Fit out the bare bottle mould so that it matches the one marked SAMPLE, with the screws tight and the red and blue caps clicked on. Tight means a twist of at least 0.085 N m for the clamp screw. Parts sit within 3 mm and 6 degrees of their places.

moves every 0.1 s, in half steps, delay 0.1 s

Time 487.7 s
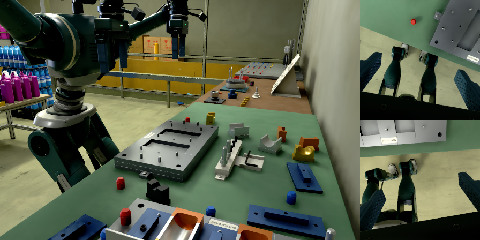C517 R456526442500600499478499402110e393470401 L500522510500600501479501402110e492478584

hold
L498500510
L496500528
L491500556
L486500586
L482498607
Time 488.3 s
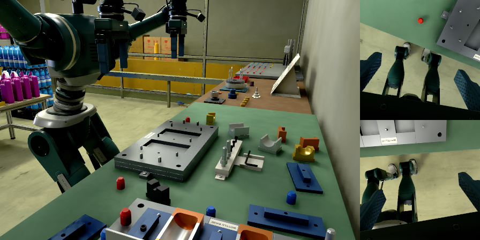C517 R456526442500600500478500402110e393470401 L498522519500600501479501402110e492478590

L482498616500500500500e469512611
L481500619e459518613
L480502617e450522608
L481500619
L481500619500500500500
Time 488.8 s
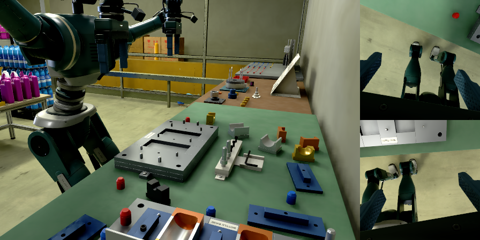C517 R456526442500600500478500402110e393470401 L493522550500600500479500402110e483483620

L482500616
L482500612
L484500591
L490500563
L495500535
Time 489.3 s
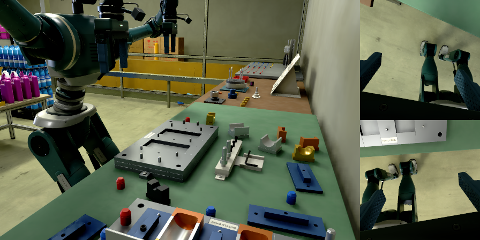C517 R456525442500600500478499402110e393470401 L489522578500600499479499402110e464494643

hold
hold
L500500500
hold
R499500498500502500500
R500498494500504500500
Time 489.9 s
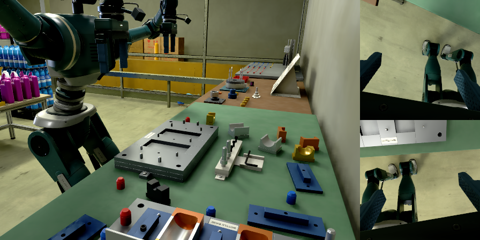C517 R456526442500600499478499402110e393470401 L488522581500600500479500402110e461496645

R500498489499506498500
R500498485501510497500e487502501
R499498481501512497500e483502501
R500496478501514497500e480506498
R498496475501516497500e480508498
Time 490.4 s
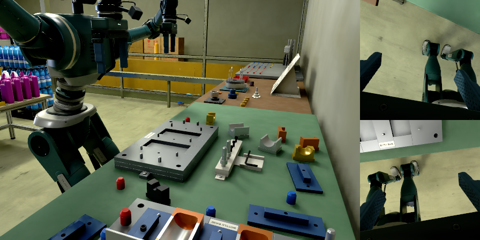C517 R456525439501600500471500404110e390471401 L488522581500600500479500402110e461495645

R498496470503520497500e475510498
R498498468502522495500e473512498
R495498467502522495500e472518496
R494498466505524496500e472520496
R493500464505524496500e472520496
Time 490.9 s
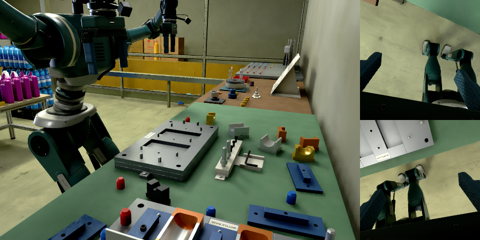C517 R455524430506600502452505413110e381476400 L488522581500600500479500402110e461496645

R493504464505526496500e472522496
R493506464507526497500e474526496
R493508464507526497500
R493510464509528496500
R494512466510528498500e480536493
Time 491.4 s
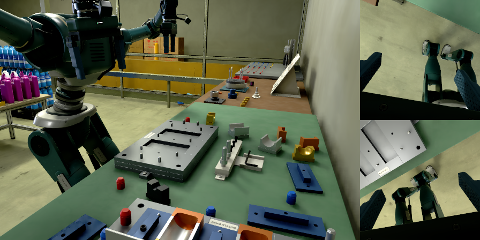C517 R453525419511599507432513428110e374484399 L488522581500600500479500402110e461496645

R496516469510526498500e486538493
R497520473511524500500e488540492
R499520477511524500500e494542492
R501522478512524502500e499538492
R505524481512522502500e503536492
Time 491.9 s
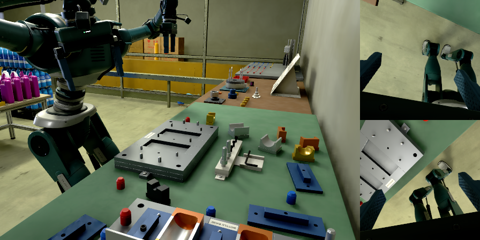C517 R452529412516598514418520447110e372493397 L488522581500600500479500402110e461496645

R508526483510520502500e507540491
R511526489510518502500e511538491
R513524490509516505500e518532490
R517524493509516505500e519530490
R517524495507516506500e521528489
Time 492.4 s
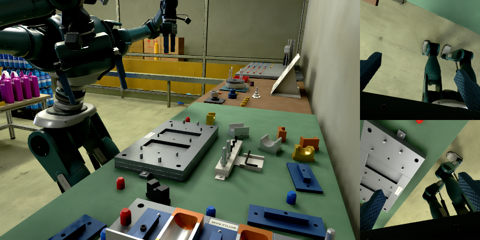C517 R454536408517596521409523466110e374502395 L488522581500600500479500402110e461496645

R518520497505514507500e524520490
R520518496503512507500e527514491
R520518496500512506500e527510491
R519514494499512507500e526510494 Le499494503
R519510494497512508500
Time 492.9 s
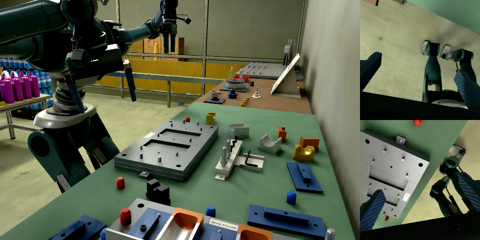C517 R460542406514596524404519479110e381508392 L488522581500600500479500402110e462496645

R519506494495510509500
R516508491495510509500
R515504489494512507500
R512502486492512506500e521494498
R510498487490510507500e519492499
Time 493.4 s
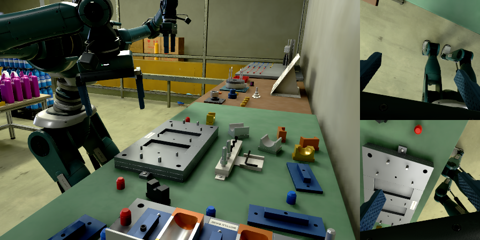C517 R464544404509598519401511489110e388508391 L488522581500600500479500402110e461495645

R509496485490512507500
R507496482492512506500
R506494482492510506500
R503494481491510504500
R503492481491510504500
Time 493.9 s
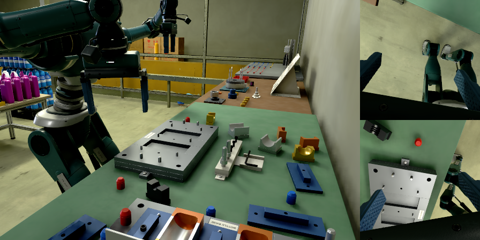C517 R466543400504599510400504499110e393507391 L488522581500600500479500402110e461494646

R501492482491510504500
R500492485491510504500
R498494486493508503500
R499494487494506502500e490438507 Le499500498
R500494489494506502500e490434507
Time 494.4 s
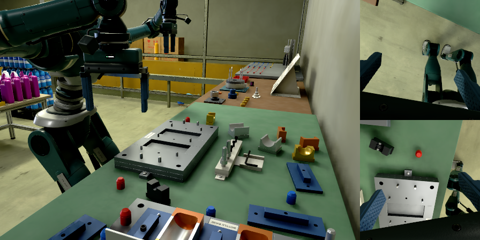C517 R467541395501600502400501508110e395506391 L488522581500600500479500402110e461494646

R496492486494508502500e485442506
R491490480494510502500
hold
hold
hold
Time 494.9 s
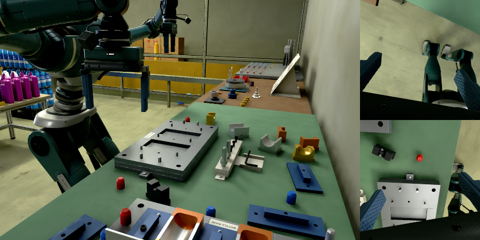C517 R467541394500600500401500511110e394498391 L488522581500600500479500402110e461495646

hold
hold
R500520500500500500460
R500542500500500500460
R500560500500500500460e497524497
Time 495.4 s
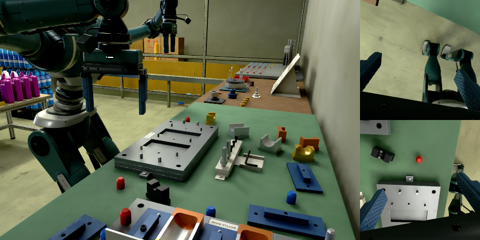C517 R467544394500600500401500511100e394498391 L488522581500600500479500402110e461495646

R500570500500500500460e498530496
R500578500500500500460e497528497
R503580501499500498460e495520498
R503578501501500497466
R500572500
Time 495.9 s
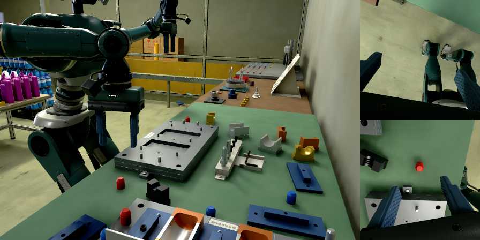C517 R467564394500600500401500512055e393505391 L488522581500600500479500402110e461495645

R500562500500500500500
R500548500
R500526500
R500508500
hold
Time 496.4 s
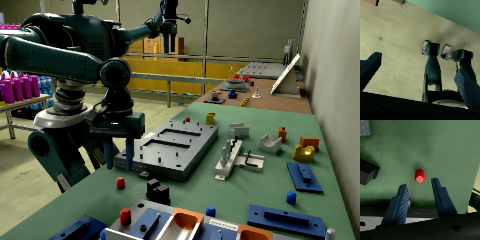C517 R467576394500600500401500512035e394506391 L488522581500600500479500402110e461495645

hold
R500510500
R500520500
R500532500
R502538499
R499536498500498500500
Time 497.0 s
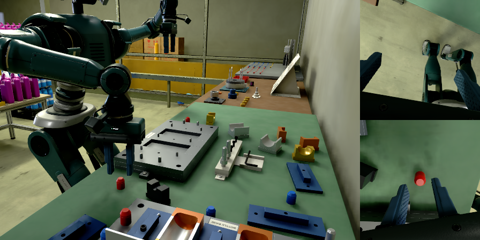C517 R467580394500600500401500512035e395506391 L488522581500600500479500402110e461495645

R500526500e504510498
R500514500e499508498
R500506500e499504498
Re500502500
hold
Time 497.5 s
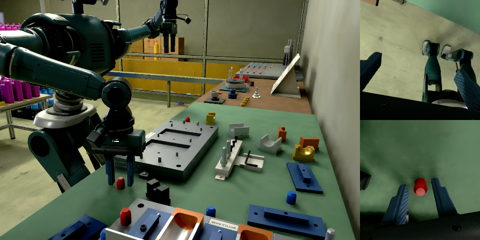C517 R467586394500600500401500511035e397508391 L488522581500600500479500402110e461495645

hold
R500500500500500500465
R500500500
hold
hold
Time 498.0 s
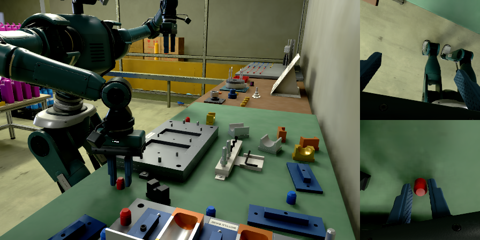C517 R467587394500600500401500511020e397508391 L488522581500600500479500402110e461495645

hold
hold
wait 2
R500482500
R501464502500502500500
R504452514500504500500
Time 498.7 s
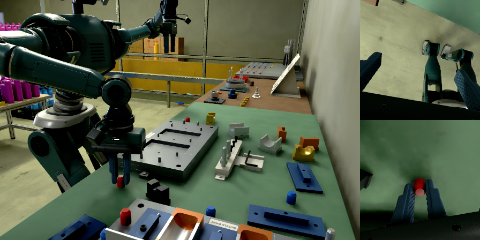C517 R467584394500600500401500511018e396508391 L488522581500600500479500402110e461495645

R509448527500508500500
R520450548500516500500
R528456566500522500500
R531472574500524500500
R531488574500524500500
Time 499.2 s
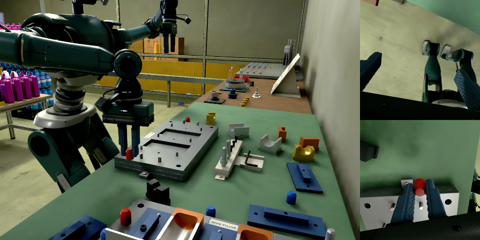C517 R472571406500600500403500525018e399506391 L488522581500600500479500402110e461495645

R522502556500520500500
R515506535500512500500
R507504517502506499500
R502502506
hold
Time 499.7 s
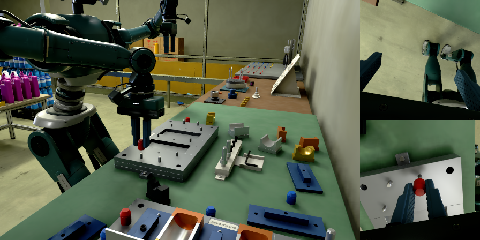C517 R476571416500600500407500537018e408504392 L488522581500600500479500402110e461495645

hold
R500506500501502497500
R500512500503504497500
R499518498
R500522500
R500524500
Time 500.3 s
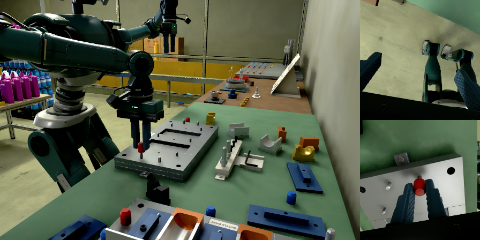C517 R476574416501600502408500539018e407504391 L488522581500600500479500402110e461495645

R501524502
R503520501
R503514501
R501514502
hold
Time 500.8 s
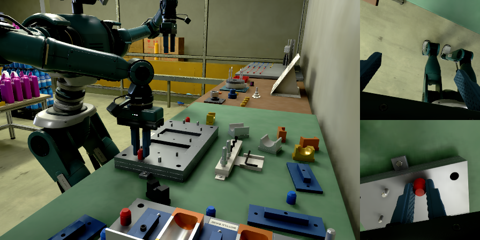C517 R476578416501600501408500539018e408505391 L488522581500600500479500402110e461495645

hold
R501504502
R501498502
R501496502
hold
hold
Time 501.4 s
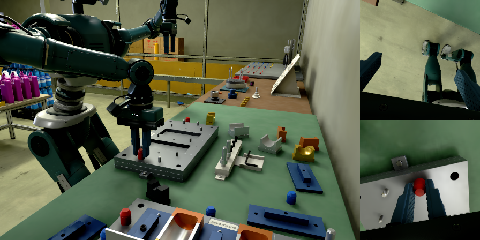C517 R476578416501600501408500539018e408506391 L488522581500600500479500402110e461495645

R501496502500500500511
hold
R501496502
hold
hold
hold
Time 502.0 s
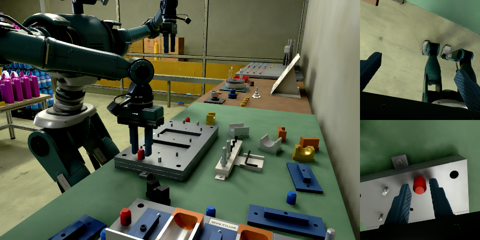C517 R476577416501600501408500539029e408505391 L488522581500600500479500402110e461495645

R500474500e498488501
R501452497
R506456482500506500500
R514476461500514500539
R531492428500524500500
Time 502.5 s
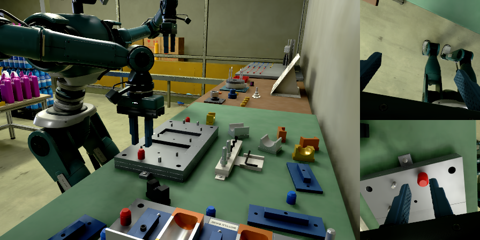C517 R477570414501600501409501542029e407503391 L488522581500600500479500402110e461495646

R542506400501534502500
R546518387499538503500
R545524390498538501500
R534526416497528499500e541502509
R523524447499518498500e534500508
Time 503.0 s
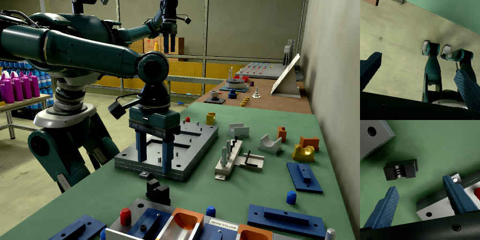C517 R488573387500600501426499568068e414504393 L488522581500600500479500402110e461495646

R511516474499510498500
hold
hold
hold
R500516496
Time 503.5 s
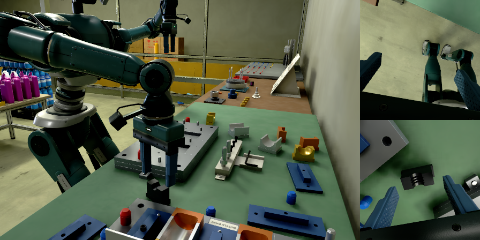C517 R490576382501600501431500572068e418504394 L488522581500600500479500402110e461495646

R501532493
R502540495
R502536499499500498470
R500524500
hold
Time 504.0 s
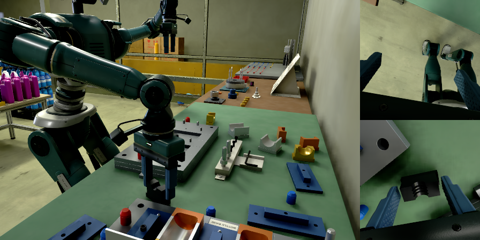C517 R490584381501600500431501572058e420506394 L488522581500600500479500402110e461495646

hold
R500500500
hold
hold
R500478500
R501454502500502500500
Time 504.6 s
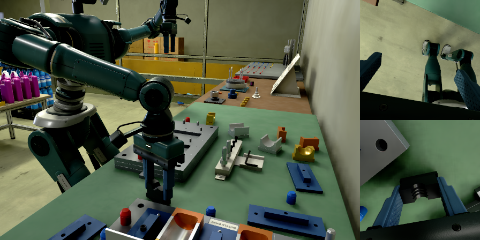C517 R490584381501600500431501572050e420507394 L488522581500600500479500402110e461495646

R504436516500510500500
R510430533498520501500
R519432559498538501500
R525444585500554500500
R528460601500564500500e531474513
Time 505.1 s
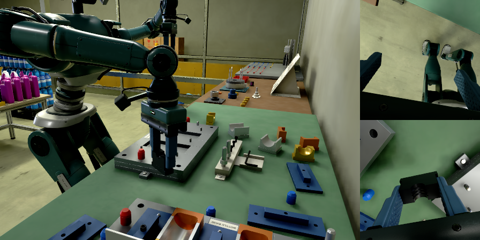C517 R493568390501600500448501585050e419502394 L488522581500600500479500402110e461495646

R530474607500566500500e537474517
R532488606500568500500e545482520
R532498606500568500500e551488524
R528504603499566498500e553486528
R527508595499560498500e552486530
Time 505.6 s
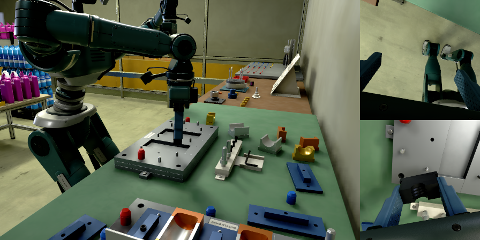C517 R501564419500600500508500600050e430497399 L488522581500600500479500402110e461495646

R521508569499546498500
R512508545500530500500
R505504522502514499500
R502500506502504499500
R500498500
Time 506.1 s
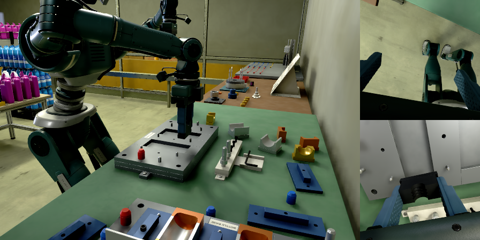C517 R505566433500600500537500593050e439495404 L488522581500600500479500402110e461495645

hold
hold
R498498496500502500500
R497500493502504499500
R498502494
R499506498
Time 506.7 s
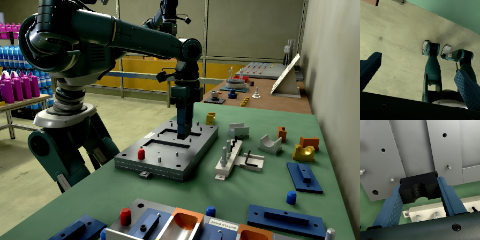C517 R505566432500600501539499592050e438495404 L488522581500600500479500402110e461495646

R500516500
R500526500
R500536500
R500538500
R500534500
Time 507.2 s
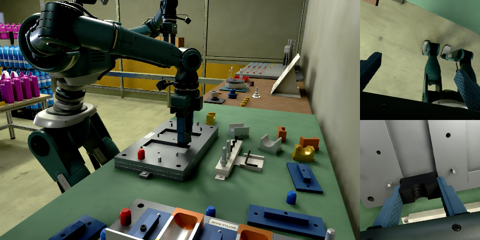C517 R505574432500600501539499592050e439499404 L488522581500600500479500402110e461495646

R502524499
R501518497
R503510497
R503502497
hold
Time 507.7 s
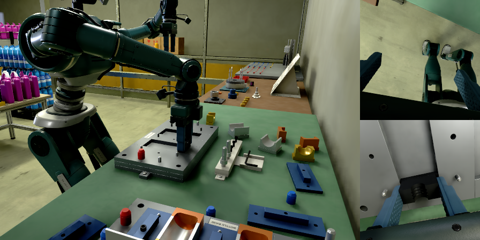C517 R505579432500600501539499592050e440501404 L488522581500600500479500402110e461495646

hold
R501502497499500498511
hold
hold
hold
R500500500
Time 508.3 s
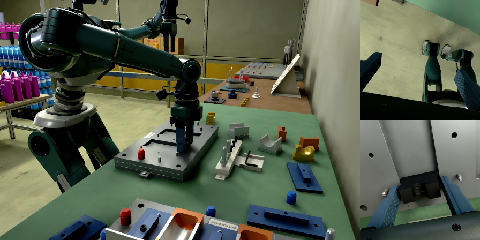C517 R505579431501600501539499592061e440501404 L488522581500600500479500402110e461495645

hold
hold
R500466500
R502436499
R512436493500496500500
R526458480501492502467
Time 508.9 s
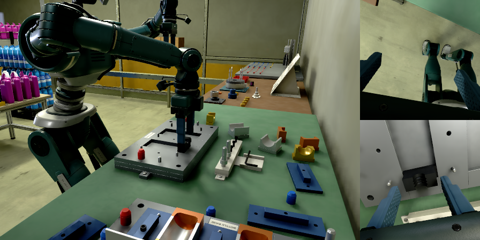C517 R506570431501600501538499592061e439498403 L488522581500600500479500402110e461495645

R555474460501484502500
R575488446500478500500
R584498441500474500500
R582504442500474500500
R563506454500480500500
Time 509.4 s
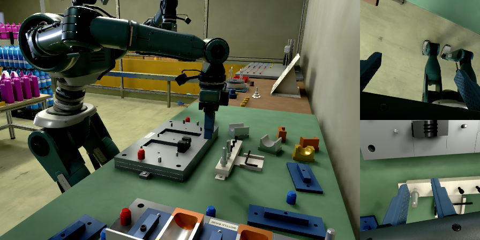C517 R525566416500600501519499598028e452501413 L488522581500600500479500402110e461495646

R540508472499488498500
R518506486497494499500
R507502495
hold
hold
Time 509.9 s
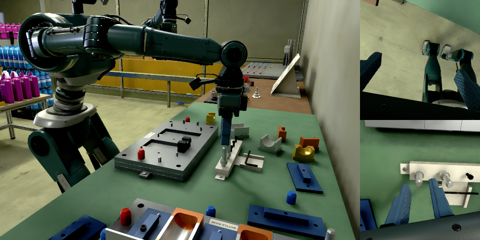C517 R530567412500600501513499599028e457503419 L488522581500600500479500402110e461495645

R501516497
R504532494499502498500
R503540497
R502536499
R500522500
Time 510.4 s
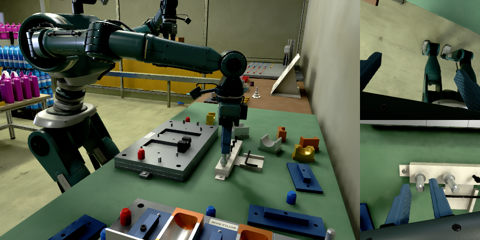C517 R531573412501600500514500599028e457506419 L488522581500600500479500402110e461495646

R500510500
hold
hold
R500500500500500500472
hold
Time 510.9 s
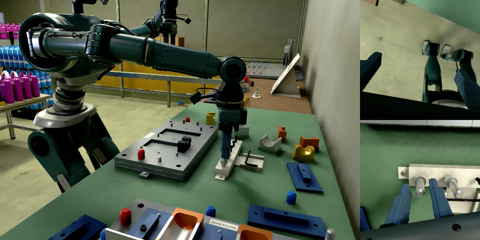C517 R531575412501600500514500599026e458508419 L488522581500600500479500402110e461495646

hold
hold
hold
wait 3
R500474500
R497448499
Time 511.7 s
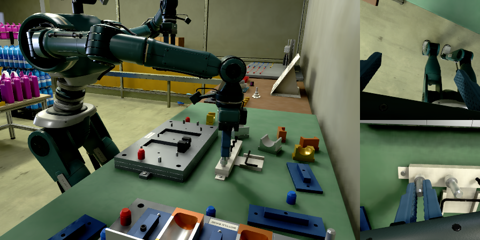C517 R531575412501600500514500599011e458508419 L488522581500600500479500402110e461495646

R483446496
R466462492e466464466
R438474483
R413482478
R398492476
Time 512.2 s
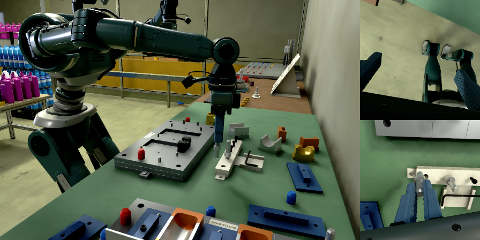C517 R524565410501600500514500599011e450499412 L488522581500600500479500402110e461495646

R401500477
R428506483
R454510489499498503500
R479508496
R493502499
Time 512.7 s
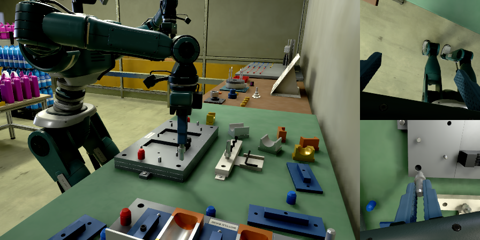C517 R502565406501600500513500599011e429498398 L488522581500600500479500402110e461495646

hold
hold
R499504498502502499500
R501510497
R501520497502502499500
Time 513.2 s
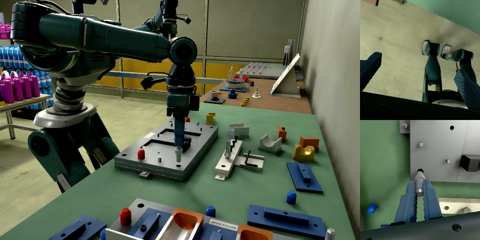C517 R501566405500600501514499599011e428498398 L488522581500600500479500402110e461495646

R500526500
R500528500
R500530500
R500524500
R500516500
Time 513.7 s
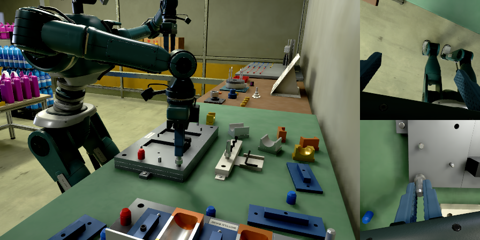C517 R501573405501600501514498599011e429501398 L488522581500600500479500402110e461495646

hold
hold
hold
R500500500500500500511
hold
hold
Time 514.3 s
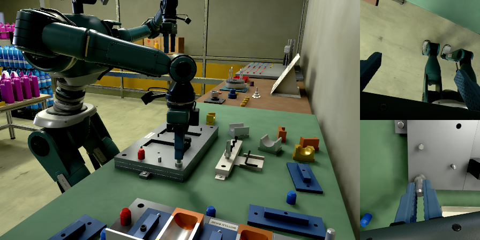C517 R501574405501600501514499599012e429502398 L488522581500600500479500402110e461495646

hold
hold
hold
R500468500
R501440497499502498500
R505444487498510496500
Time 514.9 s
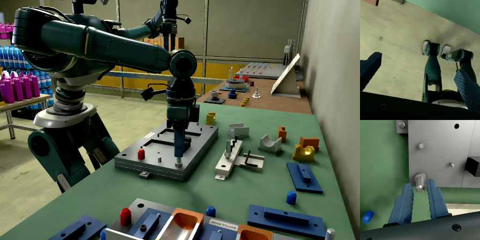C517 R501569405501600501514499599022e429501398 L488522581500600500479500402110e461495646

R513472469498524494513
R525494442496546491500
R537510417495564487500e511502506
R540522405491572484500e524506510
R540530400489576483500e531514513
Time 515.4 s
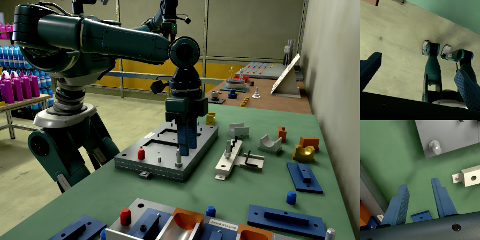C517 R507566390509600496551499586035e429499398 L488522581500600500479500402110e461495646

R540536400485576485500e548518521
R536538406485570489500
R527532430488552492500
R515528454490534496500
R508516477492516497500
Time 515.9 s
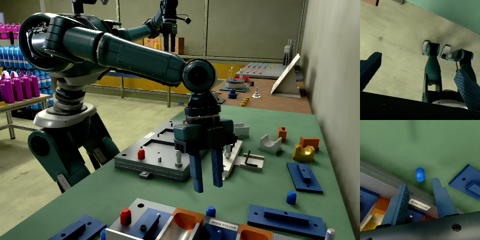C517 R516574367510597479591499542035e441505404 L488522581500600500479500402110e461495646

R504506494497506499500
hold
R500500500
R499502498
R501510497
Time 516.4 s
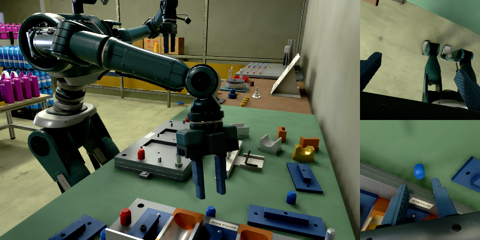C517 R517576365510597476593500538035e444506406 L488522581500600500479500402110e461495646

R504522498
R504536500
R504544498
R502538499
R500526500
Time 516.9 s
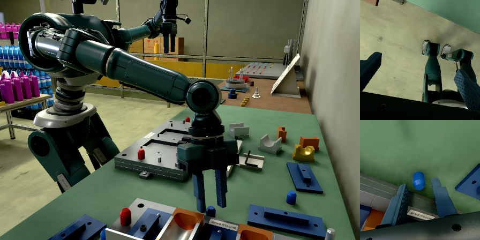C517 R517584365510597476593500538035e446511408 L488522581500600500479500402110e461495646

R501514502
R501506502
hold
R500502500500500500465
hold
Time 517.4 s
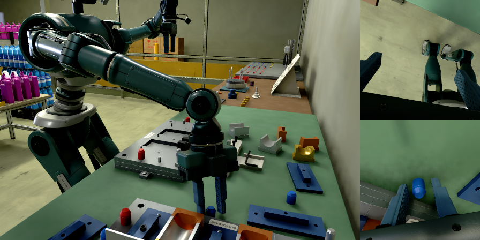C517 R517587365510597476593500538035e447513408 L488522581500600500479500402110e461495646

hold
hold
hold
hold
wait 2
R500482500
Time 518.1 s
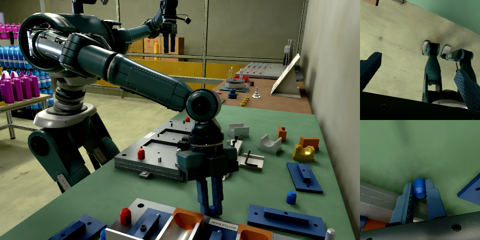C517 R517587365510597476593500538018e447513409 L488522581500600500479500402110e461495646

R498464501
R489448511500504500500
R480440526500510500500
R465434550500518500500
R452434570498524501500
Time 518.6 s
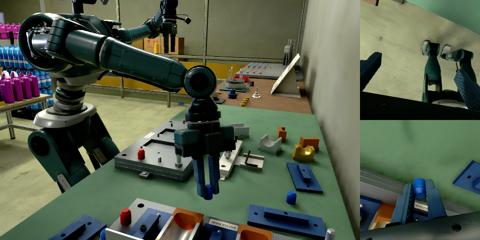C517 R513573371509597476595499531018e438503403 L488522581500600500479500402110e461495646

R443438585498528501500
R440448588501532502500
R440464588501532502500
R441480590501532502500e471478493
R442496590500530500500
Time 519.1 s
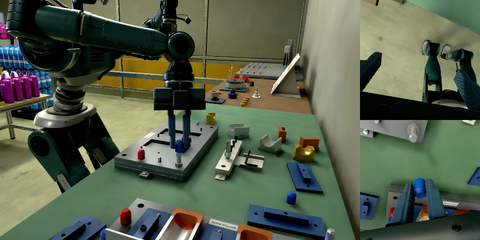C517 R500561393503596474600499507018e427495398 L488522581500600500479500402110e461495646

R446510584500528500500
R460528560501522502500
R475542539501514502500
R489546520
R496540506
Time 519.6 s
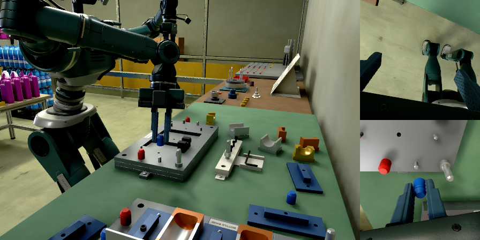C517 R489568410497596474599500487018e425495397 L488522581500600500479500402110e461495645

R500524500
hold
hold
hold
R500506500502502499500
R498514501504502498500
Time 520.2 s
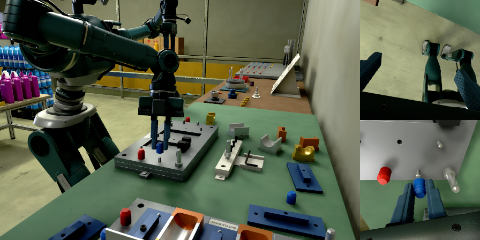C517 R489572410497597474599500487018e425496397 L488522581500600500479500402110e461495645

R497520499
R500522500
R500524500
R500524500
R500520500
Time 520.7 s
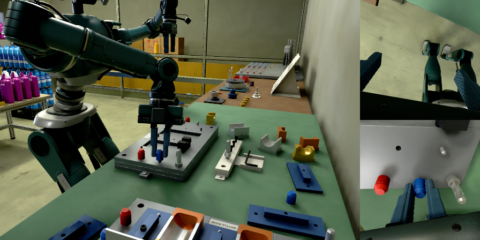C517 R488577410497597476599499486018e426498397 L488522581500600500479500402110e461495645

R500516500e502512499
Re499512498
hold
hold
hold
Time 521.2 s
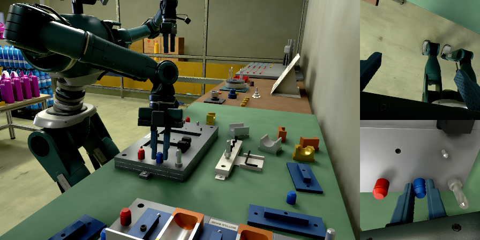C517 R488578410497597475599499486018e426500397 L488522581500600500479500402110e461495645

R500504500
R500498500
R500496500
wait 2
R500496500500500500511
hold
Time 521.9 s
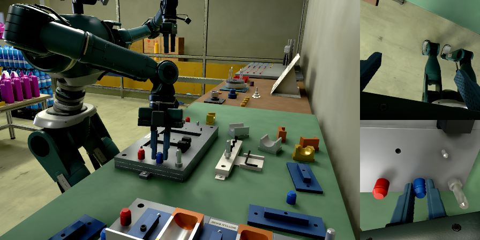C517 R488578410497597476599500486018e426500397 L488522581500600500479500402110e461495645

hold
hold
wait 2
R500482500
R500460500
R500448500
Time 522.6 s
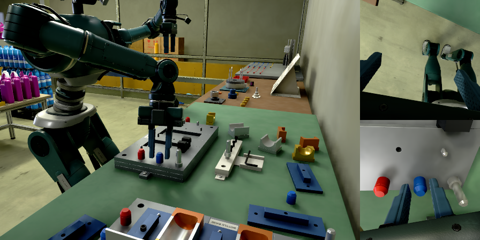C517 R488576410497597476599500486029e425499396 L488522581500600500479500402110e461495645

R503448501500498500500
R514456503503490501500
R530468509504478500500
R557482517509456501500
R580490525512438502500
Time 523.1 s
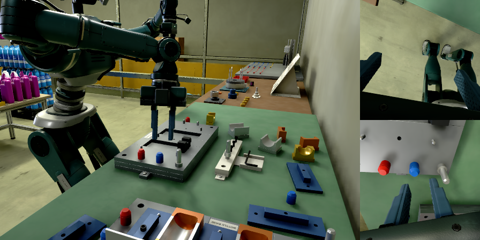C517 R492564411499597477600499495029e425496397 L488522581500600500479500402110e461495645

R592498528513428505500
R596504531514422507500
R596510531514422507500e573508545
R593512530512424508500
R590512529511426511500
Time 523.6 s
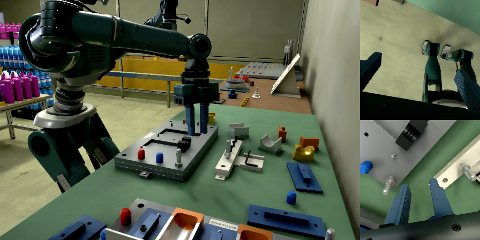C517 R516564418506599491582500557029e442497406 L488522581500600500479500402110e461495645

R583514526509430511500
R561512520506448508500
R539510514504466505500
R518506506501484502500
hold
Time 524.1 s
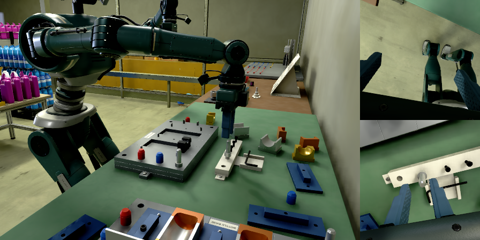C517 R535567424500600500540500591029e461504424 L488522581500600500479500402110e461495645

hold
hold
R501516497501500497500
R501532497
R501538497
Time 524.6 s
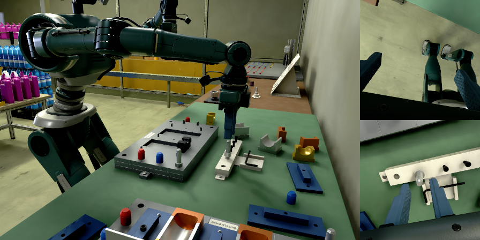C517 R535568424500600500539500592029e461505424 L488522581500600500479500402110e461495645

R499534498
R500522500
R500508500
R500502500
R500502500500500500471
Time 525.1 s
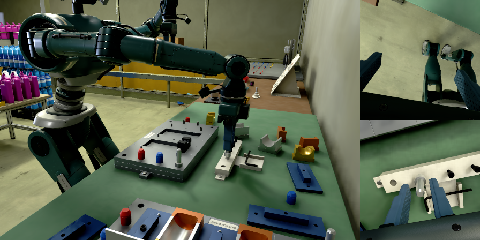C517 R536575423501600500539499592029e462508425 L488522581500600500479500402110e461495645

hold
hold
hold
hold
hold
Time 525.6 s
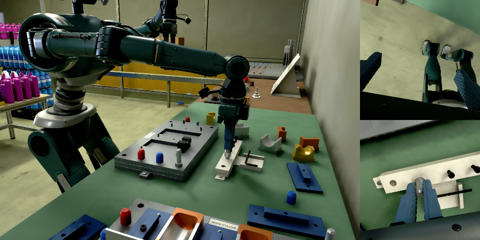C517 R536576423501600500539499592011e462508425 L488522581500600500479500402110e461495645

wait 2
R500474500
R499448503
R490440513500496500500
R480450530500492500500
R467458555500488500500
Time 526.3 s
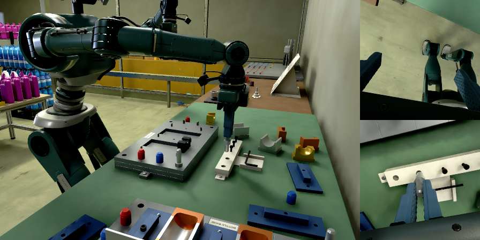C517 R534565427501600500536499593011e459502422 L488522581500600500479500402110e461495645

R453464579498484501500
R444472593499480503500
R442478598501480502500
R443484600501480502500e493474499
R443490600501478502500
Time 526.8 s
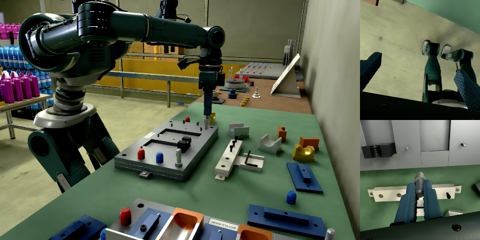C517 R521558449501600500521500598011e454496417 L488522581500600500479500402110e461495645

R441496601501478502500
R443500600500478500500
R443506602500478500500
R444510600501480502500
R445518597501480502500
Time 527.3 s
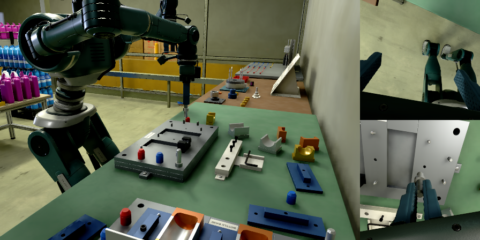C517 R505557476500600500500500600011e456492421 L488522581500600500479500402110e461495645

R449524589500480500500
R461532567500486500500
R474534541502492499500e516508523
R489522520
R496506506500498500500
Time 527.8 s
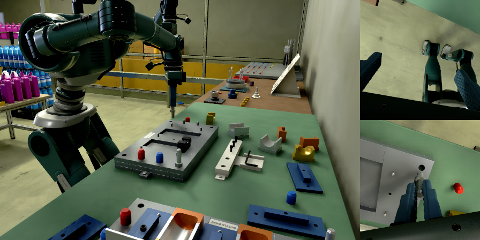C517 R495565494500600500488500599011e463493429 L488522581500600500479500402110e461495645

R500500500
hold
hold
hold
R496500500503500501500
R493502499
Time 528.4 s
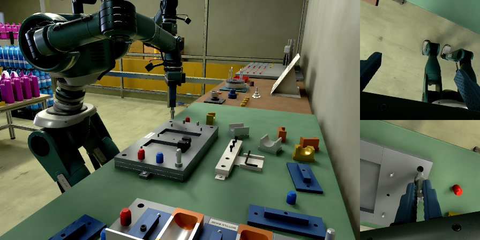C517 R495565495500600500487500599011e463493430 L488522581500600500479500402110e461495646

R493504499503500501500
R497506499
R500514500
R500524500
R500530500
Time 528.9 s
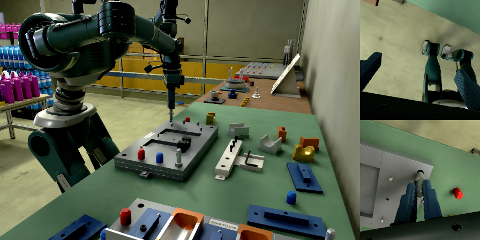C517 R493568494499600501487498599011e463494429 L488522581500600500479500402110e461495646

R502530499
R502522499
R502514499
R502508499
hold
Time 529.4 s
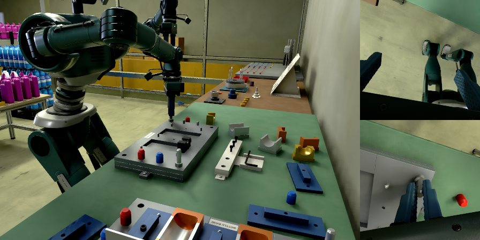C517 R493574494499600502487498599011e464498429 L488522581500600500479500402110e461495646

R502500499
hold
R502500499499500498511
hold
R500500500
hold
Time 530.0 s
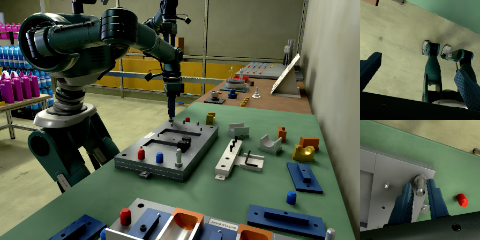C517 R494574494500600501487499599022e464498429 L488522581500600500479500402110e461495646

hold
hold
R500468500
R501440502
R509446511500490500500
R518472523500474500513
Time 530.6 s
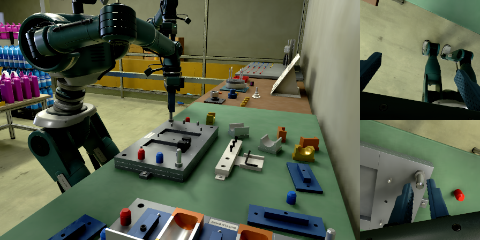C517 R494567495500600501487499599022e463495429 L488522581500600500479500402110e461495646

R536496543501452502500
R550514561499434503500
R556534572498426501500
R553546569499426498500
R542550552502444499500
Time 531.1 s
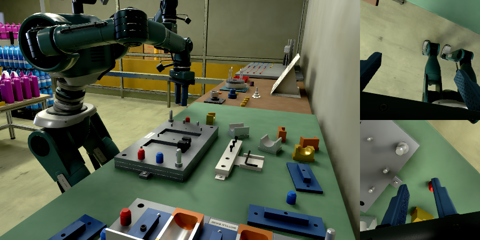C517 R506569509499600500437499578035e472501447 L488522581500600500479500402110e461495646

R527546532502464499500
R513528514499482498500
R504510505
hold
hold
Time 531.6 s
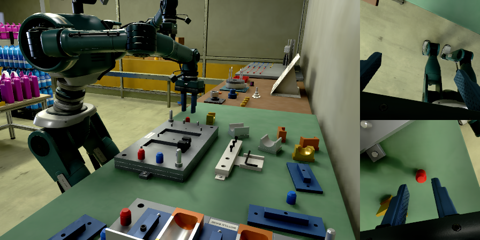C517 R511576515500600500421500561035e473505453 L488522581500600500479500402110e461495645

R500508500
R498520501
R498532501
R498538501
R498534501
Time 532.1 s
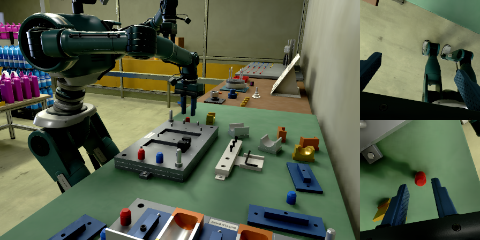C517 R511580515500600500421500561035e474507453 L488522581500600500479500402110e461495646

R500524500
R500514500
hold
R500502500
R500500500502500499465
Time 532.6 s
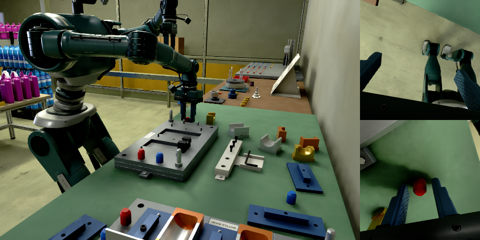C517 R510586515500600500421500561035e474510454 L488522581500600500479500402110e461495646

hold
hold
hold
hold
hold
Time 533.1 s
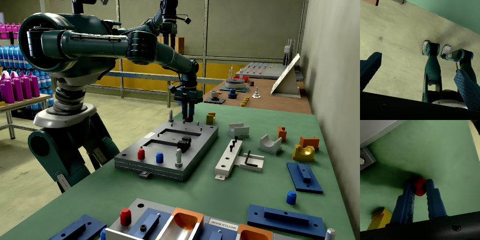C517 R510586515500600501421499561018e474510454 L488522581500600500479500402110e461495646

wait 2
R500484500
R501464497
R504452483e496464484
R509448464e492462471
R518450436499500503500
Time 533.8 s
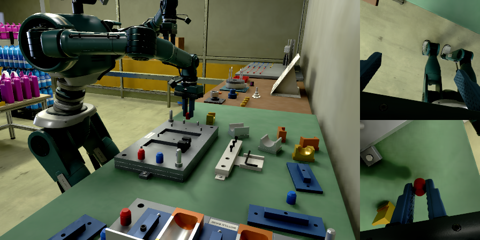C517 R511578513501600501421500561018e473504450 L488522581500600500479500402110e461495645

R527456410
R530474396
R527488400
R520500424
R515506453
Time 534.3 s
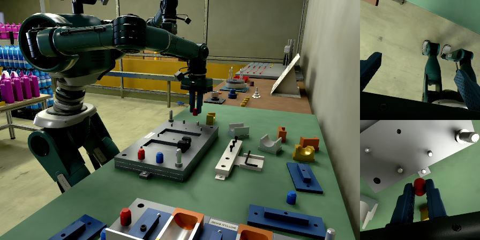C517 R517571491500600501421499561018e468501437 L488522581500600500479500402110e461495645

R508508477
hold
hold
hold
hold
R499502503499500498500
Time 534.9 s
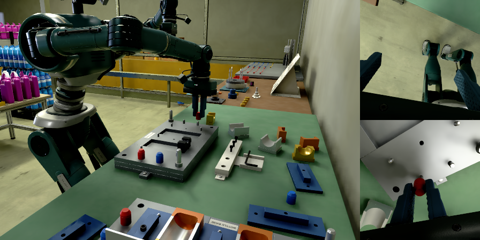C517 R519572484500600501421499561018e467502434 L488522581500600500479500402110e461495645

R497508503
R498516501
R500522500502500499500
R501524502
R500524500
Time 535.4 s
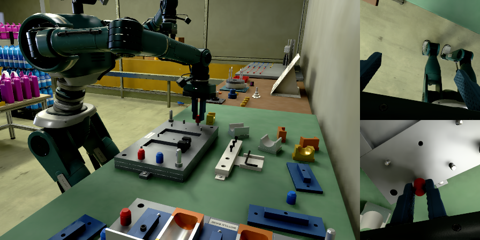C517 R519575485501600501421500561018e467504434 L488522581500600500479500402110e461495645

R500520500
R500514500
hold
hold
R500506500
R500498500
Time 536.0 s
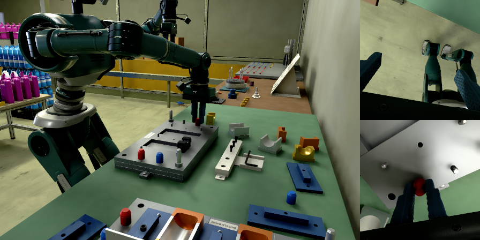C517 R518578485501600501421500561018e467505434 L488522581500600500479500402110e461495645

hold
hold
hold
R501496502500500500511
hold
R500498500
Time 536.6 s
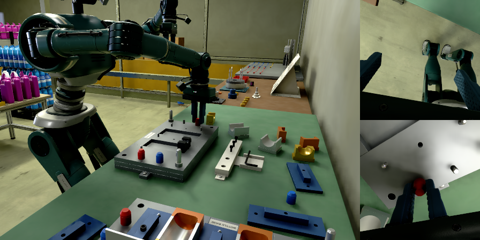C517 R518577485501600501421500561023e467505434 L488522581500600500479500402110e461495645

hold
hold
hold
R500474500
R501452502500502500500
R505454511500512500500
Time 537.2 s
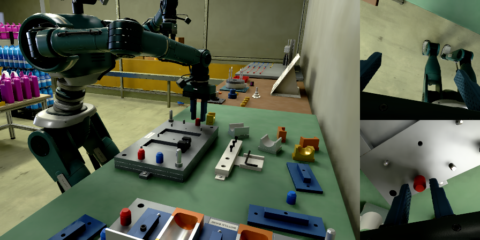C517 R519573485501600501421500561029e467504433 L488522581500600500479500402110e461495645

R511474526500528500539
R526490550500552500500
R536502569500574500500
R539512581500586500500
R540518583500590500500
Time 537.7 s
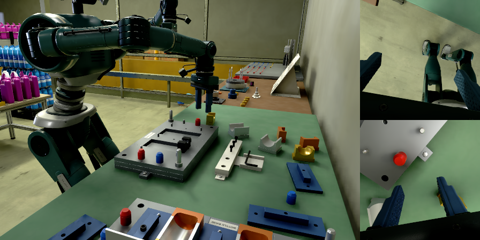C517 R525569497500600501456499590055e471502444 L488522581500600500479500402110e461495645

R539522581500590500500
R536524576499584498500
R529522557499562498500
R517518536499540498500
R509510516499520498500
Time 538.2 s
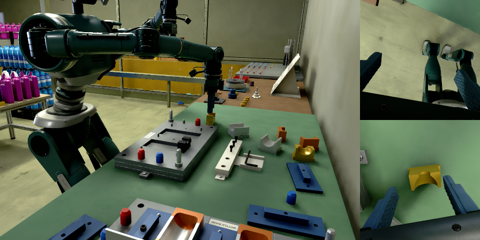C517 R534575515500600500525500597068e475508471 L488522581500600500479500402110e461495645

hold
R502500499
hold
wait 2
R500516500502500499500
R499532498
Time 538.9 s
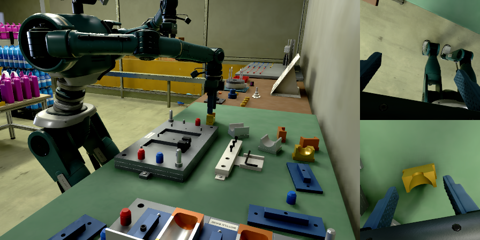C517 R535576517500600500531500595068e475510474 L488522581500600500479500402110e461495645

R499538498
R500534500502498499470
R499522503
R500510500500500500500
hold
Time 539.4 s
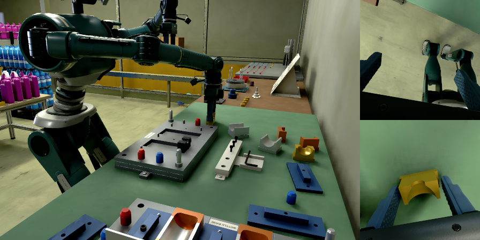C517 R535584516501600501530499595058e475514474 L488522581500600500479500402110e461495645

R500500500
hold
hold
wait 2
R500478500
R499456498500498500500
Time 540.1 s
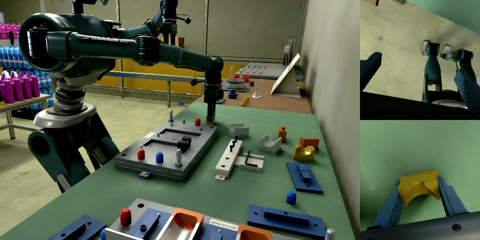C517 R535584516501600501530499595050e475514474 L488522581500600500479500402110e461495645

R494436485500486500500
R485426469500466500500
R477424440500438500500e495442417
R467430416499414503500
R461442402499400503500
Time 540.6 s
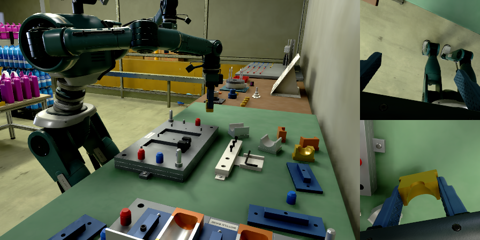C517 R531566507501600501496499600050e475503462 L488522581500600500479500402110e461495646

R457456399499394503500
R456472397499392503500
R456484397499390503500
R456492397499390503500
R457500399499392503500
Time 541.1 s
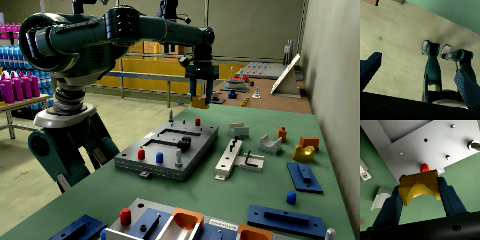C517 R519558480500600500414500550050e465497433 L488522581500600500479500402110e461495646

R457508399499392503500
R456512397500392504500e438510424
R457516399500394504500e437510433
R457518399501392502500e435514439
R459518402501394502500e430516443
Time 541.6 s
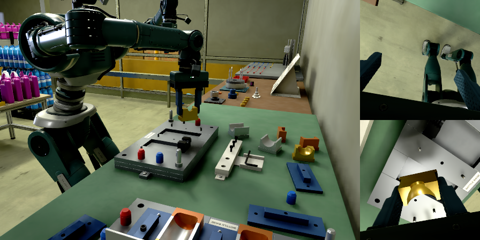C517 R507561453500600500412500453050e449499411 L488522581500600500479500402110e461495646

R462518410501404502500e437514455
R470516434499428503500
R480512458498452501500
R492506482500476500500
hold
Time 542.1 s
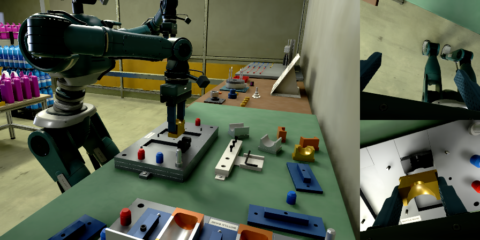C517 R499566435500600500461500408050e434503400 L488522581500600500479500402110e461495645

hold
R500496500
hold
R498500501
R499506503502500499500
R498516501
R500526500
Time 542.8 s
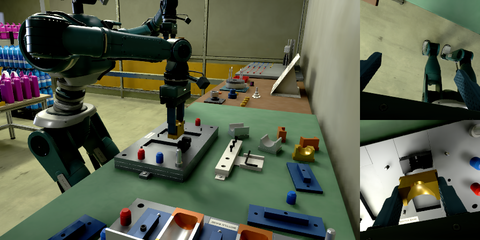C517 R499567435500600501461501408050e434504400 L488522581500600500479500402110e461495645

R500534500
R500538500
R502534499
R504524498
R502514499
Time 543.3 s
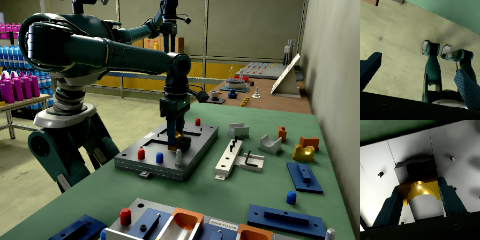C517 R499577434500600501461501408050e434508400 L488522581500600500479500402110e461495645

R502508499
hold
R502500499
hold
hold
R502502499499500498511
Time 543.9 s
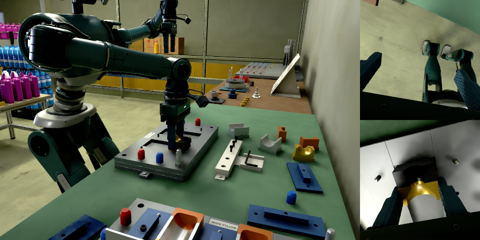C517 R499578434500600501462501408050e435508400 L488522581500600500479500402110e461495645

hold
hold
hold
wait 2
R500468500
R500436500
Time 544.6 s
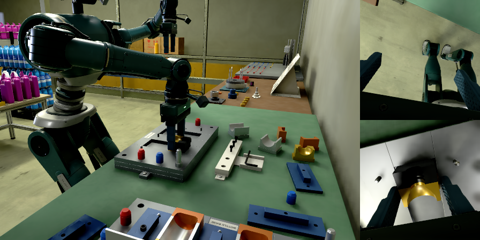C517 R499579434501600501462501408061e434508400 L488522581500600500479500402110e461495645

R498432501
R498448501
R500462500e501480502
R502472499
R500482500
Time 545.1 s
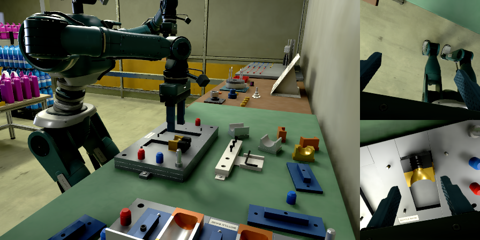C517 R499563434501600501462501408061e433502400 L488522581500600500479500402110e461495646

R500488500
hold
hold
hold
B501500497
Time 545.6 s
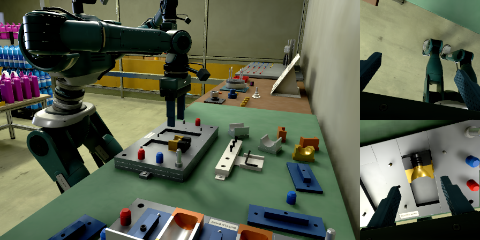C517 R499561434501600501462501408061e433502400 L488522581500600500479500402110e461495646

B505500488
B511501476
B517501463
B521501451
B525501442
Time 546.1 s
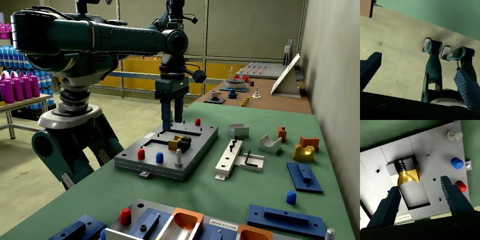C517 R496561425501600501454501411061e429502397 L498522572500600500470500404110e473495640

B529501435
B531500429
B533500425
R499500498501500502500 B533500424
B532501425
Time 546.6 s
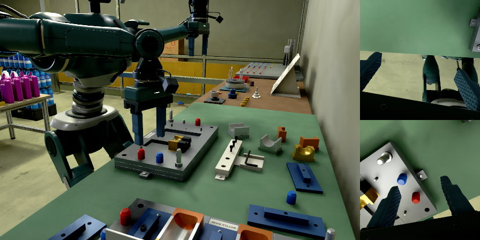C517 R482561399501600501433501426061e410502389 L522522540500600500447500415110e514495614

B531501429
B528501435
B525500442
B521500451
B516501463
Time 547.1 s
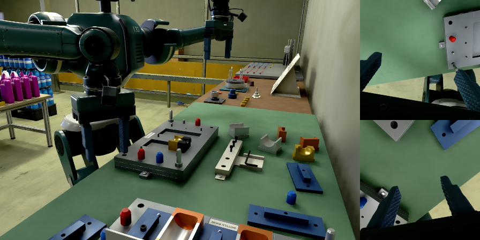C517 R463561378501600501416501445061e390502386 L537522505500600500427500431110e548495577

B511501476
B505500488
hold
hold
hold
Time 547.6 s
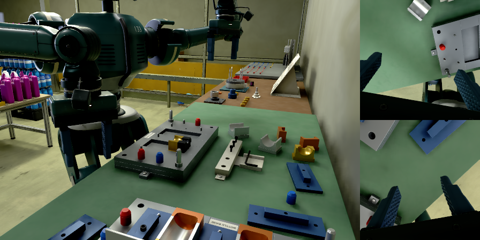C517 R457561374501600501413501450061e384502386 L539522496500600500423500436110e557495563

hold
hold
hold
L513518495500496500460
L529538488500490500460
L553554477500482500463
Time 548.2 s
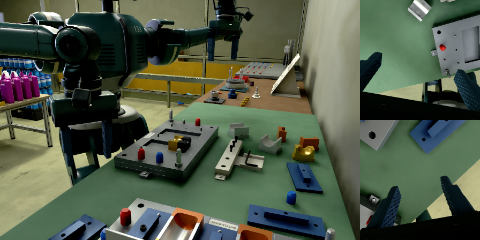C517 R457561374501600501413501450061e384502386 L541525495500600500425500434100e557496564

L572566470500476500500
L583576465500474500500
L588584463499472498500
L589588460499470498500
L589590460499470498500e512514467
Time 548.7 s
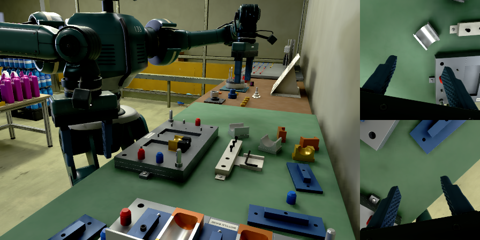C517 R457561374501600501413501450061e384502386 L559542487500600500440500420068e558501561

L590590462499470498500e513512458
L588588463497470499500e513516453
L587580463497472499500e512518447
L580572464499474498500
L560558472499480498500
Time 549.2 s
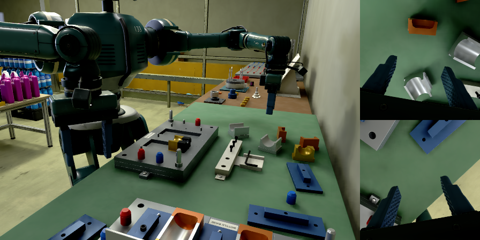C517 R457561373501600501413501450061e384502386 L582566477499600500464500407068e562505549

L538544482499486498500
L518524492
hold
hold
hold
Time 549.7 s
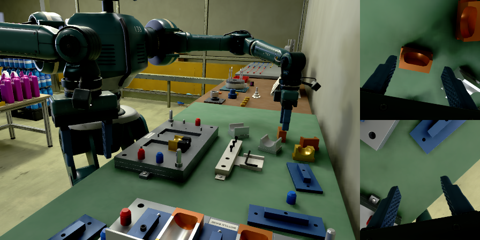C517 R457561373501600501413501450061e384502386 L591576473500600500474500403068e563508541

L498512505500498500500
L497526512
L498536510500498500500
L500536504500498500470
L500526500
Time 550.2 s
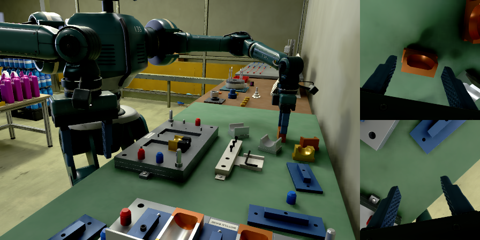C517 R457561374501600501413501450061e384502386 L591580475500600500475500403068e563510543

hold
hold
L500500500
hold
hold
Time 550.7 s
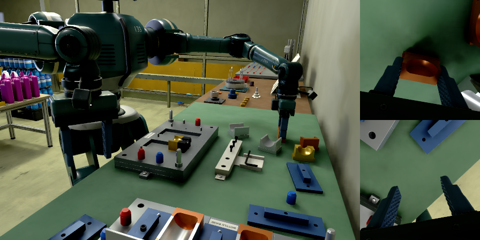C517 R457561373501600501413501450061e384502386 L591584475500600501476501403050e563511542

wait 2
L500484500
L496466500
L481448497
L462440497500502500500
L429440495500504500500
L399446493500504500500
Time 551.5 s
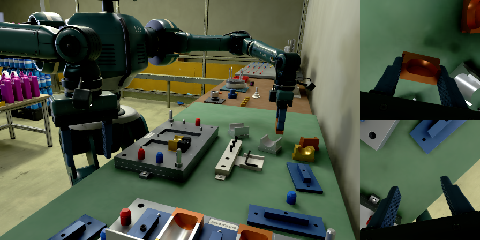C517 R457561373501600501413501450061e384502386 L585573475500600501475501403050e562507546

L383454491500504500500e497482514
L377464491501506502500e499484503
L375474492e501488491
L374482490499504503500e501490478
L374490490499506503500e503488471
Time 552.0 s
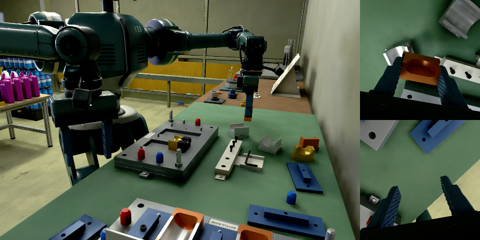C517 R457561373501600501413501450061e384502386 L553563472500600500471501404050e562504546

L374496490501506502500
L374500490500506500500
L372504491
L372506491501504502500
L374508490501506502500e490492400
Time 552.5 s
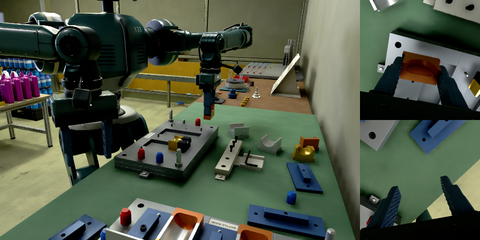C517 R457561373501600501413501450061e384502386 L523563470501600500467500406050e563502534

L377508491501506502500e480492391
L386508492501504502500e472496392
L414508493499504503500e471504417
L446506495e477502447
L473502498
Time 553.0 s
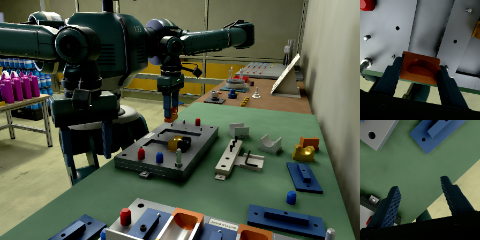C517 R457561373501600501413501450061e384502386 L492565468500600500462500407050e556501505

hold
hold
hold
L501502502502498499500
L503506503
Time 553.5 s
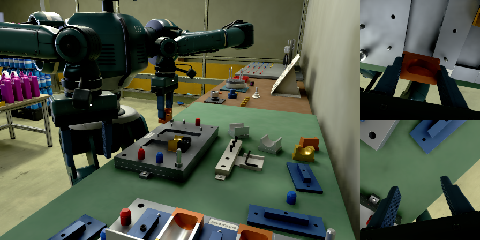C517 R457561373501600501413501450061e384502386 L490566468500600500462500407050e556501504

L503514503501498497500
L501524502
L498534501500500500500
L498538501
L498534501
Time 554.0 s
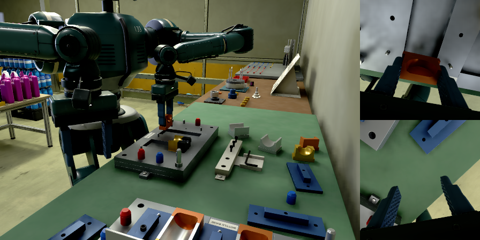C517 R457561373501600501413501450061e384502386 L490573469501600501463501407050e555504503

L499526503
L498516501
L498508501
hold
hold
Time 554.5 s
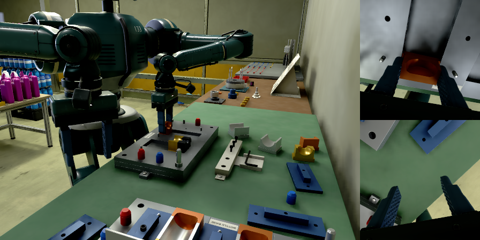C517 R457561373501600501413501450061e384502386 L490578469501600500464501407050e555509502

L498502501500500500511
hold
L500502500
hold
hold
hold
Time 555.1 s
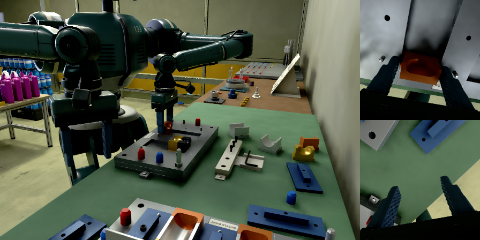C517 R457561373501600501413501450061e384502386 L490578469501600500463501407061e555509502

L500466500
L503436501
L515438505500496500500
L534454508500490500507
L564470512500484500500
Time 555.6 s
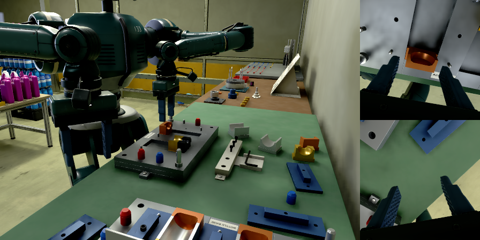C517 R457561373501600501413501450061e384502386 L492567470501600500466500406061e556503505

L590484518500478500500e531492604
L604496521500472500500e524496614
L610504523500470500500
L610512523500470500500
L610520523500472500500
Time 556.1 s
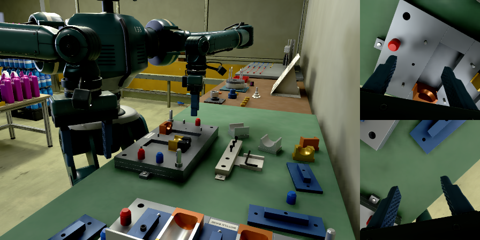C517 R457561373501600501413501450061e384502386 L518565475500600500489500401068e563502531

L611524520500472500500
L611528520500470500500
L607530522499472498500
L598528521501474497500e492508543
L574524516502480499500e495504524
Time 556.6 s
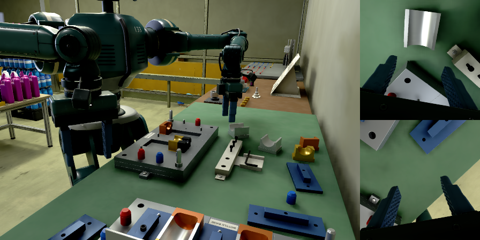C517 R457561373501600501413501450061e384502386 L547572481500600500515500401068e561507553

L547518508499488498500e497502512
L521512504499494498500
hold
hold
hold
hold
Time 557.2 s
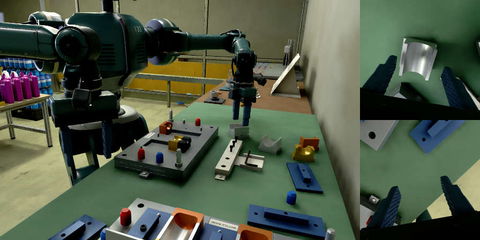C517 R457561373501600501413501450061e384502386 L556576482500600500523500403068e560508556

L497514503501498502500
L497528508503498501500
L499536507
L499536503500500500470
L498524501
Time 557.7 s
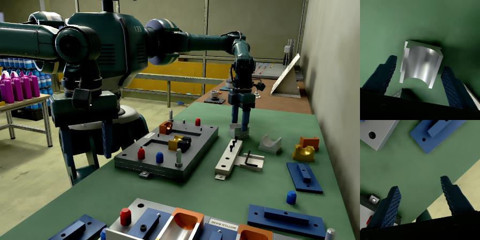C517 R457561373501600501413501450061e384502386 L555582483500600501524501403068e560509556

L499508498
hold
hold
hold
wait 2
L500478500
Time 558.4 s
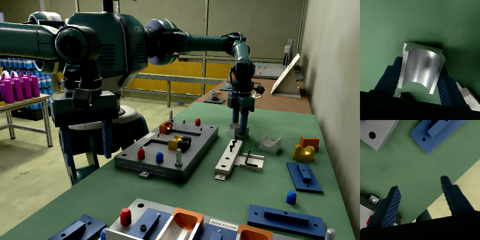C517 R457561374501600501413501450061e384502386 L555584483499600501524501403050e561510556

L497452499
L485434495500504500500
L465426489500512500500
L433426476500522500500e506472474
L408434467500530500500e509468450
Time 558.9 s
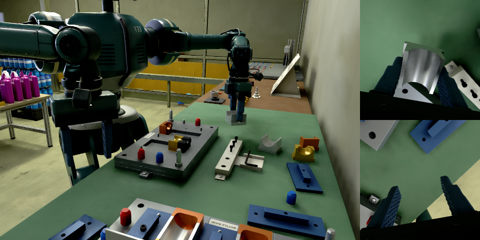C517 R457561374501600501413501450061e384502386 L550569482500600500518500402050e560507556

L391454464500534500500e511474433
L386476461500536500500e509482414
L386492461500536500500e504484401
L386504461501536502500e498488392
L390514462499536503500e490498389
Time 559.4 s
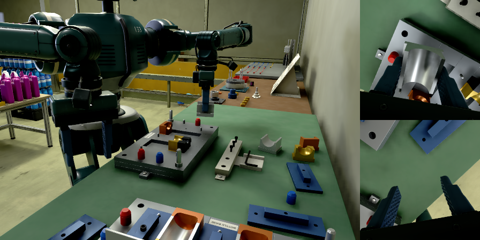C517 R457561374501600501413501450061e384502386 L520561472501600501486501401050e563500536

L398518465498534501500e483502392
L422520474498526501500e482508416
L452518484498516501500e484510446
L476510490e491502473
hold
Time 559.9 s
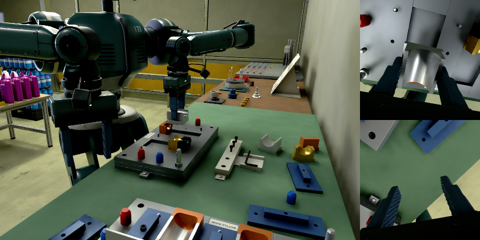C517 R457561373501600501413501450061e384502386 L499566465500600500463500407050e558501510

hold
hold
L503502501503500501500
L501506502503498501500
L501516502503498501500
L501526502
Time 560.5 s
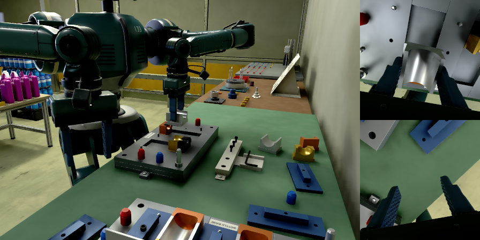C517 R457561373501600501413501450061e384502386 L499566465500600501463501407050e558501510

L500536500
L498540501
L498534501
L498526501
L498516501
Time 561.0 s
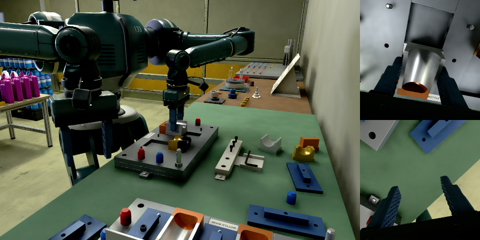C517 R457561373501600501413501450061e384502386 L499576465500600502464501407050e558507509

L498510501
hold
hold
hold
L500502500500500500511
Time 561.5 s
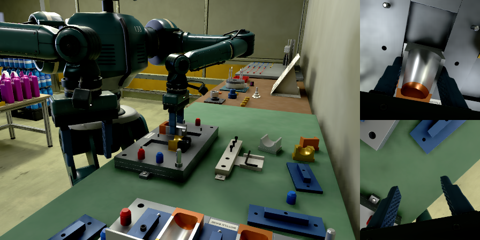C517 R457561374501600501413501450061e384502386 L499578465500600501463501407050e558508509

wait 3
L500500500
hold
hold
L500468500
L502438499500498500500
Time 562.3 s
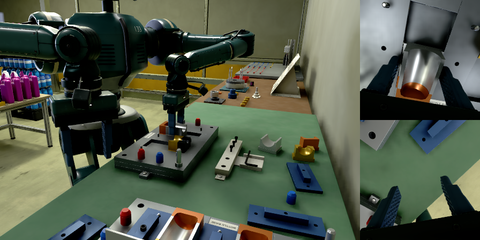C517 R457561373501600501413501450061e384502386 L499578465500600501463501407061e558508509

L516438497500492500500
L539456494500482500507
L573474487500464500500
L603488482500450500500e513492562
L620498480500442500500e513498562
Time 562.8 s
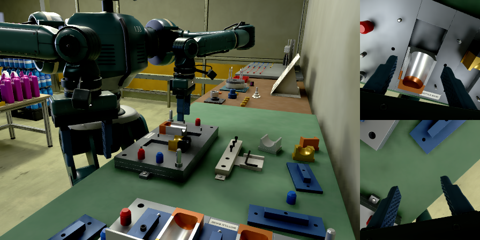C517 R457561373501600501413501450061e384502386 L508566463500600501478501403068e560502516

L626506479500438500500e509506553
L628514479499438498500e506508541
L627520477499438498500
L627524477499438498500
L628528479499438498500
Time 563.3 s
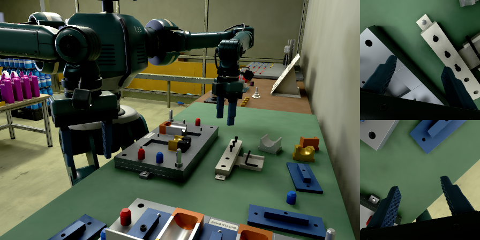C517 R457561373501600501413501450061e384502386 L541567457499600500534501406068e562503529

L621526479499440498500
L611524481499446498500
L585522486499458498500
L554518490499474498500
L526510494499488498500
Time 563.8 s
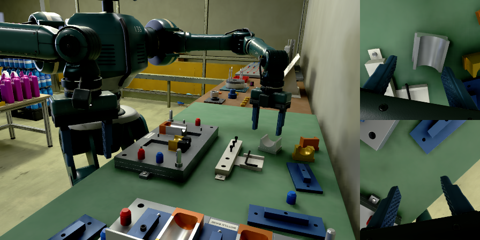C517 R457561373501600501413501450061e384502386 L573575452499600500578500437068e562508526

hold
hold
L499500498500500500500
hold
hold
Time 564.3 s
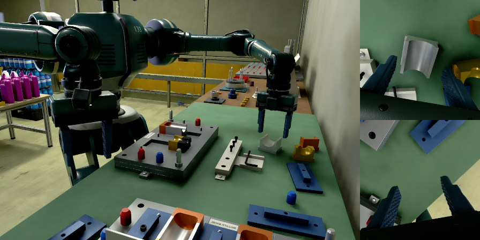C517 R457561373501600501413501450061e384502386 L575575452500600500580500440068e562508525

L497516503
L499532507503498501500
L500538506
L501536502500500500470
L500522500
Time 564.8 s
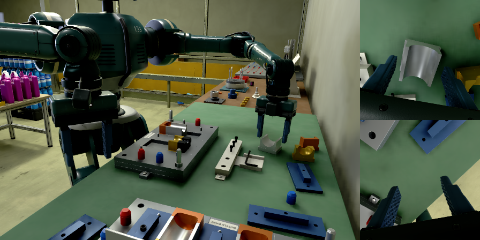C517 R457561373501600501413501450061e384502386 L575581453499600501580501440068e562510525

L499508498
hold
L500502500
hold
hold
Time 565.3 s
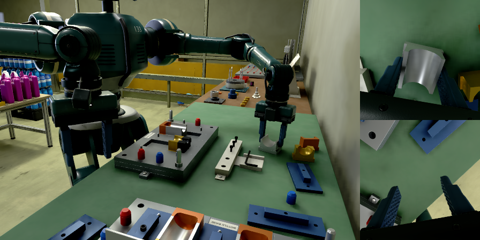C517 R457561374501600501413501450061e384502386 L575584453500600501580501440049e562512524

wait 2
L500476500e502482504
L496450500
L483430496500506500500
L463426494500516500500
L430434488500532500500
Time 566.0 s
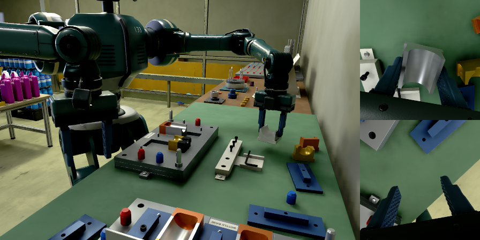C517 R457561373501600501413501450061e384502386 L572573452500600501578501437049e562507525

L402446483500544500500
L386460481500550500500
L380470479500552500500
L378482480500552500500e490486456
L378488480500554500500e487484449
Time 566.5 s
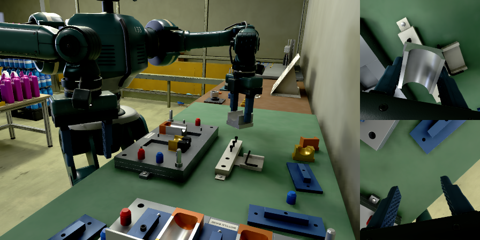C517 R457561373501600501413501450061e384502386 L544561448500600500545500410049e561502522

L378494480501554502500e484492442
L378500480501552502500e479498435
L379506482498552501500e473498431
L381508481498552501500e467500427
L383510480500552500500e461502423
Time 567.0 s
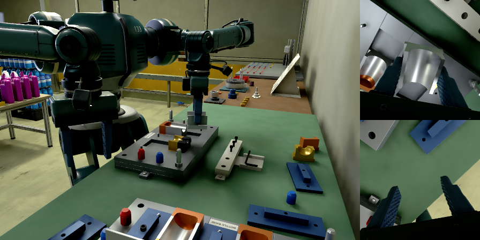C517 R457561373501600501413501450061e384502386 L511561443500600500496500400049e556500505

L393514482500548500500e455508424
L418516487501534502500e467510447
L449518491499522503500e474510463
L477510497
L494502500500502500500
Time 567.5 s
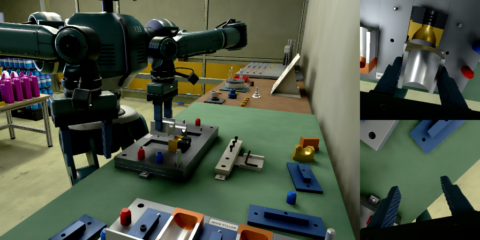C517 R457561373501600501413501450061e384502386 L489566439500600500463500407049e546501488

hold
hold
L503502501
L503506503502500499500
L502516504
L501528502
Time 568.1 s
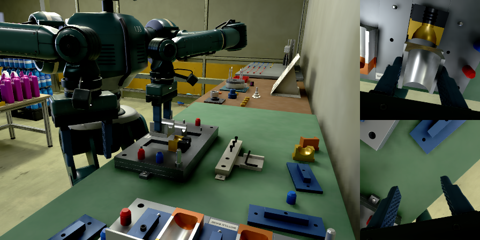C517 R457561373501600501413501450061e384502386 L489566439500600501463501407049e546502488

L500536500
L502538499
L502534499
L502526499
L502518499
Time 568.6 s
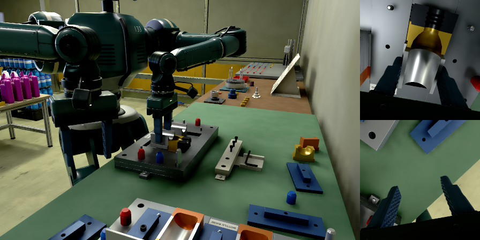C517 R457561373501600501413501450061e384502386 L490576439500600501463501407049e546507487

L502510499
hold
hold
L500502500502500499511
hold
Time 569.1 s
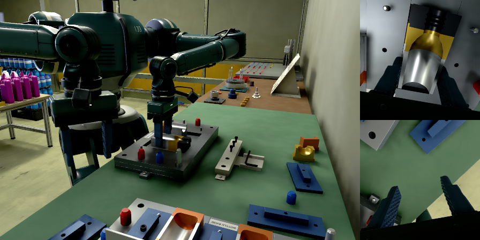C517 R457561374501600501413501450061e384502386 L490578439500600501463501407049e546508487

L500502500500500500500
hold
L500500500
hold
hold
L500468500
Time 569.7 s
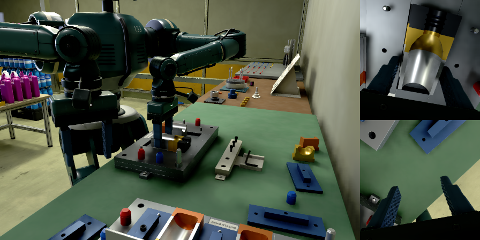C517 R457561373501600501413501450061e384502386 L490578439500600501463501407060e546508487

L503438501500498500500
L517436499500492500500
L539452499500482500507
L575466497500466500500
L604476495500452500500
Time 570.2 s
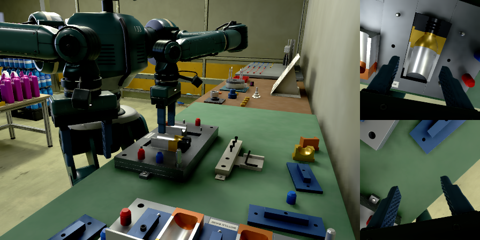C517 R457561373501600501413501450061e384502386 L494566439500600501469501405061e548502490

L620488495500444500500
L624496495500442500500
L628504496499442498500
L628510494499442498500e518502542
L628516494500442500500e513506531
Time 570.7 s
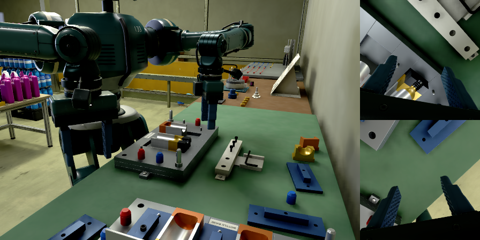C517 R457561373501600501413501450061e384502386 L525563438500600501520501402067e556502506

L628518494498442501500e510512524
L627522496499442498500e505512513
L627524496499440498500
L626522495499442498500
L626522495500442500500
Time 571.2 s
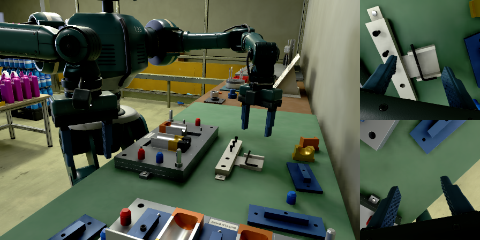C517 R457561373501600501413501450061e384502386 L560568436500600500569500427067e559505511

L620522495500444500500
L611522494499448498500
L583520495499462498500
L555516496499476498500
L526508495499488498500
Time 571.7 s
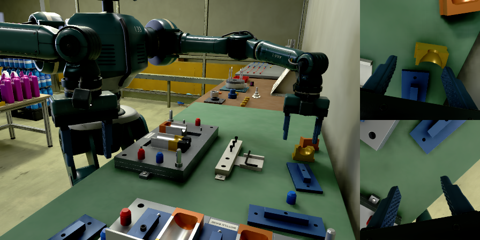C517 R457561373501600501413501450061e384502386 L590574436499600500595501468067e554511501

L507504497
hold
hold
L498516501
L497532503502500499500
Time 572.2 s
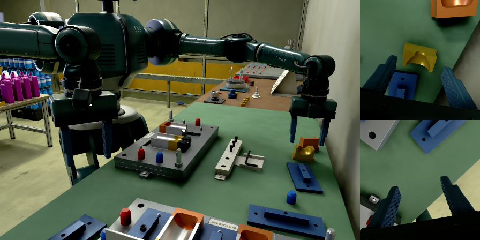C517 R457561374501600501413501450061e384502386 L594575435500600500596500473067e553512497

L500540504
L500534500500500500470
L500522500
L499510498
hold
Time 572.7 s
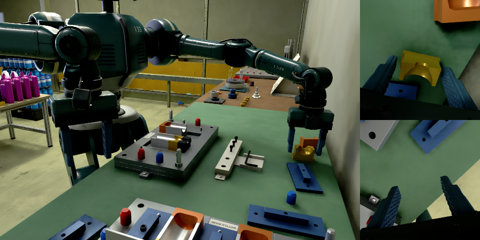C517 R457561373501600501413501450061e384502386 L594584436500600501596500473067e552516497

hold
hold
hold
hold
hold
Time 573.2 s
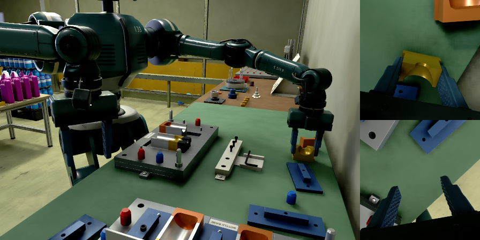C517 R457561373501600501413501450061e384502386 L594584436500600501596500473050e552516497

L500486500
L498474501500502500500
L483462505499510498500
L463454511499520498500
L439454519500534500500
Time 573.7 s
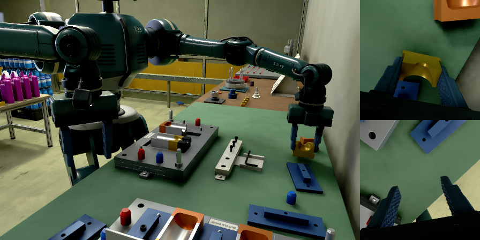C517 R457561373501600501413501450061e384502386 L592580436500600501595500470050e554513500

L414456523501548502500
L397460528501558502500
L386460533500564500500
L380466535500568500500e511472545
L380472534501570502500
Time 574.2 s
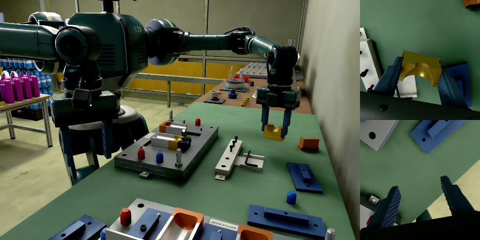C517 R457561373501600501413501450061e384502386 L569569443501600500572499431050e561506518

L380480534501568502500
L378488534501568502500
L378492534501570502500
L380496534501570502500
L383500532500566500500e494494476
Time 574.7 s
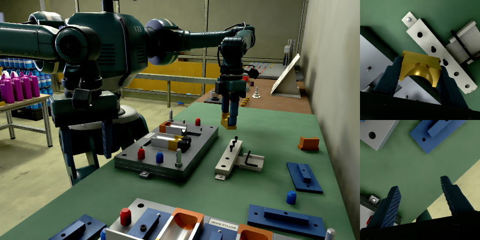C517 R457561373501600501413501450061e384502386 L536565453500600500516499401050e562502523

L387502530502564499500e491490465
L409502526503552501500
L438502518501536502500
L469500509498518501500
L488500503500506500500
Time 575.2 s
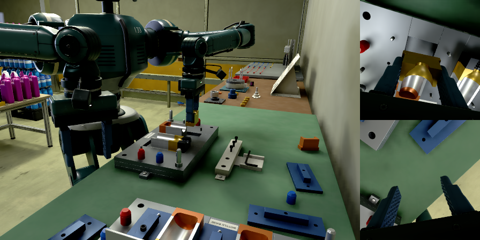C517 R457561373501600501413501450061e384502386 L510566461500600500464500407050e560501516

hold
hold
L500502500
L499508503503500501500
L499518503
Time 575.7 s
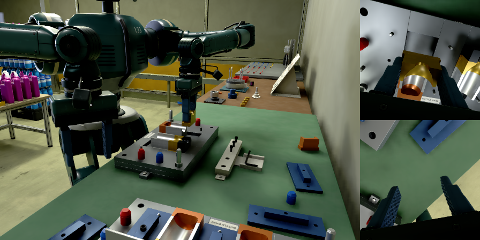C517 R457561373501600501413501450061e384502386 L509566461500600500463500407050e560502516

L500528500
L500534500
L498538501
L498534501
L498524501
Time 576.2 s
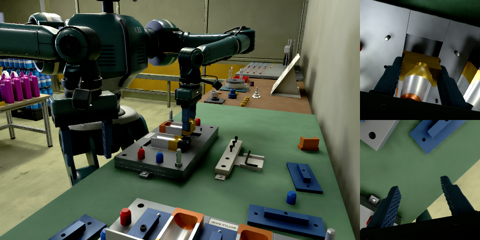C517 R457561373501600501413501450061e384502386 L509574461500600501463501407050e560506514

L498514501
L498508501
L500504500
hold
hold
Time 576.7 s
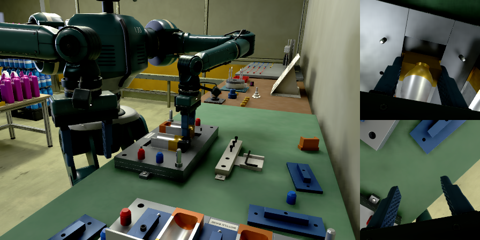C517 R457561374501600501413501450061e384502386 L509578461500600501463501407050e560508514

L500502500500500500511
hold
hold
hold
hold
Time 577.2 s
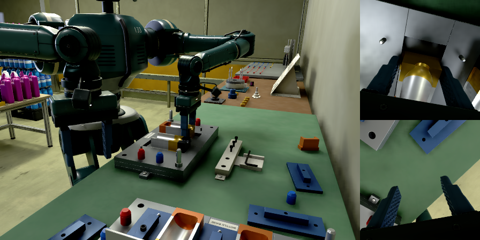C517 R457561373501600501413501450061e384502386 L509579461500600501463501407061e560509514

hold
L498466501
L503434501500498500500
L517432499500490500500
L536450498502480499507e504468524
L568466495500460500500
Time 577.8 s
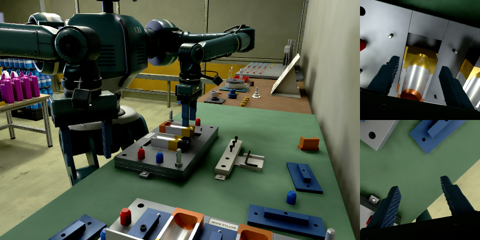C517 R457561373501600501413501450061e384502386 L510568461500600501466500406061e560504516

L595476494500444500500
L612486494500434500500
L618496491500432500500
L620504491499432498500
L618510491499432498500
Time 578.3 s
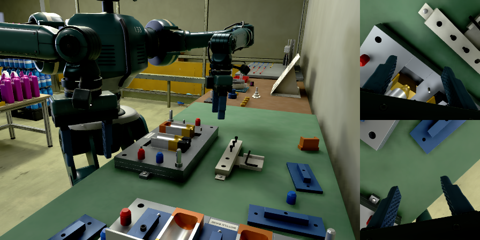C517 R457561374501600501413501450061e384502386 L535563459499600501517501401068e562501529

L616514492499432498500e502506514
L618518491499430498500e501506502
L618522491500432500500e500504489
L618526491500432500500e499512483
L617524489499430498500e498514470
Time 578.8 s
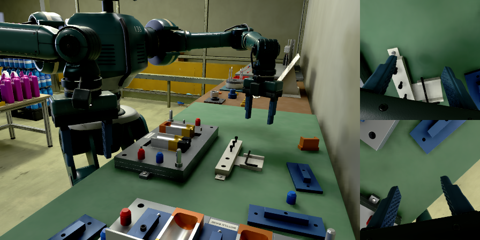C517 R457561374501600501413501450061e384502386 L567567457499600501573501432068e563503531

L615526490499432498500
L613524491499434498500
L605522490499438498500
L578520493499454498500
L548516495499472498500
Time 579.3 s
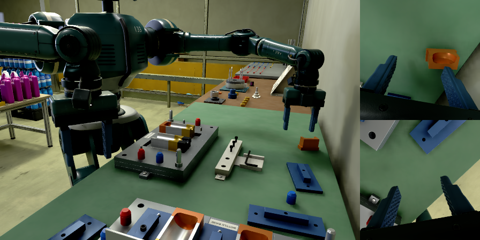C517 R457561374501600501413501450061e384502386 L599573455499600500599501489068e561508519

L522508495499486498500
hold
L501500497
L502500499
hold
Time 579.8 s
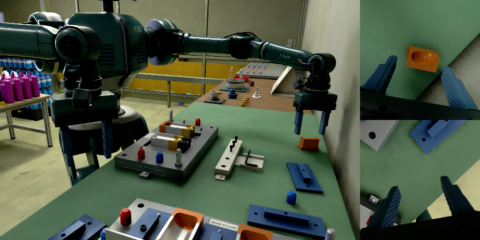C517 R457561373501600501413501450061e384502386 L605575454500600500600500503068e560510513

L500502500
L504516500
L509530501502500499500
L506536500
L502536499500500500470
L502524499
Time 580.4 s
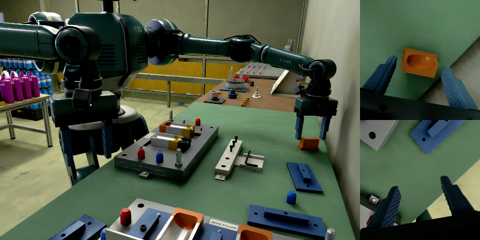C517 R457561373501600501413501450061e384502386 L606582454500600501600500503068e559514511

L500510500
hold
hold
hold
hold
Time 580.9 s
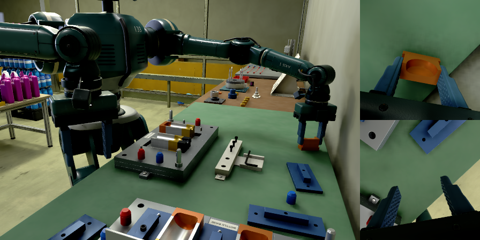C517 R457561373501600501413501450061e384502386 L606584454500600500600500503050e559515510

L500488500
L498476501500502500500
L483466496500508500500
L463464494500516500500
L432464494500530500500
L405466492500542500500
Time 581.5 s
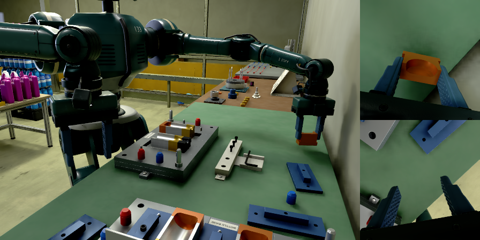C517 R457561373501600501413501450061e384502386 L602578454500600501600500496050e560511514

L387466489500550500500
L380466488500554500500
L377468487500556500500e501474519
L375470488501556502500
L375472488501554502500
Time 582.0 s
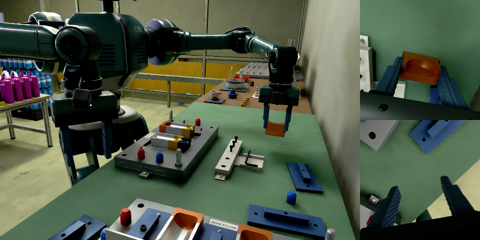C517 R457561373501600501413501450061e384502386 L573570451501600500588499452050e562505525

L375474488501554502500
L375476486501556502500
L373478487501556502500
L375482486501556502500
L375486488500556500500e483482444
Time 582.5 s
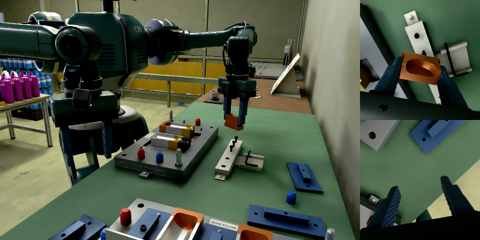C517 R457561373501600501413501450061e384502386 L540564448501600500553500415050e561501520

L375490488498554501500
L376492489501554502500
L378496489501554502500
L377500487500554500500
L381506490500552500500
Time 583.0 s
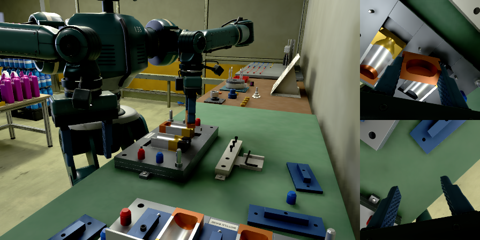C517 R457561373501600501413501450061e384502386 L506561445500600500503500400050e554499502

L388512491501550502500
L414514493499538503500
L445516493498524501500
L475510498500512500500
hold
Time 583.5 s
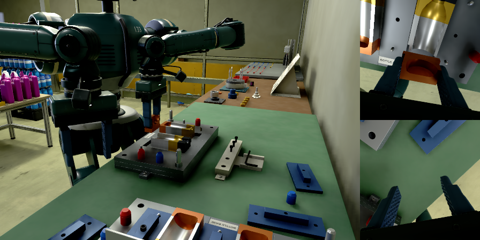C517 R457561373501600501413501450061e384502386 L481565443500600500465500406050e543501484

L500498500
hold
hold
L501500502
L503506503500498500500
L503516501
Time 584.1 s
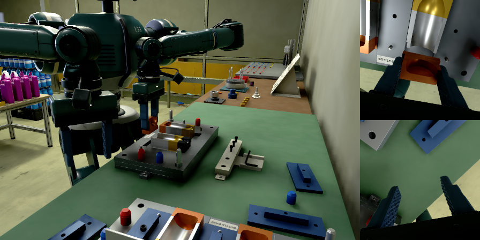C517 R457561373501600501413501450061e384502386 L480566443500600500463500407050e542501484

L502526499
L500532500
L500534500
L502532499
L500526500e499508498
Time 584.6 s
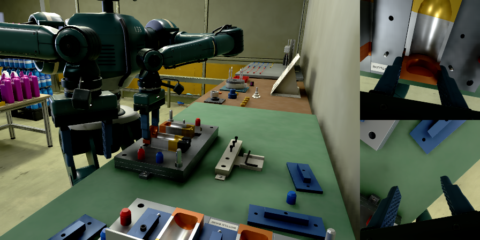C517 R457561373501600501413501450061e384502386 L480574443500600500464500407050e542506483

L500518500e497504497
L500512500e497504497
hold
hold
L500500500
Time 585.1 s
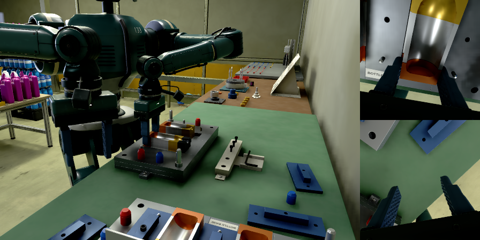C517 R457561373501600501413501450061e384502386 L480578443500600500464500407050e542507483

hold
L500502500500500500511
hold
hold
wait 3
R498512486500516500471 L500468500
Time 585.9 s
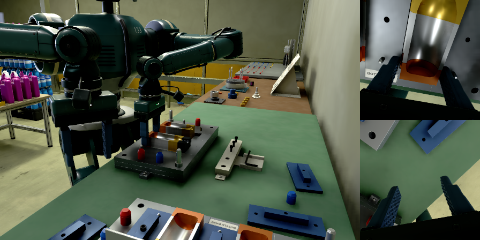C517 R457561373501600501413501450061e384502386 L480578443500600500464500407061e542508483

R496524469500536500500 L501436502
R490534446500564500500 L511430511
R486538426498588501500e512506497 L525442524
R486540417498600501500 L551452544
R487538419498598501500 L570460562
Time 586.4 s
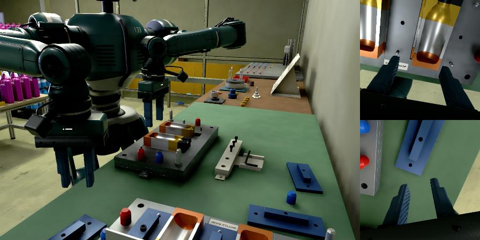C517 R454569360500600501400500503032e385504386 L484564447500600500464500407061e545500487

R489536437498576501500 L581466572
R492528460498548501500 L585472577
R497516482498522501500 L587478578e547494628
L587482576e532496628
L585488577
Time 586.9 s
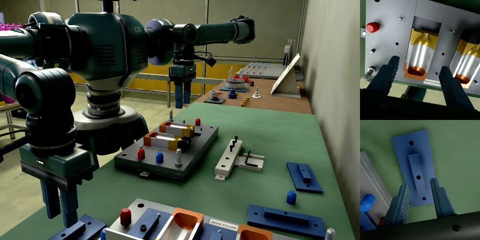C517 R452576348499600500414499551032e390508385 L509555468500600500464500407061e561497523

R500500500499500498500 L586492579
L587492578500502500500
L589494577
L589498577501500497500
L587500578
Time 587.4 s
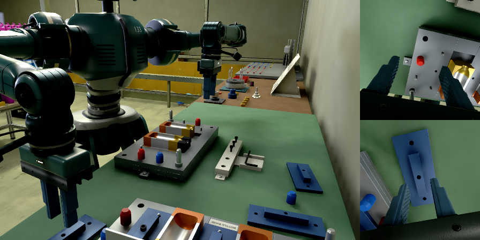C517 R452576348500600500414500551032e390508385 L530553487499600499463499407061e561502553

L584500575
L579502569
L561502552
L538502534
L520502516
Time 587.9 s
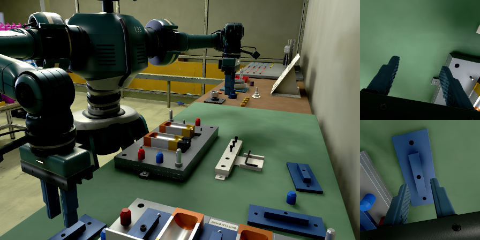C517 R452576348500600500414500551032e390508385 L549553504500600499463499407061e550507578

hold
hold
hold
R498508496501502502500
R499520492501504502500
R500532494500504500500 L500500500
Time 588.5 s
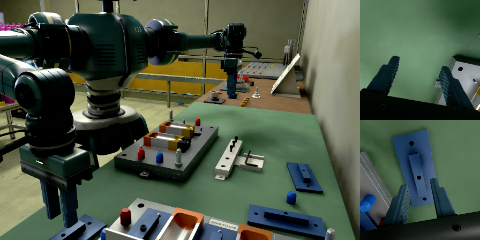C517 R452577348500600500414500552032e390508385 L550554506500600500463500407061e549508580

R500540500
R500536500
R500528500500500500468
R500514500
R500506500
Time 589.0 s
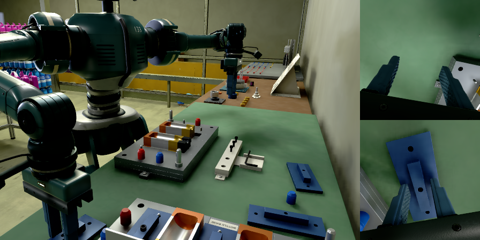C517 R452586347500600500415499553031e392512385 L550554506500600500463500407061e549508580

hold
hold
hold
hold
R500478500
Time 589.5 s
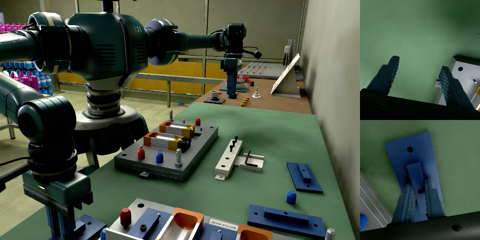C517 R452586347500600500415500553016e392512385 L550554506500600500463500407061e549508580

R502454504
R509430516500508500500
R517420534500518500500
R528428562499532498500
R540438589497546499500
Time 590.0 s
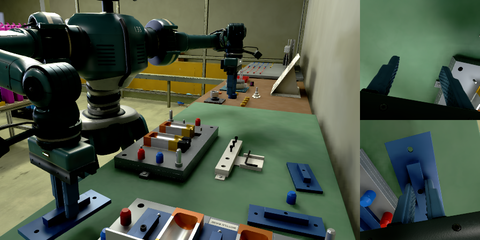C517 R455571354500600501423500564016e389506385 L550554505500600500463500407061e549508580

R546450604498552501500e507472501
R550456609500554500500e520472500
R549464610500556500500e530474500
R552470613499556498500e539476501
R550476613497556499500
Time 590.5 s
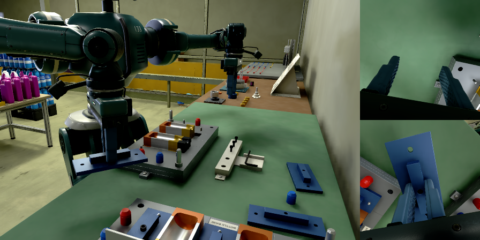C517 R467561381500600500460499592016e393500385 L550554505500600500463500407061e549508580

R549482612499556498500
R549490610500556500500
R549496610500556500500
R548502608499554498500
R544508599499552498500e576486520
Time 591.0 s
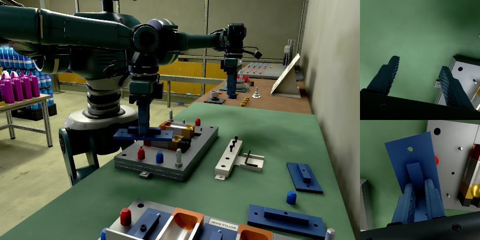C517 R481559411500600500511500599016e409496387 L550554505500600500463500407061e549508580

R531516574499540498500
R521520545499524498500
R509530522500512500500
R502534506
R500522500
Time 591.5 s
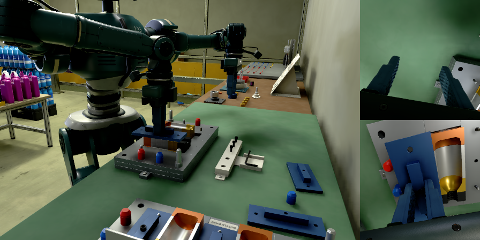C517 R487567425500600500537500593016e424497390 L550554505500600500463500407061e549508580

hold
hold
hold
R497496497504502498500
R495498493505504496500
R496502495
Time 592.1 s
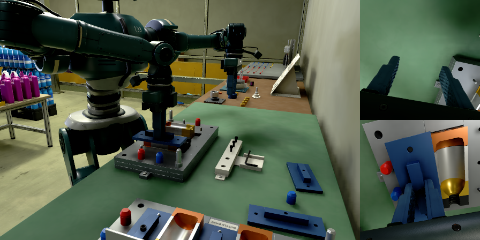C517 R487568425501600502538498593016e422499390 L550554506500600500463500407061e549508580

R499504498
R501510502
R501516502
R500518500
R501518502
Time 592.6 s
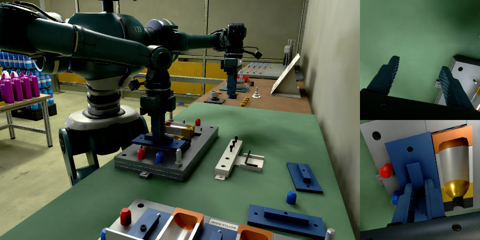C517 R487571424501600502538498592016e422500389 L550554506500600500463500407061e549508580

R501520502
R500520500
R500514500
R500508500
R500502500
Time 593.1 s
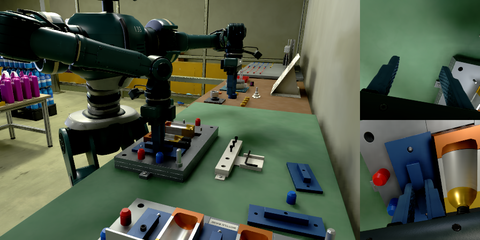C517 R487577425501600502539497592016e423503389 L550554505500600500463500407061e549508580

hold
hold
R500502500499500498510
R500502500499500498509
hold
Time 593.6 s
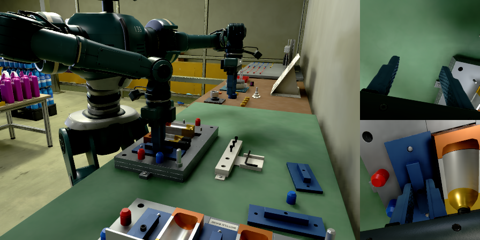C517 R487578425501600502538498592024e423504389 L550554506500600500463500407061e549508580

R500500500
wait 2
R500470500
R503444501
R515440505500488500500
R532454508501470502500
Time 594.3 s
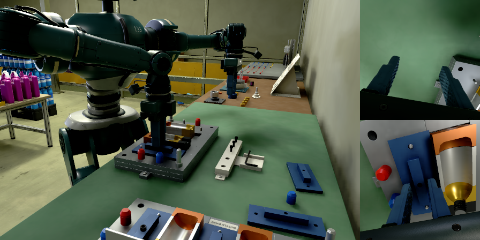C517 R488570425502600502537498593025e423500390 L550554506500600500463500407061e549508580

R562468513499446503500
R587480522498426501500
R600492527498414501500
R607502526500408500500
R609512526500406500500
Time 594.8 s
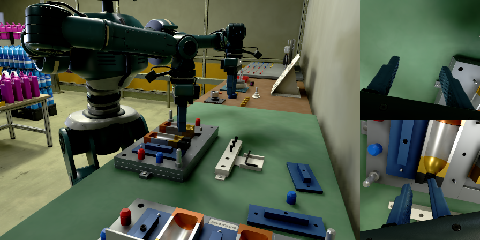C517 R506564429500600501485499599025e439499397 L550554506500600500463500407061e549508580

R609522526498406501500
R604534525498408501500
R596542522500416500500
R572542517499436498500
R546538511499460498500
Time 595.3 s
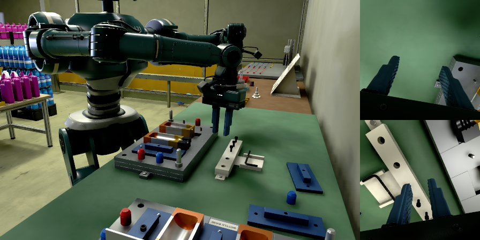C517 R534570435499600501416499554025e462508419 L550554506500600500463500407061e549508580

R523524503499480498500
hold
hold
hold
R501508493
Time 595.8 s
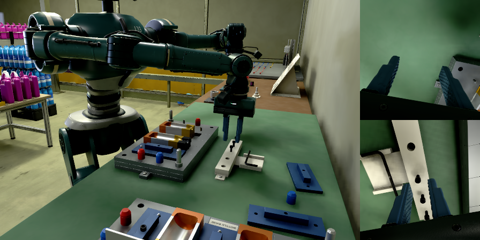C517 R540576436500600500407500537025e467512428 L550554506500600500463500407061e549508580

R502518488499502498500
R501524493
R501524497502502499500
R500516500
R500508500500500500500
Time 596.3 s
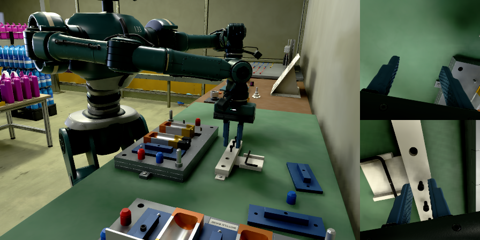C517 R540580435500600500408500538025e467514428 L550554506500600500463500407061e549508580

hold
hold
R500500500500500500475
hold
hold
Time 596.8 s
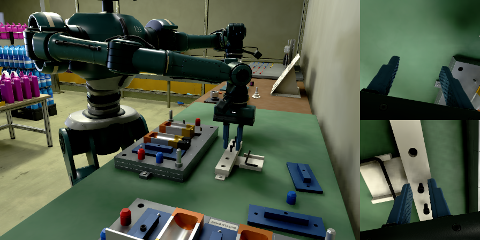C517 R540581435500600500408500538021e467515428 L550554506500600500463500407061e549508580

hold
hold
hold
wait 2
R500474500
R497448499500498500500
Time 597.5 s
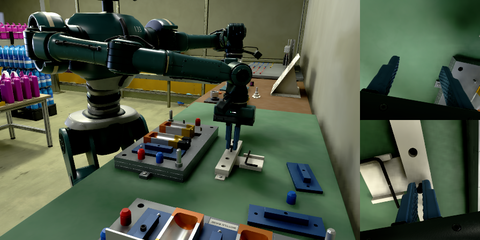C517 R540581435500600500408500538009e467515428 L550554506500600500463500407061e549508580

R486440497500486500500
R474444494500470500500
R450450489501442502500
R428454485501418502500
R417462483501406502500
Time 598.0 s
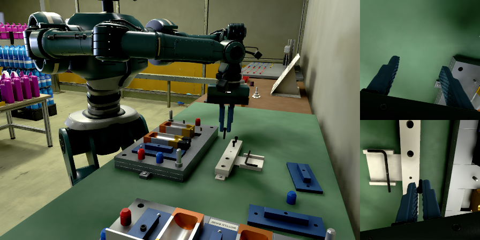C517 R532566433501600500400501506009e461506418 L550554506500600500463500407061e549508580

R412470483500402504500
R412480483500398504500
R412488483502398504500
R410498482502398504500e429494450
R412506481502398504500
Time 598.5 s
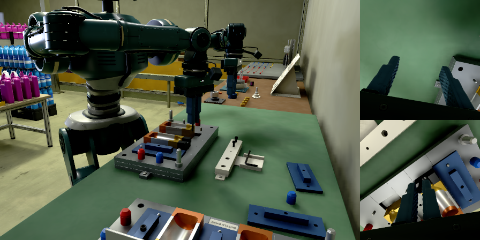C517 R508559429501600500436500423009e443501400 L550554506500600500463500407061e549508580

R414512482500402504500
R421516483499410503500
R441518488501432502500
R462518492501456502500
R483512496501478502500
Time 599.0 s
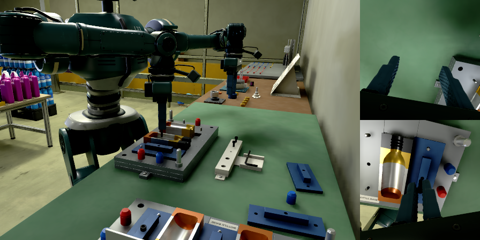C517 R488563425501600500511500401009e423503389 L550553506500600500463500407061e549508580

R495504498
hold
hold
R499510498503502501500
R499520498505504502500
R499528498
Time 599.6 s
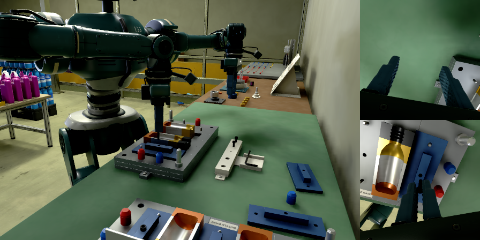C517 R487564425500600501514501401009e422504389 L550554506500600500463500407061e549508580

R500530500
R500530500
R498534501
R496542500
R494540500
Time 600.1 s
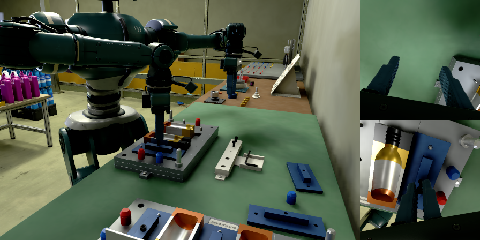C517 R488569424501600502512502401008e422508389 L550553506500600500463500407061e549508580

hold
hold
hold
hold
R500502500498548501500
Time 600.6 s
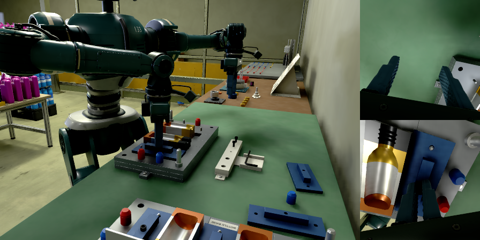C517 R487574425499600502512502401009e422510389 L550554506500600500463500407061e549508580

R501502502498594501500e503498501
R500500500499612503500
R500502500499614503500
R498502501498614501500
R498502501498614501500e500498500
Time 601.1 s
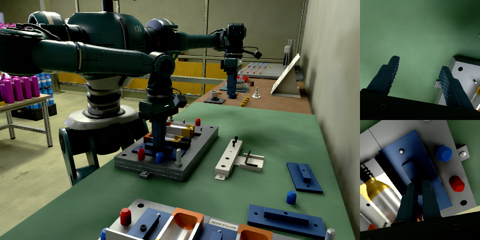C517 R487574425499600502431501427009e423510389 L550554506500600500463500407061e549508580

R499502498498614501500
R499502498499614503500
R500502500498614501500
R498502501498614501500
R498502501498614501500e500500500
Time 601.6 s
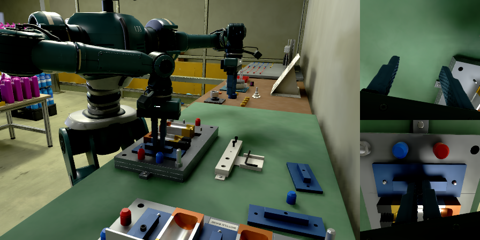C517 R487574425499600502407498536009e423510389 L550554506500600500463500407061e549508580

R500502500499614503500
R500502500499614503500
R500502500498616501500
R500502500498614501500e500498500
R500502500498614501500
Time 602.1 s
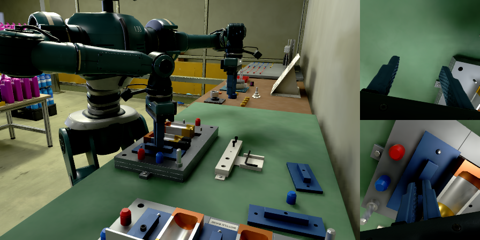C517 R487574425499600502476497597009e423511389 L550553506500600500463500407061e549508580

R500502500498614501500
R500502500498614501500
R500502500499614503500
R500502500499614503500
R500502500498614501500e503496501
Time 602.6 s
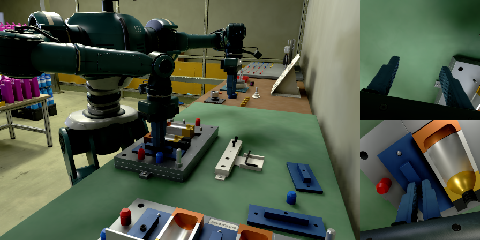C517 R487574425499600503574499568009e423511389 L550554506500600500463500407061e549508580

R500502500498616501500
R500502500498614501500
R500502500498614501500
R499502498498614501500
R499502498499608503500
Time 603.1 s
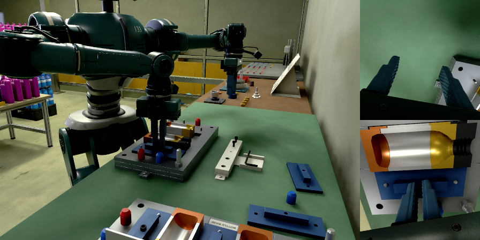C517 R487574425500600502595501467009e422511389 L550554506500600500463500407061e549508580

R500500500499568503500
R500502500500524500500
hold
hold
R502502499500500500510
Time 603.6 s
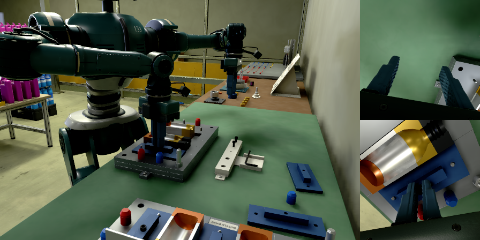C517 R487574425499600503574502432009e422512389 L550553506500600500463500407061e549508580

R502502499500500500507
R502502499
hold
R500502500500472500500
R500500500500426500500
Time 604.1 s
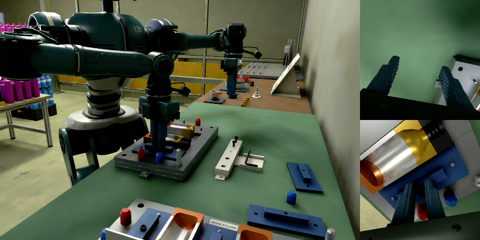C517 R487574425499600502575502434016e422512389 L550554506500600500463500407061e549508580

R501500502502394499500e505492502
R501500502502384499500
R500500500502384499500
R500500500502384499500
R500500500504384498500
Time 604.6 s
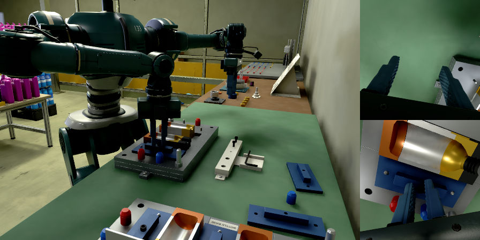C517 R487574425499600502597500526016e423511389 L550554506500600500463500407061e549507580

R500500500504384498500
R500500500502384499500
R500500500502384499500
R500498500502384499500
R500498500502384499500
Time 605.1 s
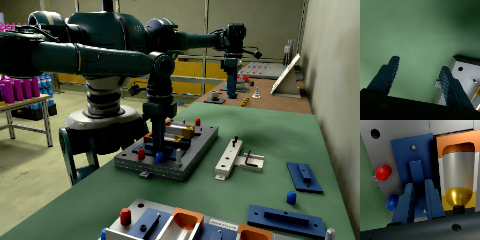C517 R487574425498600503522498598016e423511389 L550554506500600500463500407061e549507580

R500500500503384497500e503492501
R500500500504384498500
R499498498502384499500
R502498499501384497500
R500500500502384499500
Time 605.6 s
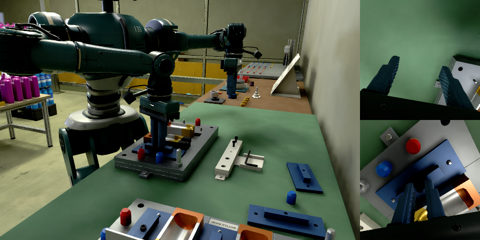C517 R487574425499600502423497564016e423510389 L550553506500600500463500407061e549508580

R500500500502384499500
R500500500504384498500
R500500500504384498500
R500500500502384499500
R500498500502384499500
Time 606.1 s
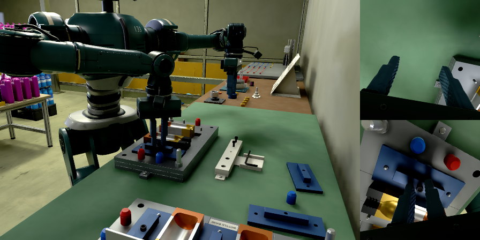C517 R487574425499600503408500461016e423510389 L550554506500600500463500407061e549508580

R500498500502384499500e502490499
R500500500502384499500
R500500500502410499500
R500500500502456499500
R500500500500488500484
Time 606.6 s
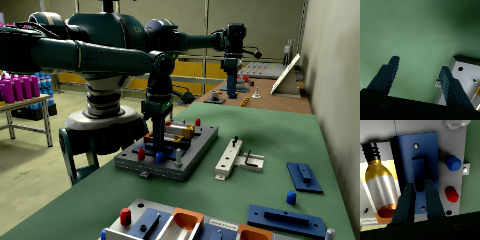C517 R487574425499600503477502403016e423509389 L550554506500600500463500407061e549508580

hold
hold
hold
hold
hold
R500500500500528500500
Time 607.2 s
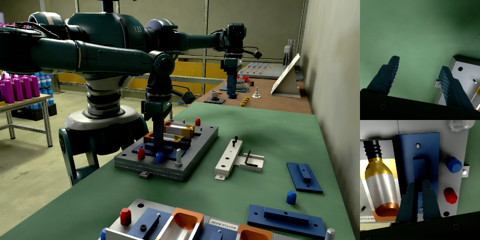C517 R487574425499600502479502402009e423509389 L550554506500600500463500407061e549508580

R500500500498574501500
R500500500498604501500
R500500500498614501500
R500500500498616501500
R500500500496616502500e505496502
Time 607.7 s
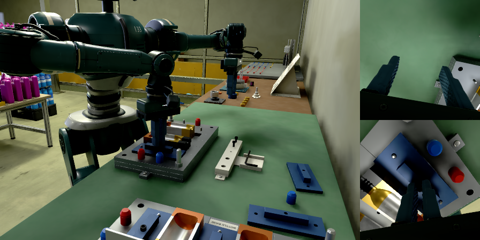C517 R487574425499600503415501447009e423510389 L550554506500600500463500407061e549508580

R500500500496616502500
R500500500498616501500
R500500500498616501500
R500500500499616503500
R500500500499616503500e499494498
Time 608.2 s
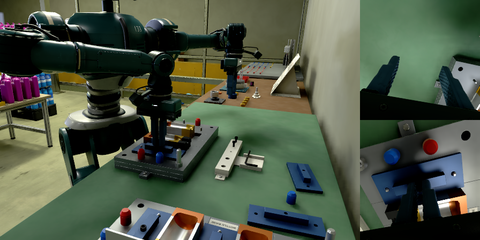C517 R487574425499600502413498550009e423510389 L550554506500600500463500407061e549508580

R500500500498616501500
R500500500496616502500
R500500500496618502500
R500500500498616501500
R500500500498616501500
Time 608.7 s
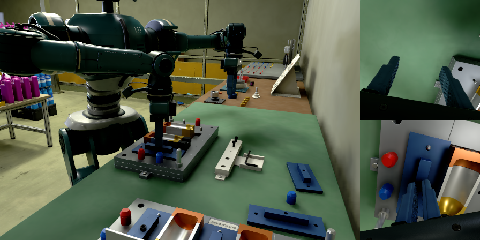C517 R487574425499600503505497600009e423510389 L550553506500600500463500407061e549508580

R500500500498616501500
R500500500496616502500
R500500500497616503500e505496502
R500500500499616503500
R500500500498616501500
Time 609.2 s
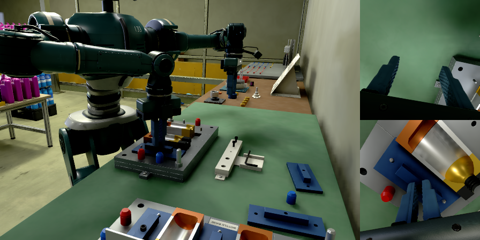C517 R487574425499600503591500542009e423511389 L550553506500600500463500407061e549508580

R500500500498616501500
R500500500498616501500
R500500500499616503500e505496502
R500500500499590503500
R500500500498544501500
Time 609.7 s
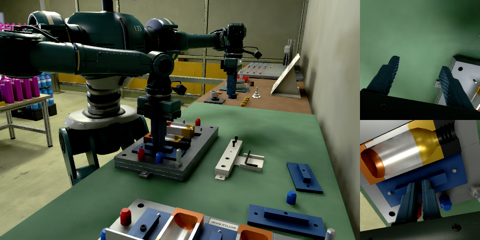C517 R487574425499600503581502441009e422511389 L550553506500600500463500407061e549507580

R500500500500512500500
hold
hold
R500500500500500500510
R500500500500500500507
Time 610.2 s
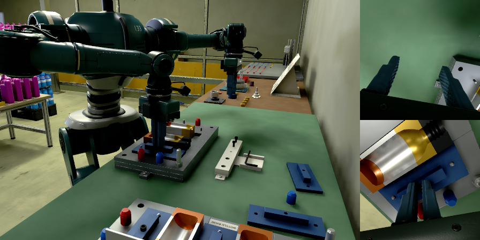C517 R487574425499600503574502432009e422511389 L550554506500600500463500407061e549507580

hold
hold
R501500502500474500500
R500500500502428499500
R500500500502394499500
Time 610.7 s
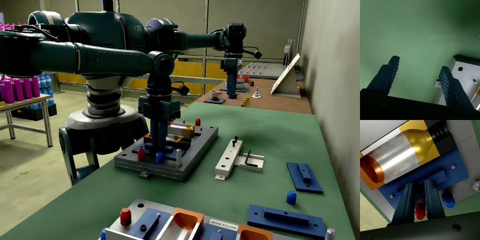C517 R487574425499600503583502444016e422511389 L550554506500600500463500407061e549507580

R500500500502384499500
R500500500502384499500
R500500500502386499500
R500500500502384499500
R500500500504384498500
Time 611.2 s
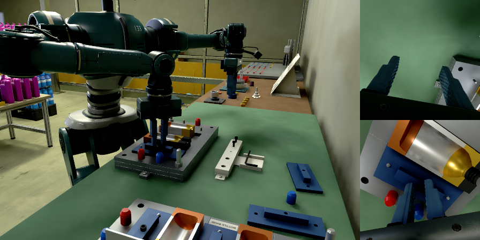C517 R487574425499600503589500546016e423511389 L550554506500600500463500407061e549507580

R500500500504384498500
R500502500503384497500e500496500
R500500500501384497500
R500500500502384499500
R500498500502384499500
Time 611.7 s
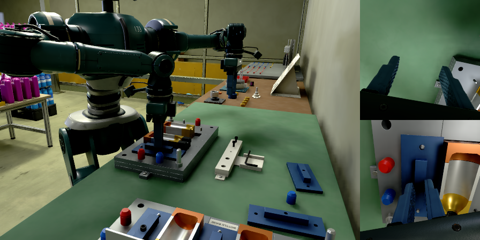C517 R487574425499600503500497600016e423510389 L550554506500600500463500407061e549508580

R500500500502382499500
R500500500502384499500
R500500500504384498500
R500500500504384498500e500494500
R500500500502384499500
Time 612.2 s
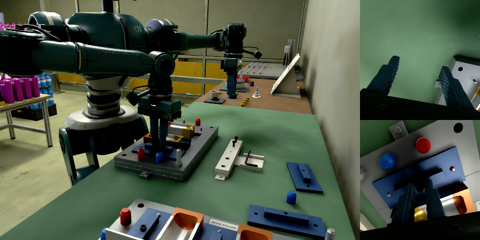C517 R487574425499600503411497545016e423511389 L550554506500600500463500407061e549508580

R500500500502384499500
R500500500504384498500
R499500498504386498500
R500500500502384499500
R500500500501384497500
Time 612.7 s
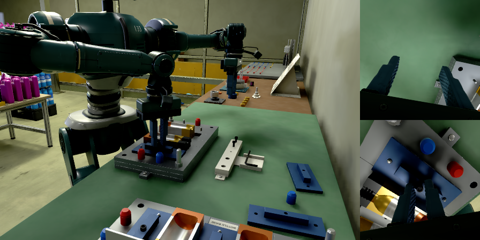C517 R487574425499600503418500442016e423510389 L550554506500600500463500407061e549507580

R500500500502384499500
R500500500502410499500
R500500500502456499500
R500500500500490500484
hold
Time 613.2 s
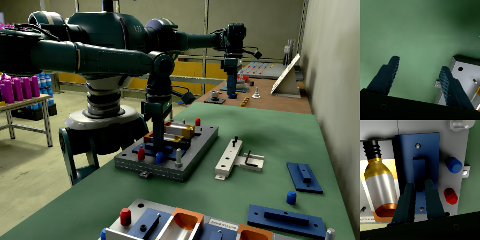C517 R487574425499600503479502402014e423510389 L550554506500600500463500407061e549507580

hold
R500500500500500500500
hold
hold
R500500500500526500500
R500500500498572501500e499492498
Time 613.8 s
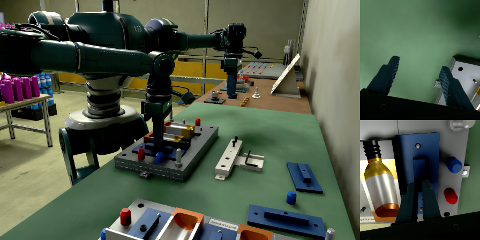C517 R487574425499600502476502403009e423510389 L550554506500600500463500407061e549507580

R500500500498604501500
R500500500498614501500
R500500500498616501500
R500500500497616503500
R500500500497618503500
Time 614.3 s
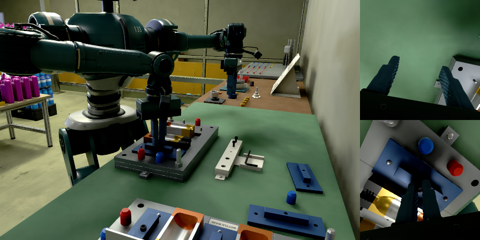C517 R487574425499600503406500465009e423510389 L550553506500600500463500407061e549508580

R500500500498618501500
R500500500498614501500e500496500
R500500500498614501500
R500500500496616502500
R500500500496616502500
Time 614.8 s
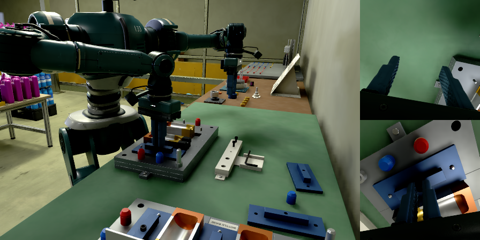C517 R487574425499600503434497575009e423510389 L550554506500600500463500407061e549508580

R500500500498616501500
R500500500498616501500e500500500
R500500500498616501500
R500500500498616501500
R500500500498616501500
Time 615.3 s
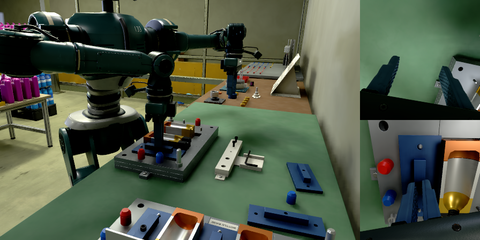C517 R487574425499600503526497596009e422511389 L550554506500600500463500407061e549508580

R500500500497616503500e502494499
R500500500497616503500
R500500500497616503500
R500500500498616501500
R500500500498616501500
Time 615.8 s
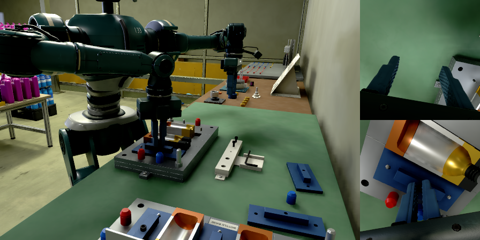C517 R487574425499600503598501521009e423511389 L550553505500600500463500407061e549509580

R500500500498616501500
R500500500498616501500
R500500500499590503500
R500500500499544503500
hold
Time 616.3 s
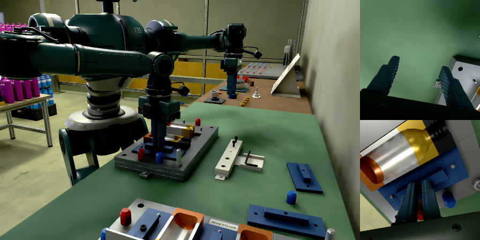C517 R487574425499600503575502434009e422512389 L550554506500600500463500407061e549509580

hold
R500500500500500500510
R500500500500500500507
hold
hold
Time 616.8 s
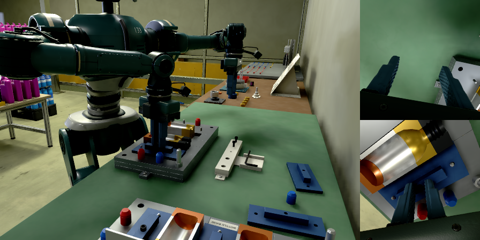C517 R487574425499600502574502432016e423512389 L550554506500600500463500407061e549509580

R500500500500492500500
R500500500502452499500
R501500502502408499500e503492501
R500500500502388499500
R500500500501384497500
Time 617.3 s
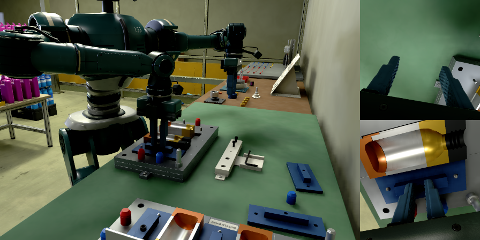C517 R487574425499600503596502472016e423511389 L550553506500600500463500407061e549508580

R498502501504384498500
R500500500502384499500
R500500500502382499500
R500500500502382499500
R500500500504384498500
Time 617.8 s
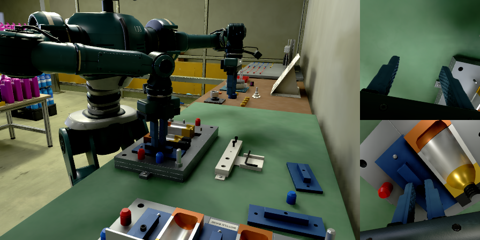C517 R487574425499600503569499573016e423511389 L550554506500600500463500407061e549508580

R500500500504384498500
R500500500501384497500e503492501
R500500500501384497500
R500498500502384499500
R500500500502384499500
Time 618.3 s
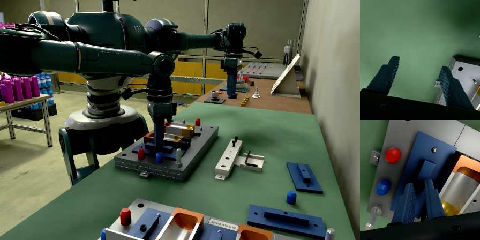C517 R487574425499600502468497595016e423510389 L550554506500600500463500407061e549508580

R500500500504384498500
R500500500504384498500
R500500500502384499500
R500500500502384499500
R500500500502384499500
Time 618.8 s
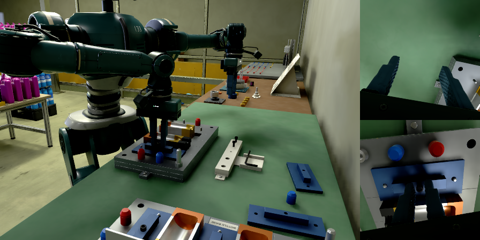C517 R487574425499600502401498515016e423510389 L550554506500600500463500407061e549508580

R500500500502384499500
R500500500502384499500e499490498
R500500500502384499500
R500498500502384499500
R500500500502390499500
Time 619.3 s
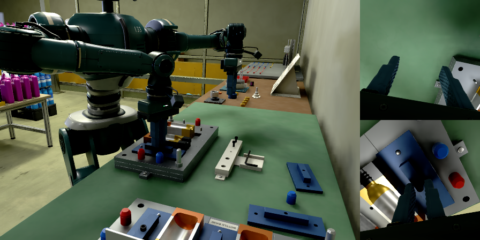C517 R487574425499600502450501413016e423509389 L550554506500600500463500407061e549508580

R500500500502432499500
R500500500502476499484
hold
hold
hold
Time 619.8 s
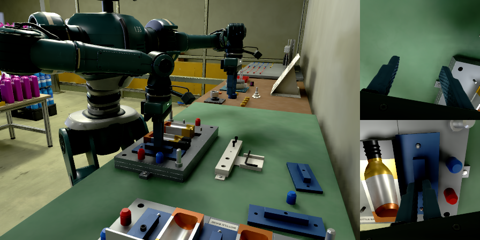C517 R487574425499600503478502402009e423510389 L550554506500600500463500407061e549508580

R500502500500508500500
R500502500498548501500
R500502500498592501500
R500502500498612501500
R500502500498616501500e503498501
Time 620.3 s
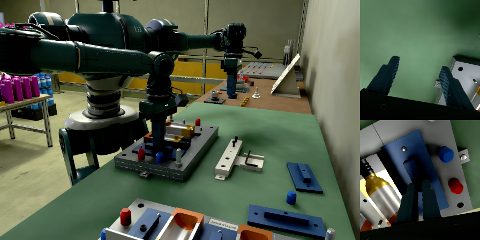C517 R487574425499600502437501422009e423510389 L550554506500600500463500407061e549508580

R500502500499616503500
R500502500499616503500
R500502500498616501500
R500502500496616502500
R500500500497616503500
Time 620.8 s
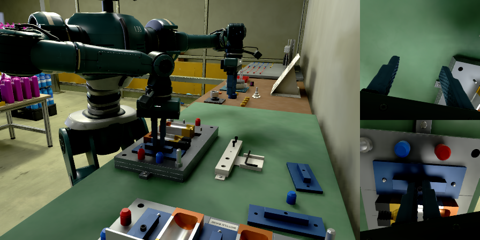C517 R487574425499600502405498530009e423510389 L550554506500600500463500407061e549508580

R500500500499616503500e503496501
R500500500498616501500
R500500500498616501500
R500500500498616501500
R498502501496616502500
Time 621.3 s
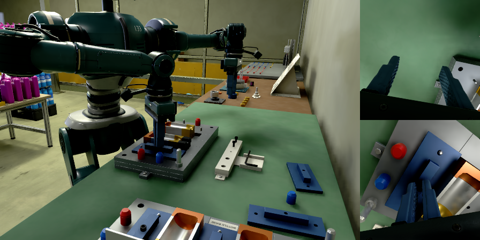C517 R487574425499600503472497596009e423510389 L550554506500600500463500407061e549507580

R498502501496616502500
R498502501499616503500e503498501
R498500501499616503500
R498500501499616503500
R498500501498616501500
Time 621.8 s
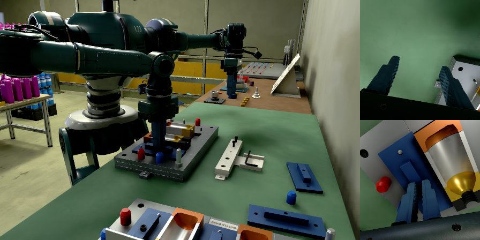C517 R487574425499600503572499569009e422511389 L550554506500600500463500407061e549508580

R500500500497616503500
R500500500497616503500e505500502
R501500502498616501500
R501500502498616501500
R501500502498608501500e503500501
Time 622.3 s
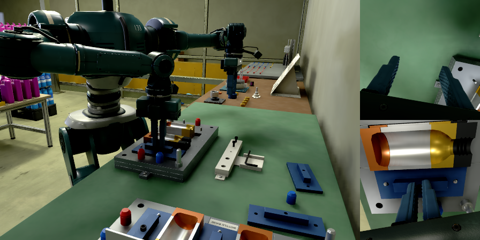C517 R487574425499600502590502457009e422512389 L550554505500600500463500407061e549507580

R501500502498568501500
hold
hold
hold
R501500502502500499510
R501500502502500499507
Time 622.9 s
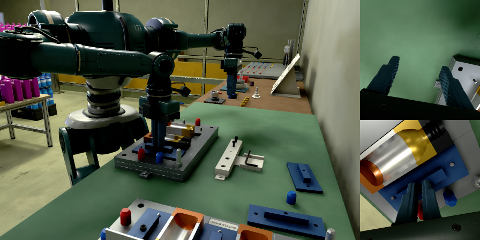C517 R487574425499600502574502432009e423511389 L550554505500600500463500407061e549507580

hold
hold
R499500498500474500500
R499500498500426500500
R500500500502394499500
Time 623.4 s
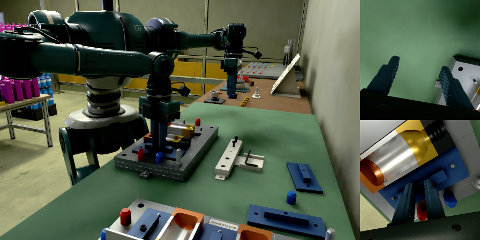C517 R487574425499600503578502438016e422512389 L550554506500600500463500407061e549507580

R500500500502386499500
R500500500502384499500
R500500500502384499500
R500500500504384498500
R500500500504384498500
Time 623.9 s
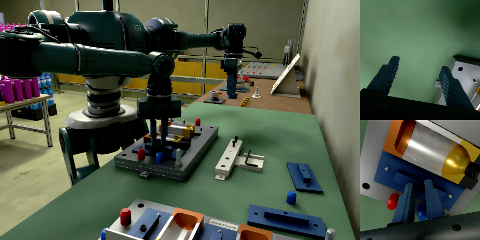C517 R487574425499600502593500537016e423511389 L550554506500600500463500407061e549507580

R500500500501384497500e503492501
R500500500501384497500
R500500500502384499500
R500502500502384499500
R500500500502384499500
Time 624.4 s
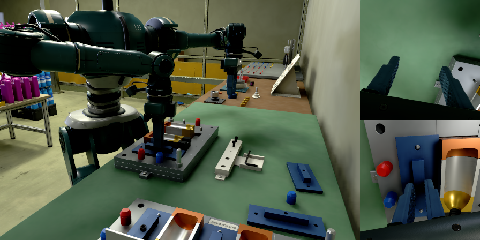C517 R487574425499600503511498599016e423510389 L550554506500600500463500407061e549506580

R500500500504384498500
R500500500504384498500
R500500500502386499500
R500500500502386499500
R500500500502384499500e502490499
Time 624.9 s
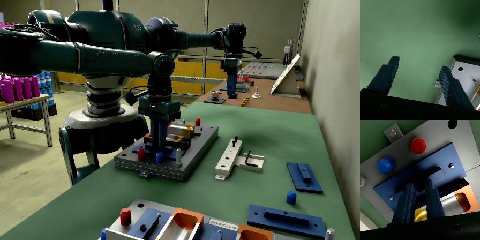C517 R487574425499600503417497555016e423510389 L550554506500600500463500407061e549506580

R500500500502384499500
R501500502502384499500
R500500500504384498500
R500502500504384498500
R500502500502384499500
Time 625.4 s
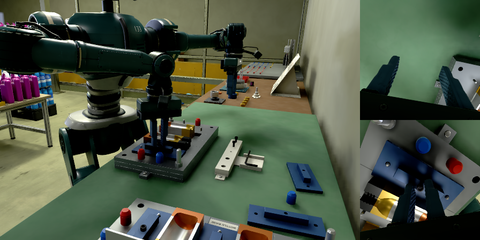C517 R487574425499600502413500451016e423509389 L550553506500600500463500407061e549508580

R500500500502384499500
R500500500502410499500
R500500500500456500500e500492500
R500500500500488500484
hold
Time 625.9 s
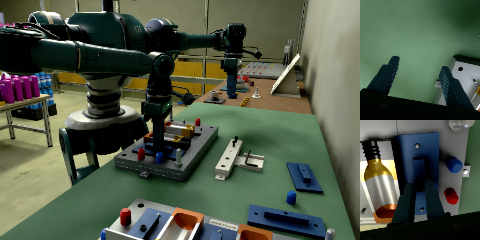C517 R487574425499600502478502402016e423509389 L550553505500600500463500407061e549507580

hold
hold
hold
hold
R500500500500526500500
R500500500498574501500
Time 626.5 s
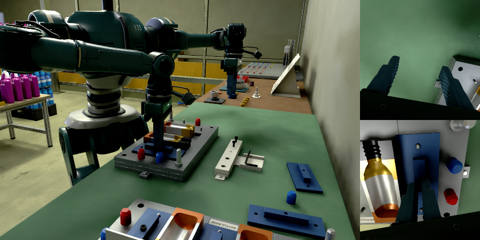C517 R487574425499600502479502402009e423509389 L550554506500600500463500407061e549507580

R500500500498606501500
R500500500498614501500
R500500500498614501500
R500500500498616501500e503496501
R500500500499618503500
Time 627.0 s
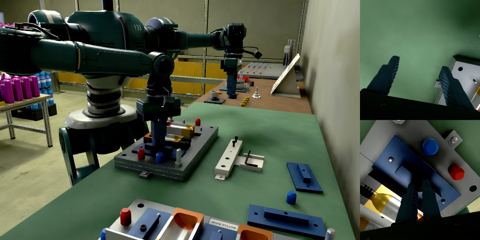C517 R487574425499600503410500455009e423510389 L550554506500600500463500407061e549507580

R500500500497616503500
R500500500497616503500
R500500500499616503500
R500502500498618501500
R500502500498616501500
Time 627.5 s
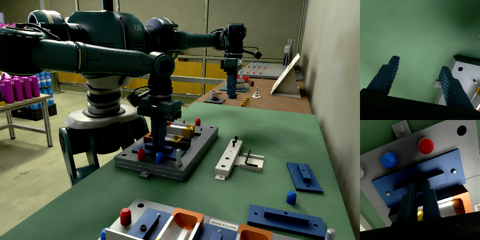C517 R487574425499600503419497559009e423510389 L550554506500600500463500407061e549507580

R500502500498616501500e500498500
R500502500499616503500
R500502500497616503500
R500502500499616503500
R500502500498616501500
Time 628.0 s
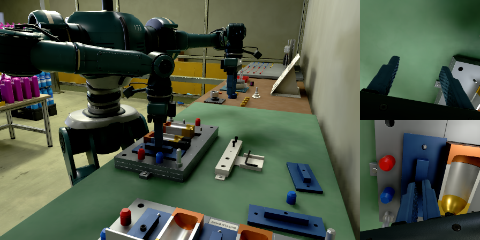C517 R487574425499600503516497599009e423510389 L550554506500600500463500407061e549507580

R500502500498616501500
R500502500497616503500e505498502
R500502500497616503500
R500502500498616501500
R500502500498618501500
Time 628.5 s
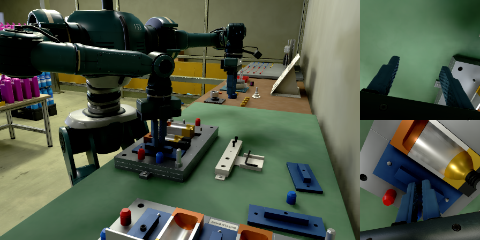C517 R487574425499600503595500532009e422511389 L550553506500600500463500407061e549506580

R500502500499616503500e505500502
R500502500499616503500
R500502500499590503500
R500502500498544501500
R500502500500512500500
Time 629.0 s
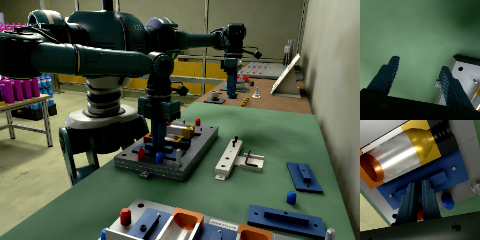C517 R487574425499600502575502434009e422512389 L550554506500600500463500407061e549507580

hold
hold
R500502500500500500510
R500502500500500500507
hold
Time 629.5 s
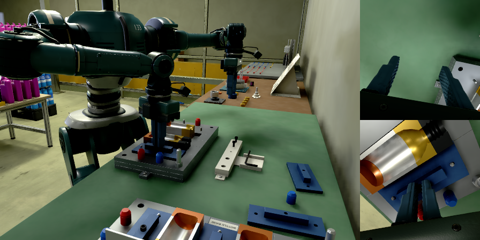C517 R487574425499600502573502432015e422512389 L550553506500600500463500407061e549507580

R502502499
hold
hold
R502486499
R502470499
R500464500500498500500
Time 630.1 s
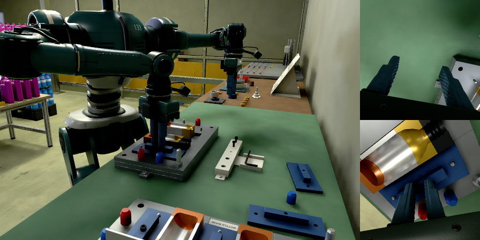C517 R487573425499600502573502432016e422511389 L550554506500600500463500407061e549507580

R498470501
R500478500
R502484499
R500492500
hold
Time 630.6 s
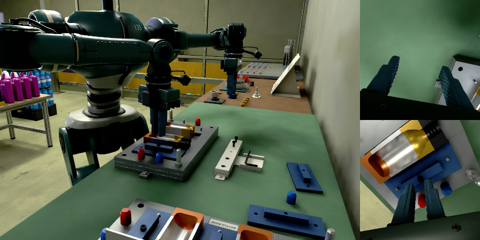C517 R487566425499600502574502433016e422508389 L550554506500600500463500407061e549507580

R500500500
hold
hold
B499498504
B499495511
B498492519
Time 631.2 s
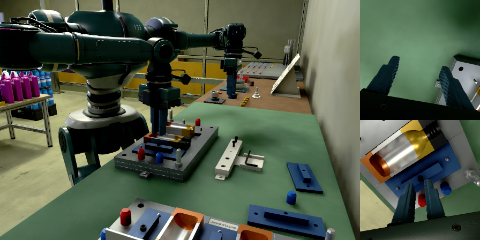C517 R487566425499600502574502433016e422508389 L550554506500600500464500407061e549507581

B497488526
B496484533
B496481540
B496479547
B495476553
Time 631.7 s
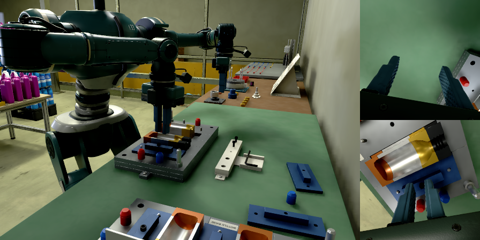C517 R490566429499600502583502444016e431508384 L541554518500600500477500403061e529507592

B495473560
B494470565
B494468569
B494466572
B494465576
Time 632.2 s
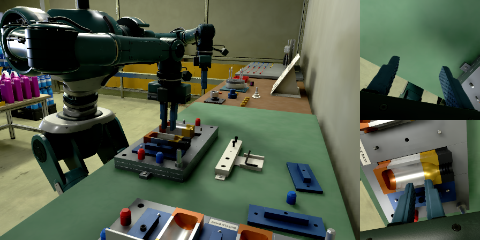C517 R494566435498600502593502464016e444508379 L524554534500600500499500400061e500507602

B494463579
B494462581
B493462583
B493462584
B494462583
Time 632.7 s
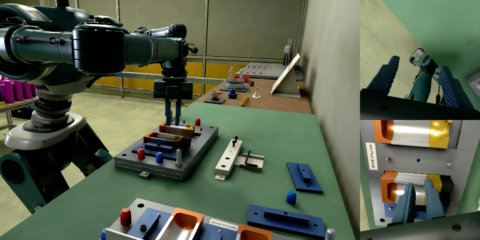C517 R496566446498600501600502497016e471508377 L492554549500600500533500405061e442507605

B494462582
B493463581
B493464578
B494465575
B494467571
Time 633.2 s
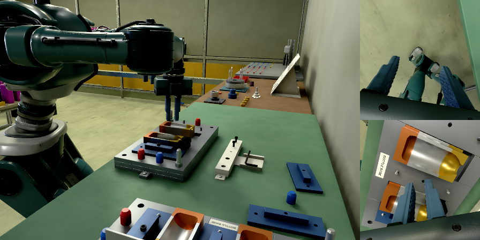C517 R496566456498600501597502524016e488508381 L463554553500600500557500418061e404507595

B494469567
B495471563
B495474558
B495477551
B496479545
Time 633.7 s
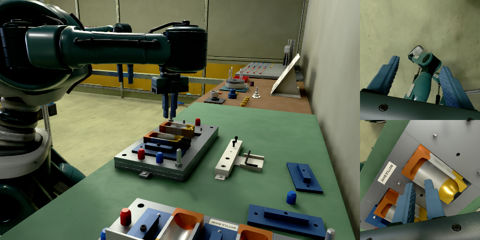C517 R493566463498600500588502547016e504508389 L438553550500600500575500434061e370507576

B497482539
B497486531
B497490523
B498493516
B499496509
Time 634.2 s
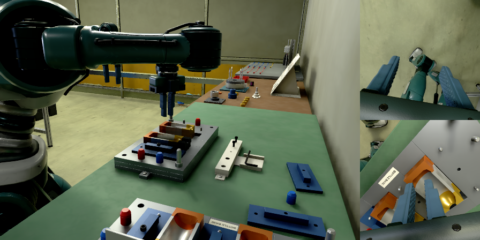C517 R491566467498600500582502557016e512508395 L426554546500600500583500444061e354507562

hold
hold
hold
hold
hold
R503494481500494500540
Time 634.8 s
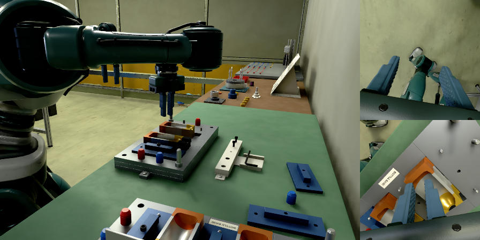C517 R491566467498600500581502558016e512508396 L425554546500600500583500445061e352507561

R507490460499484498540
R515484427497470497540
R518480399497460497540
R521476380497454497534
R523472375497452497500
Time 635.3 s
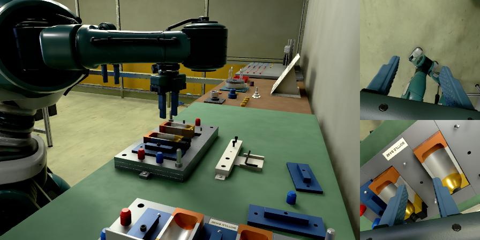C517 R493563452500600498568501573043e513506382 L425554546500600500583500445061e352507561

R523470375494452496500
R521468374496452495500
R520468372496450495500
R522466373497450497500
R523466375497450497500
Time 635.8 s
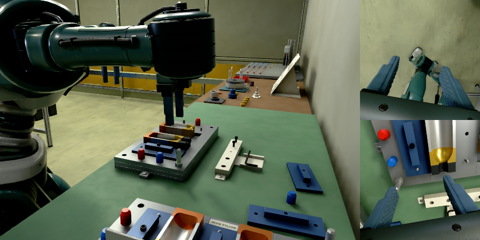C517 R499554418506600498529501596068e501504346 L425554546500600500583500445061e352507561

R522466373498450496500
R521466374498450496500
R521466374498452496500
R521468376500452496500e378526443
R519470377500450496500e389536458
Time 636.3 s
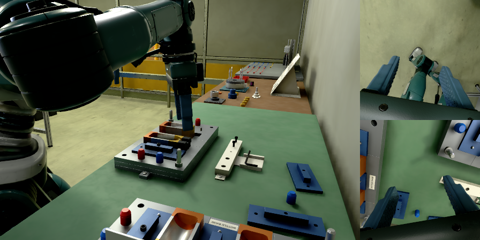C517 R504545385511599501483501598068e469507318 L425554546500600500583500445061e352507561

R519474377501450497500
R520478378503450497500e414508482
R520484378503450497500e420482486
R520486378503450497500e438470492
R520490378503450497500e459478496
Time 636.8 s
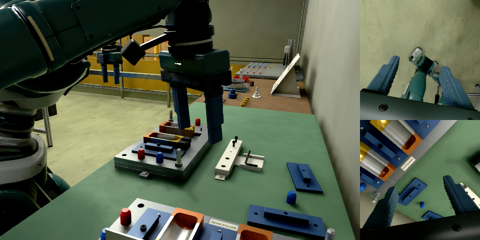C517 R510539351513599510440500580068e443511311 L425553546500600500583500445061e352506561

R520496378505450496500e480482498
R520504378506450498500e494478502
R520510378506450498500e512472502
R521520380506450498500e531486502
R519530381506450498500e547498504
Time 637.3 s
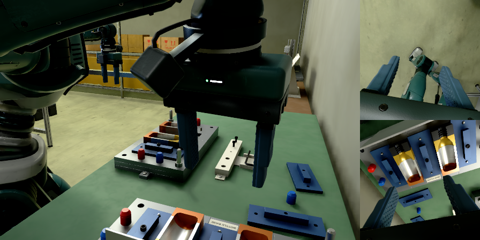C517 R514538318510598520411500545068e438505310 L425554546500600500583500445061e352507561

R518542388504454498500e557502506
R517552397502458499500e570504512
R515568422502466499500
R510584448500478500500
R507590471500488500500
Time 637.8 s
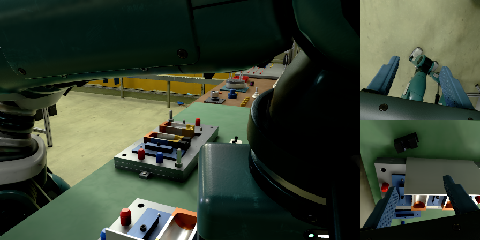C517 R518552288501596526400500504068e456506313 L425554546500600500583500445061e352507561

R504590490
R504580498
R502568499
R502540499
R500514500
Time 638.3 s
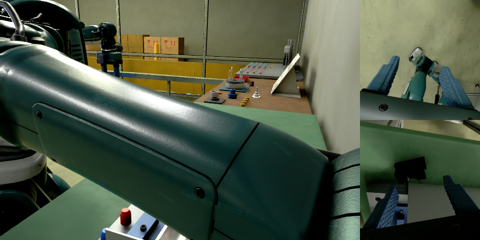C517 R519573285500596527400500501068e459508314 L425554546500600500583500445061e352507561

hold
R500500500498500501500
hold
hold
R506502500
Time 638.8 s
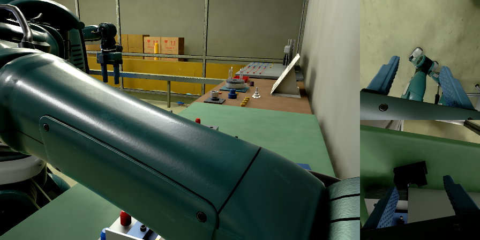C517 R519575285500597526400500501068e460508314 L425554546500600500583500445061e352507561

R516506497499500498500
R519520499
R514532498
R508532499
R502526499499500498470
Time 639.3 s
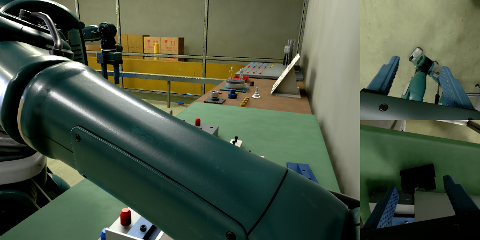C517 R522580285501597526400500501068e466509316 L425554546500600500583500445061e352507561

R500516500
hold
R500502500
hold
hold
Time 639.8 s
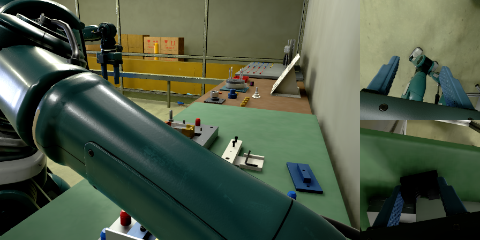C517 R522582285501597525400501501050e466509317 L425554546500600500583500445061e352507561

R500476500
R500450500
R498426501
R498410501501500502500e482494493
R498400501e490496496
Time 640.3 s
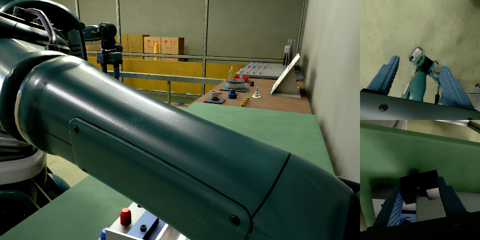C517 R522573285501597525400501501050e463508315 L425554546500600500583500445061e352507561

R498398501
R498402501
R500410504
R500422520502496499500
R498436542502492499500
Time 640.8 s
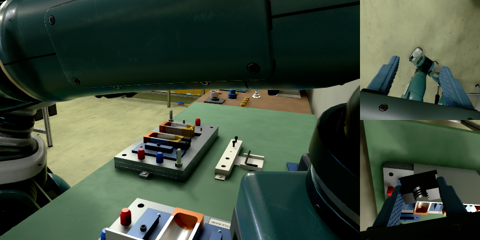C517 R522547285501597525400500501050e463506315 L425554546500600500583500445061e352506561

R494452572500486500500e462482488
R491464602500480500500e448468485
R486476621500476500500e445460488
R487484627503476501500e463472494
R487492629503476501500e480484498
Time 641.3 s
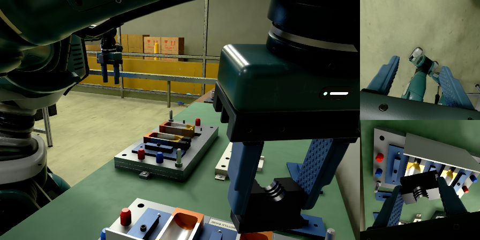C517 R521534306497597524401501486050e453499312 L425553546500600500583500445061e352506561

R489498628503474501500e496498500
R489506628502474499500e504506500
R492510629502474499500
R494516629503476501500
R495520628503476501500
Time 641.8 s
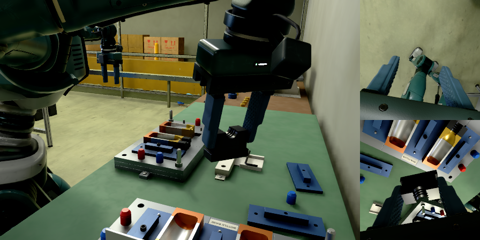C517 R518535341491597522407500463050e452498312 L425553546500600500583500445061e352507561

R498524629503474501500
R498526629502474499500
R498530629502476499500
R498532629502476499500
R497532627503474501500
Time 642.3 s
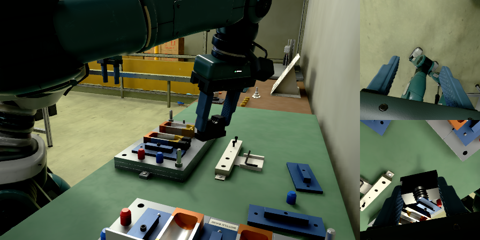C517 R517542376486597520418500443050e469504318 L425554546500600500583500445061e352507561

R495532628503474501500
R495532628500476500500e588542574
R495534628500476500500e584538586
R497532625502476499500e577534594
R497532627502474499500
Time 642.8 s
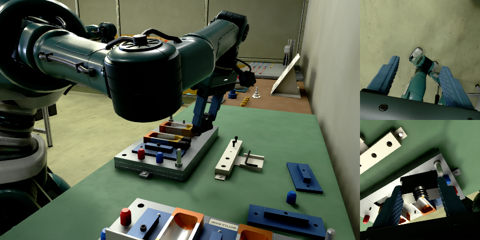C517 R516553414480597516436500424050e498517342 L425554546500600500583500445061e352507561

R497528625500474500500
R497528625500476500500
R497528621502476499500
R497524612502478499500
R498520583500484500500
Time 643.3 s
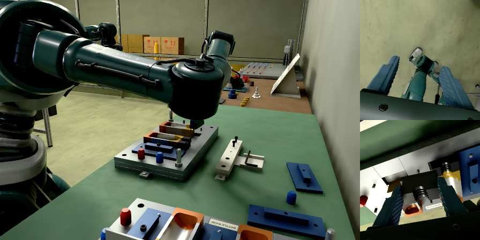C517 R515561444477597512453500412050e509523368 L425554546500600500583500445061e352507561

R498516553500490500500
R501510523
R500502506502498499500
hold
hold
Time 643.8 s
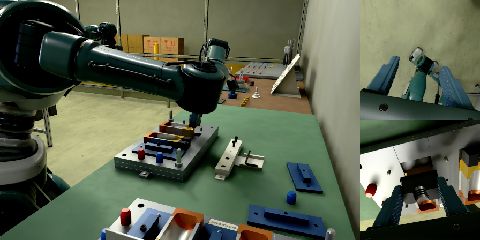C517 R515565457476597510461500408050e511525381 L425554546500600500583500445061e352507561

R504500500503500501500
R506504500503500503500
R504514498503500503500
R502524499
R500532500
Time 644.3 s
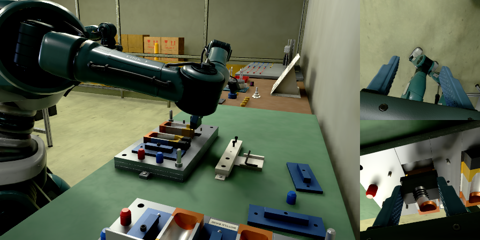C517 R516566457475596512461502408050e511526380 L425554546500600500583500445061e352507561

R498536501
R498532501
R500526500
R500518500
R500512500
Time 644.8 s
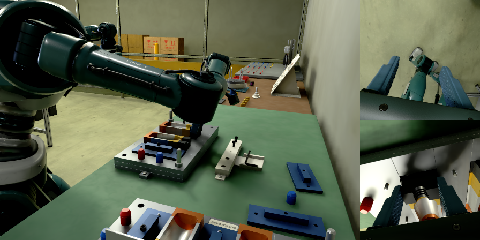C517 R516575457475596512461502408050e509530380 L425554546500600500583500445061e352507561

hold
hold
R500502500500500500511
hold
hold
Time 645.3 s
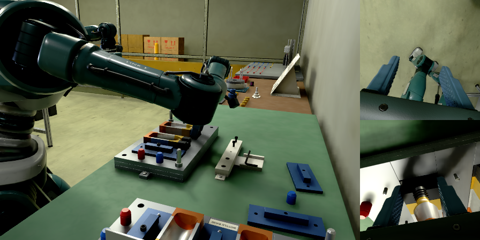C517 R516577457475596512462501408051e509530380 L425554546500600500583500445061e352507561

hold
hold
hold
R500468500
R501440497
R506438484499498498500
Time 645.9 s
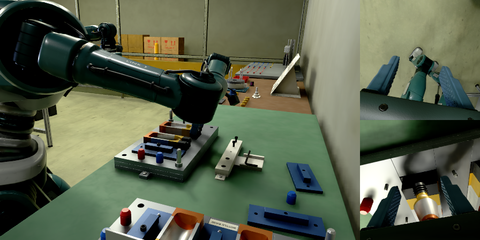C517 R516573457475596512461502408061e510529380 L425554546500600500583500445061e352507561

R513456464498498496471
R528470432498500494500
R536480405495498493500
R543490391495498493500
R546500387497498493500
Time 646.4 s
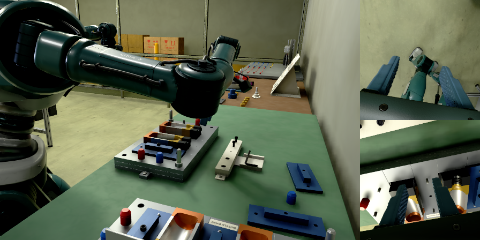C517 R523563437481598509463501407032e508522364 L425554546500600500583500445061e352507561

R545508385496498491500
R544512384494498492500
R544518384494498492500
R545522385494498492500
R545524385496498491500
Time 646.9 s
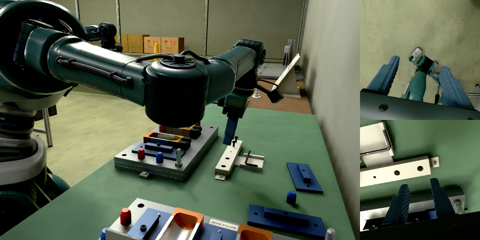C517 R534566409488599505465501406032e500520347 L425554546500600500583500445061e352507561

R546524387496498491500
R545524385497498493500e463480455
R545526385497498493500
R542524389496498491500
R539522397496498491500
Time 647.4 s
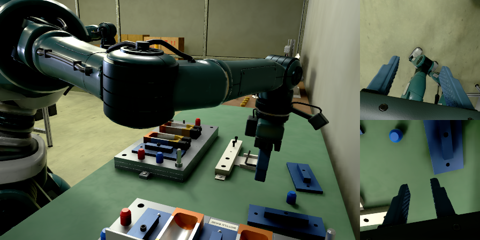C517 R547573374497600502467500406032e488515332 L425554546500600500583500445061e352506561

R530518422498498494500
R519514453498498496500
R508508479
hold
hold
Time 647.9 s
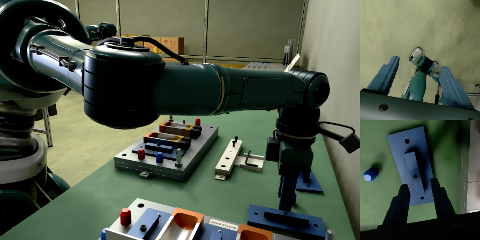C517 R552576362500600500468500405032e486515329 L425554546500600500583500445061e352506561

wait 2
R508504503
R515514505
R510528504499500498500
R505538502
R501534502
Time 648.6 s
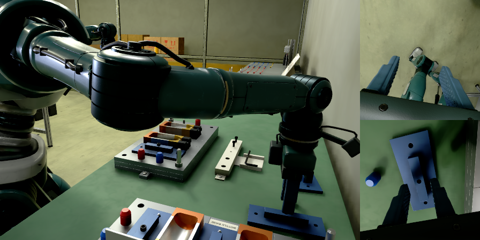C517 R554580363501600500468500405032e488517331 L425554546500600500583500445061e352506561

R500526500500500500468
R500514500
R500506500
hold
hold
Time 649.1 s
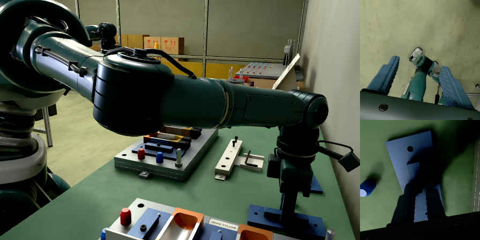C517 R554585363501600500468500405016e488518332 L425554546500600500583500445061e352506561

hold
hold
R500484500
R499466503
R491446515
R479434533500502500500
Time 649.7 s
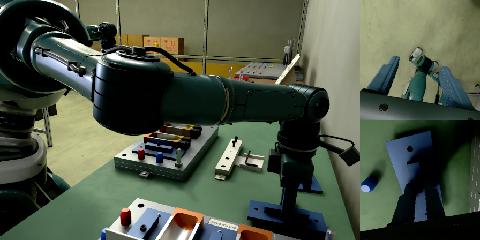C517 R554581363500600500468500405016e488517331 L425554546500600500583500445061e352507561

R461438562
R445448586500502500500
R434456600
R431460603500502500500
R430466606
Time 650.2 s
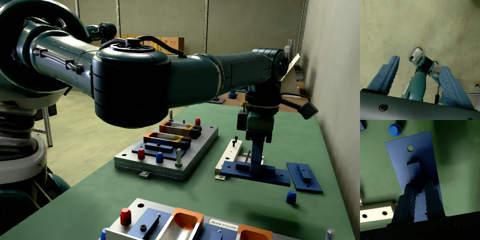C517 R540568384500600499467499406016e488515331 L425553546500600500583500445061e352506561

R430472608502504499500e532506534
R429478608e538508545
R430484608500502500500e543516556
R430490608500502500500e547520571
R430494608e547518580
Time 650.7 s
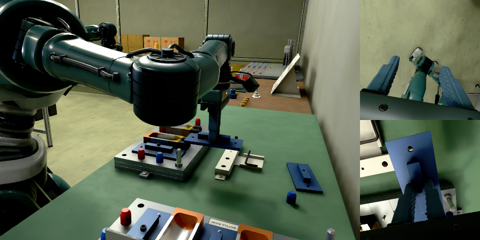C517 R520563416500600499464500407016e500519346 L425553546500600500583500445061e352506561

R430498606502502499500e543522586
R429502604e539522597
R433508602500502500500e533522603
R437510596500502500500e527508599
R452514570e518492573
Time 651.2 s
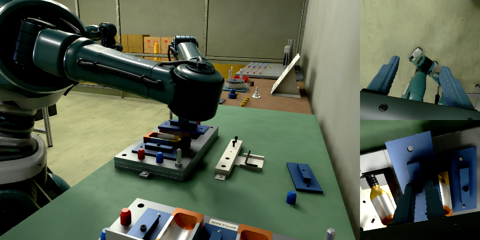C517 R503565441500600499462499407016e508524367 L425553546500600500583500445061e352507561

R469514544e509496542
R486508519e503500518
Re501500502
R500496500
hold
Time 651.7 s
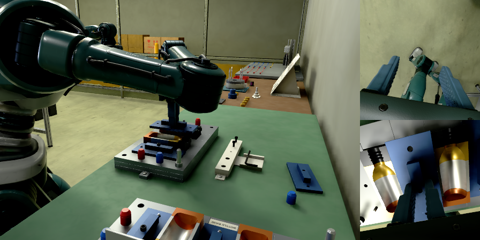C517 R497568450500600500462500408016e511524378 L425553546500600500583500445061e352507561

R500498500
R502500499501502502500
R501504497502502504500
R501504497502500504500
R500506500
R500508500
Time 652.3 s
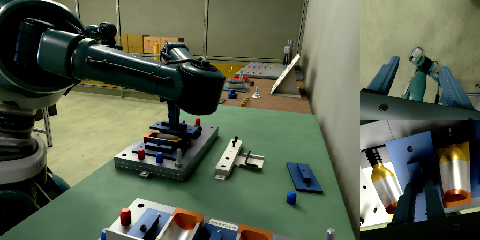C517 R497569449498600501461500408016e510524377 L425554546500600500583500445061e352507561

R500510500
hold
R500498500
hold
hold
R500504500
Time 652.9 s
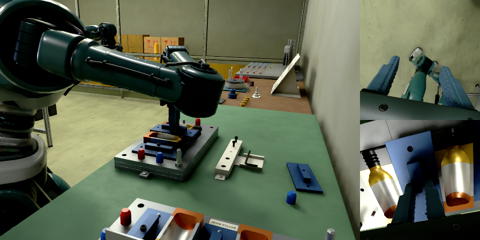C517 R498571449498600501461500408016e510526377 L425554546500600500583500445061e352507561

R500514500
R500520500
R500518500
R500512500
R498508501
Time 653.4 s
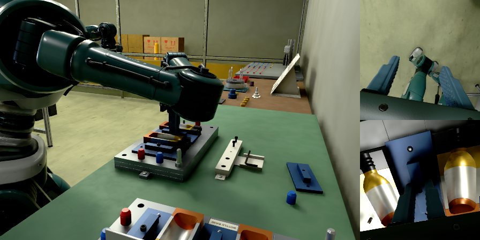C517 R498576450498600501461500408016e509527376 L425554546500600500583500445061e352507561

hold
hold
hold
R500500500501500502510
R500500500500500500509
R499502498500500500500
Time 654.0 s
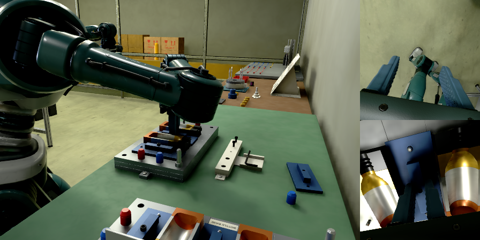C517 R498577450498600501461500408018e509528376 L425554546500600500583500445061e352507561

hold
hold
R500500500
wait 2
R500470500
R502444499
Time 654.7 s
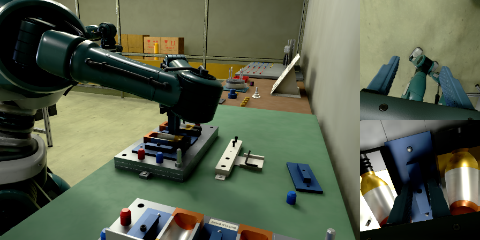C517 R497577449498600501461500408025e509528376 L425554546500600500583500445061e352507561

R514444492500506500500
R532458482500516500507
R558472469498530501500
R582482457498540501500
R596492451500546500500
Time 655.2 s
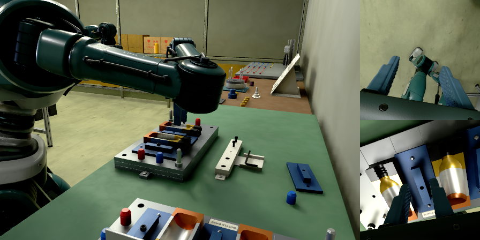C517 R505565446498600501450500413032e510522373 L425554546500600500583500445061e352507561

R602498448499548498500
R601506446497548499500
R600510449499548498500
R600516449499548498500
R601520446499548498500
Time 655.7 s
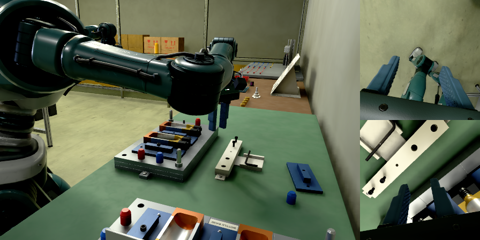C517 R532565432499600501418499443032e508520362 L425554546500600500583500445061e352507561

R601522446499548498500
R602522448499550498500
R600524449499550498500
R601524451499548498500
R599522452499546498500
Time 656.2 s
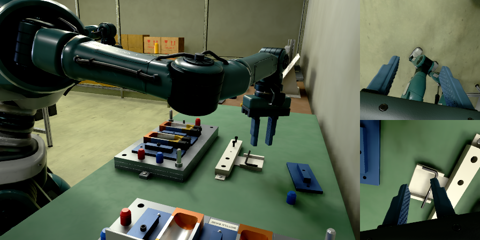C517 R562572415499600500400499492032e509521366 L425554546500600500583500445061e352507561

R592518455499542498500
R568516467499532498500
R542512480499520498500
R521506493499510498500
hold
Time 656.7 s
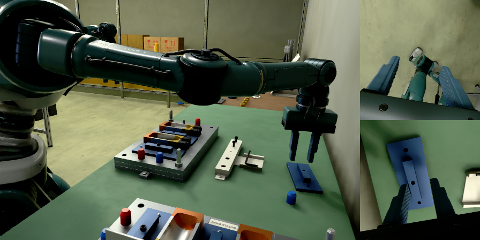C517 R580576405499600501402499521032e511519377 L425554546500600500583500445061e352507561

R501500502
hold
hold
R509508505
R514518507499498498500
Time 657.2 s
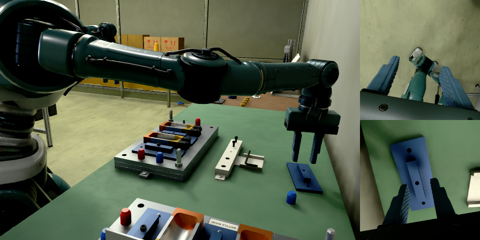C517 R581576405500600500403500522032e512519380 L425554546500600500583500445061e352507561

R509530507
R503538501
R500536500
R500528500502500499468
R500516500
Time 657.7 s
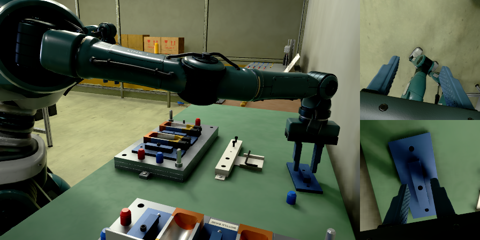C517 R583584406501600500402501521032e512522384 L425554546500600500583500445061e352507561

hold
R501502502
hold
hold
hold
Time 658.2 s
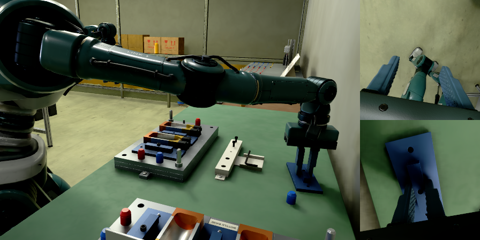C517 R583586406501600501402501522016e511523384 L425554546500600500583500445061e352507561

hold
R500488500
R499476503
R489460511499494498500
R472450525500484500500
R448446546500472500500
R426448566500462500500
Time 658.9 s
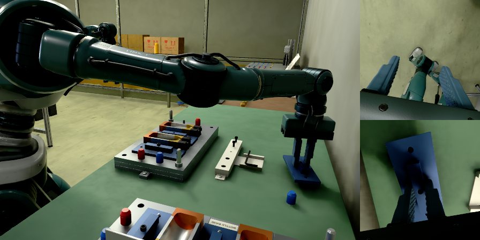C517 R580580409501600500401501516016e511521379 L425554546500600500583500445061e352507561

R412454579500454500500
R409458582501452502500
R410460584501452502500
R408464585501450502500
R406468585501450502500
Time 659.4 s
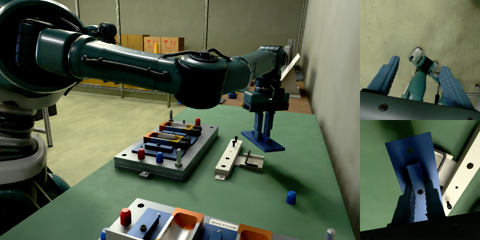C517 R558568429501600500403501475016e510520372 L425554546500600500583500445061e352507561

R406474585500450500500
R407480587500450500500
R408488585500450500500
R408494585501452502500
R407500583501452502500
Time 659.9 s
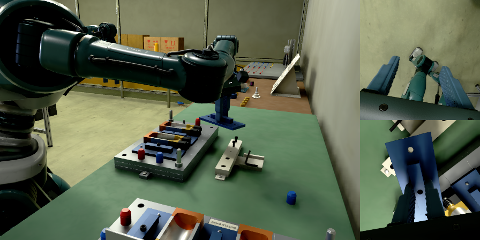C517 R532564453501600500425501434016e512520382 L425554546500600500583500445061e352507561

R411504581500452500500
R418508574500456500500
R437512557500468500500
R462514533500480500500
R483508516
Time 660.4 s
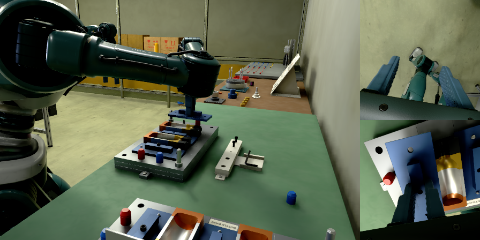C517 R510566473500600500458500409016e511521400 L425554546500600500583500445061e352507561

hold
R500496500500500500500
hold
hold
R500500500501500502500
R503506501502500504500
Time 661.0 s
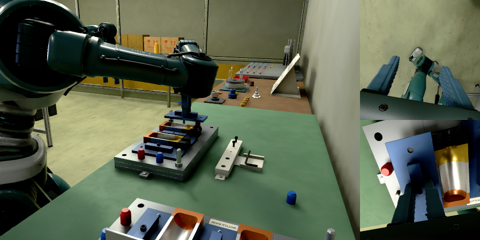C517 R508568475500600500461500408016e510522402 L425554546500600500583500445061e352507561

R503512501
R500516500
R499518498
R499518498
R499520498
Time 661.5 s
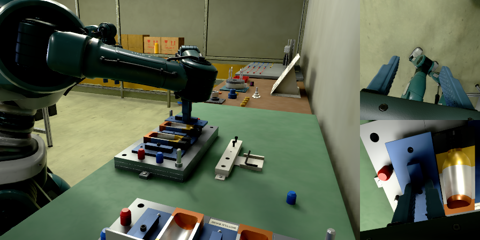C517 R508573475499600501461500408016e510524401 L425554546500600500583500445061e352507561

R500520500
R500514500
R498508501
hold
hold
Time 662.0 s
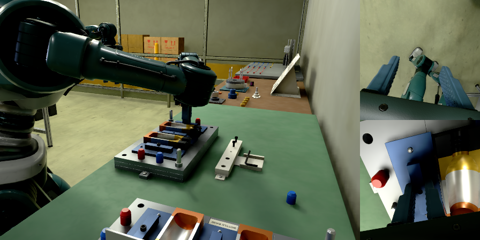C517 R508578475499600501461500408016e509527401 L425554546500600500583500445061e352507561

hold
R500500500500500500510
R500500500500500500509
hold
R499502498
hold
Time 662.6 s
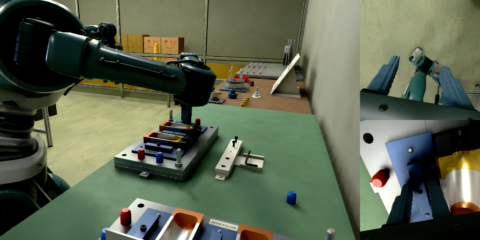C517 R508577475499600501461500408025e509527401 L425554546500600500583500445061e352507561

hold
hold
R500472500
R504444498
R514442492500496500500
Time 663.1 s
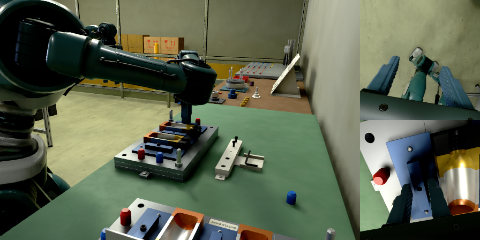C517 R508574475499600501461500408025e510526401 L425554546500600500583500445061e352507561

R532460482500492500500
R560478468500488500500
R583490454500484500500
R598504445500482500500
R602516444500482500500
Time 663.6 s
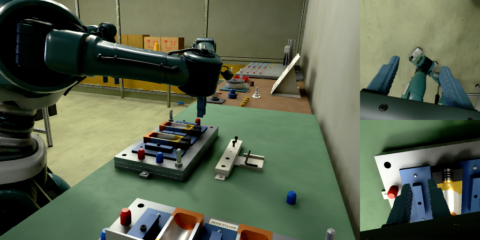C517 R523566467499600501471501404025e512520395 L425554546500600500583500445061e352507561

R600528445500482500500
R592534450499482498500
R569536462499486498500
R542532476500492500500
R519520490500496500500
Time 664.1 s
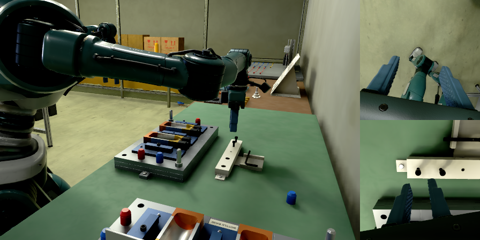C517 R546574454499600501486501401025e512520388 L425554546500600500583500445061e352507561

hold
R500500500499500498500
hold
R500500500
R502508504
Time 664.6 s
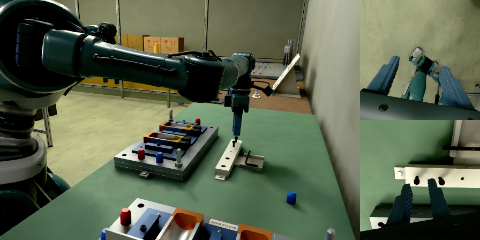C517 R548576453500600500487500401025e512521388 L425554546500600500583500445061e352507561

R503518507
R502522506
R501520502
R502514499
hold
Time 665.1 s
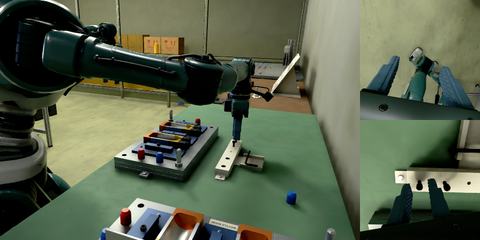C517 R548580454500600500487500401025e511523389 L425554546500600500583500445061e352507561

hold
R498500501500500500475
hold
R500500500
hold
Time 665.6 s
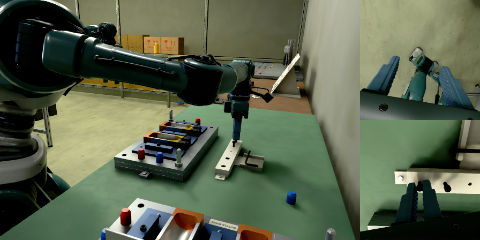C517 R548581454500600500487500401009e511523389 L425554546500600500583500445061e352507561

hold
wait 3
R500474500
R498448501500498500500
R486440508500488500500
R468450516500470500500
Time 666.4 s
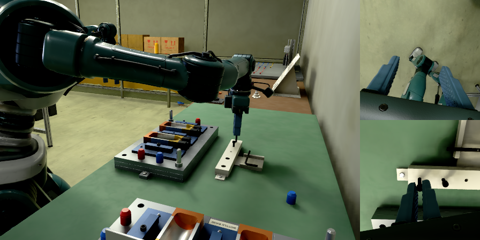C517 R548573454500600500488500401009e512520389 L425554546500600500583500445061e352507561

R440458532500444500500
R417466544498420501500
R403476552498408501500
R397484554498404501500
R399490554498404501500
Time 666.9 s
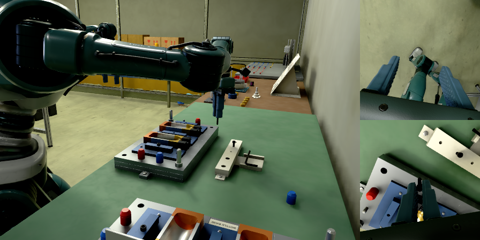C517 R530564463500600500543500410009e512517392 L425554546500600500583500445061e352507561

R406494551501412502500
R429500537501434502500
R456502523501458502500
R481502510501480502500
hold
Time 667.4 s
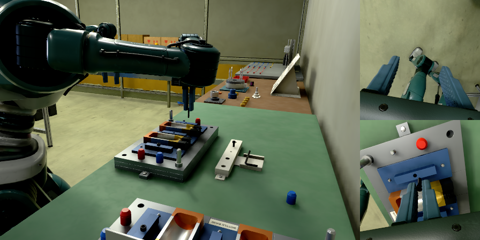C517 R509563475500600500591500459009e511516401 L425554546500600500583500445061e352507561

R500500500500500500500
hold
R500502500
R497510499499500498500
R496520495
R498526496499500498500
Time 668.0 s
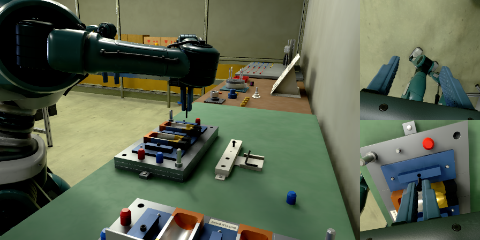C517 R508564475500600500592500461009e511516402 L425554546500600500583500445061e352507561

R501530497
R498532501
R498536501
R499544498498500501500
R498540496
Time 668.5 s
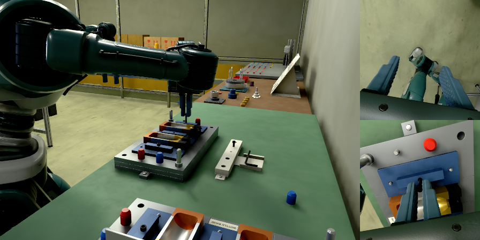C517 R508569475502600501592498461008e511519401 L425553546500600500583500445061e352506561

hold
R497524493
hold
hold
R499500498
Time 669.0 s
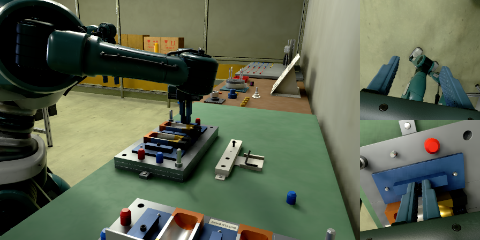C517 R508575475502600500592499461009e510521401 L425554546500600500583500445061e352507561

R499502498
hold
hold
R500502500500546500500
R498502501502594499500
R498502501502612499500
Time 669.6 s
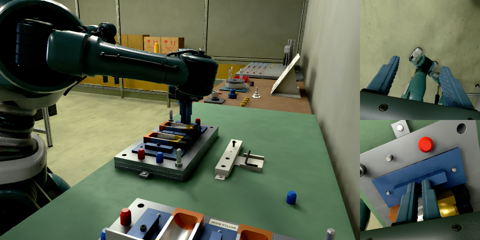C517 R508574475502600500581499441008e510522401 L425553546500600500583500445061e352507561

R498502501502612499500
R498502501502612499500e496520500
R498502501502614499500
R500502500502612499500
R501502502502612499500
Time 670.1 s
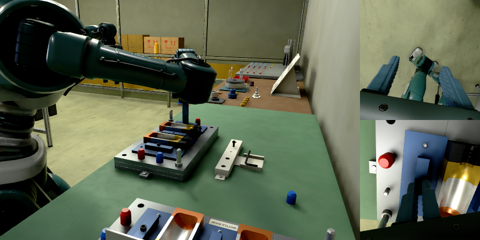C517 R507575475501600500488500401008e509526402 L425554546500600500583500445061e352507561

R501502502502612499500
R501502502504612498500
R501502502504612498500
R500502500502612499500
R500502500502612499500
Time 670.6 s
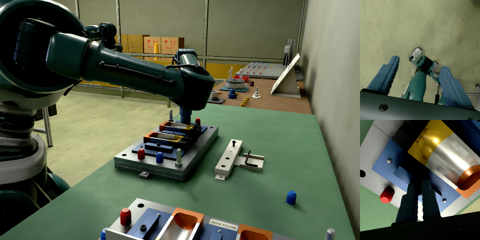C517 R508575475501600500408501461008e508529402 L425554546500600500583500445061e352507561

R500502500501612497500e498504501
R502502499501612497500
R502502499502612499500
R502502499502612499500e502496499
R499502498502612499500
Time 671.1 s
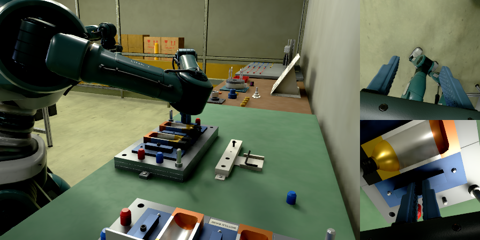C517 R508575475502600500421501561008e507532403 L425554546500600500583500445061e352507561

R499502498502612499500
R499502498502612499500e501496497
R499502498502614499500
R500502500502612499500
R500502500502612499500e502496499
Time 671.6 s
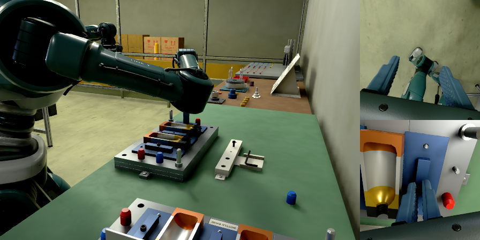C517 R508575475502600500514500599008e508531402 L425553546500600500583500445061e352506561

R500502500502612499500
R498502501502612499500e499504498
R498502501502606499500
R500502500502566499500
R500502500
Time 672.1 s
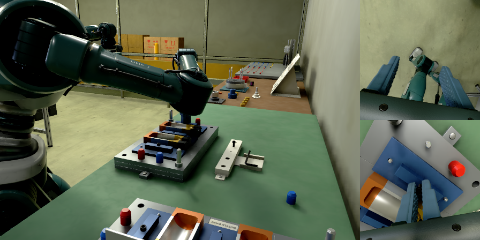C517 R508575475501600500591499542008e508532402 L425553546500600500583500445061e352507561

R500502500500504500500
hold
hold
R500502500500498500510
R500502500500498500508
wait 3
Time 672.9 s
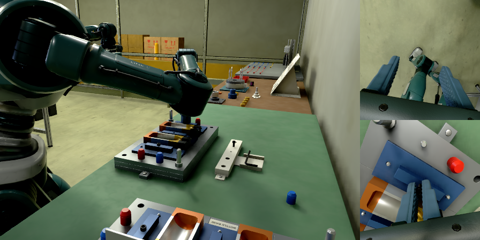C517 R508575475501600500592499538008e507533402 L425554546500600500583500445061e352507561

hold
R500502500500492500500
R500502500498450501500
R499502498497406499500
R501502497498386501500
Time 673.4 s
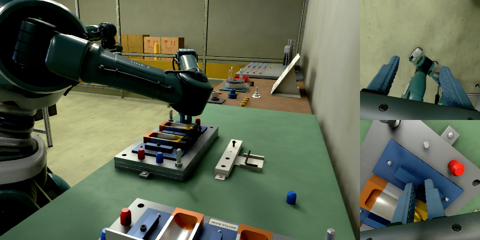C517 R508575475501600500586499552016e508532402 L425554546500600500583500445061e352507561

R502502499498384501500
R502500499497384499500
R500500500496384500500
R500500500496384502500
R500500500497382503500
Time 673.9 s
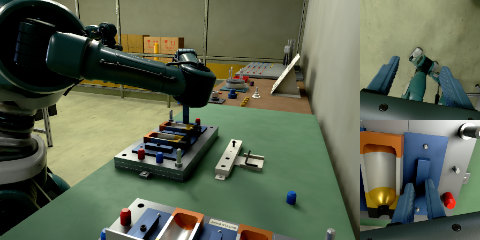C517 R508574475502600500495500600017e509527402 L425554546500600500583500445061e352507561

R500500500498382501500
R500500500498384501500
R500498500498386501500
R502498499498384501500
R500498500498382501500
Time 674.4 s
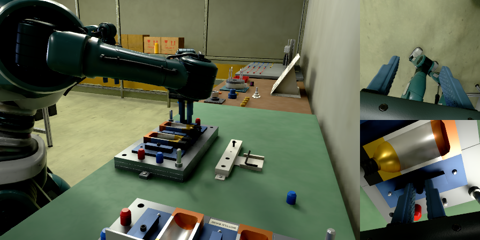C517 R508574475502600500409501542016e510523401 L425554546500600500583500445061e352507561

R500498500498384501500
R500500500496384502500
R500500500496384502500
R501500502498384501500
R501498502498384501500
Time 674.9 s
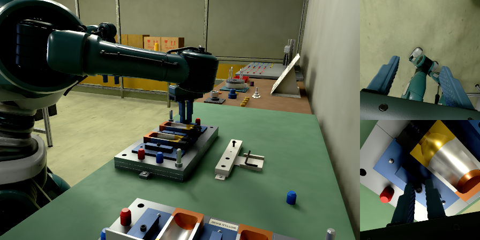C517 R508574475501600500421501439016e511520401 L425554546500600500583500445061e352507561

R500498500496384502500
R500500500496384502500
R500500500496384502500
R500498500496382502500
R500498500496384502500
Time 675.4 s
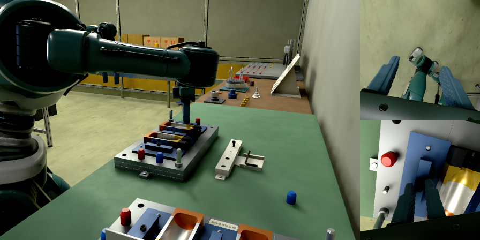C517 R508574475502600500518499402016e511517401 L425554546500600500583500445061e352507561

R500500500499392503500
R500500500499432503500
R500500500500476500484
hold
hold
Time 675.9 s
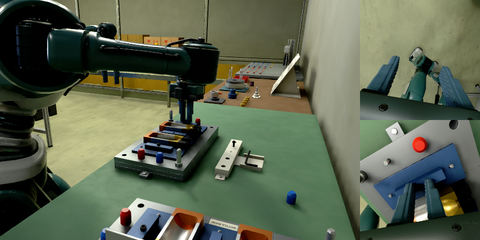C517 R508574475501600500580499440016e511516401 L425554546500600500583500445061e352507561

hold
R500500500500508500500
R500500500500548500500
R500500500502592499500
R500500500502612499500
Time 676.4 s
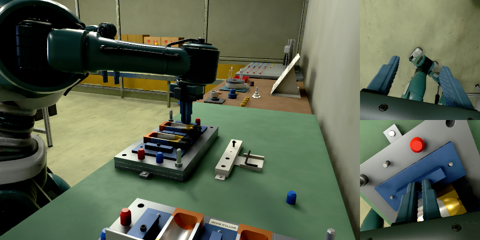C517 R508574475501600500562499422009e511516402 L425554546500600500583500445061e352507561

R500500500504616498500
R502500499504616498500
R502500499502616499500
R501500497502616499500
R501500497503616497500
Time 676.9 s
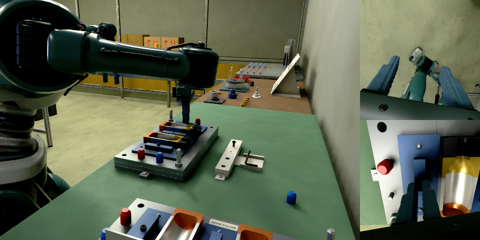C517 R508574475501600500470500405009e511518402 L425554546500600500583500445061e352507561

R501500497501616497500
R501500497502616499500
R499500498502616499500
R498500496502616499500
R498500496502616499500
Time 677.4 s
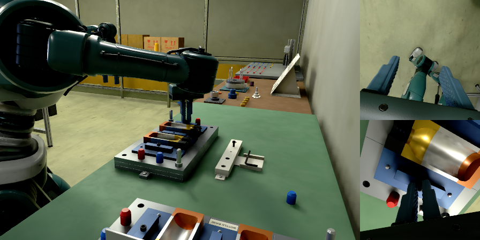C517 R508574475501600500402501482009e511521402 L425554546500600500583500445061e352507561

R498500496502616499500
R498500496501616497500
R498500496501616497500
R497500497502616499500
R497500497502616499500
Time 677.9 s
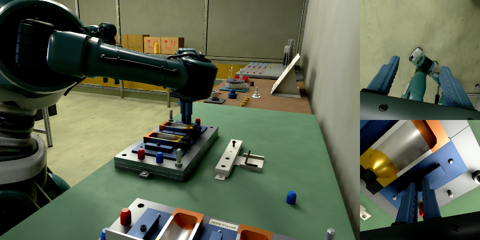C517 R508574475502600500439501579009e510524402 L425554546500600500583500445061e352507561

R497500497503616501500
R497500497503616501500
R497500497502616499500
R496500500500616500500
R496500500503616501500
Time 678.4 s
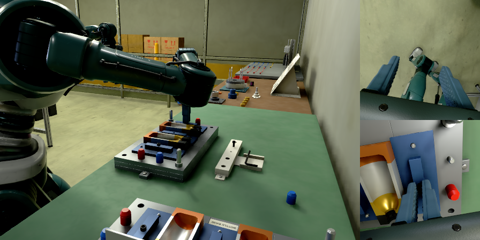C517 R508574475502600500542499591009e509528402 L425554546500600500583500445061e352507561

R496500500503608501500
R496500500502566499500
R497500499500524500500
hold
hold
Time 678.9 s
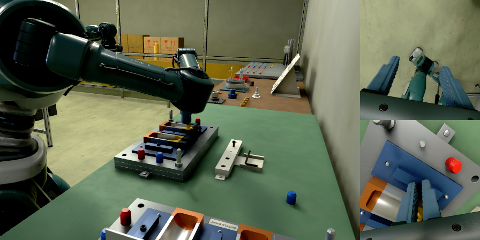C517 R508574475502600500592498538009e508531402 L425554546500600500583500445061e352507561

R497500499500498500510
R497500499500498500507
hold
hold
R499500503499492503500
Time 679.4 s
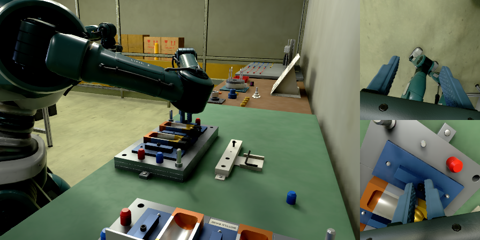C517 R508574475502600500592498538016e508531402 L425554546500600500583500445061e352507561

R501500502498452501500
R500500500498408501500
R500498500498388501500
R500500500498384501500
R500500500498382501500
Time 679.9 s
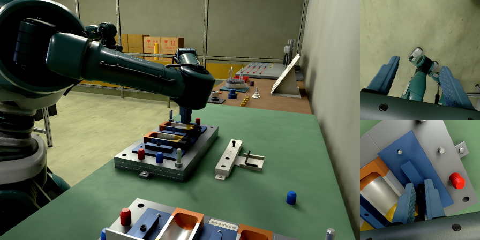C517 R508574475502600500557500582016e509528402 L425554546500600500583500445061e352507561

R500500500496384502500
R500500500498386501500
R500500500499384503500
R500500500496384502500
R502498499498384501500
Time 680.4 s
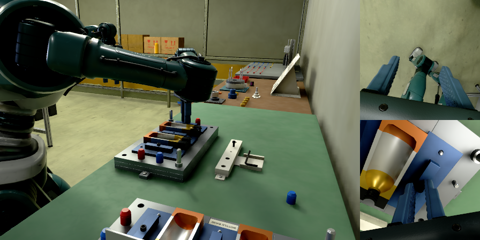C517 R508574475501600500444501583016e510523402 L425554546500600500583500445061e352507561

R500500500498384501500
R500500500496384502500
R500500500496384502500
R500500500498384501500
R500500500499384503500
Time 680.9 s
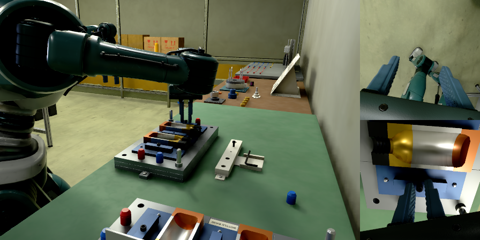C517 R508574475502600500401502488016e511520401 L425554546500600500583500445061e352507561

R500500500496384502500
R502500499496384502500
R500500500498384501500
R500500500498384501500
R500500500496384502500
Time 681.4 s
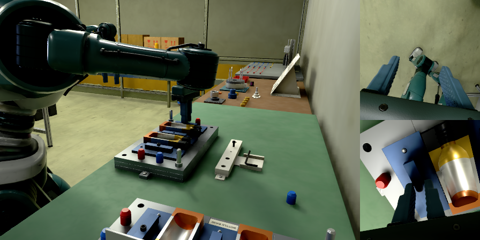C517 R508574475502600500454501411016e511518401 L425554546500600500583500445061e352507561

R500498500496384502500
R500500500496384502500
R500500500496384502500
R500500500497392503500
R500500500498432501500
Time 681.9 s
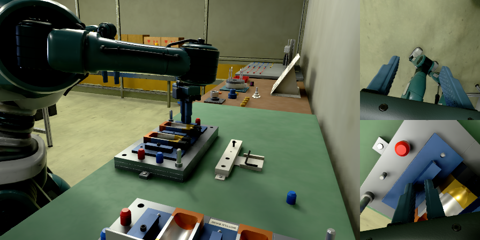C517 R508574475502600500566499425016e511515402 L425554546500600500583500445061e352507561

R500500500500476500484
hold
hold
hold
R500500500500508500500
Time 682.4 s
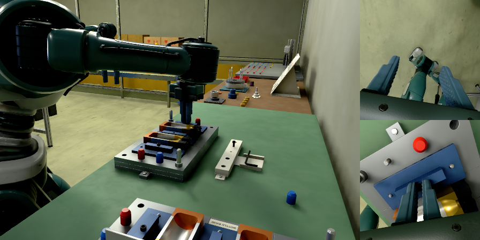C517 R508574475501600500580499439009e511515402 L425554546500600500583500445061e352507561

R500500500502548499500
R500500500502592499500
R500500500502612499500
R500500500504614498500
R502500499504616498500
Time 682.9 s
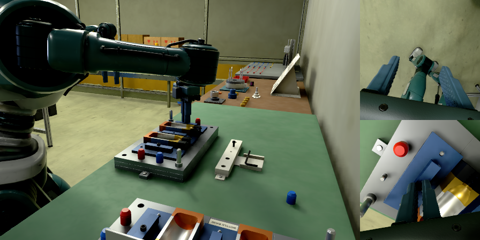C517 R508574475501600500524499403009e511517402 L425554546500600500583500445061e352507561

R502500499502616499500
R501500497501616497500
R501500497503616497500
R501500497504616498500
R501500497502616499500
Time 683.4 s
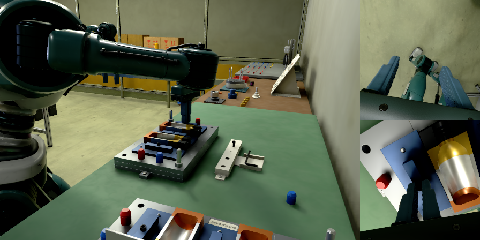C517 R508574475502600500425501434009e511519401 L425554546500600500583500445061e352507561

R500500496502618499500
R500500496502616499500
R498500496502616499500
R498500496500616500500
R498500496500616500500
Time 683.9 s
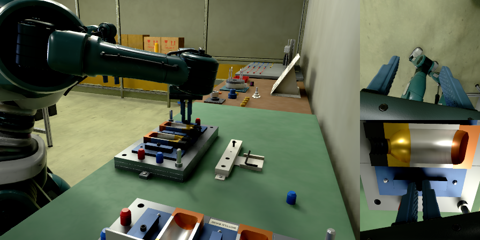C517 R508574476501600501407501536008e510522401 L425554546500600500583500445061e352507561

R498500496502616499500e496518502
R497500497502616499500
R497500497502616499500
R497500497500616500500
R497500497502616499500
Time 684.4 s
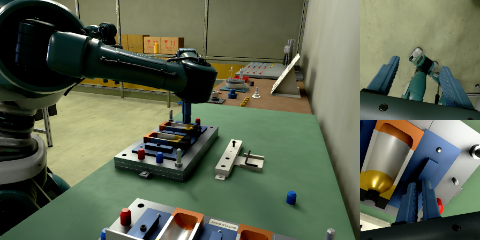C517 R508574475502600500478500598008e510525401 L425554546500600500583500445061e352507561

R495500498502616499500
R496500500503616501500
R496500500503614501500
R496500500502608499500
R496500500502568499500
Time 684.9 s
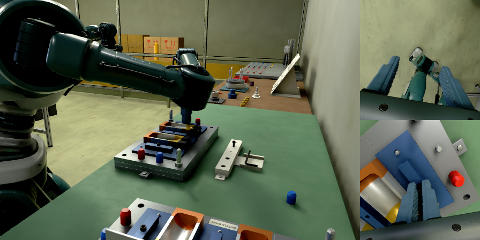C517 R508574475502600500583499556008e508530402 L425554546500600500583500445061e352507561

hold
R496500502501502502500
hold
hold
R496500502500498500510
R496500502500498500508
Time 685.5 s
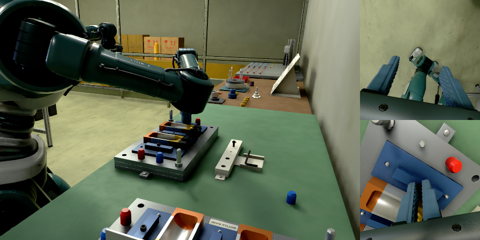C517 R508574475502600500592498538008e508531402 L425554546500600500583500445061e352507561

hold
hold
R500500500501492502500
R500500500499452503500
R502500499498408501500
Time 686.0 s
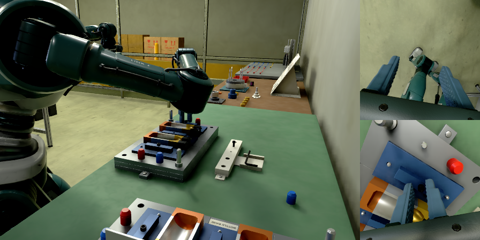C517 R508574475502600500591499541018e508531402 L425554546500600500583500445061e352507561

R502500499498388501500
R499500498498384501500
R500500500498384501500
R500500500498384501500
R500500500498384501500
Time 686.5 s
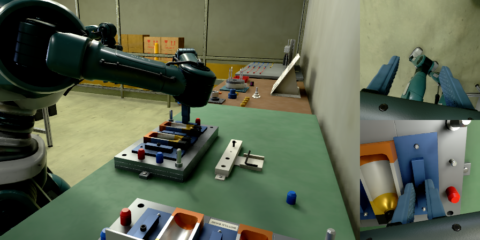C517 R508574475501600500517500599016e509527402 L425554546500600500583500445061e352507561

R500500500498384501500
R500500500496384502500
R502500499496384502500
R500498500498384501500
R500500500498384501500
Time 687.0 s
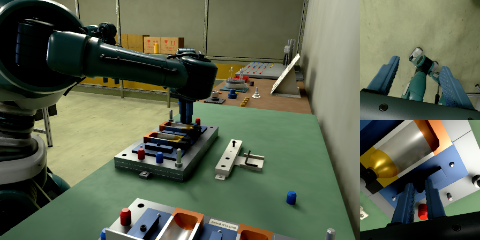C517 R508574475501600499420501560016e510523402 L425554546500600500583500445061e352507561

R500500500498382501500
R502500499498384501500
R500500500496384502500
R500500500496384502500
R501500502497384503500
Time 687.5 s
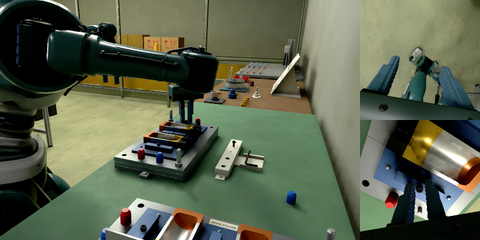C517 R508574475502600500415501447016e511519401 L425554546500600500583500445061e352507561

R500500500497384503500
R500500500498384501500
R500500500498384501500
R500500500498384501500
R500500500496384502500
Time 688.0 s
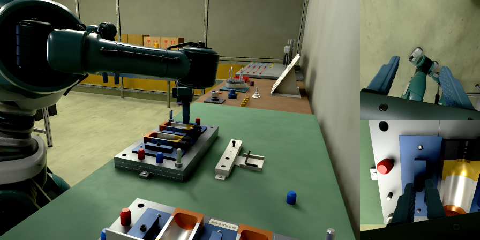C517 R508574475501600500496500400016e511517401 L425554546500600500583500445061e352507561

R500500500496384502500
R500500500496392502500
R500500500498432501500
R500500500500476500484
hold
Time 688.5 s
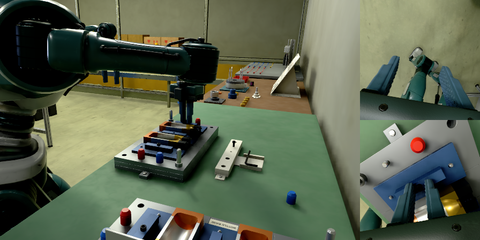C517 R508574475501600500579499438016e511515402 L425554546500600500583500445061e352507561

hold
hold
R500500500500508500500
R500500500502548499500
R500500500502592499500
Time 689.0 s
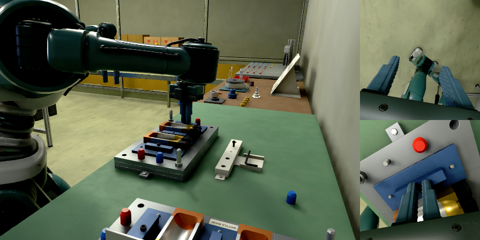C517 R508574475501600500578499438009e511515402 L425554546500600500583500445061e352507561

R500500500502612499500
R500500500504616498500
R502500499504616498500
R502500499504616498500
R501500497502616499500
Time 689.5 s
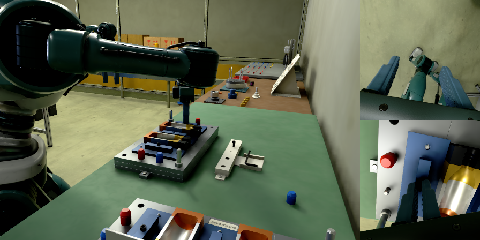C517 R508574475501600500492500400008e511517402 L425554546500600500583500445061e352507561

R501500497502616499500
R501500497501616497500
R501500497501616497500
R501500497501616497500
R498500496504616498500
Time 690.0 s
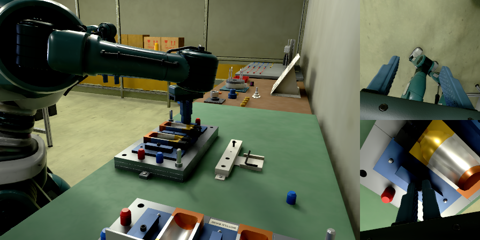C517 R508574475501600500404501472008e511520402 L425554546500600500583500445061e352507561

R498500496504616498500
R498500496502618499500
R498500496500618500500
R498500496500616500500
R497500497502616499500
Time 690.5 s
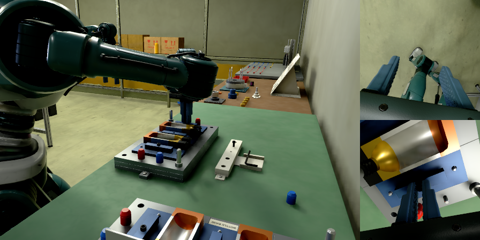C517 R508574475502600500423501564008e510523401 L425554546500600500583500445061e352507561

R497500497502616499500
R497500497502616499500
R497500497502614499500
R497500497502616499500
R496500500503616501500
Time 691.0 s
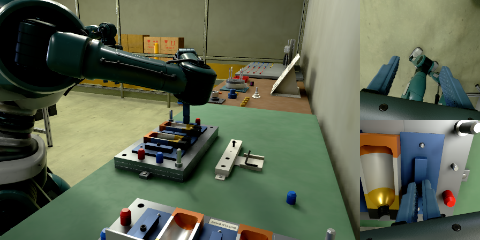C517 R508574475502600500522499598008e509527402 L425554546500600500583500445061e352507561

R496500500503614501500
R496500500502608499500
R496500500502568499500
R497500499500524500500
hold
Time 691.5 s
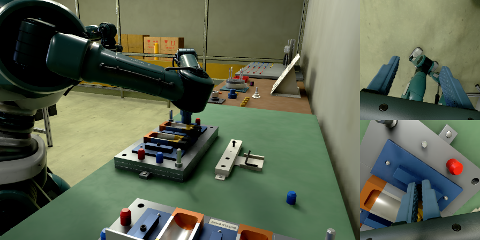C517 R508574475502600500592498540008e508531402 L425554546500600500583500445061e352507561

hold
R497498499501500502510
R496498500501500502508
hold
R500500500500498500500
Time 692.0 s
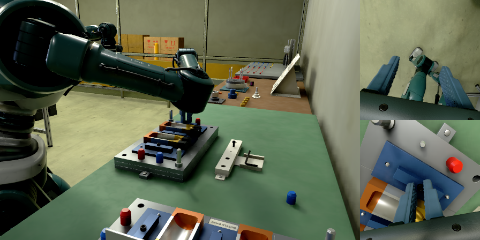C517 R508574475502600500593499538017e508531402 L425554546500600500583500445061e352507561

R501502502498472501500
R501500502498426501500
R500498500498394501500
R499500498498386501500
R500500500498386501500
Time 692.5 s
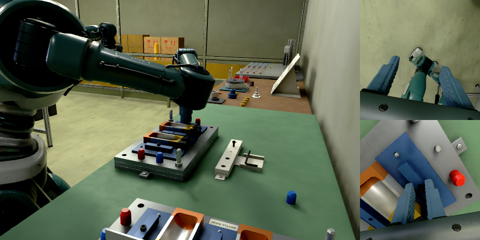C517 R508574475502600500565499576016e509529402 L425554546500600500583500445061e352507561

R500500500498384501500
R500500500498384501500
R502500499496384502500
R500500500496384502500
R501500502498384501500
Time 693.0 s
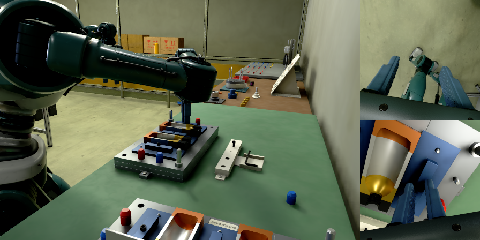C517 R508574475502600500463501593016e510524402 L425554546500600500583500445061e352507561

R500500500498384501500
R500500500496384502500
R500500500496384502500
R500500500499384503500
R500500500499382503500
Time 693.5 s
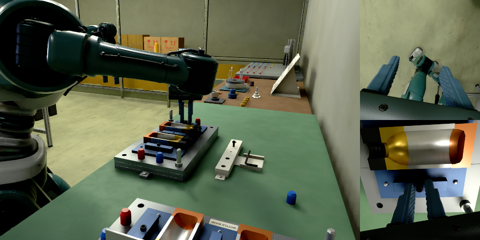C517 R508574475502600499401502511016e510521402 L425554546500600500583500445061e352507561

R500500500498384501500
R500500500496384502500
R502500499496384502500
R500500500498384501500
R500500500498384501500
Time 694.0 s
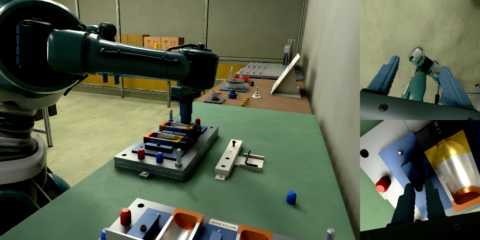C517 R508574475501600500445500416016e511518402 L425554546500600500583500445061e352507561

R500498500496384502500
R500500500496384502500
R500500500496384502500
R500500500496384502500
R500500500498410501500
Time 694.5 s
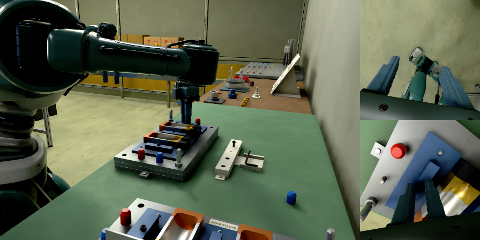C517 R508574475502600500549499413016e511516402 L425554546500600500583500445061e352507561

R500500500500456500500
R500500500500490500484
hold
hold
R500500500500500500500
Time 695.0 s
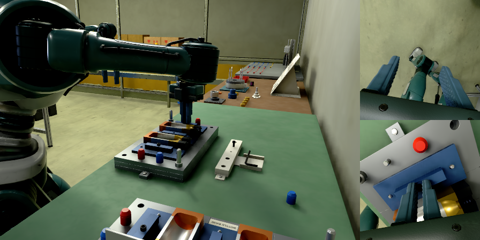C517 R508574475502600500580499439009e511515402 L425554546500600500583500445061e352507561

R500500500500526500500
R500500500502572499500
R500500500502604499500
R500500500504616498500
R500500500504616498500
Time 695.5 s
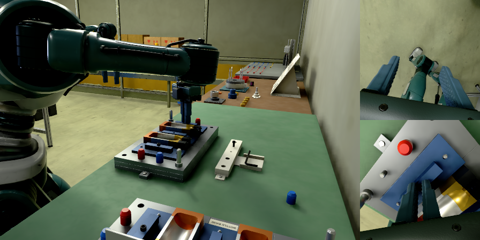C517 R508574475501600499535499406008e511517402 L425554546500600500583500445061e352507561

R502500499504616498500
R502500499502616499500
R501500497502616499500
R501500497503616497500
R501500497503616497500
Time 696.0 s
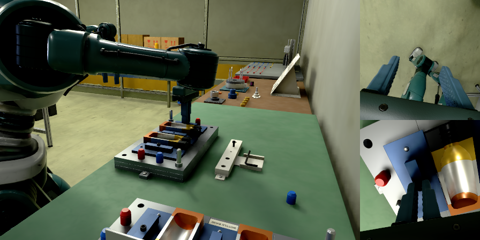C517 R508574475501600500432501426008e511519402 L425554546500600500583500445061e352507561

R501500497502616499500
R498500496502616499500
R498500496502616499500
R498500496502614499500
R498500496502616499500
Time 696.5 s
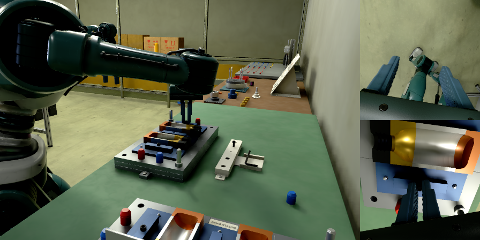C517 R508574475501600500403501526008e510522401 L425554546500600500583500445061e352507561

R498500496502616499500
R497500497502616499500
R497500497500616500500
R497500497500616500500
R497500497502616499500
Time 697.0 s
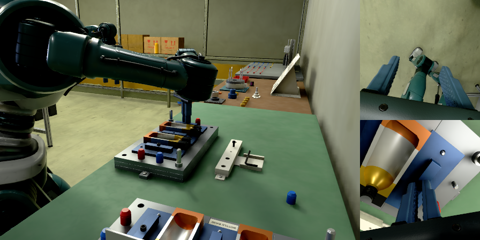C517 R508574475502600500468500595008e510524402 L425554546500600500583500445061e352507561

R497500497502616499500
R496500500503616501500
R496500500503616501500
R496500500502616499500
R496500500502590499500
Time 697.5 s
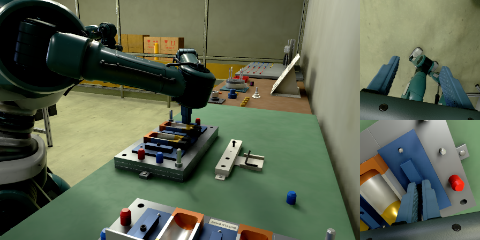C517 R508575475502600500569499572008e509528402 L425554546500600500583500445061e352507561

R496500500502544499500
hold
hold
R497500499500498500510
R498500501500498500508
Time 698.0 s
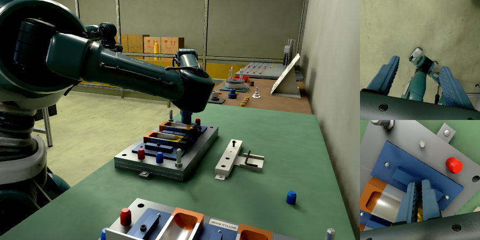C517 R508574475502600500592498538008e508530402 L425554546500600500583500445061e352507561

hold
R498500501
hold
hold
hold
R500500500498452501500
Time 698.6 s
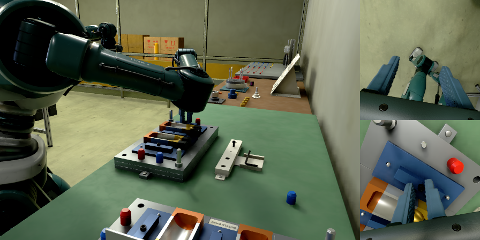C517 R508574475502600500592498539016e508530402 L425554546500600500583500445061e352507561

R500500500498404501500
R502500499498386501500
R500500500498384501500
R500500500496382502500
R500500500496384502500
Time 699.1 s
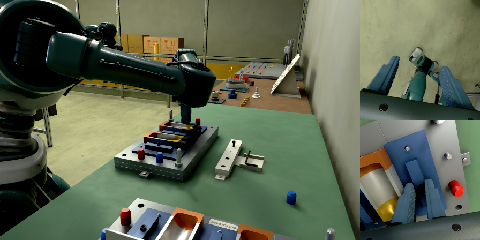C517 R508574475502600500538499593016e509527402 L425554546500600500583500445061e352507561

R500500500498384501500
R500500500498384501500
R500500500496384502500
R500500500496386502500
R500500500499384503500
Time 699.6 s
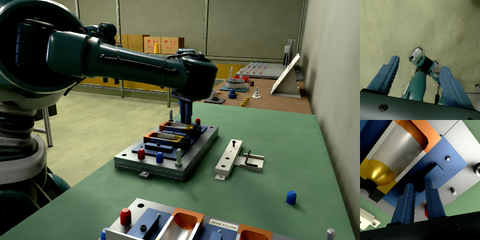C517 R508574475502600499427502569016e510522402 L425554546500600500583500445061e352507561

R500500500499384503500
R502500499498384501500
R500500500496384502500
R500500500496382502500
R500500500498384501500
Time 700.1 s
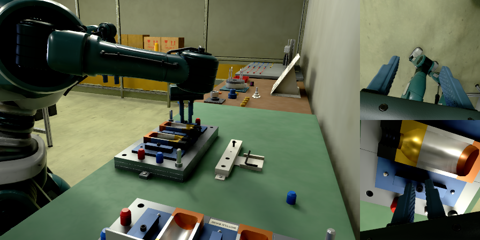C517 R508574475501600500406501467016e511519402 L425554546500600500583500445061e352507561

R500500500498384501500
R500500500496384502500
R500500500496384502500
R500498500498384501500
R500500500499384503500
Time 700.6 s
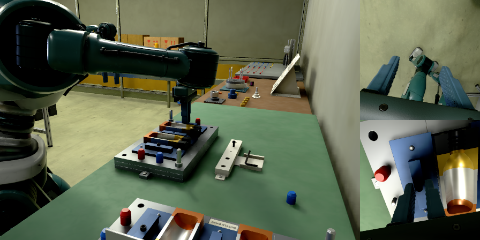C517 R508574475502600499475500403016e511517402 L425554546500600500583500445061e352507561

R500500500496384502500
R500500500496384502500
R500500500496392502500
R502500499498432501500
R500500500500476500484
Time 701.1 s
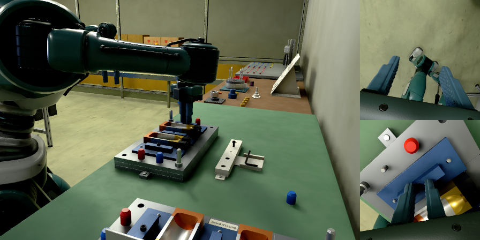C517 R508574475501600500573499432016e511515402 L425554546500600500583500445061e352507561

hold
hold
hold
R500500500500508500500
R500500500500548500500
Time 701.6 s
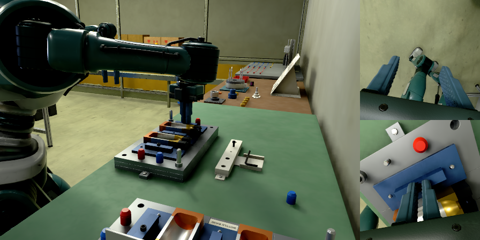C517 R508574475502600500580499440008e511515401 L425554546500600500583500445061e352507561

R500500500502592499500
R500500500504614498500
R500500500504616498500
R502500499504616498500
R502500499502616499500
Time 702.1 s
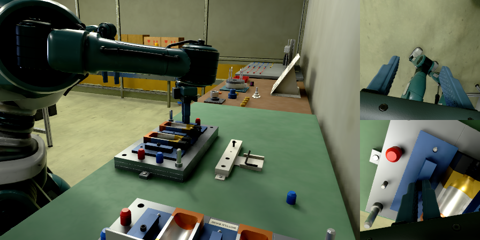C517 R508574475501600500513500401008e511517402 L425554546500600500583500445061e352507561

R501500497502616499500
R501500497501616497500
R501500497503618497500
R501500497504616498500
R501500497502616499500
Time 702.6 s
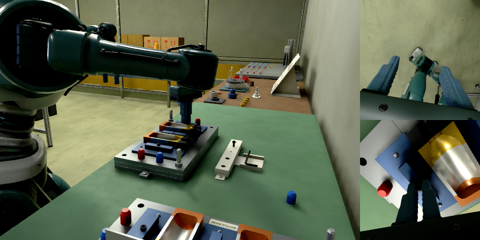C517 R508574475502600500412502452008e511520401 L425554546500600500583500445061e352507561

R498500496502616499500
R498500496501616497500
R498500496502616499500
R498500496502616499500
R498500496502616499500
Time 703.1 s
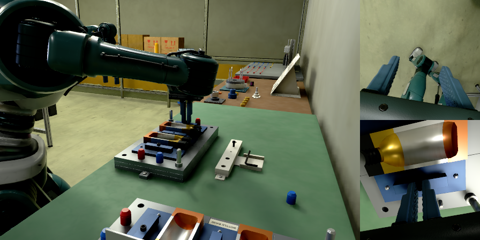C517 R508574475502600501411501546008e510522401 L425554546500600500583500445061e352507561

R497500497500616500500
R497500497500616500500
R497500497502616499500
R497500497502616499500
R497500499502616499500
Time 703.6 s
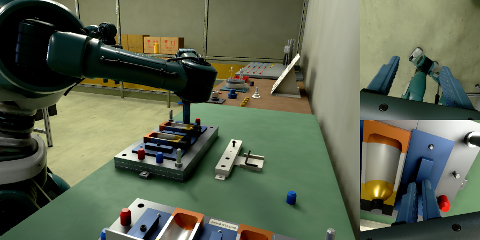C517 R508574475502600500511500599008e509526402 L425554546500600500583500445061e352507561

R496500500502616499500
R496500500502616499500
R497500499503608501500
R497500499503568501500
R497500499500526500500
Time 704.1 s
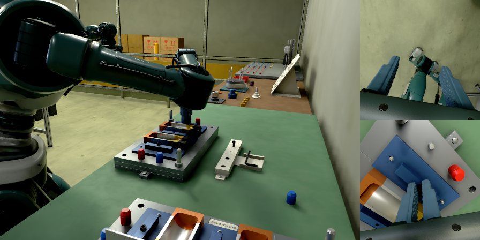C517 R508574475502600500587499549009e508530402 L425554546500600500583500445061e352507561

hold
hold
R497500499500500500510
R497500499500500500507
hold
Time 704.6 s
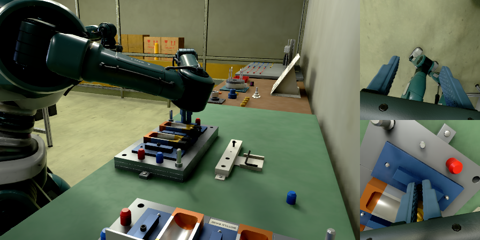C517 R508574475502600500592499538014e508530402 L425554546500600500583500445061e352507561

hold
hold
hold
R500484500
R501468497500498500500
R509466485500490500500
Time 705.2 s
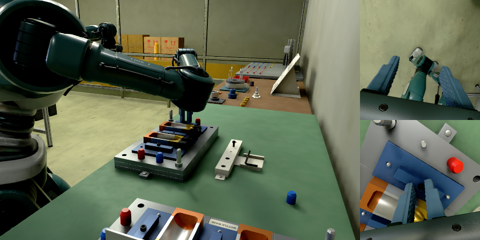C517 R508573475502600500592499538016e508530402 L425554546500600500583500445061e352507561

R519474468500482500519
R536482441500468500500
R549486416499454503500
R556492402499448503500
R559496399499444503500
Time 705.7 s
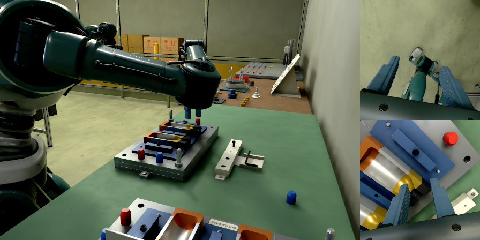C517 R515567463502600500581499559035e511525390 L425554546500600500583500445061e352507561

R559502399498444501500
R558506397500444500500
R558510397500442500500
R558512397499442503500
R560514396499442503500
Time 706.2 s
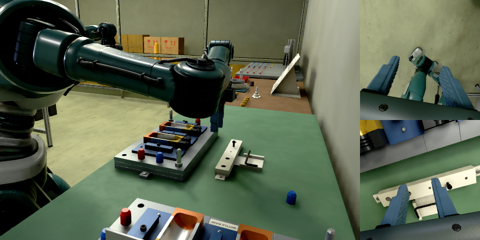C517 R531567435501600501540499592035e508522365 L425554546500600500583500445061e352507561

R560516396500442500500
R558518397500444500500
R558518397498444501500
R559518399498442501500
R557518400500442500500
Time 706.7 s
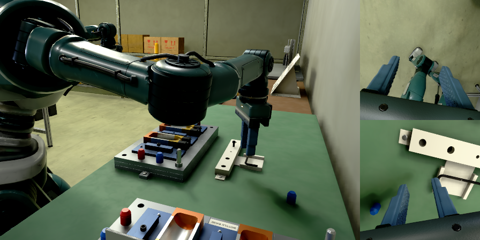C517 R548572403500600500482500598035e500520346 L425554546500600500583500445061e352507561

R556516400500444500500
R552514408500448500500
R538512432500462500500
R523510458500476500500
R511506480500488500500
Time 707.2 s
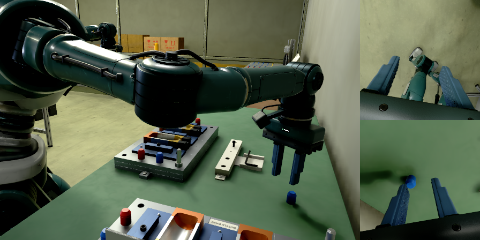C517 R561575381500600500444499583035e498519343 L425554546500600500583500445061e352507561

R504502494
hold
hold
R508506503
R513514505
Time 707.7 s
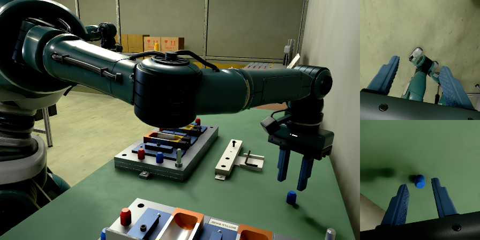C517 R562576379500600500440499580035e498519343 L425554546500600500583500445061e352507561

R511528506
R505538502
R502536499
R500526500
R499514503
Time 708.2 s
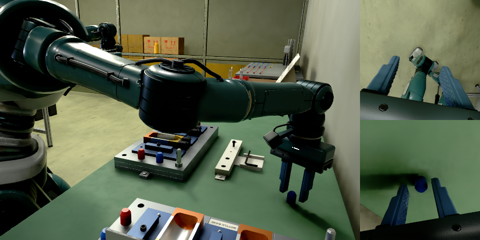C517 R564584379500600500440500580035e499522346 L425554546500600500583500445061e352507561

R501506502
hold
hold
R500500500500498500465
hold
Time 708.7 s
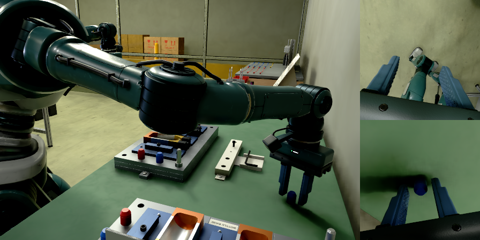C517 R564585380500600500440500580035e499522346 L425554546500600500583500445061e352507561

hold
hold
hold
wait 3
R500492500
R498482501
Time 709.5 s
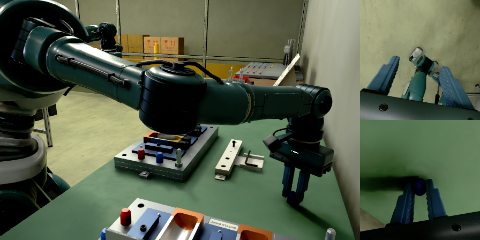C517 R564585380500600500439500579018e499522346 L425554546500600500583500445061e352507561

R491476515
R481474532500498500500
R468472559500496500500
R455470584500494500500
R449468600498494501500
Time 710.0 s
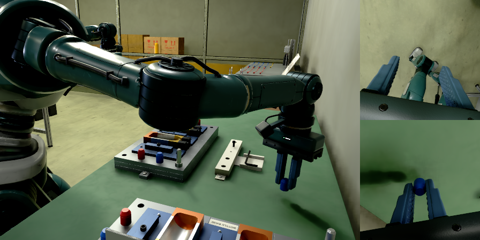C517 R560579387500600500438500578018e499521345 L425554546500600500583500445061e352507561

R445468606500494500500
R445470606500492500500
R444470604500492500500e523498544
R442470605500492500500e528492556
R444472604500494500500e526498561
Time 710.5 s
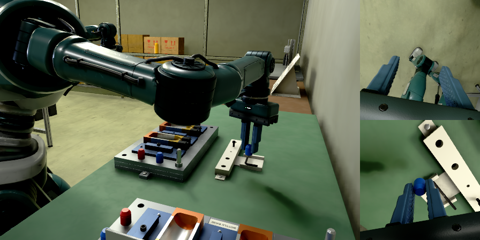C517 R546571415500600500433500574018e504521354 L425553546500600500583500445061e352507561

R444474604500494500500
R445476606500492500500
R444480604500492500500
R443484607500492500500
R443488607500492500500
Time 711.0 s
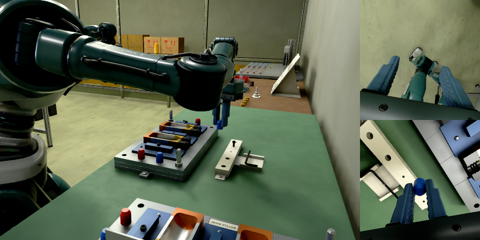C517 R531564444500600500428501569018e510521374 L425554546500600500583500445061e352506561

R442492605500494500500
R442500605503494501500
R444506604503492501500
R445514601500492500500
R450522593499494498500
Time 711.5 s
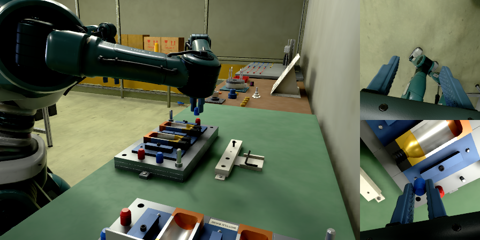C517 R515563473499600500423500564018e511521400 L425554546500600500583500445061e352506561

R462534570502496499500
R477540542502496499500
R489528520
hold
hold
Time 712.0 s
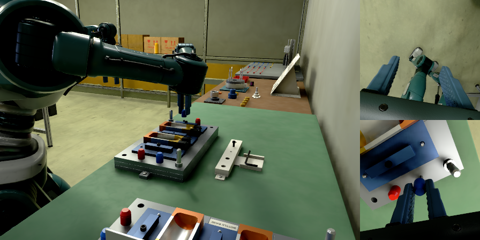C517 R507571489500600500421500561018e506524416 L425554546500600500583500445061e352506561

hold
R501506502503500501500
R502512504
R501518502503500501500
R500522500
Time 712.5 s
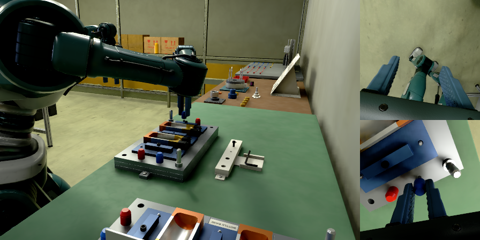C517 R507574490500600501421499561018e506525416 L425554546500600500583500445061e352506561

R500524500
R500524500
R500520500
R500516500
hold
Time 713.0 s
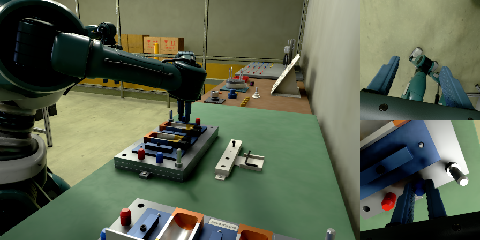C517 R507578490500600502421499561018e505527415 L425553546500600500583500445061e352506561

hold
R498506501
R498498501
R498496501
hold
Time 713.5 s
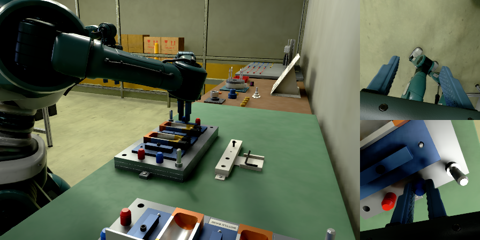C517 R507578490500600502421499561018e505527415 L425554546500600500583500445061e352507561

hold
R498496501500500500511
hold
hold
hold
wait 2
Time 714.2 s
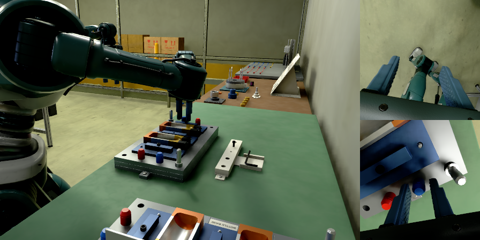C517 R506577490500600502421499561029e505527415 L425554546500600500583500445061e352506561

R502476499
R504452498500498500500
R510450487500486500500
R522462471500468500495
R545470446498438501500
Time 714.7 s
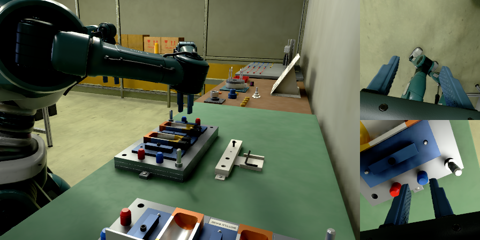C517 R508568488500600502416499555029e507523414 L425554546500600500583500445061e352506561

R564478425497412499500
R574488412498400501500
R575498410498394501500
R576508407498392501500
R576520407498392501500
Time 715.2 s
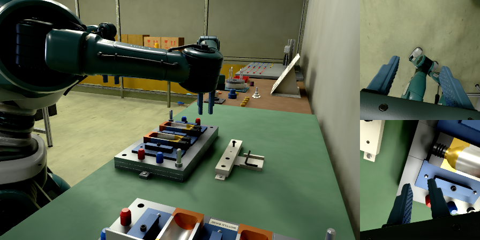C517 R526565466500600501404500472024e512518396 L425554546500600500583500445061e352507561

R573532411499394503500
R568540419499402503500
R550542440500426500500
R533538460500452500500
R516522480500478500500
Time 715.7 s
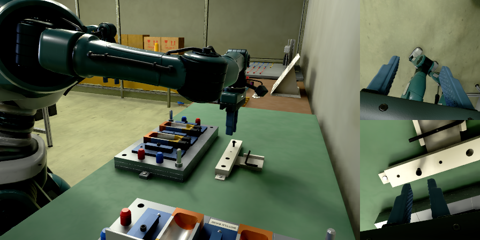C517 R542574445500600500456500410024e512519379 L425553546500600500583500445061e352506561

R504506494499494498500
hold
R501500502500500500500
hold
hold
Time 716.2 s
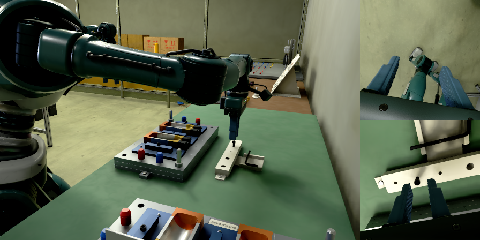C517 R544576444500600500461500408024e511520377 L425554546500600500583500445061e352506561

R502508504
R504516505
R505522502
R503522501
R500514500
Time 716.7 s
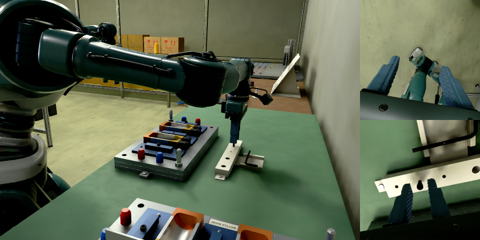C517 R545579444500600500461500408024e511521379 L425554546500600500583500445061e352506561

hold
hold
R500500500499500498476
hold
R500500500500500500500
hold
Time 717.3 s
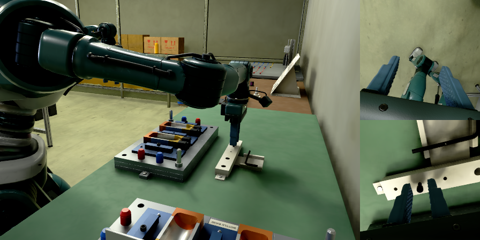C517 R545581444501600500461500408024e511522379 L425554546500600500583500445061e352506561

hold
hold
hold
hold
hold
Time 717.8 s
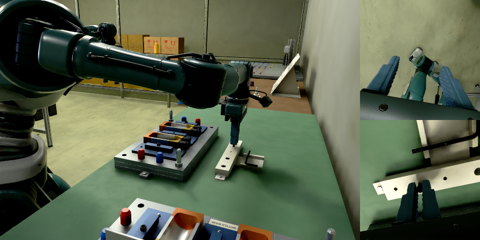C517 R545581444500600500461500408008e511522379 L425554546500600500583500445061e352506561

hold
R500474500
R498448501500498500500
R486438502500484500500
R471444504500466500500
R446448506500440500500
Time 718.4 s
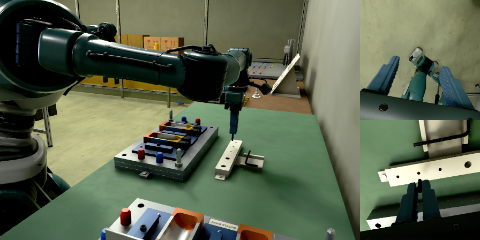C517 R542570445501600500469500405008e512518378 L425554546500600500583500445061e352506561

R422454507498414501500
R411464510499398503500
R406472509499394503500
R404486510499394503500
R404496510498394501500
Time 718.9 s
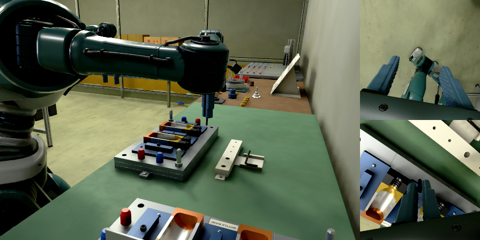C517 R520560447501600501552500415008e511514374 L425554546500600500583500445061e352506561

R407506511498396501500
R415512510499404503500
R438518507499428503500
R461518506498454501500
R482510503500478500500
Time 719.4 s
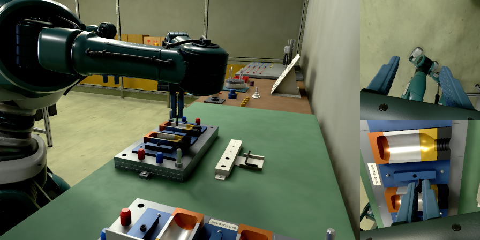C517 R499563450500600500598500481008e512515377 L425554546500600500583500445061e352506561

hold
R500500500
hold
R500502500
R501506497503500501500
R501512497505500502500
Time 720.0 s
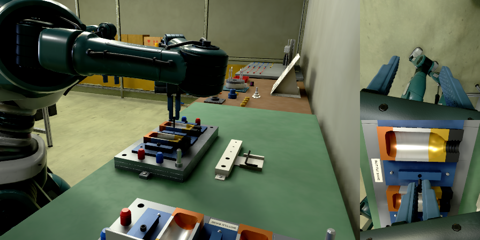C517 R498563450500600500599500486008e512516378 L425554546500600500583500445061e352506561

R499516498
R500516500
R500510500
hold
hold
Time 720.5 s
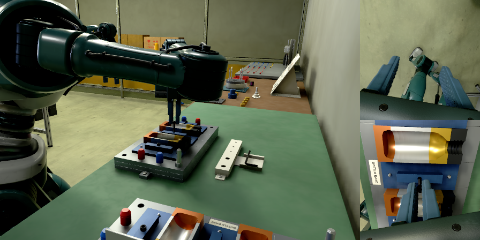C517 R498567450499600503599501486008e511518376 L425554546500600500583500445061e352506561

hold
R500508500
R501516502
R501520502
R500522500
R500522500
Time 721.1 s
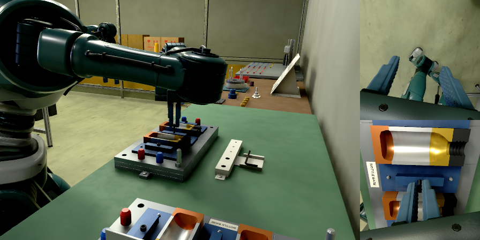C517 R498570450499600502599501486008e511519376 L425554546500600500583500445061e352506561

R500520500
R500514500
hold
R502504499
hold
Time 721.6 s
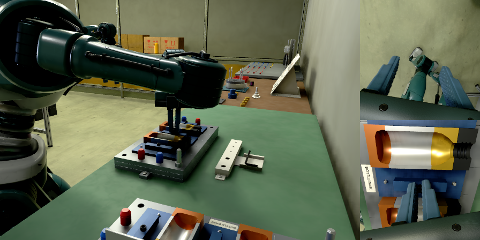C517 R497574450499600503599501486008e511521376 L425554546500600500583500445061e352506561

hold
R502504499500548500500
R502504499501596502500
R502504499501614502500
R502504499501616502500
R502504499499616503500
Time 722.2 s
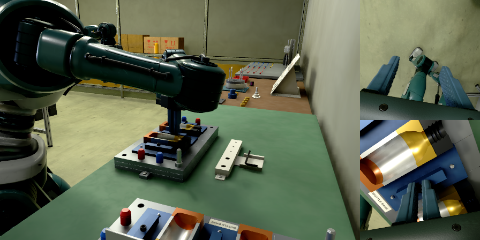C517 R498574450500600503570502428008e510523376 L425554546500600500583500445061e352506561

R500504500502616504500
R500504500502616504500
R500504500501618502500
R500502500501618502500e498508501
R500502500501616502500
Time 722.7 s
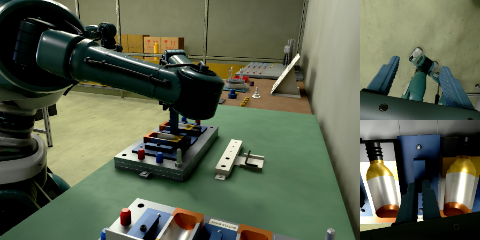C517 R498574450500600502469502405008e510526376 L425554546500600500583500445061e352506561

R500502500502616504500
R500502500502618504500
R500502500501618502500
R500502500499616503500
R500502500499616503500
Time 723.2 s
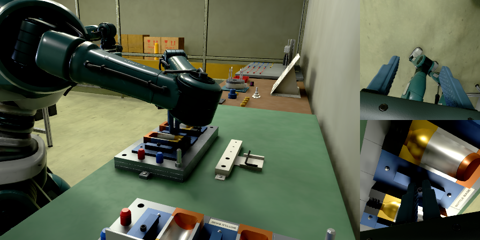C517 R498574449500600503401500483008e509529376 L425553546500600500583500445061e352507561

R501502502501616502500
R501502502501616502500
R501502502501616502500
R501502502501616502500e499502498
R501502502501618502500e504488498
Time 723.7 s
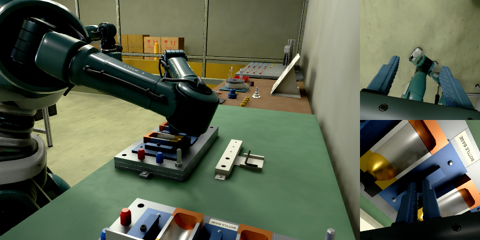C517 R497574449500600502438498579008e508534376 L425553546500600500583500445061e352507561

R501502502502618504500
R501502502502616504500
R501502502499616503500e501498502
R503502501499618503500e503490503
R503502501501618502500
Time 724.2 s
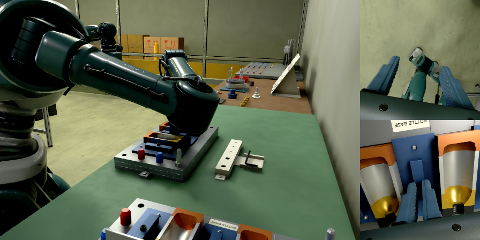C517 R497574450499600502541498591008e508533376 L425553546500600500583500445061e352506561

R502502499501608502500
R502502499501568502500
hold
R500502500500504500500
hold
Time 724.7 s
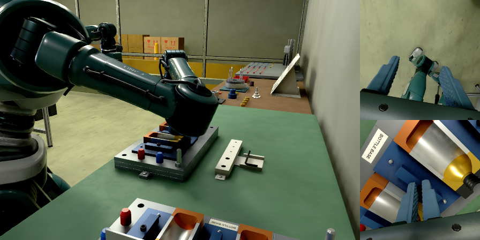C517 R497574450499600503587499550008e507534376 L425554546500600500583500445061e352507561

hold
R500502500498500501510
R500502500498500501508
hold
hold
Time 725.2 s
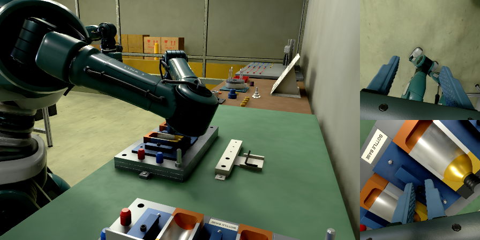C517 R498574450499600502587500549016e507535377 L425554546500600500583500445061e352507561

R500498500500492500500
R500498500501450497500
R502500499501408497500
R502500499499388498500
R500500500499384498500
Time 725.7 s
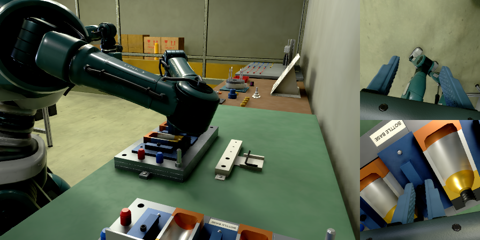C517 R498574450500600503556498583016e508533376 L425554546500600500583500445061e352507561

R500500500501384497500
R500498500501384497500
R500498500499384498500
R500500500499384498500
R500500500499384498500
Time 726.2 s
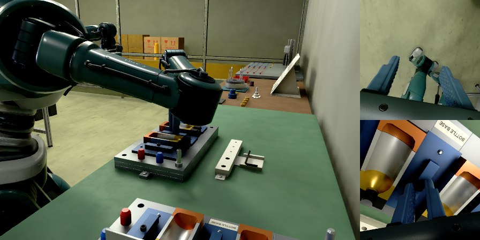C517 R498574450499600502452498588016e509529376 L425554546500600500583500445061e352507561

R500498500501384497500
R500500500501384497500
R500500500499384498500
R500500500499384498500
R500500500499384498500
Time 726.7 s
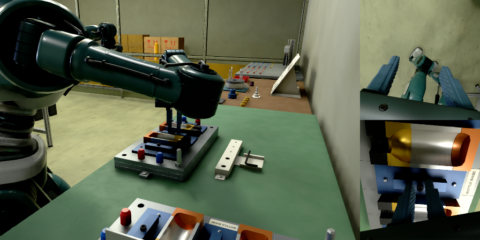C517 R498574450500600502400500498016e510526376 L425554546500600500583500445061e352507561

R500498500499384498500
R500498500499384498500e504482498
R500500500499384498500
R500500500499384498500
R500500500500384500500
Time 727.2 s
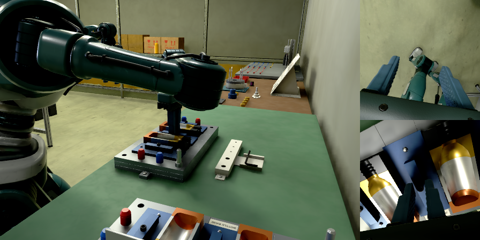C517 R498574450500600502455502410016e511522376 L425554546500600500583500445061e352506561

R500500500500384500500
R502500499499384498500
R502498499499384498500
R500498500499384498500
R500500500499392498500
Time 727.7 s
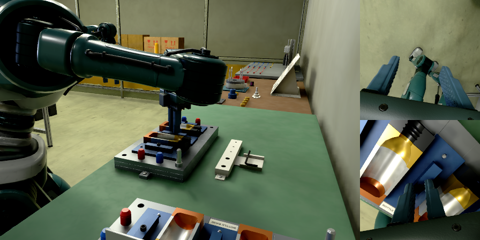C517 R498573450499600502559502419016e511520376 L425554546500600500583500445061e352506561

R500500500499432498500
R501500502500476500484
hold
hold
hold
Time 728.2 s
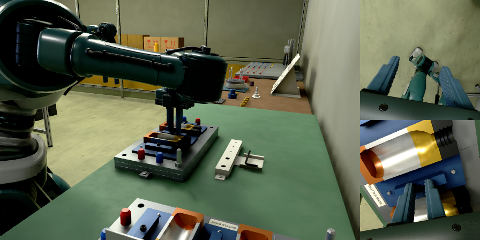C517 R498574450499600502586502450016e511519376 L425554546500600500583500445061e352506561

hold
hold
R499500498500508500500
R499500498500548500500
R499500498500592500500
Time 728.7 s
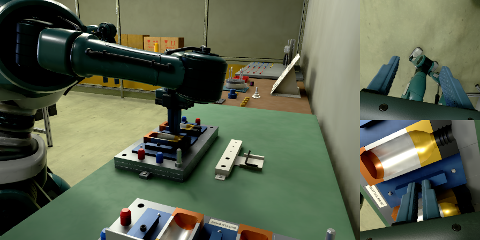C517 R498574450499600502578502437008e511519376 L425554546500600500583500445061e352506561

R500500500501612502500e499506498
R500500500501616502500
R500500500501616502500
R498500501501616502500
R498500501502616504500
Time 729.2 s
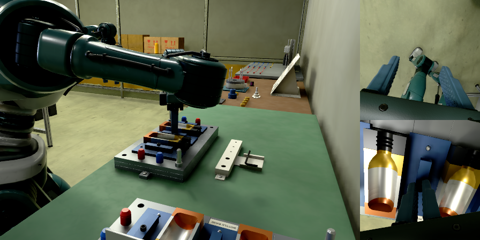C517 R498574450500600502482502402008e511522376 L425554546500600500583500445061e352507561

R498500501502616504500
R499500503501616502500e500502500
R499500503501616502500
R499500503503616501500
R499500503503616501500
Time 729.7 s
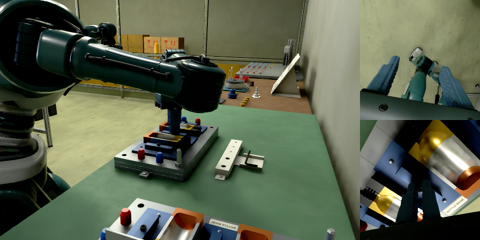C517 R498574449499600502408500460008e510523376 L425553546500600500583500445061e352507561

R500500504501616502500
R500500504501616502500
R502500504503616501500
R502500504503616501500
R502500504501618502500
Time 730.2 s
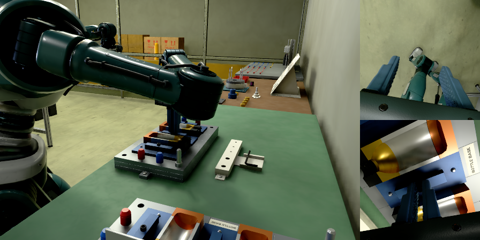C517 R497574449500600502422498563008e510527376 L425553546500600500583500445061e352507561

R503500503501616502500
R503500503503616501500
R503500503503618501500e497508499
R503500501501618502500
R503500501501616502500
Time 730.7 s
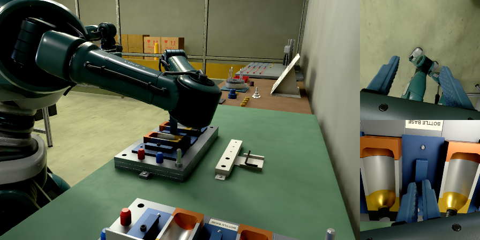C517 R497574450499600502521498598008e509530376 L425554546500600500583500445061e352507561

R503500501501616502500
R503500501500608500500
R502500499498568501500
R502500499500524500500
R502500499500504500500
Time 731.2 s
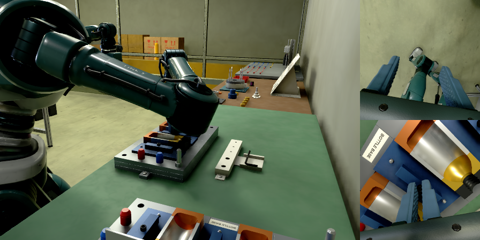C517 R497574450499600502587499550008e508534377 L425554546500600500583500445061e352507561

hold
R502500499500500500510
R502500499500500500508
hold
hold
R500500500500490500500
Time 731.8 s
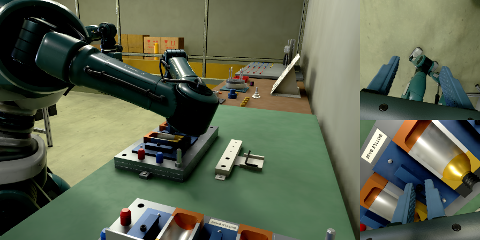C517 R498574450499600503587499549016e507534377 L425554546500600500583500445061e352507561

R500500500499450498500
R500500500499408498500
R498500501499388498500
R500500500501384497500
R500500500501384497500
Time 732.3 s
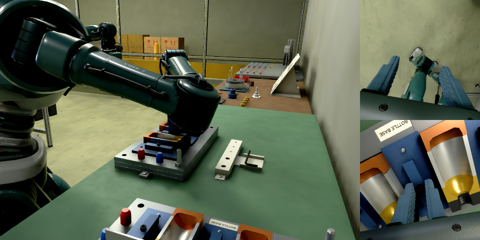C517 R498574450499600502546498589016e508532377 L425554546500600500583500445061e352507561

R500500500499384498500
R500500500499384498500
R500500500499384498500
R500500500501384497500
R502500499501384497500
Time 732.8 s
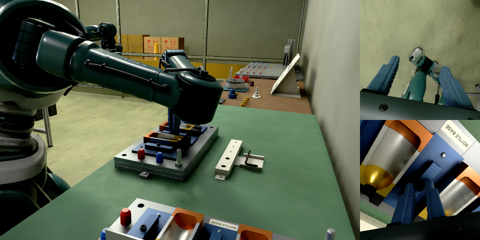C517 R498574450500600502443498582016e509528376 L425554546500600500583500445061e352507561

R501500497499384498500
R500498500499386498500
R498500501499384498500
R500500500499384498500
R500500500499384498500e504482498
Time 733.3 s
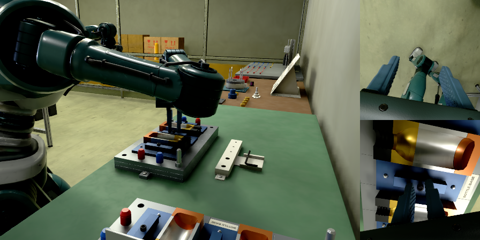C517 R498574450500600502401500487016e510525376 L425554546500600500583500445061e352507561

R500500500499384498500
R500500500499384498500
R500500500500384500500
R500500500500382500500
R500500500499384498500
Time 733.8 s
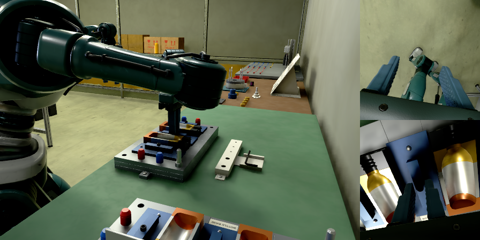C517 R498574450499600503476502403016e511521376 L425554546500600500583500445061e352506561

R500500500501384497500
R500500500499384498500
R502500499499384498500
R501500502499392498500
R500500500499432498500
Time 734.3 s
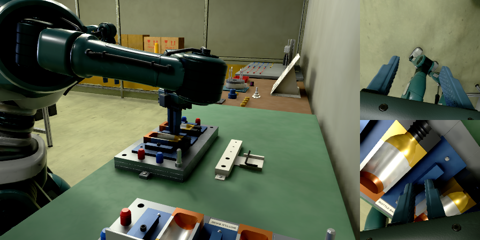C517 R498574450499600502567502426016e511519376 L425554546500600500583500445061e352506561

R500500500500476500484
hold
hold
hold
R500500500500508500500
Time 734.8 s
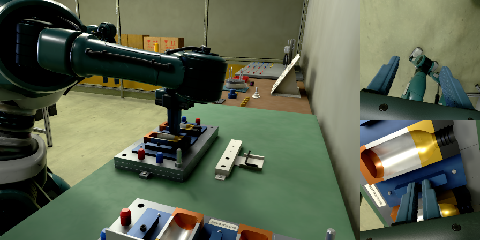C517 R498574450499600503586502450009e511519376 L425554546500600500583500445061e352506561

R500500500500548500500
R500500500500592500500
R500500500501612502500
R500500500501616502500e500502496
R500500500501616502500
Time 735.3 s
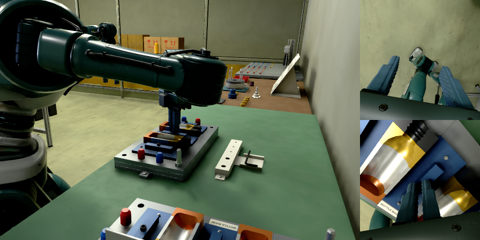C517 R498574450500600502535502406008e511520376 L425554546500600500583500445061e352506561

R500500500501616502500
R500500500502616504500
R498500501502616504500
R499500503501616502500
R499500503501616502500
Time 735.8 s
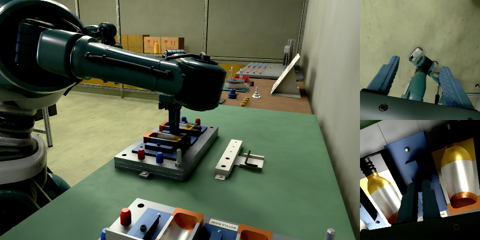C517 R498574450499600502442501419008e510522376 L425553546500600500583500445061e352507561

R499500503501614502500
R499500503501616502500
R501500502501616502500e498506501
R502500504503616501500
R502500504503616501500
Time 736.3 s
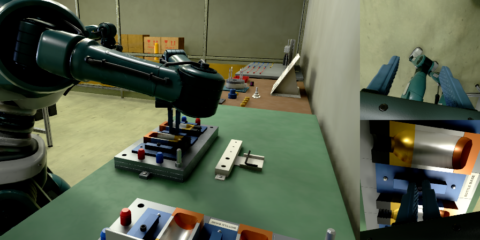C517 R497574449499600502401499514008e510525376 L425553546500600500583500445061e352506561

R502500504501616502500
R502500504501616502500
R502500504501616502500
R503500503501616502500
R503500501501616502500
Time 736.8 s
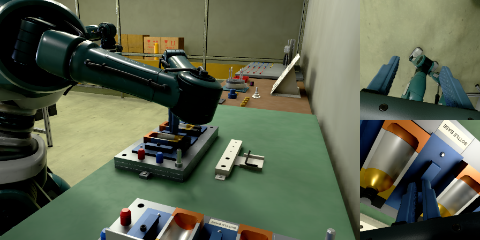C517 R497574450499600502467498594008e509529376 L425554546500600500583500445061e352506561

R503500501500616500500e498508501
R503500501500616500500
R503500501501618502500
R503500501501608502500
R502500499500568500500
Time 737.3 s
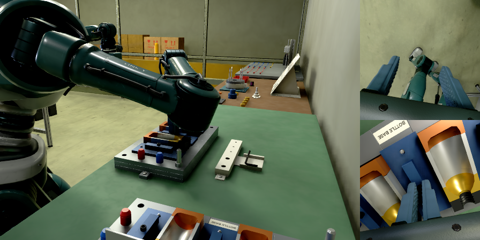C517 R497574450499600503568499573008e508533376 L425554546500600500583500445061e352507561

hold
hold
R502500499500500500500
R502500499500500500510
R502500499500500500508
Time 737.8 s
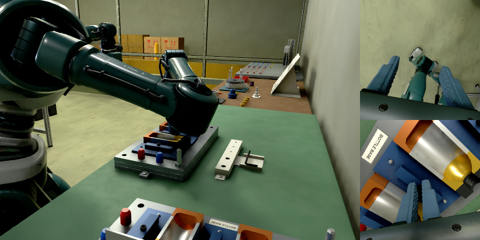C517 R498574450499600503587499549011e507534377 L425554546500600500583500445061e352507561

hold
hold
R498500501500492500500
R498500501499450498500
R500500500499408498500
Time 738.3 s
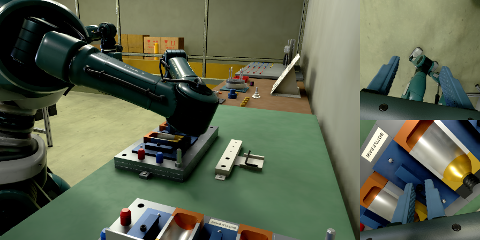C517 R498574450499600503584499555016e507534376 L425554546500600500583500445061e352507561

R500500500499388498500
R500500500499386498500
R500500500501384497500
R500500500501384497500
R500500500499384498500
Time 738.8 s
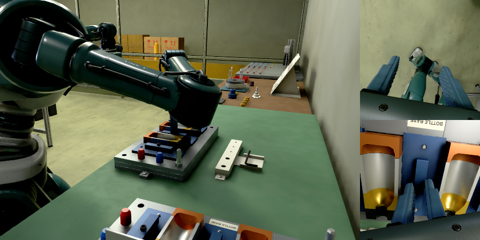C517 R498574450500600503494497600016e509530376 L425554546500600500583500445061e352507561

R500500500499384498500
R500500500499384498500
R502500499501384497500
R502500499499384498500
R500498500499384498500
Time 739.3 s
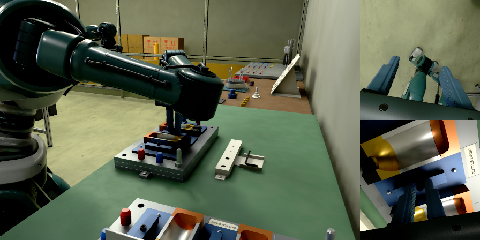C517 R498574450500600503409499541016e510527376 L425554546500600500583500445061e352507561

R498500501500384500500
R500500500500384500500
R502500499501382497500e503484497
R500500500501384497500
R500500500499384498500
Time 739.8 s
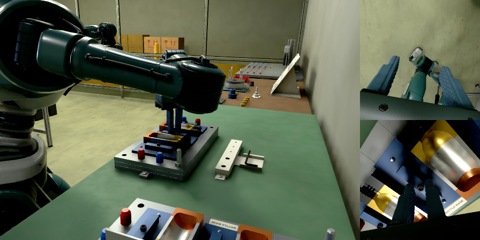C517 R498574450499600503429502430016e510523375 L425554546500600500583500445061e352507561

R500500500499384498500
R500500500499384498500
R500500500499384498500
R500500500499384498500
R500500500499384498500
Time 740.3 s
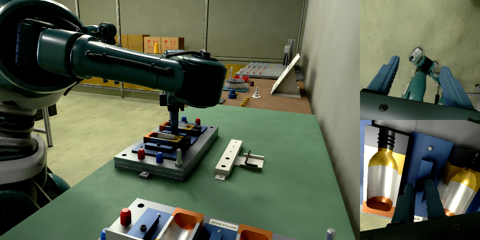C517 R498574450499600502519502402016e511521376 L425554546500600500583500445061e352507561

R500500500499382498500
R500500500499390498500
R500500500500432500500
R500500500500476500484
hold
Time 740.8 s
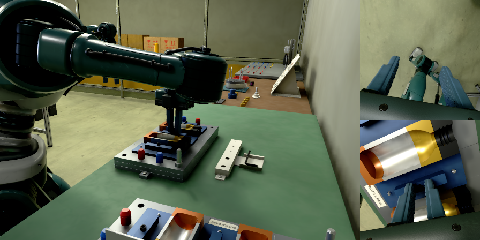C517 R498574450499600502586502450016e511519376 L425554546500600500583500445061e352507561

hold
hold
R502500499500508500500
R502500499500548500500
R500500500501592502500e500500500
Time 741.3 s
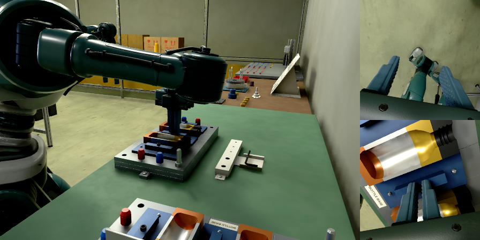C517 R498574450499600502583502444008e511519376 L425554546500600500583500445061e352507561

R500500500501612502500
R500500500501616502500
R500500500501616502500
R500500500501616502500
R500500500501616502500
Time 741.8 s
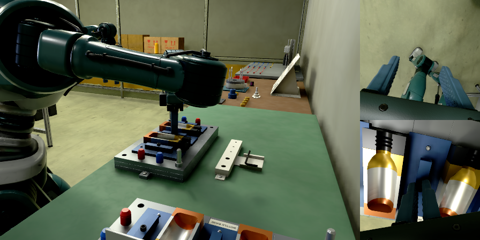C517 R498574450500600502493502400008e511521376 L425554546500600500583500445061e352507561

R500500500501618502500
R501500502503616501500
R499500503503616501500
R501500502501616502500e498508501
R501500502501616502500
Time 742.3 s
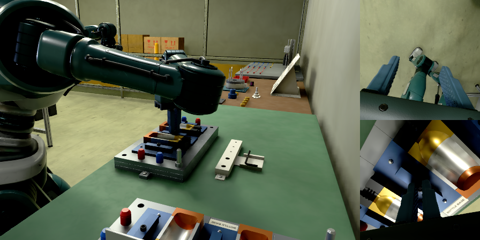C517 R498574449500600502408501461008e510524376 L425553546500600500583500445061e352507561

R501500502503616501500
R501500502503616501500
R502500504501616502500
R502500504501616502500e499506503
R502500504501616502500
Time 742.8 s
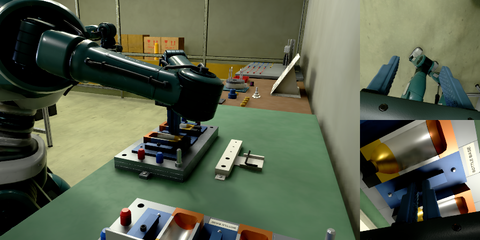C517 R497574449499600502423498563008e509527376 L425553546500600500583500445061e352507561

R501500502501616502500
R503500501503616501500
R503500501503616501500
R503500501501616502500
R503500501499616503500
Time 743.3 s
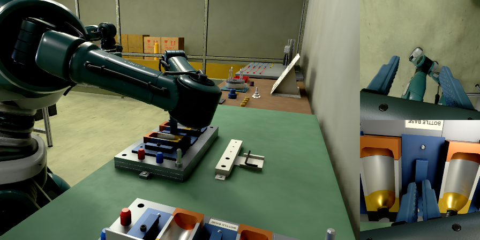C517 R497574450499600503520498598008e509530376 L425554546500600500583500445061e352507561

R503500501501618502500
R503500501500608500500
R502500499500568500500
hold
R500500500500504500500
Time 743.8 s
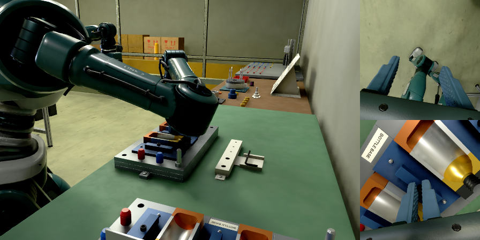C517 R498574450500600503587499550008e507534377 L425554546500600500583500445061e352507561

hold
hold
R502500499500498500510
R502500499500498500508
R500500500500500500500
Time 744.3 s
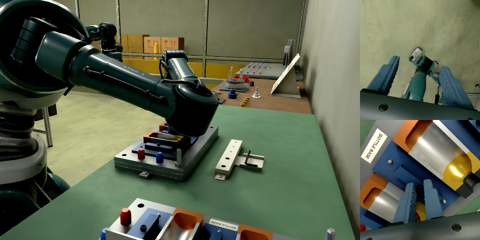C517 R498574450500600503587499550018e507534377 L425554546500600500583500445061e352507561

hold
R498500501500492500500
R500500500500452500500
R500500500499408498500
R500500500499388498500
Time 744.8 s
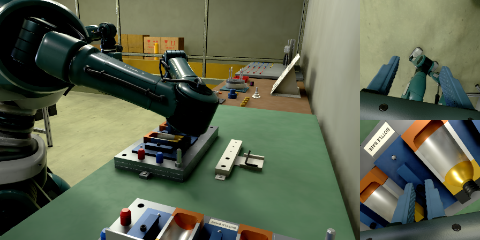C517 R498574450499600503572499569016e507534376 L425554546500600500583500445061e352507561

R500500500499384498500e507478497
R502500499501384497500
R500498500501384497500
R500500500499384498500
R500500500499384498500
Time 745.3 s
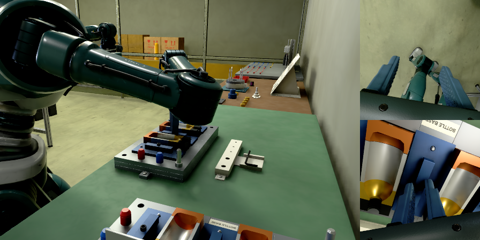C517 R498574450500600502472497596016e509529376 L425554546500600500583500445061e352507561

R500500500501384497500
R500500500501384497500
R500500500499384498500
R500500500499384498500
R500500500499384498500
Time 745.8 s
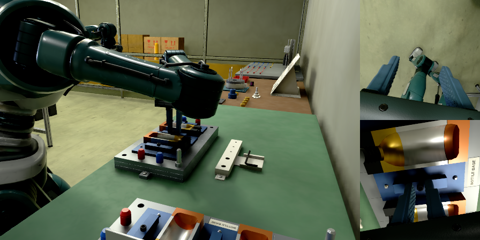C517 R498574450500600502402499520016e510526376 L425554546500600500583500445061e352507561

R500500500499384498500
R500500500499384498500
R500500500499384498500
R500500500499384498500
R500500500500382500500
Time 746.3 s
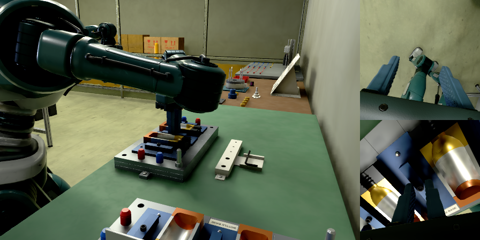C517 R498574450500600502437502422016e510523376 L425554546500600500583500445061e352507561

R500500500500384500500
R500500500499384498500
R500500500501384497500e502486499
R500498500501384497500
R502500499499384498500
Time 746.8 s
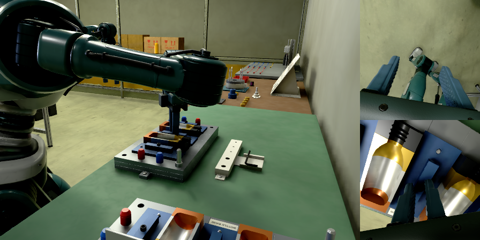C517 R498574450499600503540503408016e511520376 L425553546500600500583500445061e352507561

R502500499499392498500
R500500500499432498500
R500500500500476500484
hold
R500500500500500500500
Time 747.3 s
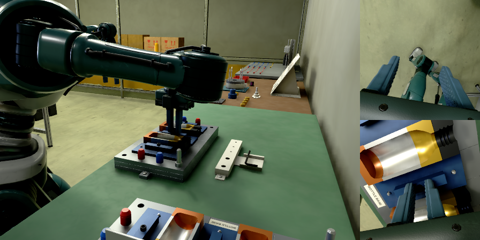C517 R498574450499600503586502450012e511519376 L425554546500600500583500445061e352507561

hold
R500500500500508500500
R500500500498550501500
R500500500498592501500
R500500500501612502500
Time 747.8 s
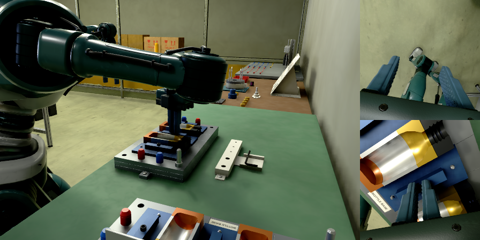C517 R498574450499600502571502430008e511519376 L425554546500600500583500445061e352507561

R500500500501616502500
R500500500501616502500e499504498
R500500500501616502500
R498500501501616502500
R498500501501616502500
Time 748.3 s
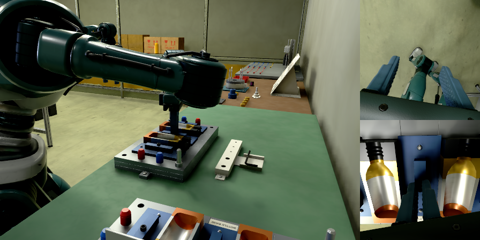C517 R498574450500600502471502404008e511521376 L425553546500600500583500445061e352506561

R499500503503616501500
R499500503503616501500
R499500503503616503500
R499500503502616504500e499506498
R500500504501616502500
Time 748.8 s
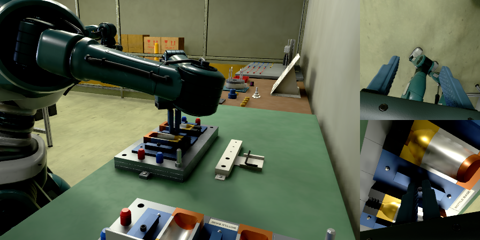C517 R498574449499600502402500481008e510525375 L425554546500600500583500445061e352506561

R502500504501616502500
R502500504503616501500
R502500504503616501500
R502500504501616502500
R503500503501616502500
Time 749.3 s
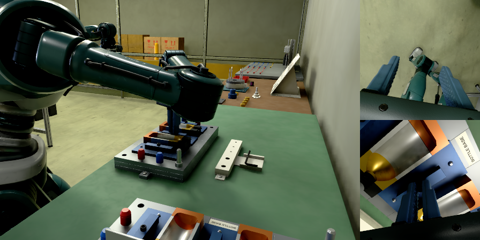C517 R497574449499600502438498578008e509527376 L425553546500600500583500445061e352507561

R503500503501618502500
R503500503501618502500
R503500501500616500500
R501500502500616500500e497508503
R498500501501618502500
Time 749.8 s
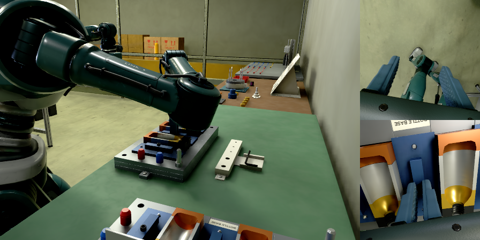C517 R498574450500600502540498592009e508531376 L425553546500600500583500445061e352507561

R501500502501610502500
R501500502501568502500
R501500502500524500500
hold
hold
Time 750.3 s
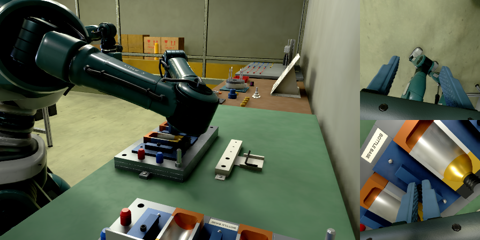C517 R498574450500600502587499550008e508534377 L425554546500600500583500445061e352507561

R500500500500500500510
R500500500500500500508
hold
hold
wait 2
R500484500
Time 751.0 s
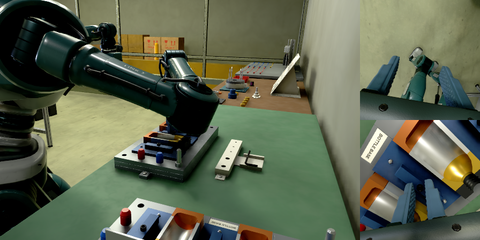C517 R498574450500600502587499550016e508534377 L425554546500600500583500445061e352507561

R500468500500498500500
R498466496500486500500
R497472493500470500504e508472492
R495476487500444500500e508466488
R493480483500420500500e508458479
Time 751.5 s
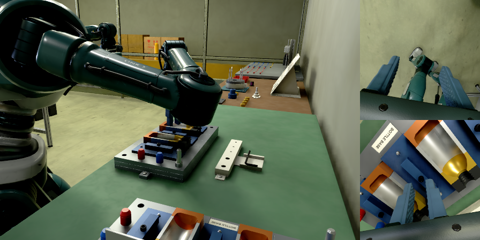C517 R497567449500600502577499563020e509530377 L425553546500600500583500445061e352506561

R493484479500406500500e505462481
R491488478500402500500e500478480
R491492478499400498500e499486481
R491494478499400498500
R492494477497398499500
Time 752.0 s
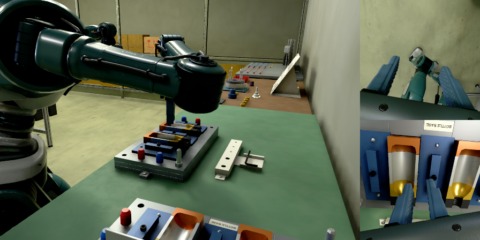C517 R495563443499600502499498600020e510522371 L425553546500600500583500445061e352506561

R492498477497400499500
R491500478498400501500
R491502478498398501500
R490504476498398501500
R491504478500400500500
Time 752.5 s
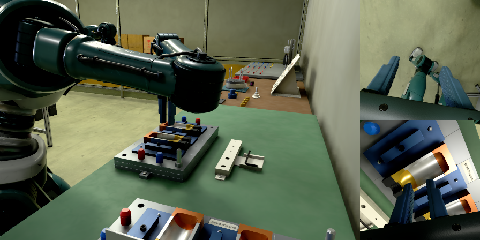C517 R492563437499600500418499558020e509520366 L425554546500600500583500445061e352506561

R492506477500400500500
R492508477498400501500
R491508478498400501500
R491508480500400500500
R492510477500400500500
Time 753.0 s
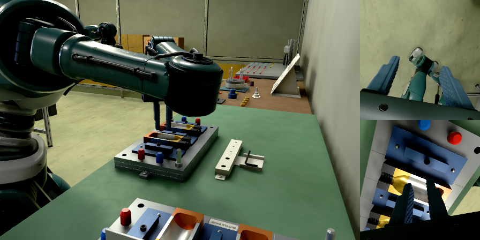C517 R490565431500600500405500468020e507520360 L425554546500600500583500445061e352506561

R492512477498400501500e492492475
R491512480498402501500
R492512482499410503500
R494514485501432502500
R496514491500456500500
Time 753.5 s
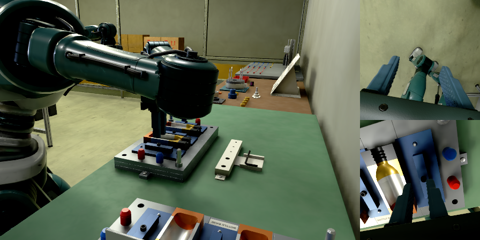C517 R487569425500600500469500405020e504519353 L425554546500600500583500445061e352507561

R498508494500478500500
hold
R500500500
hold
R500502500
R501508497
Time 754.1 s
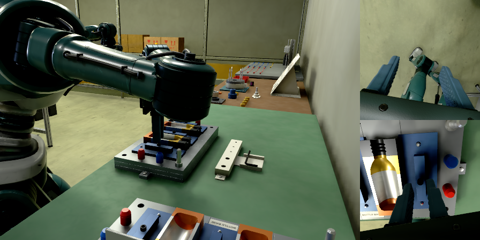C517 R487570424500600500478500402020e503520352 L425554546500600500583500445061e352507561

R500516496501500502500
R499518498
R500518500
R500512500
R500506500500500500480
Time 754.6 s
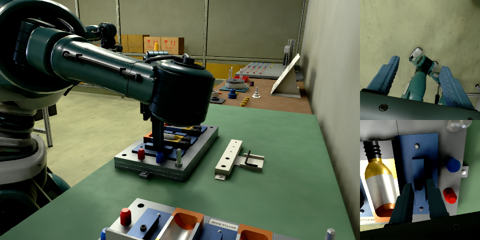C517 R487574424499600501478500402020e502521351 L425554546500600500583500445061e352507561

hold
hold
hold
R499500498500508500500
R499500498500548500500
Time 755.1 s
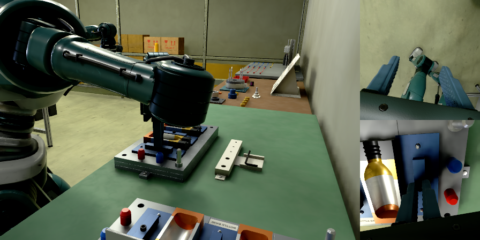C517 R487574424499600501477501403009e502522351 L425554546500600500583500445061e352507561

R499500498500590500500
R499500498500608500500
R499500498500614500500e499500498
R499500498500616500500
R499500498500614500500
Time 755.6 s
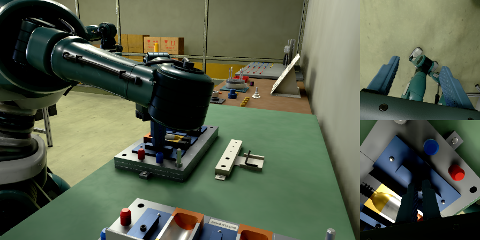C517 R487574424499600501407500464009e502523351 L425554546500600500583500445061e352506561

R499500498500614500500
R499500498500616500500
R499500498500614500500
R499500498500614500500e499502498
R499500498501614502500
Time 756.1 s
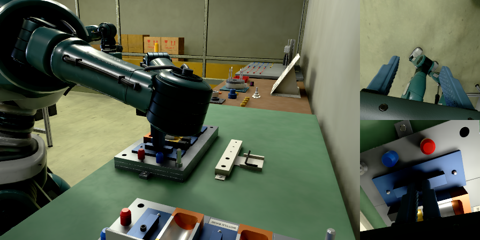C517 R487574424500600501417499556009e501525351 L425554546500600500583500445061e352507561

R499500498501614502500
R499500498500614500500
R499498498500614500500
R497498499500614500500
R497498499500612500500e501502502
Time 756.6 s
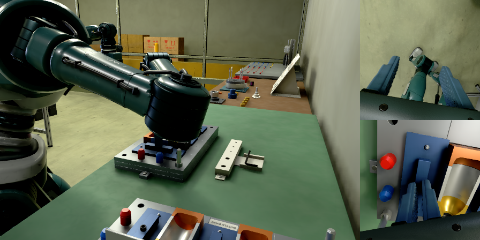C517 R487574424500600501520499598009e501528351 L425554546500600500583500445061e352506561

R497498499501612502500
R497498499501606502500
R497498499501566502500
hold
R497498499498504501500
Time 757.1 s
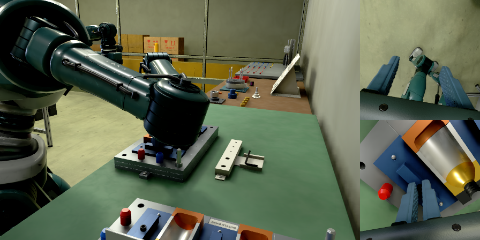C517 R487574424500600501579499561009e500528351 L425554546500600500583500445061e352506561

hold
hold
R497498499501514502500
R497498499501526502500
R497498499500520500500
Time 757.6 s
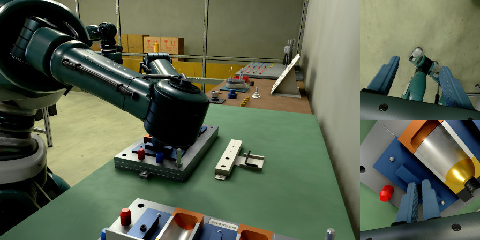C517 R487574424500600501584500554009e500529351 L425554546500600500583500445061e352506561

hold
hold
R497498499500498500510
R497498499500498500507
hold
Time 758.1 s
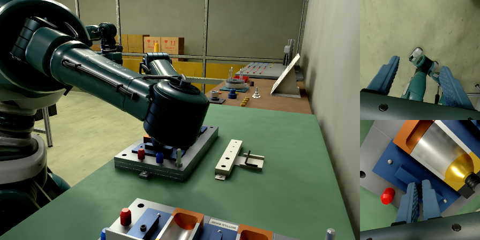C517 R487574424500600501587499549014e500529351 L425554546500600500583500445061e352506561

hold
R500500500498492501500
R500500500498454501500
R500500500500412500500
R502500499500392500500
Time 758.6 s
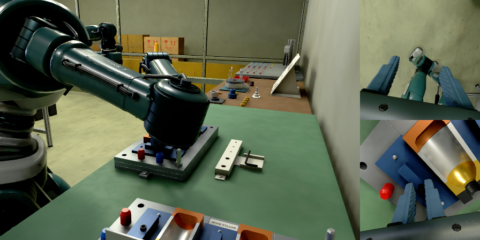C517 R487574424500600501573500568016e500529351 L425554546500600500583500445061e352506561

R500500500500388500500e504486498
R501500502500388500500
R500500500500388500500
R500500500500388500500
R500500500502388499500
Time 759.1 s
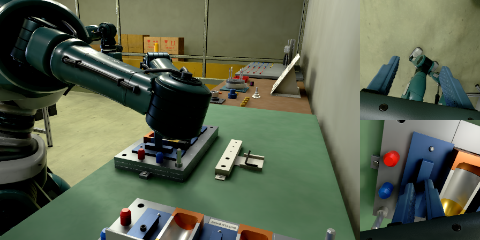C517 R487574424499600501478499598016e501526351 L425554546500600500583500445061e352507561

R500500500502388499500
R500500500499396498500
R500500500499436498500
R500500500500478500484
hold
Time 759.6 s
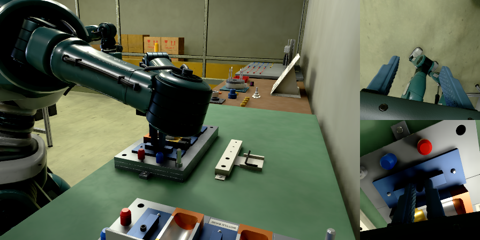C517 R487574424500600501414499551015e501525351 L425554546500600500583500445061e352506561

R502500499500500500500
hold
R500500500500508500500
R500500500500548500500e502496499
R500500500500588500500
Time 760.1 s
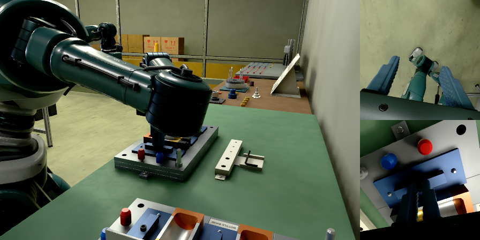C517 R487574424500600501417499557008e501525351 L425554546500600500583500445061e352506561

R500500500501608502500
R500500500501612502500
R500500500500612500500
R502500499500612500500
R502500499500612500500e500502500
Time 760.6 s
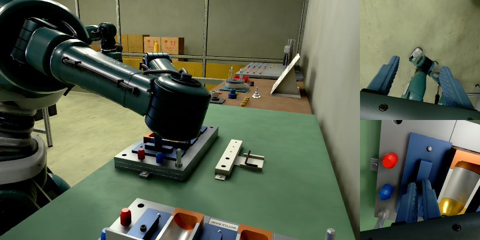C517 R487574424500600501503499600009e501527351 L425554546500600500583500445061e352507561

R501500497498612501500
R499500498498612501500
R499500498500606500500
R497500499500566500500
R497500499501524502500
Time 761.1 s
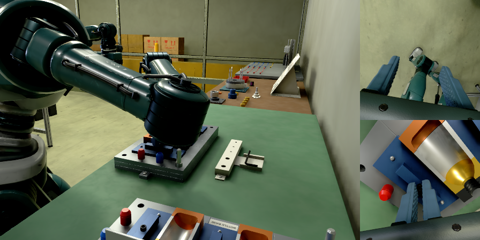C517 R487574424500600501585499553009e501529351 L425554546500600500583500445061e352507561

hold
hold
R497500499498510501500
R497500499498520501500
R497500499500514500500
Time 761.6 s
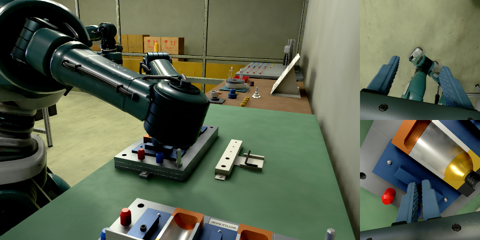C517 R487574424500600501590500544008e500529351 L425554546500600500583500445061e352507561

hold
hold
R497500499499500503510
R497500499499500503508
hold
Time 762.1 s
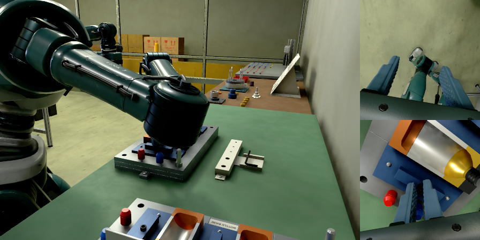C517 R487574424499600501592500539016e500529351 L425554546500600500583500445061e352507561

hold
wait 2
R500484500
R500464500500498500500
R504448505500490500500
R508440509500478500540
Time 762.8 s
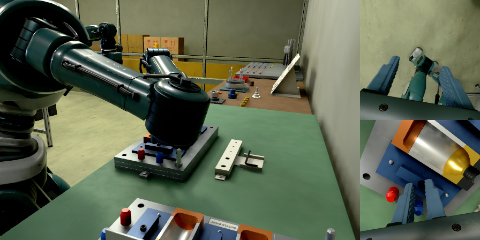C517 R487570424499600501592500540016e501528352 L425554546500600500583500445061e352507561

R513434516499458498540e522458526
R518430523499440498540e525436528
R522430526498432501532e523426529
R522438526498436501500e517434525
R517446519500452500500e510446519
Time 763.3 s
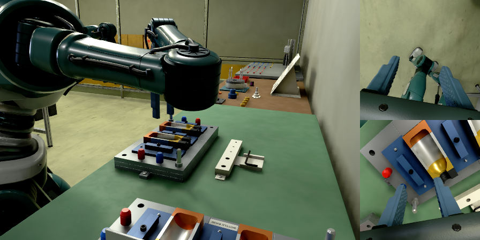C517 R491552429500600500567500575046e507515358 L425554546500600500583500445061e352507561

R509458511500468500500e504458509
R504476505500484500500
hold
hold
hold
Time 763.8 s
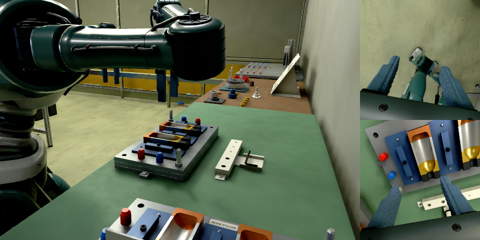C517 R493543432500600500545500590060e508506361 L425554546500600500583500445061e352506561

hold
hold
hold
hold
hold
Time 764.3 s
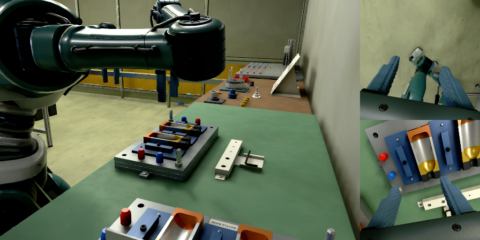C517 R494543432500600500545500589060e508506361 L425554546500600500583500445061e352506561

hold
hold
hold
hold
hold
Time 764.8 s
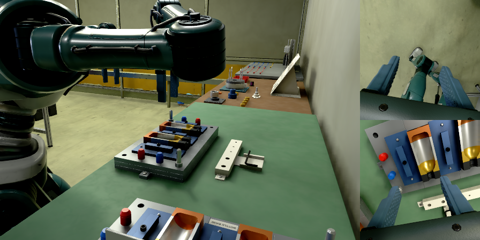C517 R494543432500600500545500589060e508506361 L425554546500600500583500445061e352506561

done
